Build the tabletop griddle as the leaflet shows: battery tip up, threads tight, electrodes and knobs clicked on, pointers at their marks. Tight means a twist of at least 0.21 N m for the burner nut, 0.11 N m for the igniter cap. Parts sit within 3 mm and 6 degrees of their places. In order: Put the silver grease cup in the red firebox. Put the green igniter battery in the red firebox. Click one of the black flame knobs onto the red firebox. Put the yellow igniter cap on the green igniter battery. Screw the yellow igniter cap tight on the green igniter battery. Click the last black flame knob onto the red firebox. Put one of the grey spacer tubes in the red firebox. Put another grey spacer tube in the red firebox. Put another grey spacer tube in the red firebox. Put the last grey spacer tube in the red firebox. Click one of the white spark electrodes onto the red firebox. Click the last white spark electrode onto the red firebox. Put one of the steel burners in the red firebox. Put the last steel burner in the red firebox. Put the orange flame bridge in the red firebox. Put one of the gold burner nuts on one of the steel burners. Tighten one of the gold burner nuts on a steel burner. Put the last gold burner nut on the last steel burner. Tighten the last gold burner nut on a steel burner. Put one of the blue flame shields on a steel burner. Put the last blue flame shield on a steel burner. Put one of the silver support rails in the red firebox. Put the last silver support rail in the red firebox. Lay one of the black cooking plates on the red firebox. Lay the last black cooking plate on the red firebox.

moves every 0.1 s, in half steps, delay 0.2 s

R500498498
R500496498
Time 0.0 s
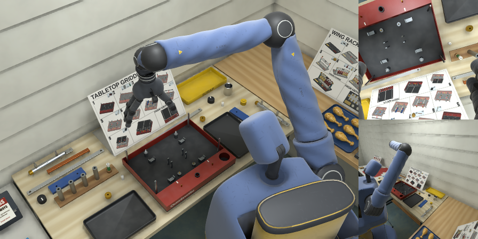C546 R468773520500600500405500468152t500408677i515590678m485590678e577694541

R500492498e498494502
R500486496e498488502
R500478496e498482502
R500472498e498476502
R500466498e500468502
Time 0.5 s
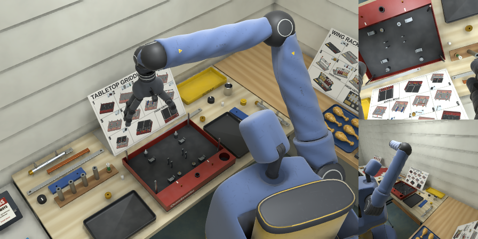C546 R468771520500600500405500468152t500408677i515590678m485590678e577692541

R500460498e500464502
R500454498e500460500
R500450496e500458496
R500450496e500458496
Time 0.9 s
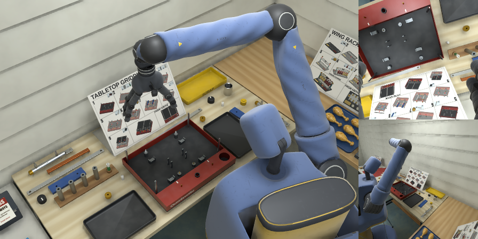C546 R468763521500600500405500468152t500408677i515590678m485590678e577684540

R500456496e498460500
R500458498e498460502
R500460498e498462504
R500458498e498460502
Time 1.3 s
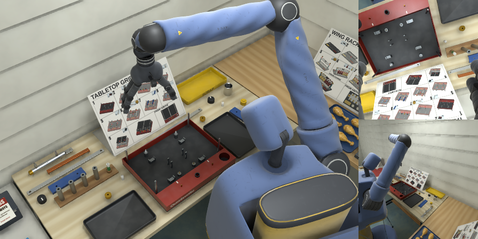C546 R468753520500600500405500468152t500408677i515590678m485590678e577674539

R502458498e498460502
R500456496e500460502
R500456496e498460500
R500458498e498460502
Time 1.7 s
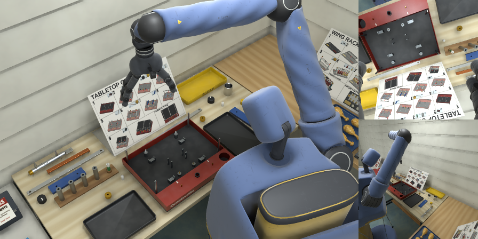C546 R468744521500600500405500468152t500408677i515590678m485590678e577665539

R500456498e498460502
R500458498e498460502
R500460496e498462504
R500456496e498460502
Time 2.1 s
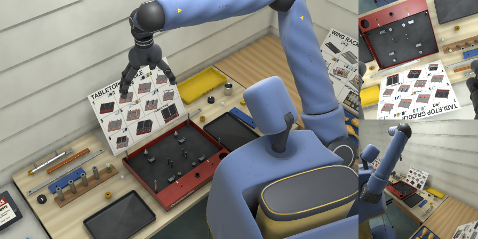C546 R468736521500600500405500468152t500408677i515590678m485590678e577658539

R500456496e500460502
R500458496e500460502
R500460498e498462502
R500458498e498462502
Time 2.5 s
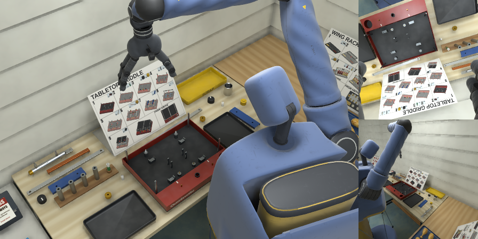C546 R468726520500600500405500468152t500408677i515590678m485590678e577647539

R500456498e500460500
R500456496e500460500
R502458496e498462502
R500460496e498462504
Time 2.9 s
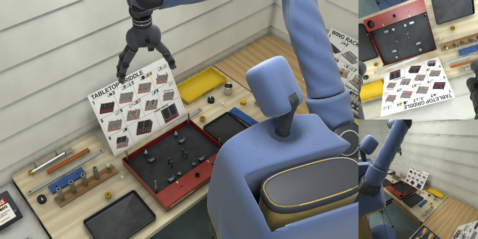C546 R468717521500600500405500468152t500408677i515590678m485590678e577638539

R500458498e498460502
R500458498e498460502
R500456496e498460502
R500456496e498460502
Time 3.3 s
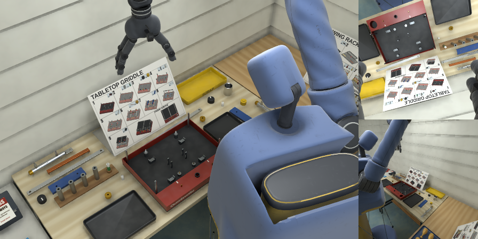C546 R468708521500600500405500468152t500408677i515590678m485590678e577629539

R500458496e498460504
R500456498e498460502
R500456498e500460502
R500460496e498460502
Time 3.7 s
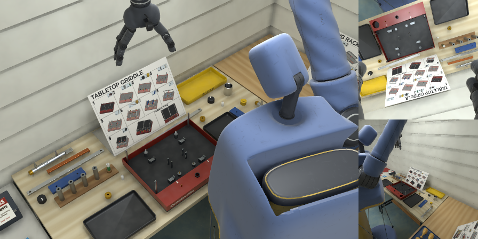C546 R468699520500600500405500468152t500408677i515590678m485590678e577620539

R500458496e498460502
R500454496e498460500
R500456496e500460502
R500458496e498460502
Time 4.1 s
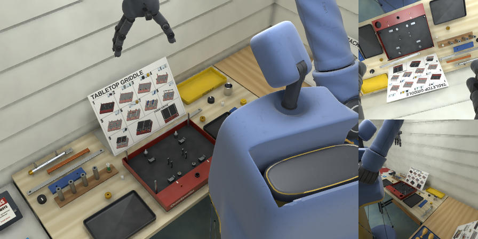C546 R468690521500600500405500468152t500408677i515590678m485590678e577611539

R502458498e498460502
R500458498e498460502
R500460496e498462504
R500466496e499464508
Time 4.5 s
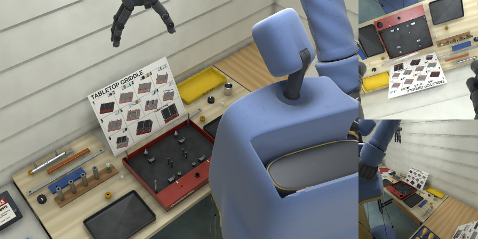C546 R468682521500600500405500468152t500408677i515590678m485590678e577604539

R500474496e499470510
R500480498e499480508
R500486498e498490504
hold
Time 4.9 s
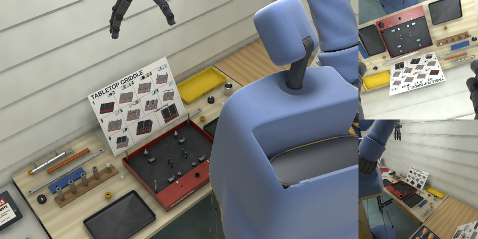C546 R468674520500600500405500468152t500408677i515590678m485590678e577595541

hold
hold
B499501503
B493503513
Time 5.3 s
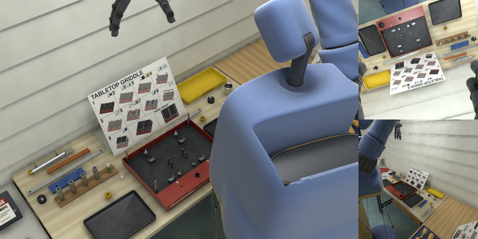C546 R468673521500600500405500468152t500408677i515590678m485590678e577595541

B486505527
B478507541
R497496486 B471510553
B466512563
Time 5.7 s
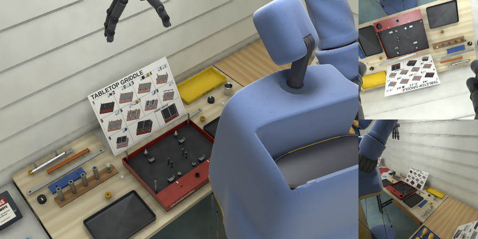C546 R463673507500600499408500461152t500408677i515590678m485590678e569594534

B464513569
B462513572
B462512570
B465512565
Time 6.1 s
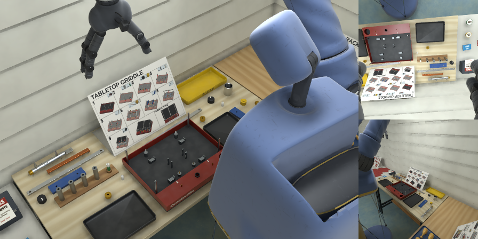C546 R453673470500600500416500446152t500408677i515590678m485590678e556594520

B470511558
B475509546
B482506533
B491503518
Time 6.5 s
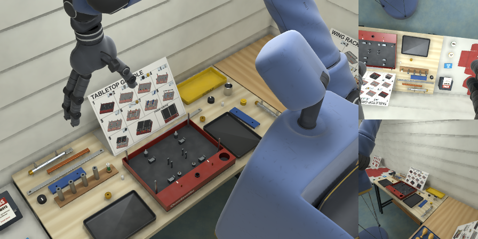C546 R449673432500600500428500431152t500408677i515590678m485590678e541594499

hold
hold
hold
hold
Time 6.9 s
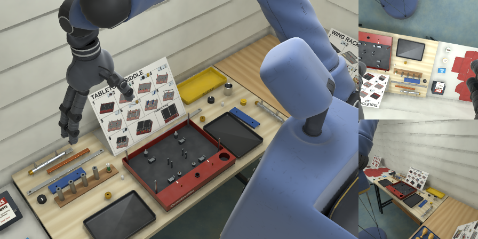C546 R450673423500600500431500428152t500408677i515590678m485590678e537594491

hold
hold
hold
hold
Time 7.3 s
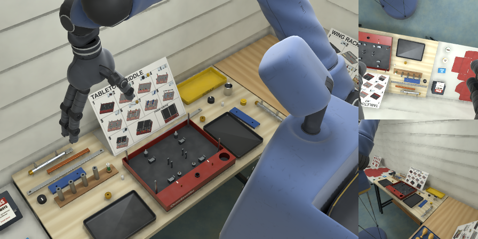C546 R450673423500600500431500428152t500408677i515590678m485590678e537594492

R511500517t500504500i500496500m500496500e521490510
R523502538t500512500i500488500m500488500e546480522
R537514565e570474540
R547526588t500510499i500489499m500489499e585474555
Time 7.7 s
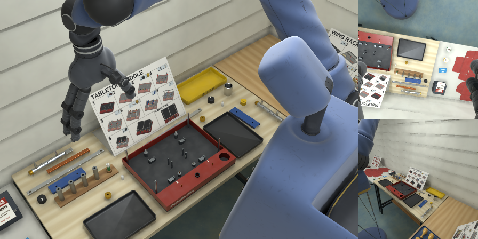C546 R451673426500600500431500428152t500411677i515588678m485588678e539593492

R555536604t500508499i500490499m500490499e577490582
R557542612500498500500t500507500i500489500m500489500e562512599
R554548616t500506500i500488500m500488500e559524604
R552546614t500506500i500487500m500487500e560526597
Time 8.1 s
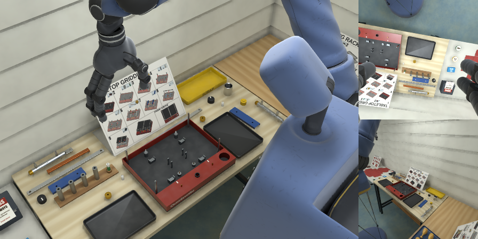C546 R461680445500600500431500427126t500424676i515572678m485572678e555589504

R553546610t500507500i500488500m500488500e562526589
R555548606t500508500i500488500m500488500e563528583
R557550604t500508500i500488500m500488500e563530579
R555550604502498500500t500509500i500488500m500488500e564532573
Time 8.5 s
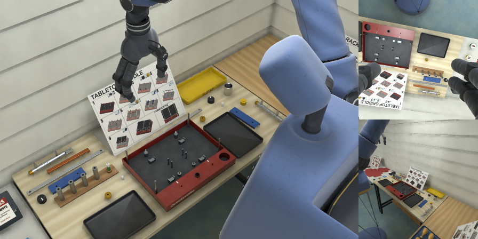C546 R475693475500600499432499427101t500433677i515556678m485556678e572596531

R553552606t500509500i500495500m500495500e566536569
R553554608t500510500i500495500m500495500e566540567
R553556604t500510500i500497500m500497500e563540563
R555558602t500510500e565542559
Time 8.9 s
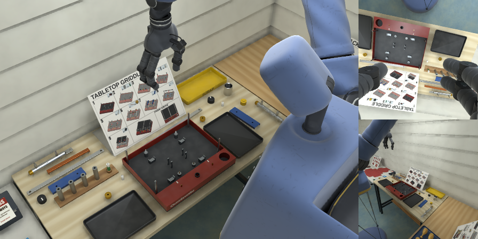C546 R487705499499600499432499426081t500444677i515547678m485547678e587604547

R552558600t500502500i500497500m500497500e565544555
R553560602t500509499i500490499m500490499e563548553
R553562602502498500500t500502500i500499500m500499500e560550551
R550564600t500512498i500493499m500493499e558552547
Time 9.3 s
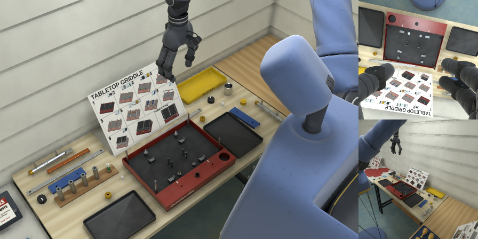C546 R497717519500600499432499426070t500451677i515544678m485544678e598611556

R550566600t500500501i500504500m500504500e558554543
R548566598t500499500
R546566597i500505501m500505501
R546568599t500498500e549556534
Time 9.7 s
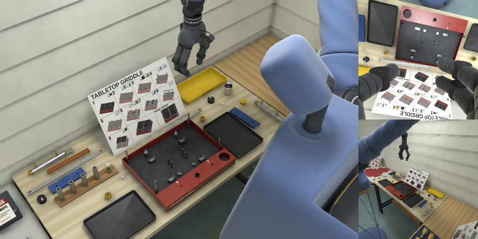C546 R509733545500600499433499426061t500457677i515541677m485541677e615626569

R549570602e551554530
R551570602504498500500e551558530
R550570600e548560528
R548566598e547570530
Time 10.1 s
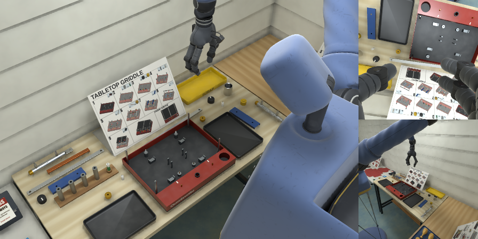C546 R520749567500600499434499425066t500455676i515544678m485544678e626638576

R548566596
R548568596
R544574593
R540580591e519552516
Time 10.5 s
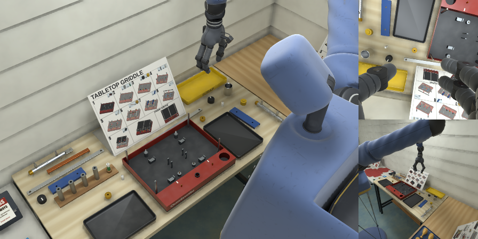C546 R531765589500600499434499425066t500455676i515544678m485544678e636652582

R540584591e513548515
R542586593502498500500e513548515
R544588591e511550515
R545592589e511552515
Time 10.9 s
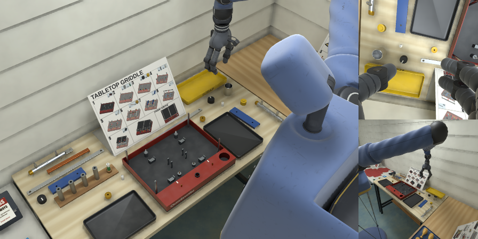C546 R540784610500600498435499424066t500455676i515544678m485544678e640663585

R545596583e503554516
R542600577e495554516
R538604573e489556517
R532602568504498502500e481556518
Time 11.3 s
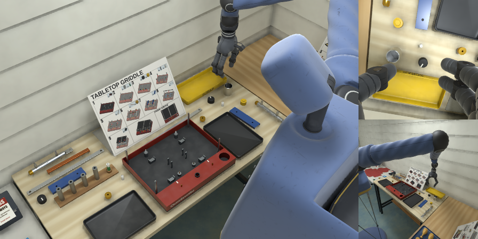C546 R550807628501600498435499424066t500455676i515544678m485544678e640674589

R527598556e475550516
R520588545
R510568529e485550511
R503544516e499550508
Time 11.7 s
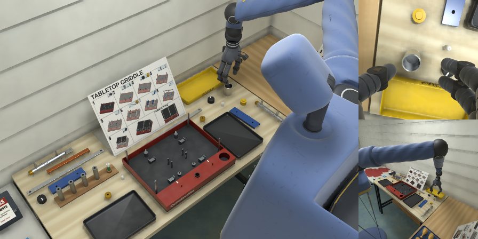C546 R557829641501600498436499424066t500455676i515544678m485544678e635684592

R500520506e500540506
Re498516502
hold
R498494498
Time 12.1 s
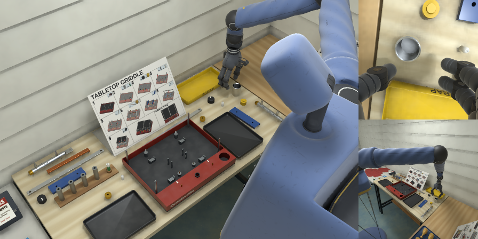C546 R558836643500600499435499424066t500455676i515544678m485544678e636690593

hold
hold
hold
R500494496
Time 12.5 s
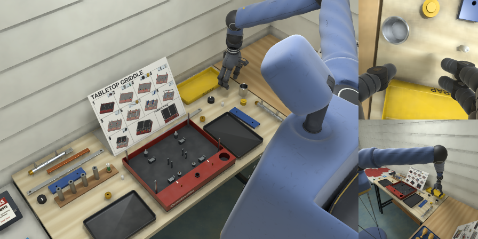C546 R557836643500600499435500424066t500455676i515544678m485544678e636690593

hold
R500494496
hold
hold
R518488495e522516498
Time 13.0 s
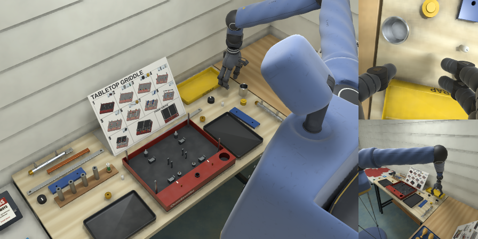C546 R557835643500600500435500424066t500455676i515544678m485544678e636690593

R538478493e550528494
R561482491e571540488
R573494490e577546484
R563506491e563544485
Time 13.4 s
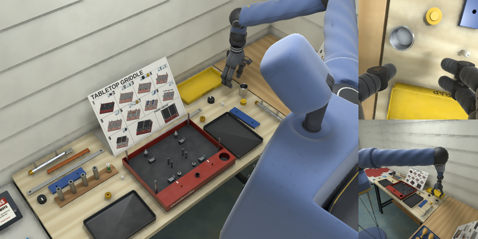C546 R565833642500600500435500424066t500455676i515544678m485544678e647694591

R544510492e537536491
R520506494e514520497
Re500506500
R500496498
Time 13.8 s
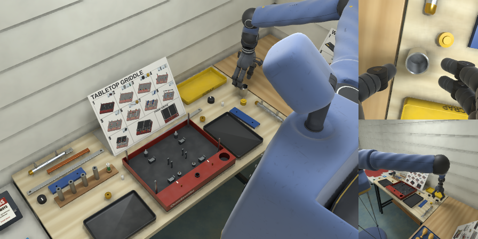C546 R575835641500600500436499424066t500455676i515544678m485544678e658701588

R502494498
hold
hold
R500498496502500500500
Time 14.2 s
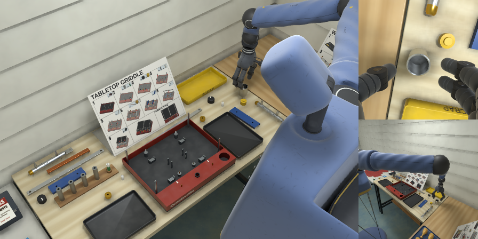C546 R575835642500600500435500424066t500455676i515544678m485544678e658701588

hold
R502496496
hold
hold
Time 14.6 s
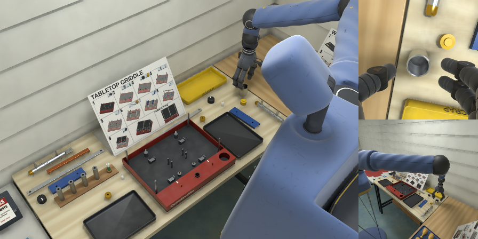C546 R575835641500600500436500424066t500455676i515544678m485544678e658701588

hold
R498510498e490516505
R498522498e490532505
R498528498
R500526498
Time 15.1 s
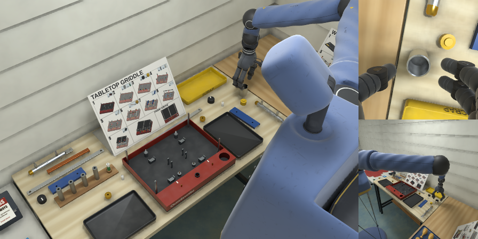C546 R575837641500600500435500424066t500455676i515544678m485544678e658704588

R500518498
R500512498
hold
R500500496
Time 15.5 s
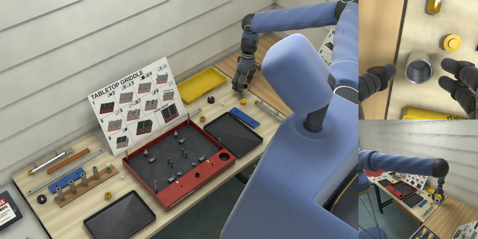C546 R575842642500600500435500424066t500455676i515544678m485544678e657706589

hold
hold
hold
hold
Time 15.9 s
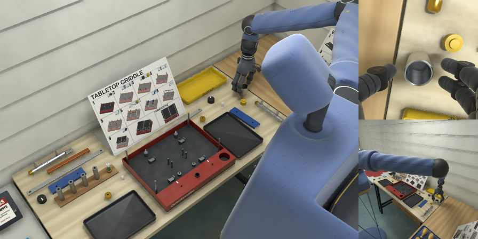C546 R575843642500600500435500424066t500455676i515544678m485544678e657707589

R500494498
R498494498
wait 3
R504496496
R506498496t500504500i500496500m500496500
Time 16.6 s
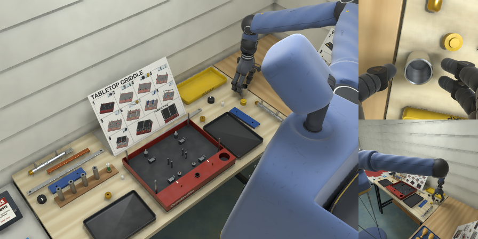C546 R575843642500600500435500424066t500455676i515544678m485544678e656707589

Rt500505500i500495500m500495500
Rt500505500i500495500m500495500
Rt500505500i500495500m500495500
Rt500505500i500495500m500495500
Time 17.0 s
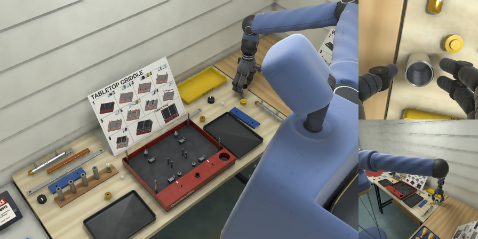C546 R575843642500600500436500424058t500459677i515540678m485540678e657707589

Rt500505500i500494500m500494500
Rt500505500i500494500m500494500
Rt500505500i500494500m500494500
Rt500505500i500494500m500494500
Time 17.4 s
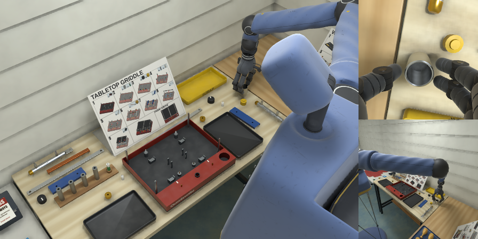C546 R575843642500600500436500424048t500464677i515535678m485535678e657707589

Rt500505500i500494500m500494500
Rt500505500i500494500m500494500
Rt500499500i500494500m500499500
Rt500505499i500496499m500496499
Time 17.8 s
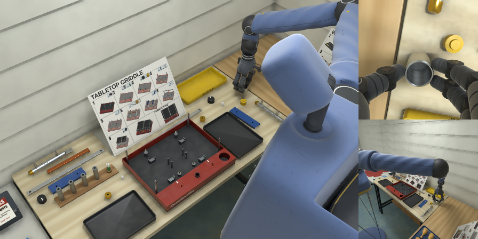C546 R575843642500600500436500424036t500469677i515527679m485528679e657707589

Rt500514495i500490496m500489496
Rt500520493i500488495m500486495
Rt500518494
R500492496t500518494i500488496m500486496
R500472494
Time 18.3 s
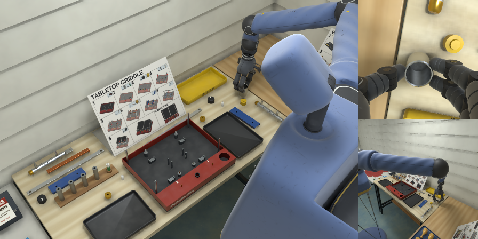C546 R575843642500600500435500424033t500471676i515526678m485527678e657707589

R497452486
R490434457
R482424425
R474428400t500519494i500487496m500485496e521482490
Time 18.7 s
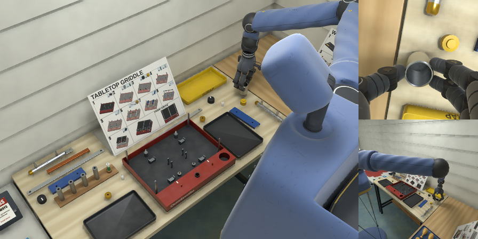C546 R575839641500600501435500424033t500471676i515526678m485527678e659705588

R467436386t500521493i500485495m500483495e517482493
R464444381t500523492i500483495m500481494e508486495
R464450379t500524491i500482494m500480493
R466452374
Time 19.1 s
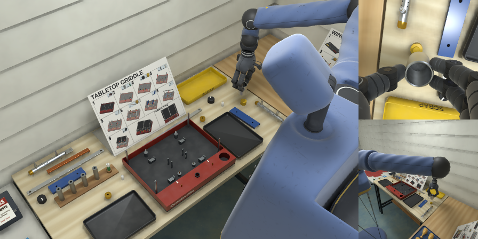C546 R570824621499600502435501424033t500471676i515526678m485527678e666701585

R466454374
R465462370e475484508
R463468369e467482513
R461476367e457486518
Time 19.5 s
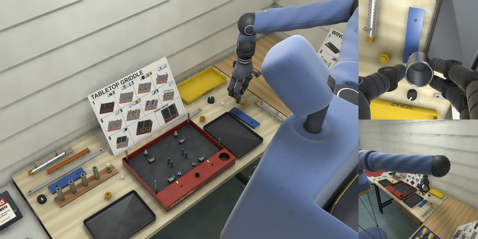C546 R562813592500600502435501424033t500471676i515526678m485527678e664698585

R461488365e442488521
R461498365e426490522
R461506365e412494523
R459522371e398502524
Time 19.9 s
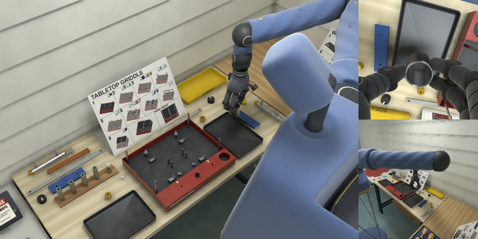C546 R555809567500600502435501424033t500471676i515526678m485527678e655695589

R462540379e390514523
R472556398
R479566419
R488558447
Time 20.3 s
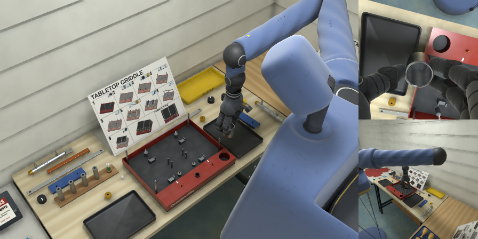C546 R545815538500600502436501424033t500471676i515525678m485527678e624696595

R495542468
R499520486
hold
hold
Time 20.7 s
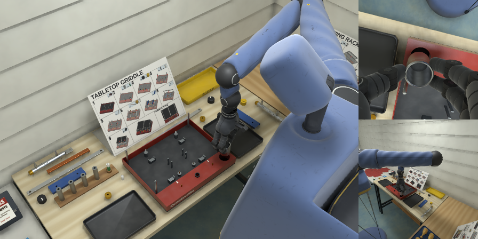C546 R543826529500600501435501424033t500471676i515525678m485527678e615703596

hold
hold
hold
hold
R502498496
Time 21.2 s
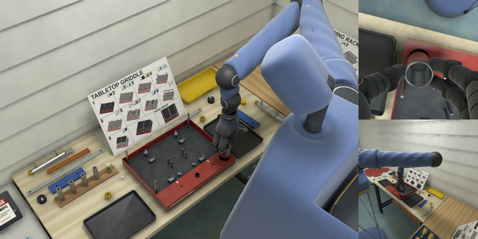C546 R543827528500600500435500424033t500471676i515525678m485527678e615703596

hold
R500498496
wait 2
R500500498
R500506498
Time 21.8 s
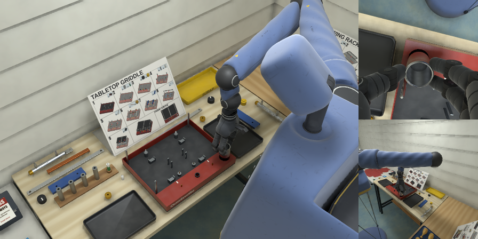C546 R543827528500600500435500424033t500471676i515525678m485527678e615704596

R502508496500500502500
R502508496
R500508496e508502499
R500506496
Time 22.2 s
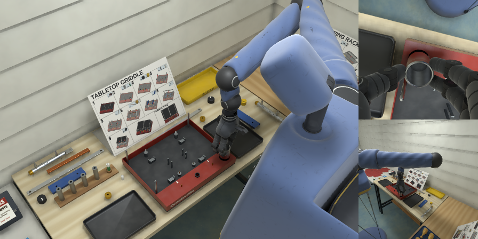C546 R543829528499600500435500424033t500471676i515525678m485527678e616705596

R500506496
R500506498
R500508498
R502508496
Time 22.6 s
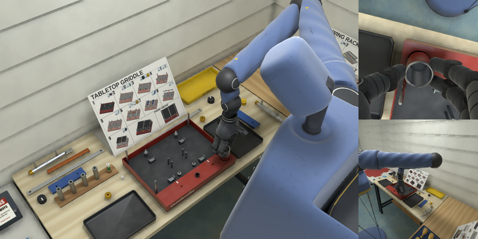C546 R543831528499600500436500424033t500471676i515525678m485527678e615705596

R502508496
R500506496500500500500
R500506496
R500508498
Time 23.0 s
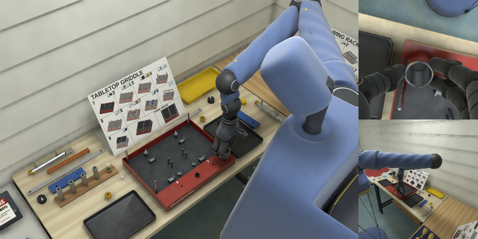C546 R543834528499600500435500424033t500471676i515525678m485527678e615707596

R500508498
R500508496
R500506496
R500506498
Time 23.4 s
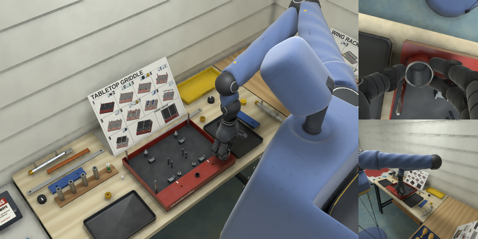C546 R543836528499600500436500424033t500471676i515525678m485527678e615709596

R500506498
R502508498
R500506498
R500506498
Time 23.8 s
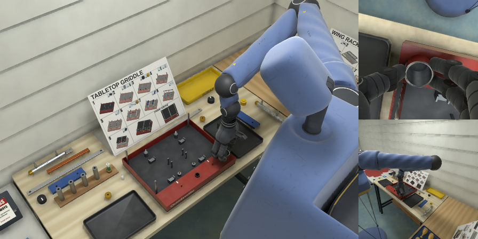C546 R543838528499600500435500424033t500471676i515525678m485527678e615710596

R500504496
hold
hold
Rt500518494i500487496m500485496
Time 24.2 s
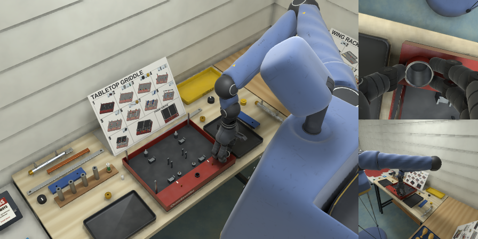C546 R543839528499600500435499424034t500470676i515526678m485528678e615712596

Rt500506498i500495499m500495499
Rt500499500i500501500m500501500
Rt500498500i500502500m500502500
Rt500497500i500503500m500503500
Rt500496500i500504500m500504500
Rt500493500i500509500m500507500
Rt500496500i500509500m500507500
Rt500500501i500504500m500502500
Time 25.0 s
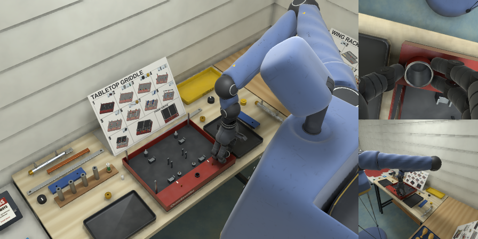C546 R543840528499600500435499424041t500466676i515529678m485531678e615712596

R500484498t500511500i500489500m500489500
R498464498t500512500i500489500
R480454496500496500500t500512500i500488500m500488500
R453454492500490500500t500503499i500499499m500498499
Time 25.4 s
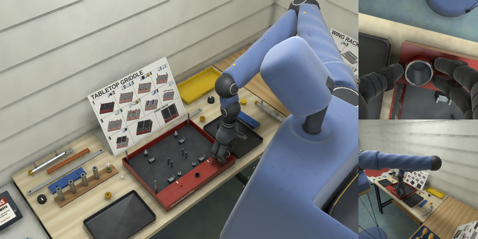C546 R543836528499600500436499424035t500471677i515528678m485528678e615710596

R421458490500484498500t500505499i500496499m500496499e424464498
R395462489500480498500t500502500i500497500m500497500
R380466486500478500500t500502500i500498500m500498500
R378470484500476500500t500504499i500497499m500497499
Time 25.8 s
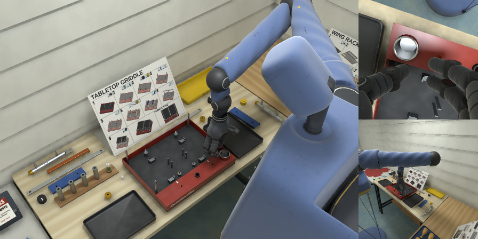C546 R527827527500600500444499417023t500477676i515523677m485522677e599702596

R380474486502476500500t500500501i500499500m500499500e398480482
R378478486502476502500t500501500m500499500e400482476
R376480486500476502500t500503499i500498500m500497500e401484470
R374480486500476500500t500499500i500500501m500500501e405486470
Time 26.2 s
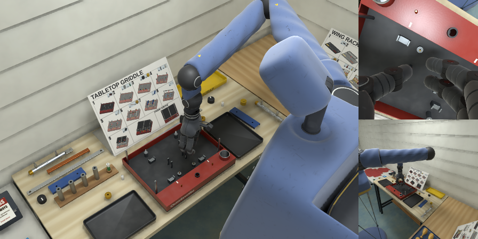C546 R501822524500600500460500408020t500479676i515521677m485520677e574698591

R374482486500478502500e409488465
R376486484500476502500
R376490486500476502500m500501500
R377498490502476502500
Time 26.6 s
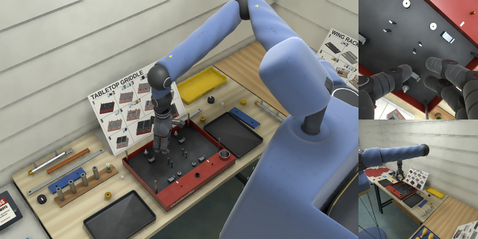C546 R473819522500600499478499403020t500478676i515521678m485520678e552694583

R377506490502476502500
R375508488502476502500e407508443
R378516486500478502500e411508439
R380528484500478502500
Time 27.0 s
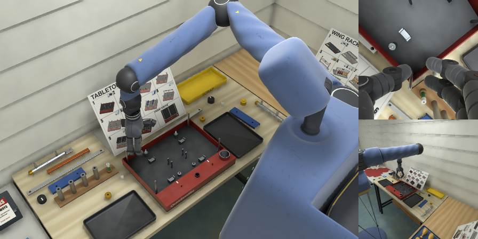C546 R445820520501600499496499400020t500478676i515521678m485521678e531695571

R396540484502478504500
R417546489502480504500
R443546493502484504500
R465538495502490504500
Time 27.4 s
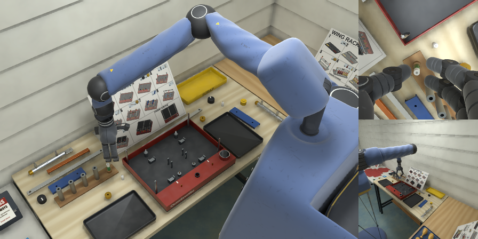C546 R424827517501600499511499401020t500478676i515521678m485521678e517698560

R486524497
R498508498500498502500
hold
hold
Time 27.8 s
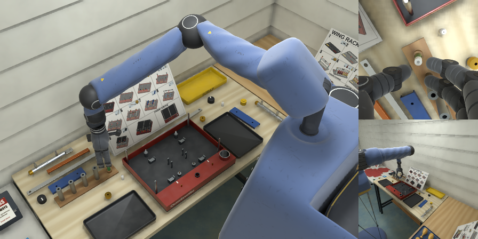C546 R417834517500600499517499402020t500478676i515521678m485521678e510704554

R500502498
R500512498
R502524498
R502528498
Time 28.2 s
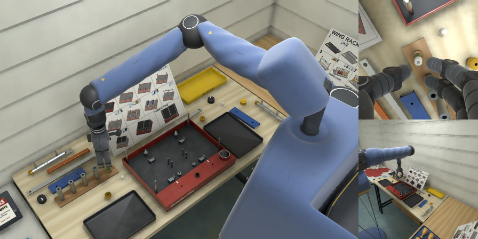C546 R417835517500600499517499402020t500478676i515521678m485521678e510705554

R500524498e489516491
R500518498502500500500
R500512496
R502510496
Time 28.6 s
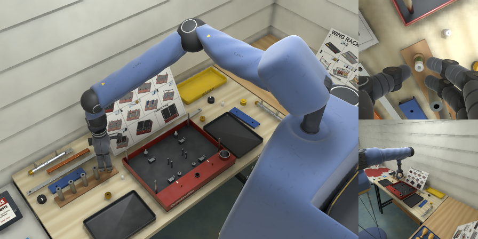C546 R417840517500600500517500402020t500478676i515521678m485521678e509708553

hold
hold
hold
Rt500503500i500495500m500496500
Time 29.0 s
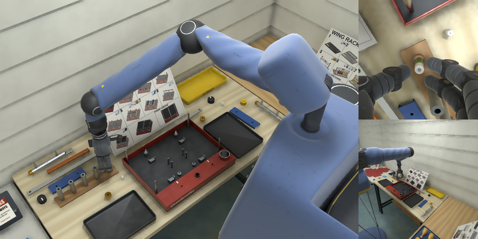C546 R417842517500600500517500402020t500478676i515521678m485521678e509709553

Rt500504500m500495500
Rt500504500i500495500m500495500
Rt500504500i500494500m500495500
Rt500504500i500495500m500495500
Rt500504500i500494500m500495500
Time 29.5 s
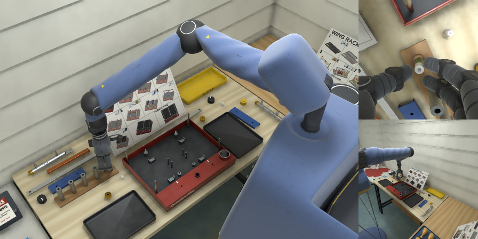C546 R417842517500600500517500402012t500482676i515516678m485516678e509709553

R500494496t500499501i500499500m500495500
R500474496t500499500m500495500
R502454498t500502499i500496498m500499499
R526444496t500506498i500494498m500498499
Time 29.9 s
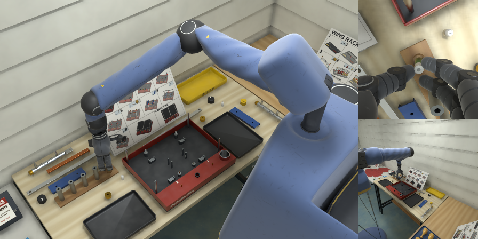C546 R417841517500600500517500402007t500483677i515514679m485511678e509708553

R555446489498500500500t500509497i500493498m500497498
R587452487i500492497m500496498
R615462481498500498500t500508497e569474559
R627472478i500490496e575478560
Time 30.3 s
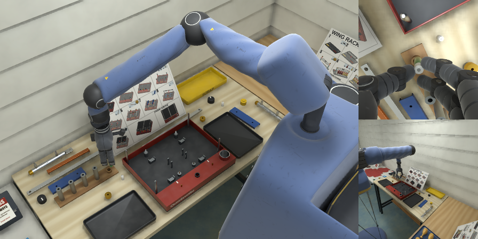C546 R423831516499600500517500402003t500485676i515513679m485508677e514702558

R631478477496500496500e575484554
R633484477
R635486477
R633490477498500496500
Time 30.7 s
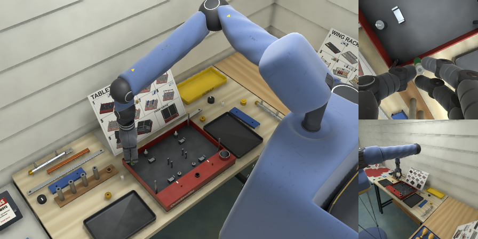C546 R453825512499600499517499402001t500486676i515513679m485505676e535696574

R633496477496500496500e578502542
R635498477e580504540
R633498477e580506540
R623504478496500496500e573510532
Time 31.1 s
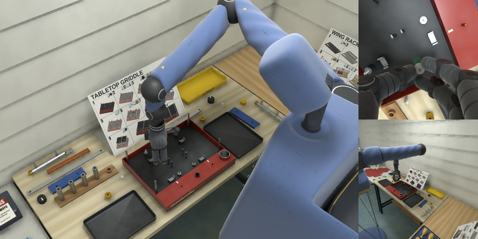C546 R482823508499600497517497402001t500486676i515513679m485505676e552695583

R606512477
R577516482
R549510488
R524506494
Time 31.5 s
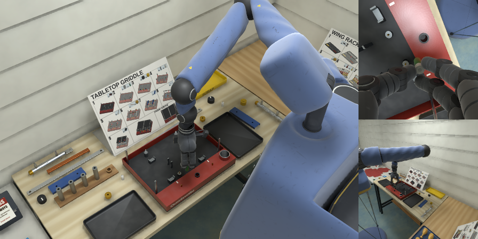C546 R507825503500600495517495402001t500486676i515513679m485505676e564698588

hold
hold
hold
R502500498498500496500
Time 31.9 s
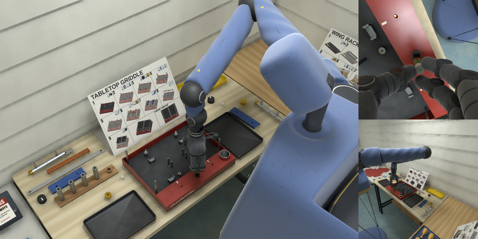C546 R511826503501600495517495402001t500486676i515513679m485505676e565699589

R502504500495500490500
R500508502497500488500
R500508500
R500508498
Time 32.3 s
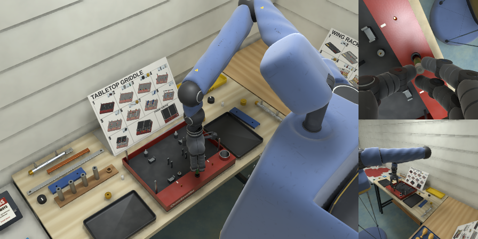C546 R511827503506600493517492402001t500486676i515513679m485505676e564700588

R502508498
R502508498
R500508498
R498508498
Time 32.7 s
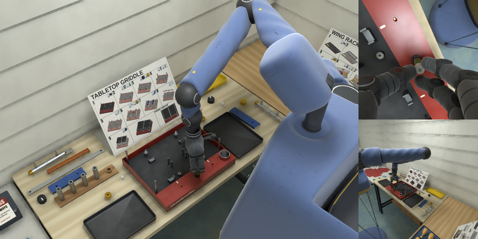C546 R512830503507599493517492402001t500486676i515513679m485505676e564702588

R500508498
R500508498
R500508498
R500508496
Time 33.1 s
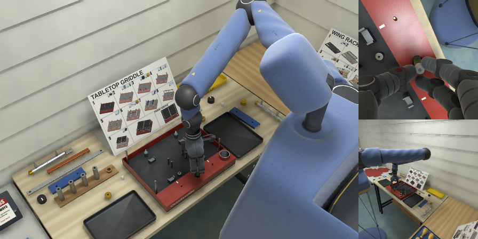C546 R512832504507599493517492402001t500486676i515513679m485505676e564703588

R502508496
R500506496
R500506498e508500505
R500508498
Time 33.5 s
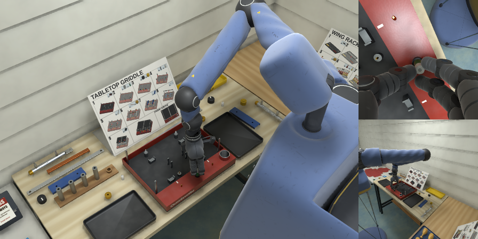C546 R512834503507599493517492402001t500486676i515513679m485505676e563705588

R500508498
R502508496
R502508498
R500508498
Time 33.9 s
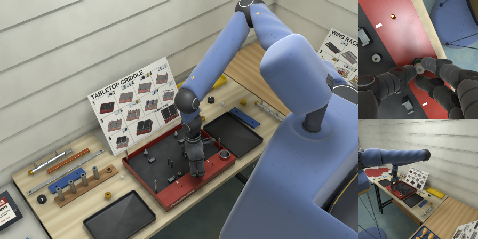C546 R512836503507599493517492402001t500486676i515513679m485505676e563706588

R500508498
R500506498
R500502496
hold
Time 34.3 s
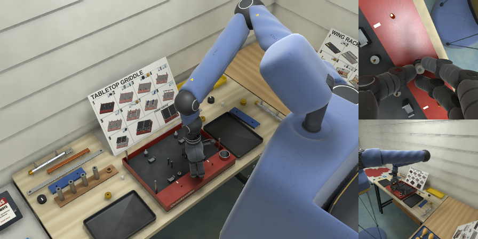C546 R511839504507600493517492402001t500486676i515513679m485505676e563708588

hold
hold
R500498498t500503499i500494498
Rt500501500i500499500
R502498498500502500500t500499500i500501500m500502500
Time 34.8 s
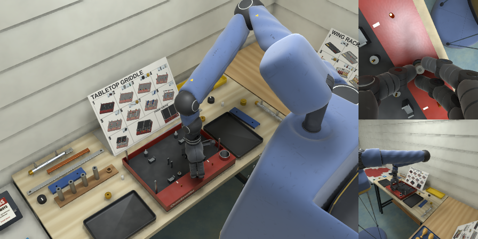C546 R511839504507600493517492402001t500486676i515513679m485505676e563708588

Rt500497500i500503500m500503500
Rt500496499i500503499m500505500
Rt500495500i500505499m500508501
Rt500497500i500503499m500509501
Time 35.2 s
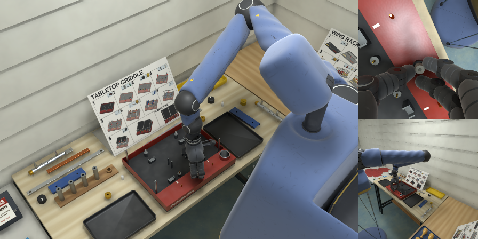C546 R512839504507599493516492402005t500484676i515516679m485507676e563708588

R500496498m500508502
R500482500t500491501i500509500m500514502
R502464504500502500500t500484500i500516500m500519501
R509464531500508502500t500485500
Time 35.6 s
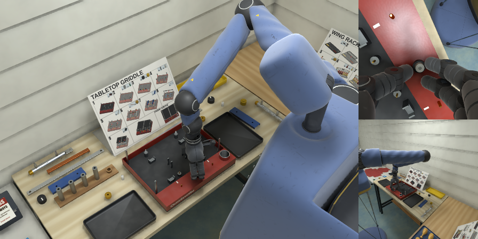C546 R512838504507599493516492402015t500480676i515519678m485516677e563708588

R513474565502514502500e578472524
R522482597502518502500m500504500e607476527
R524488616502522500500i500501500e619480526
R524494624502524500500
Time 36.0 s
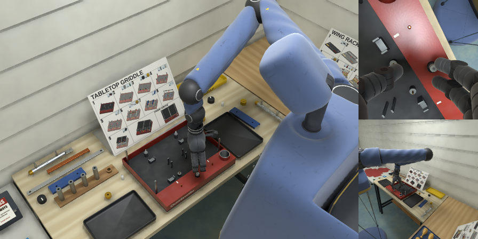C546 R514831517505600493507493401047t500465676i515535678m485534678e579701593

R520494627504524502500
R521500629504526502500e605500509
R521502629504526502500e593498504
R525502628504524502500e584496501
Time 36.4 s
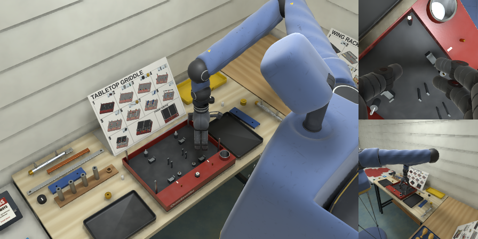C546 R519831546503600493488494401048t500464676i515535678m485534678e603700596

R527502628506524502500
R525506628506526500500
R522510627504526500500
R521512629506524502500e536508497
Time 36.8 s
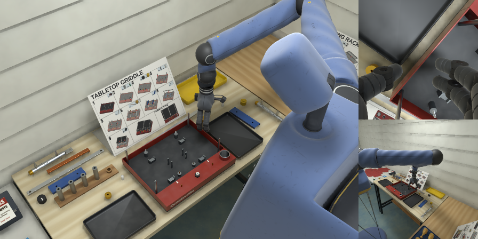C546 R525833575501600495470495405048t500464676i515535678m485534678e619700596

R521514629506524502500e526504498
R522514627506526500500
R526516624506524500500
R523518612506522502500
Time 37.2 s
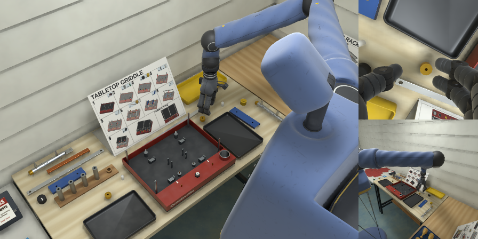C546 R530836604500600497452497412048t500464676i515535678m485534678e626701595

R520522599506520500500e494516502
R512520575504516500500e484512503
R504518548504510500500
R502510522504506500500
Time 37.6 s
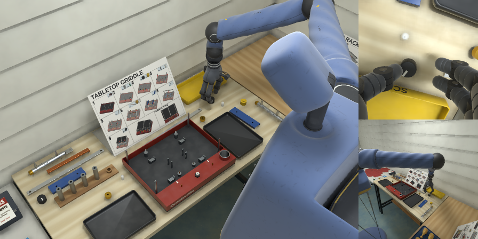C546 R534841624500600498441499420048t500464676i515535678m485534678e626704596

hold
R500496498
hold
R500498496
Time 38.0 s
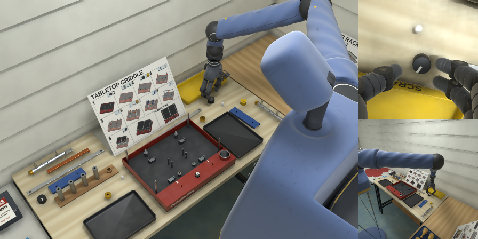C546 R535843629500600500437500422048t500464676i515535678m485534678e625705596

R498508494
R495522492500502500500
R497526492
R500524494
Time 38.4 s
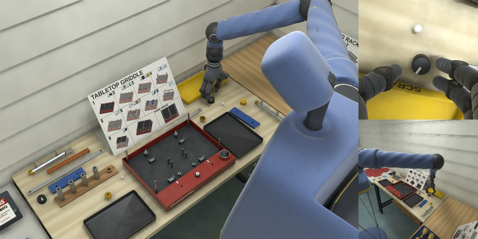C546 R534846629500600500437500422048t500464676i515535678m485534678e624706596

R500518496
R500514496
R500508496
R500500498
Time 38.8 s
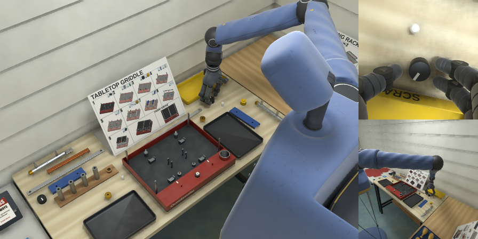C546 R534851628500600499437500422048t500464676i515535678m485534678e622709596

hold
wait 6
Rt500505500i500494500m500496500
hold
Rm500496500
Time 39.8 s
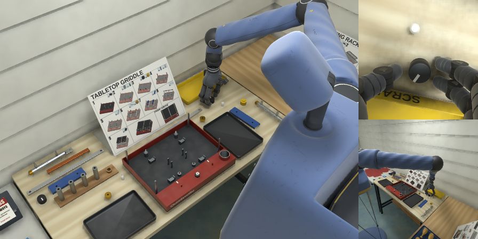C546 R534851629500600500437500422046t500465676i515534678m485534678e622709596

Rt500505500i500494500m500496500
Rt500505500i500494500m500496500
Rm500496500
Rt500505500i500494500m500496500
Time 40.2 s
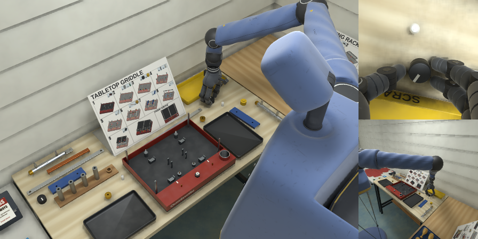C546 R534851629500600500437500422033t500472676i515526678m485528678e622709596

Rt500505500i500494499m500496500
R500486496t500499500i500499499m500496500
R501466492i500500499m500496500
R500446476500498500500t500505499i500496499m500499500e512474499
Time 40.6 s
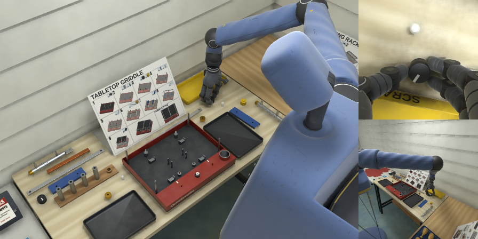C546 R534851628500600500437500422028t500474677i515524679m485525678e622709596

R499434444500494500500t500515495i500490497m500494498
R497430410500492500500t500522492i500485495m500489496
R499434386500490500500t500522492i500482494m500485495
R498442376500488498500t500522491i500480493m500483494e518476497
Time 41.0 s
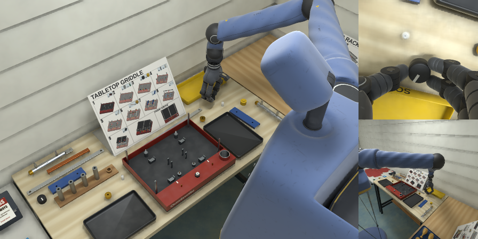C546 R534838617499600500440500420025t500476676i515523678m485524678e629703595

R497448370498488498500t500523490i500479492m500482493e508478497
R495454366498488498500e498484498
R493460364498490498500t500522491e490488501
R491468364498490498500e480492504
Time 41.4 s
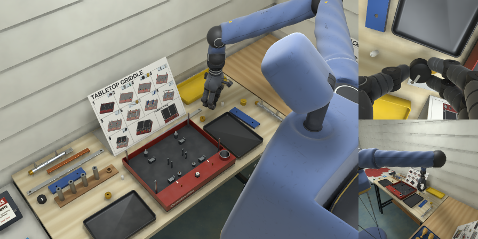C546 R533827590500600501447501415024t500477676i515523678m485523678e632698594

R491474364496488498500e468490505
R493482360496488498500e458494505
R494486360498488498500e444502505
R495494364498488498500e436506505
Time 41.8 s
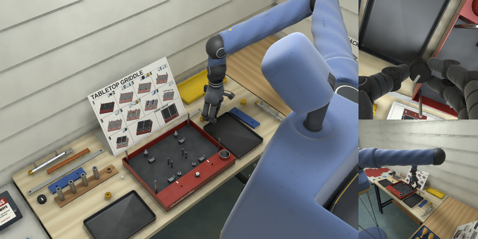C546 R531821561500600501454500411024t500477676i515523678m485523678e625695595

R495506362498488500500e422506504
R497520366498490500500
R498536384498490498500
R498546408498492498500t500521491i500480493m500484494
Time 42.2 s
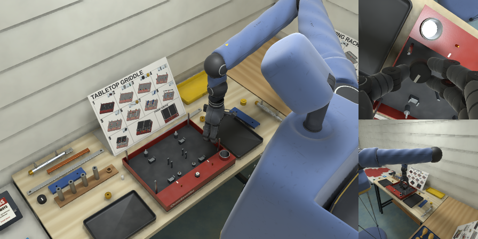C546 R531823532500600501462501408024t500477676i515523678m485523678e605696596

R497542438498494500500t500519493i500482494m500486495
R497528466
R501512484498498500500
R502500494t500517494i500484495m500487496
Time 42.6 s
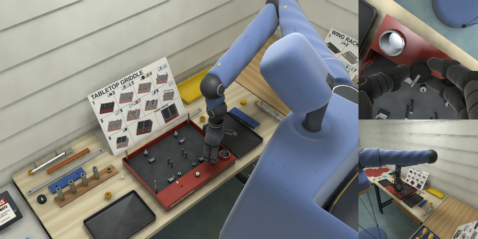C546 R530831519500600500466501406024t500477676i515523678m485523678e592703595

Rt500516494i500485495m500488496
hold
hold
hold
hold
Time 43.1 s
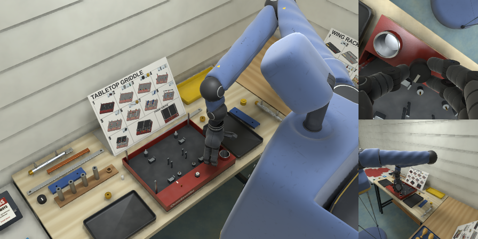C546 R530832518500600500466500406024t500476676i515523678m485523678e591705595

R500500498
hold
R500498496
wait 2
R500500496500502502500
R500502496
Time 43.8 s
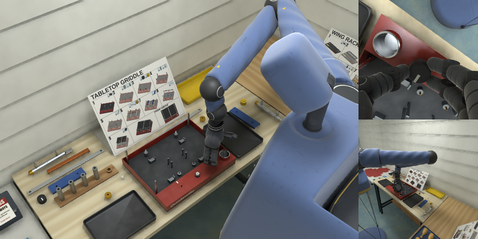C546 R530832518500600500466500406024t500476676i515523678m485523678e591705595

R502504496500504500500
R500504496500504500500
R498506496
R498508496e510504501
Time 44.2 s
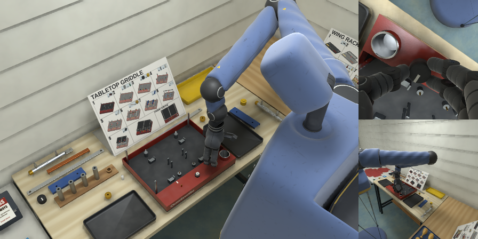C546 R530833518500600499464499407024t500476676i515523678m485523678e592706595

R500508496e508504503
R500508496i500484494e508506503
R502510496t500515495e508510503
R500506498
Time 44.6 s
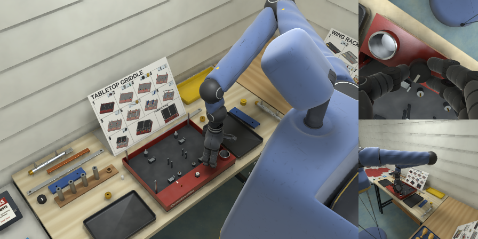C546 R530835518500600499464499407024t500476676i515523678m485523678e591707595

R500506496
R500506496t500517494
R500510496
R500508496t500516494i500485495
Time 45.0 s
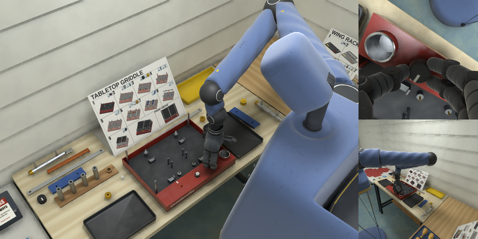C546 R530838517500600499464499407024t500476676i515522678m485523678e590709595

R500506498t500517494i500484495
R500504498t500519492i500482493m500486495
Rt500522491i500480492m500484494
R500498498t500523491m500483494
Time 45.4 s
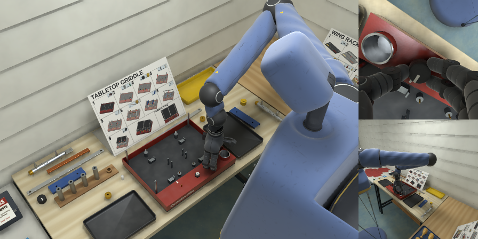C546 R530839517500600499464499407024t500476676i515522678m485523677e590710595

hold
hold
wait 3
R500498496500502500500t500512496i500490496m500492497
Rt500499500i500499500m500499500
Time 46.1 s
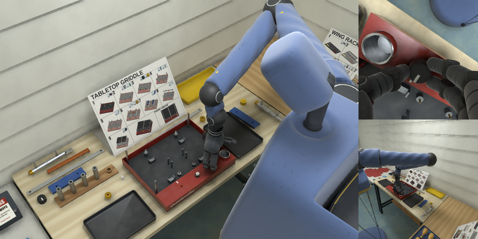C546 R530839517500600499464499407024t500476676i515522678m485523677e590710595

Rt500499500i500502500m500501500
Rt500498500i500503500m500503500
Rt500497500i500504500m500504500
Rt500494500i500507500m500507500
R500498498t500493500i500507500m500506500
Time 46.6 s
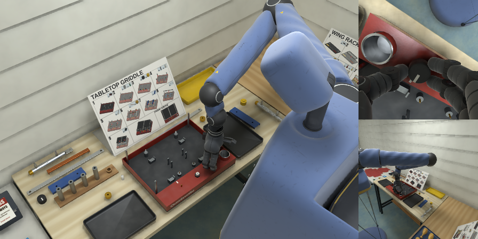C546 R530839517500600499463499407029t500473676i515525678m485525677e590710595

R500496498t500497500i500504500m500503500
R500478498t500498500i500503500m500502500
R500456498i500501500
R507438513
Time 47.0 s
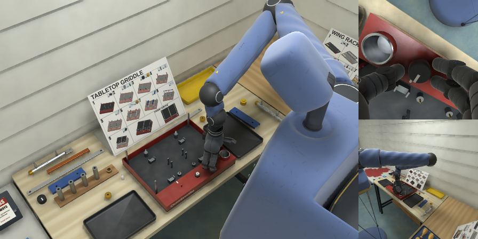C546 R530839517500600499463499407041t500467677i515531678m485531678e591710595

R517430535
R528436568e611448507
R540452595e641462502
R549472612e654484495
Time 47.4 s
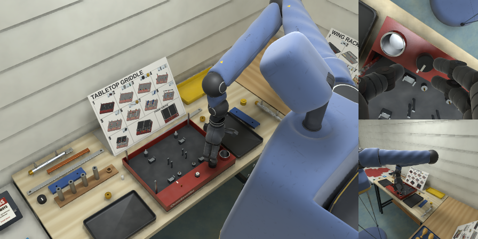C546 R531827521499600499463499407042t500467677i515532678m485532678e598702596

R554488616e646498488
R552498618502498498500e629506483
R548506616e611508481
R548512616e603512480
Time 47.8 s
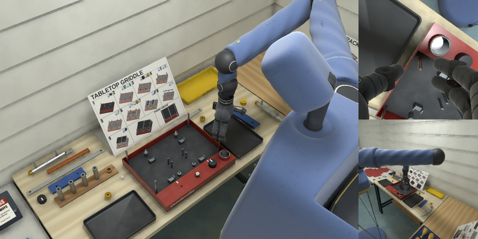C546 R541820545499600499463498407042t500467677i515532678m485532678e629696595

R550514618e588512477
R550520616e575514480
R546522615504498500500e561518481
R546524617e547514484
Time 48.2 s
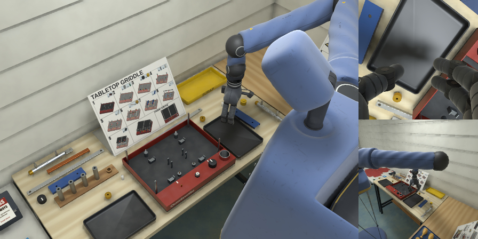C546 R554824575500600498464498407042t500467677i515532678m485532678e655699589

R544530617e535516489
R544532615e525510492
R547542609e516514495
R546546599e508518497
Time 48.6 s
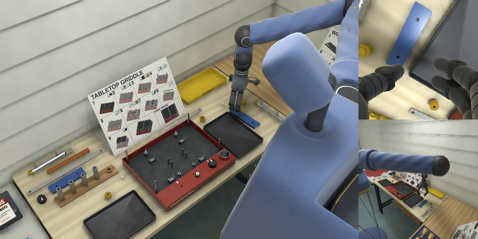C546 R564830601500600499465499406042t500467677i515532678m485532678e662701587

R539542585
R527536560
R515524535504498500500
R505512516
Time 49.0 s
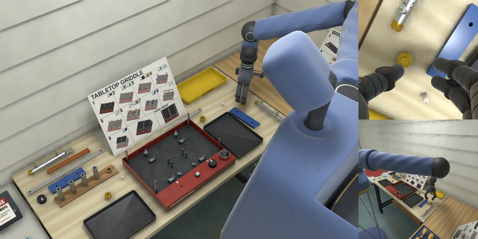C546 R572839620500600498465499406043t500467677i515532678m485532678e663704586

hold
hold
hold
R500510494
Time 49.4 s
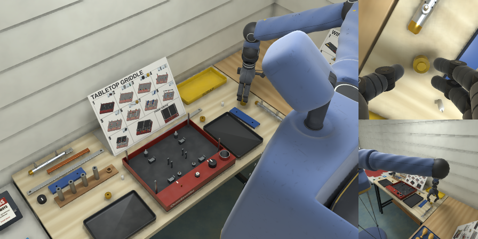C546 R575843625500600500466500406043t500467677i515532678m485532678e662705587

R498524494
R498528494e490528503
R498524496
R500522496
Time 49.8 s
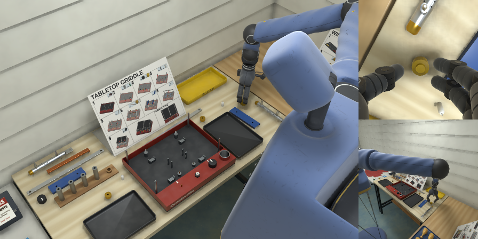C546 R574847625500600500466500406043t500467677i515532678m485532678e661708587

R498514498
R500504496
hold
hold
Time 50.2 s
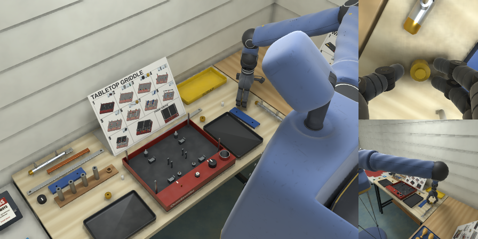C546 R574852625500600500466500406043t500467677i515532678m485532678e660710587

hold
R500498498
Rt500504500i500496500m500497500
Rt500505500i500495500m500496500
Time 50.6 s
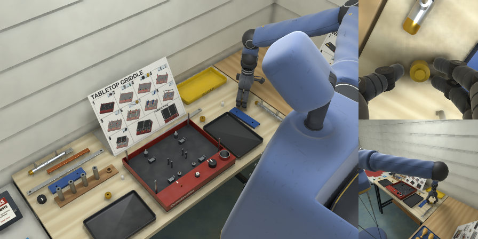C546 R574852624500600500466500406043t500467677i515532678m485532678e660710587

Rt500505500
Rt500505500i500495500m500496500
Rt500505500i500496500m500496500
Rt500505500i500496500
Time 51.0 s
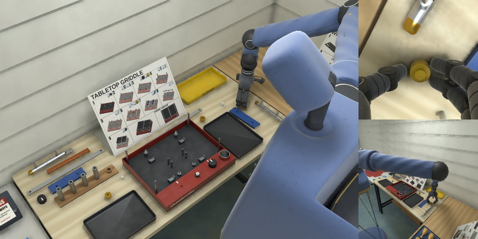C546 R574852624500600500466500406033t500472677i515527678m485528678e660710587

Rt500505500i500496500m500496500
Rt500505500i500496500m500496500
Rt500505500i500495500
Rt500499500i500501500m500496501
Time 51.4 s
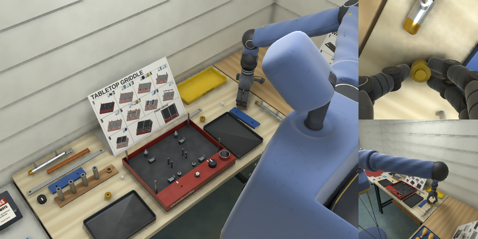C546 R574852624500600500466500406024t500477677i515523678m485524677e660710587

Rt500504499i500497499m500498500
Rt500512496i500491497m500493498
Rt500518492i500486495m500490495
Rt500514494i500489496m500491496
R500492496t500513495i500488497m500490497
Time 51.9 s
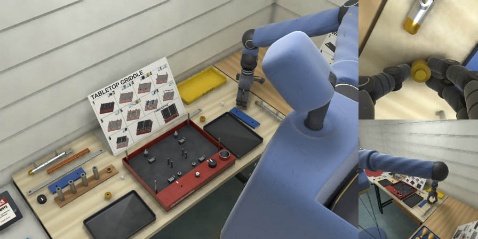C546 R574852624500600500466500406020t500480677i515522678m485522678e660710587

R498472494500498500500i500488496
R495452488500492500500
R481438461500480500500m500490497
R466432431500468500500t500514495i500487496m500489497
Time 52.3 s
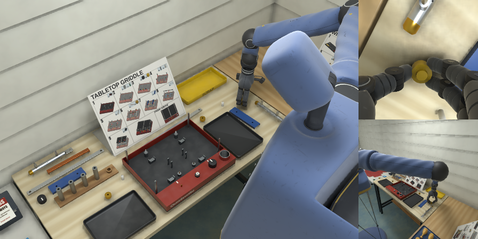C546 R574848624500600500467500406018t500481676i515522678m485521678e662709587

R454436405500460498500t500516494i500486496m500488496e490480503
R445444392500456498500t500518493i500485495m500487495e481480510
R440450386498454498500i500484495m500486495e471480512
R440456386498454500500i500484494e459482513
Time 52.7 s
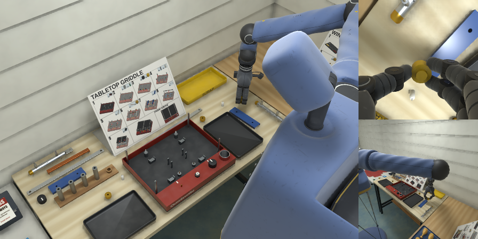C546 R566835608500600501492501400018t500481676i515521678m485521678e662704587

R440460383498454500500
R442462380498454498500
R442466378498454498500e427486520
R440470377498454500500e417482519
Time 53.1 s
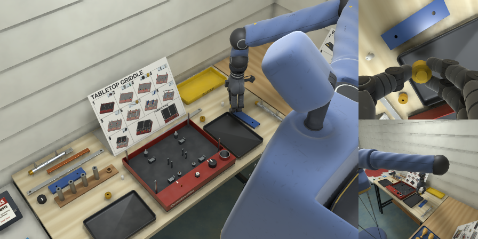C546 R555827587499600501522501402017t500481676i515521678m485521677e655701589

R440478379498454500500e411484519
R440484379498454498500e401490520
R440486377498454498500e385492515
R440488379498456500500e378494508
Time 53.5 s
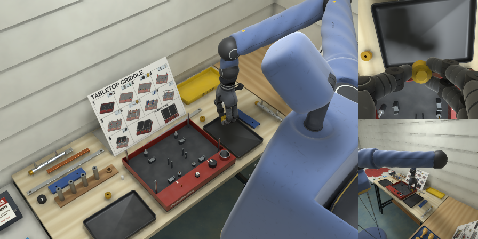C546 R540820558500600501558501418017t500481676i515521678m485521677e630697595

R438494379498454500500e372494505
R438502379498454500500e363502497
R438514379498454500500e359516490
R442524384498456500500e360526479
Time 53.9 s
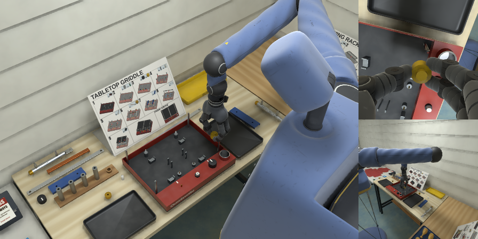C546 R527819532500600501582501443017t500481676i515521678m485521677e598695595

R449538398498460500500e376534476
R459546417498464500500
R473544446500474502500
R487534469500484502500
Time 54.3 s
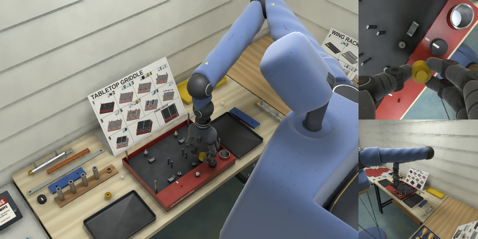C546 R515826509501600500596500472017t500481676i515521678m485521677e568702590

R497518484498492502500
hold
R500498498500500500500
hold
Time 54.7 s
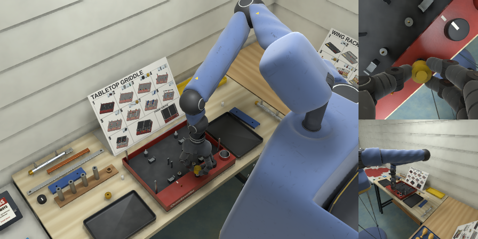C546 R512833503500600500598500483017t500481676i515521678m485521677e563706588

hold
R500500498
R500504498498500500500
R500508498
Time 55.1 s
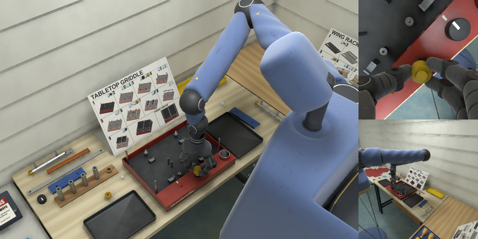C546 R512833503500600500598500483017t500481676i515521678m485521677e562706588

R500508498
R500508496
R500508496
R500508498
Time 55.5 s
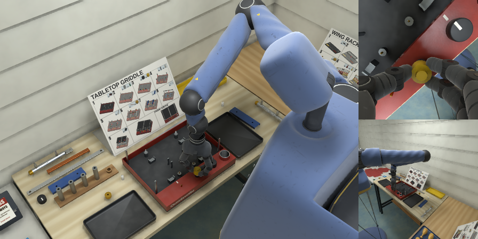C546 R512835503500600499598500482017t500481676i515521678m485521677e563708588

R500508498
R502508496
R502508496
hold
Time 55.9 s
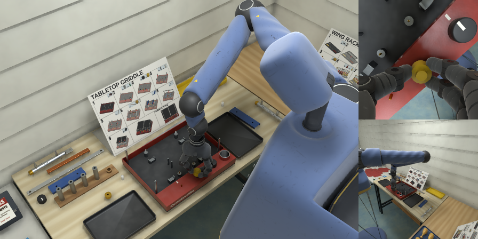C546 R512837503500600499598500483017t500481676i515521678m485521677e563710588

hold
R500498498
hold
hold
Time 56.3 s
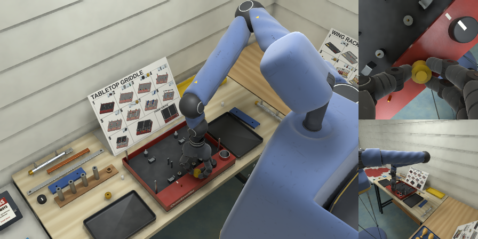C546 R512838503500600499598500483017t500481676i515521677m485521677e563711588

hold
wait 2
R500498498500530500500
R502498500500564500500
R504498500500582500500
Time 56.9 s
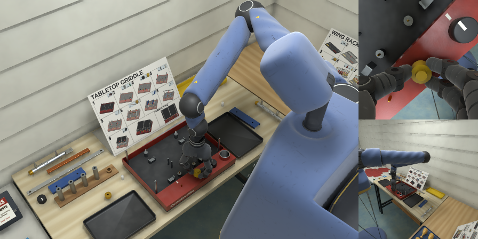C546 R512838503500600499598500483017t500481676i515521677m485521677e563711588

R504498500500588500500e516508505
R502498500500592500500
R502498500500594500500
R502498498500594500500e514512503
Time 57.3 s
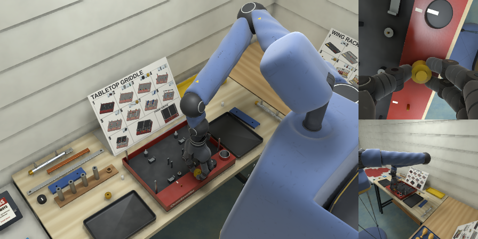C546 R513838504499600499567500426017t500481676i515521677m485521677e566714589

R504498498500594498500
R506498496500592498500e510508503
R506500496502592500500
R504498496502592500500
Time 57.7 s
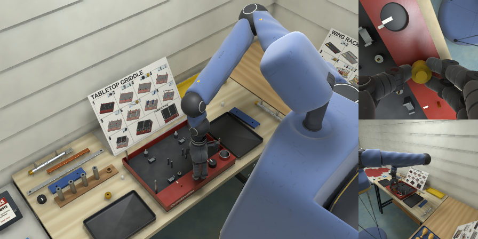C546 R513838504499600499502499400017t500481676i515521677m485521677e568716589

R503498494500594500500e510510503
R503498494500594500500
R502498494500592500500e506508502
R501498492500592500500
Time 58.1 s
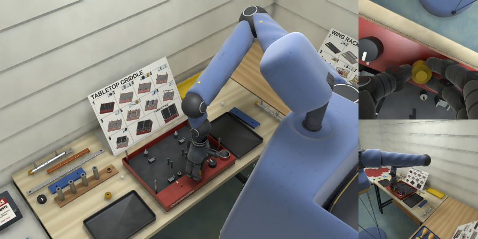C546 R514838504499600500444499417017t500481676i515521677m485520677e568717589

R501498492500594500500
R499498492500594500500e504506502
R499498492500592500500i500485495m500485494e492482499
R500498494500590500500e488470497
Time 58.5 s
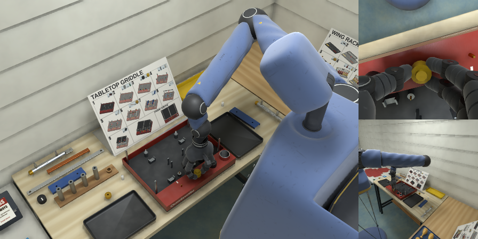C546 R514838503499600501402499483017t500481676i515521677m485521677e567720589

R500496494500560500500
R500496496500524500500
hold
hold
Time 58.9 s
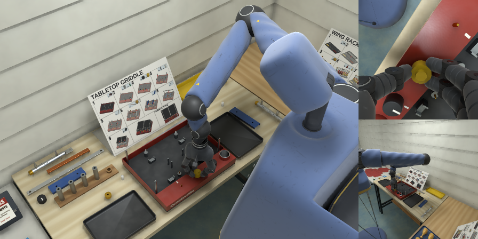C546 R514838503500600501406499535017t500481676i515520678m485520677e565716588

R500498496
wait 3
Rt500517493i500486495m500486495
R500496496t500508497i500493498m500493498
Rt500499500i500500501m500501500
R500496496500498500500t500498500i500502500m500502500
R500496496500492500500t500497500i500503500m500503500
R500498498500468498500t500497500i500504500m500503500
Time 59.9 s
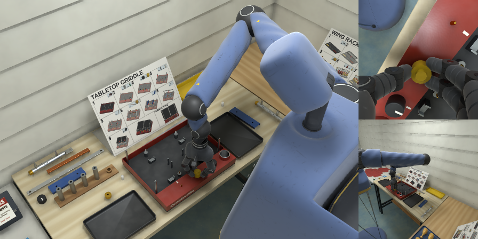C546 R514838503500600501407499536020t500479677i515521678m485522678e565716588

R498498500498442498500t500493500i500505500m500505500
R498498500498422500500t500494500m500506500e514492505
R500498500500410500500t500496500i500502500m500504500
R500496500500408500500m500500501
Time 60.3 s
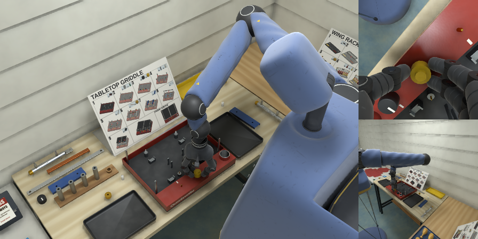C546 R514838503500600500400500506030t500474677i515526678m485526678e566715589

R500498500500406500500m500498500e506490502
R498498500500406500500m500498500
R498498500502406500500
R498498498500408500500e504490504
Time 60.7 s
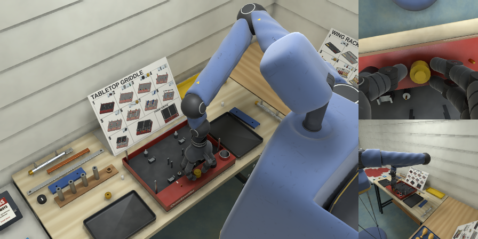C546 R514838504500600500420500440033t500472677i515527678m485528678e565713589

R498496498500406500500
R496496498500406500500
R496498498500406500500
R498498498500406500500
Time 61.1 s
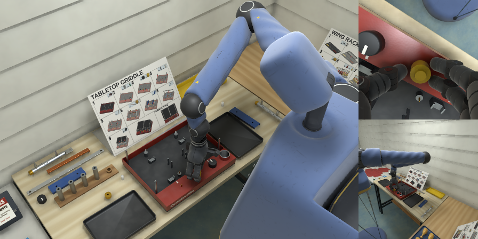C546 R513838504500600500479500402033t500472677i515527678m485527678e564711588

R498498496500406502500
R498498496500406502500
R498498496502406500500
R498498494502406500500
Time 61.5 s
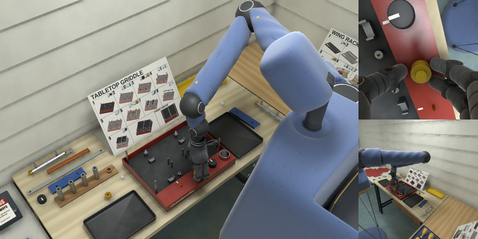C546 R513838504500600500548500412033t500472677i515527678m485527678e564711588

R498498494500408500500e488470497
R500498496500408500500
R500494494500406500500e496480498
R501496492500404500500
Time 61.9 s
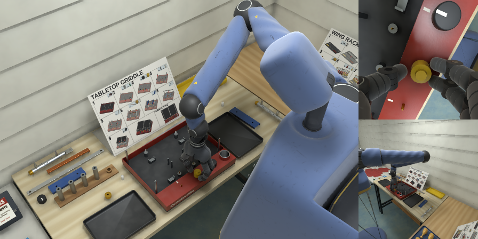C546 R512839504500600500594500465033t500472677i515527678m485527678e560706587

R500496494500402500500e500486500
R502498494500402500500
R502498494500404500500
R503498494500404500500e498490498
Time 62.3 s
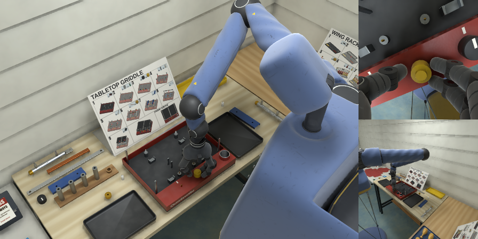C546 R512838503500600500596500528033t500472677i515527678m485527678e558704586

R504496496500406500500
R502496496500406500500
R504498496500406500500e502492500
R504498496500406500500
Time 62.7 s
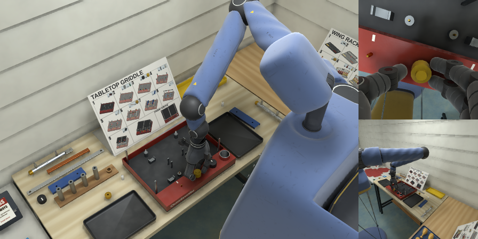C546 R513838502500600500546500589033t500472677i515527678m485527678e557701586

R502498496500406500500e498488498
R502498496500408500500
R502498498500414500500
R504500500500434500500
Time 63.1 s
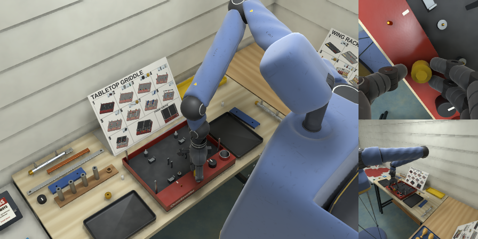C546 R513838502500600500476500597033t500472677i515527678m485527678e555698585

R502498500500458500500
R500496498500480500500
hold
R500498496
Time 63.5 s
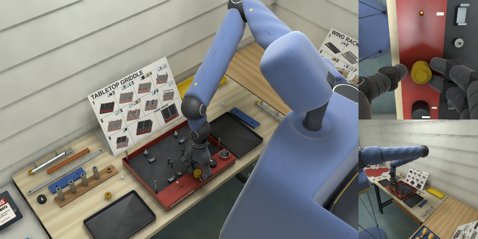C546 R514838502500600500437500578033t500472677i515527678m485527678e555698585

Re502494500
hold
hold
hold
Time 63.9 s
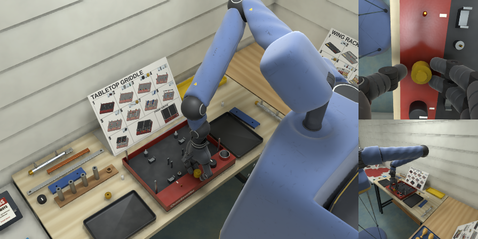C546 R514838502500600500437500577033t500472677i515527678m485527678e555697584

hold
R502498498
R502498498
hold
hold
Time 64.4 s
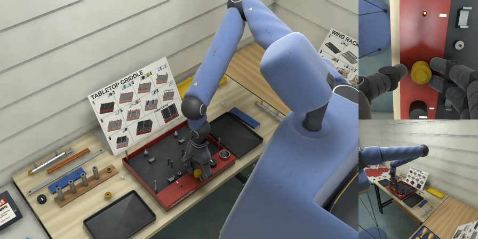C546 R514838502500600500437500577033t500472677i515527678m485527678e555697584

Rt500505500i500495500m500495500
hold
R500498498500502500500t500505500i500495500
Rt500505500i500495500m500501500
Rt500505500i500500499m500501500
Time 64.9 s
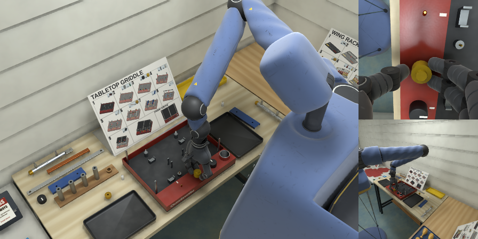C546 R514838502500600500437500578025t500476677i515523678m485524678e555697585

R502498496500506500500t500505500
R500498496500532500500t500506497i500494498m500494498
R498498498502560500500t500512494i500487496m500487496
R496496498502580500500t500517492i500482495m500483495
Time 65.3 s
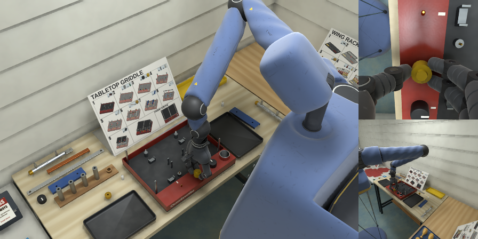C546 R514838502500600499441500581023t500480677i515524678m485525678e555697585

R496496496500590500500m500486496e510508505
R498496496500594500500t500518492m500488496
R498496496500594500500
R496496498500594500500e515510507
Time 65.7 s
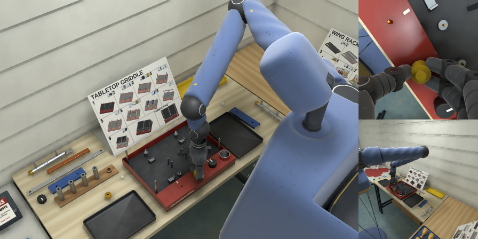C546 R513839502500600500508500600018t500480676i515520678m485521677e556700585

R498496498500594500500
R498496498500594500500
R498496500500594500500e517512507
R498496500500596500500
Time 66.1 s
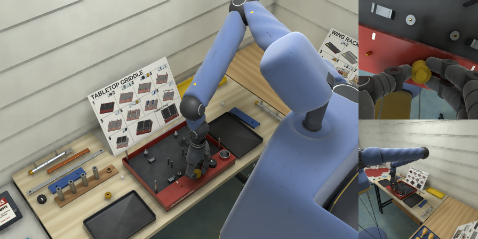C546 R513839502500600500571500570018t500480676i515520678m485521677e558703586

R498496500500598500500
R500496500500598500500
R500496500500598500500e515508507
R500496500500596500500
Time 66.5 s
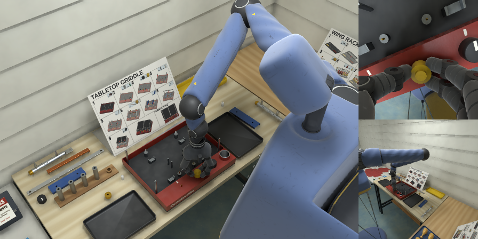C546 R512839503500600500600500504018t500480676i515520678m485521677e560706587

R502496500502598502500
R502496500502598502500
R502496500500596500500e515504507
R504496500500594500500
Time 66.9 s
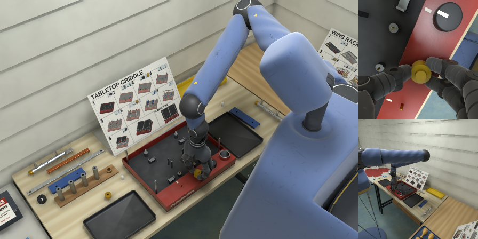C546 R512839504500600500582500443018t500480676i515520678m485521677e561708587

R504496500500592500500
R504496498500594500500e519512506
R506496498502594500500
R506496496502594500500
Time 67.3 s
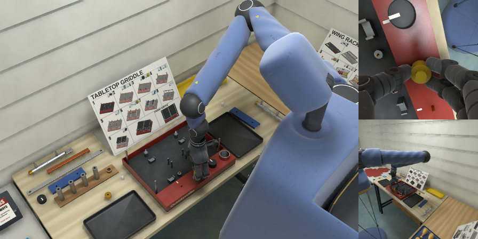C546 R513839504500600499516499401018t500480676i515520678m485521677e564710588

R506496496500594500500e514506505
R504496496500594500500
R504496496502594500500
R503496494502594500500
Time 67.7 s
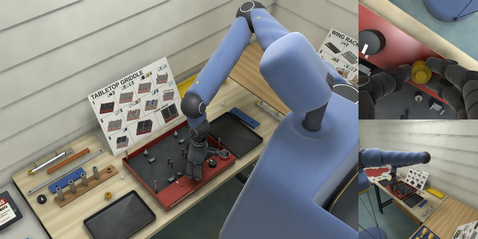C546 R514839504500600499448499415018t500480676i515520678m485521677e565712589

R503496494500594500500e508508499
R502496494500594500500
R501496492500594500500
R501496492500594498500e506510502
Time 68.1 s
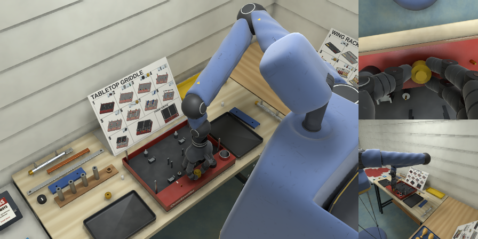C546 R514839504500600500405499470018t500480676i515520678m485521677e566715589

R500496494500580498500e502502500
R500496494500550500500
R500496496500522500500
hold
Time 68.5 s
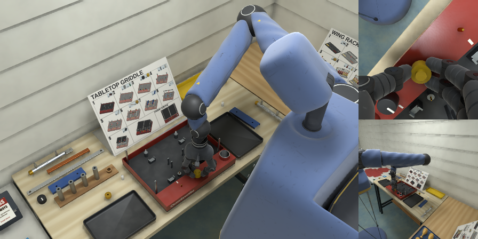C546 R514839503500600500403500526018t500480676i515520678m485521677e566716589

Rt500516493i500486495m500490497
Rt500512495i500490496m500494498
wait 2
Rt500510496i500491497
Rt500504499i500496499m500497500
Rt500499500i500501500m500501500
R500496498502494500500t500498500i500502500m500502500
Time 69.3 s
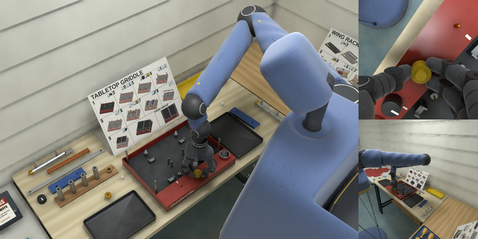C546 R514839503500600500404500529019t500480676i515521678m485521677e566716589

R502496498502470500500t500497500i500503500m500503500
R502496498500442500500t500497500i500504500m500504500
R500496500500422500500t500497500m500504500e510494503
R500498500500412500500i500502500
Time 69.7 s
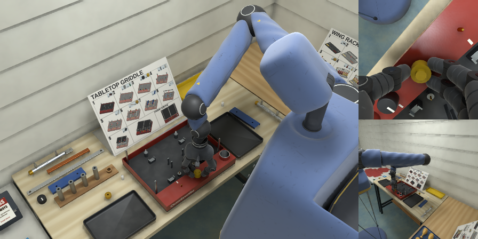C546 R514839503500600500400500506026t500476676i515524678m485524678e566716589

R500498500500408500500t500498500m500500499e504488500
R500498500500406500500t500498500i500501500m500499500
R498498498500406500500t500498500m500500501
R498498498502406500500t500498500m500501501e500490502
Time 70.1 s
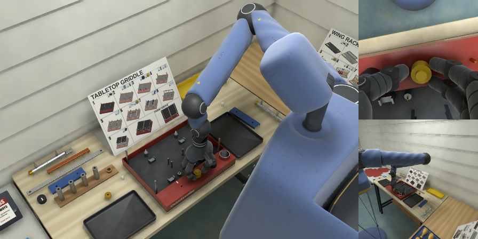C546 R514839504500600500419499442030t500474676i515526678m485526677e566714589

R498498500502406500500
R496498498500406500500e502490500
R496498496500406500500
R496496498500406500500e496488502
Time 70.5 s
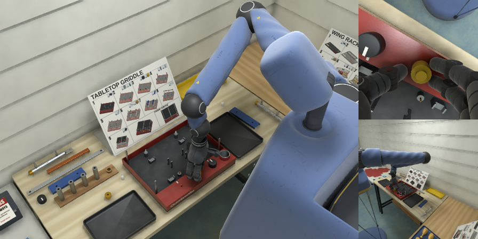C546 R514839504500600500477500403032t500472676i515527678m485527678e564711589

R498498498500406500500
R496498496500406500500
R496496496500408500500e498488500
R498496494500408500500
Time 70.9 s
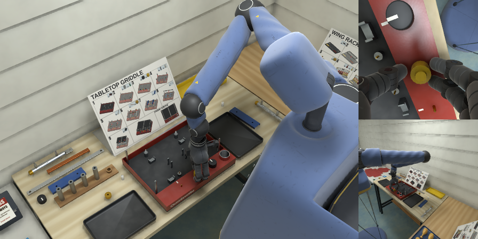C546 R513839504500600500538500408033t500472676i515527678m485527678e563710588

R498498494500406500500
R500498494500406500500e496490500
R500498494500408500500
R500498494500406502500
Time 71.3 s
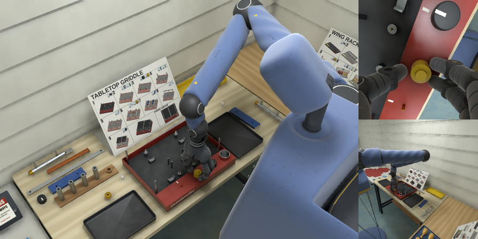C546 R512839503500600500589500455033t500472676i515527678m485527678e561708587

R502498494500404502500e500490500
R502496494500404500500
R502496494500402500500
R503498494500402500500e500488500
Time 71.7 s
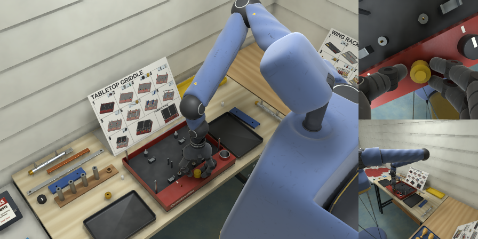C546 R512839503500600500594500534033t500472676i515527678m485527678e558704586

R504498496500404500500
R502496496500402500500
R504496496500404500500e502492500
R504496496500404500500
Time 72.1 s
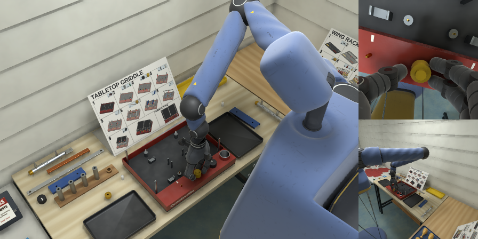C546 R513839502500600500546500589033t500472676i515527678m485527678e557702586

R504498496500406500500e498486498
R504498496500406500500
R502498498500408500500
R502498500500420500500
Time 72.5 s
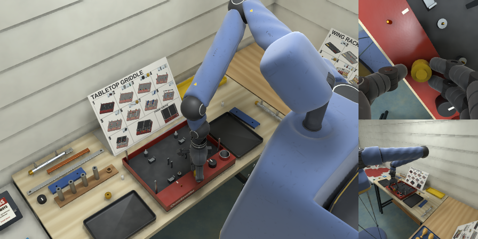C546 R514838502500600500476500597033t500472676i515527678m485527678e555699585

R502496500500452500500
R502498498500478500500e508494503
hold
hold
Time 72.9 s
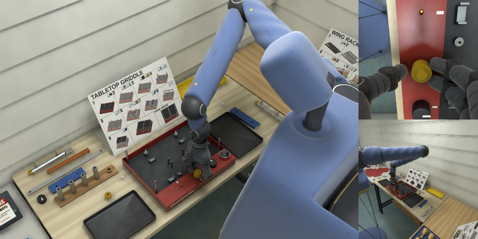C546 R514839502500600500439500579033t500472676i515527678m485527678e555698585

hold
hold
Rt500505500i500495500m500495500
hold
R498498498500502500500i500495500m500495500
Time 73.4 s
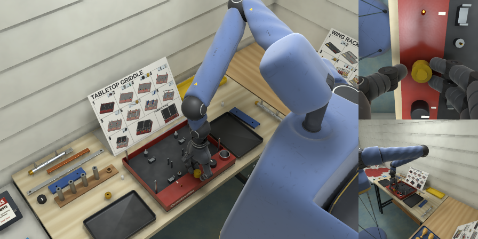C546 R514838502500600500439500579031t500472676i515526678m485526678e555697585

Rt500505500i500501500m500500499
Rt500505500i500501500m500501500
R502498496500506500500t500501500
R500498496502532500500t500505498i500493498m500493498
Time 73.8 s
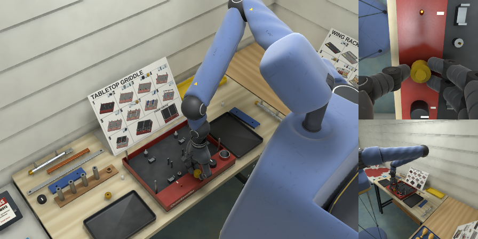C546 R514839502500600500440500580024t500478677i515524678m485524678e556697585

R498498498502560500500t500512495i500487496m500486496
R496498498500580500500t500518492i500483494m500483494e508510503
R498498496500590500500i500485495m500486496
R498496496500594500500t500518492
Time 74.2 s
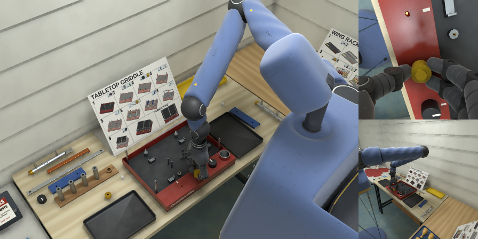C546 R514839502500600500476500597019t500480676i515521677m485520677e556699585

R498496496500594500500e515512507
R498496498500594500500
R498496498500594500500
R498496500502596500500
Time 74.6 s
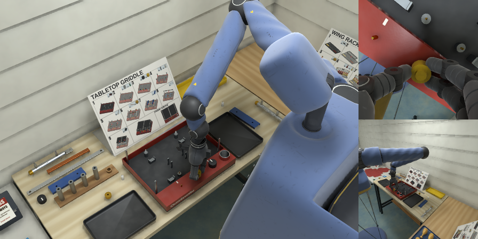C546 R513839502500600500545500589018t500480676i515520677m485520677e557702586

R498496500502598500500
R498494500500596502500e512502505
R500494500500594502500
R500494500500596500500
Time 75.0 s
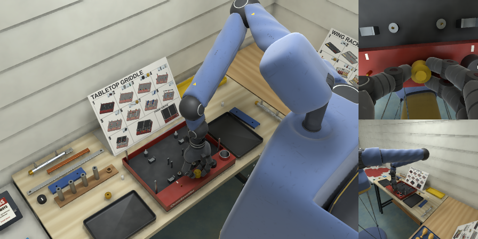C546 R512839503500600500593500537018t500480676i515520677m485520678e559704586

R500494502500598500500e517510509
R500494502500598500500
R502494502502596500500
R504494502502596500500e515508507
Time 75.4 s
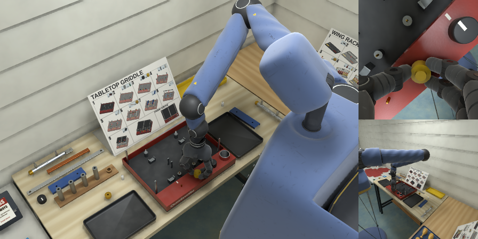C546 R512839503500600500597500474018t500480676i515520678m485520678e560706587

R504496500500596500500
R504496500500596500500e519508508
R504494500502594500500
R504494500502594500500
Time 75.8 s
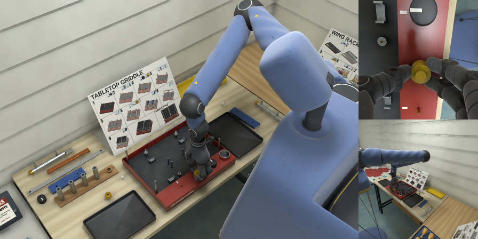C546 R513839504500600499547499412018t500480676i515520678m485520678e563709588

R504496498502594500500e512512505
R506496498500594500500
R506496498500594500500e514506503
R504494496502594500500
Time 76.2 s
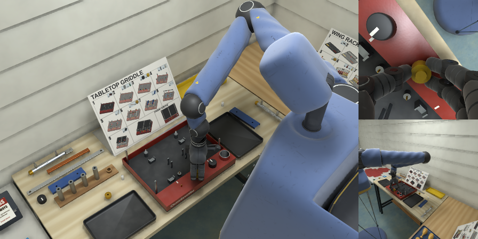C546 R513839504500600499478499403018t500480676i515520678m485520678e565712589

R504496496502594500500
R504496496500592500500e512510503
R504494496500594500500
R502494494500594498500
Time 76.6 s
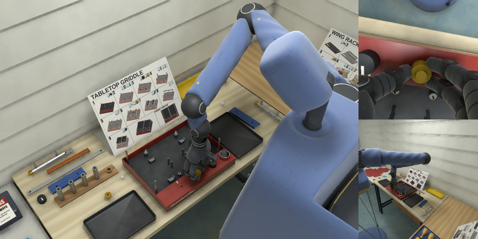C546 R514839504499600500419499441018t500480676i515521678m485520678e566714589

R502496494500594498500e506508502
R502494494500594500500
R500494494502582500500
R500494496500550498500e504498502
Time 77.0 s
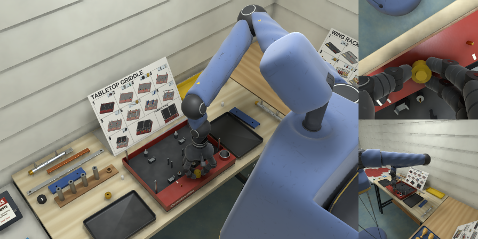C546 R514839503499600500400500508018t500480676i515521678m485520678e566716589

R500494498500522500500
hold
hold
R502494498t500515494i500488496m500489496
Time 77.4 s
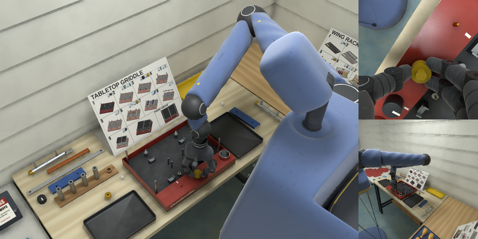C546 R514839503499600500405499532018t500480676i515521678m485520678e566717589

R502494498500498498500t500506498i500495499m500495499
Rt500499500i500501500m500501500
R502494498500494500500t500498500i500502500m500502500
R502496498500470500500t500497500i500503500m500503500
R502496498500442500500t500496500i500503500m500504500
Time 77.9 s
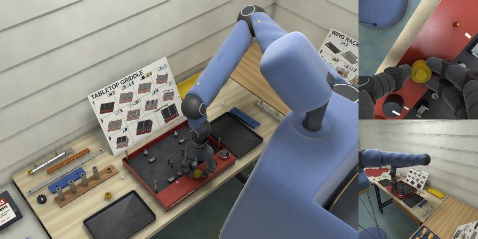C546 R514839503500600500405500531021t500479676i515522678m485522678e566716589

R500496498500422500500t500495500i500503499m500505500e506490503
R498496500500412500500t500496500i500503499
R498498500502408500500t500497500
R498498500502406500500i500501500e502492502
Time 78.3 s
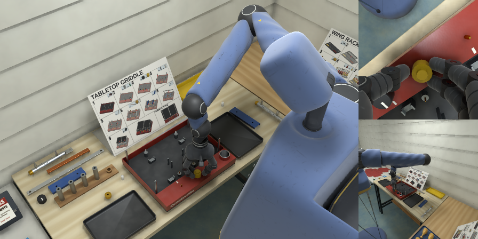C546 R514839503500600500401500484030t500474676i515526678m485526678e566715589

R498498498500406500500
R498498498500406500500m500499500e504490502
R498498500500408500500i500499500
R496496498500406500500e502486502
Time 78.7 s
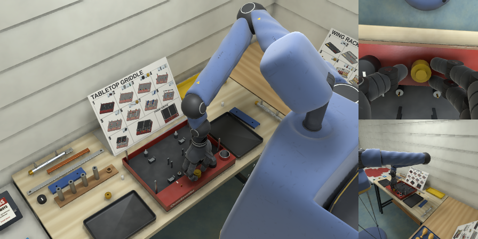C546 R514839504500600500429500430033t500472676i515528678m485528678e565713589

R496496496500406500500
R496496496502406500500
R498498496502406500500e496492500
R498498496500406500500
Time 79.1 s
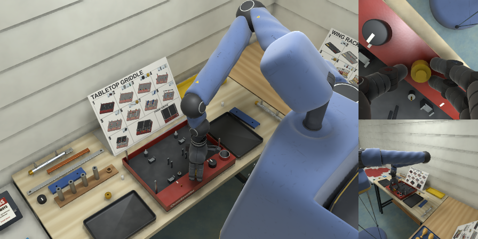C546 R513838504500600500501500400032t500472676i515527678m485527678e564710588

R498498496500406500500e500488502
R498496496500406500500
R498498494500406500500
R500498494500406500500e498490500
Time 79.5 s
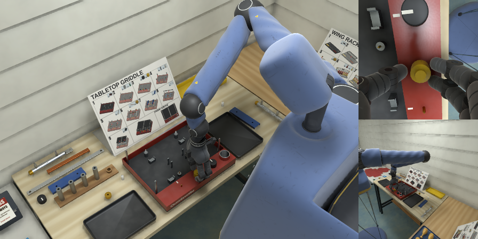C546 R512838504500600500566500425032t500472676i515527678m485527678e562708588

R500498494500404500500
R500498494500404500500
R500496494500406500500e500486500
R500496494500406500500
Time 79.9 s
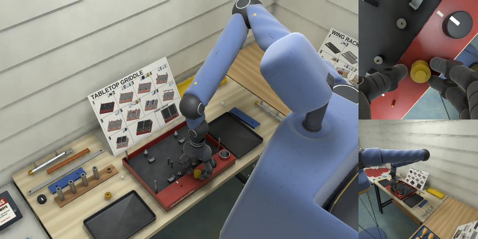C546 R512839503500600500599500488032t500472676i515527678m485527678e560706587

R502498494500406500500
R503500494500406500500e500494500
R502498496500408500500
R502498496500406500500e504488502
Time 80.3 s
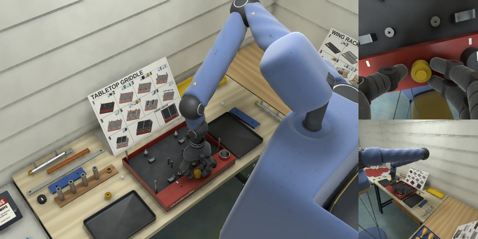C546 R512839502500600500583500556032t500472676i515527678m485527678e558703586

R504498496500406500500
R504496498500406500500e502488500
R502496498500406500500
R502498496500406500500
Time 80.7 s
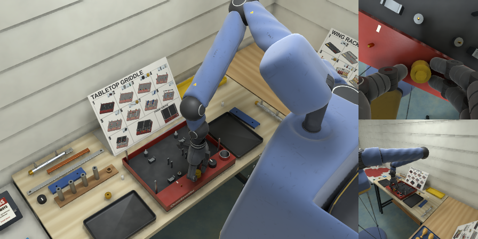C546 R513839502500600500526500596032t500472676i515527678m485527678e556700585

R504498496500408500500e502490500
R504496498500414500500
R502498500500440500500
R500498500500468500500
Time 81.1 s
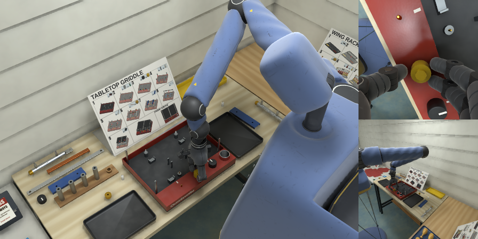C546 R514839502500600500458500591032t500472676i515527678m485527678e555698585

R500498498500486500500
hold
hold
hold
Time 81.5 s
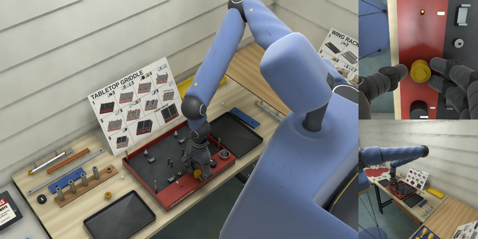C546 R514839503500600500438500579032t500472676i515527678m485527678e556698585

Rm500499500
Rt500504501i500496501m500495500
R502496498500502500500
Rt500504500i500495500m500495500
Rt500506500i500494500m500494500
R500498496500502500500t500506500i500498500m500499500
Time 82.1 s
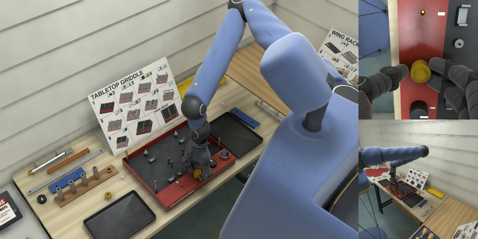C546 R514838503500600500439500579026t500475677i515524679m485523678e556698585

R500498496500508500500i500499499
R500498496500532500500t500508497i500492497m500492497e502500500
R498498496500560500500t500516492i500484494m500484494
R496498496500580500500t500523489i500478492m500478492
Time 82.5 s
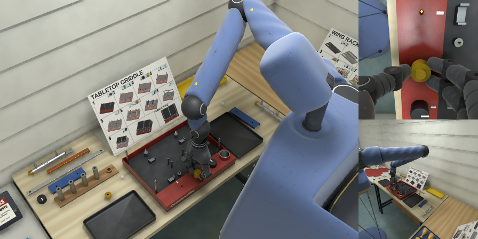C546 R514838502500600500444500583022t500479678i515523679m485523679e556698585

R496496496500590500500t500522489i500480492m500480492
R496496496502592500500t500523490i500480493m500481493e506512503
R496496496502592500500i500481493
R496494498500594500500e512508505
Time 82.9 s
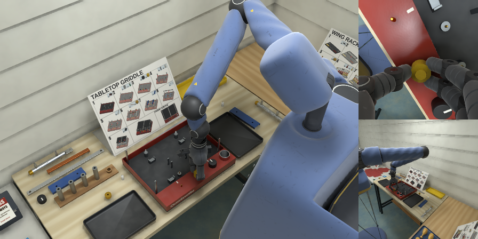C546 R513839502500600500502500600018t500480676i515521678m485519678e556701585

R496494500500594500500
R496494500500592500500
R496494500502594500500
R498494502502596500500
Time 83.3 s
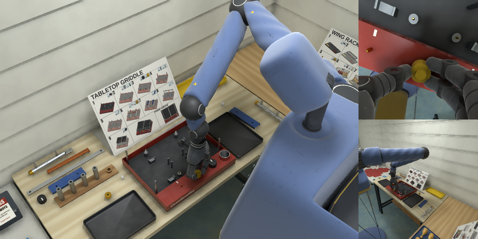C546 R513839502500600500566500575018t500480676i515521678m485519678e558703586

R498494502500596502500e515502507
R498494502500596502500
R500494502502596500500
R500494502502594500500
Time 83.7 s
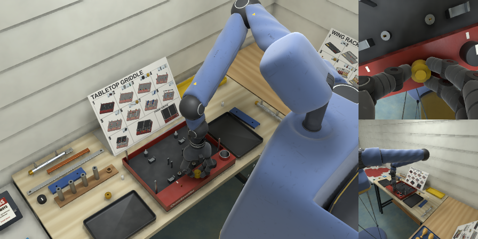C546 R512839503500600500599500512018t500480676i515521678m485519678e560705587

R500494502500592500500
R502494502500594500500e517504507
R504494502500594500500
R504492500502594500500
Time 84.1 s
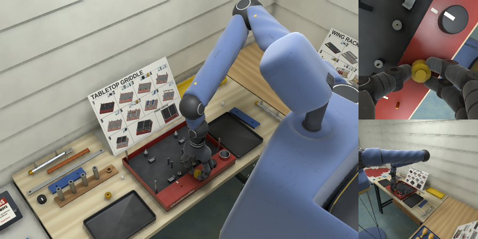C546 R512839503500600499583500444017t500480676i515521678m485519678e562708588

R504492500502594500500e513506507
R506492500500592500500e516502505
R506492498500590500500e516506505
R506492498500578500500e516506505
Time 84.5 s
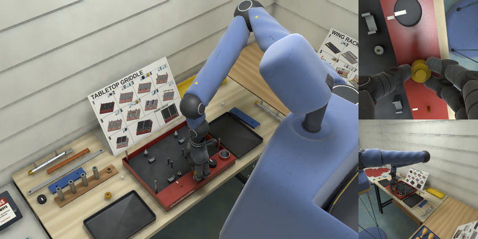C546 R513839504500600500526500403018t500480676i515521678m485519678e563710588

R506494498500566500500e514506503
R506494498500560500500
R506492498500558498500
R504494496500558498500
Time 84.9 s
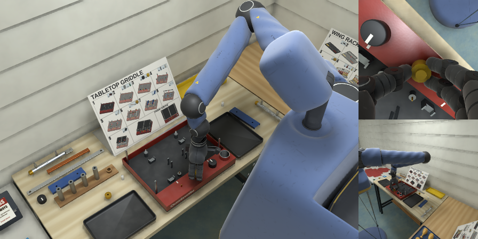C546 R513839504499600500470500405017t500480676i515521678m485519678e565712589

R504494496502560500500e508504505
R504492496502560500500
R504492496500558500500e508498501
R503494494500558500500
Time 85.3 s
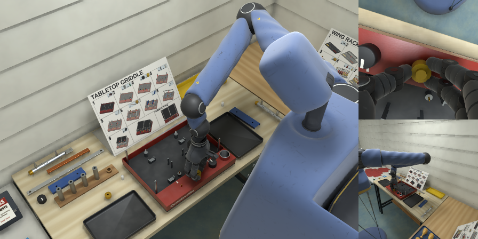C546 R514839504500600500431500428018t500480676i515521678m485519678e565714589

R503494494500560500500
R503494494500560500500
R503494494500558500500
R502494494500558498500e506500503
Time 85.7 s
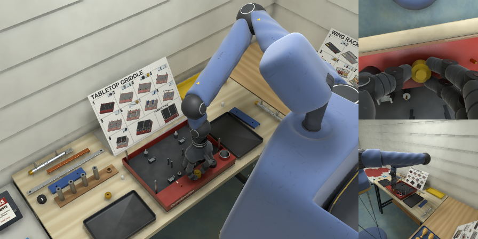C546 R514839504500600500406500465017t500480676i515521678m485519678e566715589

R502494494500560498500
R502494494500560500500
R502494494500554500500
R502494496500534500500
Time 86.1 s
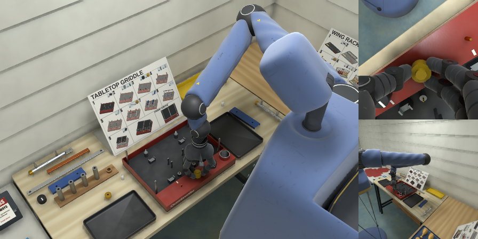C546 R514839503500600500400500510017t500480676i515521678m485519678e566716589

R500492496500514500500
hold
hold
Rt500516493i500486495m500487495
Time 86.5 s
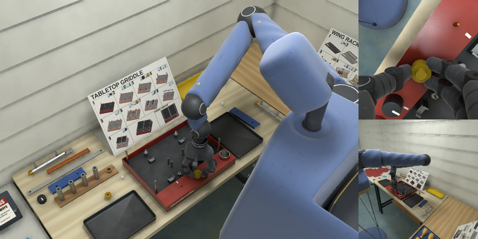C546 R514839503500600500405500531017t500480676i515521678m485519678e566717589

R502494498t500505498i500496499m500496499
R502494496500498500500t500499500i500501500m500501500
R502494496500492500500t500498500i500502500m500502500
R500494498500470500500t500497500i500503500m500503500e504490500
R500496498500444500500t500495499i500503499m500504499
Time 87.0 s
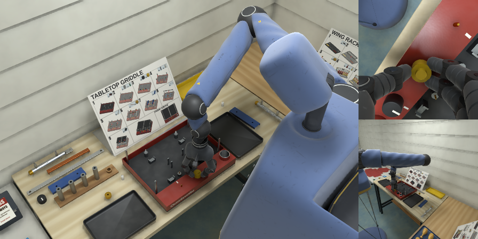C546 R514839503500600500404500529022t500478677i515523679m485522679e567717589

R500496498500422500500t500494500i500505499m500505499
R500498500500412500500i500504499m500505499e504490500
R498498502502408500500i500501500m500503500
R498498502502406500500m500501500
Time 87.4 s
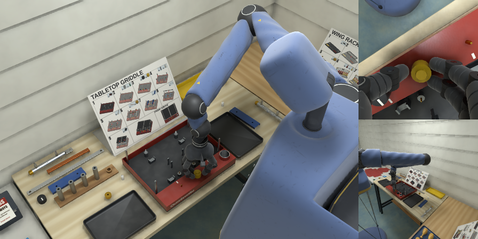C546 R514838503500600500403500475032t500473676i515528678m485527678e566715589

R498498500500406500500m500499500e504490500
R498498498500406500500
R498496498500406500500
R498496498500406500500e504488502
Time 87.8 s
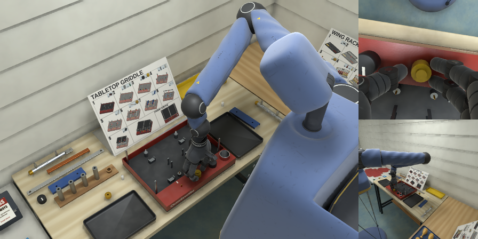C546 R514839504500600500443500418033t500472677i515527678m485527678e565712589

R496498498500408500500
R496498496500406500500
R498498496500406500500
R498496496502406500500
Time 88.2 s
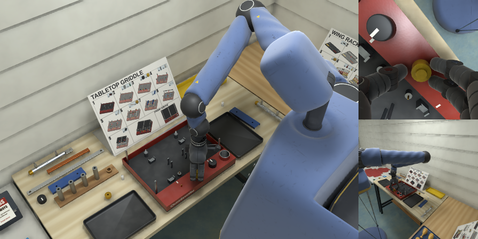C546 R513839504500600500510500401033t500472677i515527678m485527678e564710588

R498498496502406500500
R498498494500406500500e494482500
R498498496500406500500
R498496494500404500500
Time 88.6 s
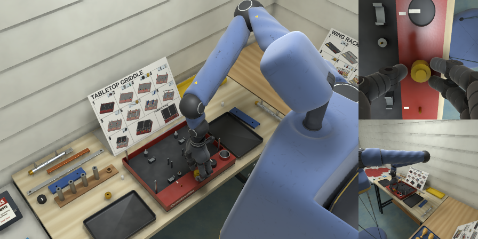C546 R513839504500600500573500431033t500472677i515527678m485527678e562708588

R502498494500404500500e500488500
R502498494500402500500
R499496492500404500500
R500496494500414500500e500490500
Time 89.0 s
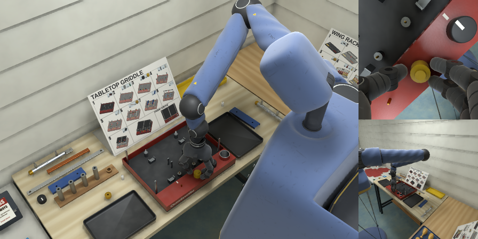C546 R512839503500600500600500498033t500472677i515527678m485527678e559705587

R500496496500444500500
R502498496500474500500
R502498496500492500500
R500498496500498500500
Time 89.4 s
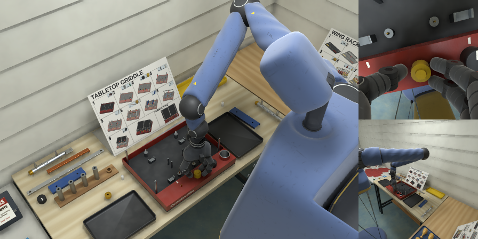C546 R512838503500600500591500541033t500472677i515527678m485527678e558704586

hold
hold
R502498498t500505500i500495500m500496500
R502498498500502500500
Rt500505500i500495500m500496500
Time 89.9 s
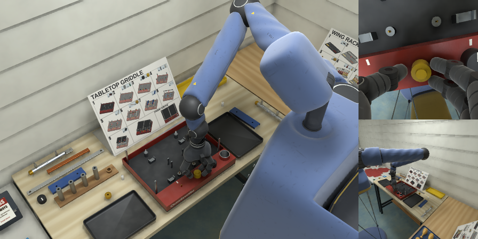C546 R512838503500600500591500542032t500473677i515526678m485527678e558704586

Rt500505500i500495500m500496500
R500498496500502500500t500505500i500500499m500496500
R500498496500506500500t500499500
R500498498500526500500t500505498i500495498m500497499
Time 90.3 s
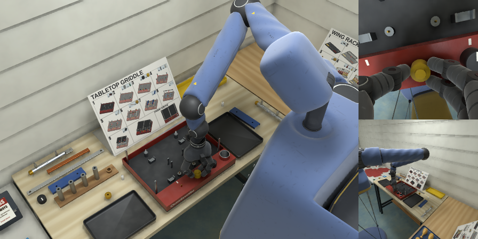C546 R513838503500600500591500541023t500477677i515523679m485523678e558704586

R500498500500548500500t500514494i500487496m500490496
R500498500500558500500t500518493i500484496m500488496e510506505
R500498500502560500500t500519492i500484495m500486495
R500496500502560500500t500521491i500484495m500485495
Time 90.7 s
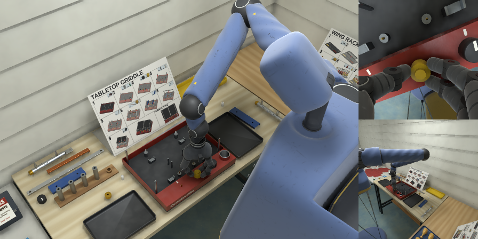C546 R512839503500600499599500512020t500479676i515521677m485521677e560705587

R500496500500558500500t500523490i500482494m500484494
R500496500500560500500e512504505
R502496500500560500500i500482493
R502496500500560500500
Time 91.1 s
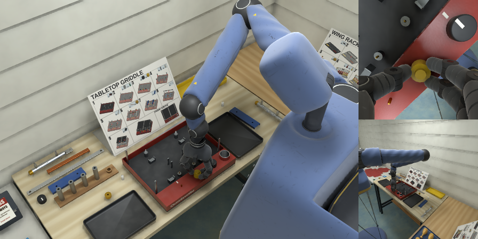C546 R512839503500600500595500467019t500479676i515521678m485521677e561707587

R502496500500560500500
R502496500502558500500
R502496500502558500500e506502503
R502496498500560500500
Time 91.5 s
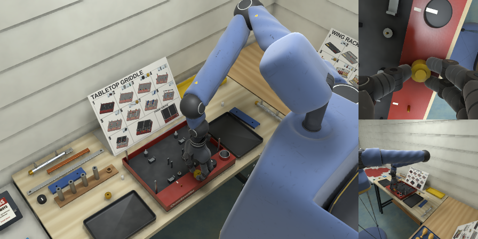C546 R512839504500600500570500429019t500479676i515521678m485521677e562709588

R502496498500560500500
R504496500500558500500e515504507
R504496498500560500500
R504496498500560498500
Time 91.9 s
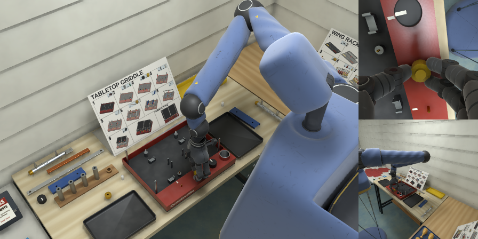C546 R513839504499600500532500405019t500480676i515521678m485521677e563710588

R504496498500558498500
R504496498500560500500e512504503
R504496498500560500500
R504496496500560500500
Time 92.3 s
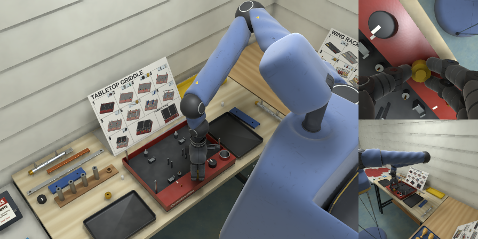C546 R513839504500600500488500401019t500480676i515521678m485521677e564711588

R504494496500556500500
R502494496500542500500
R500496498500528500500m500481493e508498503
R500498498500496500500
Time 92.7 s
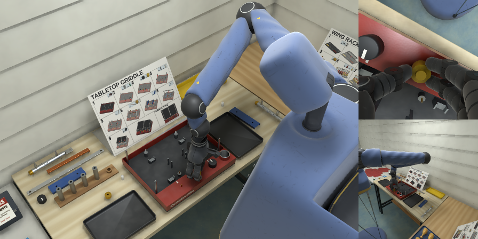C546 R514839504500600500451500413019t500480676i515520678m485523678e565713589

hold
R500496496500494500500
R500496496
hold
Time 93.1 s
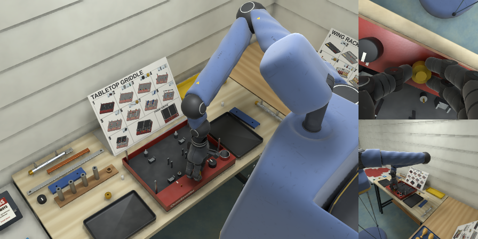C546 R514839504500600500453500412018t500480676i515519678m485522678e565712589

Rt500516494i500488496m500485495
Rt500505498i500496499m500495499
R500496496500502500500t500499500i500501500m500501500
Rt500498500i500502500m500502500
R500498498t500497500i500503500m500503500
Rt500497500i500504500m500504500
Rt500493500i500507500m500506500
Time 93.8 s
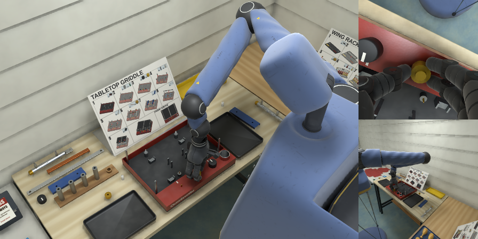C546 R514839504500600500452500412023t500478676i515521678m485524678e565712589

Ri500507500m500504500
Ri500504500m500501500
hold
R500486498
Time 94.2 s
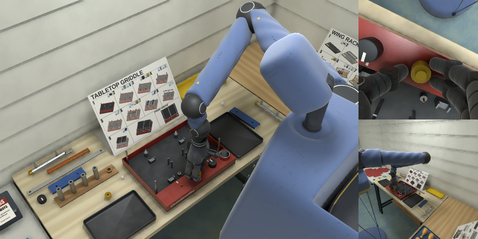C546 R514839504500600500452500412035t500471676i515528678m485530678e565712589

R498468498
R498452496
R502446496
R502436496
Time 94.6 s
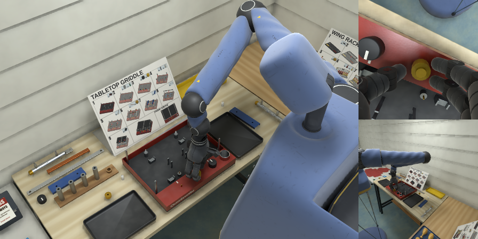C546 R514834504500600500452500412036t500470676i515529678m485529678e565708589

R500424496
R500428496e508434497
R500444494e502418496
R500464494e500438494
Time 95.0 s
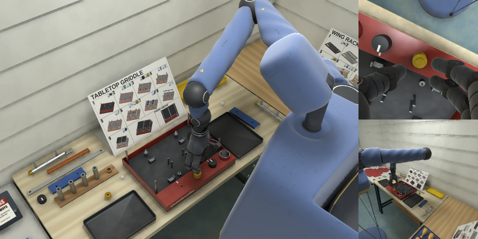C546 R514820504499600500452500412036t500470676i515529678m485529678e566696589

R500484496e506474500
hold
hold
hold
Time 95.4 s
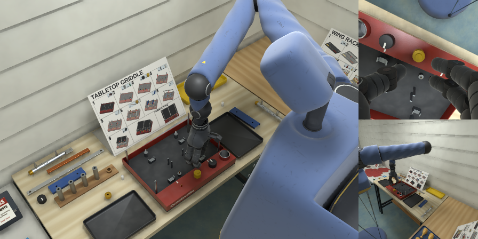C546 R514814503500600500452500412036t500470676i515529678m485529678e565688588

B501503505
B502509519
B504517537
B505525551
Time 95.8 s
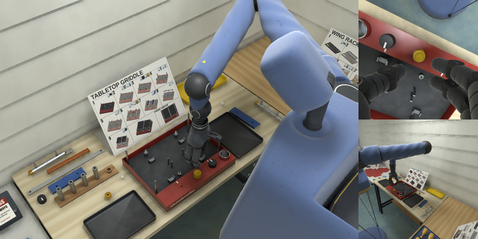C546 R512814502500600500453500412036t500470676i515529678m485529678e559688586

B506529558
B506529560
B505526554
B504520541
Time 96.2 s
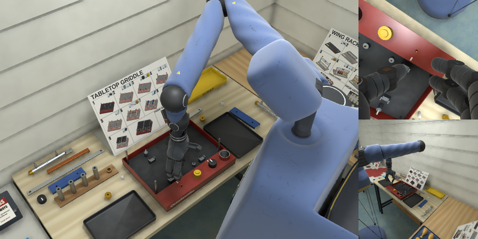C546 R487814483500600500467500406036t500470676i515529678m485529678e519688572

B503512523
hold
hold
hold
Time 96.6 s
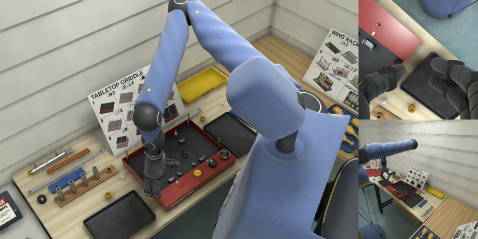C546 R474814468500600500477500403036t500470676i515529678m485529678e502688564

hold
hold
hold
hold
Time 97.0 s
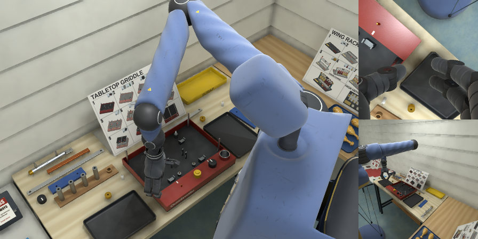C546 R474814469500600500477500403036t500470676i515529678m485529678e501688564

hold
R484490499t500495500i500504500m500504500
R460484499500498500500t500494500i500506500m500506500
R430486500500496500500
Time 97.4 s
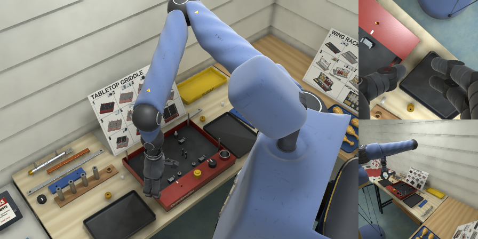C546 R474814469500600500477500403036t500470676i515529678m485529678e501687564

R406494504500496500500e481494484
R388500509500494500500e474496480
R381504514500494502500e472502478
R379510514500494502500
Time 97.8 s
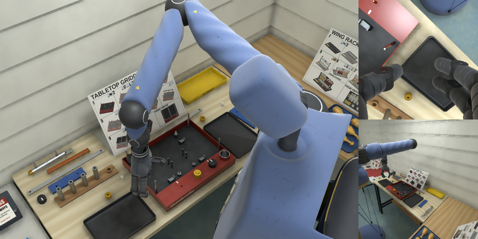C546 R460812470500600500479500402047t500465676i515534678m485534678e498686561

R378516510500494502500
R378518510502494502500e453518464
R377520512502494502500e450514458
R375524512500494504500e450516454
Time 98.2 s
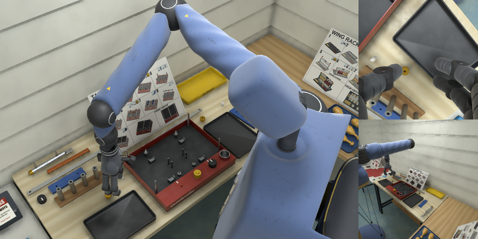C546 R430815473501600499484499401048t500464676i515535678m485535678e487688552

R379530514500494504500
R381532516502494504500
R383532516502494504500
R383534514502494504500e445532436
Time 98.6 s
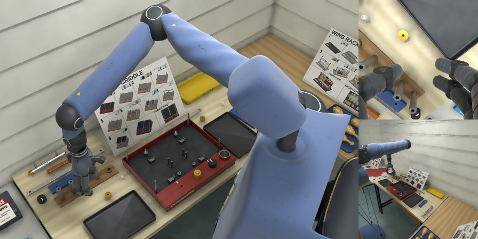C546 R406820476501600499489499401048t500464676i515535678m485535678e478691544

R385536512502494502500e442536429
R384540508502494504500e441540421
R390548505502494504500e441548413
R404548506502494504500e447552414
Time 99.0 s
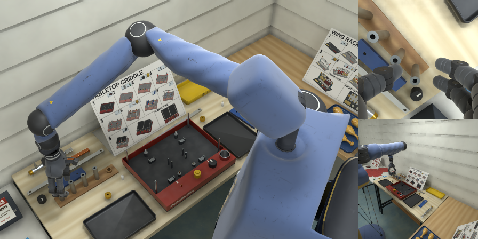C546 R377829480502600499494500400048t500464676i515535678m485535678e462699525

R422546506502496504500e455554421
R448540504502496504500e471550440
R470528502e478536458
R486514501
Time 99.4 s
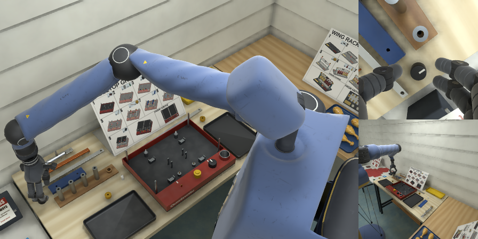C546 R358840482501600500498500400048t500464676i515535678m485535678e453709509

hold
hold
hold
hold
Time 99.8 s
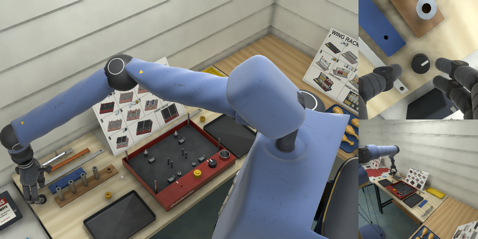C546 R355843482500600500498500400048t500464676i515535678m485535678e452711506

hold
hold
R502498496
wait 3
R502510496
R500524496
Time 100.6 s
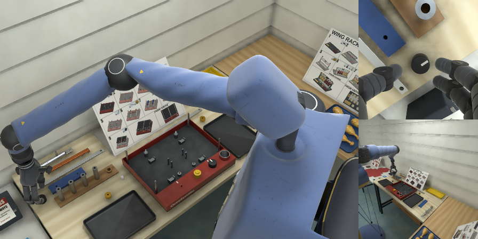C546 R355843482500600500498500400048t500464676i515535678m485535678e452711506

R500528496
R500524498
R502520496
R502514496
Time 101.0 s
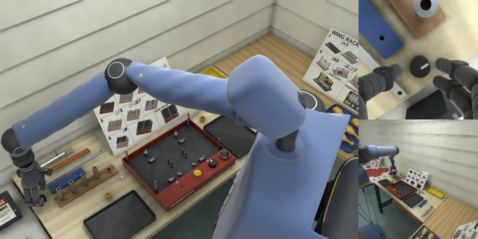C546 R354848482500600500498500400048t500464676i515535678m485535678e451715505

R502504498
R502500498
hold
hold
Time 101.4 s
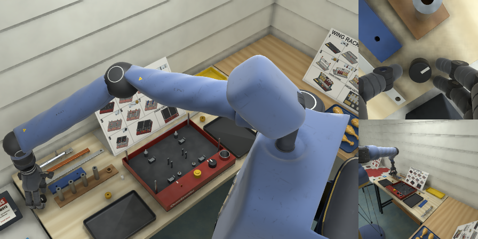C546 R354852482500600500498500400048t500464676i515535678m485535678e451717504

Rt500504500i500496500m500495500
Ri500495500
Rt500504500i500495500m500495500
Rt500504500i500495500m500495500
Rt500504500i500495500m500495500
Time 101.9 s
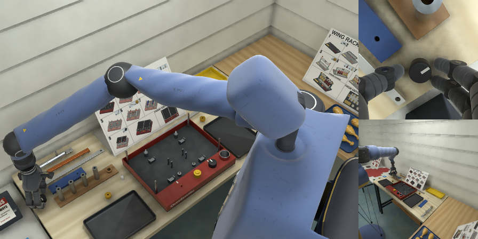C546 R354852482500600500498500400040t500468676i515531678m485530678e451717504

Rt500504500i500495500m500495500
Rt500504500i500495500m500495500
Rt500504500i500495500m500495500
Rt500501500i500495500m500495500
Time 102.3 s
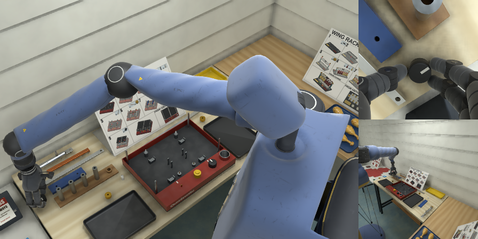C546 R354852482500600500498500400031t500472676i515526678m485525678e451717504

Rt500503499i500497499m500497499
Rt500513496i500491497m500490497
Rt500522492i500485494m500485494
R502494498t500524490i500483493m500483493
R502474496500496500500t500524490i500481493m500481493
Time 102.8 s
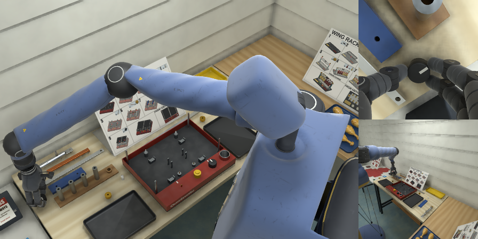C546 R354852482500600500498500400025t500474676i515523678m485522678e451717504

R506450496500488500500
R524424496500466500500
R546408500500446500500e520408547
R575406504500434500500e535394561
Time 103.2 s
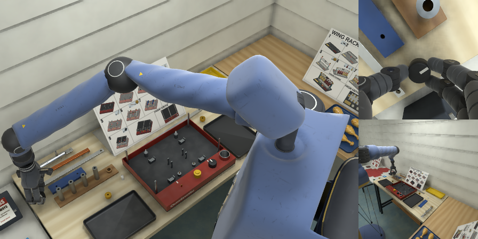C546 R355845481500600500506500400024t500475676i515522678m485521678e452713506

R599414506500426498500e546396566
R615430505500424496500e554410568
R619438504498424496500e557414564
R625452506498424496500e561420559
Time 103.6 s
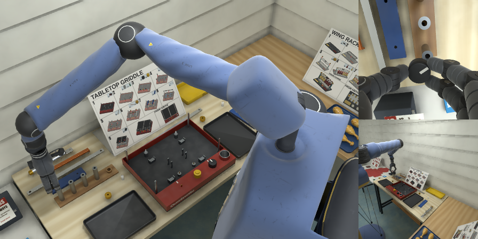C546 R376824483498600501560502420024t500475676i515522678m485521678e464684524

R631458507500424498500e568444569
R635466507500426498500e572466574
R637474505500426496500e567470563
R635482505500424496500e562460547
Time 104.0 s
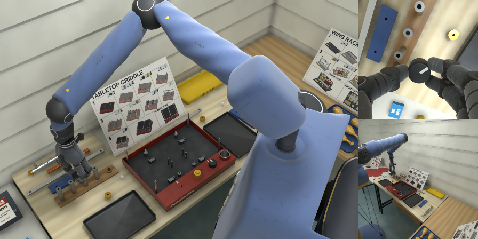C546 R404815484498600500594502465024t500475676i515522678m485521678e479670540

R635488503500424496500e567482557
R633494501500424496500e570508567
R635502505500424498500e569514563
R635504505500424498500e574528566
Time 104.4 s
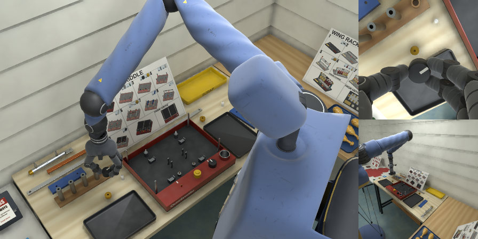C546 R433812486499600500598501521024t500475676i515522678m485521678e494665552

R637506503500424498500e580550572
R635514501500424498500e576558564
R633524501502424498500
R629536501502426498500
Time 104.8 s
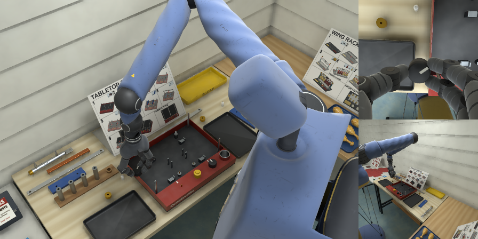C546 R462814487499600499570501571024t500475676i515522678m485521678e511673566

R623546502500426498500
R607554503500432498500e547552532
R586556501500442498500
R558548499500458498500e534564525
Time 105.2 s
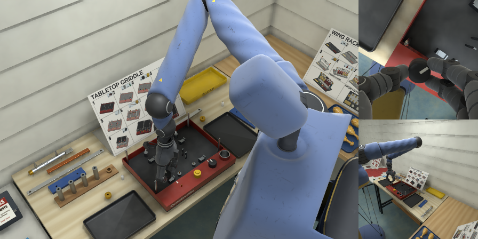C546 R488824488499600499523501597024t500475676i515522678m485521678e522682574

R534536499500472500500e536568523
R516518499502486500500e528546518
R506504498e515516509
Re510504505
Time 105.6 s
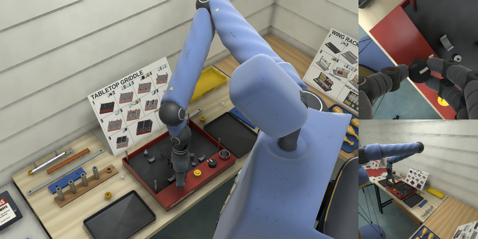C546 R497833489500600499499501600024t500475676i515522678m485521678e526694578

hold
hold
R502500498500502500500e523512512
R502502498498504500500e527526512
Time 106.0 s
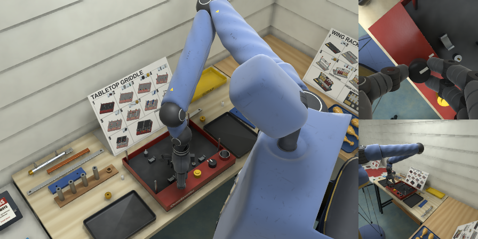C546 R497833489500600500499500600024t500475676i515522678m485521678e526695578

R502504498500506500500e527526514
R500504500500506500500e523528510
R500506498
R502508498
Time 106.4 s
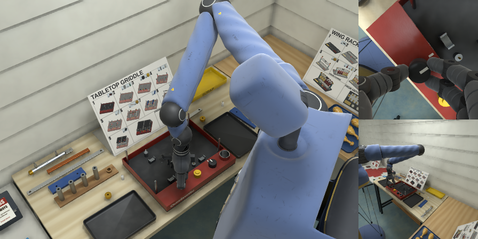C546 R497834489500600499503501600024t500475676i515522678m485521678e530700580

R500506496500500502500
R500508496
R502508498
R502508498
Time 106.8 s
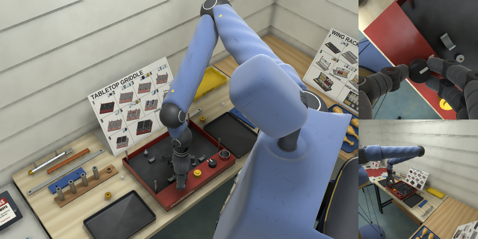C546 R497836489499600499503501600024t500475676i515522677m485521678e530702580

R502508498
R502508496
R502508496e510514505
R500506496e517522507
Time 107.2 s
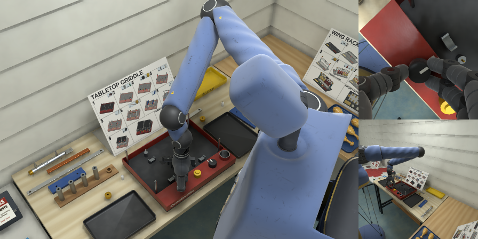C546 R497838489499600499504501600024t500475676i515522677m485521678e530704580

R500504498e519518506
Re515512507
hold
R500498498
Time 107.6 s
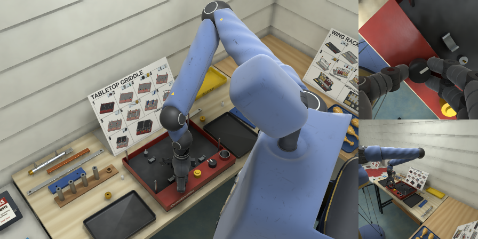C546 R497839489499600499503501600024t500475676i515522678m485521678e532707581

R500498496
hold
hold
hold
hold
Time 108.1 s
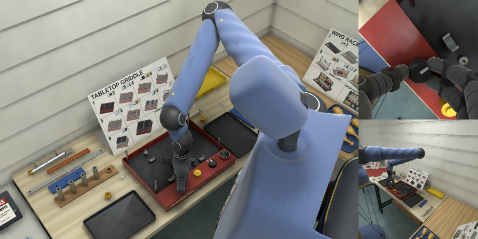C546 R497839489499600499503501600025t500475676i515523678m485522678e532707581

Rt500522491i500482494m500483494
Rt500511497i500491498m500492498
Rt500499500i500499500m500500501
Rt500498500i500501500m500501500
Rt500497500i500503500m500502500
Rt500497499i500504499m500503499
Rt500494500i500507499m500508499
R500498496i500506500m500509500
R500496496t500500501i500498500m500501500
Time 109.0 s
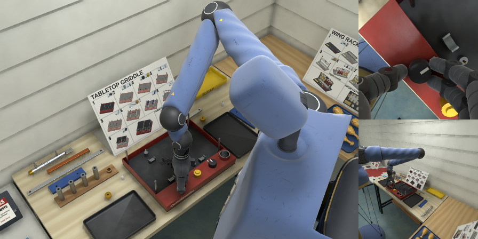C546 R497839489499600499504501600034t500471675i515527678m485526678e531707581

R502480498500502500500t500503501m500497500
R500460498500504500500
R484444499500524500500t500501500i500500501m500499500
R462434503502550500500t500504499i500497500m500497500e496448496
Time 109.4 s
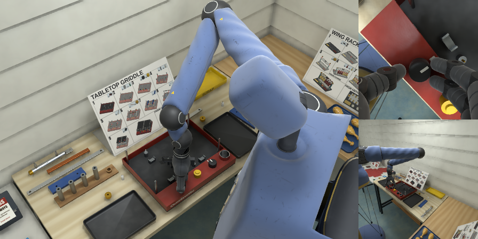C546 R497835489499600498505502600034t500471677i515526678m485527678e532704581

R434438507502570498500t500501500i500499500m500499500e483446491
R409452512500580498500t500506499i500496499m500496499e477460486
R393466519500584498500t500500501i500501500m500499500e473472484
R388476523500584500500i500501500e469480485
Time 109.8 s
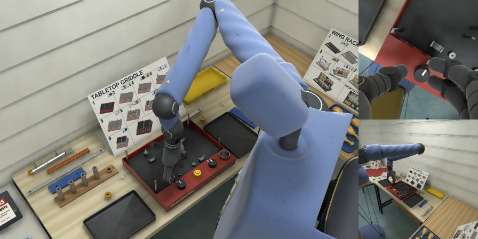C546 R483823491499600499551501586029t500473676i515525678m485526678e528694579

R388482525500586500500m500501501
R390488525502586500500t500499500
R392494525502584502500
R390500525502584502500e460512481
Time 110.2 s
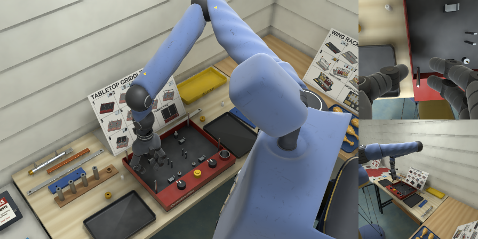C546 R459820497501600500593500538030t500473677i515525678m485526678e519691575

R394506525502584502500e454516476
R393506519502584502500e454524478
R393508519500584502500e452528474
R393514521500584502500e449532470
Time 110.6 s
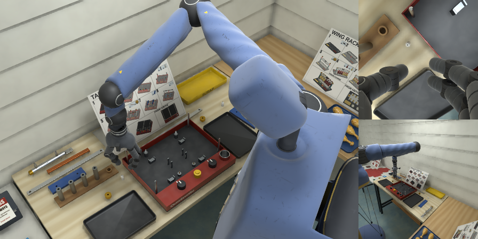C546 R435821503501600500597499475030t500473677i515526678m485526678e508694569

R401520518502578502500e452538472
R413524513502572502500e451538468
R434526507502556502500
R458524505502538502500
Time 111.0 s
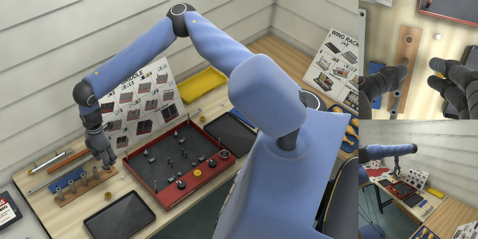C546 R413825507501600499565499424030t500473677i515526678m485526678e497700562

R480512504502522502500
hold
hold
hold
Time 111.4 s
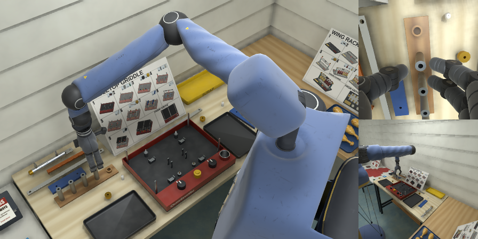C546 R407829508501600500549499413030t500473677i515526678m485526678e493704559

R500498496
R500504496
R500518496
R502530498500500502500
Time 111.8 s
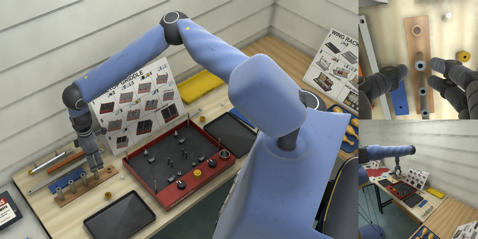C546 R407829508501600500550500413030t500473677i515526678m485526678e493704559

R502534498
R500528498
R500522496
R502514496
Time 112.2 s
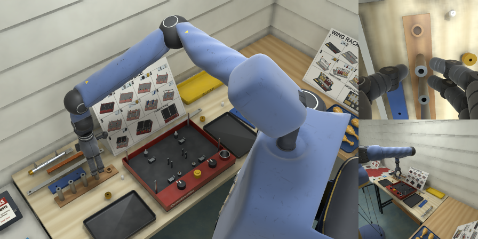C546 R406836508500600500550500413030t500473677i515526678m485526678e493709559

R502506496
hold
hold
hold
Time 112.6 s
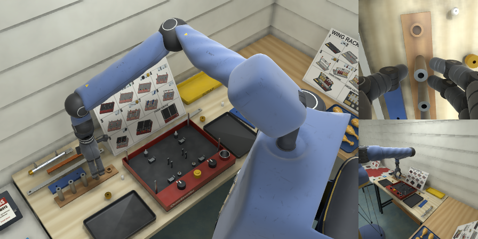C546 R406839508500600500550500413030t500473677i515526678m485526678e493711559

hold
R502496498
R502494500
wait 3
Rt500505500i500496500m500494500
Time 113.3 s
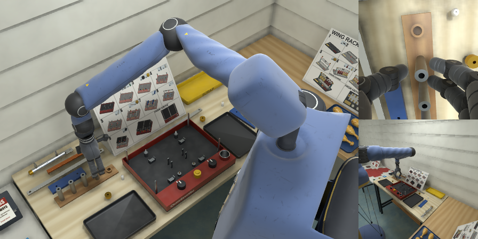C546 R407838508500600500550500413030t500473677i515526678m485526678e493711559

hold
Rt500505500i500496500m500494500
Rt500505500i500496500m500494500
Rt500505500i500496500m500494500
Rt500505500i500496500m500494500
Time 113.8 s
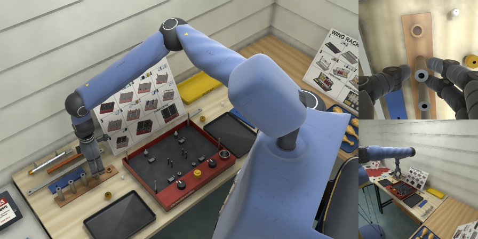C546 R407838508500600500550500413019t500479677i515521678m485519678e493711559

Rt500505500i500496500m500494499
Rt500505500i500496500m500494499
R500490498t500501500i500496500m500499500
R500470498t500504498i500498499m500497499
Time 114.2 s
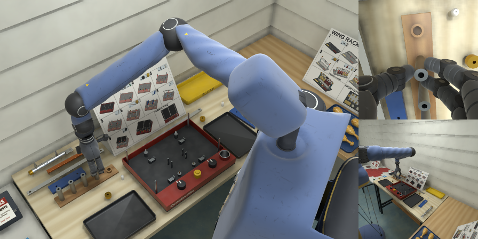C546 R407838508500600500550500413009t500484677i515517678m485513678e493711559

R508448499t500508496i500495497m500494497
R528434504t500511495i500493497m500492497
R555432512500500498500t500509496m500493497e538428527
R588438521498500498500e564422541
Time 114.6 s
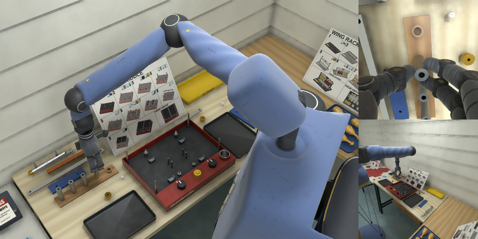C546 R409829509499600500550500413007t500485676i515517677m485512678e496705562

R611446527t500509496i500492497m500492497e589452553
R623458532t500510496e603478558
R623466532498500496500t500511496e605486554
R623468532i500492497e615486553
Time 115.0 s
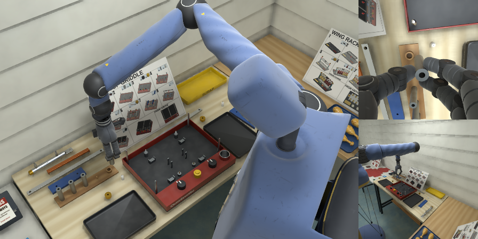C546 R428819514499600500550500413006t500486676i515516677m485512678e509694569

R627472530498500496500t500510496m500492497e618492546
R631470529498500496500e628492544
R631472529498500496500e634496539
R629480530498500496500e633504531
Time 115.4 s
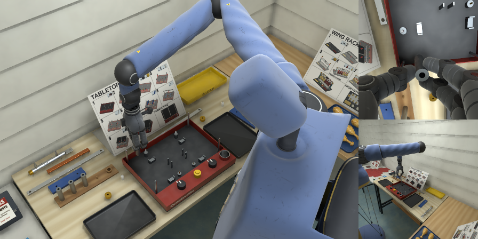C546 R455812521500600498550499413005t500486676i515516677m485512678e534691580

R627486532e637510525
R625486532498500496500e642516518
R627488530e643518508
R629488528498500496500e653522501
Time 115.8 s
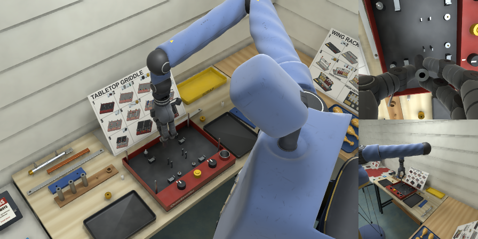C546 R486808530500600497550497413005t500486676i515516677m485512678e571691588

R625490528e656528493
R621494528e649534484
R617500527500500496500e643538476
R608504525
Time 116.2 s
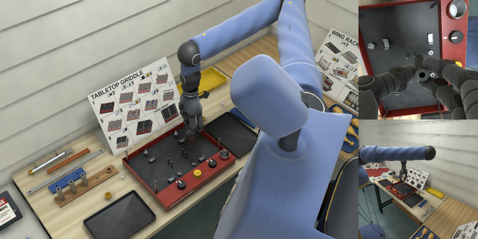C546 R513806536501600496550496413005t500486676i515516677m485512678e604697587

R598506522
R567506515500500498500
R539506509
R523504506
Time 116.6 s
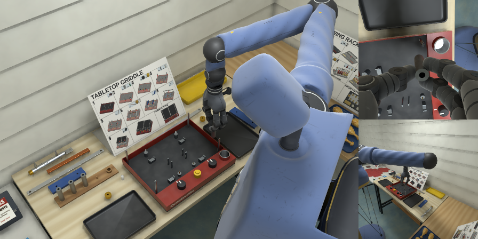C546 R533808541502600495550495413005t500486676i515516677m485512678e630705580

R516502503500500498500t500506498i500494498m500495498
R510500497500500498500
hold
Rt500507497
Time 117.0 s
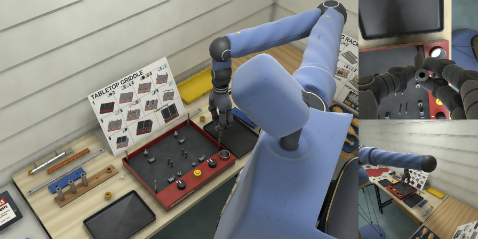C546 R536809542503600494550494413006t500486676i515516677m485512678e634706579

R500498498
R500500498
R502504496502500504500
R502506496504500506500
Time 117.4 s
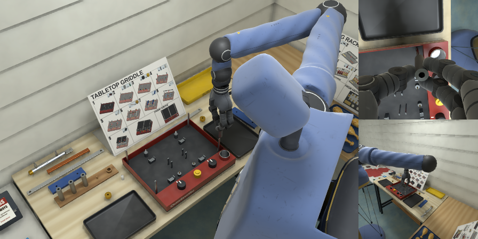C546 R536809543503600494550494413006t500486676i515516677m485512678e634706579

R504506496
R502508496
R500508496
R498508498
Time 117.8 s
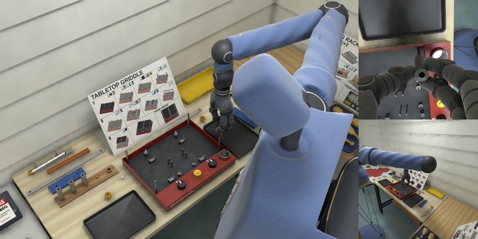C546 R537812542501600496550497413006t500486676i515516677m485512678e635707578

R500506498
R502506498
R502506496
R502508496
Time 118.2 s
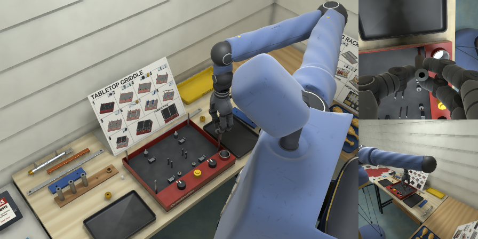C546 R536814542501600496550496413006t500486676i515516677m485512678e635707578

R500508498
R500504498
hold
hold
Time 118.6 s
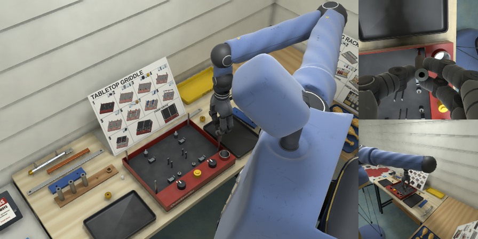C546 R537816542501600496550496413006t500486676i515516677m485512678e634708579

R502514498
R502532498
R502540498
R502540498t500508497i500493498m500494498
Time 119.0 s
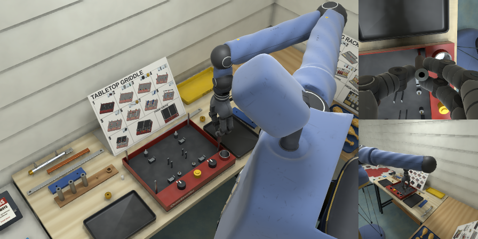C546 R537820542501600496550496413006t500486676i515516677m485512678e634708579

R502540498t500509496i500492497m500493497
R502540498t500510496i500491497m500492497
R502540500
R502536500t500510496i500490497m500491497
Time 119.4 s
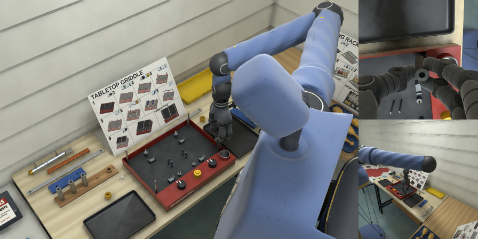C546 R537829542501600496550496413005t500486676i515516678m485512678e631709580

R502526498
R502516498
hold
hold
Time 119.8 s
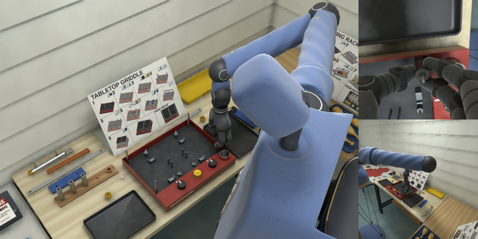C546 R537835542501600496550496413005t500486676i515516678m485512678e629709581

hold
R502498498t500505498i500495498m500495498
Rt500501500i500500501m500500501
Rt500499500i500502500m500502500
Rt500497500i500503500m500503500
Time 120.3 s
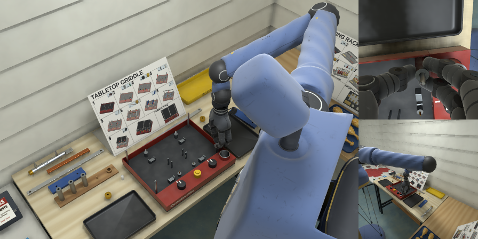C546 R537836542501600496550496413006t500486676i515516678m485512678e629709581

Rt500496499i500504499m500504499
Rt500492500i500507500m500509500
Rm500509499
R500490498i500502501m500507500
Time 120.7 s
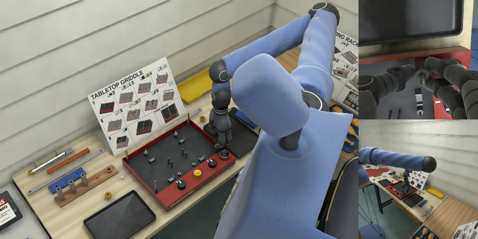C546 R537836542501600496550496413013t500482676i515520678m485516678e629710581

R500472498i500499500m500503500
R498452496t500496500i500501500m500503500
R492440495
R475440488m500502500
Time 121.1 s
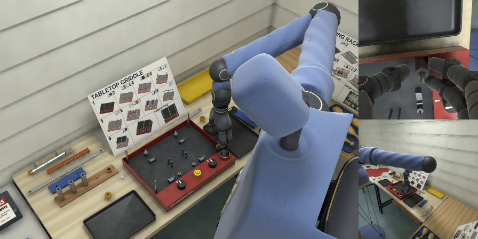C546 R537832543500600496550497413024t500477676i515523678m485523678e631709580

R442452479
R411468469
R395480463
R390484461e354462526
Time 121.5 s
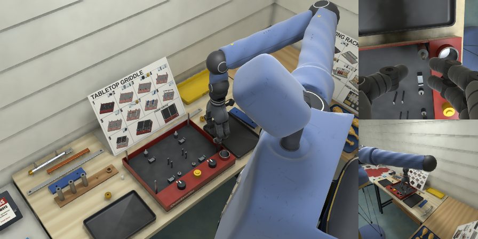C546 R528821540500600496550497413030t500473676i515525678m485525678e617706585

R392488459502500500500e357460520
R388488455e356472510
R386494453e362486501
R380496454e361488493
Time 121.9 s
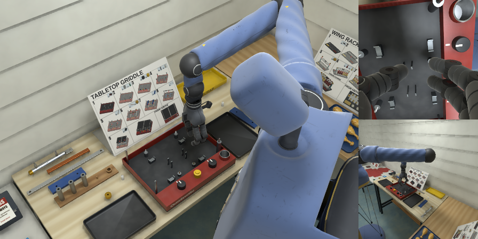C546 R504819532501600497550497413030t500473676i515525678m485525678e583698589

R380500454e364492485
R378502454500500502500e370496479
R376502454e375502472
R376502454502500502500e379502468
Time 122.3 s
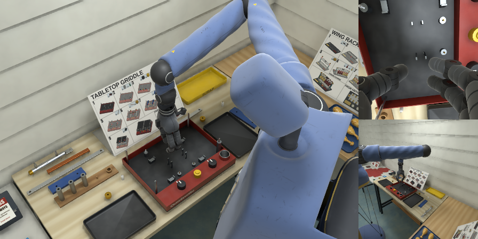C546 R481819523502600497550497413030t500473676i515525678m485525678e558696587

R376504454e378502460
R374504454e382504454
R378508456e394510453
R378510458e397516446
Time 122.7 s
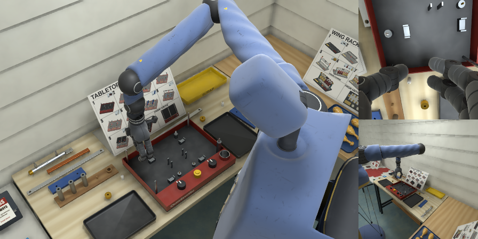C546 R449820513502600498550498413030t500473676i515525678m485525678e522695576

R378510460502500504500e403514444
R378510460e402516436
R378510460e406516433
R378512458e408516427
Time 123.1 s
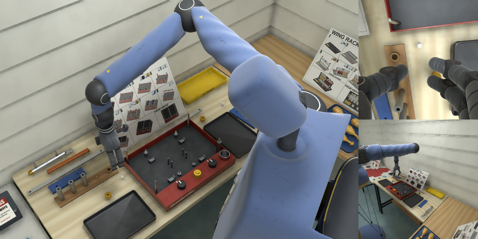C546 R422823504501600499550498413030t500473676i515525678m485525678e498697563

R384512461e416520427
R397514462e426524430
R421512472502500504500
R446510482
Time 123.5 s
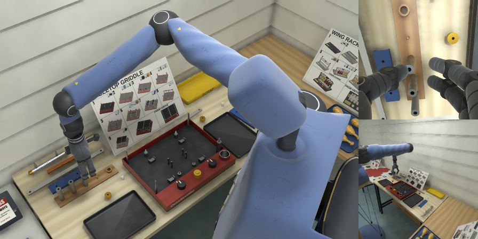C546 R396826495501600499550498413030t500473676i515525678m485525678e479701546

R471506492
R492502497502500502500
hold
hold
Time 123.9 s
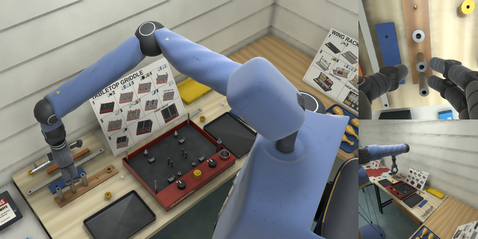C546 R385829492501600499550499413030t500473676i515525678m485525678e474703541

R500500498
R500514496
R500526494
R502532496
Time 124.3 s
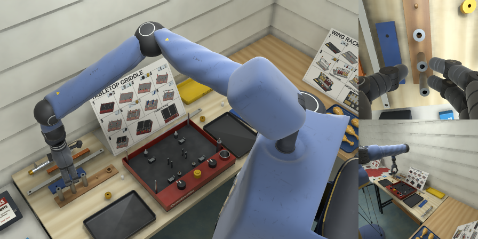C546 R385829492500600500550500413030t500473676i515525678m485525678e473704540

R502530498
R502524498
R502516498
R502506498
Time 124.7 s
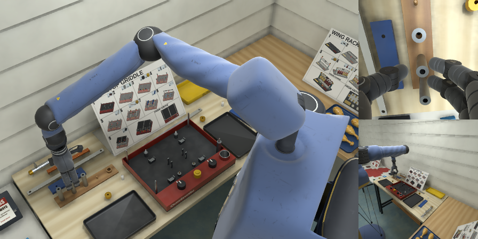C546 R385837491500600500550500413030t500473676i515525678m485525678e472708539

hold
hold
R500496494
Rt500504500i500495500m500496500
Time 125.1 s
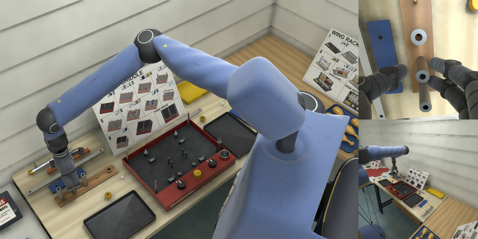C546 R385838491500600500550500413030t500473676i515525678m485525678e473709539

Rt500505500
Ri500495500m500495500
R502496496t500505500i500494500m500495500
Rt500504500i500495500m500496500
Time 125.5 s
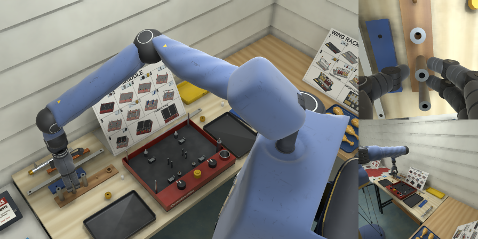C546 R385838491500600500550500413022t500477676i515521678m485522678e472709539

Rt500505500i500494500m500495500
Rt500504500i500494500m500495500
Rt500504500i500494500m500495500
R500494498t500502500i500499499m500495500
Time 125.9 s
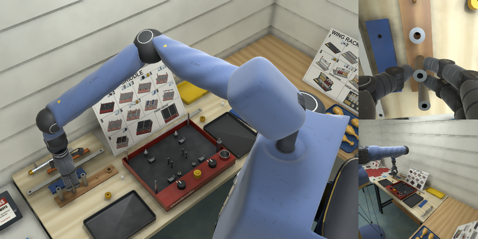C546 R385838491500600500550500413011t500482676i515515679m485516678e472709539

R502476498t500499500i500500499m500495500
R506454498t500505498i500495498m500498499
R518434497t500510496i500491497m500495497
R538428495t500509497i500493498m500497498e524456526
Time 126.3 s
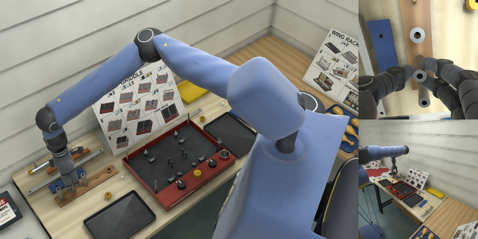C546 R385835491500600500550500413010t500482677i515514678m485513679e473708539

R568428492498500498500t500508497i500493498m500496498e542456543
R596432492t500509497i500492498m500494498e554456552
R614446493498500496500t500510496i500491497m500493497e560440551
R622458494t500511495i500490496m500492497e564446551
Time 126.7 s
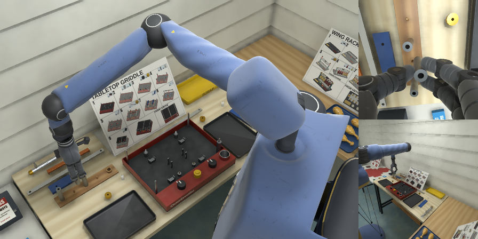C546 R399819490499600499550500413006t500484676i515513678m485513678e483696549

R626464492496500496500t500512495e568466551
R628470491496500494500e575482556
R626474492t500511495i500490496e573490552
R628480491498500496500e572494548
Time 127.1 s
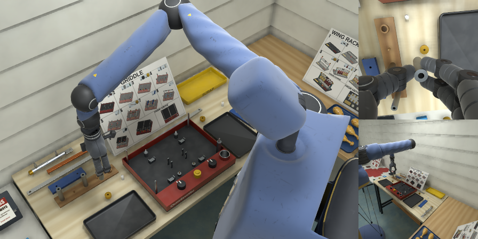C546 R426811489500600498550498413006t500485676i515512678m485513678e498686561

R628484490498500496500e572498544
R626488490498500494500e572504544
R616494492e568508541
R600500494498500496500e559508531
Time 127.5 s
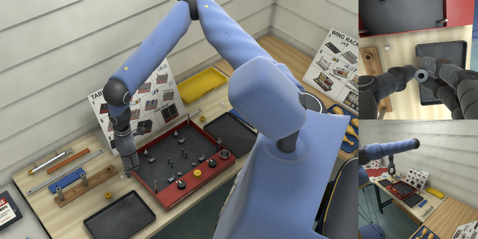C546 R450807488501600497550497413005t500485676i515512678m485513678e510684568

R574508494498500496500e542512521
R548512496e527514514
R524508496t500509496i500491496m500493497
Rt500507497i500493497m500495498
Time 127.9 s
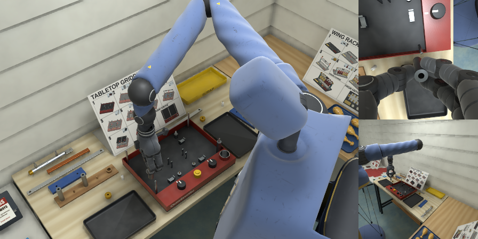C546 R470809487502600495549495413005t500485676i515512678m485513678e523686575

hold
R502498498500498498500
hold
hold
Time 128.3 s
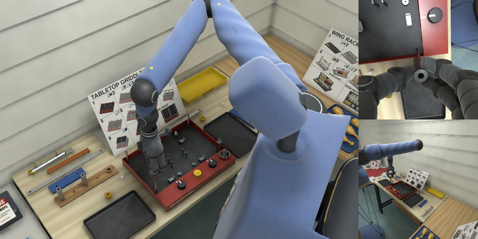C546 R471809487503600495550494413006t500484676i515512678m485513678e523687575

hold
R502502496
R502508496
R500510496502500500500
R500508496
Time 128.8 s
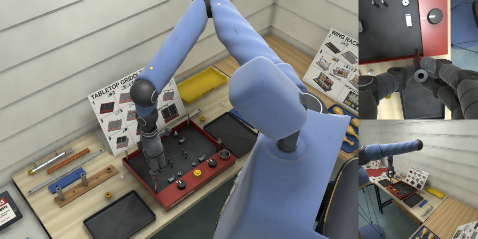C546 R471810487504600495550494414006t500484676i515512678m485513678e523687575

R500506496
R500508496
R502508498
R502508498
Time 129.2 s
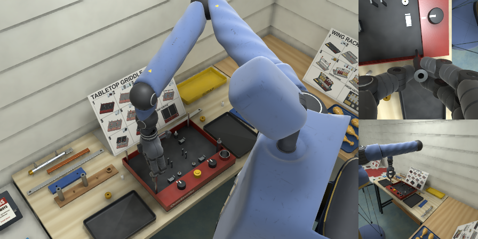C546 R471812487504600496550494414006t500484676i515512678m485513678e521689575

R502510496t500509497m500494498
R502496498t500510496i500492497m500493497
R502494498i500492497m500492497
hold
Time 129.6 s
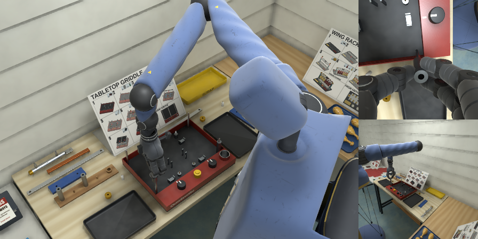C546 R471813487504600496550494414005t500485676i515512678m485513677e521689575

hold
hold
hold
R502494496500500498500t500507497i500494498m500494498
R502492496
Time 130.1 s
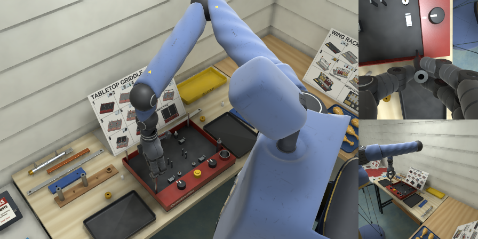C546 R471813487504600496550494414005t500485676i515512678m485513677e521689575

R500494498502500498500
R502496498
hold
hold
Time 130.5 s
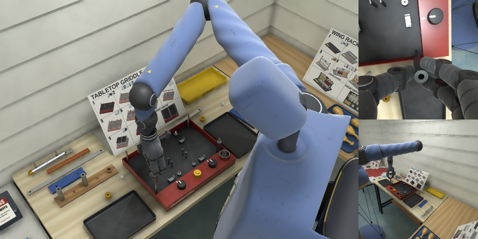C546 R471812487505600496550494414006t500485676i515512678m485513677e520689575

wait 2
R500500498
R500504496
R500508496
R502508498
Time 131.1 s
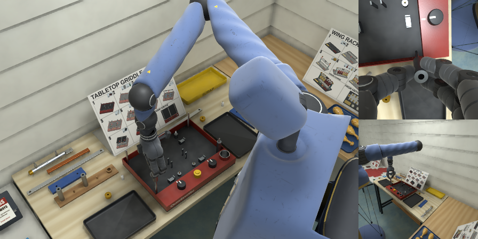C546 R471813487505600496550494414006t500485676i515512678m485513677e520689575

R502508498
R502508498
R502508496
R502508496
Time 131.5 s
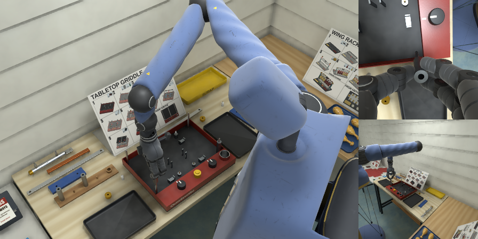C546 R471815487505600496550494414006t500485676i515512678m485513677e520691575

R500508498
R500508498
R500506496
R502506496
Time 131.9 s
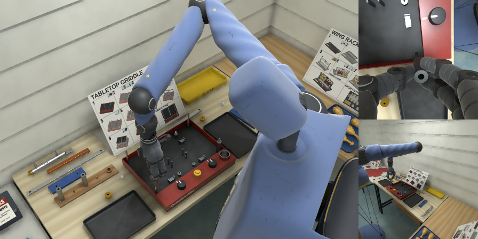C546 R471817487505600496550494414006t500485676i515512678m485513677e519693575

R502508496
R502508496
R502508498
R500508498
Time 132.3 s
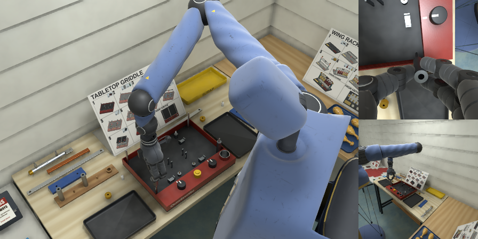C546 R471820487505600496550494414006t500485676i515512678m485513677e519695575

R500508498
R502508496
R502508496
R500508498e504502504
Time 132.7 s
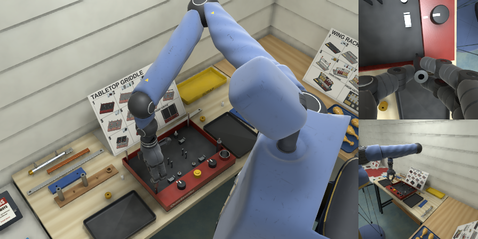C546 R471822487505600496550494414006t500485676i515512678m485513677e519696575

R500508498
R502508498
R502508498
R500506498
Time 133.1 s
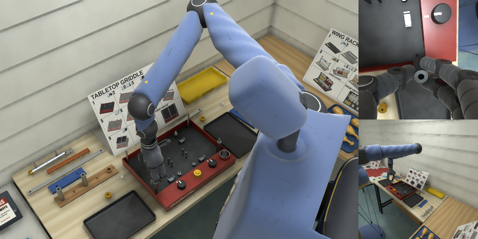C546 R471824487505600496550494414006t500485676i515512678m485513677e518697574

R500506498
R502508496
R502508496
R500508498
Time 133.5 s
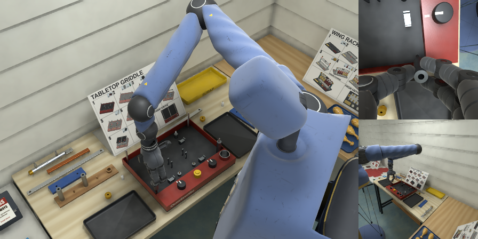C546 R471827487505600496550494414006t500485676i515512678m485513677e517699574

R500508498
R500508498
R500508498
R502508498
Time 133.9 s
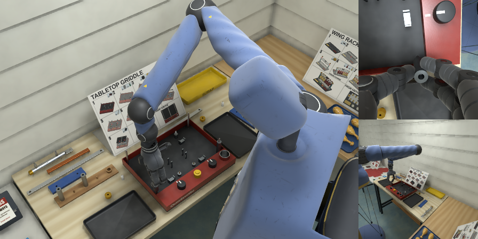C546 R471829487505600496550494414006t500485676i515512678m485514677e517701574

R502508498t500507498
R502508498
R502508498
R502508496m500493497
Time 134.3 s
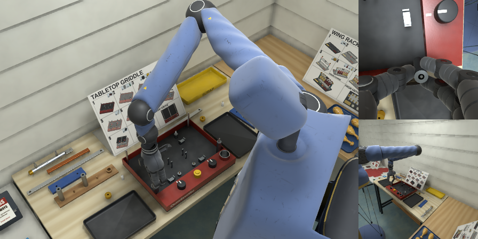C546 R471831487505600496550494414006t500485676i515512678m485514678e517702574

R502508496
R500508498t500507497
R500508498
R502508496
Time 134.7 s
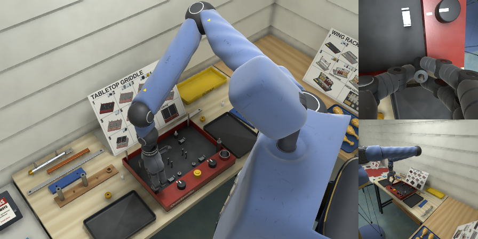C546 R471834487505600496550494414006t500485676i515512678m485513677e516704574

R502508496
R502506498
R500506498
hold
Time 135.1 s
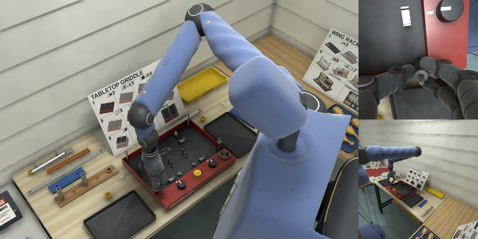C546 R471836487505600496550494414006t500485676i515512678m485513677e516706574

hold
Rt500508497m500493497
Rt500507497i500494498
Rt500506498i500495498m500495498
Rt500502499i500498499m500498499
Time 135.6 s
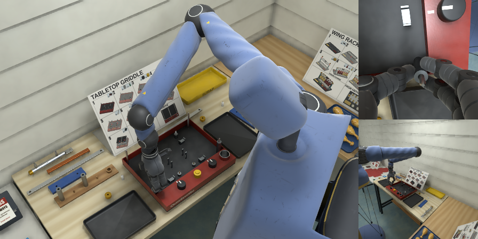C546 R471837487505600496550494414006t500485676i515512678m485514677e516706574

Rt500499500i500501500m500501500
Rt500498500i500502500m500502500
Rt500497500i500503500m500503500
Rt500496500i500504500m500504500
Rt500493500i500510500m500508500
Rt500495500
Ri500506500m500504500
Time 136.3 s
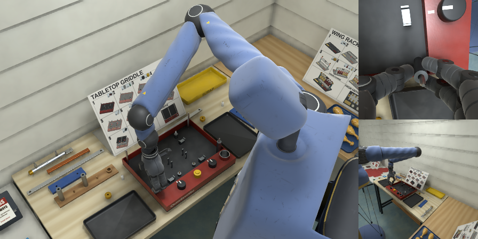C546 R471837487505600496550494414014t500480676i515516678m485518677e516706574

R502484498i500501500m500501501
R500462498t500497501i500502500m500502501e510472505
R498446496t500497500m500503500e510458505
R496438494t500497500
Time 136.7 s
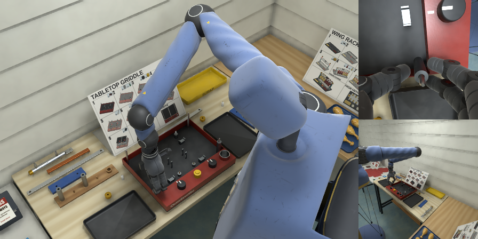C546 R471836487505600496550494414024t500476676i515523678m485523678e516706574

R472440500i500502500
R443450509502502502500i500501500
R413466515
R387480517502500502500e458482475
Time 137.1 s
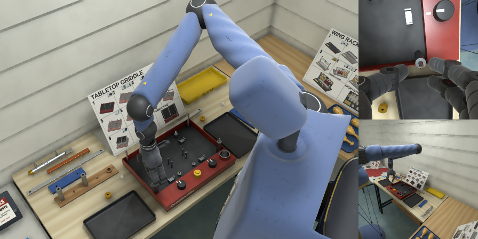C546 R467822487504600496550494414030t500473676i515525678m485526678e516695573

R377494518e447490468
R377504518502500504500e447500468
R381510518e445506464
R383510520502500504500
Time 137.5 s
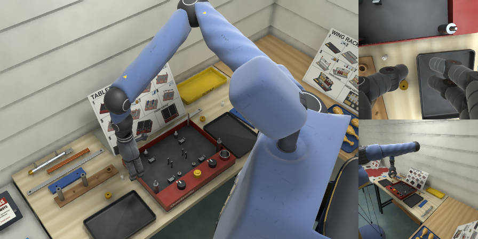C546 R442820492504600497549496413030t500473676i515525678m485526678e505692566

R387516519504500504500
R387520519504500506500
R397524517
R409524512e453520462
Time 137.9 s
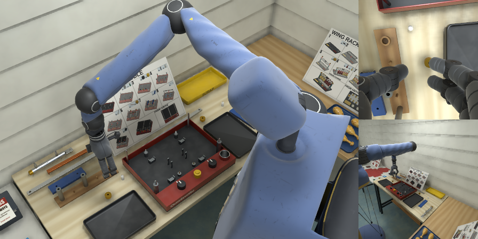C546 R416823497503600498550497413030t500473676i515525678m485526678e491695557

R430520508502500504500e461516467
R452516504e470514472
R476510502502500504500e487512489
R494502498
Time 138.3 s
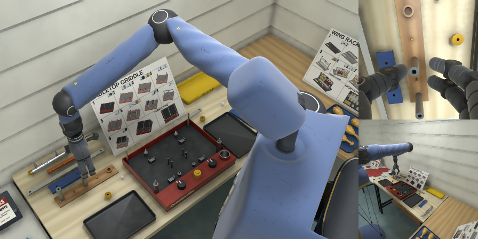C546 R398828500502600499550498413030t500473676i515525678m485526678e482698549

hold
hold
R502514494
R501528492
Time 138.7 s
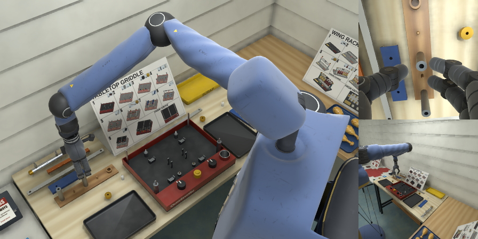C546 R396829500500600500550499413030t500473676i515525678m485526678e482699549

R500534494
R498530498
R502524498
R504516498
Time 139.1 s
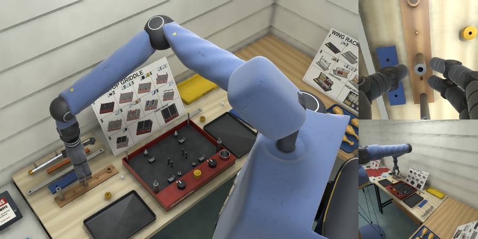C546 R396835499500600500550499413030t500473676i515525678m485526678e481703548

R502506498
hold
hold
Rt500504500i500495500m500497500
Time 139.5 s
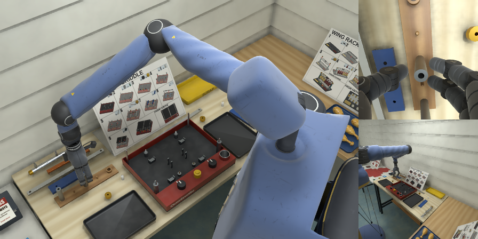C546 R396838499500600500550500413030t500473676i515525678m485526678e481705548

Rm500496500
Rt500504500i500495500
Rt500504500i500495500m500496500
Rt500504500i500495500m500496500
Rt500504500i500495500m500496500
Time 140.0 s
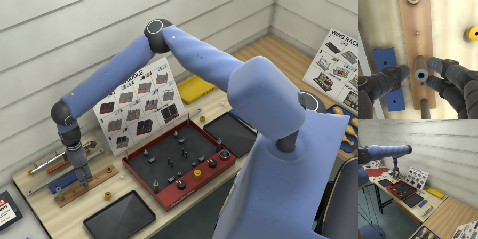C546 R396838499500600500550500413022t500477676i515521678m485522678e481705548

Rt500504500i500494499m500496500
Rt500504500i500494499m500496500
Rt500504500i500495500m500496500
Rt500501500i500496500m500496500
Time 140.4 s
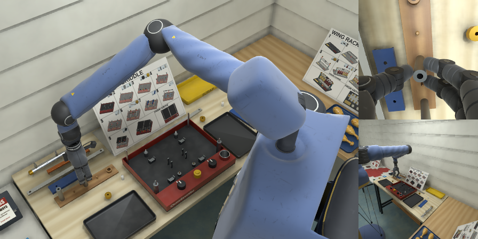C546 R396838499500600500550500413013t500481676i515516678m485518678e481705548

R502494498t500502500i500499500m500499500
R502476498t500506498i500496498m500496499
R502452498t500511495i500493496m500493497
R517432509t500512494i500491496m500492496
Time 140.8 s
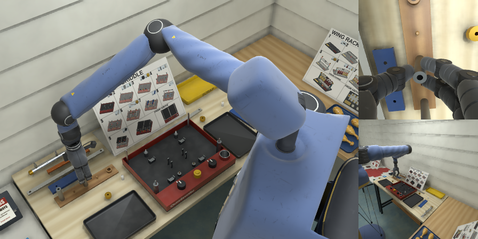C546 R396838499500600500550500413009t500483677i515513678m485516678e481704548

R536424523t500508497i500494498m500493497e539452533
R564428545i500496499m500491497e562454551
R588438565498500498500t500508497m500490497e586462565
R599450576t500510496i500495498m500489496e600470570
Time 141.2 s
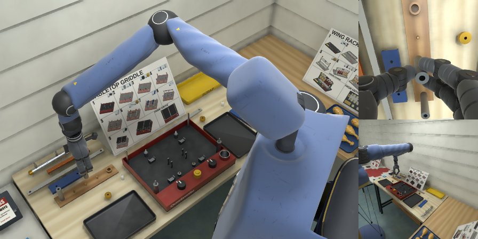C546 R401824504499600500550500413004t500486675i515509677m485516678e490694556

R601456580t500511496e604478566
R605464578498500496500m500489496e607480561
R606470574e609486555
R607476578e617492553
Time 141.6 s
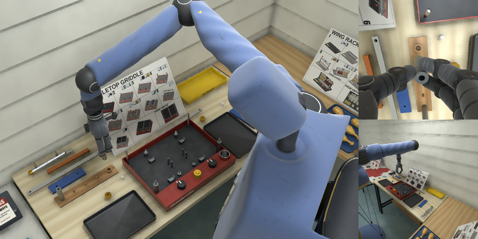C546 R422813521499600499550499413004t500486676i515509677m485516678e514687571

R607482580498500496500e620498548
R607484580t500508496i500497499m500490496e618502540
R605488576t500509496i500496499m500488496e617504535
R609492577t500508496i500497499m500489496e623508530
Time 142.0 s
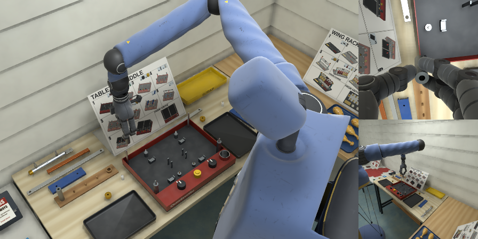C546 R446809538501600497550497413004t500486676i515509677m485516678e541686582

R609492577498500498500t500507497i500498499m500490496e626512524
R611492577t500508497i500497499m500489496e628516518
R611490577500500496500t500507497i500498499m500490496e625518512
R609494577500500496500e617520504
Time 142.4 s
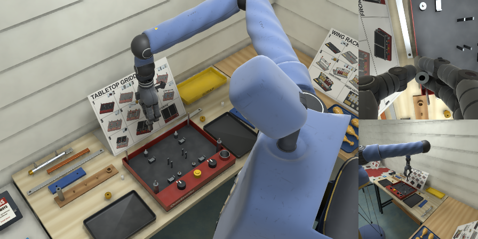C546 R469808556501600496550496413004t500486676i515509677m485516678e570688588

R605500578t500509497i500497499m500489496e618526500
R594502569500500498500t500510496i500496499e602526496
R581504558500500498500m500488495
R560506541t500511495i500495498m500487495
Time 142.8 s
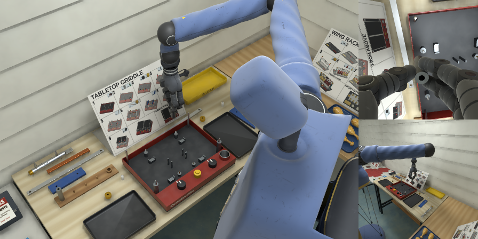C546 R490807571502600495550495413004t500486676i515509677m485516678e591691588

R540508527t500509497i500497499m500489496
R519504510t500510496i500496498m500488495
Rt500507497i500498499m500490496
R500496498
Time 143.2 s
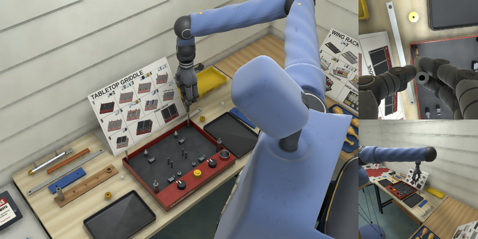C546 R505810581502600494550494413004t500486676i515509677m485516678e606696587

R500496498
hold
R502500496500500502500
R502506496500500506500
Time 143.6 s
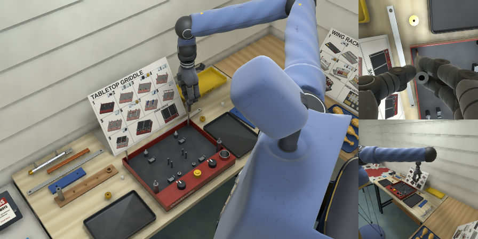C546 R505810582503600495550494413004t500486676i515509677m485516678e606696587

R502508496
R502506496
R500506498
R500506498
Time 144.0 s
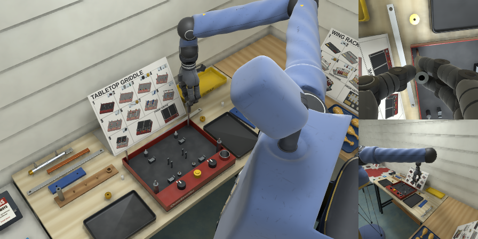C546 R505811581500600495550495413004t500486676i515509677m485516678e608697586

R500506496
R500506496
R500506496
R500504496
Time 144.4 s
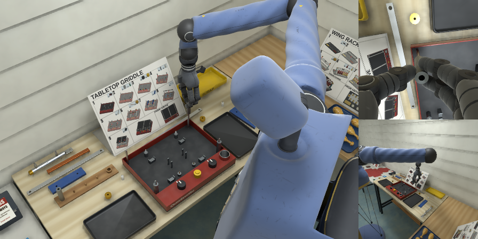C546 R504814581500600495550495413004t500486676i515509677m485516678e607698586

R500504498
R500506498i500499500
R500506498
R502506496
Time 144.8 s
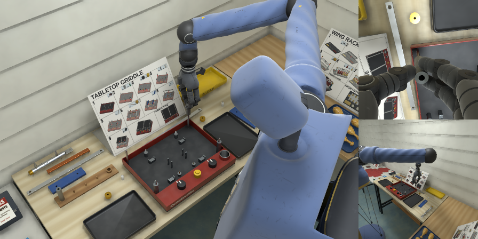C546 R504816582500600495550495413004t500486676i515509677m485516678e607698587

R502502496
hold
hold
R500512496
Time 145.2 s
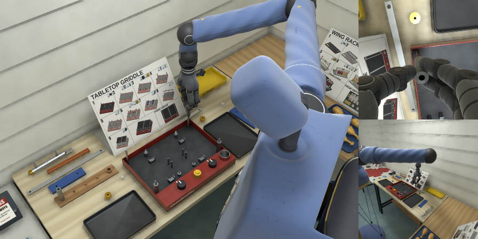C546 R504817582500600495550495413004t500486676i515509677m485516678e607699587

R500528498e494504502
R500538498e490504503
R500540498t500508497i500498499m500489495e490508503
R502542498t500507497
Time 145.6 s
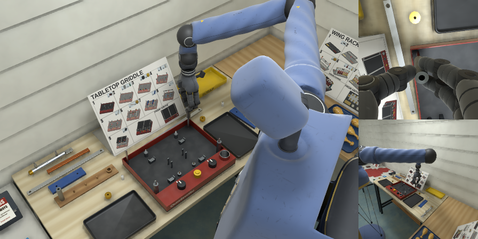C546 R504822582500600495550495413004t500486676i515509677m485516678e605699587

R502540498m500489496
R502538496i500499500e498528502
R502534496
R502526496
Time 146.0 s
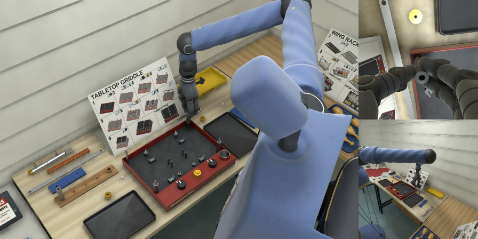C546 R504830582501600495550495413004t500486676i515509677m485516678e603701587

R500514496t500508497i500498499
R502504496
hold
Rt500509496i500497499m500488495
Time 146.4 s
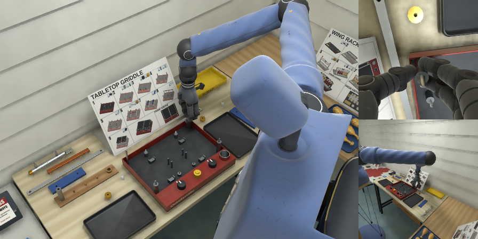C546 R504837581501600495550495413004t500486676i515509677m485516678e602704588

Rt500510496m500487495
Rt500508497m500490496
Rt500503499i500499500m500497499
Rt500499500i500501500m500501500
Rt500498500i500503500m500502500
Rt500496500i500504500m500503500
Rt500496500i500505500m500504500
Rt500492500i500513501m500508500
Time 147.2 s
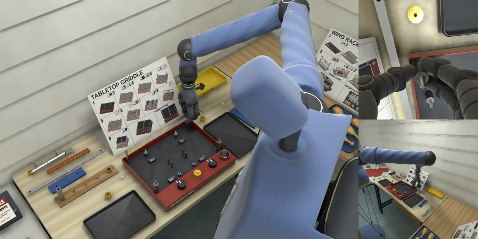C546 R504837581500600495550495413008t500484676i515510677m485518678e602705588

Rt500494500i500514501m500508500
R500490498m500503500
R500470498i500503500m500499500
R500450498t500496500i500502500m500500501
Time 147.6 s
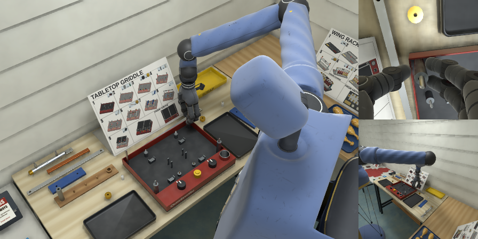C546 R504837581500600495550495413025t500477676i515523678m485526678e602705588

R496440494m500501500
R481444484
R453460462502502500500
R425476442e423480510
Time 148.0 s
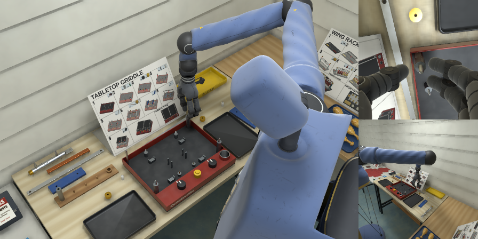C546 R502825580500600495550496413030t500473676i515525678m485525678e604702587

R406486425e392478509
R397490416e382480506
R397494414e380490500
R397494416502498500500e375492494
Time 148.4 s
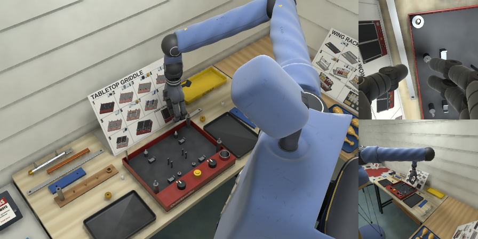C546 R483823566500600496549496413030t500473676i515525678m485526678e581698589

R395496416e370496487
R391492415500500502500e370496479
R392494411500500502500e375498474
R392494411e377498468
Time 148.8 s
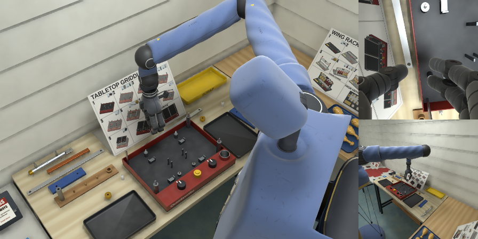C546 R460822548501600497550497413030t500473676i515525678m485526678e553696586

R394498412
R395498414502500502500
R393500417e377508446
R391502417e381508440
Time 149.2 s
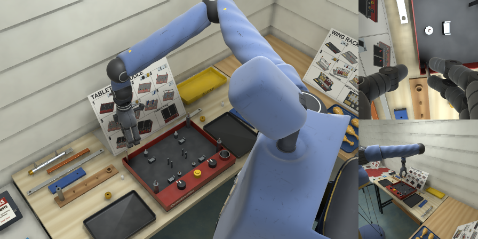C546 R436822529501600498550498413030t500473676i515525678m485526678e524696577

R391502415e386512435
R395504416502500502500e392516431
R395502418e395514424
R395504418
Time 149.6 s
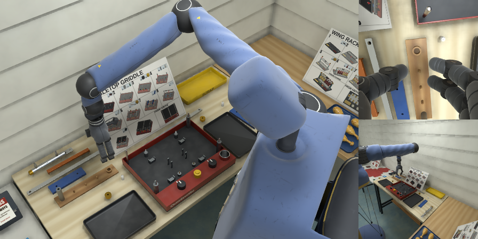C546 R412823511501600498550498413030t500473676i515525678m485526678e498697563

R395508416
R397514416502500502500
R407516421e414520407
R422516432
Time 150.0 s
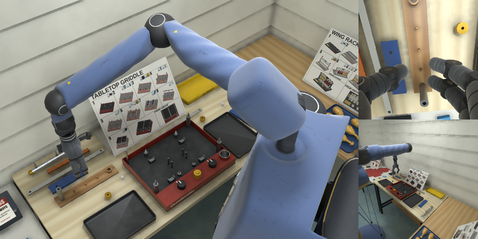C546 R388826494501600499550499413030t500473676i515525678m485526678e476701543

R446512452
R469510470
R487502487
hold
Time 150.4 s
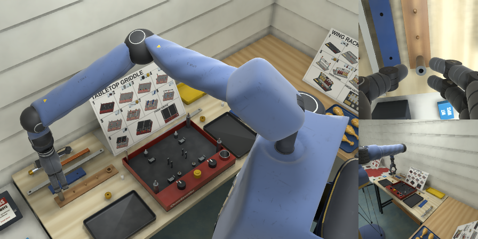C546 R375829483501600500550499413030t500473676i515525678m485526678e465704530

hold
R502498498
R502502498
R502516496
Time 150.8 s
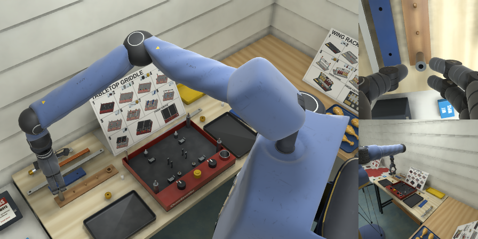C546 R375829482500600499550499413030t500473676i515525678m485526678e465704529

R502526496
R500532498
R500530498
R502524498
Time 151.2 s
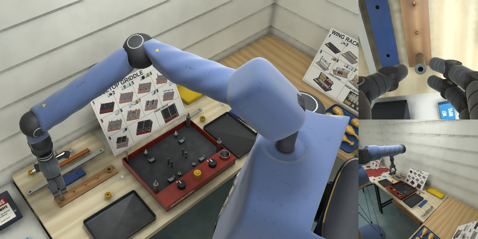C546 R375834482500600500550500413030t500473676i515525678m485526678e464708529

R502514498
hold
hold
Rt500501500i500499500m500499500
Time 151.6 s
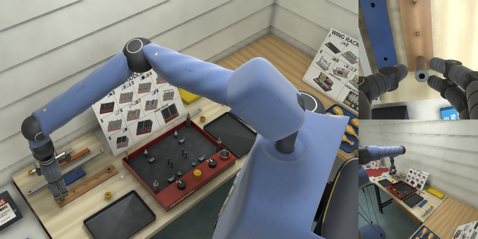C546 R375839482500600500550500413030t500473676i515525678m485526678e464710528

R500498496t500504500i500496500m500495500
hold
Rt500504500i500496500m500495500
Rt500504500i500496500m500495500
Rt500504500i500496500m500495500
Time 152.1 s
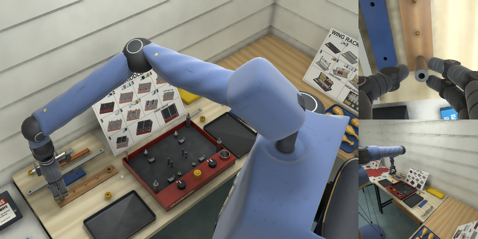C546 R375839482500600500550500413023t500476676i515522678m485522678e464710528

Rt500504500i500496500m500495500
Rt500504500i500496500m500495500
Rt500504500i500496500m500495500
Rt500504500i500496500m500495500
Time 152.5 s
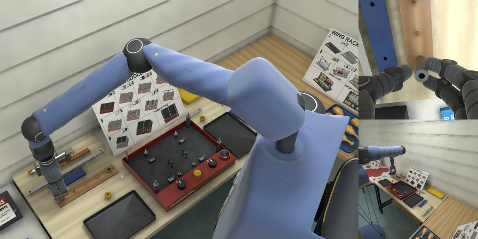C546 R375839482500600500550500413014t500481676i515518678m485516678e464710528

R502496498t500499500i500501500m500495500
R502480498t500502499i500498499m500498499
R502458500t500507497i500495498m500495498
R513434507t500511496i500492497m500495497
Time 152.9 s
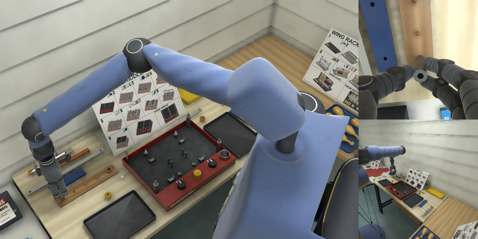C546 R375838482500600500550500413010t500482677i515516678m485512679e464710528

R532416517t500508497i500494498m500496498e525448532
R559414535498500498500t500508497i500493498m500495498e545444555
R583422553t500508497i500492498m500494498e569450579
R598438566498500496500t500510496i500491497m500493497e577440578
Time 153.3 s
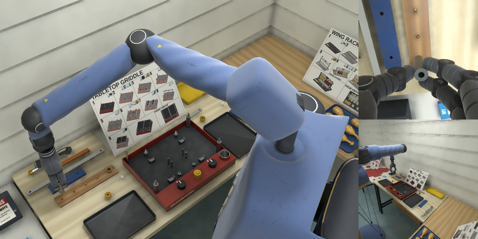C546 R379824485499600500550500413006t500485676i515515678m485511678e471698537

R604452572498500496500i500490496m500492497e582438573
R606462572496500496500t500510496e590456575
R608470569
R608476573498500496500t500511496
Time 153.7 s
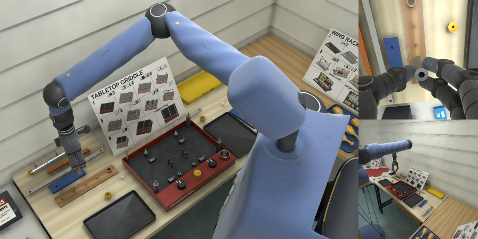C546 R397812498500600499550499413005t500485676i515515678m485511677e485688551

R611480575498500494500
R604488570e599498560
R593498563498500496500e592500551
R572508546e573506538
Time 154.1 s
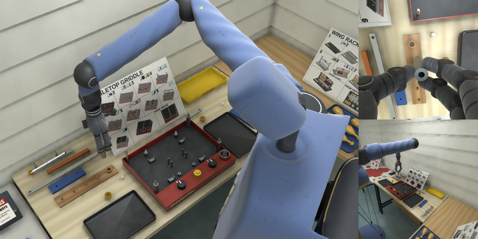C546 R424807516501600496550496413005t500485676i515515678m485510677e514684571

R548514528e544512522
R525512514500500496500e519510510
hold
hold
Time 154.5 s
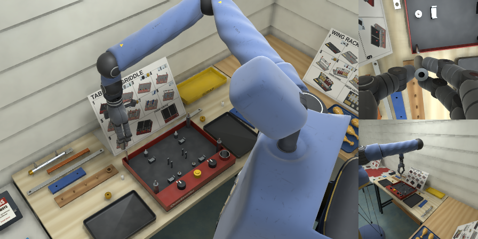C546 R438809526502600495550494413005t500485676i515515678m485510677e525685576

R502496496500500500500
hold
R502500496502500500500
R500506496504500498500
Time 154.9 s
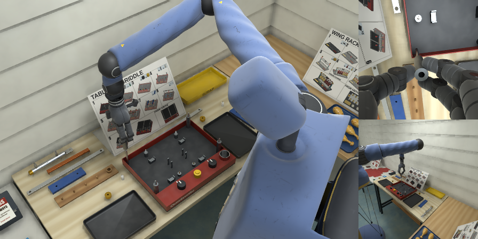C546 R438809526503600494550494413005t500485676i515515678m485510677e526685576

R500508494
R500508496
R502506498
R502506498
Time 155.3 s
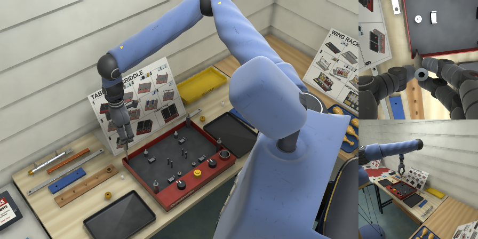C546 R438811526504600496550494413005t500485676i515515678m485510677e523686575

R502506498
R500506498
R500506498
R502506496
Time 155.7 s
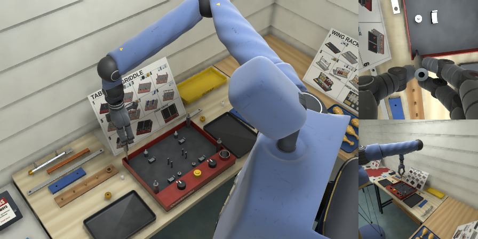C546 R438813526504600496550494413005t500485676i515515678m485510677e523687576

R502506496
R500506498
R500504498
hold
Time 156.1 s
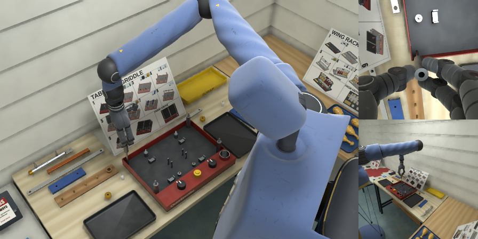C546 R438815526504600496550494413005t500485676i515515678m485510677e523688576

hold
hold
R500514498i500489496m500494498
R500530498
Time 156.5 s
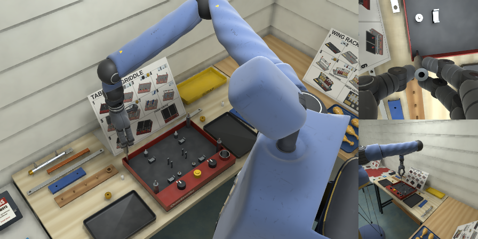C546 R438816526504600496550494413005t500485676i515515678m485510677e523688576

R500540498
R502542496e486522495
R502542496e486522495
R502538496
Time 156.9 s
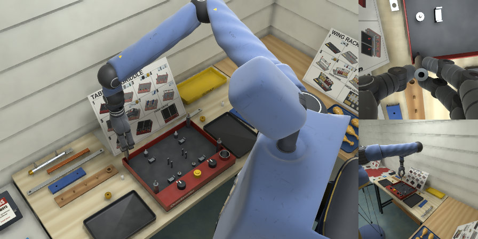C546 R438825526505600496550494413005t500486676i515515678m485510677e520693575

R504538498
R504536498
R502526498
R502518498
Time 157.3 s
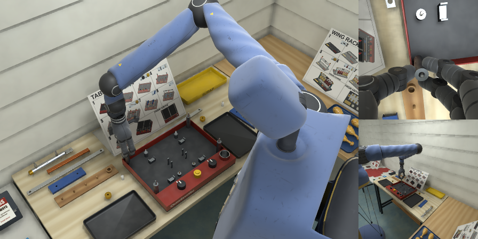C546 R438834526504600496550494413005t500486676i515515678m485511678e519698575

hold
hold
hold
Rt500505498i500494498m500497499
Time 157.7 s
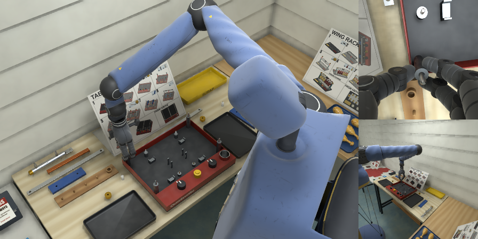C546 R438836526504600496550494413005t500486676i515515678m485511678e518700575

Rt500501500i500499500m500499500
Rt500498500i500502500m500502500
Rt500497500i500503500m500503500
R502498498t500496500i500504500m500504500
Rt500493500i500507500m500510500
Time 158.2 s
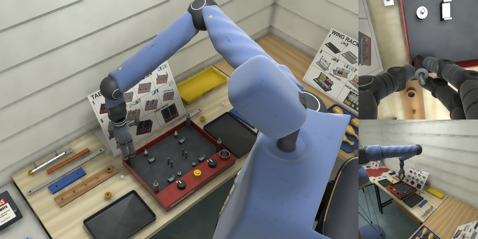C546 R438836526504600496550494413008t500484676i515517678m485512678e518700575

Rm500511500
Ri500503500
R502482496m500503500
R502462496t500502500i500497500m500497500
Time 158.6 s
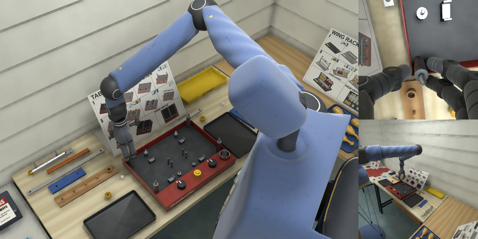C546 R438836526504600496550494413024t500477676i515523678m485523678e519700575

R502446496502502500500t500502500i500498500m500498500
R501440492502504500500t500501500i500498500e506468500
R496450476500510500500t500501500i500498500m500499500
R491468461502516500500i500499500
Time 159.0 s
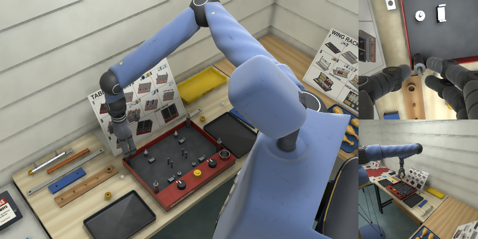C546 R438827525504600497548495413021t500478676i515521678m485522678e521694575

R483504443502522502500t500502499i500498499m500498499
R478538432504526504500t500500501i500499500m500499500
R483560441504528504500i500500499e452546478
R486566457504526504500t500499501i500501501e462546483
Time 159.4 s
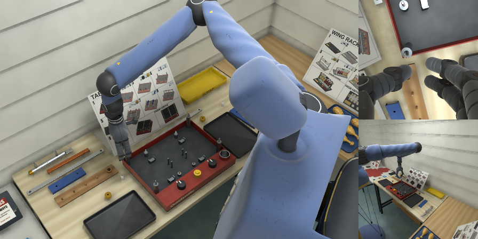C546 R435827515502600498534497406018t500479676i515520678m485520678e514696572

R494558474502520502500i500501500
R501542484500516502500
R501520492
R502506496
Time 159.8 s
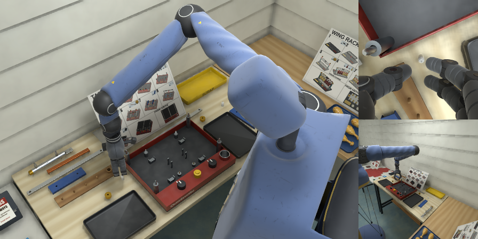C546 R433840508501600500518500402019t500478677i515520678m485520678e507705569

R500498498502500502500
hold
R502496498500500500500
hold
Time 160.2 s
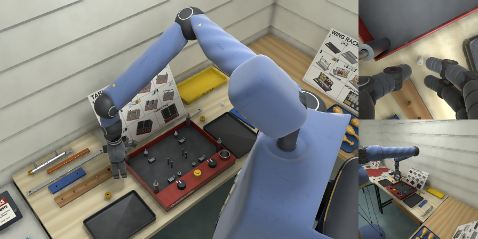C546 R433841508500600500517500401020t500478677i515520678m485520678e507706569

R502498498
R500510496
R500526494
R500536494
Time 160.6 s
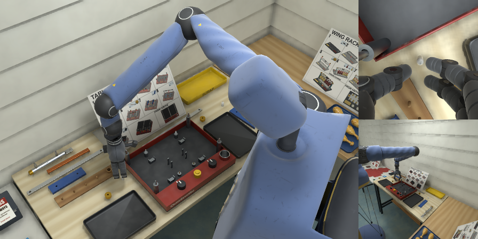C546 R433842508500600500517500401020t500478677i515520678m485520678e507706569

R500536496
R502528498
R504520498e500512500
R502510498e500504500
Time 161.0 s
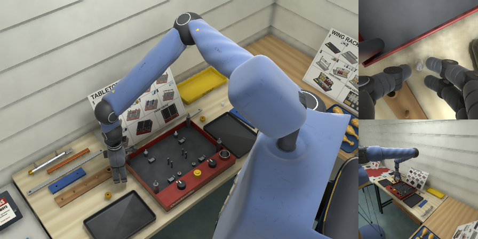C546 R433850508500600500517500401020t500478677i515520678m485520678e506712568

hold
hold
hold
hold
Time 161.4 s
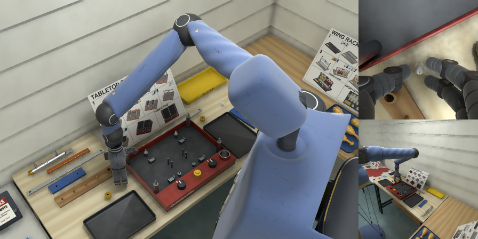C546 R433851508500600500517500401020t500478677i515520678m485520678e505712568

R498496496t500505500i500496500m500496500
Rt500506500m500495500
Ri500495500
R500498498t500506500i500495500m500495500
Rt500506500i500495500m500495500
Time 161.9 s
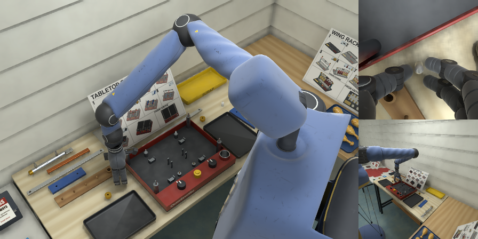C546 R432851508500600500517500401012t500483677i515517678m485517678e505712567

Rt500506500i500495500m500495500
R502494498t500500499i500501500m500495500
R502474496500504500500i500500499m500495500
R504448496500508500500t500504499i500497499m500499500
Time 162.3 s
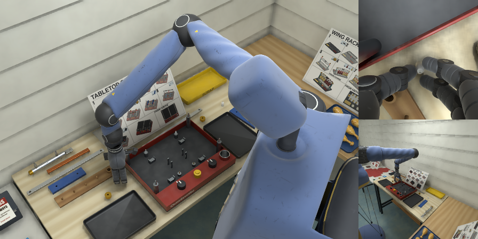C546 R432851508500600500517500401004t500487678i515515679m485512678e505712568

R520422496500520500500t500508498i500494498m500499499
R544408498498532500500t500510497i500492498m500498498
R574416502498538500500t500509496i500490497m500496498e571458538
R603440504496542498500t500508497e590472543
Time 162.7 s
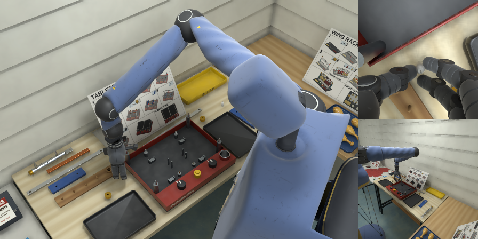C546 R434842508500600500509500400002t500488677i515516679m485509678e509707570

R623468504496544498500t500507497i500489496m500498499e604496546
R631490505496546498500e610514543
R633506505496546498500e612516539
R629522503496544498500
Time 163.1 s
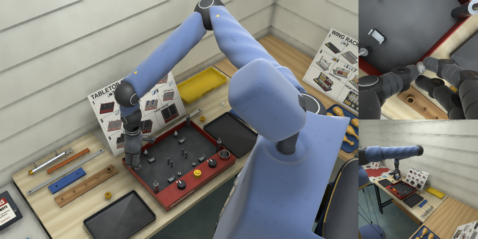C546 R458828509498600498474497403000t500490676i515516679m485506676e534702581

R617532502498540498500
R600536502498536498500
R572530502498528500500
R548522502498518500500
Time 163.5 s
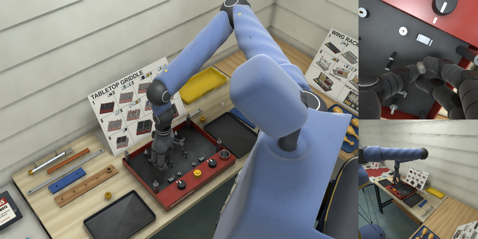C546 R484834510497600496445495417000t500490676i515516679m485506676e556708587

R524510498500508498500
hold
hold
R500498498500500500500
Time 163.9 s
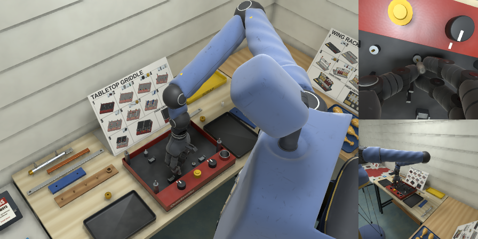C546 R493838511497600496436495424000t500490676i515516679m485506676e562711588

hold
R502502500500500496500
R502506500501500492500
R502508498501500492500e478494498
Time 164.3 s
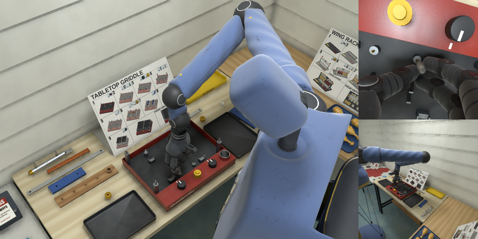C546 R493838511497600496436495424000t500490676i515516679m485506676e561711588

R502506498e494498500
R502506498
R504506498
R504506498t500506498i500488495
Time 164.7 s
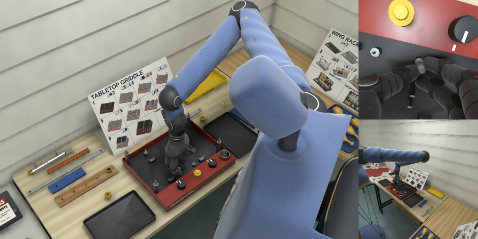C546 R494841511502600496435498424000t500490676i515516679m485506676e558711588

R502506498
R500506496
R500506496
R502506496
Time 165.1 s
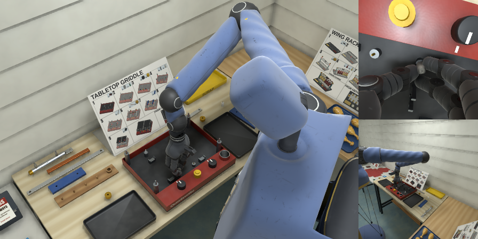C546 R494842512502600496435498424000t500490677i515516679m485506676e558712588

R502506496
R500504496
R502498498
R502496496
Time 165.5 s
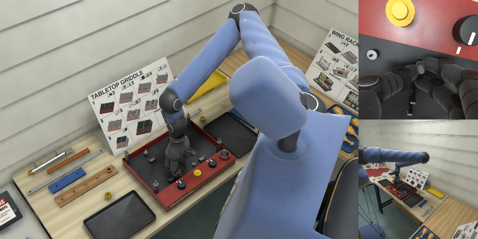C546 R494844511502600496435498424000t500489677i515515678m485506676e557713587

hold
hold
hold
hold
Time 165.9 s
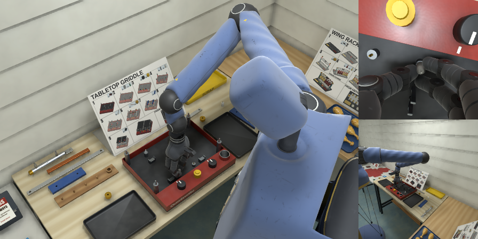C546 R494844512502600496435498424000t500488677i515516679m485505676e557713587

Ri500490497
Rt500503499i500495499
Rt500499500i500501500
Rt500498500i500502500m500502500
Rt500497499i500503499m500504500
Rt500496499i500504499m500505500
Rt500492500i500505500m500508501
R500496498t500494500i500502500m500508502
R500492498i500499500m500507502
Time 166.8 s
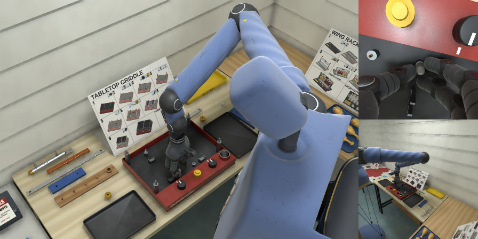C546 R494844511502600496435498424009t500483677i515520678m485510676e557713587

R502480498t500500499
R502466498t500501500i500498500m500503501
R502456500
R502448500
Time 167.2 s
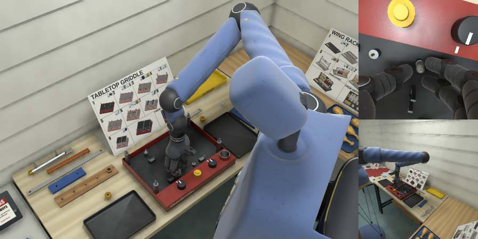C546 R494841511501600496435498424015t500480676i515519678m485517678e558712588

R502436498
R502426496e518456503
R502422496
R500426498
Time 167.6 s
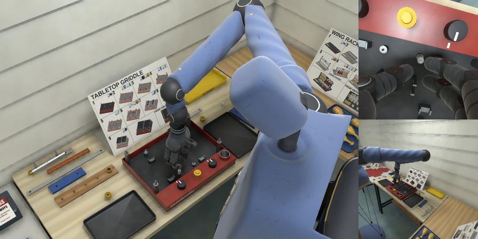C546 R494827512501600496435497424015t500481677i515518678m485518678e562704588

R500444496
R500462496
R500480496
hold
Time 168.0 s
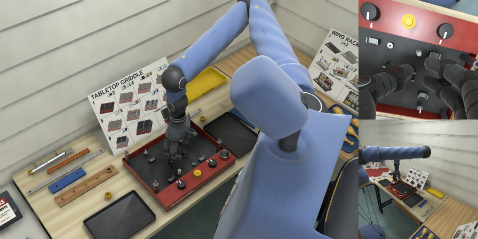C546 R494815511501600496435498424015t500481677i515518678m485518678e564698588

hold
R502498498
B500500499
B500500491
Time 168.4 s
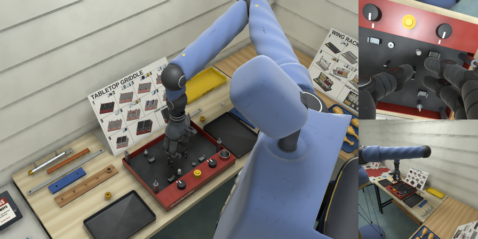C546 R494814512502600496435498424015t500481677i515518678m485518678e564697588

B500500477
B500499463
B500499450
B501499440
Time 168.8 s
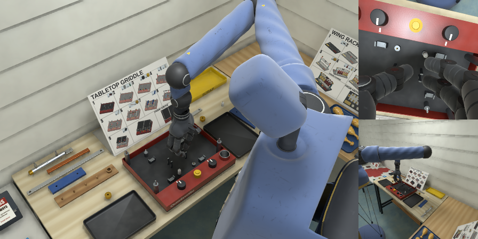C546 R500814515502600496432498427015t500481677i515518678m485518678e570697588

B501498432
B500498429
B500499429
B500499433
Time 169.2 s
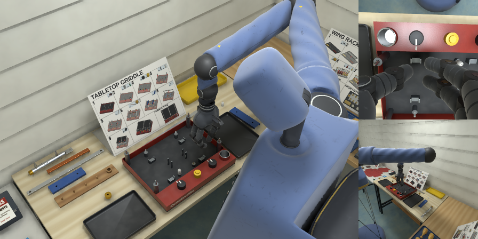C546 R529814528500600496418498443015t500481677i515518678m485518678e616697583

B500498440
B500499451
B500499464
B500499478
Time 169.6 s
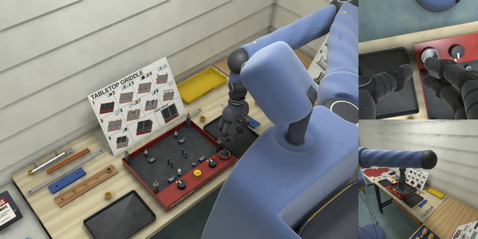C546 R555814533499600496409498459015t500481677i515518678m485518678e650697572

hold
hold
hold
hold
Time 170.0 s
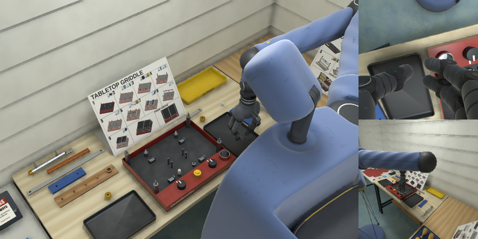C546 R560814533499600496407498462015t500481677i515518678m485518678e657697569

hold
R499490514500496500500t500498500i500502500m500502500e512480495 B500500500
R493482535500492500500e505466494
R487484563502486500500e505474494
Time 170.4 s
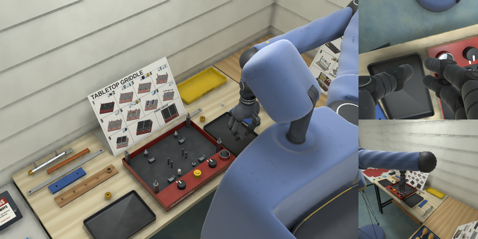C546 R560814535500600496408498461015t500481677i515518678m485518678e657696569

R483494586502482500500e506492496
R482506602502480500500e506500500
R483516612502478500500e494506502
R485522616504476500500e490508505
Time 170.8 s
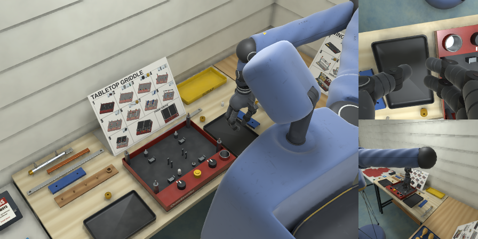C546 R557813553500600496414498450019t500479677i515520678m485520678e657692568

R485524616504476502500e486510505
R485524614504476502500e479506508
R483528614504476502500
R483534614504476500500
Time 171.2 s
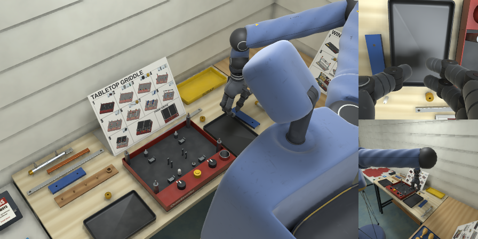C546 R554819579500600497424498435019t500479677i515520678m485520678e653693570

R483538612506476500500
R483542610506476502500e449518516
R484546604504478502500e447520516
R483548588504480502500e455534514
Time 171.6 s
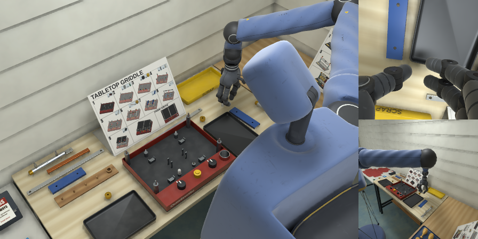C546 R551827604501600498437499422019t500479677i515520678m485520678e643696573

R485550567506482502500e459540511
R490542545506486502500
R492530527504492502500
R495518508
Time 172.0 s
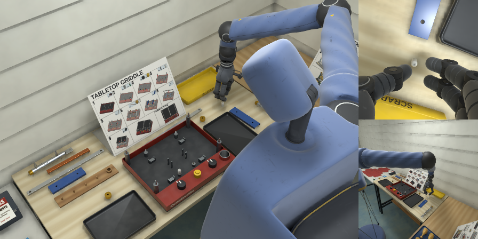C546 R548838620500600499448499415019t500479677i515520678m485520678e634701576

R498504498502498500500
hold
hold
R496512496
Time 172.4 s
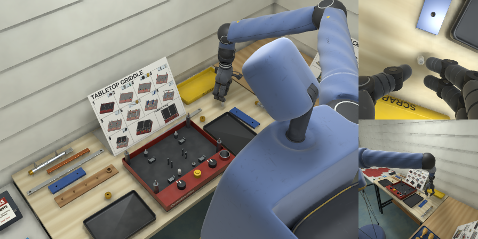C546 R547841622500600499450500413019t500479677i515520678m485520678e632703576

R494528497
R494536495
R496536494
R498528496502500502500
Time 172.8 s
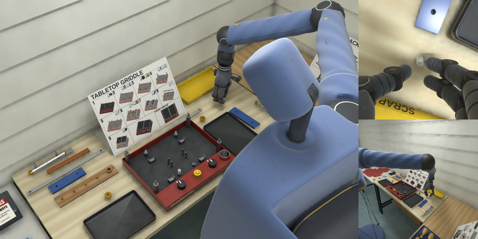C546 R546846621500600499450500413019t500479677i515520678m485520678e630706577

R500518498
hold
R500498496
hold
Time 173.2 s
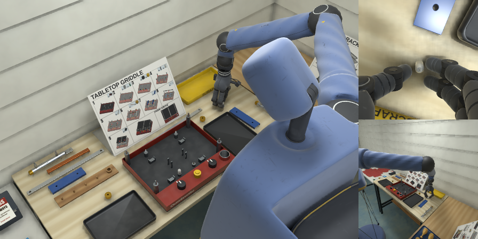C546 R546851621500600500450500413019t500479677i515520678m485520678e630709577

hold
R500498498
Rt500505500i500496500m500496500
R500498496t500506500i500495500m500495500
Rm500495500
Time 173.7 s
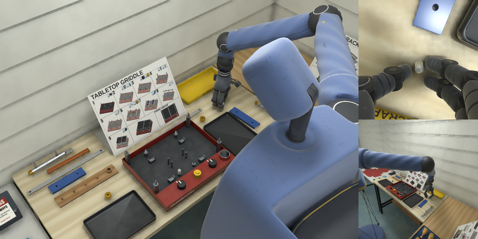C546 R546851621499600500450500413019t500479677i515520678m485520678e630710577

Rt500506500i500495500m500495500
Rt500506500i500495500m500495500
Rt500503500i500495500m500495500
R500494498t500500499i500500499m500495500
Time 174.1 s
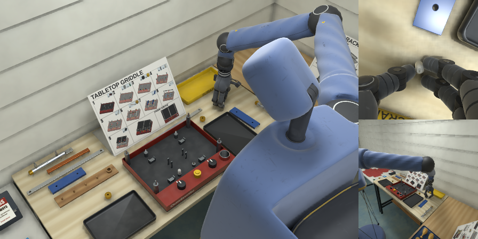C546 R546851621499600500450500413007t500486677i515515678m485514678e630710577

R498478496t500502499i500498499m500498500
R495460490t500506498i500496498m500499499
R485450467t500509497i500493498m500497498
R477454438t500510496i500491497m500496497
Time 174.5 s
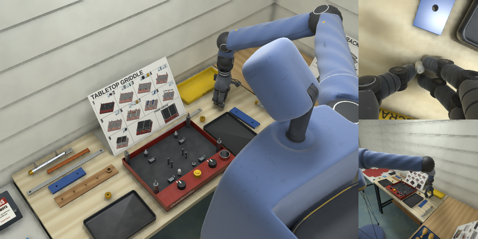C546 R546849621499600500450500413004t500486677i515515678m485509678e631708576

R469462410498500500500t500508497
R461468391m500498499e496484500
R456474383i500490496e486482503
R454476381496500500500e478494502
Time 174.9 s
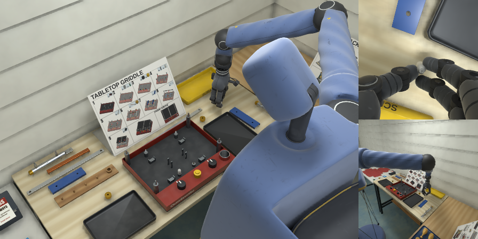C546 R540840606499600500450499414000t500489676i515516679m485506675e633703576

R454482381e474500504
R458486381
R454486383496500500500
R454496379
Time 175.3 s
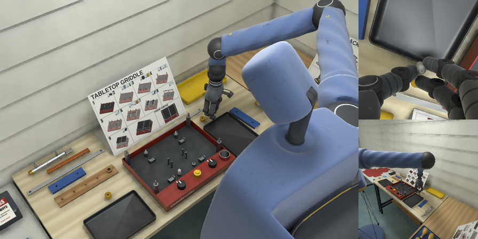C546 R531836581498600499450499414000t500489676i515516679m485506676e628702577

R454496379496500500500e448510506
R454496381t500505498i500491497m500501501e446508506
R456500379498500502500t500506498i500490497m500500501e436514503
R458504383496500502500t500505498m500501501e436516505
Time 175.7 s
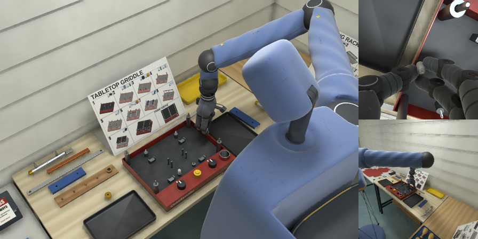C546 R521835555498600498450497414000t500489676i515516679m485506676e616704578

R463506393t500503499i500492498m500502501e438520503
R469508410
R475510436t500502499i500493497
R482510455t500503499
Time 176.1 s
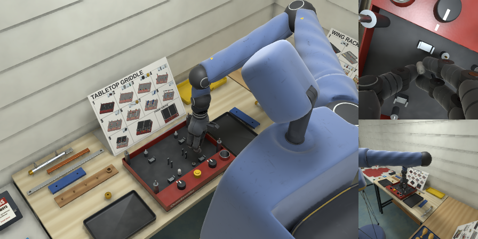C546 R512836532497600497450496414000t500489677i515516679m485507677e601707578

R490504477
hold
R500498498
hold
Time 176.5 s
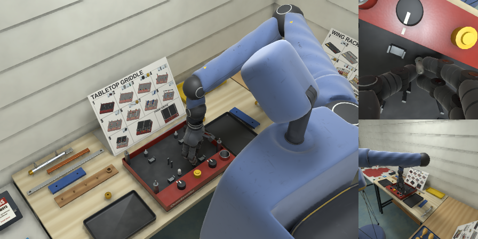C546 R509838524497600496450495414001t500488677i515515678m485508677e596710578

hold
hold
R500500498
R498504498502500498500
R498506498
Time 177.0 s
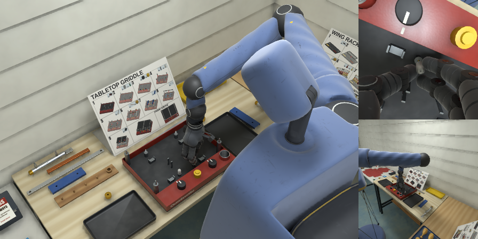C546 R509838524497600496450495414001t500488677i515515678m485508677e596710578

R498508496
R498508496
R498506496
R498506496
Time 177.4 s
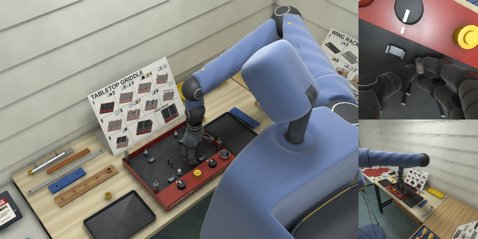C546 R509841524498600497450496414001t500488677i515515678m485508677e594711578

R500508498502500500500
R500508498
R500506498
R500506498
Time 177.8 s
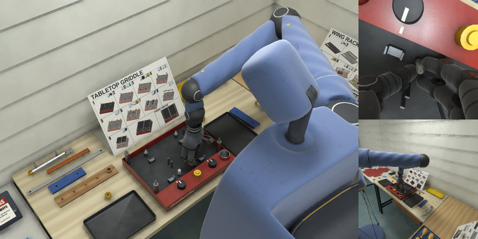C546 R509843524498600497450497414001t500488677i515515678m485508677e594713578

R498506498
R498506498
Rt500505498i500494498
R500496498t500506497m500500499
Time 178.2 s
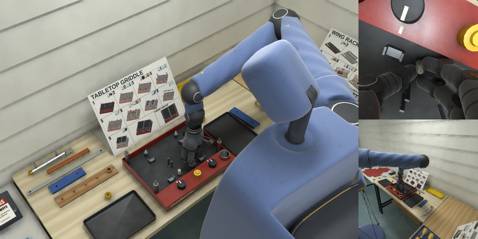C546 R509844524498600497450497414001t500488677i515515678m485508677e593714578

hold
Ri500493498
Rt500505498
hold
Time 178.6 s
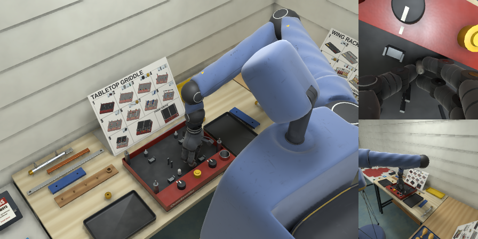C546 R509844524498600497450497414001t500488677i515515679m485508676e594714578

hold
Rt500503499i500496499
Rt500501500i500499500
Rt500499500i500501500m500501500
Rt500497500i500503500m500503500
Rt500496499i500504499m500505500
Rt500494499i500505499m500506500
Rm500506501
Ri500499500m500505502
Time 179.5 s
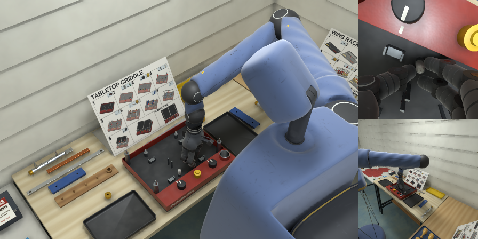C546 R509844524498600497450497414009t500484677i515519678m485512676e594714578

R500484498i500498500
R502462498t500498500i500499500m500504501
R506442500500502500500t500490500i500508500m500511500
R512434505500504498500
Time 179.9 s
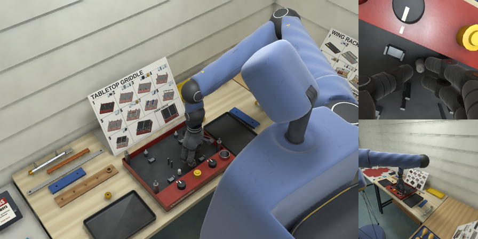C546 R509842524498600497450497414015t500481676i515519678m485516678e594713578

R534434523500506498500e556456503
R562440547500506500500e594454500
R588452565500508500500e626466496
R600460574500510498500e642476490
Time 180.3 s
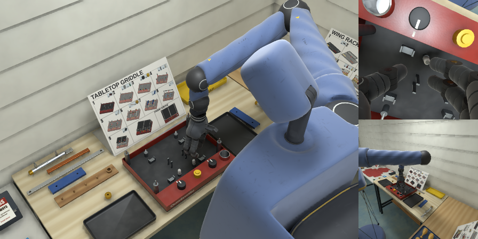C546 R517827530498600498446497416033t500471676i515527678m485527678e607701578

R605468578500510498500e643480482
R605476578502510498500e636488475
R605486578502510498500e636500469
R605488578502510498500e631500463
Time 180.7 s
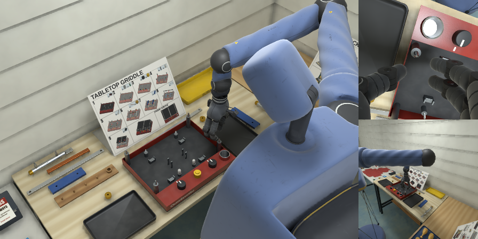C546 R539820547498600498440497420034t500471676i515527678m485527678e638697575

R607494578502510498500e621504458
R605500578502510498500e613510455
R603506578502510498500e599512456
R603510578502510498500
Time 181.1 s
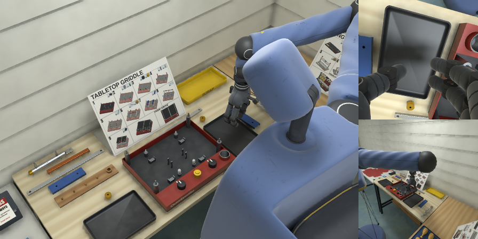C546 R563819565498600498434497425034t500471676i515527678m485527678e665698566

R603518576502510498500
R603530576502510498500
R599536578504510498500
R597548576504510498500
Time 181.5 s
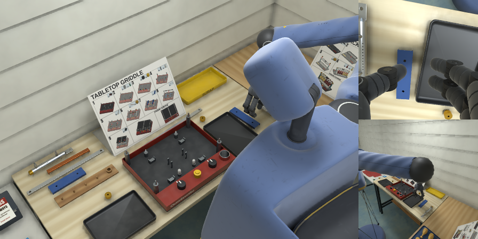C546 R585824583499600498429498430034t500471676i515527678m485527678e684702556

R586558565504508498500e530518477
R569566553504508498500e513514491
R547560536504508498500
R530544520
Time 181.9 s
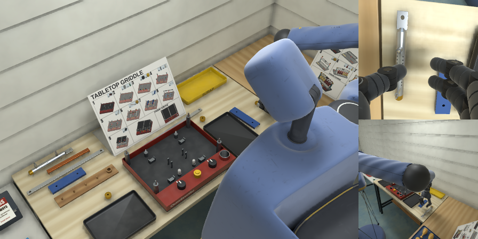C546 R604837598500600499424499435034t500471676i515527678m485527678e691706551

R514524505502502500500
hold
R498496498
R498496498
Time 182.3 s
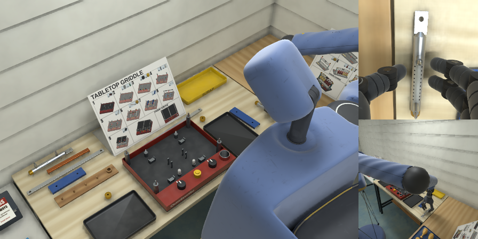C546 R609844600500600499423500436034t500471676i515527678m485527678e691708551

hold
hold
R498510498
R498522496
R498526496
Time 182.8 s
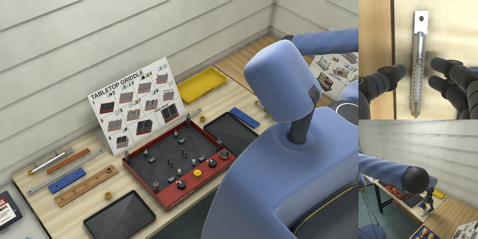C546 R609845601500600500423500436034t500471676i515527678m485527678e691708551

R498524496
R498518496
R500514496
hold
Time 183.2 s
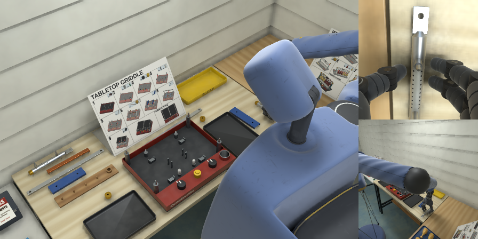C546 R608851600500600500423500436034t500471676i515527678m485527678e689710553

R500498498
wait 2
Rt500504500i500495500m500496500
hold
Rt500504500i500495500
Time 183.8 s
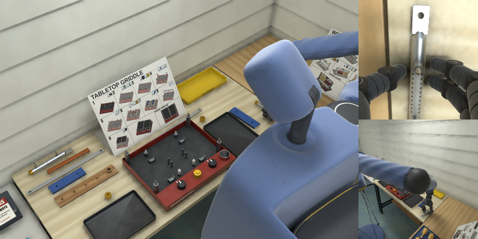C546 R608852600500600500423500436034t500471676i515527678m485527678e688710553

Rt500504500i500495500m500496500
Rt500504500i500495500m500496500
Rt500504500i500495500m500496500
Rt500504500i500495500m500496500
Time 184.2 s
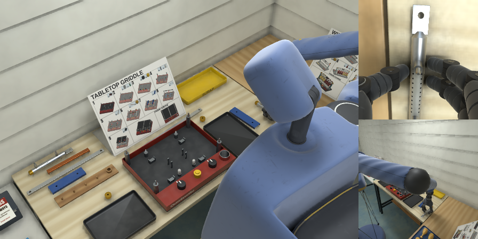C546 R608852600500600500423500436023t500476676i515521678m485522678e688710553

Rt500499500i500499500m500496500
R498494496m500496500
R500490496t500509497i500492497m500495498
R498480496500496500500t500519493i500486495m500490496
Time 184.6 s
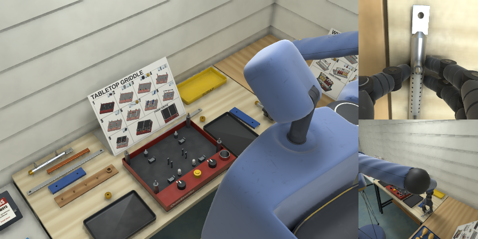C546 R608852600500600500423500436020t500476677i515519679m485518678e688710553

R496466494500488500500t500526489i500481492m500485493
R477452484500470500500t500520491i500484493e496484504
R445448470500446500500t500510496i500490496m500492497e477476514
R419448463500426500500t500505499i500493498m500494499
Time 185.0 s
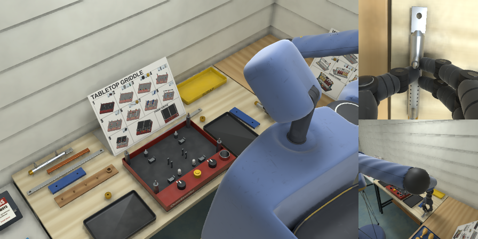C546 R607847600500600500427500431000t500495670i515506674m485508674e690709552

R502498500500504500500t500490507i500506505m500507505
Rt500493506i500503504m500504504
Rt500495505i500501503m500502503
Rt500501502i500498501m500498501
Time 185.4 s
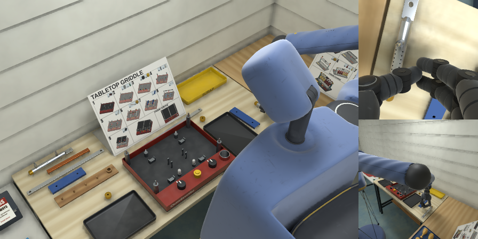C546 R603843597500600500439500421000t500490675i515509677m485510677e689707552

Rt500504501m500496501
Rt500501500m500499500
R500484498t500497500i500502500m500503500
R502466498t500489500i500511500m500511500
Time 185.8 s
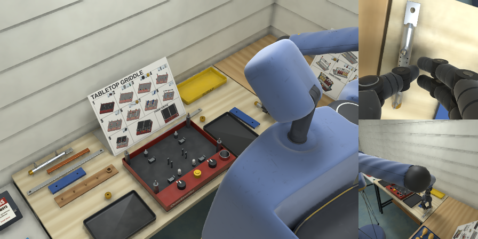C546 R603843598499600500438500421000t500491677i515507678m485508678e689707553

R506444500500504500500t500483500i500518500m500517500e515484489
R508428503500508500500t500484500i500518500m500516500e513478489
R513430507500508498500
R517448509500508498500
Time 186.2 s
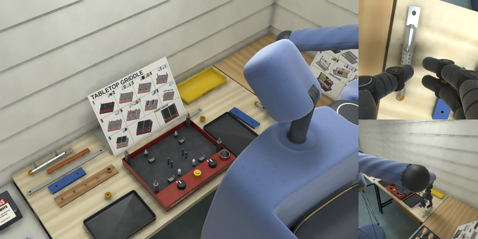C546 R604832598499600500436500423024t500476677i515521678m485522678e692704550

R517488509500508498500
R515526507500508498500
R510556503500508500500
R508568499500508500500
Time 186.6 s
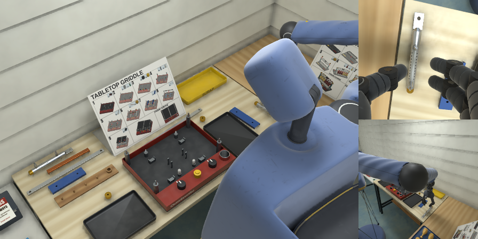C546 R608829601500600500431500427033t500471677i515527678m485527678e694703549

R504560498500508500500
R502544496502506500500
R502524496
hold
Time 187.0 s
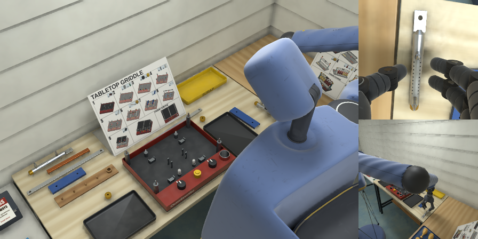C546 R609843601500600500428500431034t500471677i515527678m485527678e691707551

hold
R498496498
hold
hold
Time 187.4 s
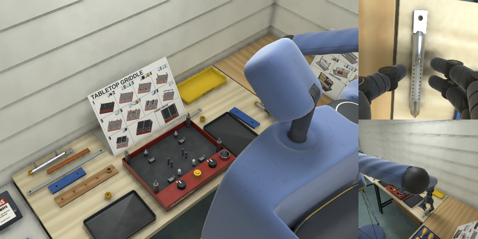C546 R609844601500600500427500431034t500471677i515527678m485527678e691708551

hold
R498496498
hold
hold
R500510496
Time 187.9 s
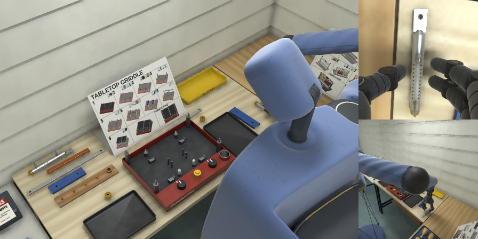C546 R609844601500600500427500431034t500471677i515527678m485527678e691708551

R502522494e491502509
R502526494
R500522496
R500520496
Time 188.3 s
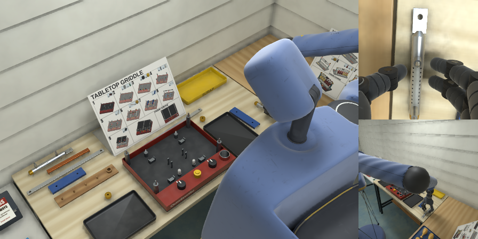C546 R609847601500600500427500431034t500471677i515527678m485527678e690708552

R500514496
R502506496
hold
hold
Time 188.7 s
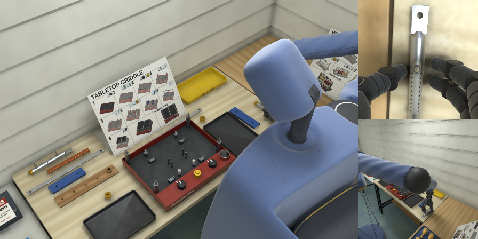C546 R609852601500600500427500431034t500471677i515527678m485527678e688709553

hold
Rt500504500i500496500m500496500
Rt500505500i500495500
Rt500505500i500495500m500495500
Rt500505500i500495500m500495500
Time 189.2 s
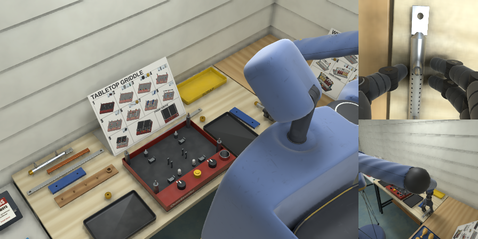C546 R609852601500600500427500431028t500474677i515525678m485525678e689709553

Rt500505500i500495500m500495500
Rt500505500i500495500m500495500
Rt500501500i500495500m500495500
Rt500505498i500497499m500497499
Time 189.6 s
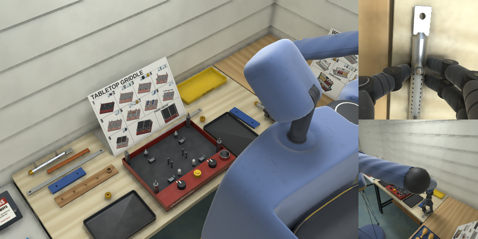C546 R609852601500600500427501431019t500479677i515520679m485520678e689709553

Rt500514494i500490496m500491496
Rt500523490i500484493m500485494
Rt500525489i500482493m500483493
R498492498
R498486498500498500500m500483493
R498472496500494500500i500482492
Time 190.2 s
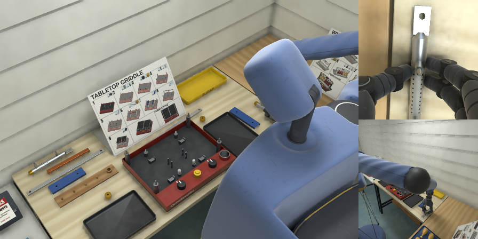C546 R609852601500600500427500431016t500481676i515519678m485519678e689709553

R491458493500484500500
R468442483500462500500
R441432471500438500500
R414436457500422500500e464472525
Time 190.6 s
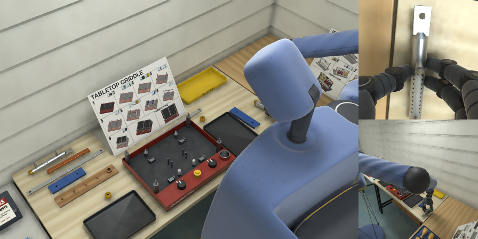C546 R608846600500600500434500425015t500481676i515519678m485519678e690707552

R398444450500414500500e443468537
R387452447500412498500
R385458443500412498500
R387464441500412500500e415476543
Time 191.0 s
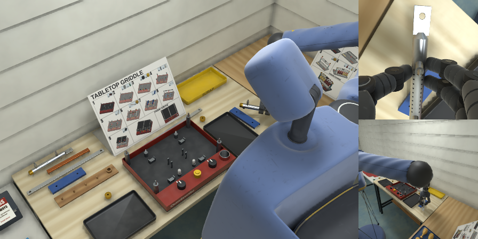C546 R588833591500600501488501401015t500481676i515519678m485519678e678701559

R387468439498410502500e409474542
R387476439498412500500e407480540
R387482439500412500500e399484536
R387484441500412500500e392484533
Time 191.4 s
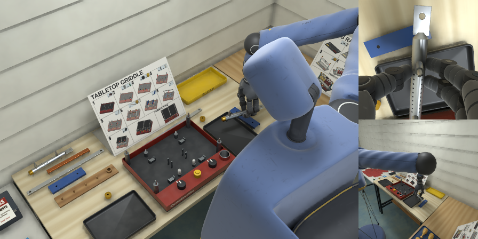C546 R567827580500600501546501411015t500481676i515519678m485519678e664696566

R385482443498412502500e392480529
R385490441498412502500e382486524
R387500443500412500500e377492520
R387508441500412500500e379498516
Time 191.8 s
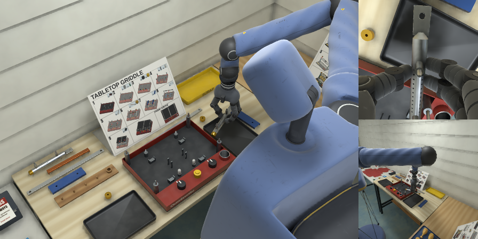C546 R539824566500600500594500467015t500481676i515519678m485519678e632690575

R389512443498414502500e380498508
R403526446498418502500
R422534454500430502500
R445534468500448502500
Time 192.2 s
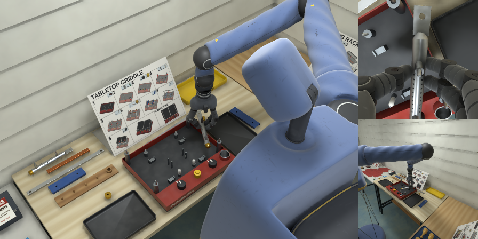C546 R517826556500600500597500525015t500481676i515519678m485519678e609689577

R466528481500466502500
R485516491500482502500
hold
hold
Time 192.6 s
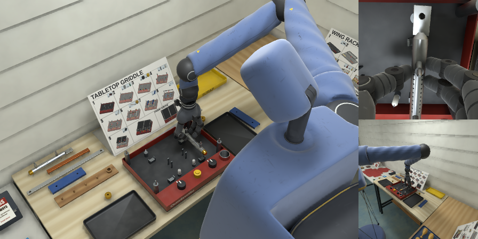C546 R503834549500600500577500563015t500481676i515519678m485519678e592693577

R500496496
hold
hold
hold
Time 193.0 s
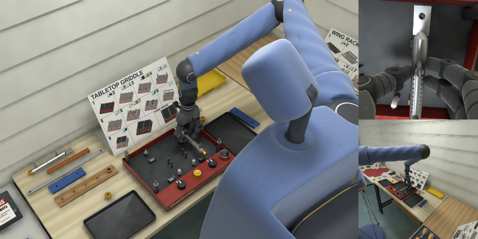C546 R503835548499600500577501564015t500481676i515519678m485519678e592694577

hold
R502498496
hold
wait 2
R498498498500500498500
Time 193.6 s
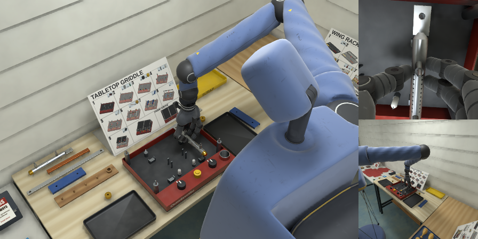C546 R503835548499600500577501564015t500481676i515519678m485519678e592694577

R496502498498500494500
R496506496498500494500
R498506496
R500506498
R502508498
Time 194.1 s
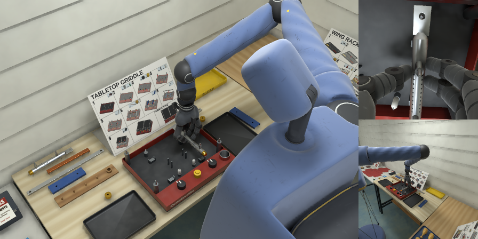C546 R503836548502600498577499564015t500481676i515519678m485519678e590695577

R500508496
R500508496
R500506496
R500506496
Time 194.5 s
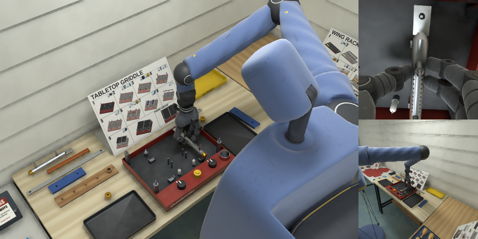C546 R503839548502600498577499564015t500481676i515519678m485519678e589696577

R500506496e492502499
R500508498e492502499
R498504498e498506500
R500500496e500508500
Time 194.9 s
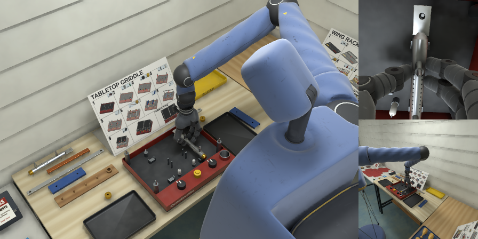C546 R503841548502600499577499564015t500481676i515519678m485519678e588697577

R500496498e502508500
Re502506500
hold
Rt500523490i500482493m500482492
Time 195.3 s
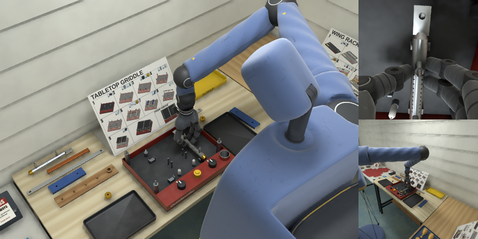C546 R503842548502600499577499564015t500481676i515519678m485519678e588697577

R500498498500500498500
R500502498
R500504498
R500506498
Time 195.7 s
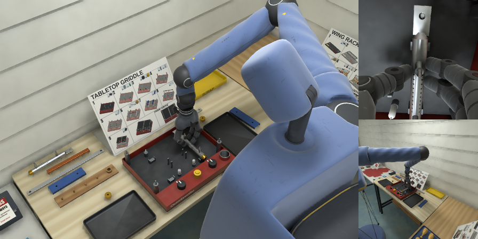C546 R503842548503600499577499564015t500481676i515519678m485518677e588697577

R500506498
R500504496
R500504496
R500504498
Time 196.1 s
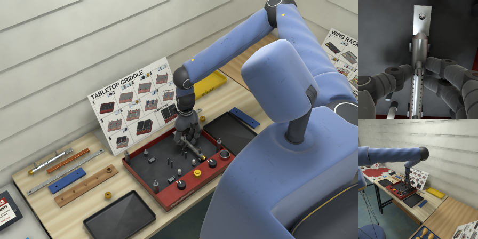C546 R503844548503600498577499564015t500481676i515519678m485518677e587699577

hold
hold
R500498498
hold
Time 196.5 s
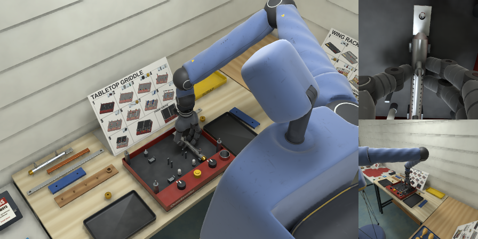C546 R503844548503600498577499564015t500481676i515519678m485518677e587699577

hold
hold
R500496498
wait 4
R500498496t500512496i500491497m500491497
Rt500501500i500499500m500499500
R500498496500502500500t500498500i500501500m500501500
Rt500497500i500503500m500503500
Rt500496500i500504500m500503500
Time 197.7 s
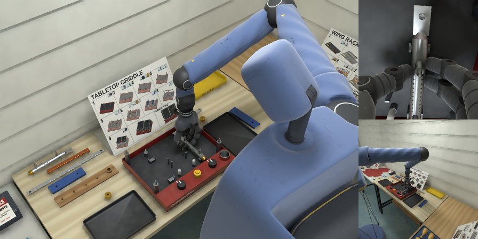C546 R503844548503600498577499564018t500480677i515520678m485520678e587699577

Rt500495500i500505500m500505500
hold
R500492498
R500476498
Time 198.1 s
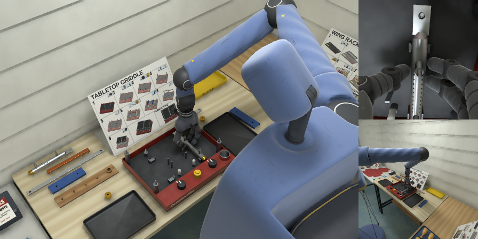C546 R503844548503600498577499563028t500474677i515525678m485524678e587699577

R500462498
R500454498
R500448498
R500436498
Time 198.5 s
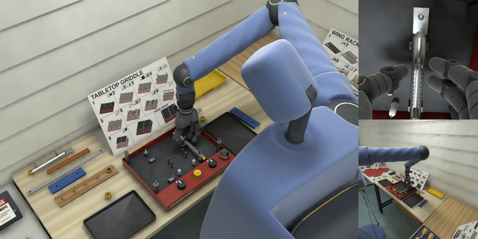C546 R503839548502600499577499563030t500473677i515525678m485525678e588697577

R500424498
R500420496e516450495
R500426496e509454493
R498444498e510466495
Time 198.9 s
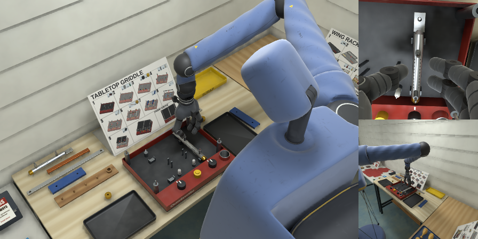C546 R503823548502600499577499563030t500473677i515525678m485526678e593686576

R498464498
R500482496
hold
hold
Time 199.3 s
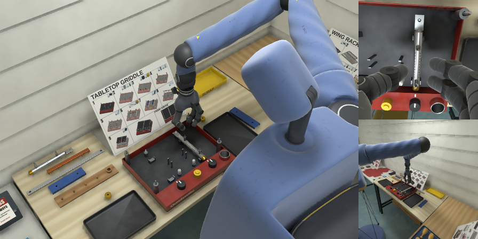C546 R503815548502600499577499563030t500473677i515525678m485526678e594680575

hold
B501501505
B503503516
B505506530
R494498498 B506509544
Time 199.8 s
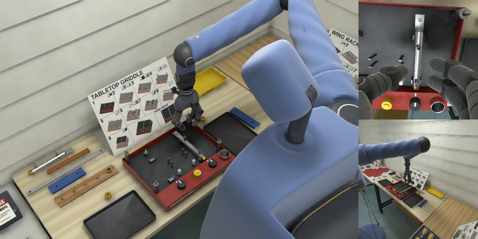C546 R501814548502600498577499564030t500473677i515525678m485526678e589680576

B508511555
B510513564
B511514570
B511514572
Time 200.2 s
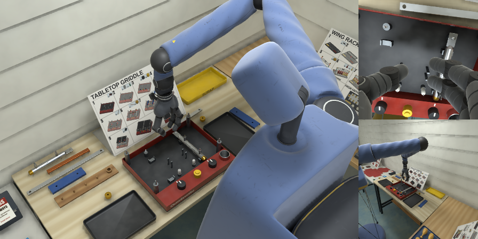C546 R478815539503600499568499573030t500473677i515525678m485526678e564680577

B510514571
B510513567
B509512559
B507510548
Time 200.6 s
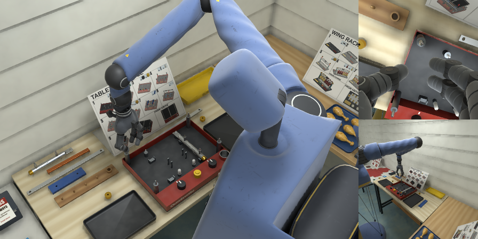C546 R437815513503600499549499587030t500473677i515525678m485526678e507680569

B506507536
B504504521
hold
hold
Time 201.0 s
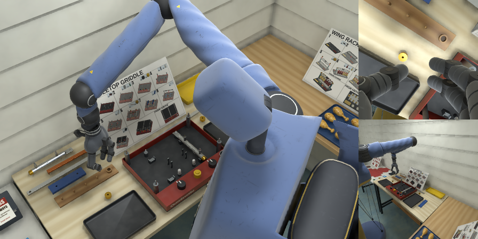C546 R417814495503600500537499593030t500473677i515525678m485526678e484680561

hold
hold
hold
R482490505500528500500t500493500i500507500m500507500 B500500500
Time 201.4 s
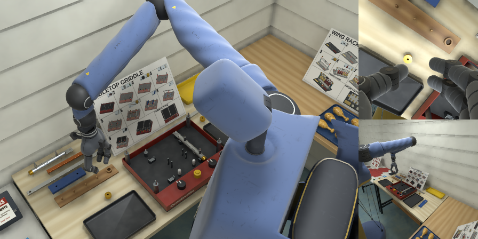C546 R417814494503600500537499593030t500473677i515525678m485526678e483680561

R465482515500556500500t500485500i500515500m500515500
R452488522500574500500t500477500i500523500m500522500
R442498527502584500500t500474500i500526500m500526500e488524497
R436504531502588502500t500473500i500528500m500528500e483526493
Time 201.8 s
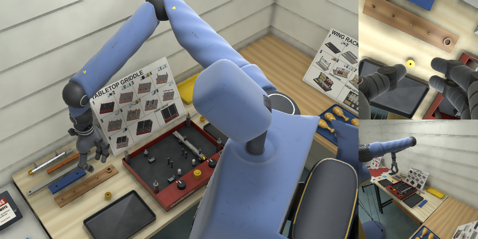C546 R411812496503600499561499579048t500464677i515534678m485534678e483682562

R438508529502588502500t500475500i500526500m500527500
R440512527502590502500t500482500
R440514527502588502500
R440514527502588502500
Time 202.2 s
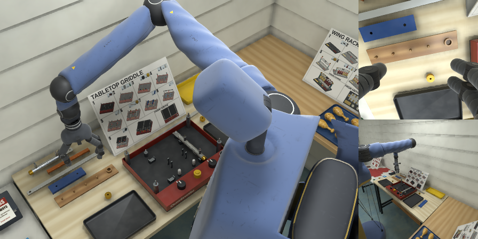C546 R398814504502600498597498524112t500432677i515566679m485567679e479689560

R440516525502588502500e475538486
R442518525502586502500e472532482
R442520527504588502500e466512473
R440522527504588502500e463518471
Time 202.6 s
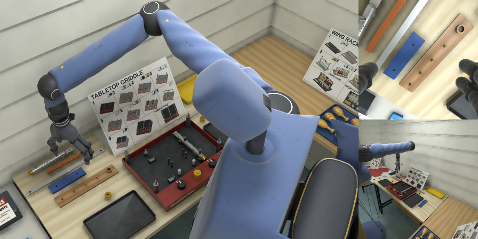C546 R384818510501600498591498458123t500426677i515572678m485572678e474696557

R440518525502586502500e466532473
R444522525502588502500
R448526524502588500500e463534469
R446528527502588500500
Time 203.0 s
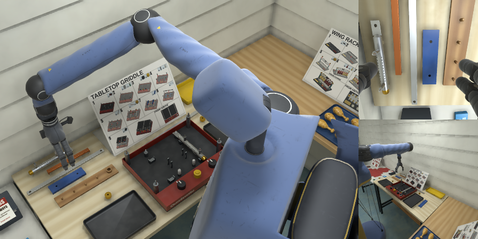C546 R372823516500600499552499415124t500426677i515572678m485572678e468699552

R444532525502588502500e459540461
R450542522502588502500
R453542520502586500500
R463542515502574500500i500501500
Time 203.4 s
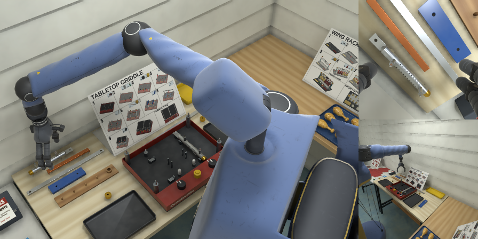C546 R360830522500600499487499401124t500426677i515572678m485572678e460707545

R473532510502556502500
R488518503502530502500
R500504498502510502500
hold
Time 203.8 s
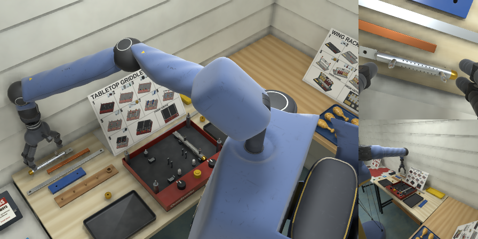C546 R351839526501600499437500423124t500426677i515572678m485572678e454718538

hold
R500514498
R500530498502500500500
R500532498
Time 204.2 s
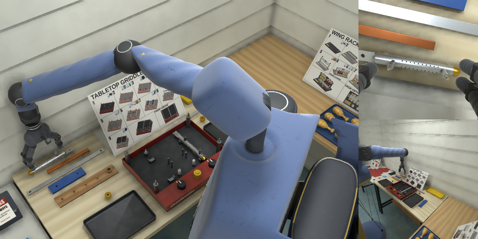C546 R351840526500600500433500426124t500426677i515572678m485572678e454720537

R500522496
R502510496
hold
hold
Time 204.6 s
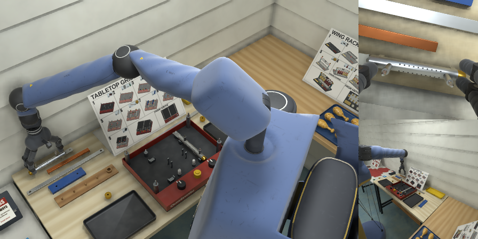C546 R351847526501600500433501426124t500426677i515572678m485572678e453723535

hold
Rt500504500i500497500m500497500
Rt500512500i500489500m500489500
Rm500489500
Rt500509500i500489500m500489500
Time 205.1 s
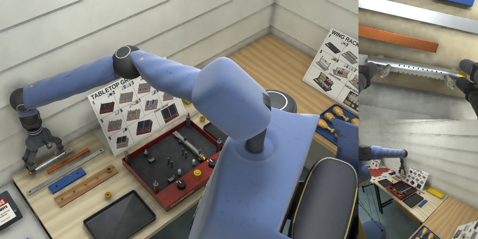C546 R351846526500600500433501426121t500428677i515571678m485571678e453723535

Rt500493500i500489500m500501500
Rt500496500i500499500m500498500
Rt500503500i500498500m500494500
Rt500517500i500492500m500485500
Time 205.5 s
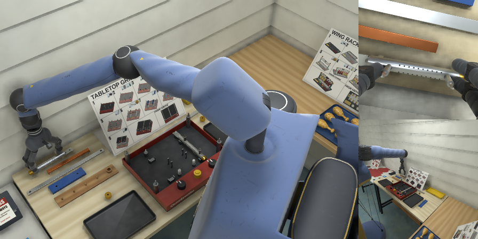C546 R351846526500600500433501426106t500432677i515557678m485564678e453723535

Rt500517500m500485500
Rt500516500i500490500m500484500
Rt500515500i500493500m500481500
R502490498t500515500m500480500
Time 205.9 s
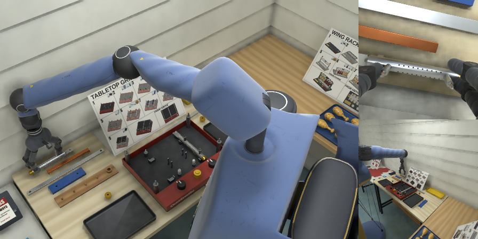C546 R351847526500600500433501426099t500436677i515552678m485563678e453723535

R502482498
R502468498500498500500
R506454496500492500500e494466500
R516436495500484500500e505438512
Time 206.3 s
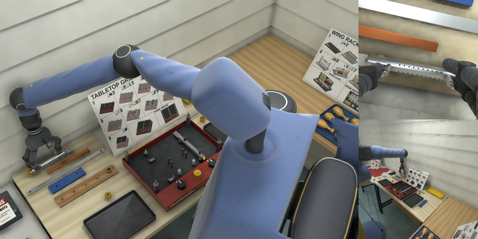C546 R351844527500600500433500426095t500436677i515545678m485563678e453722536

R530420494500478500500e518436527
R554414494500472500500e536422543
R574420492500468498500e546416548
R588428491500466498500e554426550
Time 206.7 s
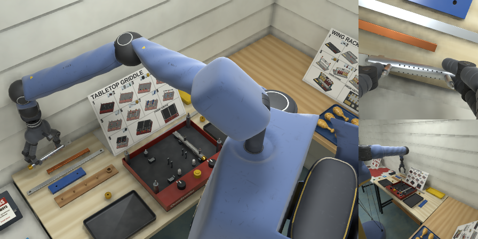C546 R354833526500600501442500419095t500437677i515545678m485563678e456710541

R593438486498466498500
R601450486498466498500
R605454487500466498500
R609460489500466496500e572466548
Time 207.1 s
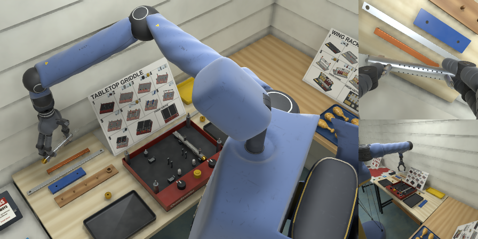C546 R374816524499600501466500406095t500437677i515545678m485563678e474691557

R611466489498466496500e572470544
R613472489498466496500e576478544
R613478489500466498500e578484542
R615484488500466498500e580490540
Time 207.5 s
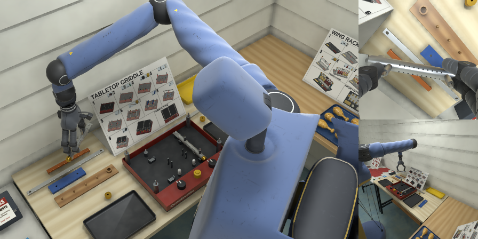C546 R398809522499600501492501400095t500437677i515545678m485563678e492684568

R618490490500466498500e581492537
R616500490500466496500
R616506490500466496500
R616512490500466498500
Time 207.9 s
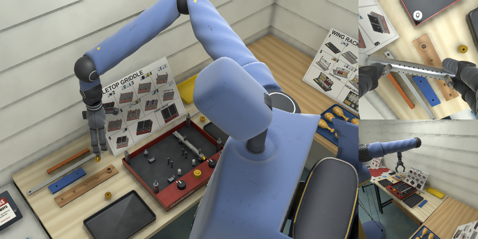C546 R423806520499600501517501402095t500437677i515545678m485563678e510681576

R613518489498466498500e583516529
R609524489500466498500e574516524
R607528489500466498500e583536527
R599538488500468498500
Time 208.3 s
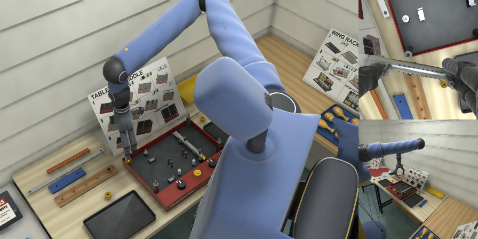C546 R448810519499600501542501409095t500437677i515545678m485563678e527684582

R594550490500468498500
R576554492500470498500
R558554493500476498500
R538544495500482498500
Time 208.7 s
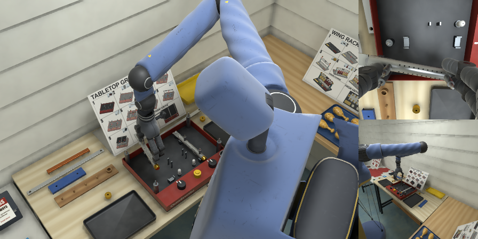C546 R469820517499600501564501423095t500437677i515545678m485563678e540694586

R524530496500488500500
R512512495500494500500
hold
R500496496
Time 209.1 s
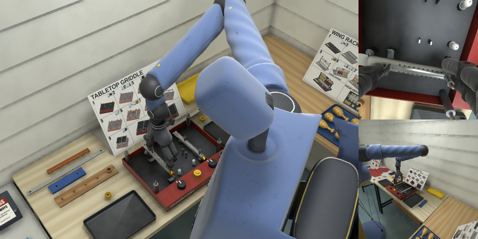C546 R476829516500600500573500431095t500437677i515545678m485563678e543699587

hold
R500498498
R502502498500500502500
R502506496500498502500
R502506496e506500502
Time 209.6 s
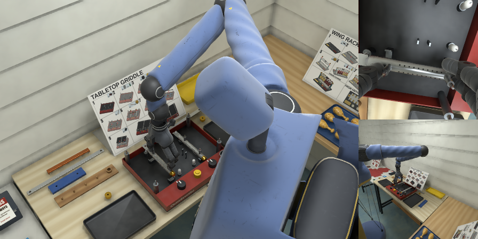C546 R476830516500600500573500431095t500437677i515545678m485563678e543699587

R502506496
R502506496
R502508496
R500506498
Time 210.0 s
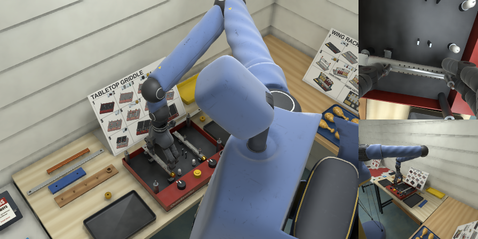C546 R477832516499600500573501432095t500437677i515545678m485563678e542700587

R502508498
R502508496
R502506496
R502506498
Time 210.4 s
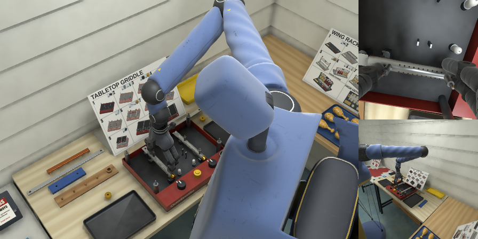C546 R477834516499600500573501432095t500437677i515545678m485563678e542701587

R502506498
hold
R500498498
hold
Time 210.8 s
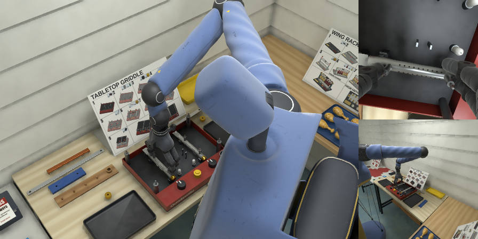C546 R477836516499600500573501432095t500437677i515545678m485563678e542702587

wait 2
R502498496
R502500494
R502504494
R500506496
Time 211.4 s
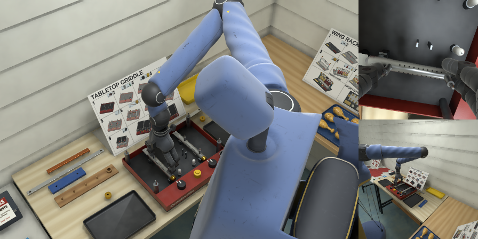C546 R477837516499600500573501432095t500437677i515545678m485563678e541703587

R502506496
R502506496
hold
hold
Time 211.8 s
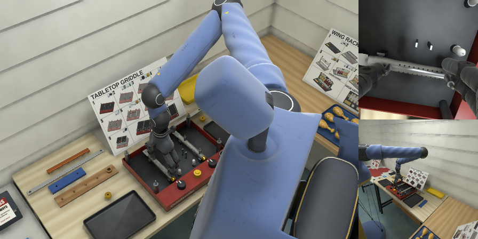C546 R477839516499600500573501432095t500437677i515545678m485563678e541704587

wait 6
Rt500508500m500489500
Rt500501500m500499500
Rt500499500i500502500m500501500
Rt500497500i500503500m500502500
Rt500496500i500505500m500503500
Rt500494500i500511500m500507500
Rt500490500i500524500m500512500
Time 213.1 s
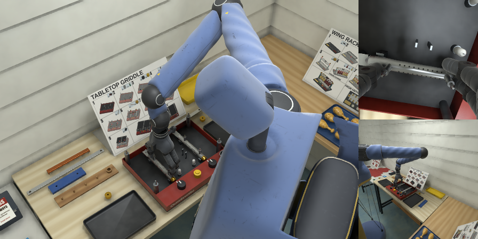C546 R477839515499600500573501432100t500434677i515547678m485566678e541704587

R500496498t500494500m500508500
Rt500498500m500502500
Rm500496500
R502496496500502500500
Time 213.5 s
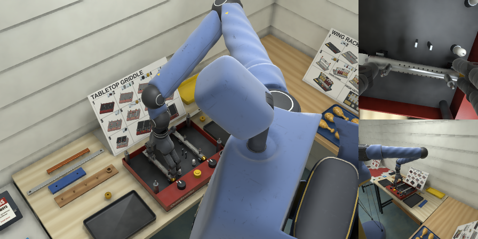C546 R477839515499600500573501432123t500426677i515566679m485575678e541704587

R502484496
R500470496
R500460498
R500458498
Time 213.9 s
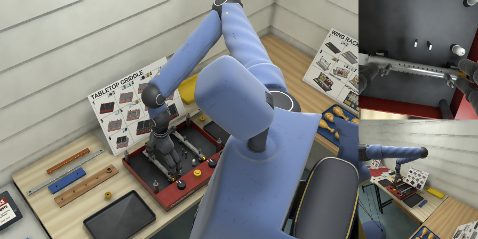C546 R477837515499600500573501432122t500427677i515571679m485572678e542703587

R500462498
R502470498
hold
R500492496
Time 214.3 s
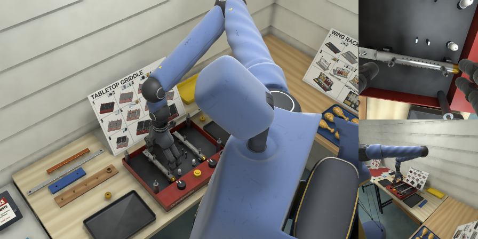C546 R477829515499600500573501432122t500427677i515571679m485572678e544699587

hold
hold
hold
Rt500492499i500508498m500507499
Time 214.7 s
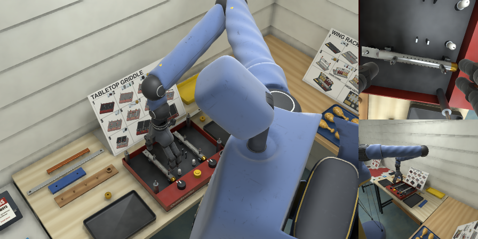C546 R477828515499600500573501431122t500427677i515571679m485572678e544699587

Rt500477494i500524494m500523495
Rt500465487i500538487m500537488
Rt500464483i500535486m500539484
Ri500527486m500527486
Rt500486490
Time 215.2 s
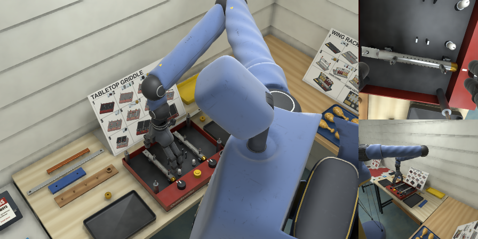C546 R477828515499600500573501432152t500401669i515599671m485599671e544699587

Rt500495495
Rt500497497
R500496496
R497482490500504500500
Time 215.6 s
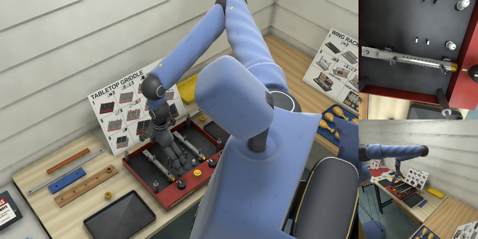C546 R477828515499600500573501432152t500382657i515618660m485618660e544699587

R488468481500510500500e488480497
R458470471500522500500
R423480468500536500500
R394492475500548500500
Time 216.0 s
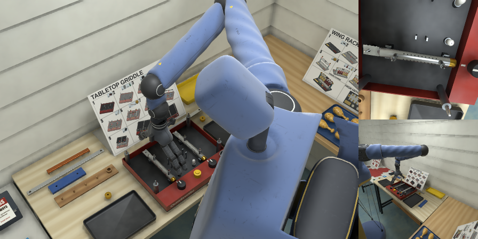C546 R474824513499600500569501427152t500381656i515619660m485618660e538695586

R378500486500554500500e397496470
R373506496500554500500e407500472
R372508505500556500500e415508471
R375512512500556502500e421516468
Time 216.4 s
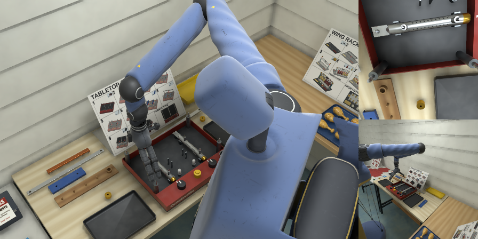C546 R450823509500600500538500407152t500381656i515619660m485618660e515694580

R373514516500554502500e427520470
R369518523500554502500e429526468
R372522527502556502500e429528466
R374524528502556504500e431530462
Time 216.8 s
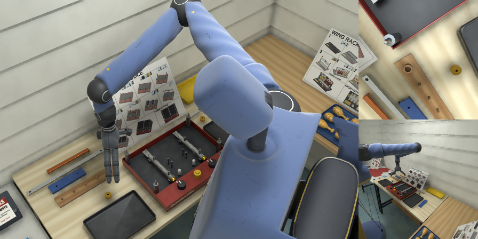C546 R422826512501600500496500400152t500381656i515619660m485618660e497697572

R378526530502556504500
R384532534502554502500
R389532539502554504500
R403540544502550504500e442546457
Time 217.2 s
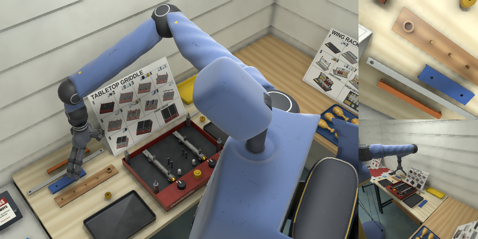C546 R394833519501600500455500411152t500381656i515619660m485618660e480705563

R424542546502542504500e453542462
R449532538502532504500
R474522528502520504500
R491508517502510504500
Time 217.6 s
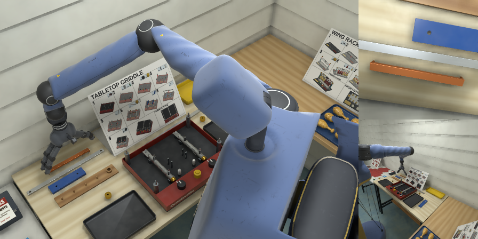C546 R374841528501600499426500432152t500381656i515619660m485618660e470713554

hold
hold
R500496498500500500500
R500498498
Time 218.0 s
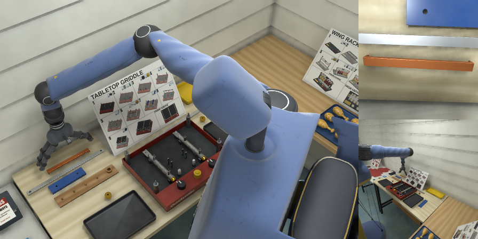C546 R372844532500600500422500438152t500381656i515619660m485618660e470714554

hold
hold
hold
hold
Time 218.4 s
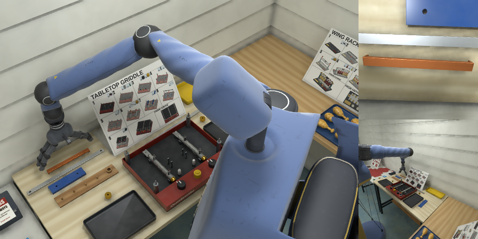C546 R372844532500600500422500438152t500381656i515619660m485618660e470715554

R502494500
hold
R502496498
hold
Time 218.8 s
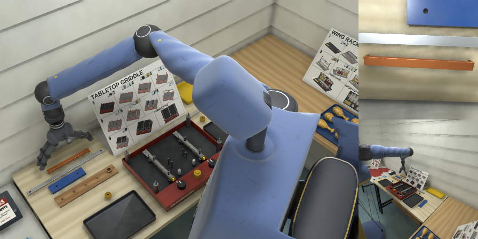C546 R372843532500600500422500438152t500381656i515619660m485618660e470715554

hold
R502514496
R500532494500498500500
R500540496
R502538498
R504530498
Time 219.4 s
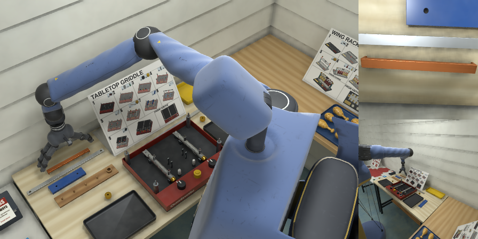C546 R372848532500600500422500437152t500381656i515619660m485618660e469718553

R502518496
R502508496
hold
hold
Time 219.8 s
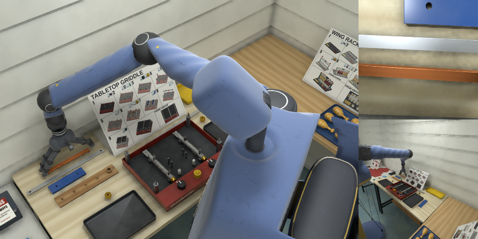C546 R372855532500600500422500437152t500381656i515619660m485618660e469722552

hold
R502500498
R502502496t500504504i500495502m500495502
Rt500512511i500487508m500487508
Ri500487508m500487508
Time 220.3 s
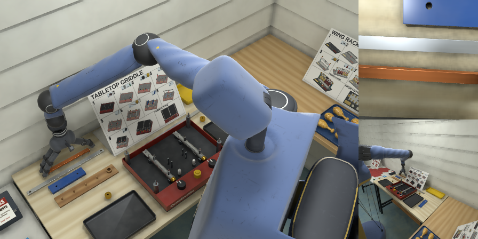C546 R372855532500600500422500437152t500381656i515619660m485618660e469722552

R502496498t500512510i500488509m500488509
Rt500503502i500497502m500497502
Rt500509505i500492504m500493504
Rt500516508i500487506m500487506
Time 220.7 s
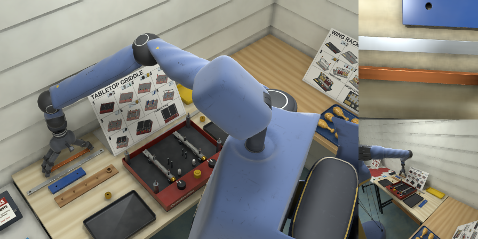C546 R372855531500600500422500437152t500389664i515610666m485609666e469722552

Rt500519509i500485507m500485507
R502498498t500520510i500483508m500483508
R502494498t500520510i500484508
R502488498
R502472498e498484500
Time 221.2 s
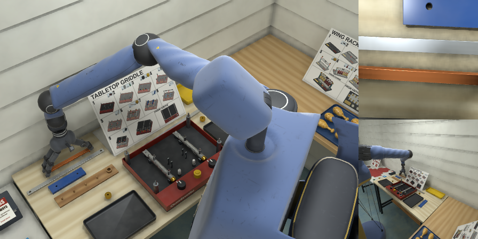C546 R373855531500600500422500437152t500390665i515608667m485608667e469722552

R504456498
R508438497
R516422497
R530408498
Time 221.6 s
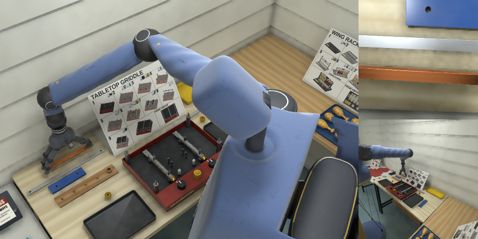C546 R373847531500600500422500437152t500390665i515608667m485608667e471716555

R544404496
R566412497
R580424495e555424538
R594444496e563428539
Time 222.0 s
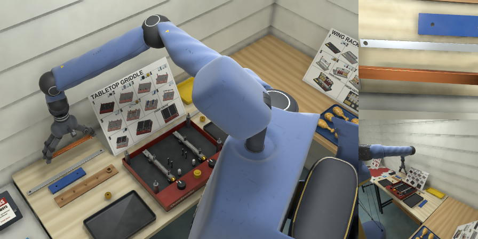C546 R383828531499600500422499437152t500390665i515608667m485608667e481706563

R604458497e574458542
R610474497
R610482497
R610492497
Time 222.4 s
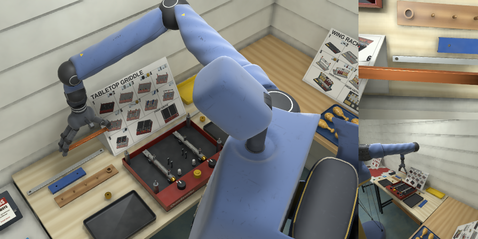C546 R404818531499600500422499437152t500390665i515608667m485608667e498694573

R612498495e583502535
R610504493500498498500e579502530
R608508493e581508527
R606512495e582514525
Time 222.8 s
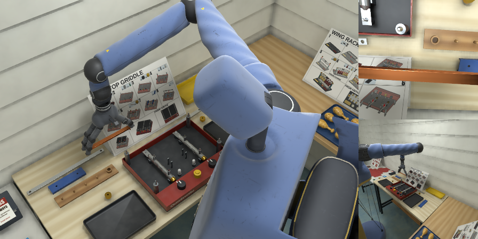C546 R428818530499600500423499437152t500390665i515608667m485608667e516694580

R606516495e584518523
R608520493e586518521
R612524491e590522519
R608526493e590522515
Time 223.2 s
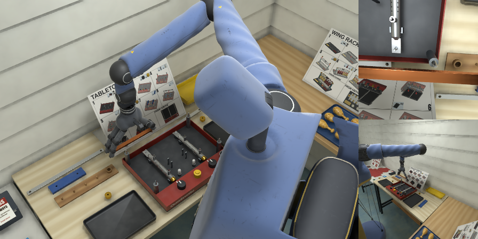C546 R451822530499600500423499436152t500390665i515608667m485608667e535697586

R606530495
R604532495
R600534494
R586532495500500498500
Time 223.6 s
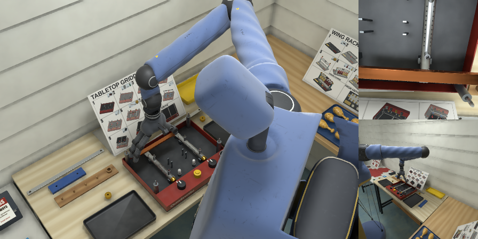C546 R472828529499600500423500436152t500390665i515608667m485608667e550701588

R572532496
R552526498
R536520497
R518508497
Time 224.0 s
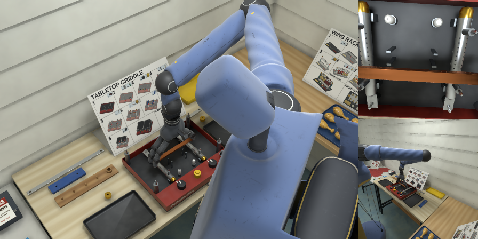C546 R491836529500600500423500436152t500390665i515608667m485608667e568708588

hold
hold
R500498498
hold
R500502498502500502500
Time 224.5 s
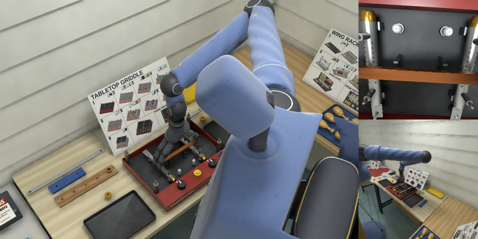C546 R493838529500600500423500436152t500390665i515608667m485608667e571709588

R500506496504500504500
R500506496
R500506496
R500506498
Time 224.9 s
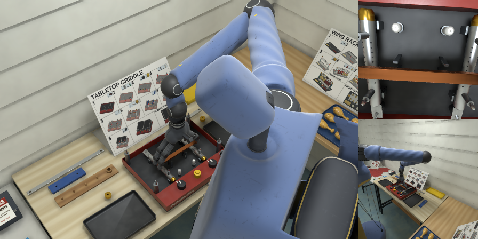C546 R493839529499600502423500436152t500390665i515608667m485608667e570709588

R500506498
R500504498
R502504498
R502506498
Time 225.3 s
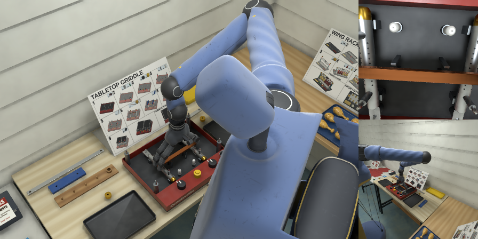C546 R492841529499600502423500436152t500390665i515608667m485608667e569710588

R502506498
R502506498
R500504496
R500502496
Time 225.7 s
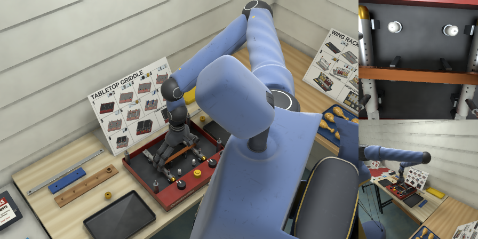C546 R493843529499600502423500436152t500390665i515608667m485608667e569711588

R502498498502500500500
R502498498
hold
Rt500515508i500489506m500488506
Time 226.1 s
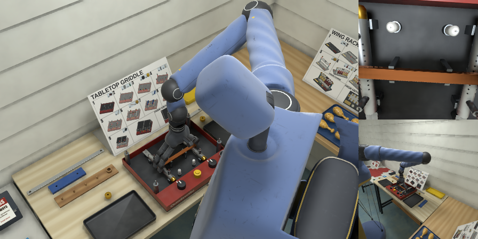C546 R493844529498600502423500436152t500391665i515608667m485608667e569711588

Rt500505503i500496502m500496502
Rt500499499i500501499m500501499
Rt500498498i500502498m500502498
Rt500497497i500503498m500503498
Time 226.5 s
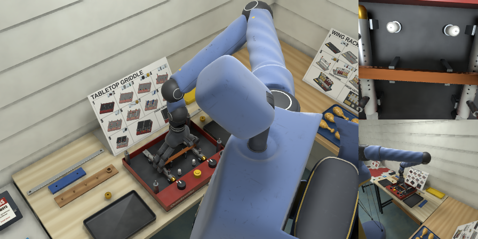C546 R493844529498600502423500436152t500389664i515609666m485609666e569711588

R502496496t500496496i500504497m500504497
Rt500493494i500509495m500509495
hold
Ri500505497m500505497
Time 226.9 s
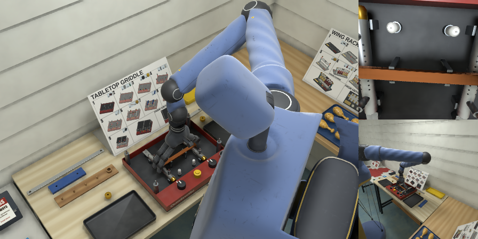C546 R493844529499600502423501436152t500385660i515614663m485614662e569711588

hold
hold
hold
R500498496
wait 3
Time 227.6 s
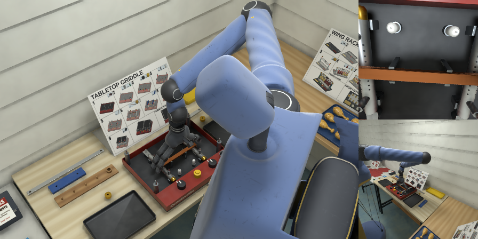C546 R493844529499600502423501436152t500381657i515618660m485618660e568711588

R498476496500490500500t500509508i500491506m500491506
R489452491500476500500t500513511i500487509m500487509
R464442475500450500500t500513510m500487508
R440446459500424500500t500513510i500491506m500491506e432472504
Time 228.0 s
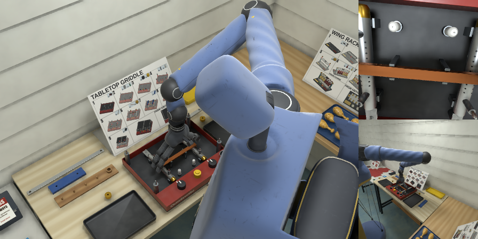C546 R491839528498600502429500430152t500387662i515612665m485612664e569710588

R424454450500412498500t500511508i500487508m500488508
R419464446500410498500t500510507i500486509m500488508
R417472445500410498500t500513506i500487508m500488508
R417476445500410500500t500512503i500488504m500487504e390482483
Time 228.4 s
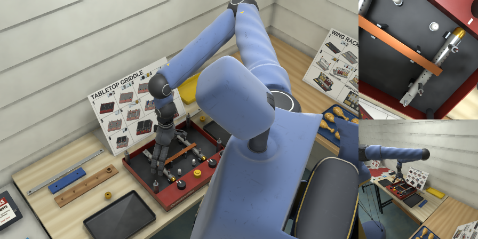C546 R476830518498600501483500401152t500401673i515598674m485599673e549705588

R417478443500410500500t500509502i500486502m500487503e392482479
R419482442500412500500t500503500i500488500m500488500e393484473
R419492442500412500500t500499500i500489500m500488500e399490470
R415498445500410500500t500502500i500489500m500489500e401494466
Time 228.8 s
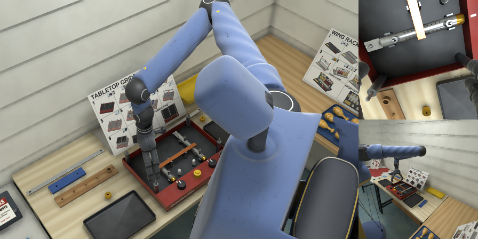C546 R458825507499600500550500413146t500413677i515581678m485583678e523700583

R415502447500410500500t500510500i500489500m500488500e403494462
R417508447500410502500t500512500i500489500m500488500e406496458
R421526446500410502500t500511500i500489500m500488500
R423540448500410502500t500509500i500489500m500488500
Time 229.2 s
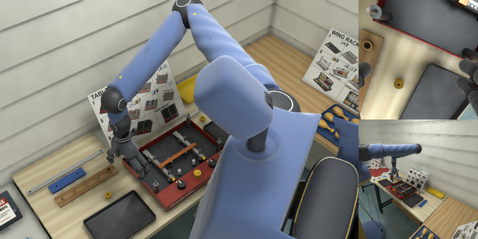C546 R439827495500600499594500465125t500421677i515568678m485568678e499698574

R430552454502414502500t500508500i500488500m500488500e420526452
R441560463502418502500t500509500i500488500m500488500e430526456
R462552475500434502500t500510500i500488500m500488500e455524470
R481538486500454502500t500510500i500488500m500488500
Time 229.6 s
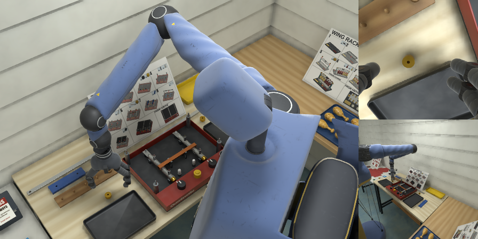C546 R424838486501600500596499529101t500432677i515555678m485554678e480703562

R495522492500476502500t500510500i500488500m500488500
R500504498t500510500i500488500m500488500
Rt500510500i500488500m500488500
Rt500510500i500489500m500489500
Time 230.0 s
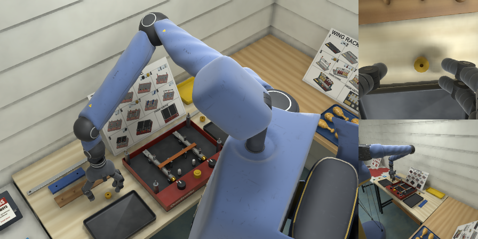C546 R421844484501600500587499550075t500444677i515541678m485540678e476705559

Rt500511500i500495500m500495500
Rt500512500i500496500m500496500
Rt500512500i500498500
R502500498t500513500
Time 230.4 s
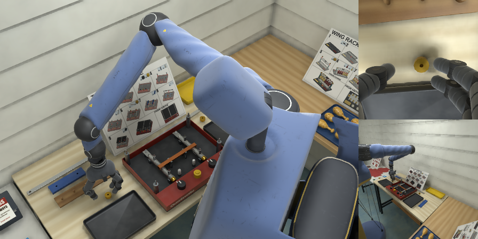C546 R421844484500600500587500550055t500455677i515532678m485531678e476705559

R502512498t500503499i500496499m500497499
R502522498t500508497i500492498m500492498
R502524498t500504499i500498500m500498500
R500522496t500503501i500502501m500502501
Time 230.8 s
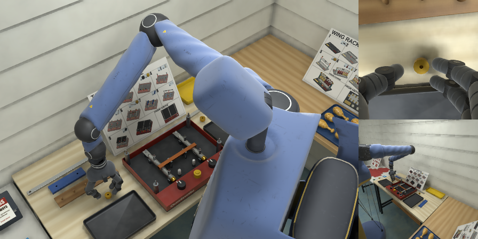C546 R421847484500600500587500550039t500466676i515527677m485528677e476707559

R500518498500500502500
R502512498t500499501
R502506498
hold
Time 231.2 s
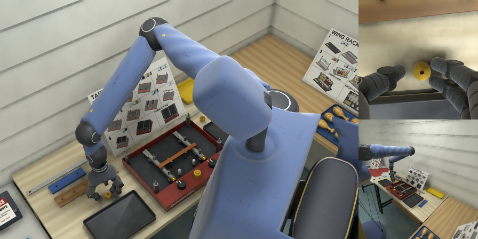C546 R421851484500600500587500550037t500469677i515529678m485529678e476710559

hold
Rt500501500i500498500m500499500
Rt500506500i500494500m500495500
hold
Rt500506500i500494500m500495500
Rt500506500i500494500m500495500
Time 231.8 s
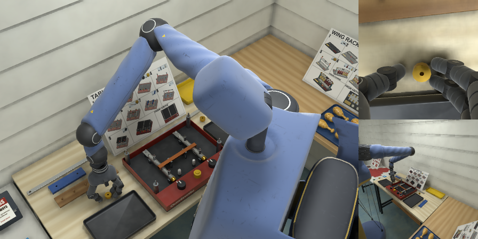C546 R421852484500600500587500550032t500472677i515526678m485527678e476711559

Rt500506500i500494500m500495500
Rt500506500i500494500m500495500
Rt500506500i500494500m500495500
Rt500500499i500499500m500494500
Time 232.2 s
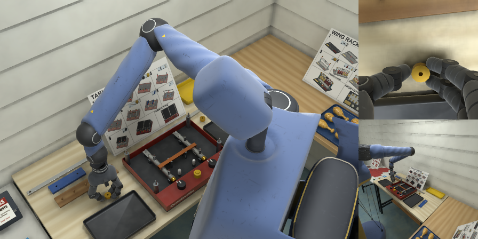C546 R421852484500600500587500550019t500479677i515520679m485521678e476711559

R502484500t500505498i500495498m500496499
R504462502t500513494i500489495m500491496
R515440517t500519492i500486494m500489494
R534424541t500515494i500489496m500491496e553448536
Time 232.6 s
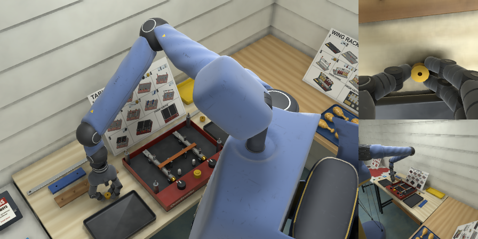C546 R421849484500600500587500550016t500479677i515518679m485518679e477709560

R548420566t500515494i500488496m500490496e581440552
R561426581t500517494i500487495m500489496e601450558
R568436593t500518492i500485494m500487495e615454561
R576454598t500519492i500484494m500486495e629472560
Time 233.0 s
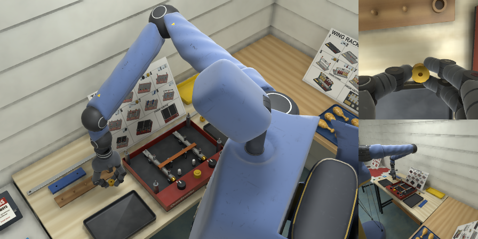C546 R429834495499600500587501550014t500481676i515517678m485518678e494696571

R573464604e631480551
R573482606e632494545
R566500601e617504535
R559524585
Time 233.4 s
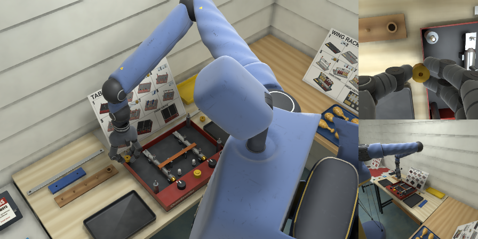C546 R445825518499600500587501550014t500482676i515517678m485518678e522691582

R543536559
R525538532
R511526511
R504510502
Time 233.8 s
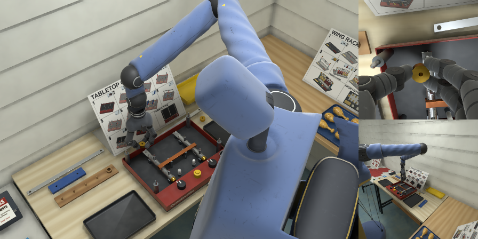C546 R456831534499600500587501550014t500482676i515517678m485518678e537696586

hold
hold
R502498498
R500510498
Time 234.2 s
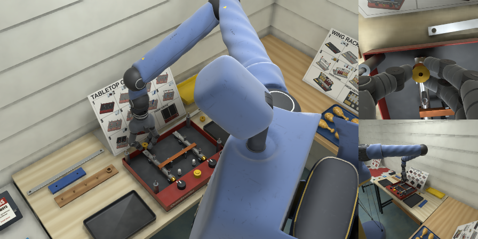C546 R457834535500600500587500550014t500482676i515517678m485518678e538697586

R500520498500496500500
R502514498500482500500
R502504496502468500500
R502500494502464500500
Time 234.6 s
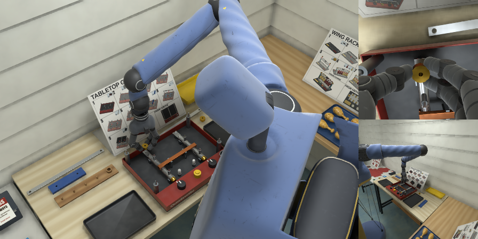C546 R457837536500600500585500552014t500482676i515517678m485518678e537698586

R502502494500462500500
R502502496500462500500
R502500498500462500500
R500500498500462500500
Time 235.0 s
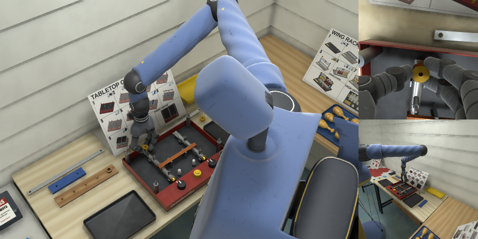C546 R457838535500600500567500574014t500482676i515517678m485518678e536698586

R500500498500462500500
R502502494500462500500
R502502494500464500500
R502502496500464500500
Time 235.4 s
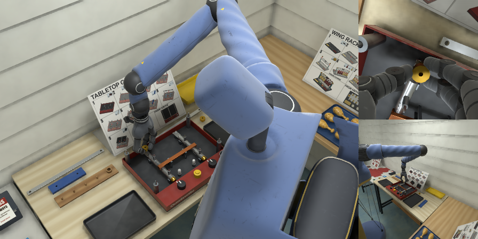C546 R457839536500600500547500588014t500482676i515517678m485518678e535698586

R504500496500462500500
R504500496500462502500
R502500498500462500500
R502502496500462500500
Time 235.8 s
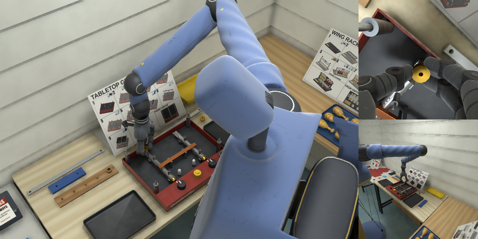C546 R457840535500600500516500599013t500482676i515518678m485518678e535698586

R502502496500466500500
R502500496500480500500
Ri500482492m500487495
hold
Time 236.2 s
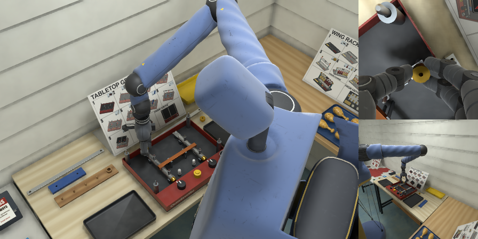C546 R458840535500600501491499600014t500482676i515519678m485517677e535698586

hold
R498498496498530500500e518532505
R498494496498562500500
R498494498500580500500
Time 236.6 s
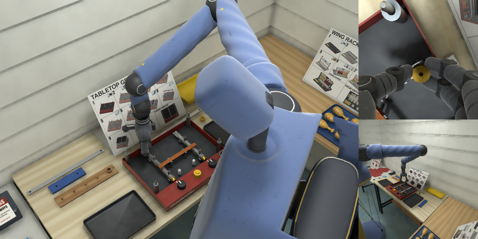C546 R458840535500600500499500600014t500482676i515518678m485518677e536701586

R496494498500590500500
R496494498500594502500
R496494498502594502500
R496494498500596500500e502508502
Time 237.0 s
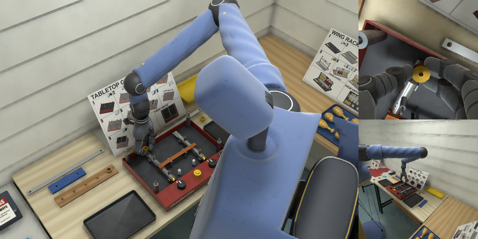C546 R457840535500600500559500581014t500482676i515518678m485518677e538705587

R498494500500596500500
R498494500500598500500
R500494500500598500500e512510503
R500494500500598500500
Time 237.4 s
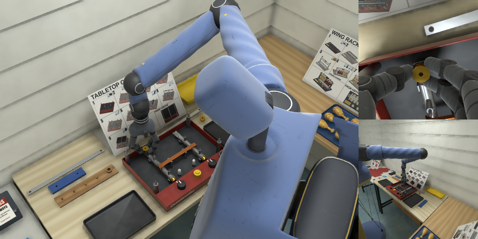C546 R457840536500600500598500521014t500482676i515518678m485518677e539707587

R502494500502598500500
R502492500502598500500e512510503
R504494500500598500500e510504501
R504494500500596500500e510494503
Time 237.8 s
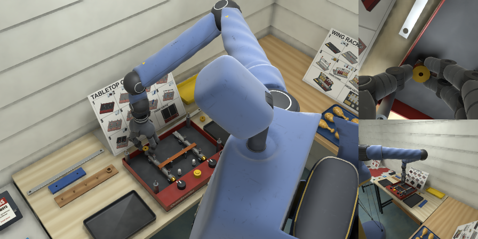C546 R457840537500600500586500449014t500482676i515518678m485518677e540709587

R504494500500592500500
R506492498500590500500e510504501
R506494498500592500500e510504501
R504494498500592500500
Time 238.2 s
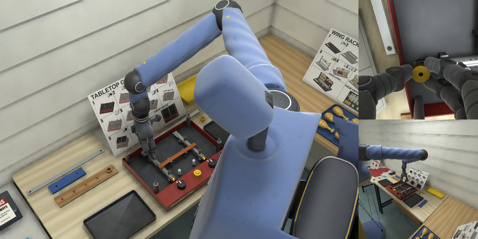C546 R457840537500600500540500408014t500482676i515518678m485518677e541709587

R504494496500594500500
R506492496500594500500
R504494496500594500500i500484494e506508500
R503494494500594500500
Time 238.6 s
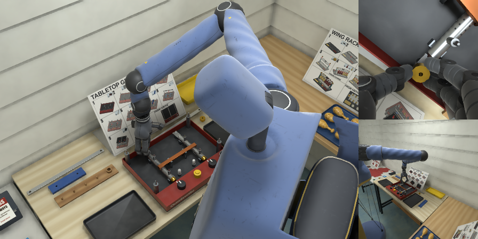C546 R458840537500600500463499407013t500482676i515518678m485518678e544712587

R503494494500594500500
R503494494500594500500e504506500
R502494494500594500500
R501494492500592500500
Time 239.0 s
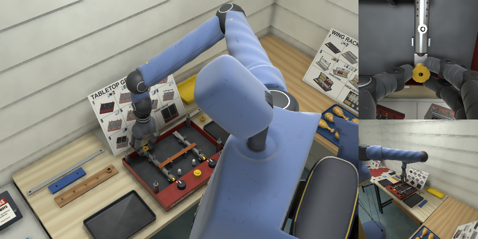C546 R459840537500600500411500454014t500482676i515518678m485518678e544713587

R501494492500592500500
R500494494498594500500e506508500
R499494492498594500500
R499492492500594500500
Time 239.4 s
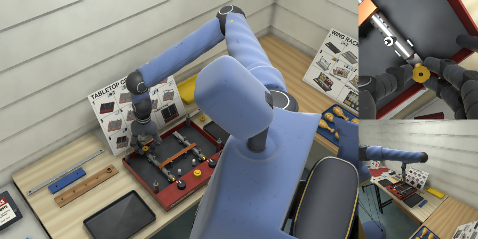C546 R459840536500600500403500524013t500482676i515518678m485518678e545716587

R500492494500570500500e502502500
R500494494500532500500e500498500
hold
hold
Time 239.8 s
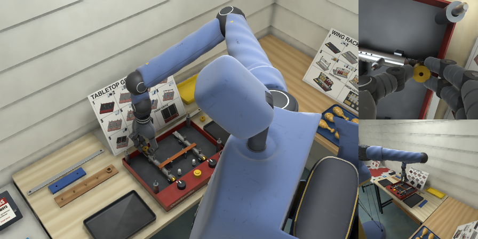C546 R458840536500600500425500566013t500483676i515518678m485518678e545716587

R502496498500500500500
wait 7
Rt500517493i500482493m500485494
Rt500511496i500488496m500490497
R500496496500498500500t500503499i500497499m500498499
Rt500499500i500501500m500501500
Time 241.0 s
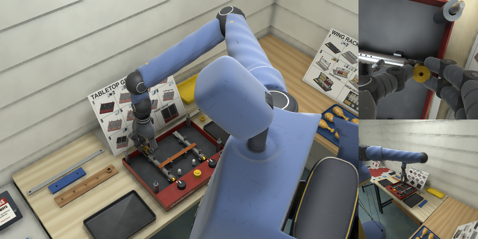C546 R459840536500600500426500567013t500483676i515518678m485518678e545716587

R500494496500498500500t500497500i500502500m500502500
R500492496500488500500t500496500i500503500m500503500
R500492498500464500500t500494500i500505500m500505500
R500494500502438500500t500492500i500505499m500506499
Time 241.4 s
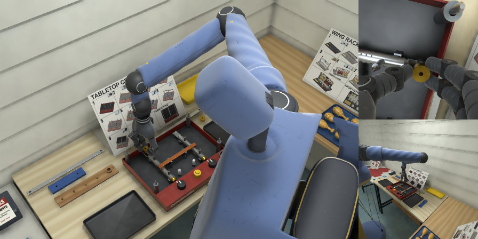C546 R458839535500600499423500564019t500480676i515521679m485522678e545716587

R502496500502420500500t500492501m500505500e498490500
R502498500500410500500t500495501m500502500
R500496500500408500500t500499500m500499500
R502498502500408500500t500501500e500492500
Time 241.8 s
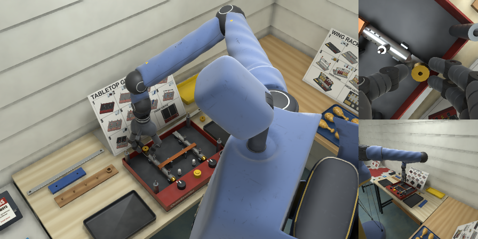C546 R458839536500600500401500513032t500472677i515525678m485527678e544714587

R500498502500406500500
R500496500500406500500
R500496498502406500500
R498496498502406500500e496492500
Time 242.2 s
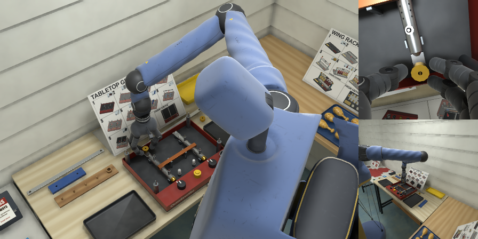C546 R458839537500600499417500445031t500473676i515526678m485526678e544713587

R498496498500406500500
R498496498500408500500e498490500
R500498498500408500500
R500496496500406500500e498492500
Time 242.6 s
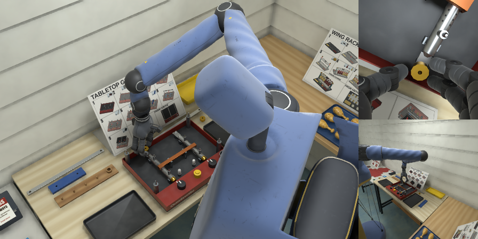C546 R458839537500600500465500406030t500473676i515526678m485526678e543712587

R500498496500406500500
R498498498500406502500e500492500
R500498498500406502500
R500496496500406500500
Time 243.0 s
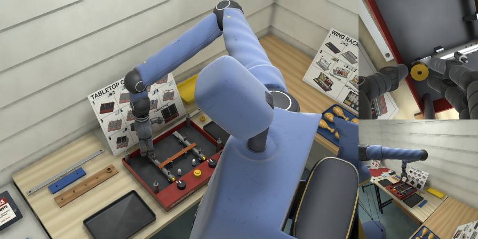C546 R457839537500600500542500409031t500473676i515526678m485526678e542709587

R500496494502408500500e494490500
R500496494502406500500
R500496494500404500500e494488500
R500498494500404500500
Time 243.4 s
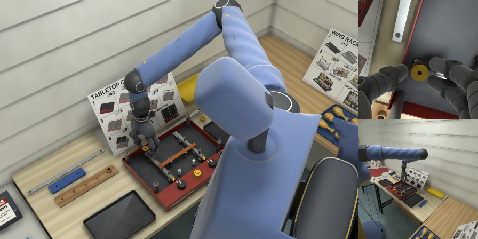C546 R457839536500600500591500459031t500473676i515526678m485526678e540707587

R500498496500404502500
R502498496500406500500e498494500
R502498496500406500500m500502501
R502496494500406500500e494488498
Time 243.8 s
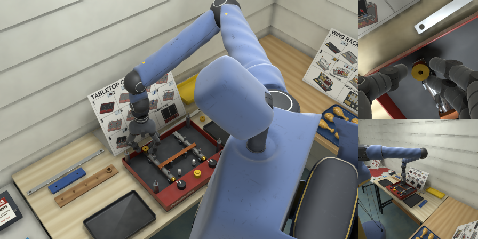C546 R457839536500600500595500530030t500473676i515526678m485525678e539705587

R504498496500406500500m500501500
R502494496500406502500
R504496496500406502500e502488500
R504498498500406500500
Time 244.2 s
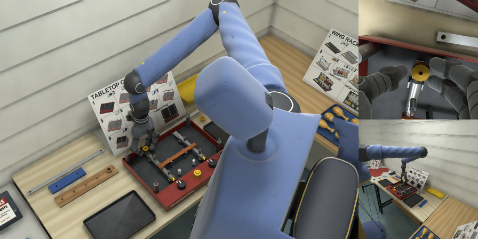C546 R457839535500600500552500585031t500473676i515526678m485526678e538703586

R504496498500408500500
R504498498500420500500
R502500498500446500500e500496500
R502502496500474500500
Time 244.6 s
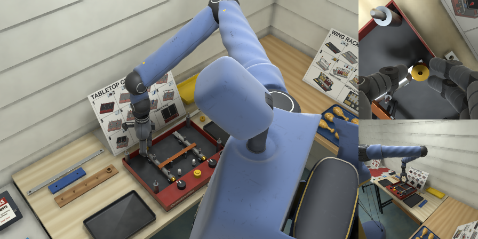C546 R458839535500600500487500599031t500473676i515526678m485526678e537700586

hold
hold
Ri500500501
hold
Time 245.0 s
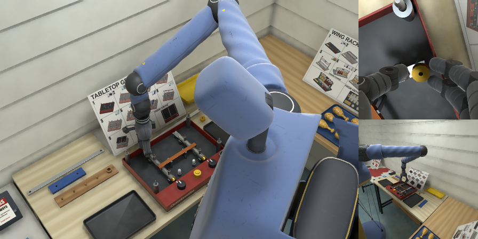C546 R458840535500600499476500597031t500473676i515526678m485526678e537700586

Rt500505500i500496500m500496500
Ri500495500
Rt500505500i500495500m500496500
R502496498502502500500t500505500i500495500m500496500
R502498498t500505500i500495500m500499500
R500498498500502500500t500506500i500499500m500501500
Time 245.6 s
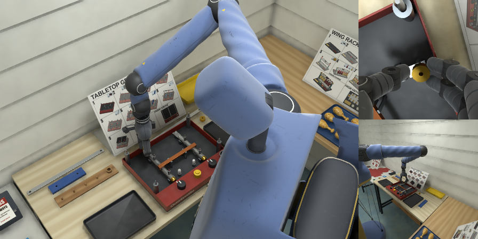C546 R458840535500600500477500597023t500477677i515521678m485523678e536700586

R500500498500512500500t500506500m500501500
R500500498500540500500t500503499i500497499m500498500
R500498498500568500500t500509496i500491497m500492498e506510502
R500498498500584500500t500516493i500486495m500487496
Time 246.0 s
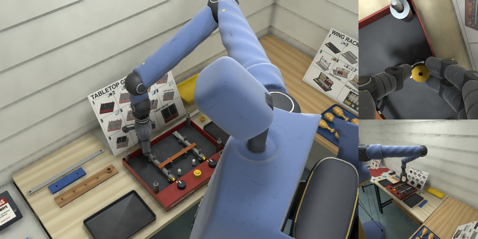C546 R458840535500600500481500598019t500480678i515520679m485523678e537700586

R498498498502590500500t500520491i500484494m500486495
R498496498502594500500
R500496500500594500500i500484494
R500496500500594500500
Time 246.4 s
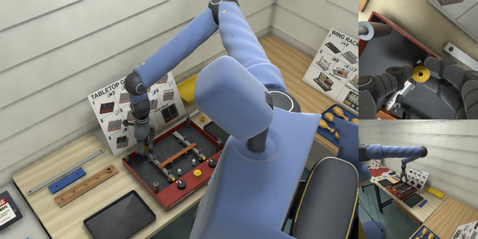C546 R457840535500600500547500588014t500482676i515518678m485519677e537704586

R500494500500594500500
R502494500500594500500e504500502
R502494498500594500500
R502494498500598500500e506504502
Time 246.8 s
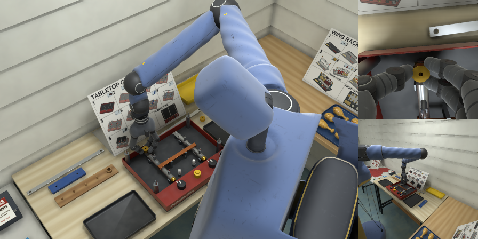C546 R457840536500600500590500544014t500482676i515518678m485518677e539706587

R502494500500598500500
R504494500500598500500
R504494500502598500500e508510501
R504494498502596500500
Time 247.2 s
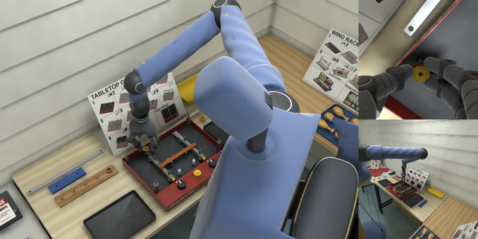C546 R457840537500600499594500465014t500482676i515518678m485518677e541708587

R502496498500594500500
R504494498500594500500e510512501
R504494498500592500500
R502496496500594500500e506504502
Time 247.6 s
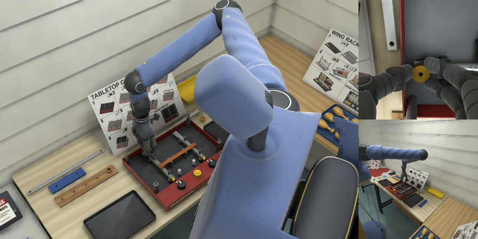C546 R457840537500600500554500416014t500482676i515518678m485518677e542710587

R504494496500594500500
R504494496500594500500
R502494496500594500500
R502494494500594500500e508508501
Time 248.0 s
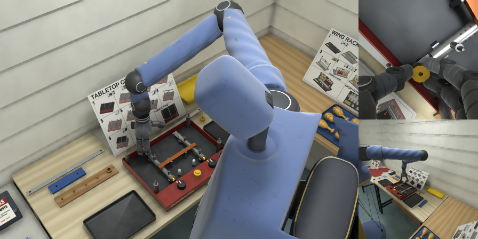C546 R458840537500600500477500403014t500482676i515517678m485518677e543712587

R502494494500594500500
R502494494500592500500e508506501
R500494494500592500500
R500494494500594500500
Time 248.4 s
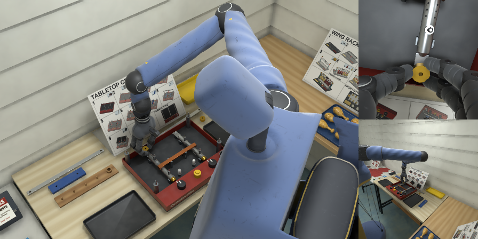C546 R458840537500600500424500435014t500482676i515517678m485518677e544713587

R500494494500594500500e504506500
R500494494500594500500
R500494494500594500500
R498494496500594500500e504508500
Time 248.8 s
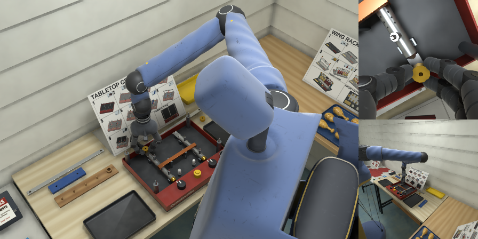C546 R459840536500600500400500508014t500482676i515517678m485518677e544715587

R498494496500576500500
R498494494500546502500
R500496496500520502500
hold
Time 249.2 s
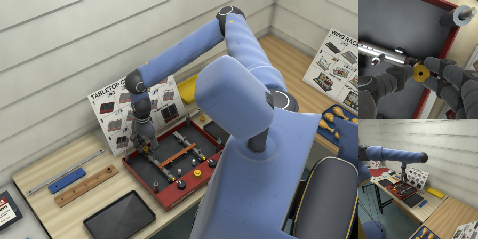C546 R458840536500600500423500563013t500482676i515518678m485518677e545717587

hold
Rt500514494i500488496m500491497
Rt500505498i500496499m500497499
R500494498502498500500t500499500i500501500m500501500
R500492498502492500500t500498500i500502500m500502500
R500492498500468500500t500497500i500503500m500503500
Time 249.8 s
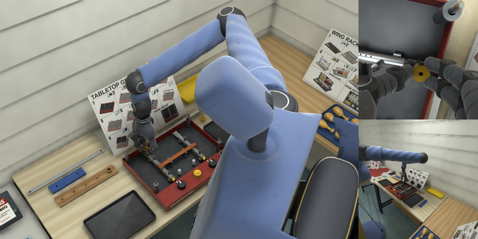C546 R458840536500600500426500567014t500482676i515518678m485519678e545717587

R502492498500442500500t500496500i500504500m500504500
R502494500500424500500t500493500i500506500m500507500e504488502
R502496500500412500500t500493500m500507500
R502496500500406500500t500496500m500503500
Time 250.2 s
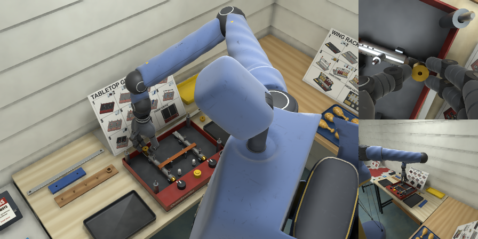C546 R458839536499600500409500542022t500478677i515522679m485523678e545715587

R500498500502406500500t500499500m500499500e502494502
R500498502502406500500
R500496500500408500500
R500496500500406500500e496490498
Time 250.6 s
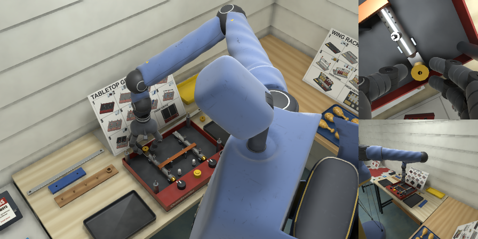C546 R458839536499600500402499481032t500472677i515526679m485527678e545714587

R500496500502406500500
R498496498502406500500
R498498496500408500500e498494500
R498498498500406500500
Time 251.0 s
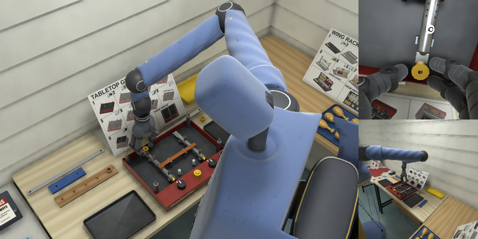C546 R458839537500600500445500417031t500473677i515526679m485525678e544712587

R500498498500406500500
R500498496500406500500e498494500
R500498496502408500500
R498496496502406500500e498490502
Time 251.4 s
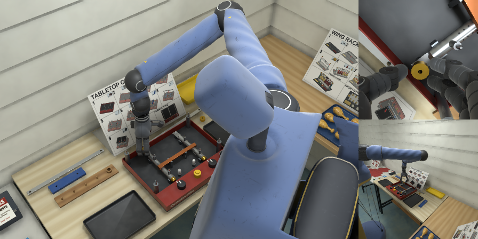C546 R457839537500600500513500401031t500473677i515526678m485525678e542710587

R500496496500406500500
R500496496500408500500e498490500
R500498496500406500500
R500496496500404500500e498490500
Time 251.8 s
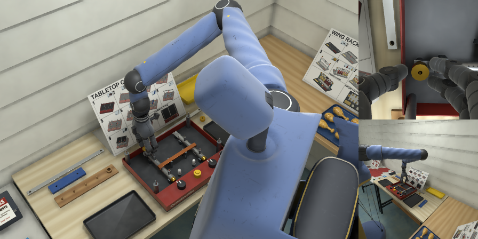C546 R457839537500600500575500433031t500473677i515526678m485525678e541708587

R500496494500404500500
R502496494500404502500
R502498494500402502500e500490500
R502498494500402500500
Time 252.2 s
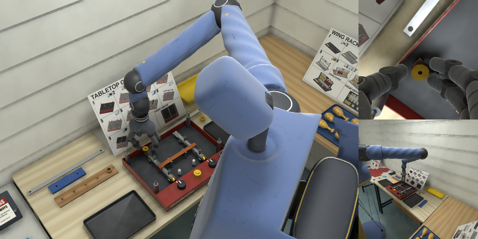C546 R457839536500600500600500490031t500473677i515526678m485525678e540706587

R502496494502402500500
R502496496502404500500e498488500
R502496498500406500500
R504498496500406500500
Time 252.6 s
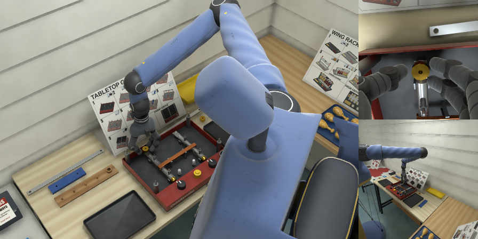C546 R457839535500600500574500568031t500473677i515526678m485525678e538703586

R506498496500406500500e502494500
R504496498500408500500
R504496498500420500500e500488500
R502500496500448500500
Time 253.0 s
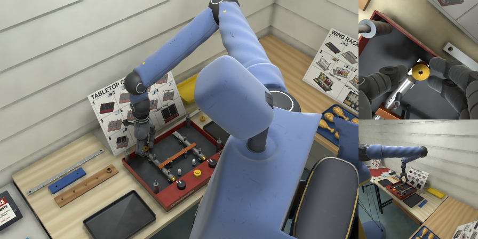C546 R458839535500600500511500599031t500473677i515526678m485525678e537701586

R502502496500476500500
R502502498500492500500
hold
hold
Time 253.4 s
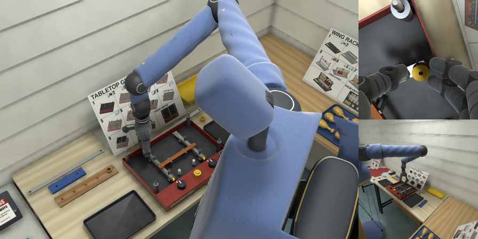C546 R458840535500600500477500597031t500473677i515526678m485525678e537700586

Rt500502500i500497500m500498500
R502496496500502500500t500505500i500494500m500496500
hold
R500498498t500505500i500494500m500496500
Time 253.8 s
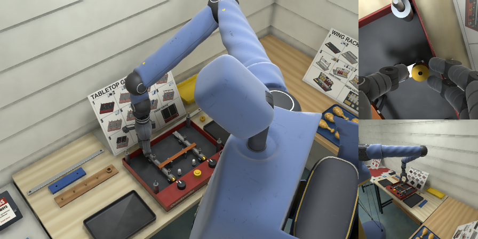C546 R458840535500600500478500597027t500474677i515524678m485524678e537700586

R500498498500502500500t500505500i500494499m500496500
R500498498500508500500t500505500i500500499m500496500
R500498498500532500500t500501500i500498499m500501500
R500498498500560500500t500507497i500493498m500496498
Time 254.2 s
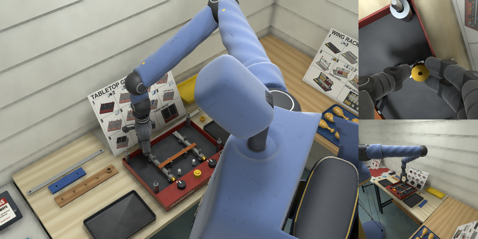C546 R458840536500600500481500598018t500479677i515519678m485520678e537700586

R498498498500580500500t500514494i500487496m500490496
R498496498500590500500t500519492i500484495m500486495e502508500
R500496498502592500500
R500494498502594500500t500518492
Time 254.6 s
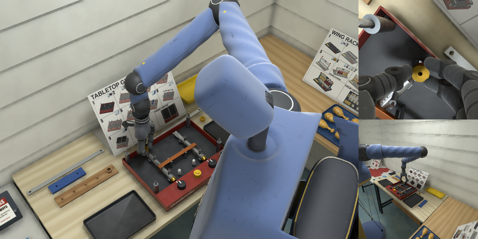C546 R457840535500600499527501596015t500481676i515517678m485519677e538702586

R500494498500594500500
R500496498500594500500i500485494
R500496498500594500500
R500494498500594500500e504504502
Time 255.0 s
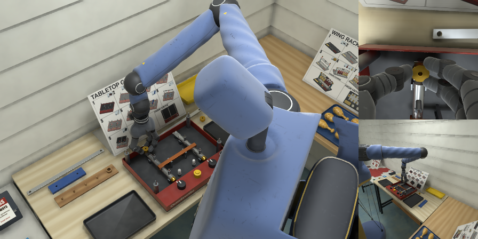C546 R457840536500600500588500548014t500481676i515517678m485518677e539706587

R500496498500596500500
R500496498500598500500
R502494498500598500500e512510503
R502494500500596500500
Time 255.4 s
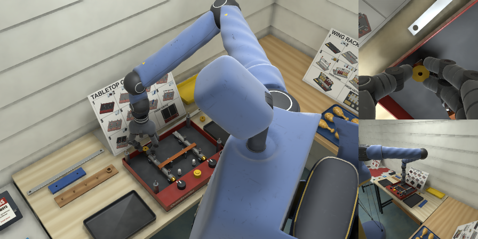C546 R457840536500600500597500477014t500481676i515517678m485518677e540708587

R502496498500596500500
R502496498500596500500
R502496498500594500500e512506503
R504496498500594500500
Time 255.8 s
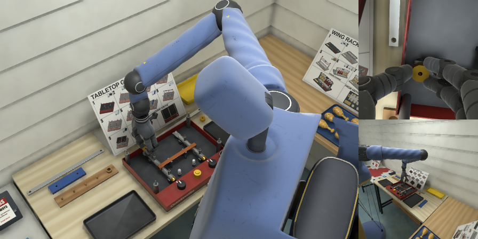C546 R457840537500600500557500418014t500481676i515517678m485518677e542710587

R504494496500594500500e510506501
R504494496500594500500
R504496496500594500500
R504496496502594500500e508512501
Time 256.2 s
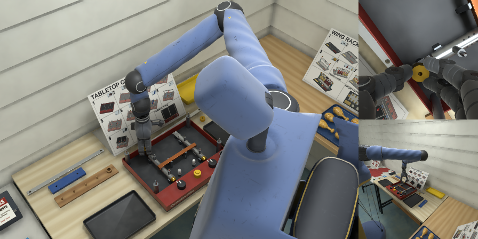C546 R458840537500600500499500400014t500481676i515517678m485518677e543711587

R504496496502594500500
R502496496500592500500e508506501
R502496496500594500500
R502496496500594500500
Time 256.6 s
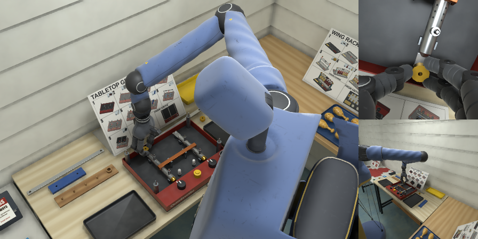C546 R458840537500600500427500431014t500481676i515517678m485518677e544713587

R502496494500594500500e504508500
R502496496500592500500
R502496496500594500500
R502494496500594500500e506508500
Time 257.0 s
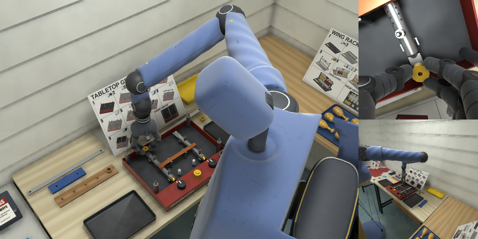C546 R458840536500600500401500487014t500481676i515517678m485518677e544715587

R500496496500594500500
R500496496500584500500
R500494496500554500500
R500496496500526500500t500516493i500487495m500490496
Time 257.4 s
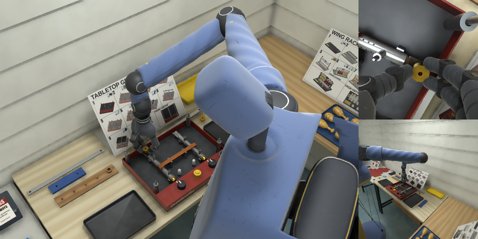C546 R458840536500600500419500559014t500482676i515517678m485518677e545717587

Rm500490497e500496500
hold
hold
hold
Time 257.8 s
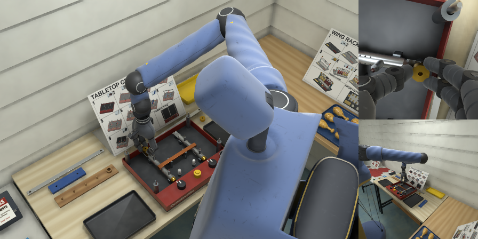C546 R458840536500600500427500568014t500482676i515517678m485518677e545717587

hold
hold
R502494498
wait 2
R500494498t500511496i500491497m500493498
R500494496t500502499i500498499m500498499
R500492496500498500500t500499500i500501500m500501500
R500492498500494500500t500498500i500502500m500502500
R500490498500470500500t500497500i500503500m500503500
R502492498500442500500t500495500i500506500m500505500
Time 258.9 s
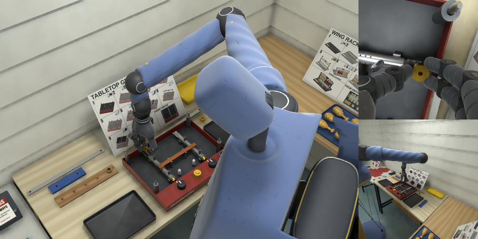C546 R458840536500600500426500567017t500480676i515519678m485520678e545717587

R502494500500422500500t500494500i500506500m500506500e500490500
R502496500502412500500m500506500
R500498500502408500500t500498500m500502500
R500498500500406500500
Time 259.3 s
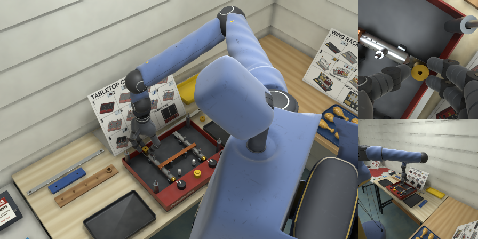C546 R458838536500600500404500527028t500474676i515524678m485525678e545715587

R500498500500406500500e500492500
R500496500500408500500m500499500
R500496500500406500500
R500498498500406500500e498492500
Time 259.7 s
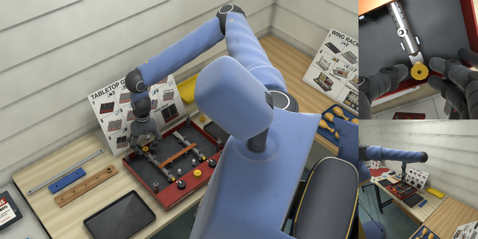C546 R458839536500600500406500466031t500473676i515525678m485526678e544714587

R500498498500406500500
R498496496502406500500
R500496496500408500500e498492500
R500496496500406500500
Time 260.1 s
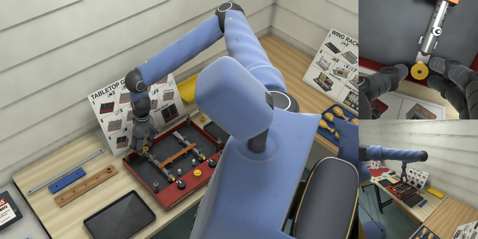C546 R458839537500600500451500413030t500473676i515526678m485526678e544712587

R498496498500406502500e500488500
R498498498500406500500
R498496498502406500500
R502498496502406500500
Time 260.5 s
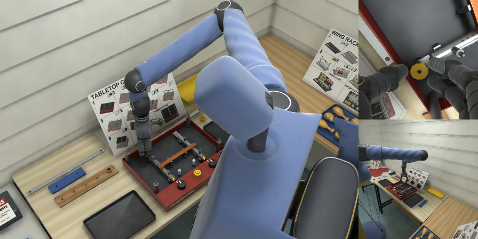C546 R457839537500600500529500404030t500473676i515526678m485526678e542709587

R502496494500404500500e498490500
R500496494500404500500
R498496496500404502500
R502498496500404500500e498490500
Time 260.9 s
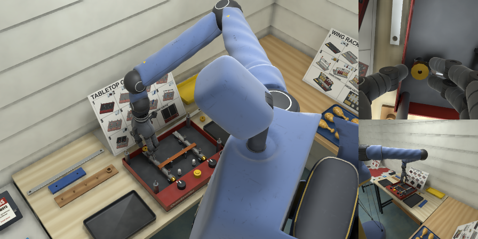C546 R457839536500600500585500447030t500473676i515526678m485526678e540707587

R502496496500406500500
R500494496500406500500
R502496496500406500500e498492500
R502496494500406500500
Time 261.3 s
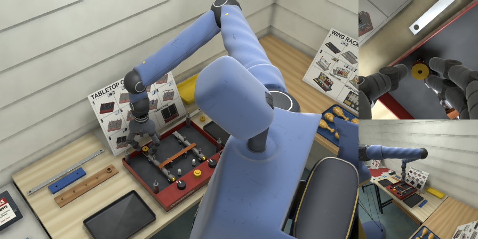C546 R457839536500600500599500517030t500473676i515526678m485526678e539705587

R502496494500404502500e496488498
R504498496500404500500
R504496498500406500500
R504496496500406500500
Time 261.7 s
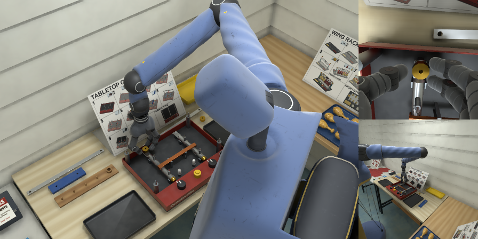C546 R457839535500600500563500578030t500473676i515526678m485526678e538703586

R504498496500406500500e500492500
R502498496500416500500
R502500498500444500500
R502502498500472500500
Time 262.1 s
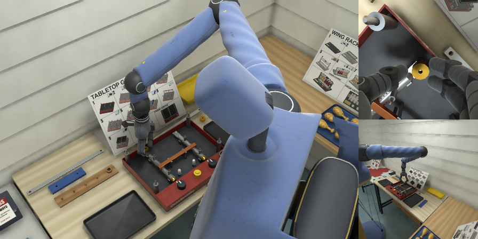C546 R458839535500600500497500600030t500473676i515526678m485526678e537701586

R502500498500490500500e500498500
hold
hold
hold
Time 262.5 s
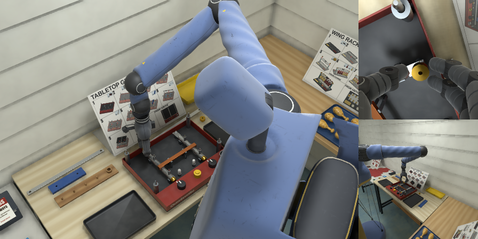C546 R458839535500600500477500597030t500473676i515526678m485526678e537700586

hold
R502498496t500501500i500498500m500499500
R502500496t500504500i500494500m500496500
R502500498500502500500
Rt500504500i500494499m500496500
Rt500504500i500494499m500496500
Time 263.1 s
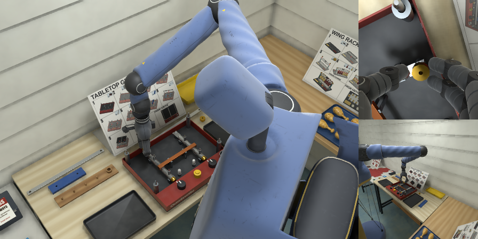C546 R458840535500600500478500597026t500475676i515523678m485524678e537700586

R500496496500506500500t500504500i500499500m500496500
R500496496500532500500t500504500m500496500
R500498496502560500500t500499500i500499500m500501500
R500498498502580500500t500506498i500493498m500495498e506510502
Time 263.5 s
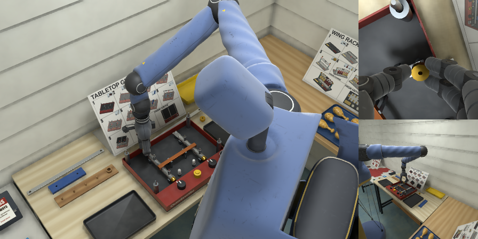C546 R458839535500600499483501599019t500479676i515520678m485521678e537701586

R498498498500590500500t500513495i500488496m500490496
R498496498500592500500t500519492i500485494m500485495
R500496498500594500500
R500496498500596500500i500484494m500486495
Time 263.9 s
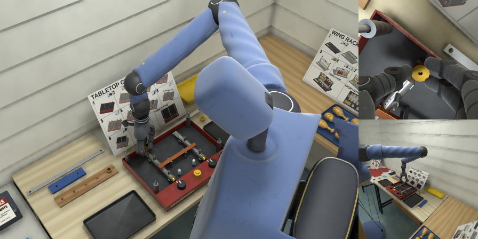C546 R457840535500600500535500594016t500481676i515518678m485520678e537703586

R500496498502594500500
R500496498502594500500
R500496498500594500500e504500502
R502496498500596500500
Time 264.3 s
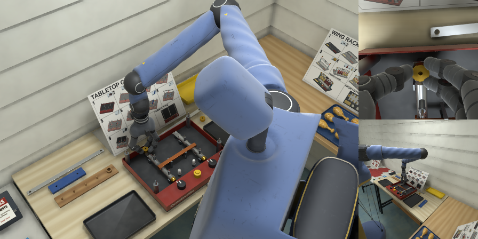C546 R457840536500600500592500540014t500482676i515518678m485518677e539707587

R502496498500598500500e508508501
R502496498500598500500
R502494498500598500500e510512501
R502496498500596500500
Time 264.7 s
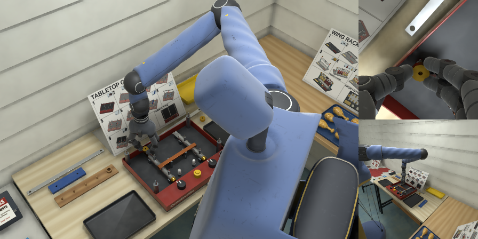C546 R457840536500600500595500468014t500481676i515517678m485518677e541708587

R502496496500594500500e508506501
R502494496500594500500
R502494496500594500500
R504496496500594500500
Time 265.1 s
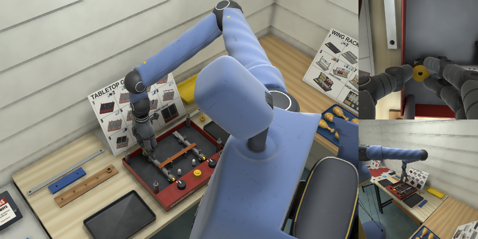C546 R457840537500600500550500413014t500481676i515517678m485518677e542710587

R502494496500594500500e510510501
R502494496500594500500
R502494496500594500500e506508500
R502494496500594500500
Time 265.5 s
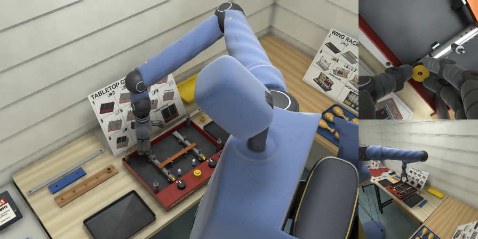C546 R458840537500600500481500402014t500481676i515517678m485518677e544713587

R502494496500594500500e504504500
R502494496500594500500
R502494494500594500500
R502494494500594500500
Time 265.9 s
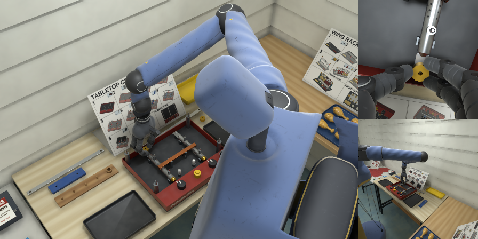C546 R458840537500600500427500431014t500481676i515517678m485518677e544713587

R500494494500592500500e504508500
R500494494500594500500
R500494494500594500500e502502500
R500494496500594500500
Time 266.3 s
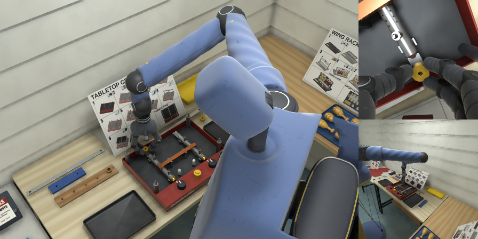C546 R458840536500600500400500504014t500481676i515517678m485518677e545716587

R500494496500584500500
R500494496500554500500
R500494496500524500500
hold
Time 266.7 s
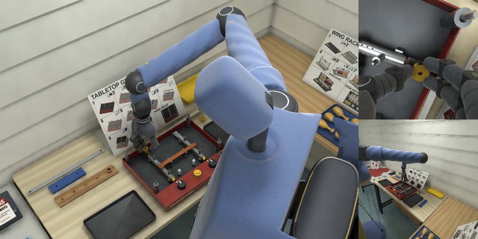C546 R458840536500600500423500563014t500481676i515517678m485518677e545717587

hold
Rt500516493i500487495m500488496
Rt500507497i500494498m500495498
Rt500499500i500501500m500501500
R502492498500494500500t500498500i500502500m500502500
R502490498500470500500t500497500i500503500m500503500
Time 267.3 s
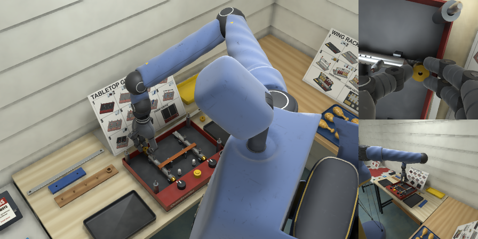C546 R458840536500600500426500568015t500481676i515517678m485519678e545718587

R502492498500442500500t500496500i500503500m500503500e504490502
R502496498500422500500t500495500i500506500m500505500e498488500
R502496500502412500500m500506500
R502498500502408500500m500503500
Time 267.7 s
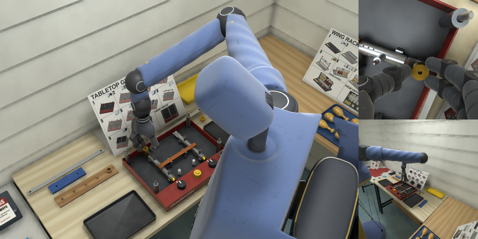C546 R458839536500600500410500543022t500477676i515521678m485522678e545715587

R500496500500406500500
R500496500500406500500m500499500e500492500
R498496500500406500500t500499500
R498496498500406500500
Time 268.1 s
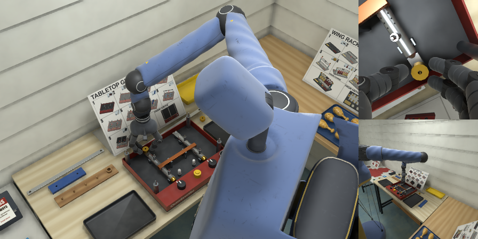C546 R458839536500600500403500474030t500474676i515525678m485526678e545714587

R500498498500408500500e498490500
R500498500500406500500
R498498500502406500500
R498498498500406500500e498496500
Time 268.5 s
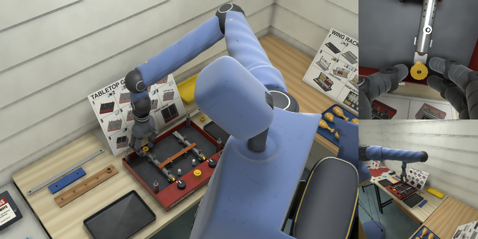C546 R458839537500600500444500417030t500473676i515525678m485525678e544712587

R498496496500408500500
R500496496500408502500e498492498
R500496496500406502500
R500496496500406500500
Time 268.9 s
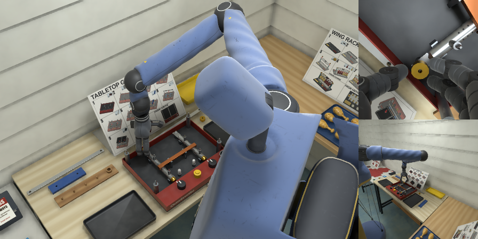C546 R457839537500600500503500400030t500473676i515526678m485525678e543711587

R500498496502406500500e492492499
R500496496502406500500
R500496496500406500500
R500496496500408500500e500488502
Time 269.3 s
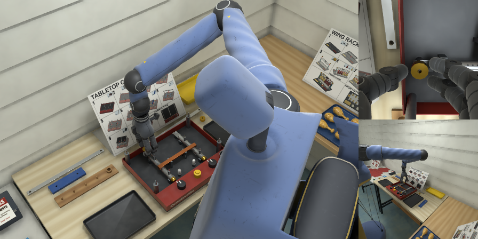C546 R457839536500600500574500433030t500473676i515526678m485525678e541708587

R502498496500408500500
R502498494500406500500
R502498494500406500500e498494500
R502496496500406500500
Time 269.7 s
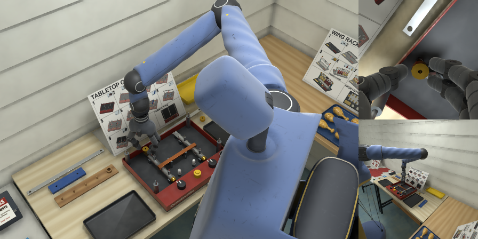C546 R457839536500600500600500497030t500473676i515526678m485525678e540707587

R502496496500406502500e500492500
R502496494500406502500
R504496496500406500500
R504498496500406500500e494486498
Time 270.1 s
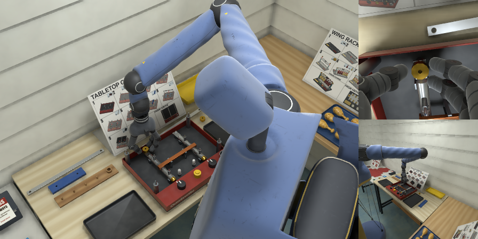C546 R457839536500600500578500563030t500473676i515526678m485525678e539704587

R502496498500408500500
R502496498500408500500
R504498498500412500500
R504500498500438500500
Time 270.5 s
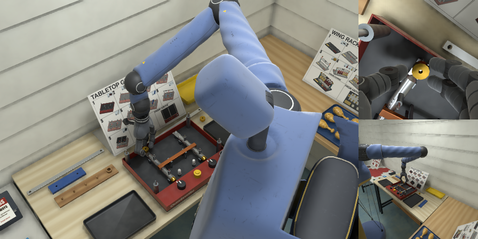C546 R457839535500600500526500596030t500473676i515526678m485525678e538702586

R504502498500466500500
R502500498500486500500
hold
hold
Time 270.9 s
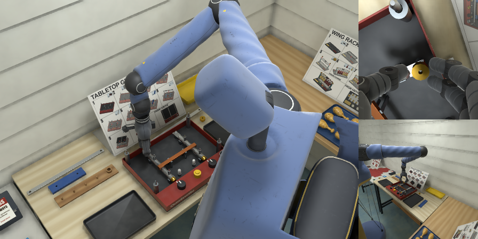C546 R458839535500600500478501597030t500473676i515526678m485525678e537701586

hold
Rt500504500i500495500m500496500
hold
R500498498502502500500t500504500i500495500m500496500
Rt500504500i500494500m500496500
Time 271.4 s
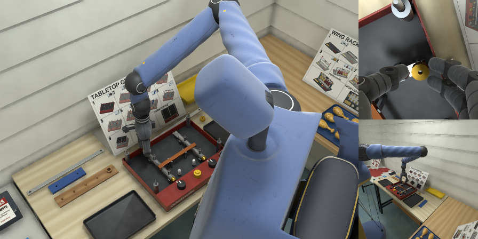C546 R458839535500600499477501597027t500474676i515524678m485524678e537701586

R500496496500502500500t500504500i500495500m500496500
R502496496500508502500t500504500i500494499m500496500
R500496496500532502500t500501500i500499499m500501500e504504500
R500496496500560500500t500507497i500493497m500494498
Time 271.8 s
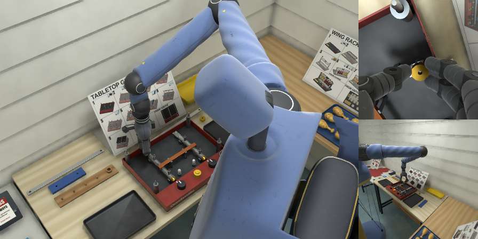C546 R458839535500600500479500598018t500479676i515519679m485520678e537701586

R500496496500580500500t500515494i500487495m500488495
R500496496500588500500t500522489i500481492m500480492e506510502
R500496498500592500500t500521490
R500496496500594500500t500521490
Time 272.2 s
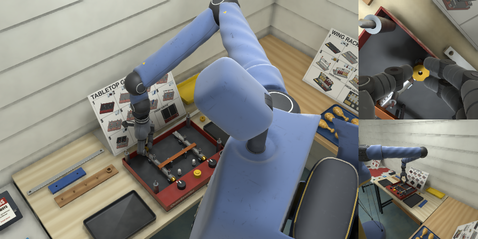C546 R457839535500600500535500594014t500481676i515517678m485519677e538703586

R500496498500596500500i500482493
R502496498500594500500e506508502
R502496498500596500500
R500496496500598500500
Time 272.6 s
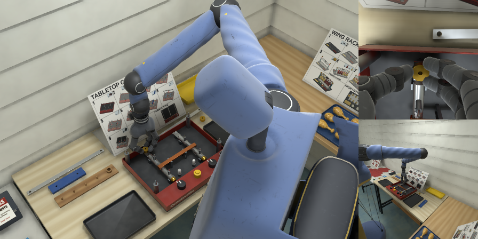C546 R457840536500600500588500548013t500481675i515516678m485518677e539706587

R502494498500598500500e510510503
R502494498500596500500
R502496496500596500500
R502496496500594500500e508510501
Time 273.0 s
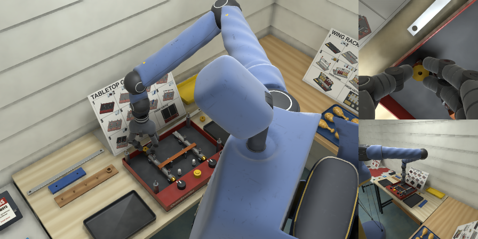C546 R457839536500600500597500476013t500481675i515516678m485518677e540708587

R502494496500594500500
R502496496500594500500
R502496496500594500500e512510503
R502496496500594500500
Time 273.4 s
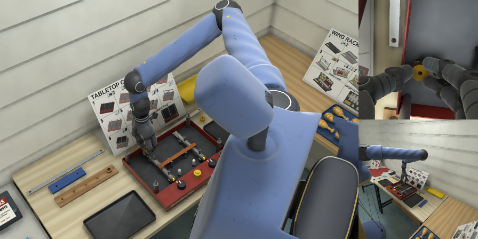C546 R457840537500600500557500418013t500481675i515516678m485518677e542710587

R502496496500594500500e508506501
R502494496500594502500
R502494496500594502500
R502496496500588500500
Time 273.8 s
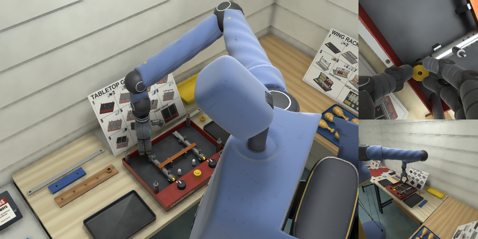C546 R458840537500600500498500400013t500481675i515516678m485518677e542711587

R500494496500576500500e502504500
R500494496500564500500
R500496496500560500500
R502496496500560500500
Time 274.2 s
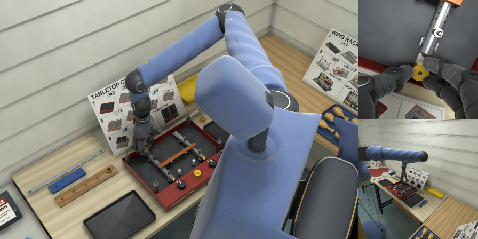C546 R458840537500600500436500423013t500481675i515516678m485518677e544713587

R502496496500560500500
R502496496500560500500e504504500
R500496496500560500500
R500496496500560500500
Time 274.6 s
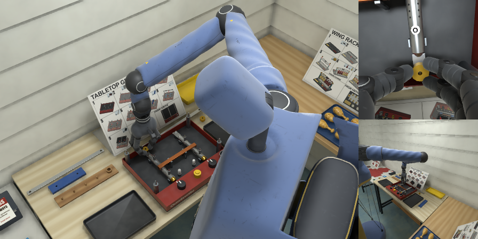C546 R458840536500600500409500459013t500481675i515516678m485518677e544715587

R500496496500560500500
R500496496500560500500e502502500
R502496496500560500500
R502496496502556500500
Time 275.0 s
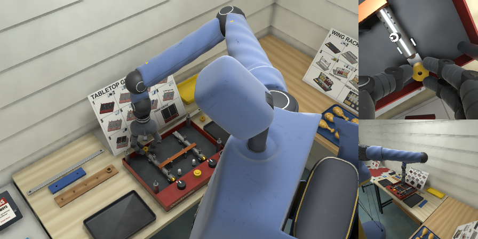C546 R458840536500600499400500503013t500481675i515515678m485518677e545716587

R502496498500500500500
hold
hold
hold
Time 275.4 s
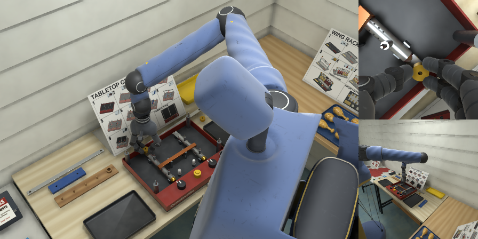C546 R458840536500600499401500513013t500481675i515516678m485518677e545716587

hold
Rt500520491i500484493m500483493
Rt500510496i500492497m500492497
Rt500499500i500500501m500500501
Rt500498500i500501500m500502500
Rt500497500i500502500m500503500
R500498496t500497500i500503499m500503499
Rt500495500i500508499m500504499
Ri500509500m500505500
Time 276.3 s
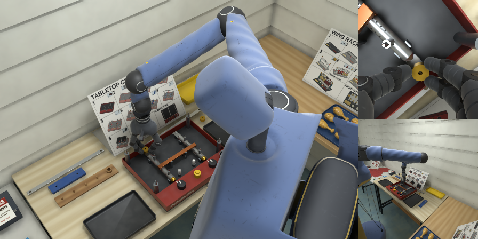C546 R458840536500600499401500513020t500478676i515519678m485521678e545716587

Rt500497501i500506501m500503501
R502486498
R500468498
R500452498i500499500e510476503
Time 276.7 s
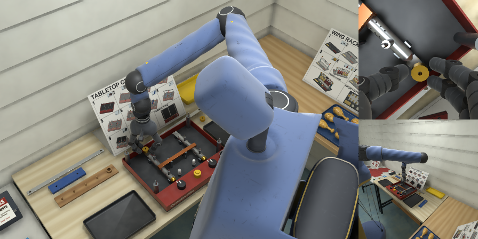C546 R458839536500600499401500514030t500473676i515526678m485526678e545716587

R502444496e510468503
R502434496
R500420498e508458503
R500422496
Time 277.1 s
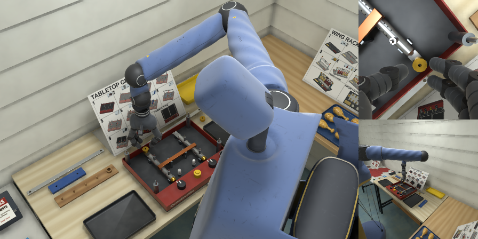C546 R458827536500600500401500514030t500473677i515526679m485525678e547710588

R500436496e506450502
R502460496e502456500
hold
hold
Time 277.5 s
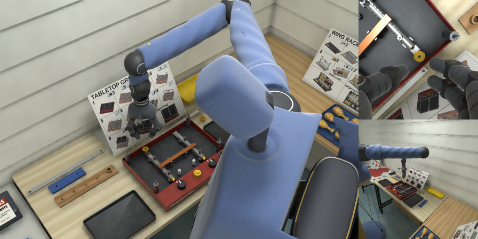C546 R458814536499600499401500514030t500473677i515526679m485525678e548700588

hold
hold
hold
hold
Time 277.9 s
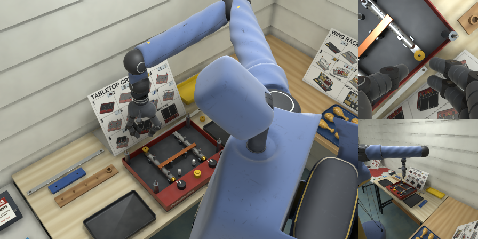C546 R458814536500600499401500513030t500473677i515526679m485525678e548699588

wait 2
B499501496
B496505484
B493510467
B490514452
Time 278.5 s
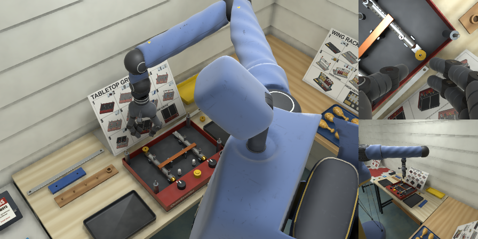C546 R462814537500600499401501516030t500473677i515526679m485525678e552699586

B488517442
B486519436
B486520434
B487518438
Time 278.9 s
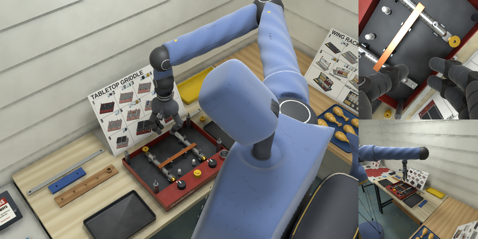C546 R489814541500600499405500532030t500473677i515526679m485525678e586699575

B489516446
B491512460
B494507476
hold
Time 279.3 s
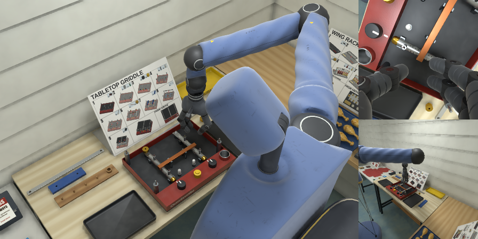C546 R515814540500600499411500546030t500473677i515526679m485525678e616699559

hold
hold
hold
hold
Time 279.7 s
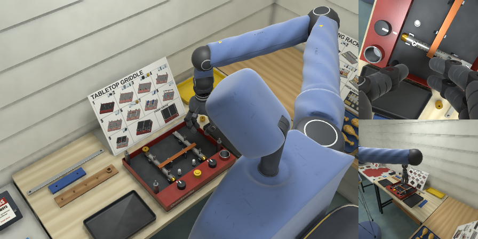C546 R518814540500600499412500548030t500473677i515526679m485525678e619699557

hold
hold
hold
R501490512500490500500t500497500i500503500m500503500e508486497
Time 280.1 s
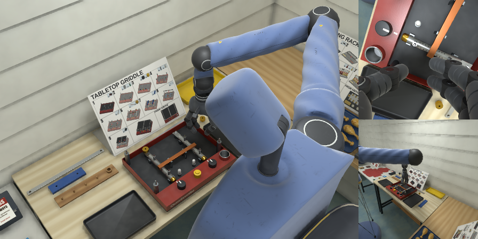C546 R518814540500600499412500548030t500473677i515526679m485525678e619699557

R503482532500478500500t500496500i500504500m500504500e508470495
R505488560500466500500t500496500e512476495
R507502582502456500500e512492497
R510520598502448500500
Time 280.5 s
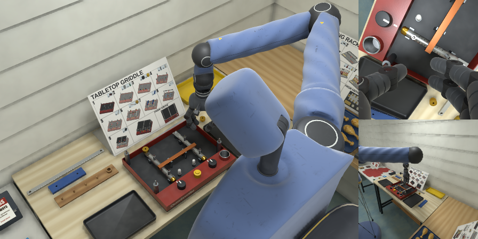C546 R518812548500600499406500534036t500470677i515529679m485528678e620695556

R511532605502444500500
R509544606502442500500
R507552604502440502500
R508562596502440502500e476516506
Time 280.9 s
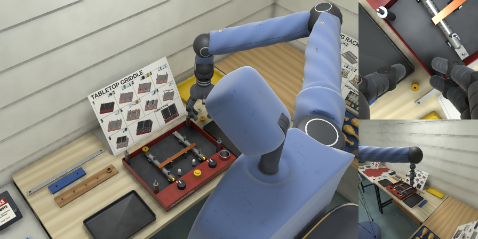C546 R520819570500600499400500493038t500469677i515530679m485529678e620697557

R507570588504440502500e469520509
R506568570504448500500e475536510
R504566548504456500500e473536508
R504558528504466502500e480532504
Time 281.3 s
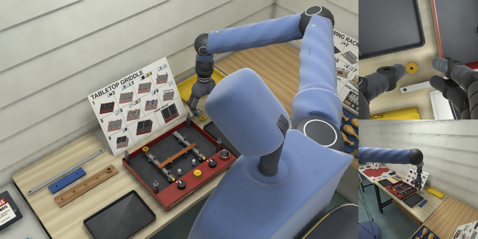C546 R521832588500600499411500455038t500469677i515530679m485529678e615700558

R501534514502478502500e488518505
R500516504502488502500
hold
hold
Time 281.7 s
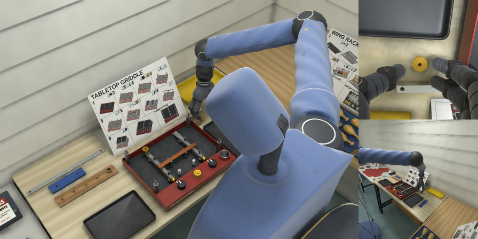C546 R522844595500600499423500436038t500469677i515530679m485529678e611705559

hold
R500510496
R500522496
R500524496
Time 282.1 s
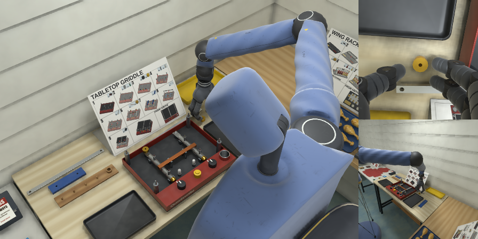C546 R522845595500600500423500436038t500469677i515530679m485529678e611706559

R500520498
R500516498
R502512496
hold
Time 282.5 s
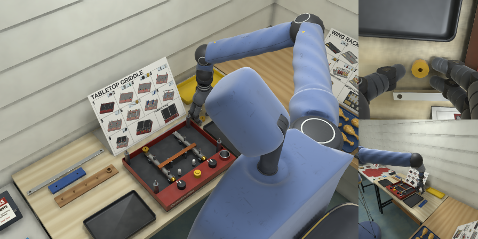C546 R522850595500600500423500436038t500469677i515530679m485529678e609708559

R500498498
hold
hold
hold
hold
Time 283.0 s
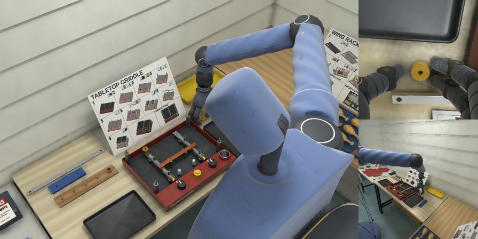C546 R522851595500600500423500436038t500469677i515530679m485529678e609709559

R502496498
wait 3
Rt500505500i500494500m500494500
hold
Rt500505500i500494500
Rt500505500i500494500m500494500
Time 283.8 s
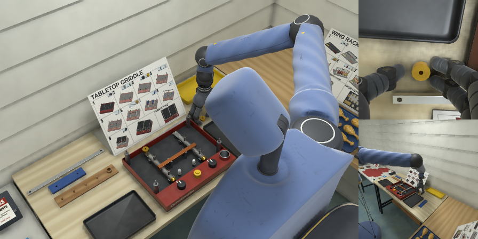C546 R522851595500600500423500436034t500471677i515527679m485527678e609709559

Rt500505500i500494500m500494500
Rt500505500i500494500
Rt500505500i500493499m500494500
Rt500500499i500499499m500494500
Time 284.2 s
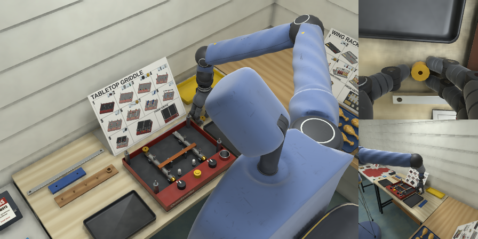C546 R522851595500600500423500436021t500477677i515521679m485520678e609709559

R500484496500496500500t500507497i500493497m500495498
R500464496500488500500t500515494i500488495m500491495
R497440492500468500500t500518493i500486495m500490495e506468500
R495424486500442500500t500514495i500488496m500493497e502456498
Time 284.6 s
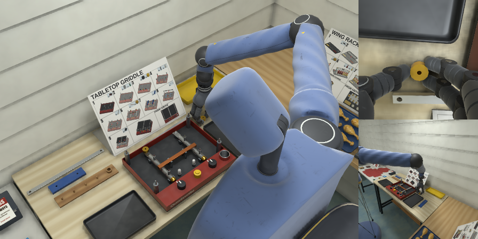C546 R522849595500600500425500434017t500478676i515519678m485516678e610707559

R486418481500422500500i500487496m500493498e498452500
R478422472500416498500t500515494i500485495m500491497e490458501
R465426467500416498500t500517493i500484494m500489496e478454502
R457438461500416498500t500518492i500483493e468462503
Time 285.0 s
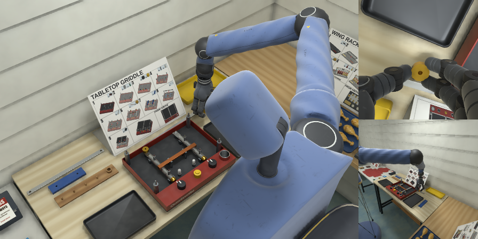C546 R520834592499600500462500407015t500480676i515519678m485516677e612696559

R448442458500416500500e464464503
R444450450500416500500e456464504
R443466446500416498500e450472504
R443480442500416498500e440476503
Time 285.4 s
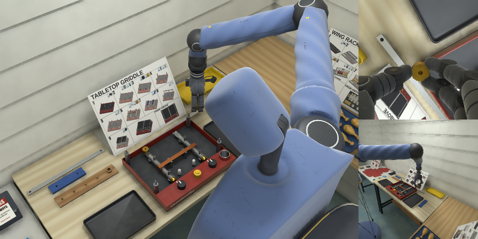C546 R510821584499600500525501403014t500480676i515519678m485516677e605687559

R443498442498418500500e450506506
R445516444498418500500e450524508
R454534452500418500500e444522507
R461552459500418500500e448522506
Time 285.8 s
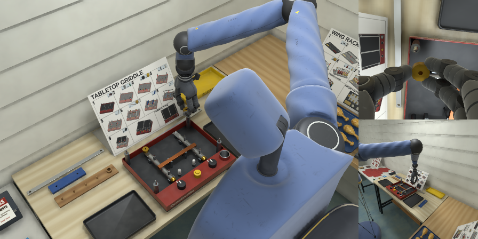C546 R498819572500600500578500437014t500480676i515519678m485516677e593686560

R471556466500428500500e458524505
R484544479500446502500e476536504
R493528489500466502500e498542504
R500510496500484502500e508530503
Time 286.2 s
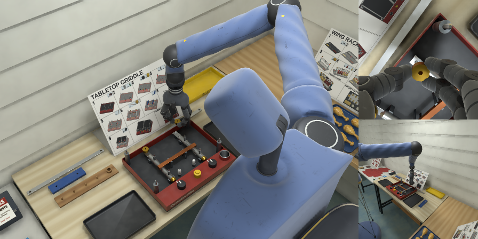C546 R490830564501600500599499489014t500481676i515519678m485516677e584691561

hold
hold
hold
hold
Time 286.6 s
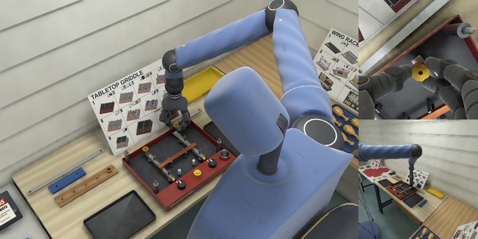C546 R490833564500600500600500500014t500481676i515519678m485516677e585694561

R500498498
R500508496
R500516496500498500500
R500514496500484500500
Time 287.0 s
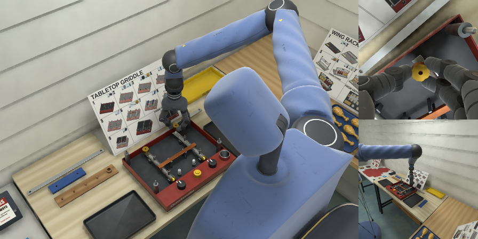C546 R490834564500600500600500500014t500481676i515519678m485516677e584695561

R500504496500470500500
R500500494500462500500
R502500494500462500500
R502502496500462500500
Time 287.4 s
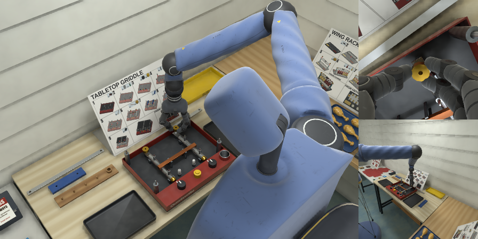C546 R490837563500600500599500515014t500481676i515519678m485516677e583695561

R502502498500462500500
R500502498500462500500
R500502498502462500500
R500502496502464500500
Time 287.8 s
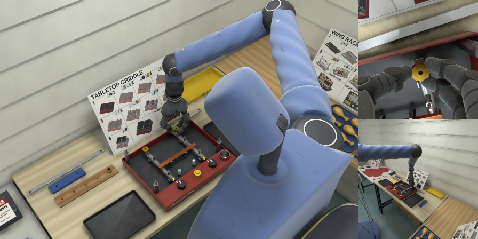C546 R490838563500600499590500543014t500481676i515519678m485516677e582694561

R500502494500464500500
R502500496500462500500
R502498498500462500500
R502500498500462500500
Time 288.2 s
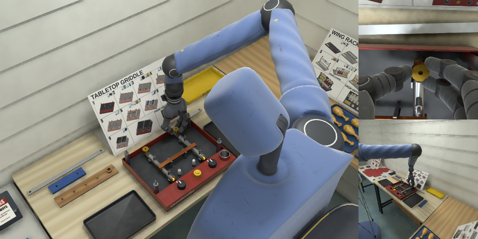C546 R490839563500600500574500567014t500481675i515519678m485516677e581693561

R502500498500462500500
R500500498500462500500
R500500498500466500500
R500502498500480500500
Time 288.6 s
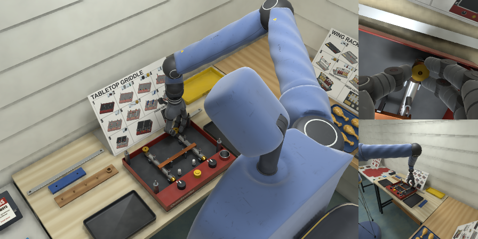C546 R490840563500600500552500586014t500480676i515518678m485515677e580692561

R500504498
R500502498500498500500
hold
hold
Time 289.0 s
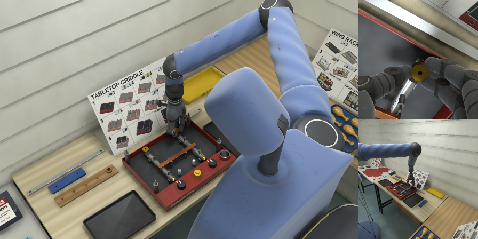C546 R491840563501600500540500591014t500480676i515519678m485514677e579691561

R498500498500530500500e520540504
R498500498500564500500
R498500500500584500500
R498498500500594500500
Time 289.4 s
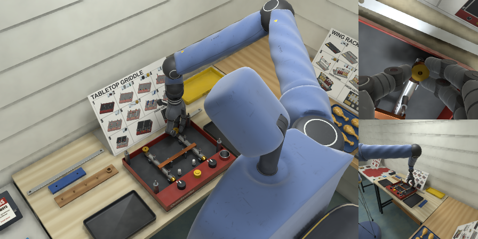C546 R490840563500600500560500580014t500480676i515518678m485515677e582697562

R498498500500598500500
R500500500500600500500
R500498502502600500500e512526501
R500498502502600500500
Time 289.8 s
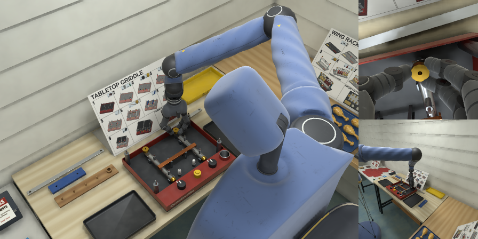C546 R490840563500600499598500521014t500480676i515518678m485515677e585703562

R502498502500600500500
R502498502500600500500
R502498502500600500500
R502498500500598500500
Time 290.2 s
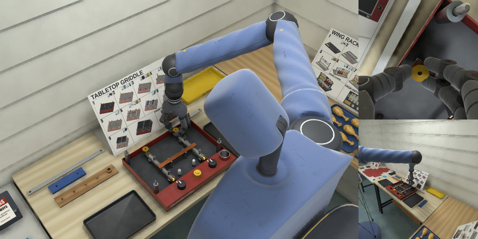C546 R490840564500600499586500449014t500480676i515517677m485515677e588708562

R502498500502592500500e498498500
R502496500502588500500
R502496500500592500500
R504498500500596500500e506520500
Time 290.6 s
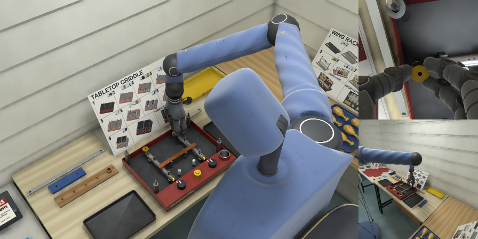C546 R490840564500600500533500406014t500481675i515517677m485516677e589710562

R504498500500598500500
R504496498500598500500
R504498498500600500500e506522498
R504498498502598500500
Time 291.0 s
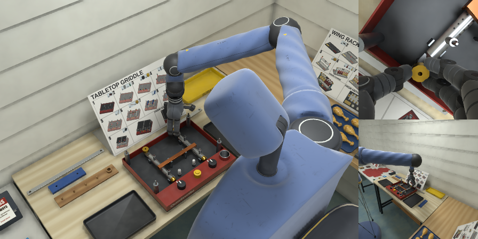C546 R490840564499600499462499407014t500481675i515517677m485516677e591714561

R502498496502596500500
R502498496500594500500e504518500
R502498498500594500500
R502496498500594500500
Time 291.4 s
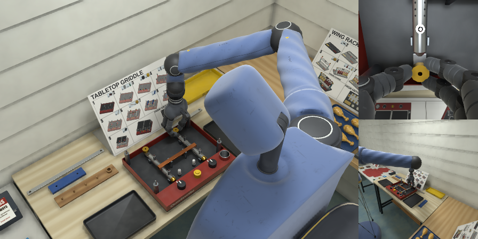C546 R491840564499600500410499456014t500481675i515517678m485516677e593717561

R502498496500594500500
R502498496500596498500e498516498
R502498496500594498500
R500498496500592500500
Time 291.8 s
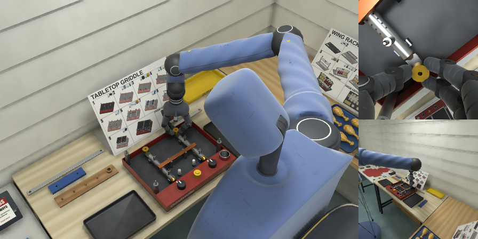C546 R491840564500600500403500526014t500481675i515517678m485516677e594721561

R500498496500592500500e500514498
R500498496500590500500e490482503
R500498498500578500500e486468505
R500498498500550500500
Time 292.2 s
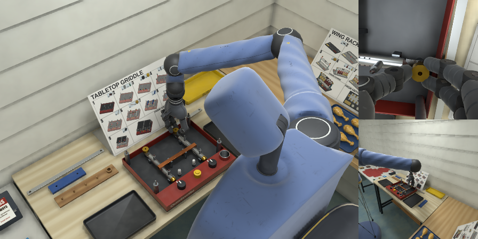C546 R491840563500600500442500582014t500481675i515517678m485516677e593721561

hold
hold
hold
R500496498500500500500
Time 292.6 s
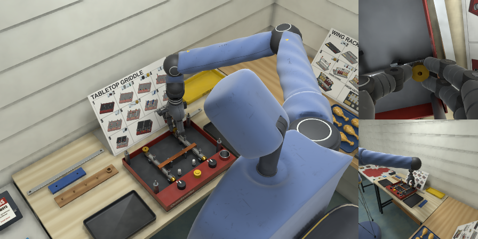C546 R491840563500600500462500592013t500481675i515517678m485516677e593719561

Rt500516493m500488495
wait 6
Rt500513496i500489496m500491497
R502496498500498500500t500504499i500496499m500497499
Rt500499500i500501500m500501500
R502496498500494500500t500498500i500502500m500502500
R502494498500470500500t500496500i500503500m500503500
R502492496500442500500t500495500i500504500m500504500
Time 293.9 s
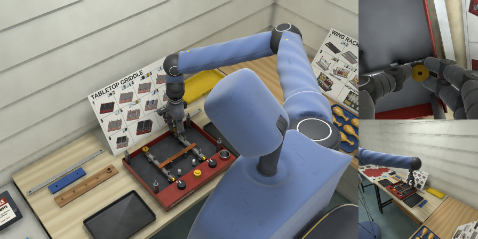C546 R491840563500600500461500592016t500480676i515519678m485517678e593719561

R502492496500420500500t500493501i500505500m500507500e492484503
R500496498500410500500t500493501i500505499m500508500
R500496498500406500500t500493501
R500496500500406500500t500495501i500501500m500502500e494488500
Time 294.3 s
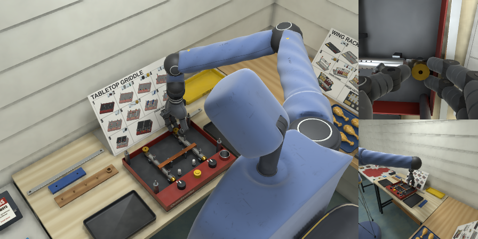C546 R491839563500600500423500564026t500475676i515524678m485523678e592716561

R500498500500408500500t500501500
R500498500500408500500t500503500e492486501
R500498500502406500500
R500496500502404500500e492484501
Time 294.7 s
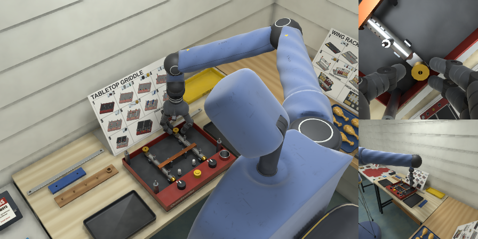C546 R491839564500600500400500499033t500470677i515526678m485526678e591713561

R500496498500404500500
R498496500500404500500e486480503
R498496498500404500500
R498496498500402500500
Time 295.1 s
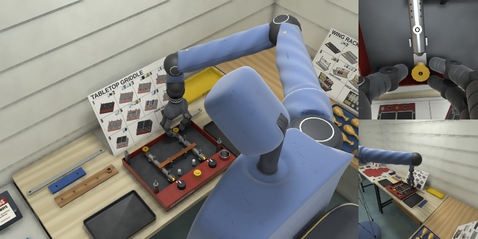C546 R491839564500600500420500440031t500473676i515526678m485526678e590710562

R498496498500402500500e488480501
R498498496500402500500
R498498496502404500500
R498498498502404500500e484484499
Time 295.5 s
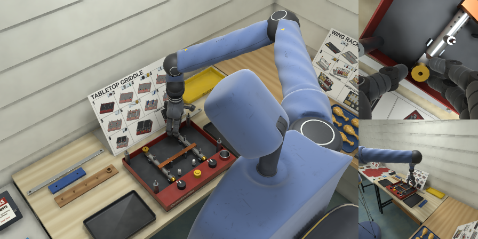C546 R490839564500600500491500400031t500473676i515526678m485526678e587704562

R498496498500402500500
R498496496500402500500e484478499
R500496494500402500500
R500496494500402500500
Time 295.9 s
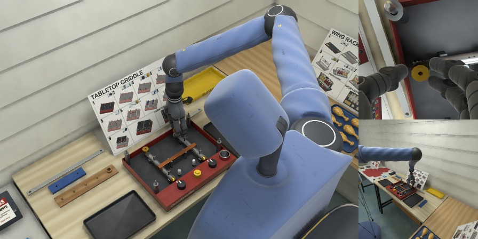C546 R490839564500600500561500420031t500473676i515526678m485526678e584699562

R500498494500404500500e488482499
R500496496500402500500
R502496494500402500500e484474497
R502496494500404500500m500501501
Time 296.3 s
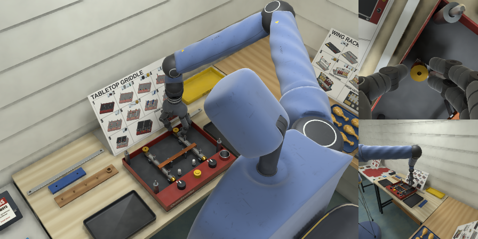C546 R490839564500600500598500482030t500473676i515526678m485525677e581694561

R502496494500402500500
R500496496500402500500e480474496
R500496496500404500500
R500496496500404500500
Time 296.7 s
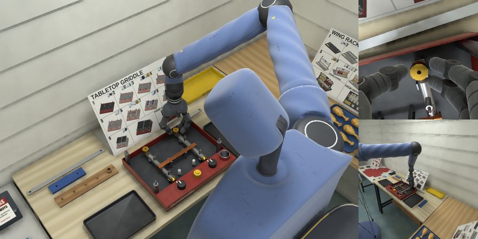C546 R490839563501600500584500554031t500473676i515526678m485526678e577687560

R502498496500406500500
R502498496500438500500
R502500498500476500500e500510502
R502502498
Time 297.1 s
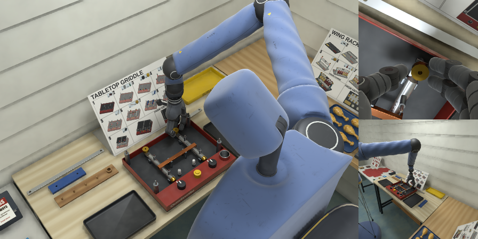C546 R490839563500600500530500595031t500473676i515526678m485526678e574682559

hold
hold
R498496496500500500500
hold
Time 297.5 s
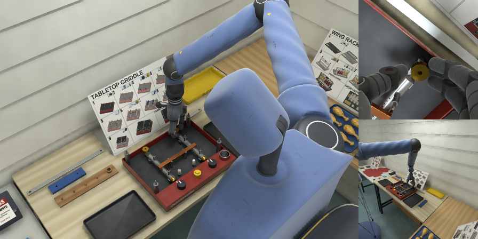C546 R491840563500600500526500597030t500473676i515525678m485526678e574684560

Rt500505500i500496500m500495500
Re508518503
R500496500500502500500i500496500m500495500e514526505
Rt500505500i500496500m500495500e516526505
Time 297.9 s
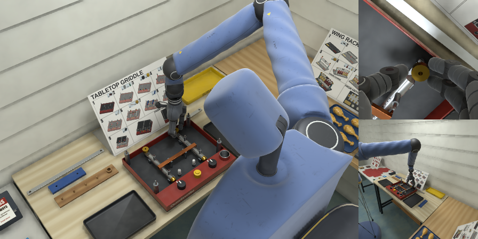C546 R490840563500600500525500597027t500475676i515524678m485524678e574684560

Rt500505500i500496500m500495500e510522503
R500498496500502500500t500499500i500496500m500495500e510522503
R500498496500516500500t500501500i500500501m500499500e516534505
R500498496500544500500t500507497i500496498m500494497e523544506
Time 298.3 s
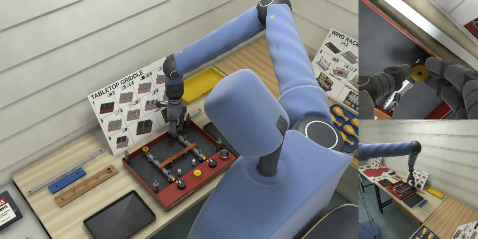C546 R490840563500600500527500596018t500479677i515519678m485519679e578689561

R500498498502570500500t500515494i500490496m500489495
R498498498502586500500t500520492i500485494m500485494
R498496498500594500500t500519492m500487495
R498496500500598500500i500487495e510526501
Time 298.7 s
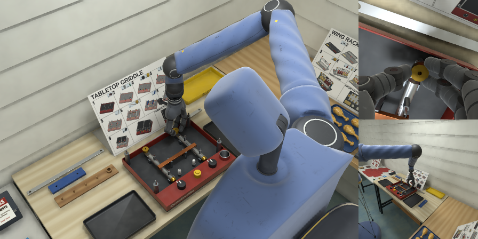C546 R490840563500600500568500574014t500480676i515518677m485517677e582696562

R500496500500598500500
R500496500502598500500
R500496502502598500500
R502496502500598500500e508520499
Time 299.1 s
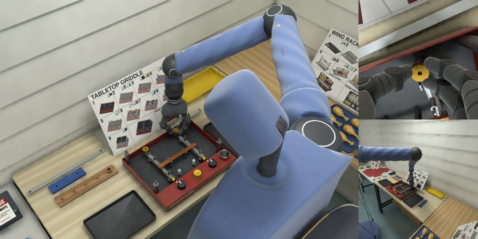C546 R490840563500600500600500509014t500481676i515518677m485516677e585702562

R502496502500598500500
R502496502500598500500
R504496500502594500500
R504496500502592500500
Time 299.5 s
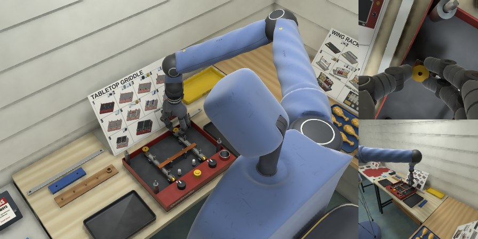C546 R490840564500600500580500439014t500481676i515518677m485517677e587707562

R504496500500588500500
R504496500500592500500e500496500
R504496500500596500500
R504496498500598498500
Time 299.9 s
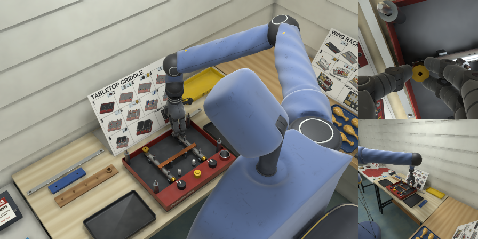C546 R490840564500600500522500403014t500481676i515518677m485517677e589709562

R506496498500598498500e504518500
R504496498502596500500
R504496496502596500500
R504496496500598500500
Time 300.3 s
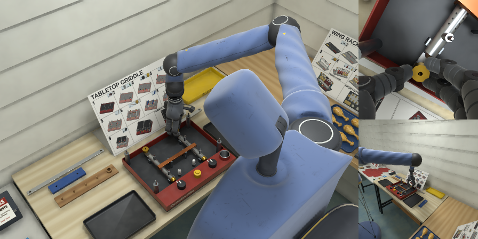C546 R490840564500600500451500413014t500481676i515518677m485517677e590712562

R504496496500596500500e506520498
R504496496500594500500
R502496494500594500500e500512500
R502494494500594500500
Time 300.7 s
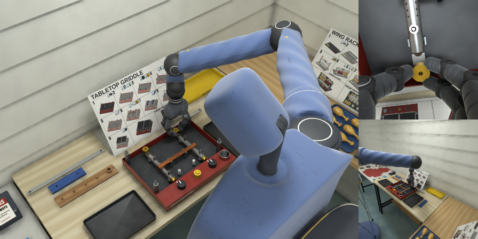C546 R491840564500600500405500468014t500482676i515518678m485517678e592717561

R500494494500594500500
R500496496500594498500
R498496496500594498500e498514498
R498496496500594500500
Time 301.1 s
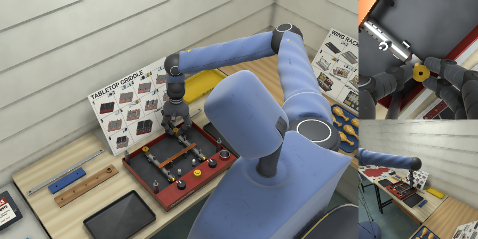C546 R491840563500600500407500538014t500482676i515518678m485517678e593720561

R498496496500594500500
R498496496500584500500
R500496498502548500500
hold
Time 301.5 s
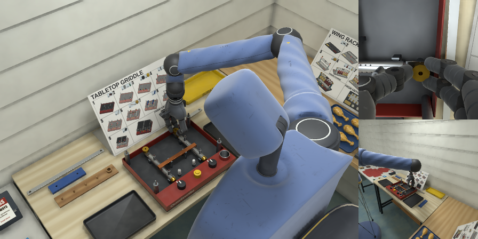C546 R491840563500600500446500584014t500482676i515518678m485517677e594723560

hold
R500496498500500500500
hold
hold
hold
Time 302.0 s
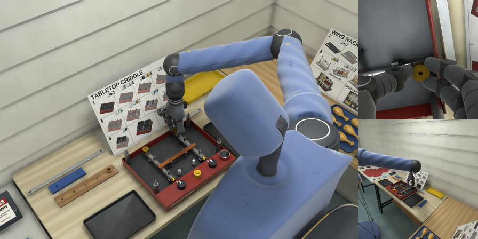C546 R491840563500600500458500591013t500482676i515518678m485517677e594724560

hold
R500496498500498500500t500509497i500493498m500493498
Rt500499500i500499500m500499500e496484502
R500494498500498500500t500498500i500501500m500501500
R500494498500492500500t500497500i500503500m500503500e494480502
R502492498500470500500t500496500i500504500m500504500
R502490498500442500500t500494501i500506500m500506500
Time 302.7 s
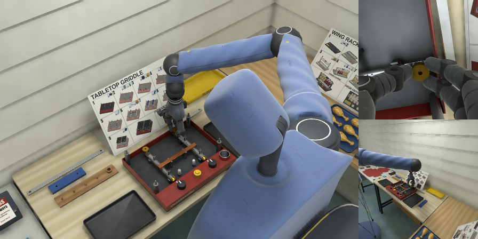C546 R491840563500600500457500591016t500480676i515519678m485518678e593722561

R502494498500422500500t500494500i500504500m500506500
R500496498500412500500t500496500m500504500e494484502
R500498500500406500500t500498500
R500498500500406500500
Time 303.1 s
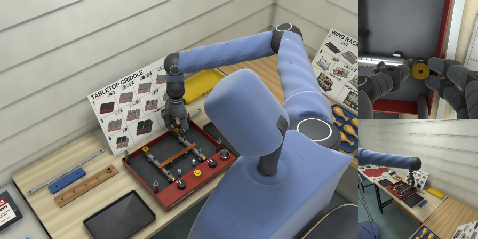C546 R491839563500600500421500561028t500474676i515525678m485524678e593717561

R500496498500408500500e494484500
R500496498500406500500
R498496500500406500500
R500498500500406500500e492484501
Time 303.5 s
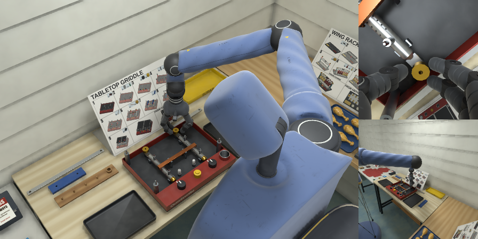C546 R491839564500600500400500495030t500473676i515525678m485525678e592713561

R498496500500406500500
R498496500500404500500
R500498498502402500500
R498494498502402500500e488482503
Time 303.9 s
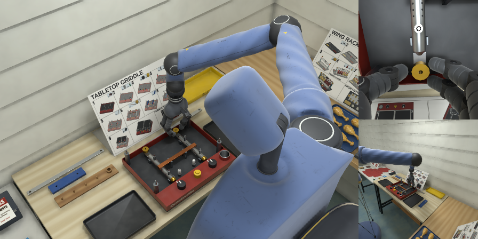C546 R491839564500600500422500437030t500473676i515525678m485525678e590710562

R496496496500406500500
R496496496500410500500
R500496498500412500500
R500498498500408500500
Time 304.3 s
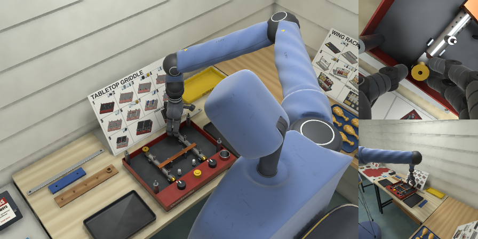C546 R490839564500600500493500400030t500473676i515526678m485525678e588706562

R498496496500406500500
R498496496500404500500
R500496496500402500500
R500496496500402500500e486478499
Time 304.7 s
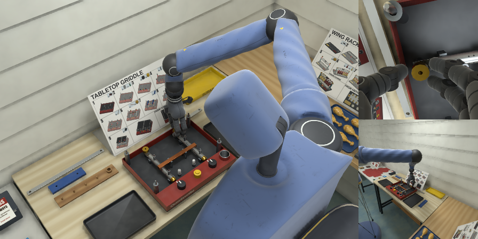C546 R490839564500600500559500419030t500473676i515525678m485525678e586703562

R500496494500402500500
R498494494500402500500
R500496494500404502500e488480499
R502498494500402502500
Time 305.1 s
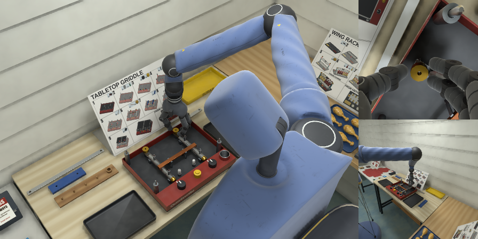C546 R490839564500600500598499481030t500473676i515525678m485525678e583698562

R502496496500402500500
R502498494500402500500
R500496494500404500500e484476497
R504498496500402500500
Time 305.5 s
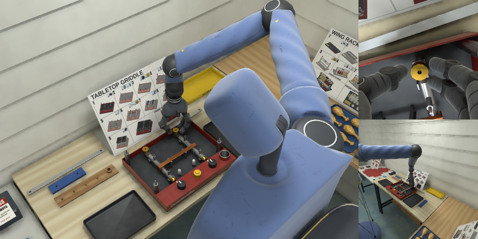C546 R490839563500600500590500544030t500473676i515525678m485525678e581694561

R502500496500402500500
R502500498500432500500
R500500498500472500500
R502498498
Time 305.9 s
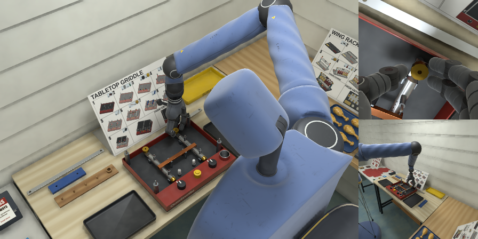C546 R490839563500600500536500593030t500473676i515525678m485525678e578689561

hold
Rt500501500i500499500m500499500
Rt500504500i500495500m500495500
R498496496500502500500e504512502
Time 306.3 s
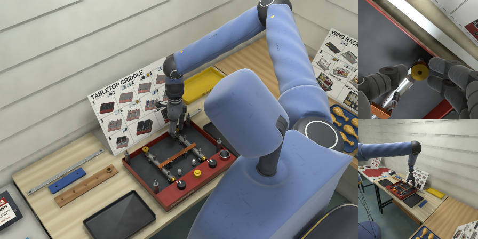C546 R490840563500600500524500597030t500473676i515525678m485525678e578688561

Rt500504500i500495500m500495500e510522503
Rt500504500i500495500m500495500
R502498498500502500500t500504500i500495500m500495500e504516502
Rt500504500i500501500m500495500e504514502
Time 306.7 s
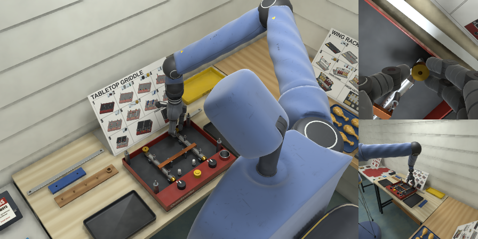C546 R490840563500600500525500597020t500478676i515520678m485520678e579690561

R500498496502524500500t500503499i500497499m500497499
R498498498502554500500t500510496i500491497m500493497
R498498498500576500500t500516493i500485495m500488495
R498496498500590500500t500517492i500485494m500487494
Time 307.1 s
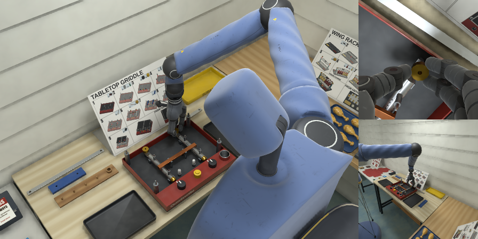C546 R490840563500600500544500590016t500480676i515519678m485517678e581693561

R498496498500596500500e508526501
R498496500500598500500t500518493i500485495m500487495
R498494500502598500500
R498494500502598500500i500486495e508524501
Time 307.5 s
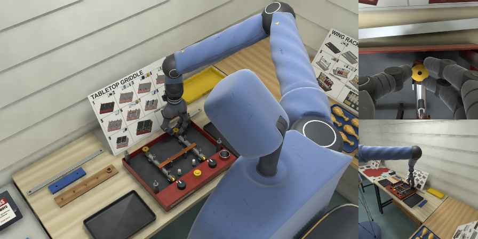C546 R490840563500600499592500540014t500480676i515517678m485516677e583699562

R500496500500598500500
R500496500500598500500
R502496500502596500500e510522501
R502496500502598500500
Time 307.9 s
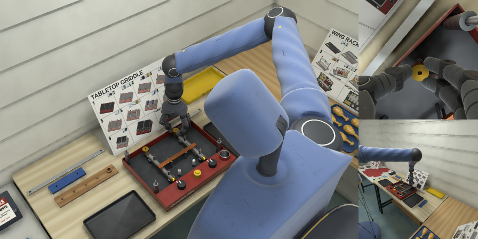C546 R490840564500600500595500467014t500481676i515517678m485516678e586704562

R502496500500598500500
R502496500500598500500e512524499
R502496500500594500500e504508500
R504496500500590500500
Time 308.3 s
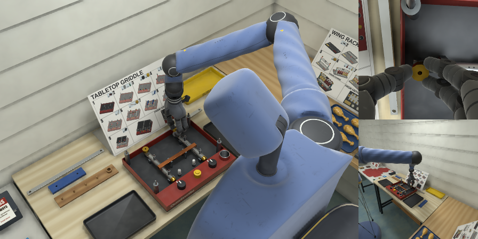C546 R490840564500600500548500412014t500481676i515517678m485516678e588708562

R504496498502588500500e506510500
R504494498502592500500
R504496498500594500500
R504496496500596500500
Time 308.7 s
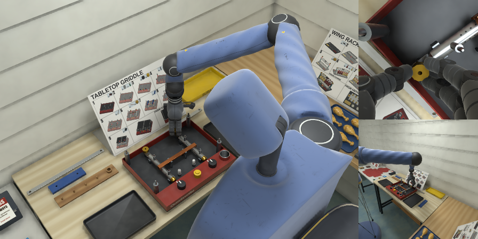C546 R490840564500600500481500402014t500481676i515517678m485516678e589710562

R506494496500598500500e504516500
R504496496500598500500
R503496494500594500500
R503494494500594498500
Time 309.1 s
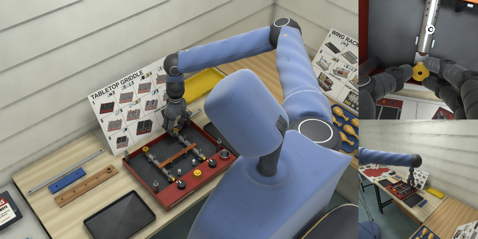C546 R491840564500600500420500440014t500481676i515518678m485516678e591714561

R502496494500594498500e500518498
R502496494500594500500
R502494494500594500500e504516498
R502494494500594500500i500484494
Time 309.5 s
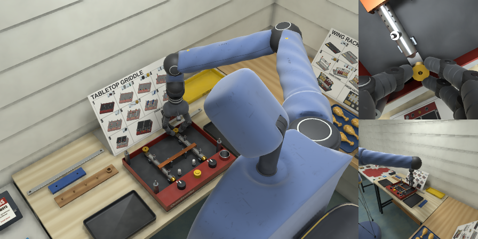C546 R491840564500600500400500507014t500481676i515518678m485517678e593718561

R500496494500594500500e502514500
R500496494500594500500
R498494494500596498500
R498496496500580498500
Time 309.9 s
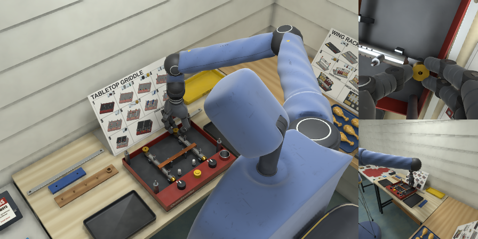C546 R491840563499600500430500571014t500481676i515518678m485517678e594722561

R500496496500544500500
hold
hold
Rt500515494i500486495m500489496e494490500
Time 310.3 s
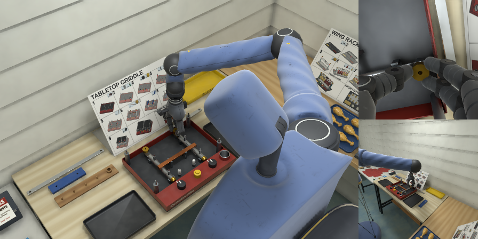C546 R491840563500600500461500592013t500481676i515518678m485516678e594724560

Rt500506498i500494498m500495499e492478503
R500494496t500499500i500501500m500501500
R502494496500494500500t500498500i500502500m500502500e494482502
R502492498500468500500t500497500i500503500m500503500
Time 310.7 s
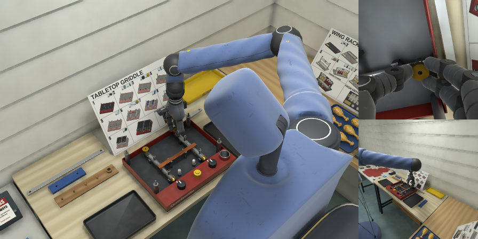C546 R491840563500600500460500592015t500481676i515519679m485517678e593721561

R502492498502442500500t500495500i500503499m500503499
R502494498500422500500t500493500i500505499m500507499
R500496498500412500500t500495500i500505499m500507499e494488500
R500496500500408500500i500504499m500507500
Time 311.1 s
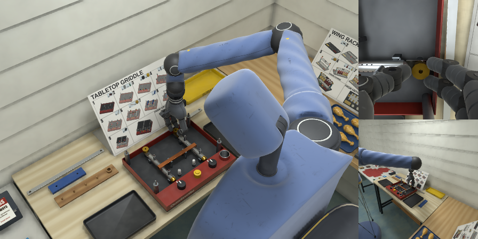C546 R491839563500600500429500570024t500476676i515523678m485522678e593717561

R500496500500406500500i500501500m500502500e492480503
R500498498500406500500
R500494500500406500500m500498501
R500494502500406500500
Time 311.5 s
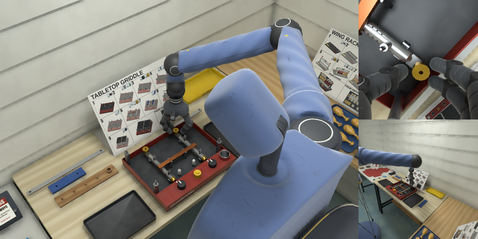C546 R491839563500600500401500516031t500473676i515527678m485527677e592714561

R500498500500406500500i500499500e490486501
R498496500502404500500
R498496498502404500500e488480501
R498498498500408500500
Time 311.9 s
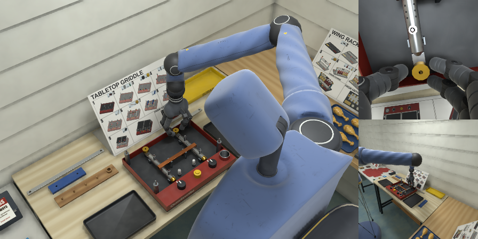C546 R491839564500600500420500439030t500473676i515526678m485525678e590710562

R496496500500412500500
R500498498500412500500
R498496496500406500500
R498496496500404500500
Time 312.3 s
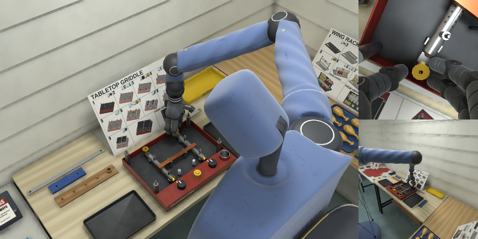C546 R491839564500600500469500405030t500473676i515525678m485525678e588707562

R498496496500402500500
R498496496500402500500
R498498496500402500500e488480501
R498496496500404500500
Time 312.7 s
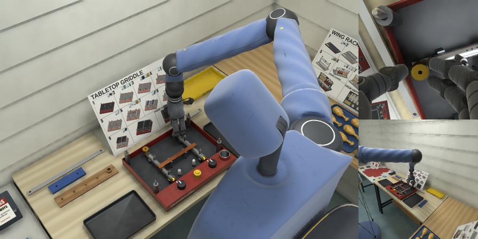C546 R490839564500600500549499413030t500473676i515525678m485525678e586703562

R498496496502402500500
R500498494500402500500e488480499
R500496494500402500500
R500496496500402500500
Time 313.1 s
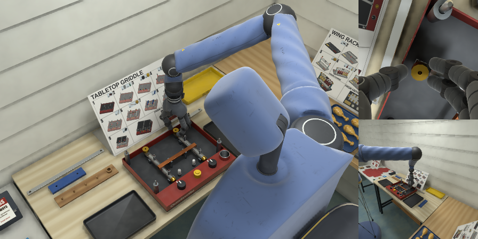C546 R490839564500600500595500469030t500473676i515525678m485525678e583698562

R500496496500404500500m500501500e484476497
R500496494500404500500
R499496492500402500500
R502496494500402500500e484476497
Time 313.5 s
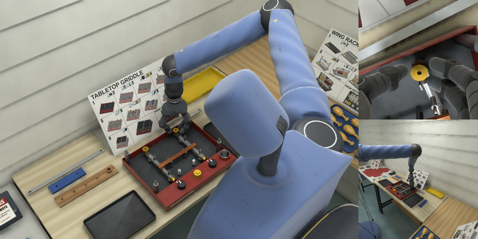C546 R490839563500600500591499541030t500473676i515525678m485525678e580692561

R502496496500404500500
R502496498500404500500
R504500498500428500500
R502502498500462500500e502510502
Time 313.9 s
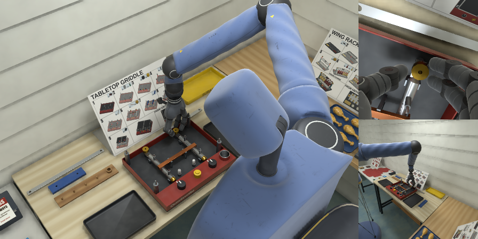C546 R490839563500600500548500588030t500473676i515525678m485525678e577688560

R502502496
hold
hold
R498496496500500500500
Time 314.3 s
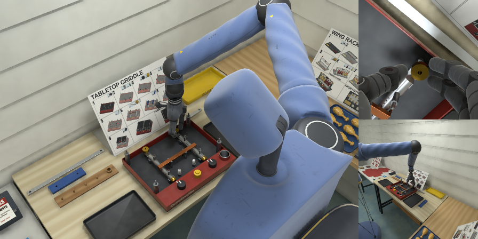C546 R490840563500600500524500597030t500473676i515525678m485525678e577687560

Rm500499500
Rt500504500i500496500m500495500
R502498498500502500500e510518503
Rt500504500i500496500m500495500e518528505
Rt500504500i500496500m500494500
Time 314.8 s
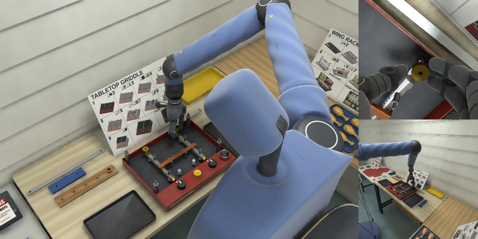C546 R490840563500600500524500597029t500473676i515525678m485524678e577687560

R500498496500502500500t500504500i500496500m500495500e504516502
R498496496t500504500i500496500m500494499e502514502
R498496498500520500500t500500501i500499500m500499499
R498496498500550500500t500507497i500494498m500493497
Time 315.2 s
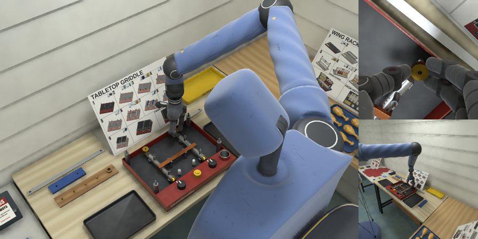C546 R490840563500600500525500597018t500479676i515520678m485518679e579691561

R498498498500574500500t500514494i500490496m500488495
R498498498500588500500t500519491i500487495m500484494
R498496498502594500500t500518492e506526502
R498496498502598500500
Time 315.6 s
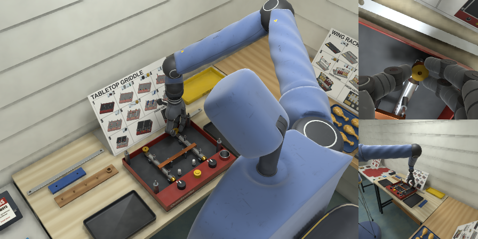C546 R490840563500600500563500578015t500480676i515518677m485517678e582696561

R498496500500600500500i500488496
R500496500500598500500e510526501
R500496500500596500500
R500494500502598500500
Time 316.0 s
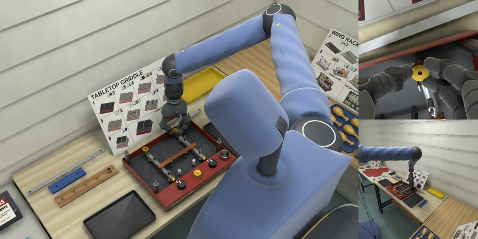C546 R490840563500600500597500524014t500481676i515517677m485517678e584700562

R500494500502598500500e510522501
R500494500500598500500
R502494500500598500500
R502494500502598500500e512522499
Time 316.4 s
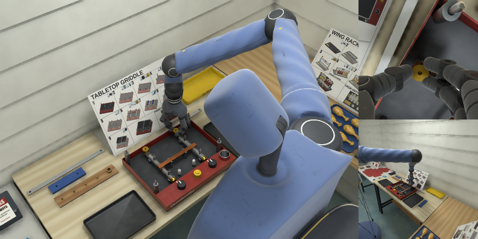C546 R490840564500600500583500445014t500481676i515517677m485517678e586706562

R504494500502596500500e506504500
R504494500502590500500
R504494500500588500500
R504496500500592500500e508518499
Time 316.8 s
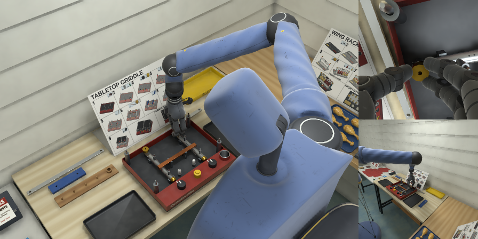C546 R490840564500600500525500403014t500481676i515517677m485517678e588709562

R504496498502594500500
R504496496502596500500
R504496496500596500500e504516500
R504496496500598500500
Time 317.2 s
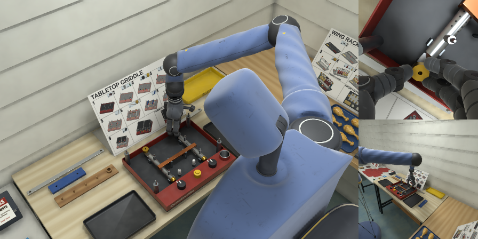C546 R490840564500600500457500410014t500481676i515517678m485517678e591713562

R502494496500596500500
R502494496500594498500
R502496496500594498500e502518498
R502496496502594500500
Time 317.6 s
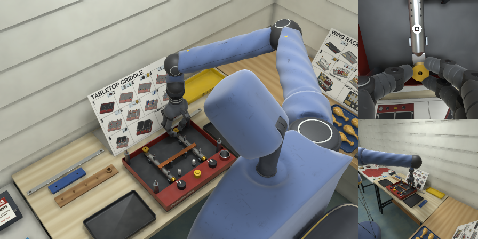C546 R491840564500600500408500462014t500481676i515518678m485517678e592717561

R502496496502594500500
R502496496500594500500e502512500
R500496496500594500500
R500494496500594498500
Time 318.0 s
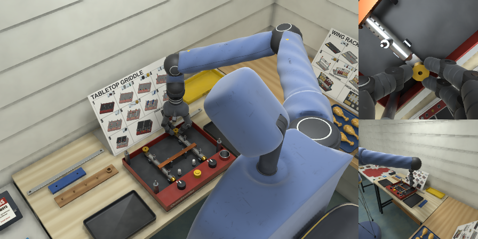C546 R491840563500600500405500531014t500481676i515518678m485517678e593720561

R500494496500594500500
R498494496500582500500
R500494496500546500500e496506498
hold
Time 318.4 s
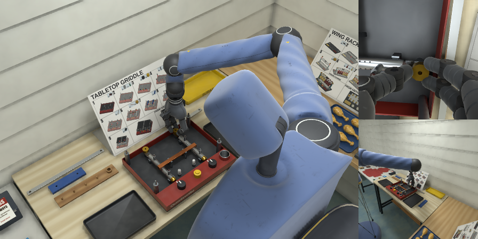C546 R491840563500600500448500585014t500481676i515517678m485517678e594724560

R500494498500502500500
hold
hold
Rt500511496i500492497m500490497e496490502
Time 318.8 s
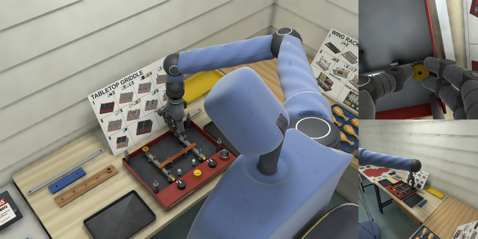C546 R491840563500600500460500591014t500481676i515517678m485516678e594723560

R500494498500498500500t500503499i500498499m500498499
Rt500499500i500501500m500501500e492484503
R500492498500492500500t500498500i500502500m500502500
R502490496500468500500t500496500i500504500m500503500e496480502
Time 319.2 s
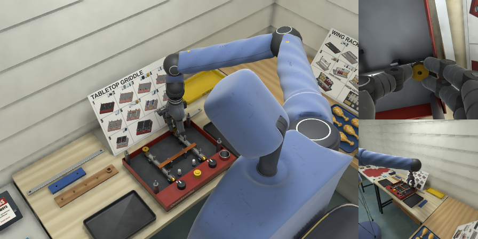C546 R491840563500600500459500591014t500480676i515518678m485517678e593722561

R502492496500442500500t500495500i500506500m500507500
R500494498500422500500t500494500i500506499m500508499
R502496500500412500500t500497500i500504500m500506500
R500496500500408500500m500502500e494486500
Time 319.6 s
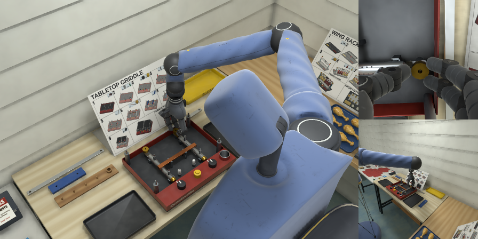C546 R491839563500600500433500575025t500475676i515523678m485522678e592717561

R500498500500406500500
R498498498500406500500e490484501
R500498498500406500500
R500494500502406500500
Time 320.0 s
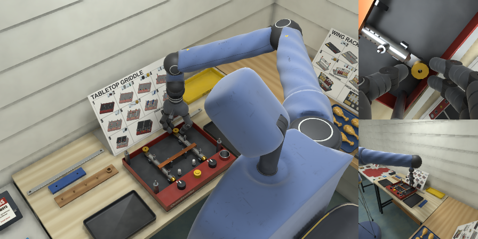C546 R491839564500600500401500514030t500473676i515526678m485526678e591713561

R500496500502406500500e492484503
R500496500500406500500
R500496498500404500500
R498494498500408500500
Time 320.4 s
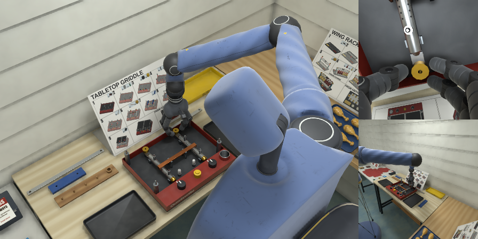C546 R491839564500600500416500445030t500473676i515526678m485525678e590710562

R498498498500412500500
R498498498500412500500
R498498496500406500500
R498496496500404500500e488482501
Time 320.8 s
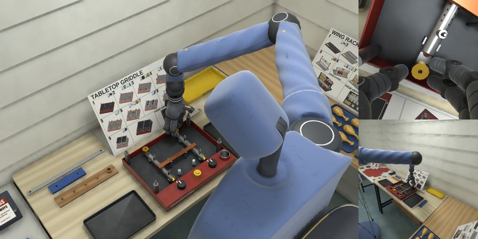C546 R490839564500600500463500407030t500473676i515526678m485525678e589708562

R498496496502404500500
R498496496502404500500
R500500496500402500500e486484499
R498496496500402500500
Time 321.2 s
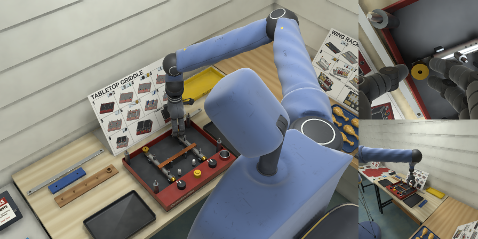C546 R490839564500600500542500409030t500473676i515526678m485525678e586703562

R498494496500402500500
R500494494500404500500e486476499
R500496494500402500500
R500498494500402500500
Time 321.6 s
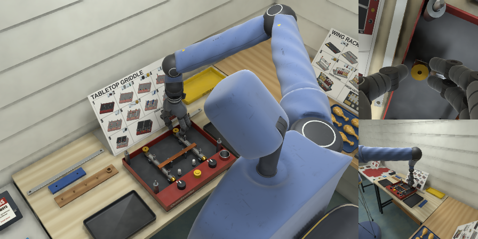C546 R490839564500600500592500461030t500473676i515526678m485525678e583698562

R500498494500402500500e484480497
R502496496500402500500
R502496496500404500500
R502496496500404500500e484478497
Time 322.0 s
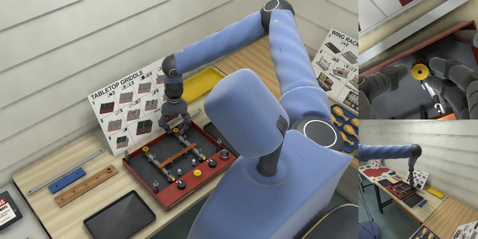C546 R490839563500600500594500535030t500473676i515526678m485525678e580692561

R502498496500402500500
R502502496500402500500
R502502496500430500500
R500498496500470500500
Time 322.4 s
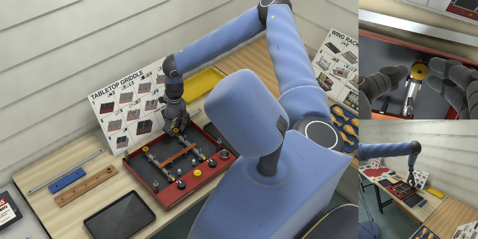C546 R490839563500600500546500589030t500473676i515526678m485525678e576687560

hold
hold
hold
R500498498500500500500
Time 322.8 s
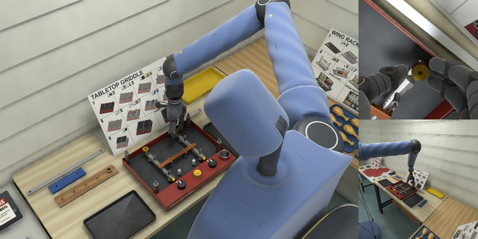C546 R490840563500600500525500597030t500473676i515526678m485525678e576686560

hold
R500500496
Ri500500501e494502500
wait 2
Ri500499500m500499500
Rt500504500i500495500m500495500
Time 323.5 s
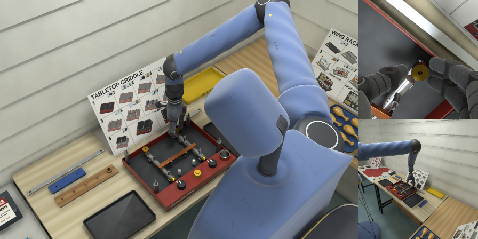C546 R490840563500600501525499597030t500473676i515526678m485525678e575685560

R500498498e508520503
R500498498498502500500m500495500e514530505
R500498498t500504501i500495500m500495500e510526503
R498496498500502500500i500495500m500495500e510524503
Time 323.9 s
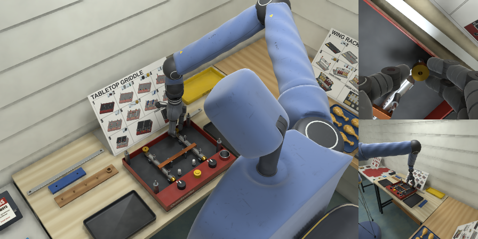C546 R490840563500600500525500597022t500477676i515521678m485521678e577688561

R500496496500506500500t500504500i500495500m500499500e510528503
R498496496500532500500t500501500i500499500m500499500e518536505
R498496496502560500500t500509496i500494497m500492497
R498496498502582500500t500517493i500488495m500485494
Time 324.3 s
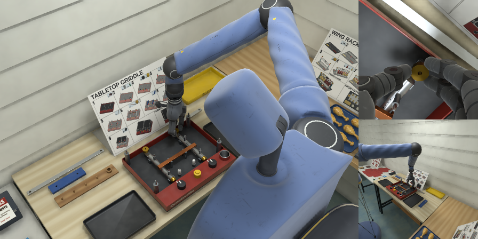C546 R490840563500600500536500593018t500479677i515518679m485520679e581693561

R498496498500592500500t500524488i500482492m500480491
R498494498500596500500t500523489i500483493m500481492
R498494500500598500500i500483493m500481492
R500494500500598500500t500522490e510520501
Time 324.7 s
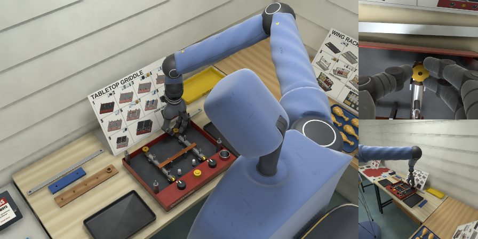C546 R489840563500600500586500551013t500481676i515517677m485518678e584700562

R500494498500598500500
R500494498502598500500
R500494498502598500500
R500494498500598500500
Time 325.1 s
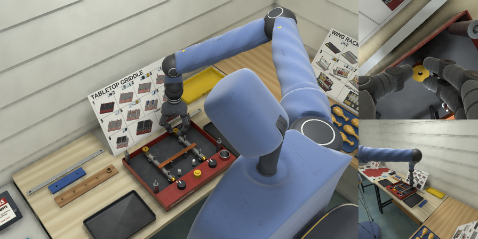C546 R489840564500600500598500479013t500481676i515517677m485518678e586705562

R502494498500596500500
R502494498500590500500e504506500
R502494498500588500500e500496500
R502494498502590500500
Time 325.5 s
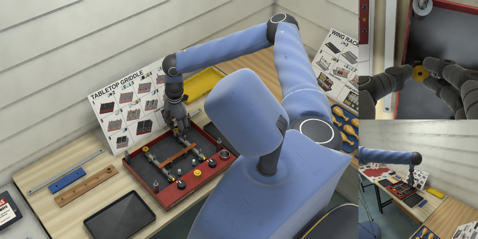C546 R490840564500600500560500420013t500481676i515516677m485518678e588709562

R502494496502594500500
R502494496500598500500e506520500
R502494496500598500500
R502494496500598500500
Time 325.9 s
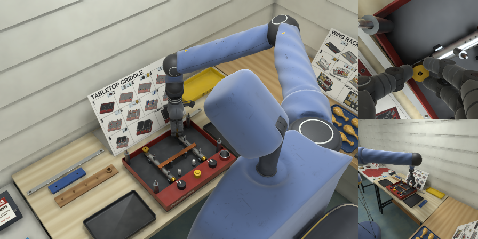C546 R490840564500600500494500400013t500481676i515516677m485518678e589711562

R502492496500596500500e506516500
R502494496500596500500e506514498
R502494496502588500500
R500494496502574500500
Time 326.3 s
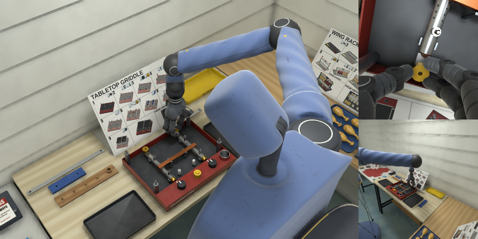C546 R491840564500600500428500430013t500481676i515516677m485518678e591715561

R500494496500564500500
R500494496500560500500
R500494496500560500500e502510500
R500494496500560500500t500520491i500485494m500482493
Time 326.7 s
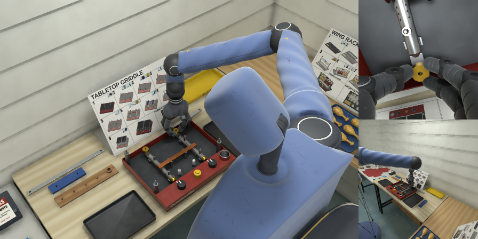C546 R491840564500600500403500475013t500481676i515517677m485518678e592718561

R500494496500560500500t500516494i500488496m500485495
R500494496500560500500t500515494i500489496m500486495e496494500
R500494496502560500500e490476503
R498494496502560500500t500518493i500487495m500484494
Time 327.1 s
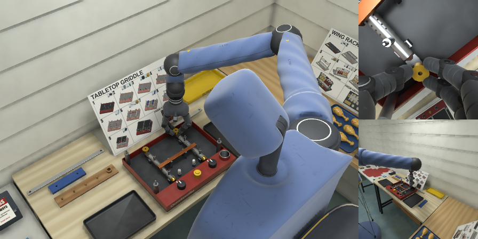C546 R491840563500600500402500520014t500481676i515517678m485518678e593719561

R500494496500560500500t500520491i500485494m500482493
R500494496500560500500t500522490i500484493m500480492
R500496498500492500500i500483493
hold
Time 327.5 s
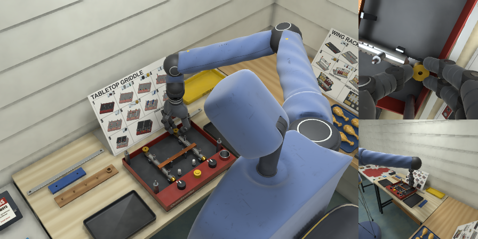C546 R491840563500600500417500556014t500481676i515516678m485518678e592718561

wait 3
Rt500518493i500486495m500485494
Rt500507497i500495498m500494498
Rt500499500i500501500m500501500
Rt500498500i500502500m500502500
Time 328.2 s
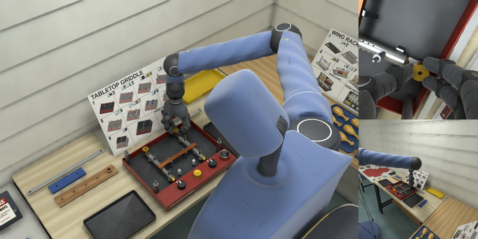C546 R491840563500600500413500548015t500481676i515517678m485518678e592719561

Rt500497500i500503500m500503500
R502498496500502500500t500496500i500504500m500504500
Rt500493501i500507500m500507500
R500498496t500491501i500507500m500505500
Rt500490502i500504500
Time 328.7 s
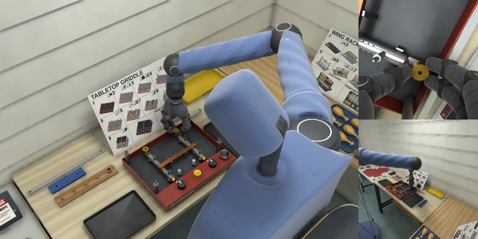C546 R491840563500600500413500549021t500479675i515522678m485522678e593719561

Rt500490502
R502498496t500490502
R504496496t500489502
R504494496500488500500t500489502e498494500
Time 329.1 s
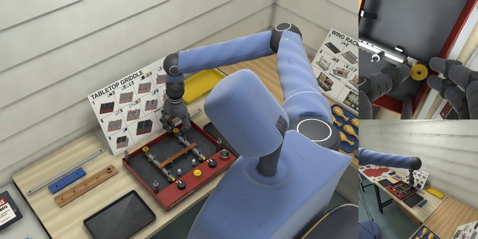C546 R490839564500600500413500549028t500475675i515526678m485525678e592718561

R502494496500468500500t500497501
R500494498500444500500t500505500
R500498498500424500500e492488503
R500496500502412500500t500505500
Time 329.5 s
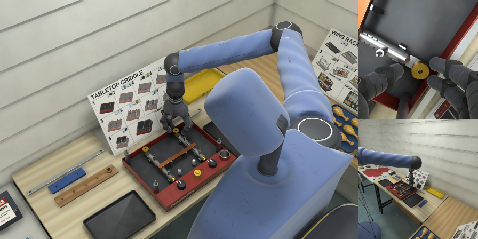C546 R491839563500600500404500527036t500468677i515526678m485525678e592717561

R500496500500408500500
R500496500500424500500t500501500
R500502498500448498500
R500500498500472500500e490492501
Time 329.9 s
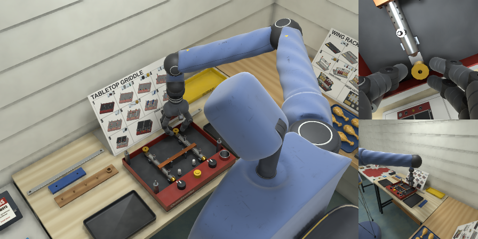C546 R491839564500600500406500465031t500472677i515526678m485525678e592714561

R500498498500490500500
hold
hold
hold
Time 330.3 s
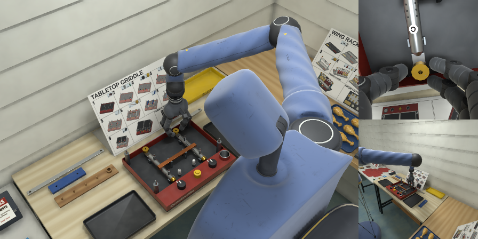C546 R491840564500600500412500453031t500473677i515526678m485525678e590712562

hold
R500496498
hold
R500494498
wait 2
Rt500502500i500499500m500498500
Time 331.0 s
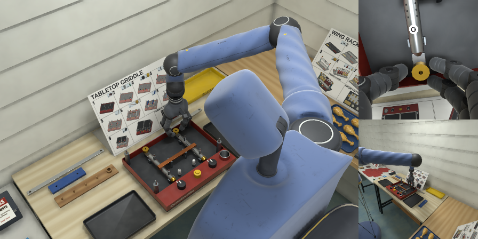C546 R491839564500600500412500453031t500473677i515526678m485525678e591712562

R500498496t500506500i500495500m500494500
R498498496502502500500
Rt500506500i500495500m500494500
R500498498t500506500i500495500m500494500
R502498498500502500500t500503500i500495500m500494500
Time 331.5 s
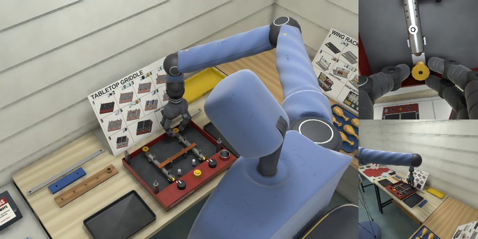C546 R491839564500600500411500454021t500478677i515522678m485521678e590712562

Rt500502499i500499500m500498499
Rt500510495i500493497m500492496
R500498496500502500500t500519491i500486494m500486493
R500496496500508500500t500525488i500481492m500480492
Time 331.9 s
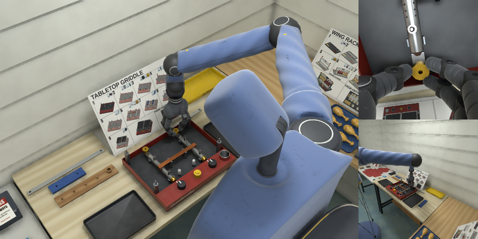C546 R491839564500600500411500455017t500480677i515520679m485519679e590712562

R500496496500516500500t500524489
R500496496500522500500
R500494496500524500500m500482493
R500496496500526500500
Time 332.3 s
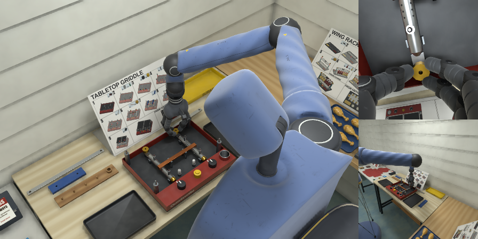C546 R491840564500600500407500462013t500482676i515518677m485517678e591713562

R500496496500528500500
R498496496502522500500
R498496496502514500500
R498496496500510500500
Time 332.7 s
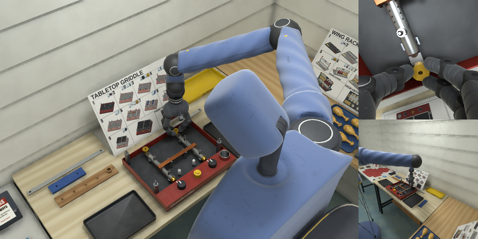C546 R491840564500600500402500480013t500482676i515517677m485517678e591715561

R500496498500498500500
Ri500485494
hold
hold
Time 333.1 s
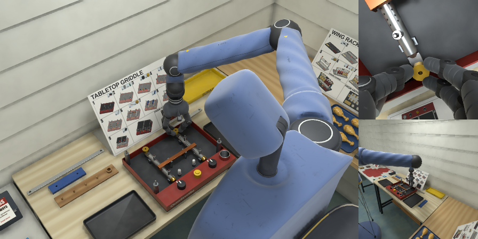C546 R491840564500600501402500482013t500482676i515517677m485517678e591715561

hold
Rt500515494i500490496m500488495
Rt500504499i500498499m500497499
Rt500499500i500501500m500501500
Rt500498500i500502500m500502500
Rt500497500i500503500m500503500
R500498496t500495500i500505500m500506500
Rt500494500i500506500m500507500
Ri500505500m500504500
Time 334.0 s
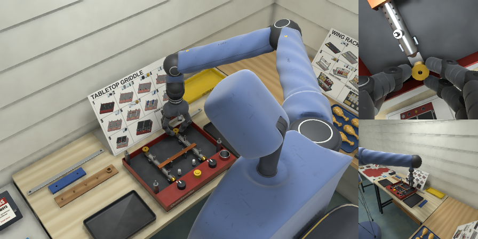C546 R491840564500600501402500482021t500477677i515521678m485521678e591715561

Rm500502500
R500486498t500493500i500507500m500508500
R500464498t500485500i500515500m500517500
R514454503500486500500t500478500i500522500m500523500
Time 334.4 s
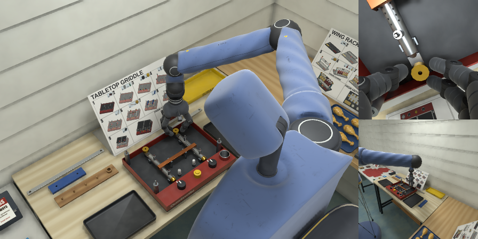C546 R491839564500600501402500482032t500472677i515527678m485526678e591714561

R543460511500466498500t500474500i500526500m500526500
R576470520502446498500t500473500i500528500m500527500e562474497
R601476532502430498500
R613484533502422496500
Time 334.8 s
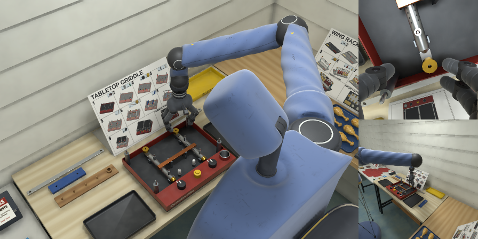C546 R500831567501600501409501460088t500444677i515554678m485554678e601709561

R615494533502422496500i500504500
R611500531502424496500e596492476
R609504531502426498500e594496470
R605508530504426498500e592498468
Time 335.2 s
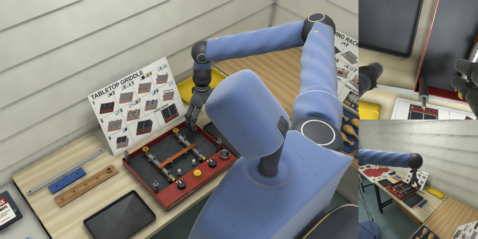C546 R525830575501600503447503415109t500434677i515566678m485565678e623706556

R607510529504426498500
R605510530504428498500
R603516528504432500500
R597516528504432502500
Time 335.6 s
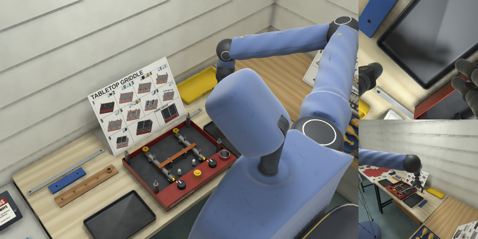C546 R548833582500600505500505400110t500434677i515566678m485565678e644706548

R595518528504432500500
R588524527504434500500
R582530523502440502500
R561530515502454502500
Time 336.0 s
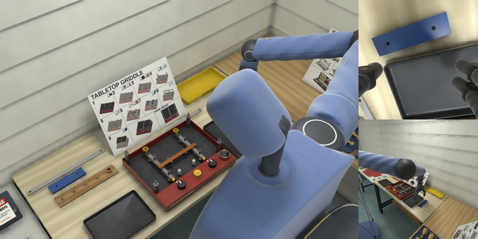C546 R569838589496600507549508413110t500433677i515566678m485565678e661709538

R537524507502468500500
R514510501502484500500
hold
hold
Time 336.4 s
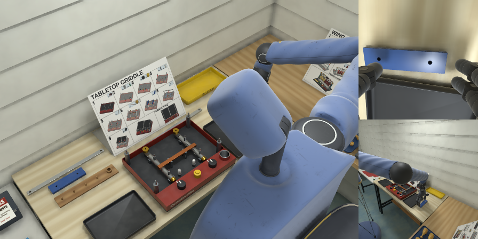C546 R578843591494600506569508428110t500433677i515566678m485565678e666710534

hold
R500508500
R500518500
R500522500
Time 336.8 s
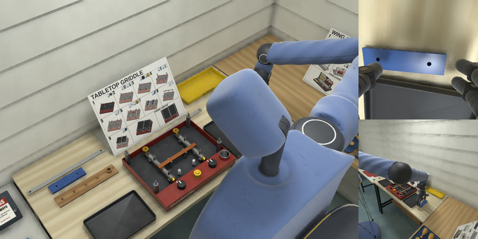C546 R578844591494600506569509428110t500433677i515566678m485565678e666710534

R500518500
R500516498
R498512498e489498509
R494506502
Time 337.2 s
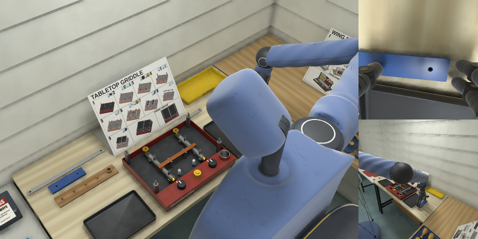C546 R578849592494600506569508428110t500433677i515566678m485565678e664711536

R489498507
R485498511
R483498515
R480496520
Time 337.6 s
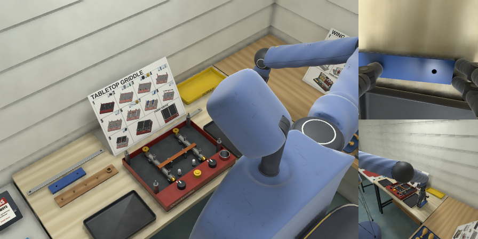C546 R576850593494600506569509428110t500433677i515566678m485565678e662710537

R474496524
R472496526
R472496526
R470496527e458498526
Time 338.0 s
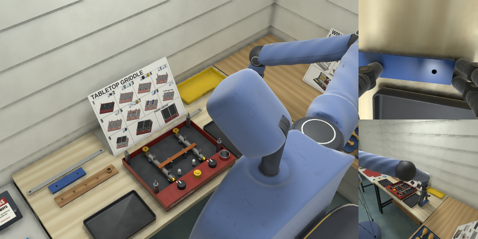C546 R572851598494600506569508428110t500433677i515566678m485565678e657711541

R470496525
R470494525
R474498524
R472498524
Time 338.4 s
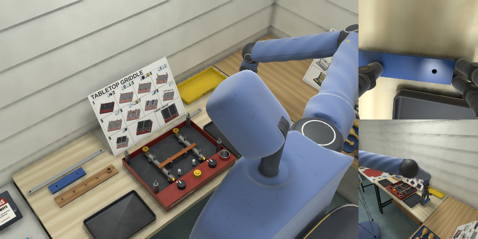C546 R564851605494600506569508428110t500433677i515566678m485566678e647710546

R472496524
R474496524
R482496522
R489496511
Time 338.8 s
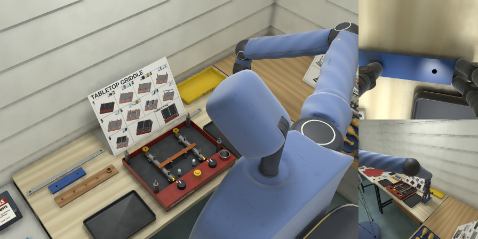C546 R559851612494600506569508428110t500433677i515566678m485566678e640711550

hold
hold
R502492496
R502490496
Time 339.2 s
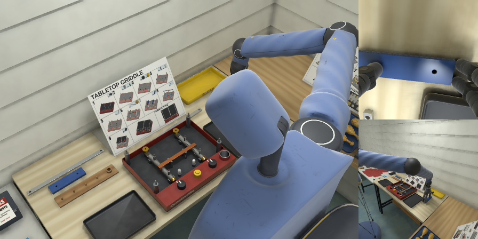C546 R557851613494600506569508428110t500433677i515566678m485566678e638711550

R502490496
hold
hold
hold
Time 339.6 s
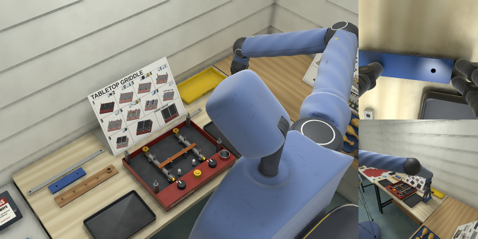C546 R557850613494600506569509428110t500433677i515566678m485566678e639710550

R500486496
R500476496
R500472496
R500476496
R498484496
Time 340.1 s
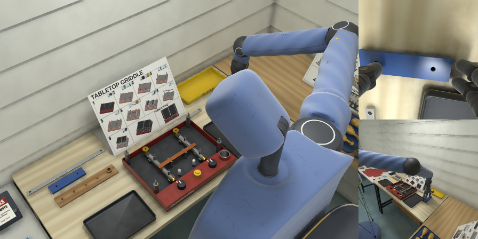C546 R558847613494600506569509428110t500433677i515566678m485566678e641709549

hold
R498496498
hold
Rt500499500
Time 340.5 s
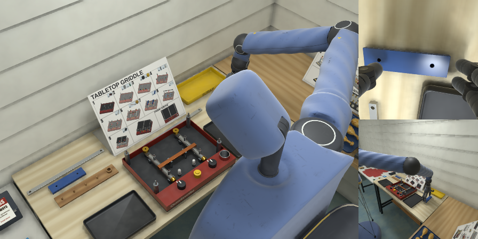C546 R557845613494600506569509428110t500433677i515566678m485566678e641709549

Rt500496501i500503501m500504501
Rt500491502i500511501m500512501
Rt500481501i500514501m500515501
Rt500482500i500515500m500515500
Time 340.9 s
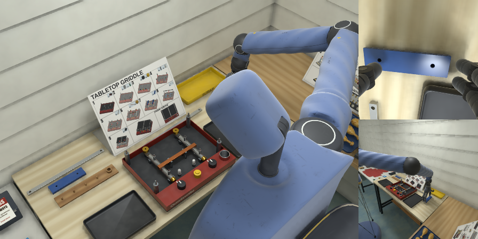C546 R557845613494600506569509428118t500429678i515570679m485570679e641709549

Ri500512499m500512499
Rt500494499i500510499m500510499
Rt500495498m500506499
Rt500497499
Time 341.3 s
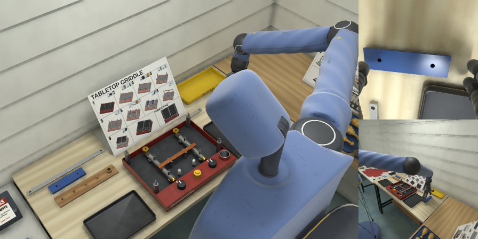C546 R557845613494600506569509428152t500411678i515587678m485588678e641709549

R500494496500502500500t500503499i500495500m500495500
R500480498500512500500t500512500i500488500m500488500e494492504
R498464500500524498500t500512500i500489500m500488500
R494456502498548498500t500510500i500489500m500489500
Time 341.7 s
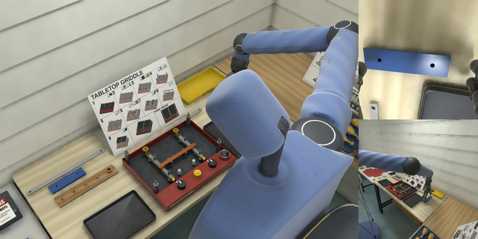C546 R557843613494600506566509426149t500414677i515584679m485585678e641708549

R489458507496570498500t500507500i500489500m500489500
R485468513496580498500t500506500i500489500m500489500
R481482516496580498500t500506500i500489500m500489500
R487506513496580498500t500506500i500489500m500489500e455510520
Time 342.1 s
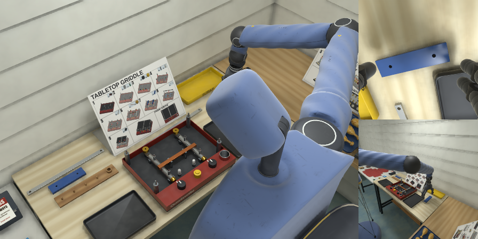C546 R556836615497600506533507406125t500424677i515572679m485572678e640707550

R491528507496580498500t500507500i500489500m500489500e455518518
R496536504496582500500t500508500i500489500m500489500e465524513
R498538500496580502500t500508500i500489500m500488500
R498536498498574502500t500509499i500489499m500488499
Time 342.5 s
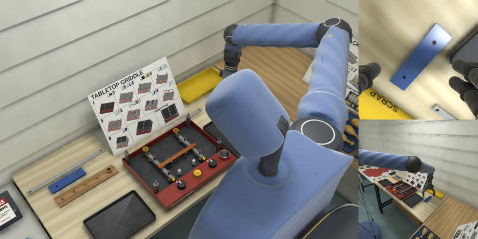C546 R553841618501600502464502407102t500433677i515558678m485558678e630710553

R500532496498564502500t500509499i500489494m500488493
R500516498498540502500t500509500i500488489m500488488
Rt500509500i500487483m500488483
Rt500510497i500495492m500496492
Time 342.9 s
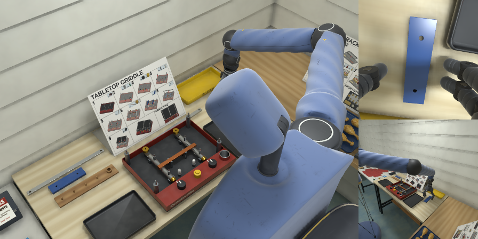C546 R553848618500600500427500432076t500444676i515543673m485542672e629715554

Rt500512491i500496492m500497493
Rt500512487
R500500496t500511487i500500499m500499499
R498512496t500506498i500498499m500498499
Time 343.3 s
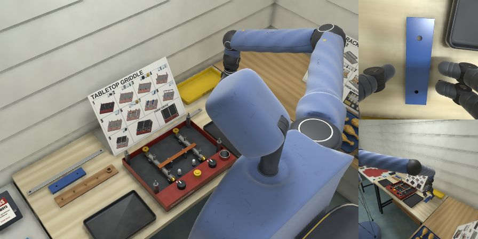C546 R553847618500600500426500432054t500458669i515535661m485535661e629715554

R498522496t500499501i500500499m500500499
R500524498t500500496m500500499
R502520498t500500498i500499499m500499499
R500514498t500499498i500501500m500501500
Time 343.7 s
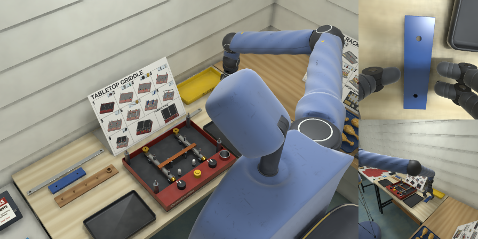C546 R553851618500600500427500432049t500463665i515534660m485534660e628717554

R500508496t500501497
Rt500501497
hold
hold
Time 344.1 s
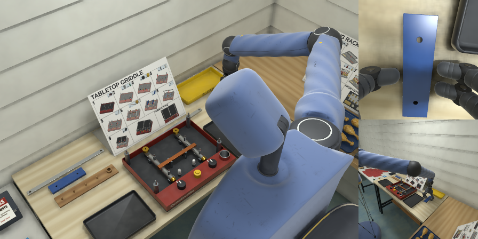C546 R553855618500600500427500432048t500464659i515535660m485535660e626718554

Rt500504499i500495500m500495500
hold
Rt500504500
Rt500506500i500495500m500496500
Ri500495500m500496500
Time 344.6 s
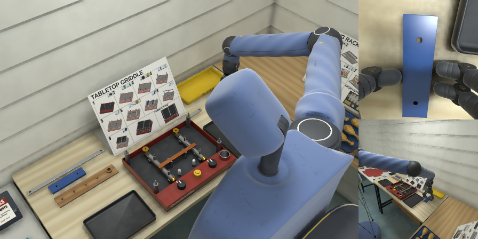C546 R553855618500600500427500432041t500467658i515531660m485531660e627718554

Rt500504500m500496500
Rt500498500i500500501m500496500
Rt500499499i500499500m500500501
Rt500502498i500498499m500499499
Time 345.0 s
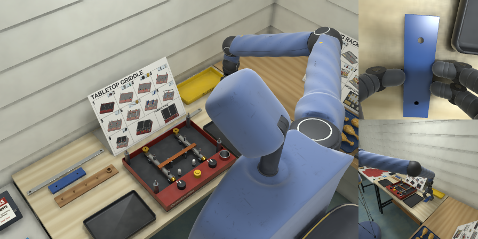C546 R553855618500600500427500432035t500471659i515528660m485528660e627718554

Rt500504498i500497498m500498499
Rt500503499i500498499m500499499
Ri500497500m500498500
R500494498t500504499m500497499
R500486498t500505499
R500474496i500496499m500496499
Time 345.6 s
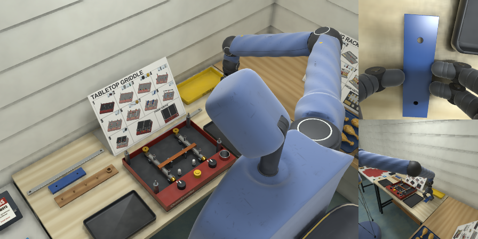C546 R553855618500600500427500432034t500470658i515527660m485527660e627718554

R495458492t500506498i500495498m500495499
R488442481i500494498e506478500
R478426458t500507497m500494498e514472497
R467422435500502498500e516478495
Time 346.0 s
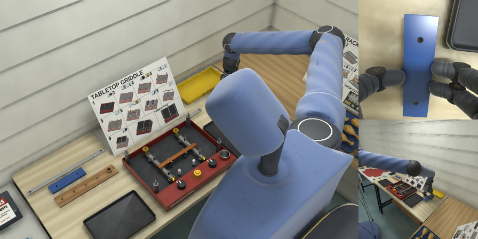C546 R552847616500600500427500432034t500470659i515527660m485527660e629715554

R455426415
R444436404498502500500
R440446401498502500500e494486502
R439458397498502498500e481488508
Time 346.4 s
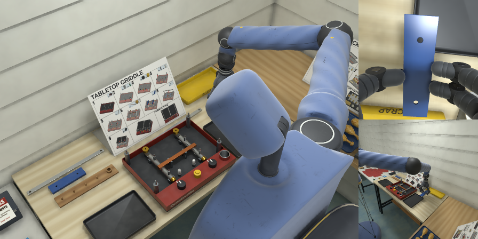C546 R542832600500600501426500433034t500470659i515527660m485527660e634710552

R437470393498502498500e475490508
R437476391498502500500
R439484391
R439490389498502500500e457496516
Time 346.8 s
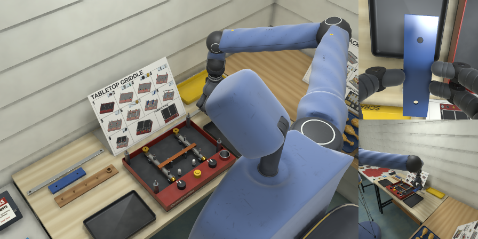C546 R531825581500600501425501434034t500470659i515526660m485527660e631708553

R437496391
R439504395498502500500
R444518404
R455526421e439496515
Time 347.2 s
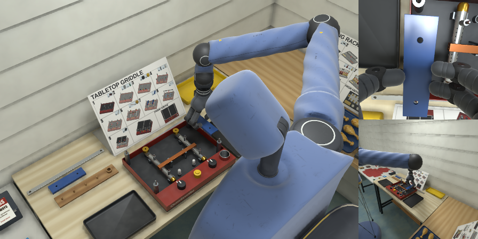C546 R516824555500600501424501435034t500470659i515526660m485527660e618708557

R469528442498500500500e455492510
R481524463
R495514482
R498500494t500508497
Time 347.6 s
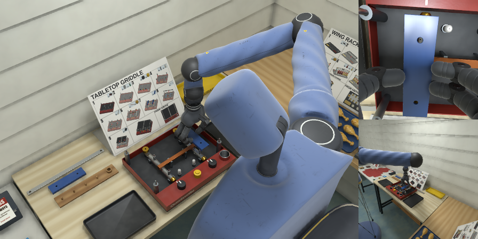C546 R508831542500600501423501436034t500470659i515526660m485527660e607708560

R500496498
hold
hold
R500502496
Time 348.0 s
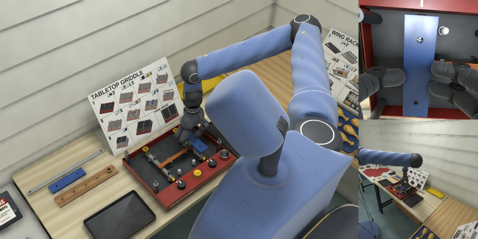C546 R508832542500600500423500436034t500471659i515527661m485527660e607709560

R500506496500500502500
R500508498
R500506498
R500506496
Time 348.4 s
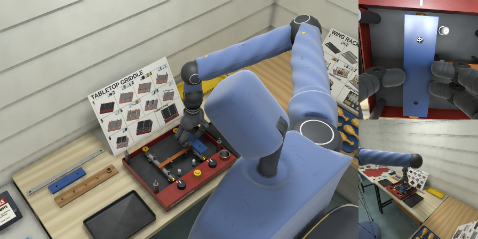C546 R508833542499600500423500436034t500471659i515527661m485527660e608710560

R500508496
R500508496
R502508498
R502508498
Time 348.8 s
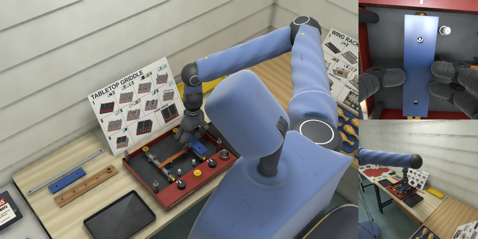C546 R508836542499600500423500436034t500471659i515527661m485527660e607711560

R500508498
R500506498
R500504498
hold
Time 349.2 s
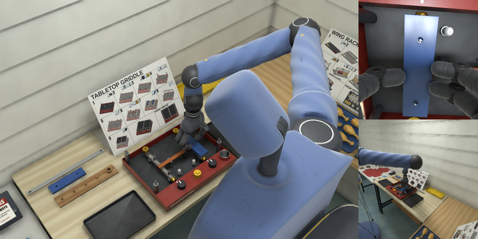C546 R508838542499600500424500436034t500471659i515527661m485527660e607712560

R500498496
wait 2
Rt500505497i500496498m500496498
R500498496500502500500t500501500i500499500m500499500
Rt500499500i500501500m500501500
R500496498t500497500i500503500m500503500
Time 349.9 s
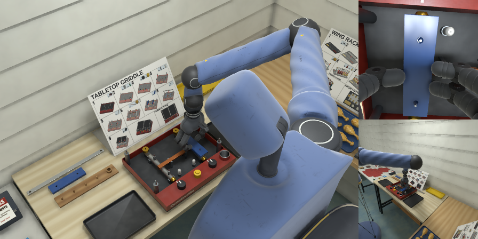C546 R508838542499600500423500436034t500471659i515527660m485527660e607712560

Rt500496500i500505500m500505500
Rt500493500i500508500m500508500
R500496496t500495500i500506500m500506500
hold
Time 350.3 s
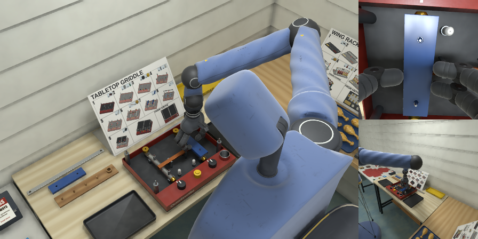C546 R508838542499600500423499436042t500466659i515531661m485531660e607712560

R498494496t500501500i500500499m500500499
R494478497502496500500m500499500
R483462493502492500500m500499500
R455458484500484500500
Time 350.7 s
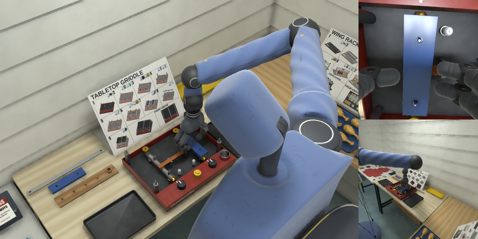C546 R508837541499600500424500435047t500465659i515534660m485534660e607712560

R420464475500474500500e419478513
R393474469500464498500
R379480466500460498500
R374486462500460500500
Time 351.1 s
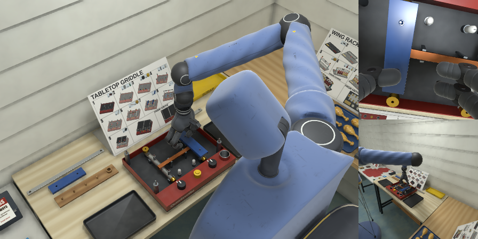C546 R492829537499600500437500422046t500465659i515534660m485534660e590707562

R374488462500458500500e371490495
R377492464500458500500
R375496464500460502500
R376504462500460502500
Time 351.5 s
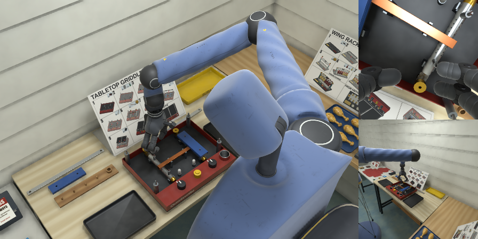C546 R464827530500600500465500406046t500465659i515534660m485534660e561705560

R376504462502458502500e379500470
R376506462502458500500
R376506462502460500500
R374512460500460502500e381506450
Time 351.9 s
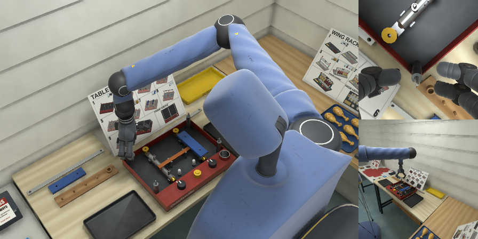C546 R437829522501600500495500400046t500465659i515534660m485534660e533706553

R376516462500460502500
R376520462502458502500
R381524464502460504500
R381530466502460504500
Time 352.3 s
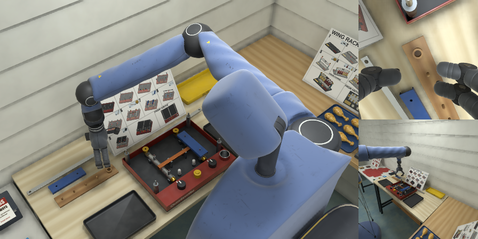C546 R413832515501600499523499403046t500465659i515534660m485534660e513706543

R385534469502460502500e392524411
R397538468502464502500e400528410
R411540471502468504500e417528417
R442534481502476504500e445530440
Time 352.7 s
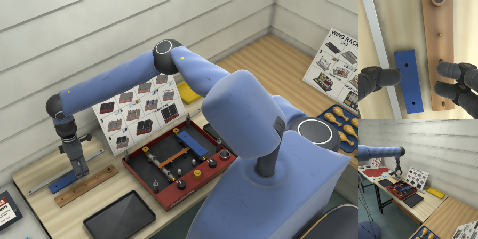C546 R385841507502600499554499416046t500465659i515534660m485534660e483712521

R467524491502484504500e465526461
R488514499
R498504498
hold
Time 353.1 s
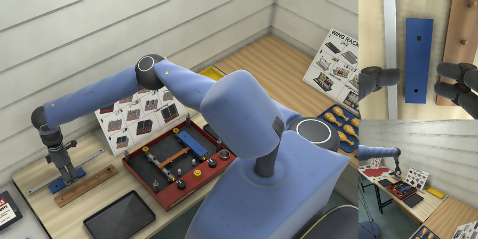C546 R375847505500600500564500423046t500465659i515534660m485534660e475716511

R500496500500500500500
hold
hold
R502498496
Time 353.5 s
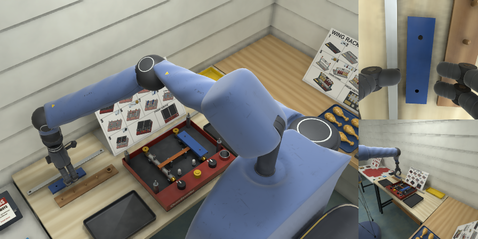C546 R375847505500600500564500423046t500465659i515534660m485534660e475716511

hold
R502498498
R504498498
hold
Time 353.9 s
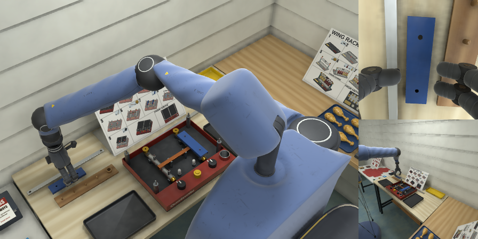C546 R375847505500600500564500423046t500465659i515534660m485534660e475716511

hold
hold
R500500496
R500506496
R502510496
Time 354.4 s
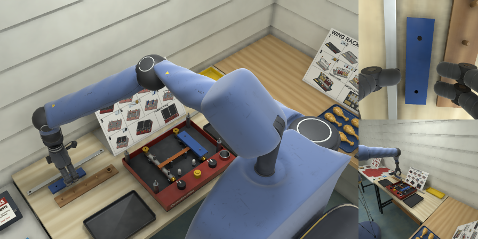C546 R376847505500600500564500423046t500465659i515534660m485534660e475716512

R502510498
R500508498
R500508496
R502508496
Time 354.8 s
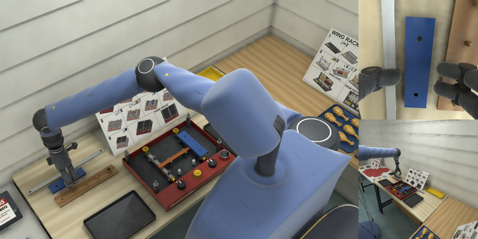C546 R376850505500600500564500423046t500465659i515534660m485534660e475718511

R502508498
R500508498
R500508498
R500508498
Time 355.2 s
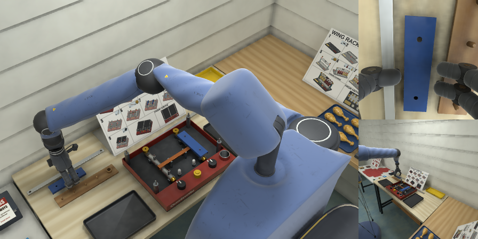C546 R376852505500600500564500423046t500465659i515534660m485534660e475719511

R500508498
R500506498
R500502498
hold
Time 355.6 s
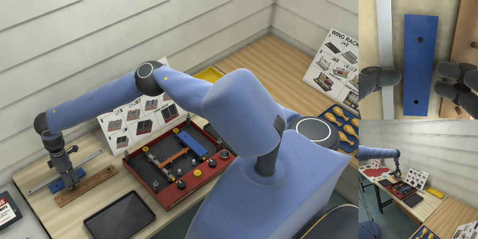C546 R376855505500600500564500423046t500465659i515534660m485534660e474721510

R502498496
hold
Rt500503500i500495501m500495500
hold
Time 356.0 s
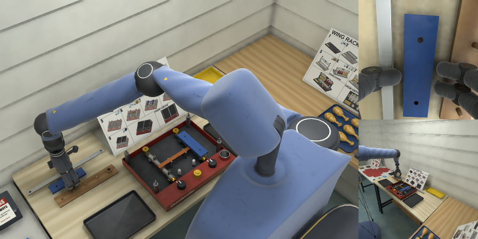C546 R376855505500600500564500423046t500465659i515534660m485534660e475721510

Rt500504500m500495500
Rt500506500i500495500m500495500
Ri500494500m500495500
Rm500495500
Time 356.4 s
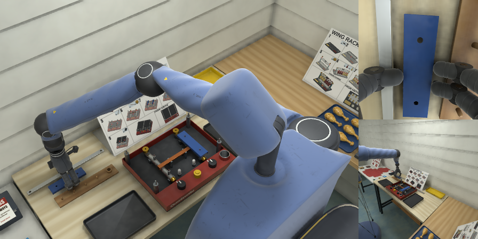C546 R376855505500600500564500423036t500470659i515529661m485528660e475721510

Rt500500498i500499499m500499499
Rt500502497i500498498m500498498
R500498498
R500490498t500504498i500497499m500497499
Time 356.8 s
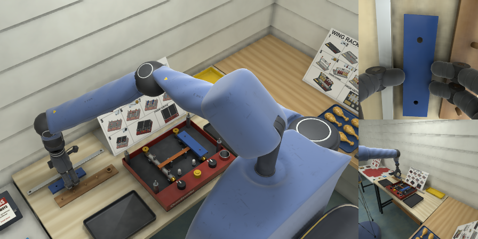C546 R376855505500600500564500423034t500470659i515526660m485526660e475721510

R502478500t500505499
R508460499500508500500i500496499m500496499
R520448500500518500500t500506498
R550438502500530500500i500495499m500495499
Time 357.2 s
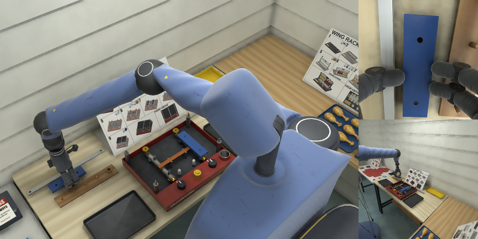C546 R376850505500600500562500422034t500470659i515527660m485527660e476718512

R577434504500540500500
R595434506500546500500t500507497i500494498m500494498e579468578
R605442503498548498500e582472573
R609448507498550498500e584458567
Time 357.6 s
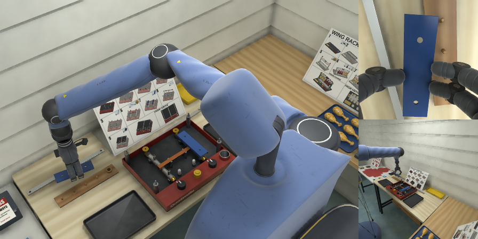C546 R391837506499600501538501408034t500470659i515526661m485526661e490711527

R611460509498550498500e585460561
R615464509498548496500
R621470508498548496500e588464551
R621472510498550498500e594460548
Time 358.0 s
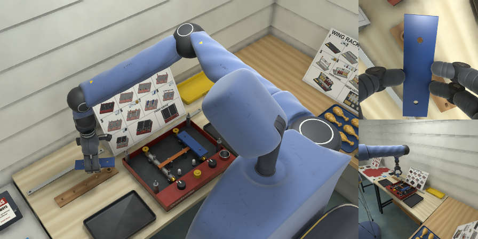C546 R415828508499600501502501400034t500470659i515526661m485526661e511703542

R619474510498550498500e596482544
R619482510498550496500e602500544
R619488508498550496500e601508538
R619500508498548498500e605516533
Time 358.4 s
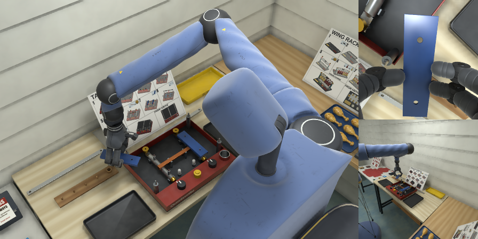C546 R441823511499600501465500406034t500470659i515526661m485526661e533697553

R619510508500548498500e605522530
R609524507500546498500e596524524
R591534503498540498500
R558534501498528498500
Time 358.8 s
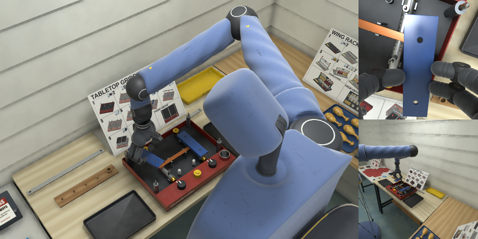C546 R464824513499600501437500422034t500470659i515526661m485526661e551699558

R532528499500518498500
R512514497500510498500
Rt500508497i500493497m500493497
hold
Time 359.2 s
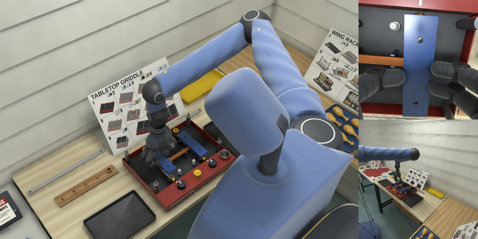C546 R475831514500600500423500436034t500470659i515526661m485526661e563704560

hold
R502498498
hold
R498498498
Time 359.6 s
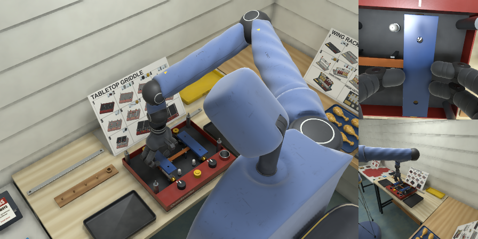C546 R475832514500600500423500436034t500470659i515526661m485526660e563705561

hold
hold
hold
R500500498
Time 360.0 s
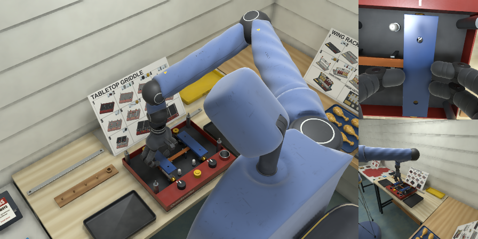C546 R475832514500600500423500436034t500470659i515526661m485526660e563705560

R502504498502498500500
R502508498
R500508496
R500508496
R500506498
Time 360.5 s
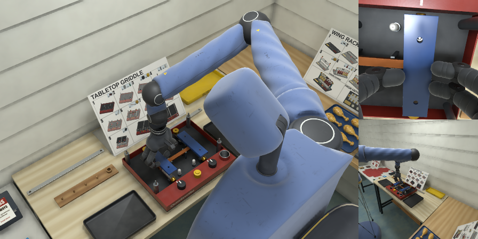C546 R475833514500600500424500435034t500470659i515526661m485526660e563706560

R500506498
R500508498
R500508496
R500508498
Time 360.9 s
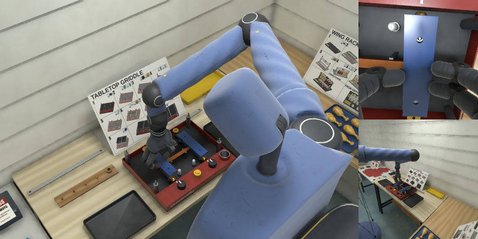C546 R475836514500600500424500435034t500470659i515526661m485526660e562708560

R498508498
R498508498
R498506498
R500496498
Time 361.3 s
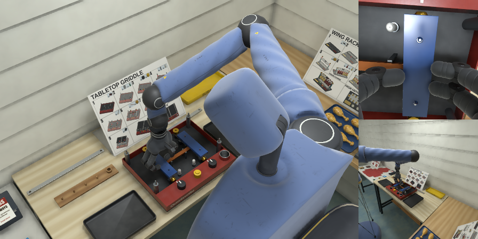C546 R475838514500600500424500435034t500470659i515526660m485526660e562709560

hold
hold
hold
hold
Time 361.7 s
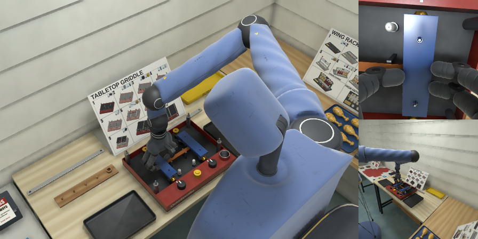C546 R475838514500600500424500435034t500470660i515526660m485526660e562710560

hold
Ri500495498m500494498
Rt500504498i500497499m500497499
R500496498500502500500t500499500i500501500m500501500
Rt500498500i500502500m500502500
R500496498t500496500i500503500m500503500
Rt500493500i500508500m500508500
hold
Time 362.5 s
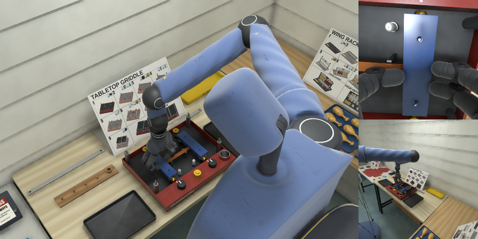C546 R475838514500600500423500436037t500468659i515528660m485528660e562709560

Rt500497500
Rt500500499
hold
hold
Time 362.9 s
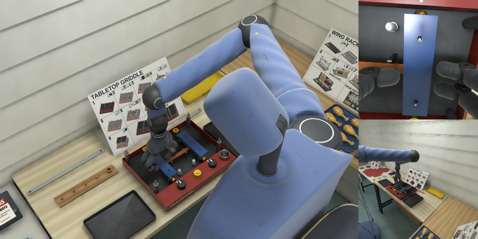C546 R475838514500600500423500436048t500464659i515534660m485534660e562709560

R500496496
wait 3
R498476498500496500500t500508500i500492500m500492500
R488456499500490500500t500501501i500499500m500499500
R462452497500480500500t500504499i500497499m500497499
R432460498500468500500t500505500i500495500m500495500
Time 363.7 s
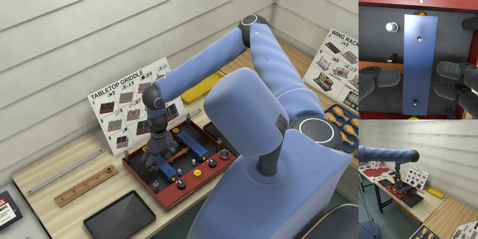C546 R475835515500600500424500434042t500467659i515531660m485531660e562707560

R402470498500456500500i500495500m500495500e418476483
R382476500502450500500i500495500m500495500e400476476
R376484502502450500500t500503500i500496500m500496500e393484469
R374490502500448500500e397488466
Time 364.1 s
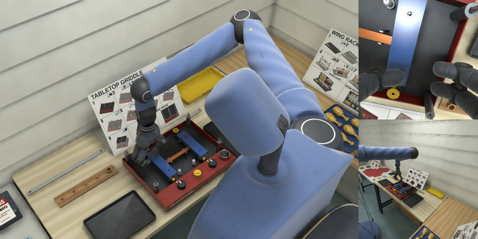C546 R461828514500600500441499419034t500471659i515528660m485528660e551702558

R380496502500448500500t500498500i500499500m500499500e401494462
R378494502502448502500t500503498i500496498m500496498e396490454
R378500500502448502500t500501500i500499500m500499500e395494448
R378504500502450502500t500503499i500497499m500497499e399500444
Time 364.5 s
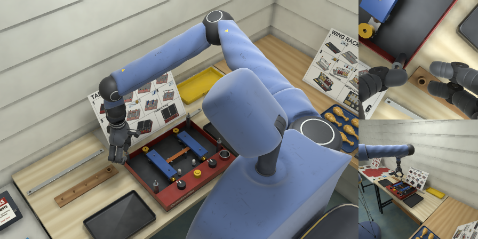C546 R431826516501600499482499402029t500473659i515524660m485524660e521698548

R378512500502450502500t500500501i500501501m500501501e396508436
R376514500502448502500e394510428
R378522500502448502500e393516420
R384530500502450504500e396526410
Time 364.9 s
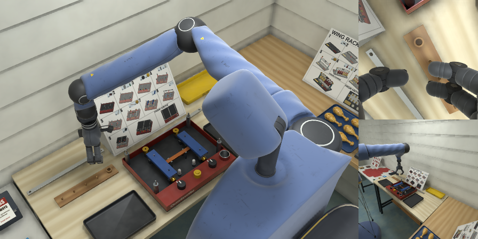C546 R404828516501600499520499402025t500475658i515522660m485522659e498698533

R400536500502454504500e409534413
R418540501502460502500
R442534503502472504500
R466534499502482504500
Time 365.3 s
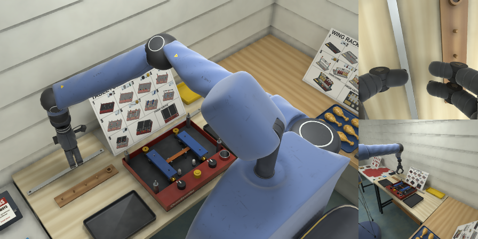C546 R380835517501600499554499416026t500475659i515523660m485523660e477704514

R486516501502490504500
hold
R502498500
hold
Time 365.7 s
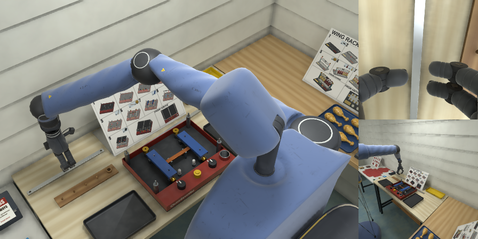C546 R373841517500600499565499424026t500475659i515523660m485523660e473708509

R500500498
R502514498
R504528500
R502538500500502500500
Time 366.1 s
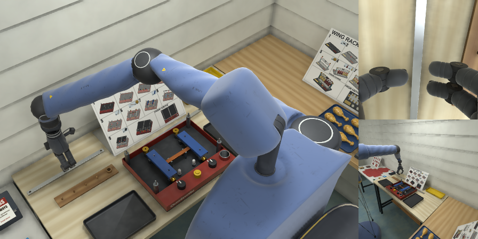C546 R373841517500600500565500424026t500475659i515523660m485523660e473709509

R502540500
R502538498
R500532500502500500500
R502528496
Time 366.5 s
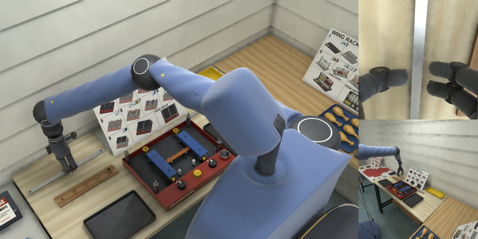C546 R373850518500600499564500423026t500475659i515523660m485523660e472715508

R502518496
R502508496
hold
hold
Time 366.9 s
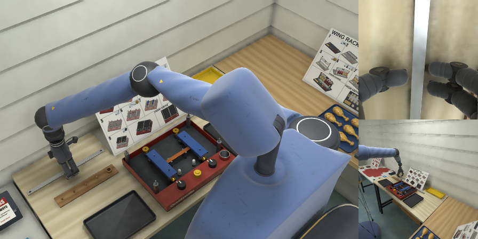C546 R373855518500600500564500423026t500475659i515523660m485523660e471719506

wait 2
R500500498t500504500i500496500m500496500
Rt500505500i500495500m500495500
R502498496t500505500i500495500
Rt500504500i500495500m500495500
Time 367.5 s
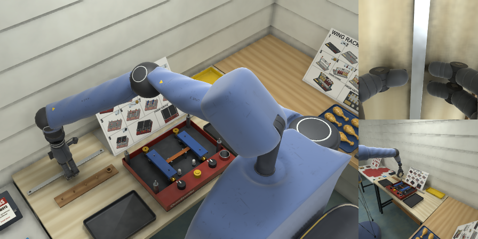C546 R373856518500600500564500423023t500477659i515522660m485522660e471719506

Rt500503500i500495500m500495500
Rt500503500i500495500m500495500
Rt500498500i500495500m500495500
Rt500501499i500498499m500499499
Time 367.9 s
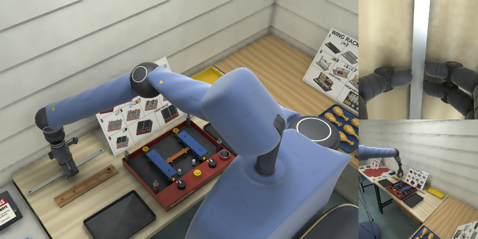C546 R373856518500600500564500423013t500481659i515516660m485516660e471719506

Rt500502498m500499499
R502492498t500505498i500498499m500499499
R504482496
R509468485m500497499
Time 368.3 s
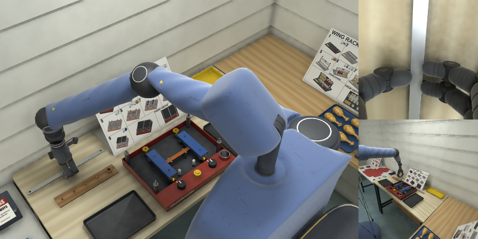C546 R373856518500600500564500423011t500481658i515514660m485515660e471719506

R518456472t500504498i500496498m500496498
R537442465t500505498
R559436461i500495498m500495498
R576434474
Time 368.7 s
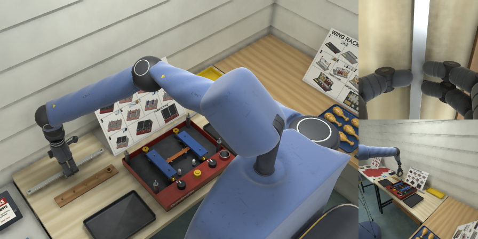C546 R376849514500600501564501423011t500482659i515515661m485515660e476711513

R587438487t500507496i500494497m500494497
R595444504
R595448514
R594454522t500509496i500493497m500493497
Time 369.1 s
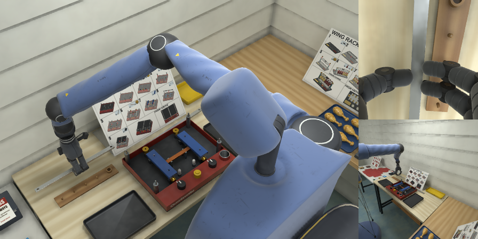C546 R393836509499600501564502423010t500481659i515514661m485514660e492698528

R592458525
R591460531t500510494i500493496m500492496
R591462537
R592466543t500511493i500492495e580474540
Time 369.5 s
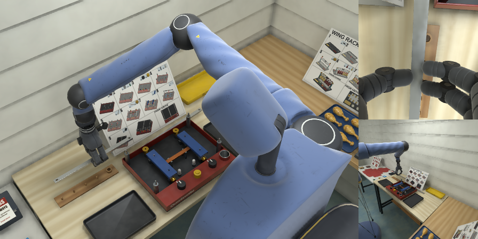C546 R413826515499600501564501423010t500482660i515514661m485514660e511690541

R594470544e583476537
R592476547e589480537
R592480549t500512492i500491495m500491495e589482533
R593486553
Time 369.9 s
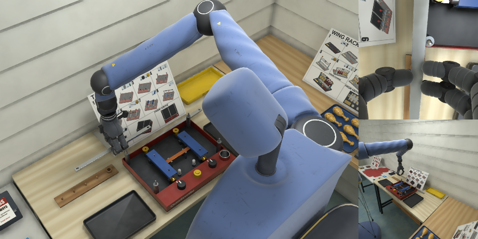C546 R431820523499600501564501423010t500482660i515514661m485514660e525686548

R591488555
R591494557
R589502559e588502521
R581512560e576506516
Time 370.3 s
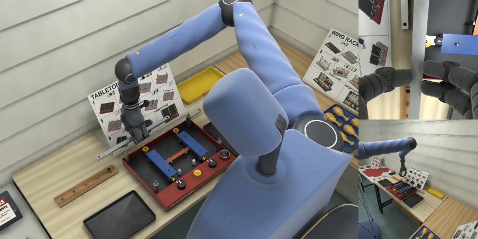C546 R451818535499600500564501423010t500482660i515514661m485514660e546682555

R567520557e563514513
R546522542e541516509
R524518526
R511508511
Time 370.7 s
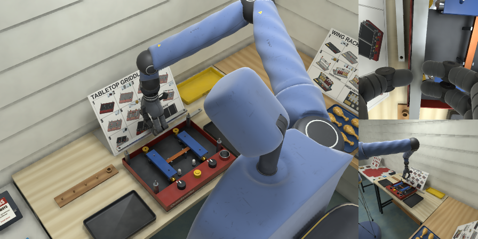C546 R470822549500600500564500423010t500482660i515514661m485514660e566684559

hold
hold
hold
R500498498
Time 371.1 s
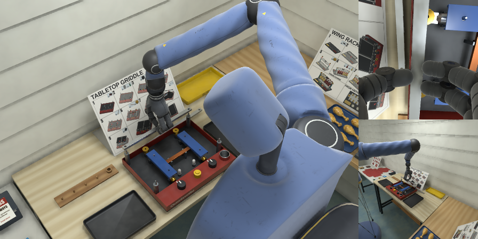C546 R472824552500600500564500423010t500482660i515514661m485514660e567685559

R500502500
R500504500
R500506498
R500506496
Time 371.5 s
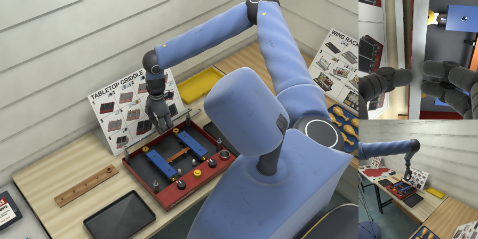C546 R472824552500600500564500423010t500482660i515514661m485514660e567685559

R500506496
R500504496
R500506496
R500506496
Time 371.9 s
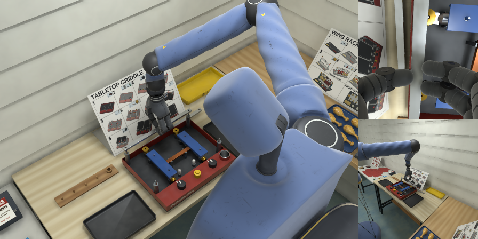C546 R472826552500600500564500423010t500482660i515514661m485514660e566687560

R500506498
R500506498
R500506496
R500506496
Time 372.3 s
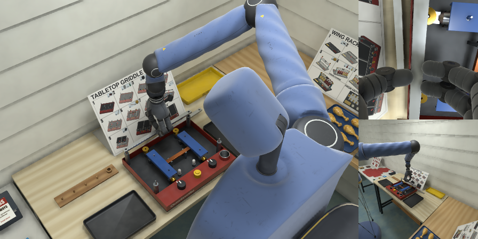C546 R472829552500600500564500423010t500482660i515514661m485514660e566688560

R500506496
R500506496
R500506498
R500506498
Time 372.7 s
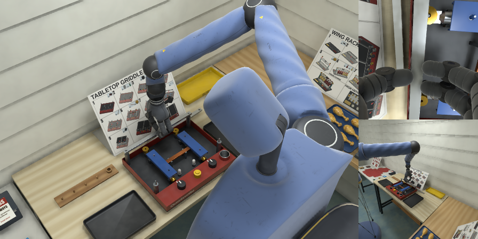C546 R472831552500600500564500423010t500482660i515514661m485514660e565689560

R500506498
R500506496
hold
R500496498
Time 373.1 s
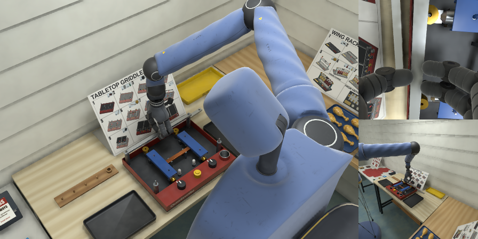C546 R472833552500600500564500423010t500482660i515514661m485515660e565691560

R500496498
hold
hold
hold
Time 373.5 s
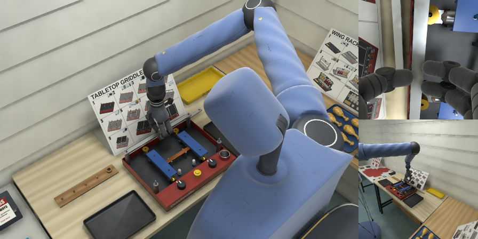C546 R472833552500600500564500423010t500482659i515515661m485515661e565691560

hold
Rt500511493
Rt500505497i500496498m500495498
Rt500499500i500501500m500501500
Rt500498500i500502500m500502500
Rt500497500i500503500m500503500
Rt500494500i500507500m500506500
Rt500494500i500508500m500507500
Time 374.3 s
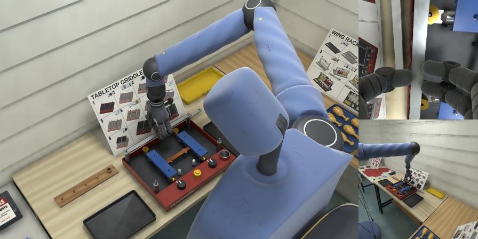C546 R472833552500600500564500423012t500481659i515516661m485516661e565691560

Rt500496499i500506499
hold
R502494498
R504478500
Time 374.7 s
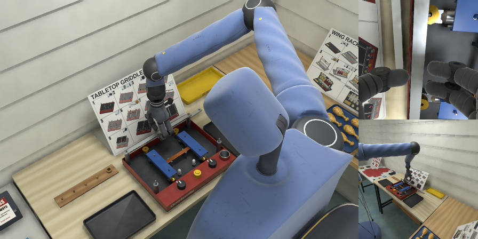C546 R472833552500600500564500423024t500475659i515522661m485522661e565691560

R506464505
R522460526
R542466549
R558474571500498500500e562488503
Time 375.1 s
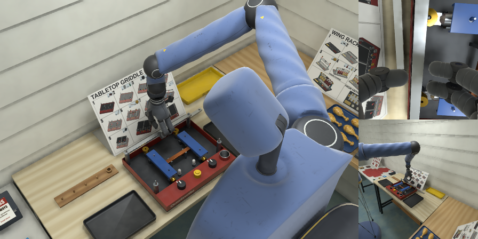C546 R473829553500600500564500423026t500475658i515523660m485523661e567689560

R569484587e566498503
R570492595500498500500e571524504
R570500597500498500500e562530503
R570510595500498500500e552526502
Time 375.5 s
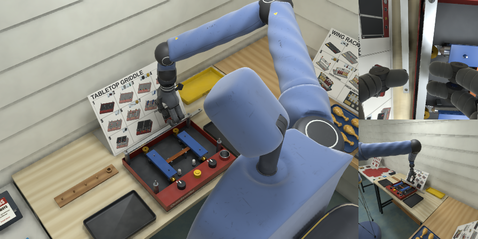C546 R486824571500600500565500424026t500475658i515523660m485523661e584687561

R572520590502496498500e538524501
R569534585e528524500
R563546579502498500500e528550502
R549554564e516558503
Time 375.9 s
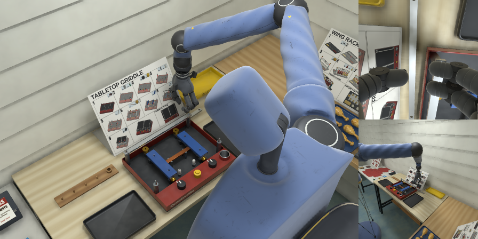C546 R502828592500600499567499426026t500475658i515523660m485523661e594692561

R538562545
R522554524
R511534509504498500500
R504516500
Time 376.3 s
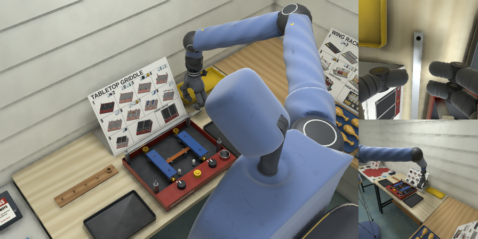C546 R512841605500600499567499426026t500475658i515523660m485523661e597702561

hold
hold
R502514496
R502532496
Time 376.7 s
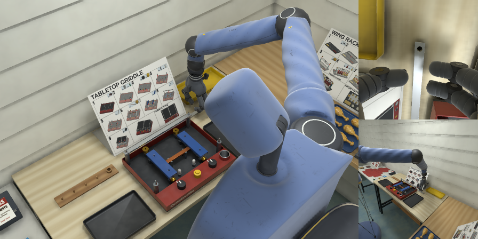C546 R513844606500600500568500427026t500475658i515523660m485523661e597703561

R502540496
R500536496
R502530494
R500518496
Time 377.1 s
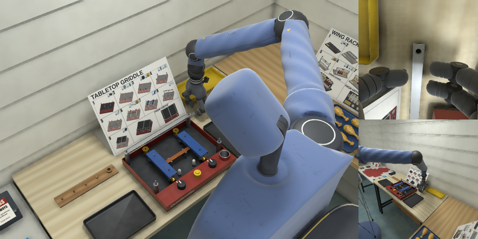C546 R513850606500600500568500427026t500475658i515523660m485523661e595706561

R500508496
hold
hold
hold
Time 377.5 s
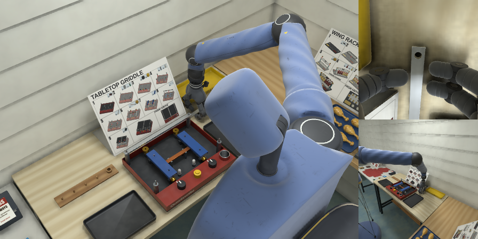C546 R513856605500600500568500427026t500475658i515523660m485523661e594709561

R500496498
hold
R500494498
hold
R500496498
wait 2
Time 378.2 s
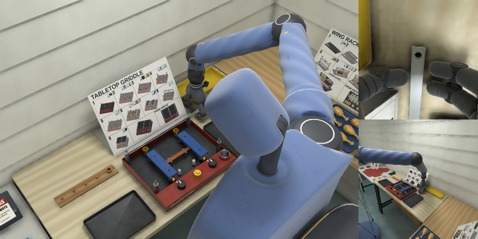C546 R513856606500600500568500427026t500475658i515523660m485523661e594709561

Rt500506500i500496500m500495499
Ri500495500m500494499
Rt500506500i500495500
Ri500495500m500495500
Rt500502500i500495500m500495500
Rt500497500i500495500
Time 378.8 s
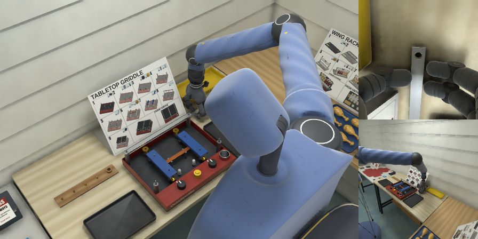C546 R513856606500600500568500427016t500480658i515519660m485518660e594709561

Ri500495500m500499500
Ri500495500
R502496498i500499500m500501500
R510496503500502500500t500505499i500499499m500497499
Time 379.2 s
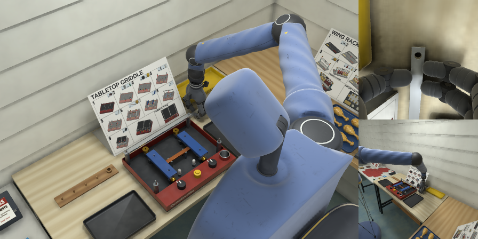C546 R513856606500600500568500427013t500479658i515513660m485514660e594709561

R521498510i500499499
R527498514
R531496515500502500500t500505498i500496498m500496499
R536496519i500495498e510502499
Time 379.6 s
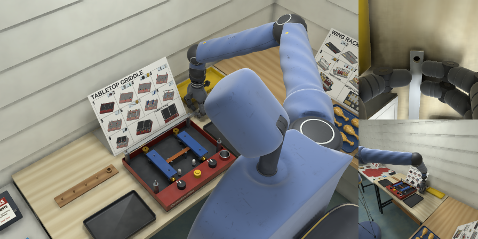C546 R516856607500600500567500426011t500480659i515513660m485513660e596709561

R540496523500502500500t500506497m500495498e508500501
R544498526500502500500t500507497i500494498
R549498530500504500500
R551498532t500508496i500493497m500494497
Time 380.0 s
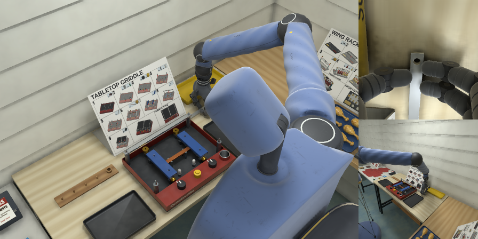C546 R524855612500600500566500425011t500480659i515513660m485513660e601708561

R549500534500502500500
R549500532500502500500e520524494
R551498532502504500500t500509495i500492496m500493496e524528496
R553498532
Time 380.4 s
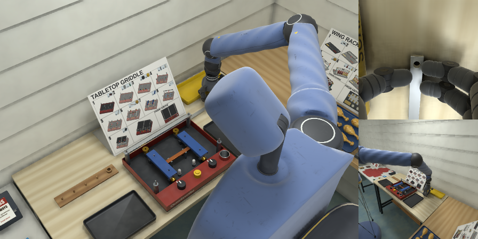C546 R533855619500600500565500424011t500480659i515513660m485513660e604709560

R549498530500502500500t500510495m500492496
R540498527500504500500t500511494i500491495
R532498521
R519498510t500512494i500490495m500491495
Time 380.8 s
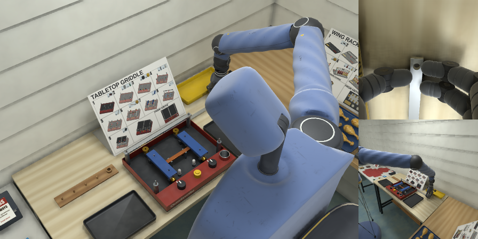C546 R545855627500600500563500422010t500480659i515513660m485513660e611712559

hold
hold
hold
Rt500506497i500495498m500495498
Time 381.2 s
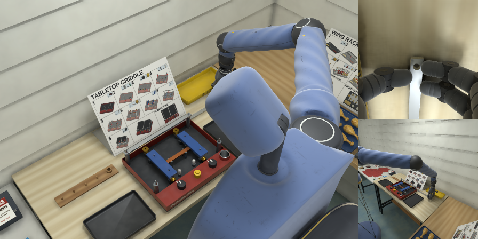C546 R549855630500600500562500422011t500480659i515513660m485513660e612712559

Rt500500499i500499500m500499500
Rt500498500i500502500m500502500
Rt500497500i500503500m500503500
R498498498t500496500i500505500m500505500
Rt500492501i500510500m500510500
Rt500496500m500508500
Rt500499500i500506500
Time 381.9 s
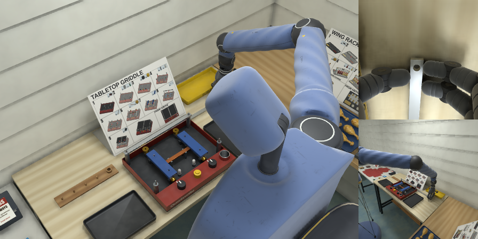C546 R549856630500600500562500422020t500476659i515518660m485518660e611712559

hold
R498480496
R496458494
R480440480
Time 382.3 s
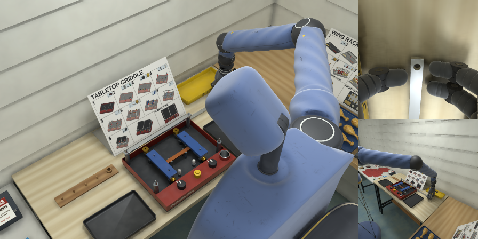C546 R548855630500600500562500422027t500474659i515524660m485523660e612711559

R455432460
R429436440
R408452425
R403472422
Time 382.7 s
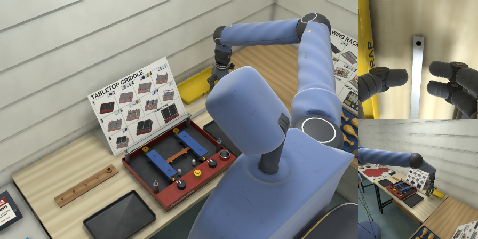C546 R539842622499600501562501422027t500475659i515524660m485523660e614705558

R410490425
R427504438
R452510458
R476510476
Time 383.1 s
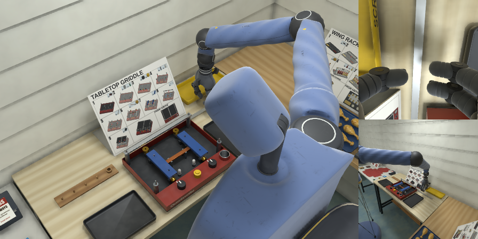C546 R520839607500600501562501422027t500475659i515524660m485524660e607705560

R491502489
Re482488501
hold
Re484492501
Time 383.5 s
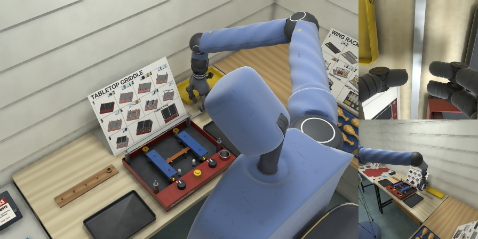C546 R517841604500600500562500422027t500475659i515524660m485524660e604706560

Re484492501
Re486496501
R500496498e486496501
Re494504502
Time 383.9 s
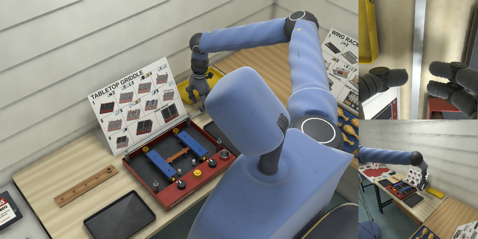C546 R517841604500600500562500422027t500475659i515524660m485524660e604706560

R500506496
R502522496
R502532498
R502538498
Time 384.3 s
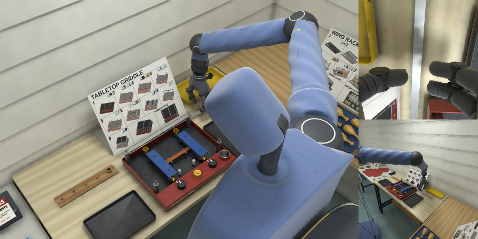C546 R517843604500600500562500422027t500475659i515524660m485524660e603707560

R502538498
R502536498
R502530498
R500520498
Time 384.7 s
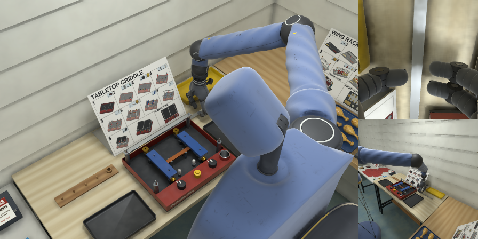C546 R517852605500600500562500422027t500475659i515524660m485523660e601711561

R498508496
R500502496
hold
hold
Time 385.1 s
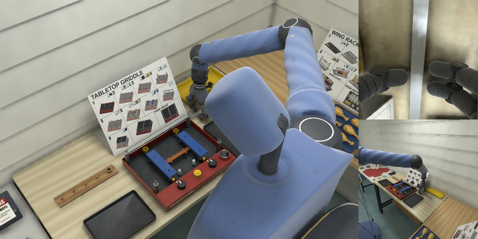C546 R517856605500600500562500422027t500475659i515524660m485524660e600713561

Rt500508500i500494500m500495500
hold
Rm500495500
Rt500499500i500494500m500495500
Ri500494500m500495500
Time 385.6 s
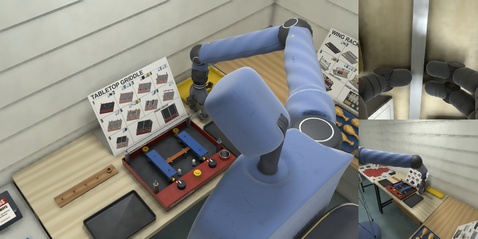C546 R517856605500600500562500422015t500482659i515519660m485519660e600713561

Rm500495500
R500494498t500499499i500500499m500495499
R500488498m500495499
R500476498m500495500
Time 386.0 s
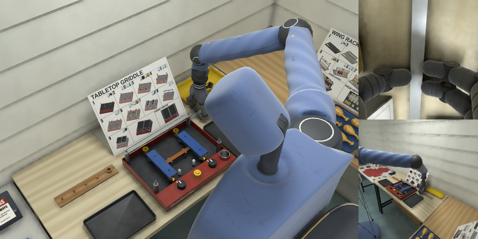C546 R517856605500600500562500422013t500479659i515514661m485514660e601713561

R500458496t500504499i500497499m500499499
R500438494t500505499i500495499m500499499
R499416486t500505498i500494498m500499498
R498402474t500505501i500496501m500496501
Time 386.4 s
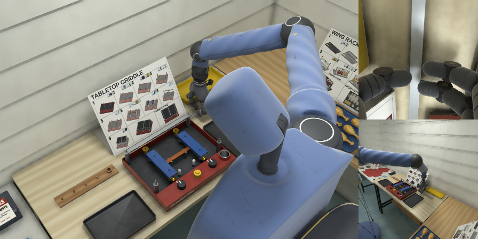C546 R517847605499600500562501422008t500482658i515513659m485511659e604709560

R497396458500498498500t500504501i500497501e522448496
R491402441t500504501i500497501
R488414425t500504500
R487428413t500504500i500498500
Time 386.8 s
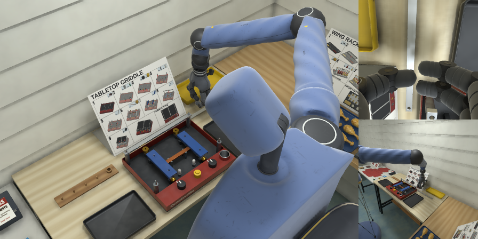C546 R516827596499600501563501422000t500487658i515509660m485507660e610699559

R484440403t500501500m500498499
R485456395t500504497i500496498m500496497
R485470391t500507495i500493496m500493496e502488500
R485480389t500508495i500492496m500493496e492488501
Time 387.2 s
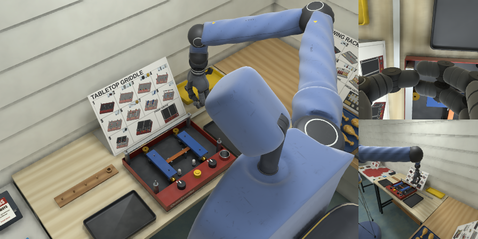C546 R513814576500600501563501422000t500490658i515506659m485506659e615695558

R483490387i500494497
R483500387t500506497
R483504387498498500500
R482510383
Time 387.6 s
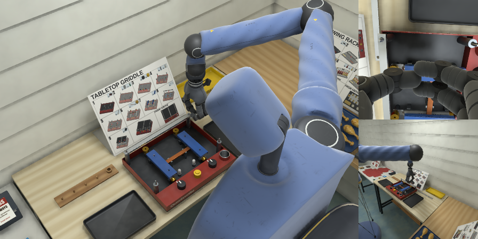C546 R510812553500600501563501422000t500493656i515503658m485503658e612693558

R483516385i500496498m500496498e456510508
R483524389e449508508
R485530393t500505497
R490534406
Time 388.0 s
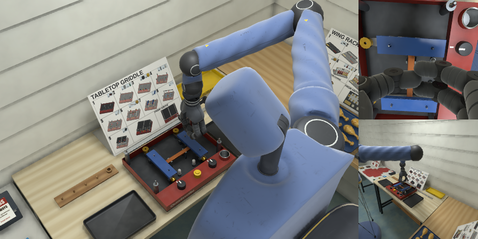C546 R506816528500600501564501423000t500493656i515504658m485503658e602695560

R494532430
R497524458
R498512478
R499502492
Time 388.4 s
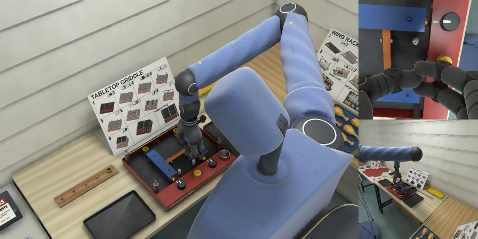C546 R504823514500600501564501423000t500493656i515504658m485503658e592700561

hold
hold
hold
R498482504t500504498i500497499m500498499
R499468514t500497500i500505500m500505500
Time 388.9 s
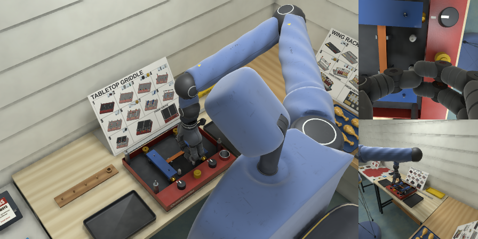C546 R504823513500600500564501423000t500493656i515504658m485503658e592700561

R505472542t500487503i500513501m500513501
R510484573t500483502i500517501m500513500e554492494
R512496601i500516502m500516502e562492493
R515504615
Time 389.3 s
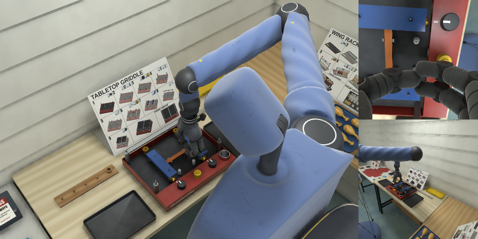C546 R505819520500600500564501423002t500486658i515511659m485510659e599697561

R516508623t500497500
R516512623
R514516621502502500500m500501500e528508496
R516520617e512508497
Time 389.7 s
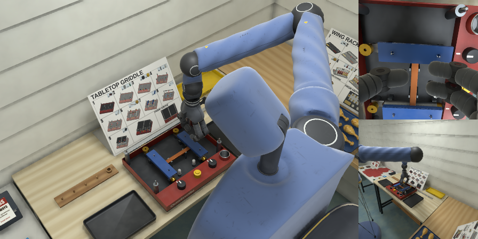C546 R508820546500600499564500423025t500475658i515523660m485523660e609698559

R518524619e510508499
R520528621
R522536619
R519542613
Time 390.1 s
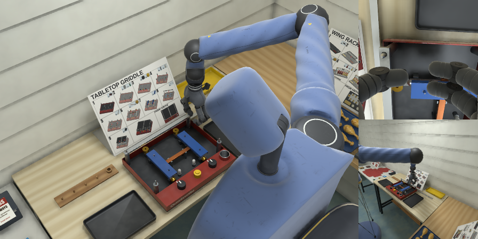C546 R512826573500600499563499422026t500475659i515523660m485523660e611699559

R514544601
R511544587504502500500e468522507
R507536560e470518506
R501524536e476516504
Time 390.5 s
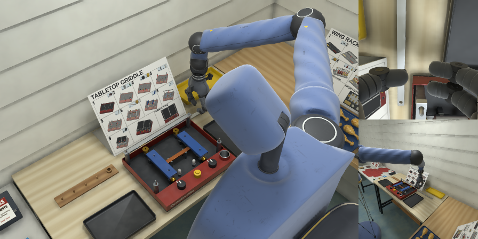C546 R516836597500600499563499422026t500475659i515523660m485523660e606704560

R501510514
hold
hold
R498496498
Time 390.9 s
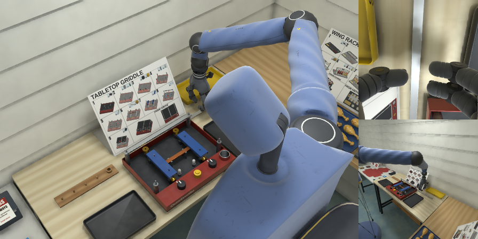C546 R517841605500600500563499422026t500475659i515523660m485523660e604705560

R498500498
R498514498
R496526500500498500500
R498534500
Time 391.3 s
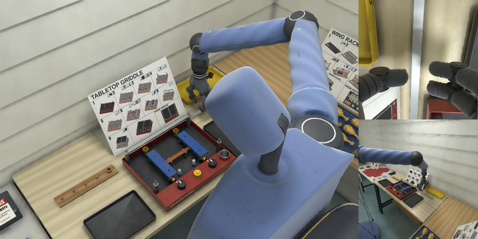C546 R517841605500600500563500422026t500475659i515523660m485523660e603706560

R498536498
R500536496
R500534496
R502528496
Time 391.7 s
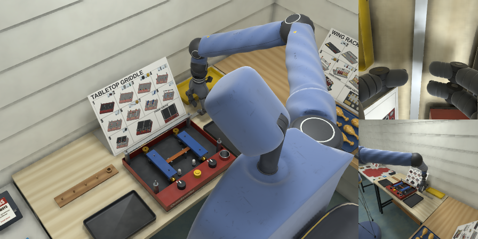C546 R516850605500600500563500423026t500475659i515523660m485523660e600711561

R500518498
R500508498
hold
hold
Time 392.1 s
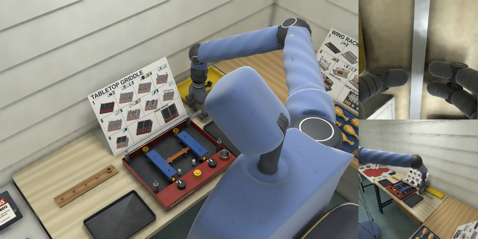C546 R517856605500600500563500423026t500475659i515523660m485523660e599713561

hold
Rt500506500i500495500m500495500
hold
Ri500495500m500495500
Rt500503500i500495500m500495500
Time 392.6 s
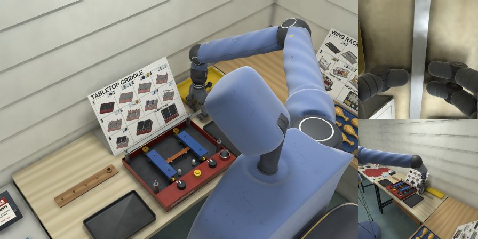C546 R517856605500600500563500423022t500477659i515522660m485522660e599713561

Rt500502500i500495500m500495500
Rt500503500i500495500m500495500
Rt500499500i500499500m500499500
Rt500502498i500498498m500498498
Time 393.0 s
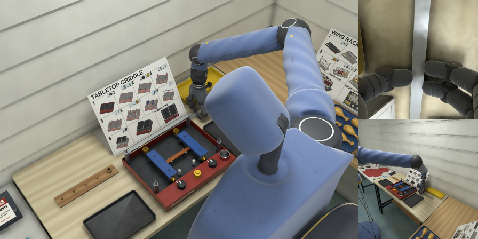C546 R517856605500600500563500423012t500481659i515516661m485516661e599713561

R500492498
R502486498t500504498i500497498m500497498
R502470498i500497499m500497500
R500452496i500497499m500497499
R499432490t500502499i500497499m500498499e510468499
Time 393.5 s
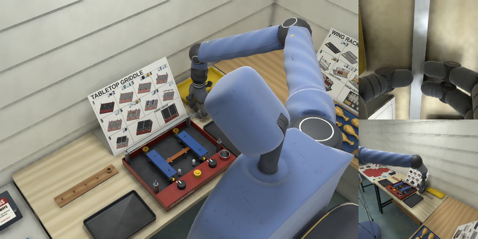C546 R517853605500600500563500423007t500484657i515514659m485514659e600712561

R500498496t500501502i500498501m500498501e490508501
R500530500500500500500t500503502i500497502m500497502
R500520500t500503502i500497502
Rt500505500i500496500m500495500
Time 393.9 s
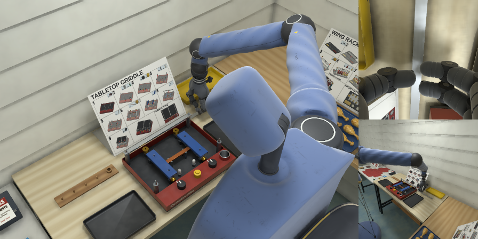C546 R517851605500600500563500422003t500486658i515511660m485511660e601711560

Rt500505500
Rt500501499m500498499
Rt500497499i500502499m500502499
R502498494t500491500i500509500m500509500
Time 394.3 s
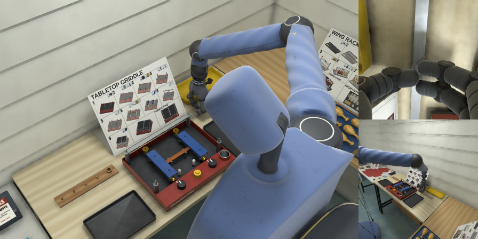C546 R517850605500600500563500422000t500491658i515507660m485507660e601711561

Rt500487501i500515501m500515501
Rt500488501i500514501m500514501
hold
hold
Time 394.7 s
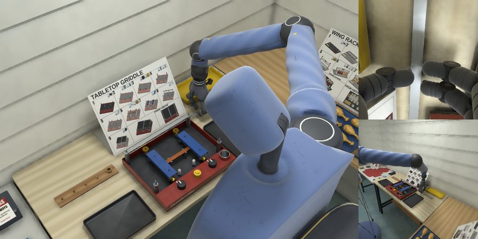C546 R517851605500600500563500422018t500479659i515519660m485519660e602711560

R500502498
R500512498
R500516496
R500516496
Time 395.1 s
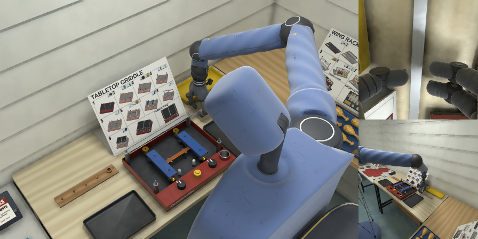C546 R517852605500600500563500422026t500475659i515523660m485523660e601712561

R502514496
R502510496
R500504498
hold
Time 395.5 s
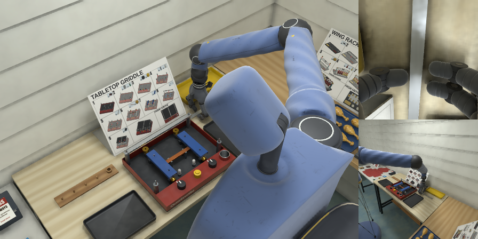C546 R517856605500600500563500422026t500475659i515523660m485523660e600714560

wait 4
R500498498
R500500496t500504500i500498500m500498500
Rt500507500i500495500m500495500
Ri500495500m500495500
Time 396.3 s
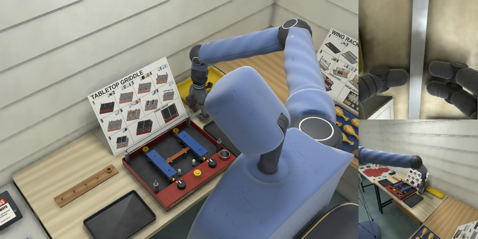C546 R517856605500600500563500422026t500475659i515523660m485523660e600714561

R502496498t500499500i500495500m500495500
Rt500497500i500495500m500495500
Ri500495500m500499500
R500498498i500495500
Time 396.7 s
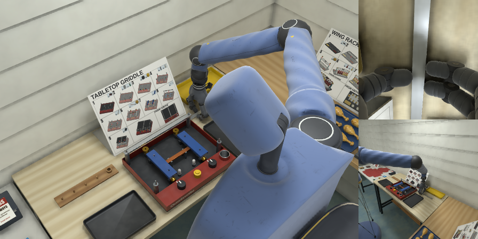C546 R517857605500600500563500422017t500479659i515518660m485518661e600714560

Ri500494500
Rt500504498i500498498m500497498
R500498496t500508496i500496497m500493497
Rt500512494i500494495m500491496
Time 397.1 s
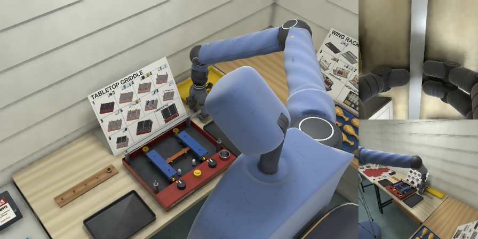C546 R517857605500600500563500422016t500477659i515514661m485517661e600714561

R500498498i500493496
R500498498i500492496m500493497
Rm500492497
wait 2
R500500496
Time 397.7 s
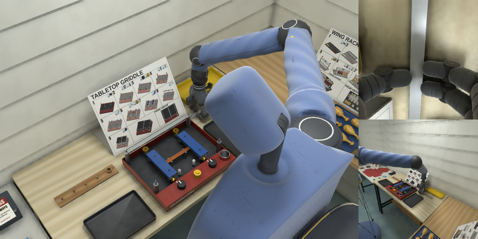C546 R517857605500600500563500423012t500480658i515514659m485514659e600715560

hold
hold
R500498498
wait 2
R500490496
R502480496
R502466496
R500448496
R497422488t500510495i500492497m500492496
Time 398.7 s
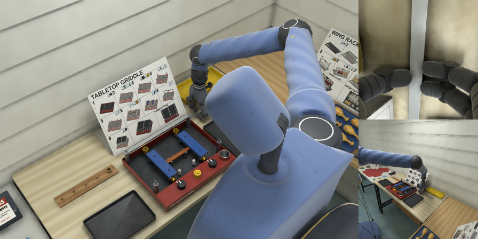C546 R517855605500600500563500422011t500480658i515514659m485514659e602713560

R496404478
R493396462
R492400447e522456496
R492412428
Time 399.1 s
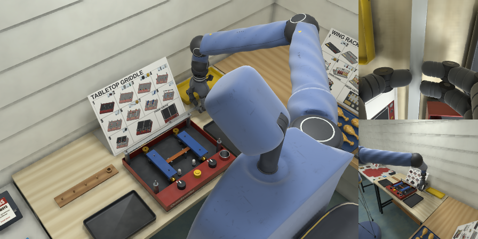C546 R517838602500600501563501422011t500480659i515513660m485513659e608705560

R491426414
R488442401498498498500
R487454395
R485468389e504490500
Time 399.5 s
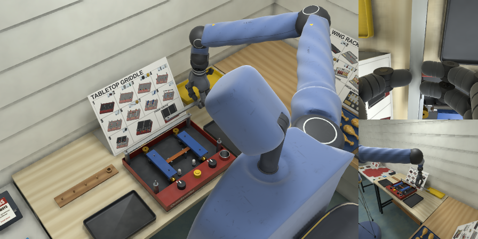C546 R515821586499600502563502423011t500480659i515513660m485513659e614698558

R483478385e492492501
R482486383e490498503
R483492385e482504503
R483498385e474488506
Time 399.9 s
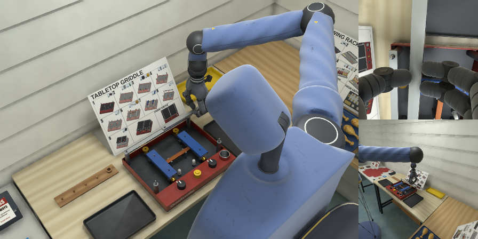C546 R512815563500600502564501423011t500480659i515513660m485513659e614696558

R485508385e462480507
R483512387e454488508
R483522389e450512508
R485526395498498500500e452522508
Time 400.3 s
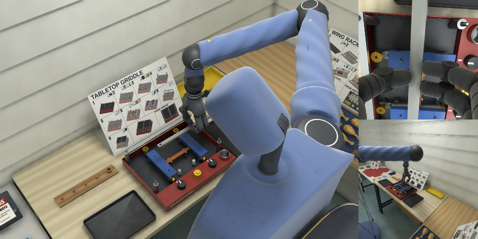C546 R508816539500600501564501423011t500480659i515513660m485513659e605693560

R488526403e454518508
R492524422
R494518448
R496508472
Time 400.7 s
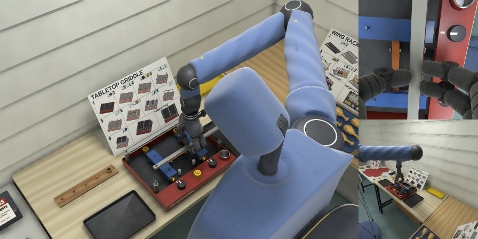C546 R505822517500600501564501423011t500480659i515513660m485513659e593697561

R499500490
hold
hold
hold
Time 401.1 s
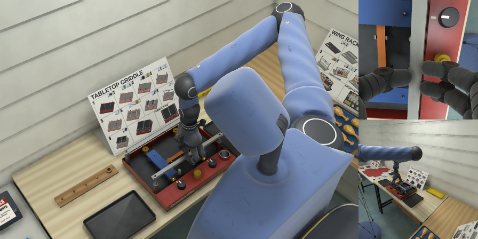C546 R505824513500600501564500423011t500480659i515513660m485513659e591698561

R500500496502500502500
R500504494504500504500
R502508494
R502508496
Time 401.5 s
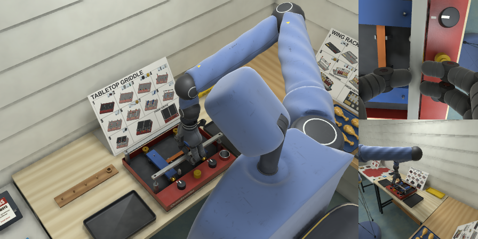C546 R505825513499600501564502423011t500480659i515513660m485513659e591699561

R500508496
R500508496
R500508496
R500506496
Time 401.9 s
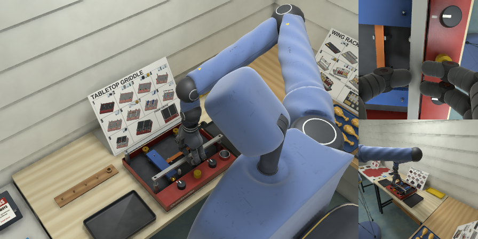C546 R505827512498600502564503423011t500480659i515513660m485513659e591700562

R500506496
R502506496
R502508496
R502508496
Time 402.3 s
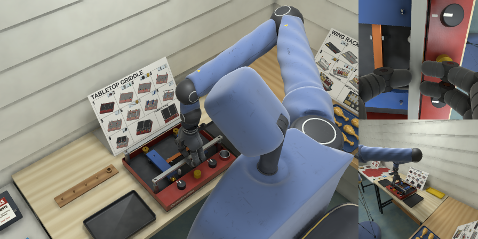C546 R505830512498600502564503424011t500480659i515513660m485513659e590702562

R500508496
R500506496
R502508496
R502508496t500511493i500494497
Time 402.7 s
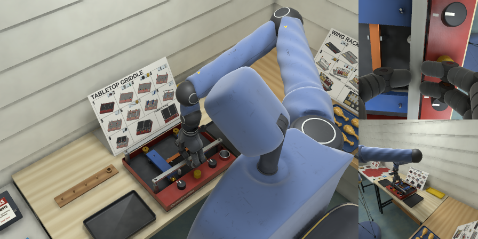C546 R505832512498600502564503424011t500480659i515512660m485513659e590703562

R500508496
R500506496
R500496498
hold
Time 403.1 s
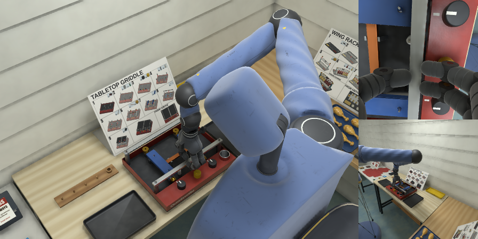C546 R505834512498600502564503423011t500480659i515513660m485513659e589705562

R500496496
hold
hold
hold
Rt500510495m500493496
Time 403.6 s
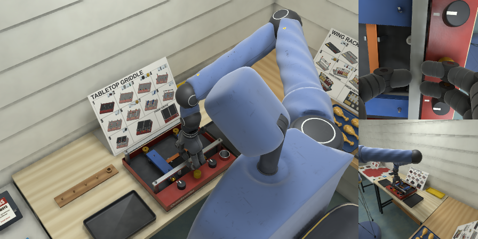C546 R505834512498600502564503423011t500480659i515513660m485513659e590705562

R502498496t500505498i500497499m500497498
Rt500499500i500501500m500501500
Rt500498500i500502500m500502500
Rt500497499i500504500m500504500
Rt500496500i500505500m500505500
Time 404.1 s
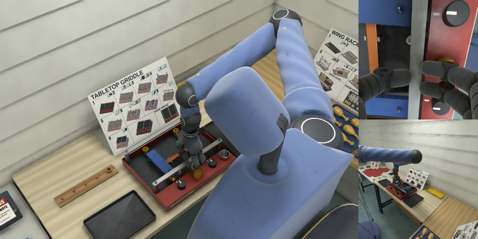C546 R505834512498600502564503423011t500479659i515513660m485513659e590705562

Rt500494500i500509500m500508500
Rt500498500i500507500
Rm500505501
hold
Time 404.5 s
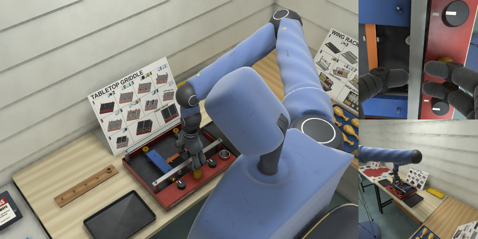C546 R505834512498600502564503423024t500474659i515521660m485521659e590705562

R500488496t500501500
R502472496
R502462498
R500460498
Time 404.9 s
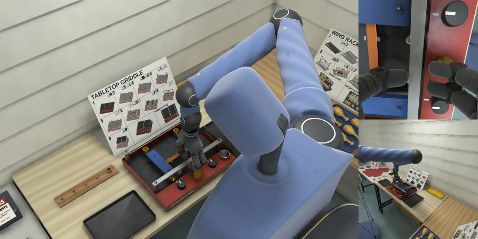C546 R505832512498600502564503423025t500475658i515523660m485523660e590704562

R498470498
R498484498
hold
hold
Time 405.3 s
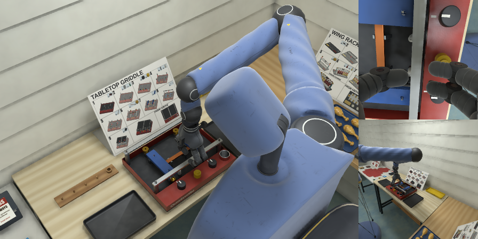C546 R505825512498600502564503423025t500475658i515523660m485523660e592700561

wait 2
R502498496
R502500496
hold
R500498496
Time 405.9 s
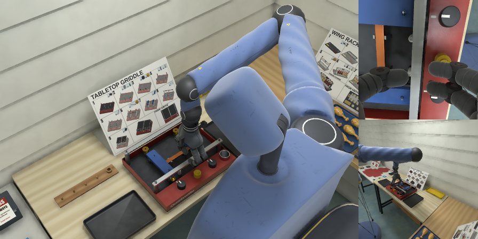C546 R505826512498600502564503423025t500475658i515523660m485523660e592701561

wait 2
Rt500496503i500504503m500504503
Rt500475512i500525512m500526512
Rt500440512i500561513m500561513
Rt500423501i500578503m500578503
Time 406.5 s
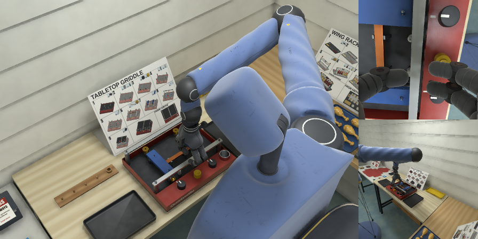C546 R505826512498600502564503423029t500473660i515525662m485525662e591701562

Rt500432488i500570489m500570489
Ri500542485m500542485
Ri500520489m500520489
Rt500492495
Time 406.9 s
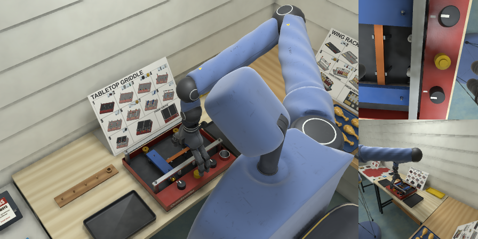C546 R505826512498600502564503423152t500400667i515599671m485599671e591701562

Rt500496497
R502488500t500508507i500490506m500490506
R506472505t500512510i500487508m500487508
R522466520t500511510i500488508m500488508
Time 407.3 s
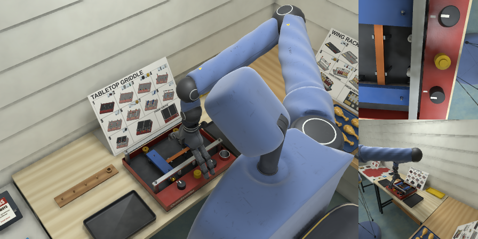C546 R505826512498600502564503423152t500381657i515618660m485618660e592700561

R544472547t500510508i500492505m500492505e583484489
R566480571498500498500t500504503i500495504m500495504e615488483
R583490585t500505504i500495504m500495504e630502473
R588496593t500503502i500496503m500496503e630508467
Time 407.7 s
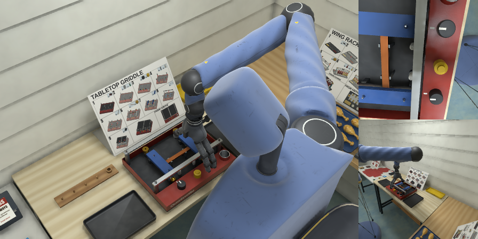C546 R512820520498600502564502424152t500395669i515605669m485605669e608697559

R588500593500502498500t500507504i500495502m500495502e619512464
R586504589t500501500i500498501m500498501e605512463
R587514587e597516462
R588516589500500498500i500501500e589512463
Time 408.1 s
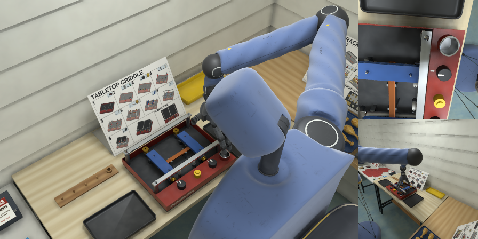C546 R531820540499600500564500423152t500400672i515599672m485599672e635699552

R594520591
R587520587
R577524578502502498500
R557526562
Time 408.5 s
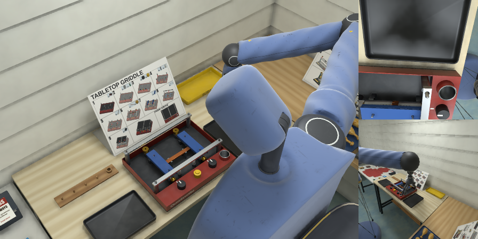C546 R551824560500600499564499423152t500399671i515600672m485600673e652702543

R537526541
R518516523
R506504505
hold
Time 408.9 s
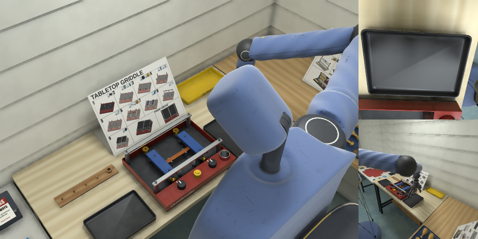C546 R563830573500600498563498423152t500399671i515600672m485600673e656704541

hold
hold
hold
hold
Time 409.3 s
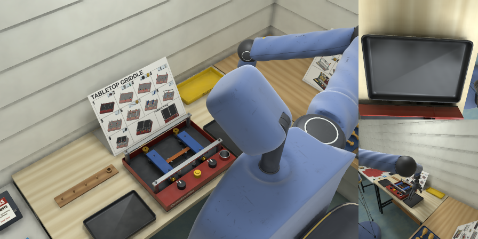C546 R563831573501600499563499423152t500399671i515600672m485600673e657704541

R498498498
hold
R498496496
hold
hold
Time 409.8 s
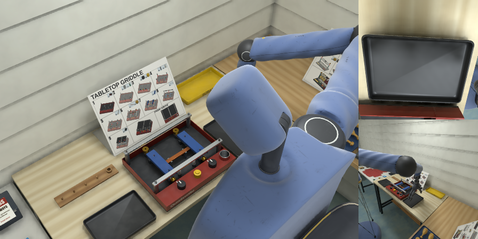C546 R563831574501600499563499423152t500399671i515600672m485600673e656704541

R491512489
R480528480
R474538476
R474542476
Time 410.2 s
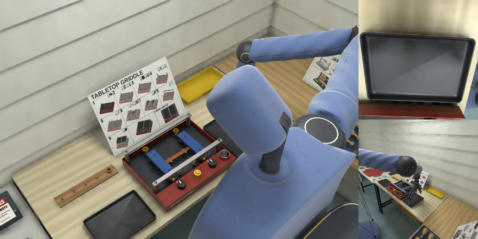C546 R561834572501600499563499423152t500399671i515600672m485600673e654705542

R478544480500498500500
R487544485e471504516
R493540491
R498534496
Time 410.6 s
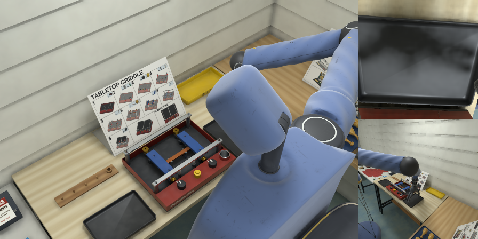C546 R556845568502600499564498423152t500399671i515600672m485600673e647707546

R502528496
R502518498
R502506498
R500500496
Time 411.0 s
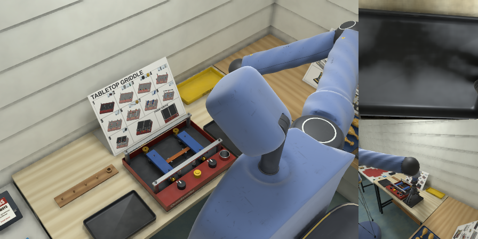C546 R556851568501600499564498423152t500399671i515600672m485600673e645708547

hold
Rt500500501
Rt500495497i500505496m500505496
Rt500485488i500514490m500514490
R500498498500502500500t500479481i500518488m500518488
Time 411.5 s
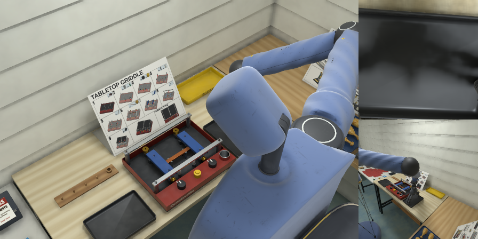C546 R556852568501600499564499423152t500398671i515600672m485600673e645709547

Rt500483484m500515490
R498496496500500500500t500481484i500517489m500517489
Rt500478483i500519487m500519487
R498494496500500500500t500476482i500522485m500522485
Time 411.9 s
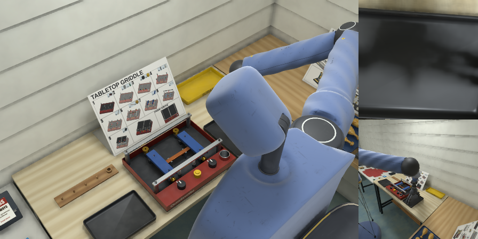C546 R556852568501600499563499423152t500394664i515605669m485605669e645709547

Rt500473480i500524483m500524483
Rt500471477i500526481m500526481
R500488496t500468474i500528478m500528478
R500478496t500466472i500530476m500530476
R498466498t500464469i500532473m500532473
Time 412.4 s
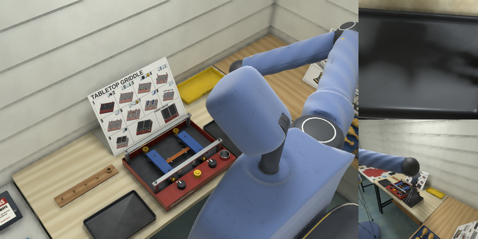C546 R556852567501600499564499423152t500395664i515606669m485606669e645709547

R498458498t500462467i500533470m500533470
R496444496t500460465i500532470m500532470
R494430495t500457462i500534465m500532468
R485418491t500455461i500534463m500532467
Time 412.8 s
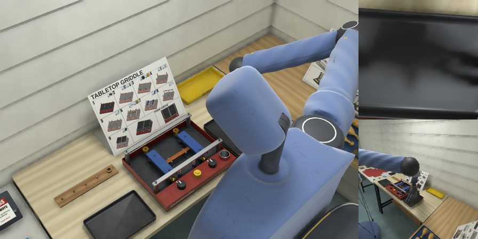C546 R555845567500600499564499423152t500400667i515609670m485609670e648707546

R473410488498498498500t500454459i500534463m500532467e492470503
R462410481t500454458i500532465m500530469e481468510
R452414478t500454458i500530467m500528471e469468515
R442428473i500528468m500526472e457472520
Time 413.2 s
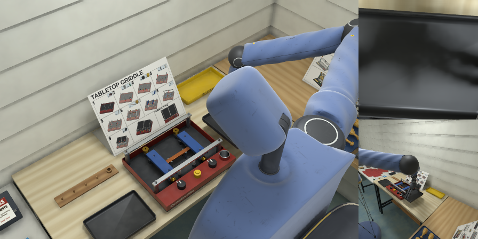C546 R551829566500600499564499423152t500399667i515609670m485609670e648701546

R433440467498500498500t500454458i500526470m500524474
R427452464i500525471m500523475
R421458462t500456459i500524472m500523474
R416478461i500525471m500524474
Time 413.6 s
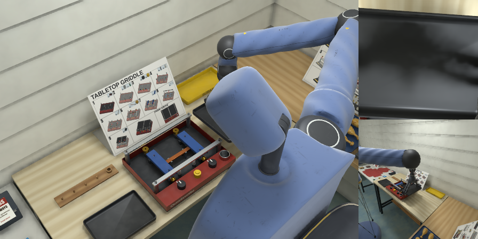C546 R539815560501600499564498423152t500397666i515606671m485606671e637696550

R415490465i500527470m500525473e410486527
R417504465t500460461i500528469m500526472
R421512464t500460462i500528469m500527472
R435520467498498498500i500528469m500527472
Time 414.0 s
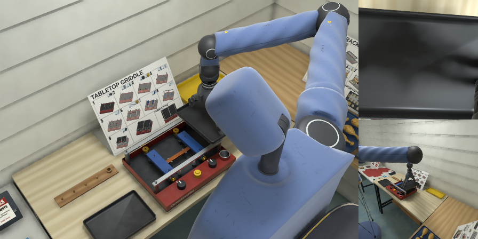C546 R520812553502600498564497423152t500393663i515602674m485602674e618693557

R448524474i500528469m500527472
R464524479t500461462i500529469m500527472
R479516486t500461462i500529469m500527472
R489506491i500529469m500527472
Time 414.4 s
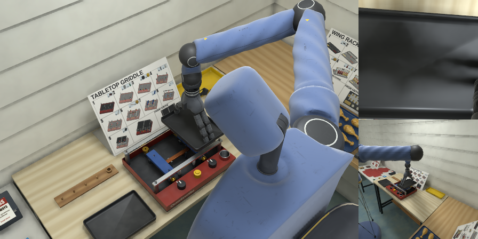C546 R507818547503600497564495423152t500392663i515602674m485602674e603696560

Rt500461462i500529469m500527472
Ri500529469m500527472
Rt500461462i500529469m500527472
Ri500529469m500527472
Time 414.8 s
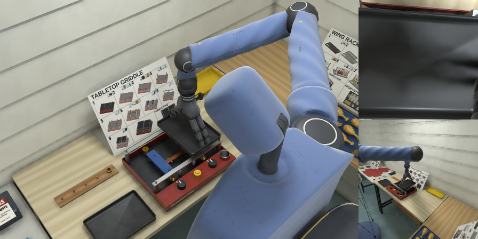C546 R505821545503600497564496424152t500392663i515602674m485601674e602696560

Rt500461462i500529469m500527472
Ri500529469m500527472
Rt500461462i500529469m500527472
Ri500529469m500527472
Rt500461462i500529469m500527472
Ri500529469m500527472
Rt500461462i500529469m500527472
Ri500529469m500527472
Rt500461462i500529469m500527472
Ri500529469m500527472
Rt500461462i500529469m500527472
R500496496i500529469m500527472
R500500496t500461462i500529469m500527472
R498502496i500529469m500528472
R498502498t500461462i500529469m500528472e498500500
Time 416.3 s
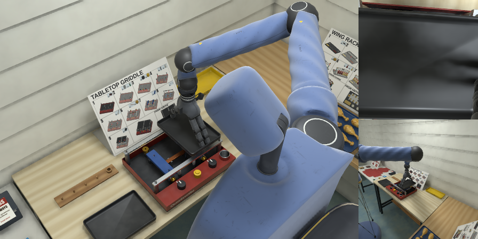C546 R505821545503600497564496424152t500392663i515602674m485601674e602697560

R500504498i500529469m500527472
R500504496t500461462i500529469m500527472
R500502496i500529469m500527472
R500502496t500461462i500529469m500528472
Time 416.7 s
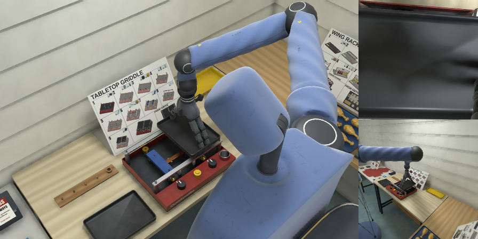C546 R504823546503600497564496424152t500392663i515602674m485601674e601697560

R500502496i500529469m500528472
R500502496t500461462i500529469m500528472
R500502496i500529469m500527472
R502502496t500461462i500529469m500527472
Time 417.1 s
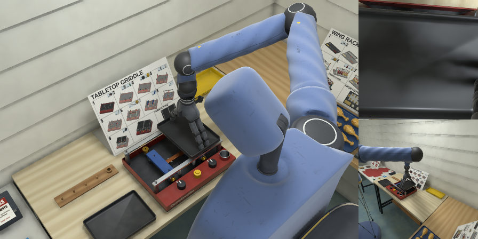C546 R504825545503600497564496424152t500392663i515602674m485601674e600698561

R502502498i500529469m500528472
R500502498t500461462i500529469m500528472
R500502498i500529469m500528472
R500502498t500461462i500529469m500527472
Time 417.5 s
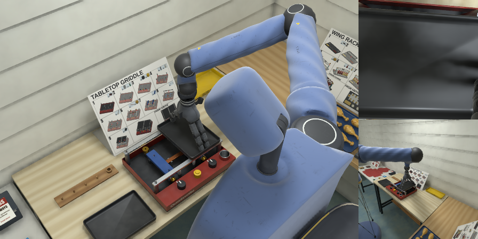C546 R504827545503600497564496424152t500392663i515602674m485601674e600699561

Ri500529469m500527472
R500496496t500461462i500529469m500528472
Ri500529469m500528472
Rt500461462i500529469m500528472
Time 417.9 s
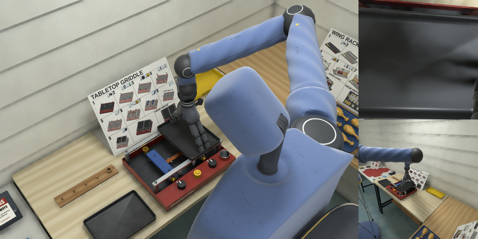C546 R504829545503600497564496424152t500392663i515602674m485601674e600700561

Ri500529469m500528472
Rt500461462i500529469m500528472
R502492498i500529469m500528472
R502492500t500461462i500529469m500528472
R504492502i500529469m500528472
Rt500461462i500529469m500528472
R504494500i500529469m500528472
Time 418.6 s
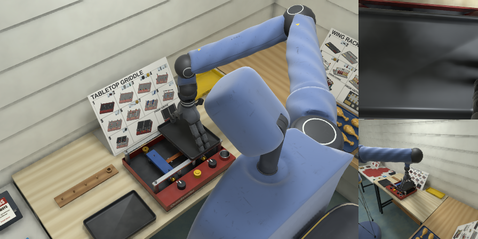C546 R505828546503600497564496424152t500392663i515602674m485601674e601700561

R500496496t500461462i500529469m500528472
Ri500529469m500528472
Rt500461462i500529469m500528472
Ri500529469m500528472
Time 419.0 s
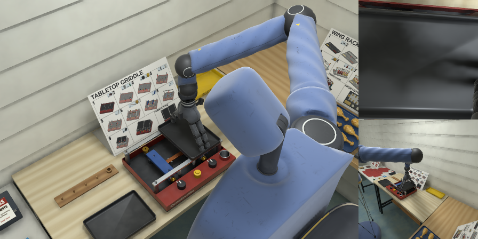C546 R505829546503600497564496424152t500392663i515602674m485601674e601700561

Rt500461462i500529469m500528472
Ri500529469m500528472
R500492496t500461462i500529469m500528472
Ri500529469m500528472
R498492496t500461462i500529469m500528472
R498496496i500529469m500528472
R498500496t500461462i500529469m500528472
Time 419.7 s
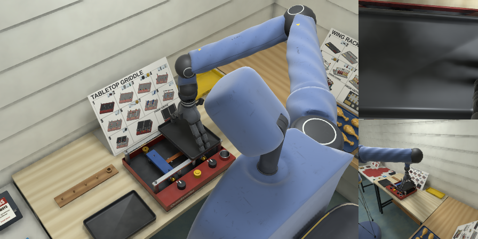C546 R505829546503600497564496424152t500392663i515602674m485601674e601700561

R500498496i500529469m500528472
Ri500529468m500528471
Rt500461462i500529468m500528471
Ri500529468m500528471
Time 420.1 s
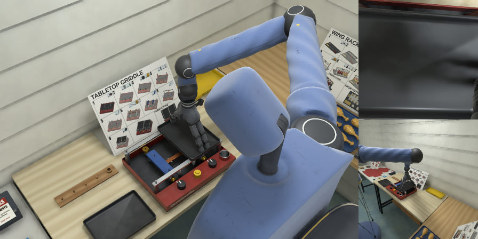C546 R505829546502600498564497424152t500392663i515601674m485601675e601701561

Rt500461462i500529468m500528471
R502496496i500529468m500528471
R502496494t500471476i500510487m500511486
R502496494500502500500t500493499i500503495m500503495
Rt500500504i500501497m500502497
R500494498t500507507m500504499
R502490496t500503502i500502500m500502500
R502488496t500514507i500490504m500490504
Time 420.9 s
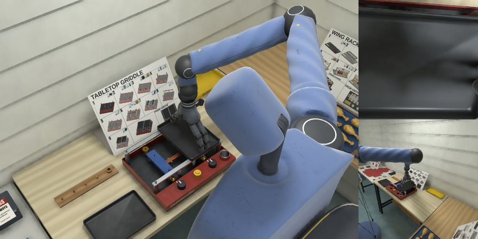C546 R505829545502600497564496423152t500389665i515599672m485599672e601700561

R500484496t500522510i500483507m500483507
R498480498t500522510i500483507m500483507
R498478498t500499501i500506498m500506498
R498484498t500487495i500515494m500515494
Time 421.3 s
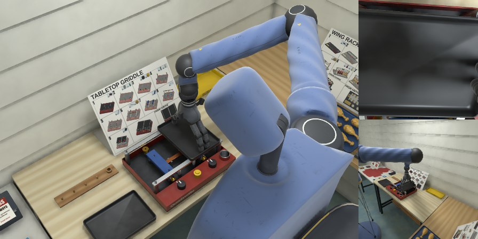C546 R505827545502600497564497423152t500402671i515592675m485592676e602700560

hold
hold
hold
hold
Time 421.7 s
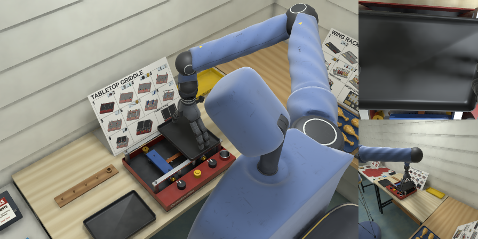C546 R505824545502600497564497423152t500398671i515600673m485600673e602699560

hold
hold
R495478492500496500500t500501501i500499500m500499500
R489462485500490500500
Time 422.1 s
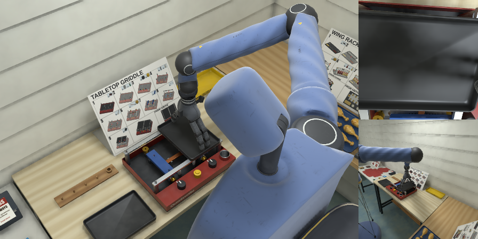C546 R505824545502600497564497423152t500397670i515601672m485601672e602699560

R467464461500480500500t500501501
R446476432500468500500e428484504
R427484416502458500500e406484506
R418488406502452500500e392490503
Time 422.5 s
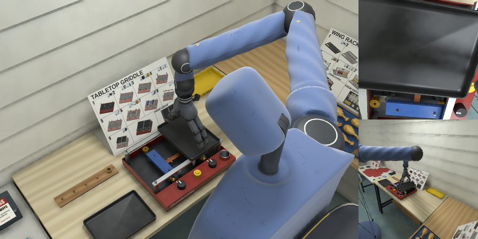C546 R498818537502600498575497434152t500398671i515600672m485600673e594695561

R417494398500450500500e383496498
R419498396500450500500e381500492
R417498396500450500500e381500488
R413498399498450502500e376500478
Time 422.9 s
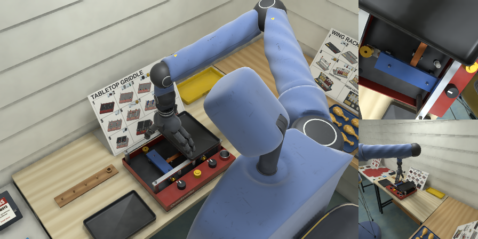C546 R482817519503600500592497461152t500398671i515600672m485600672e574693561

R413504399498448502500
R413512397500448502500
R415516399500450502500
R416516403498450502500e386512455
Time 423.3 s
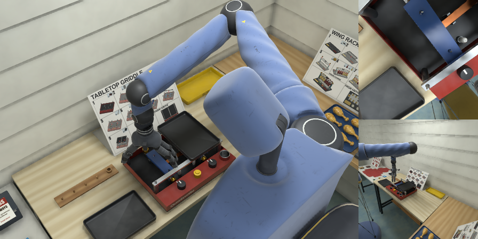C546 R461819495503600501600497504152t500398671i515600672m485600672e538693554

R418520404498450502500e387510447
R422524406500452502500
R431528413500456502500
R440530429498462502500
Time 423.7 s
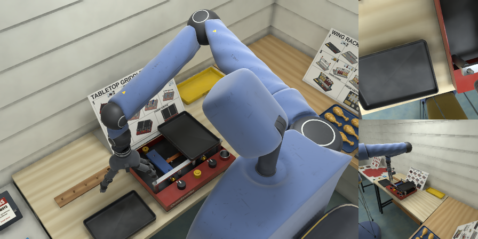C546 R443824474502600501591498541152t500398671i515600672m485600672e512696542

R458530449498470502500
R473524470500480502500
R489512487
R498502494
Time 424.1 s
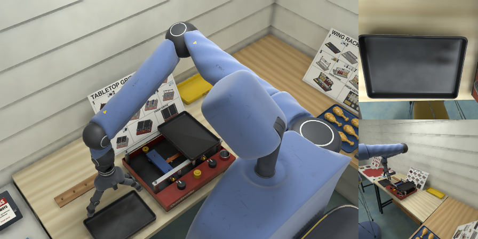C546 R433830463502600501579498561152t500398671i515600672m485600672e498700534

hold
hold
R507514487
R514530479
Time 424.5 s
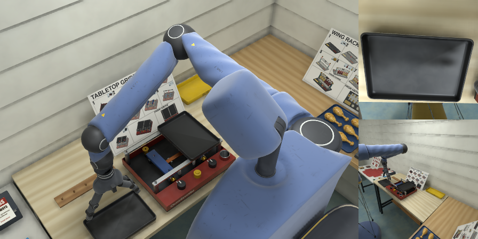C546 R432831462501600501579499562152t500398671i515600672m485600672e498701533

R518540474
R518542474
R516544477
R511544483
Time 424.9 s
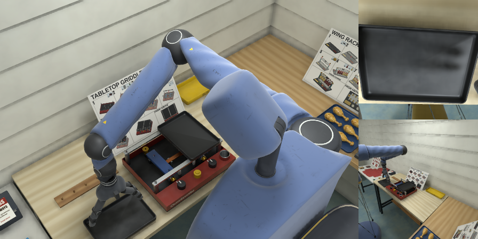C546 R436839458501600501579498562152t500398671i515600672m485600672e496707532

R505540492
R500536496
R498526498
R500518496
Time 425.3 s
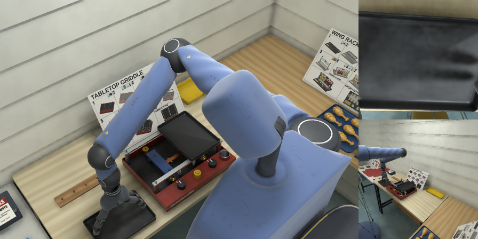C546 R437849456501600501579498562152t500398671i515600672m485600672e495715531

R500508496
hold
R500498498
hold
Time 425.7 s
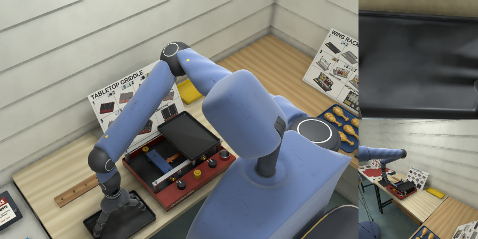C546 R437851456501600501579499562152t500398671i515600672m485600672e495717531

hold
R500498498500500500500t500501500
R502500498
R504502496
Rt500491493i500508494m500509494
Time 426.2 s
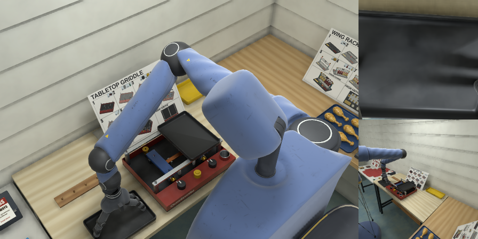C546 R437851456501600501579499562152t500399671i515600672m485600672e495717531

Rt500481483i500518488m500518488
R500500498t500478480i500518488m500518488
R500500498i500515490
Rt500479483i500517488m500517488
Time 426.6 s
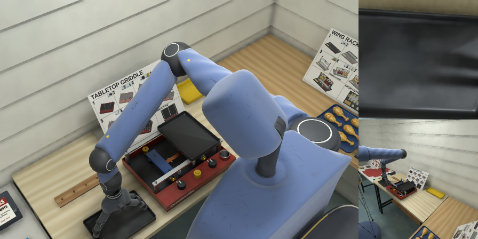C546 R438852456501600501579499561152t500394665i515605669m485605669e495717531

Rt500477482i500520486m500520486
Rt500474480i500523484m500523483
Rt500472479i500525482m500525481
R500494498t500470477i500528480m500527479
R502488498t500468474i500530477m500529476
R502476496500502500500t500466471i500532474m500531474
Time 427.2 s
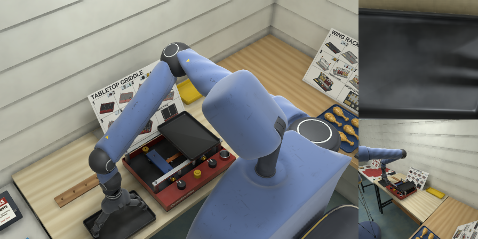C546 R438852456501600501579499561152t500394663i515605669m485605669e495717531

R500464496500506500500t500463468i500533471m500532472
R500450498500514500500t500459465i500535466m500531471
R502436504500524500500t500458462i500535465m500534467e511460509
R507424511500534498500t500456460i500535463m500534465
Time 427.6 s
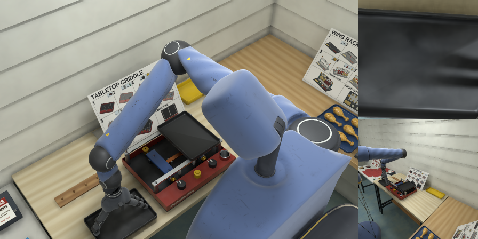C546 R438847456501600501581499559152t500398666i515607671m485608670e496713532

R512414521500540498500t500455458i500536461m500534464
R521416532500542498500i500534463m500532466
R526416546502544498500i500532465m500530468
R531426556502544498500t500455458i500530467m500528470e555430530
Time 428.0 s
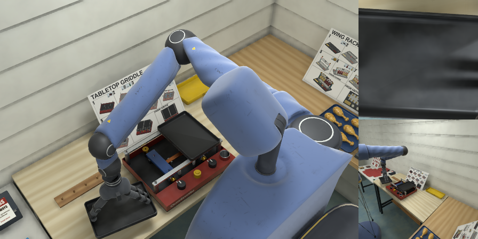C546 R440831460501600500594499535152t500398667i515608670m485608670e503703537

R533436563500544498500i500528469m500526472e563418529
R538446569500542498500t500455459i500526470m500524473e573432532
R543454579500544498500i500524471m500523474e579426530
R547468582500544498500i500525471m500524473e583444529
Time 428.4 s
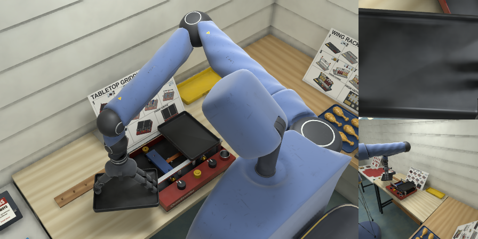C546 R447817473501600500600499501152t500397665i515606671m485607671e517689544

R547476584500544498500t500458460i500526470m500525472
R549488582500542496500t500459461i500527470m500526472
R547496582500544496500i500528469m500527472
R545504579502544498500i500528469m500527472e581510527
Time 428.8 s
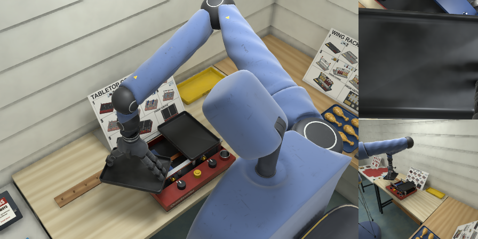C546 R457812491502600499594498467152t500394664i515603674m485603674e537682552

R545510579502542498500i500528469m500527472e580514525
R540514571500540500500i500528469m500527472e574516520
R535520559500534500500t500460462i500528469m500527472e564520517
R528520546502528500500i500529469m500527471
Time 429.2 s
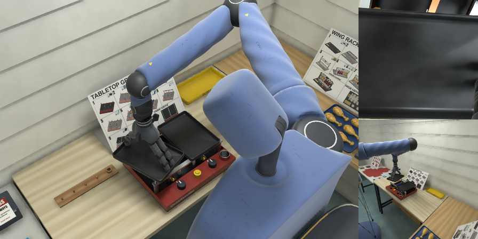C546 R467814509503600497578496438152t500393663i515602674m485602674e554685557

R517518531502520500500i500529468m500527471
R507512515502512500500i500529468m500528471
Rt500461462i500530468m500528471
R502496496i500529468m500528471
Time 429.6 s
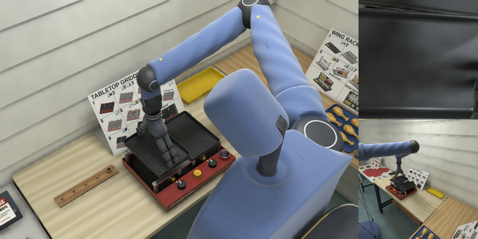C546 R472820519502600497565496424152t500392663i515601674m485601674e561689559

R502492496500500500500t500461462i500529468m500528471
Rt500461462i500529468m500528471
R500494498t500461462i500529468m500528471
Rt500461462i500529468m500528471
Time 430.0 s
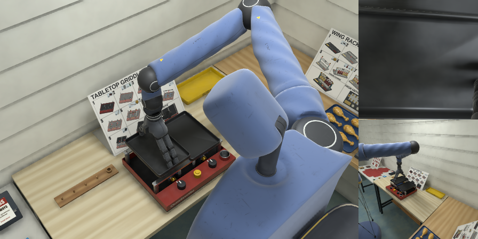C546 R473820519502600497564496423152t500392663i515601674m485601674e561689559

Ri500529468m500528471
Rt500461462i500529468m500528471
R500494496i500530468m500528471
R500500496t500461462i500530468m500528471
R500504494i500530468m500528471
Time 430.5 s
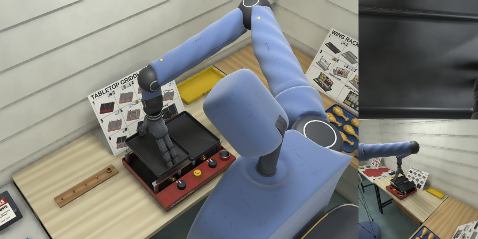C546 R472820519502600497564496423152t500392663i515601674m485601674e561689559

R500504494t500461462i500530468m500528471
R500504496i500530468m500528471
R500504496t500461462i500530468m500528471
R500504496i500530468m500528471
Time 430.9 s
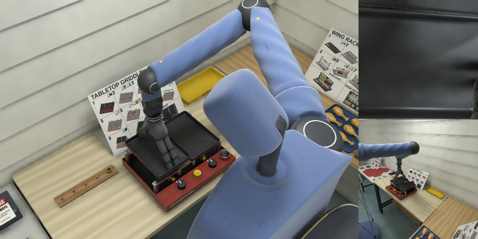C546 R472822519502600497564496423152t500392663i515601675m485601675e560690559

R500504498t500461462i500530468m500528471
R502504498i500530468m500528471
R502502496t500461462i500530468m500528471
R500502496i500530468m500528471
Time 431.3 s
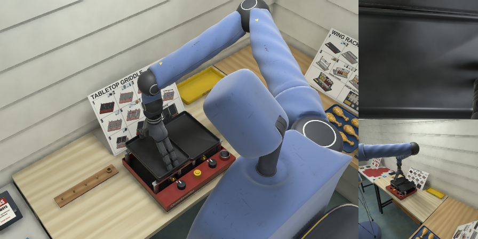C546 R472825519502600497564496423152t500392663i515601675m485601675e560692559

R500502496t500462462i500530468m500528471
R500504496t500462462i500530468m500528471
R498502496i500530468m500528471
R498502496t500461463i500530468m500528471
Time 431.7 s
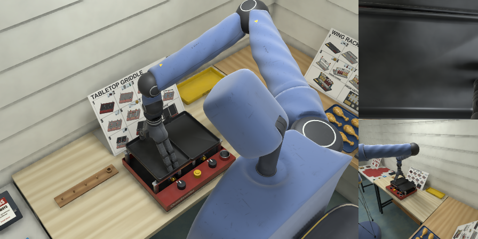C546 R473827518503600497564496423152t500392662i515601675m485601675e559694559

R500502496i500530468m500528471
R500502496i500530468m500528471
Ri500530468m500529471
Ri500530468m500529471
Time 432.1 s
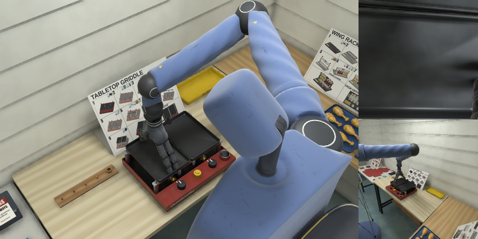C546 R472829518503600497564496423152t500391663i515601675m485601675e559695559

Ri500530468m500529471
Rt500462463i500530468m500528471
Ri500530468m500528471
Rt500462463i500530468m500528471
Rt500462463i500530468m500528471
R502494496t500462463i500530468m500528471
R503492494t500477484i500508490m500508490
R503492494t500496502i500503495m500503495
Rt500501504i500502496m500502496
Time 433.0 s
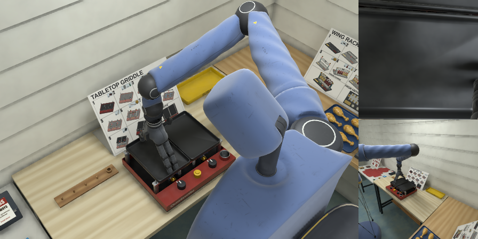C546 R473829518502600497564496423152t500390662i515600675m485600675e559695559

R500494498t500511509
R500490498t500509505i500495503m500495503
R502488496t500517508i500485506m500485506
R502484496t500522509i500479508m500479508
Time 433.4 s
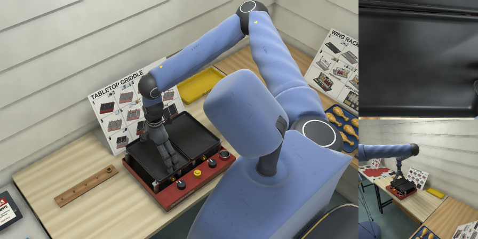C546 R473828518502600497564496423152t500395668i515599672m485599672e559694559

R500480498t500517506i500485505m500485505
R500480498t500492497i500514494m500514494
R502486496
R502494496
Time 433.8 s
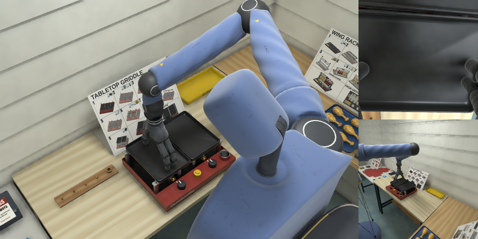C546 R473825518502600497564496423144t500414676i515581679m485581679e560693559

Ri500507497
Rm500502499
Rt500499500
hold
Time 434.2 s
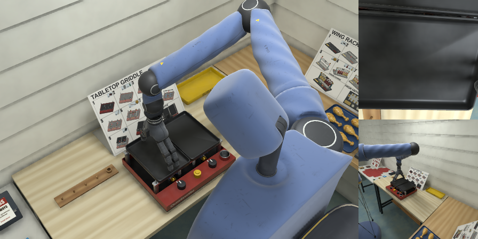C546 R473824518502600497564496423152t500398670i515601672m485601672e560692559

hold
hold
hold
R502478498e506484500
R504458500
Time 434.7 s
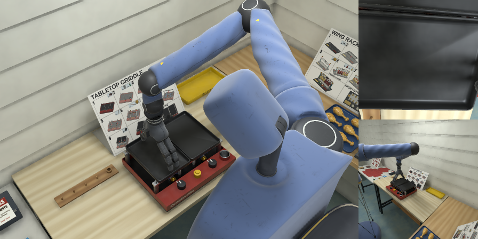C546 R473824518502600497564496423152t500397670i515601672m485601672e560692559

R508442503
R515436509
R528432524
R541430541e566460499
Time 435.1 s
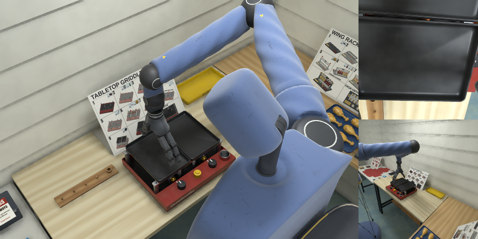C546 R475813519502600497564496423152t500397670i515601672m485601672e565685559

R556430552
R565430555e592464494
R560438549e577450488
R549448540e559450485
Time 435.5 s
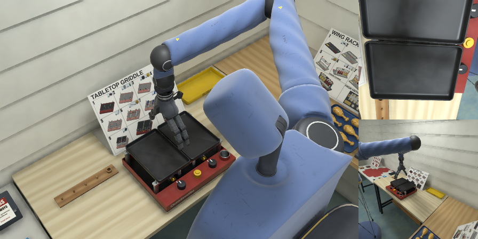C546 R487798530502600497564497423152t500397670i515601672m485601672e583677559

R535460529e545470490
R524472518
R511484509
hold
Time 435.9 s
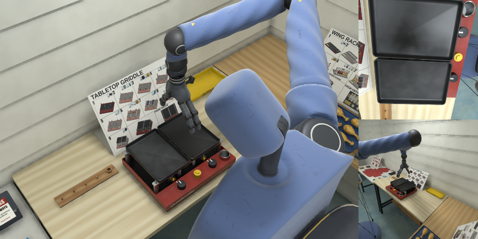C546 R495790537502600497564496423152t500397670i515601672m485601672e594669556

hold
R502498496
hold
hold
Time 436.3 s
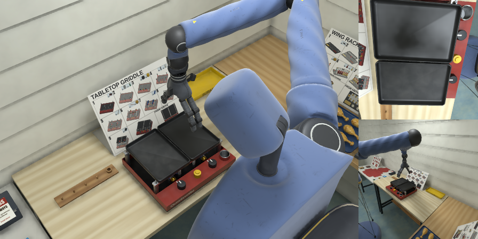C546 R496789538502600497564496423152t500397670i515601672m485601672e595669556

hold
hold
hold
hold
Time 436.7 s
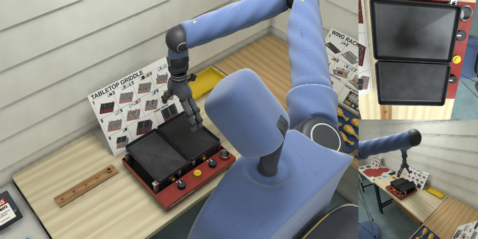C546 R496789538502600497564496423152t500397670i515601672m485601672e595669556

hold
hold
hold
hold
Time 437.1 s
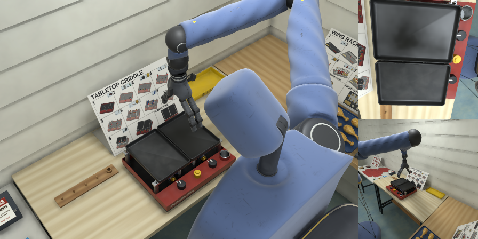C546 R496789538502600497564496423152t500397670i515601672m485601672e595669556

done
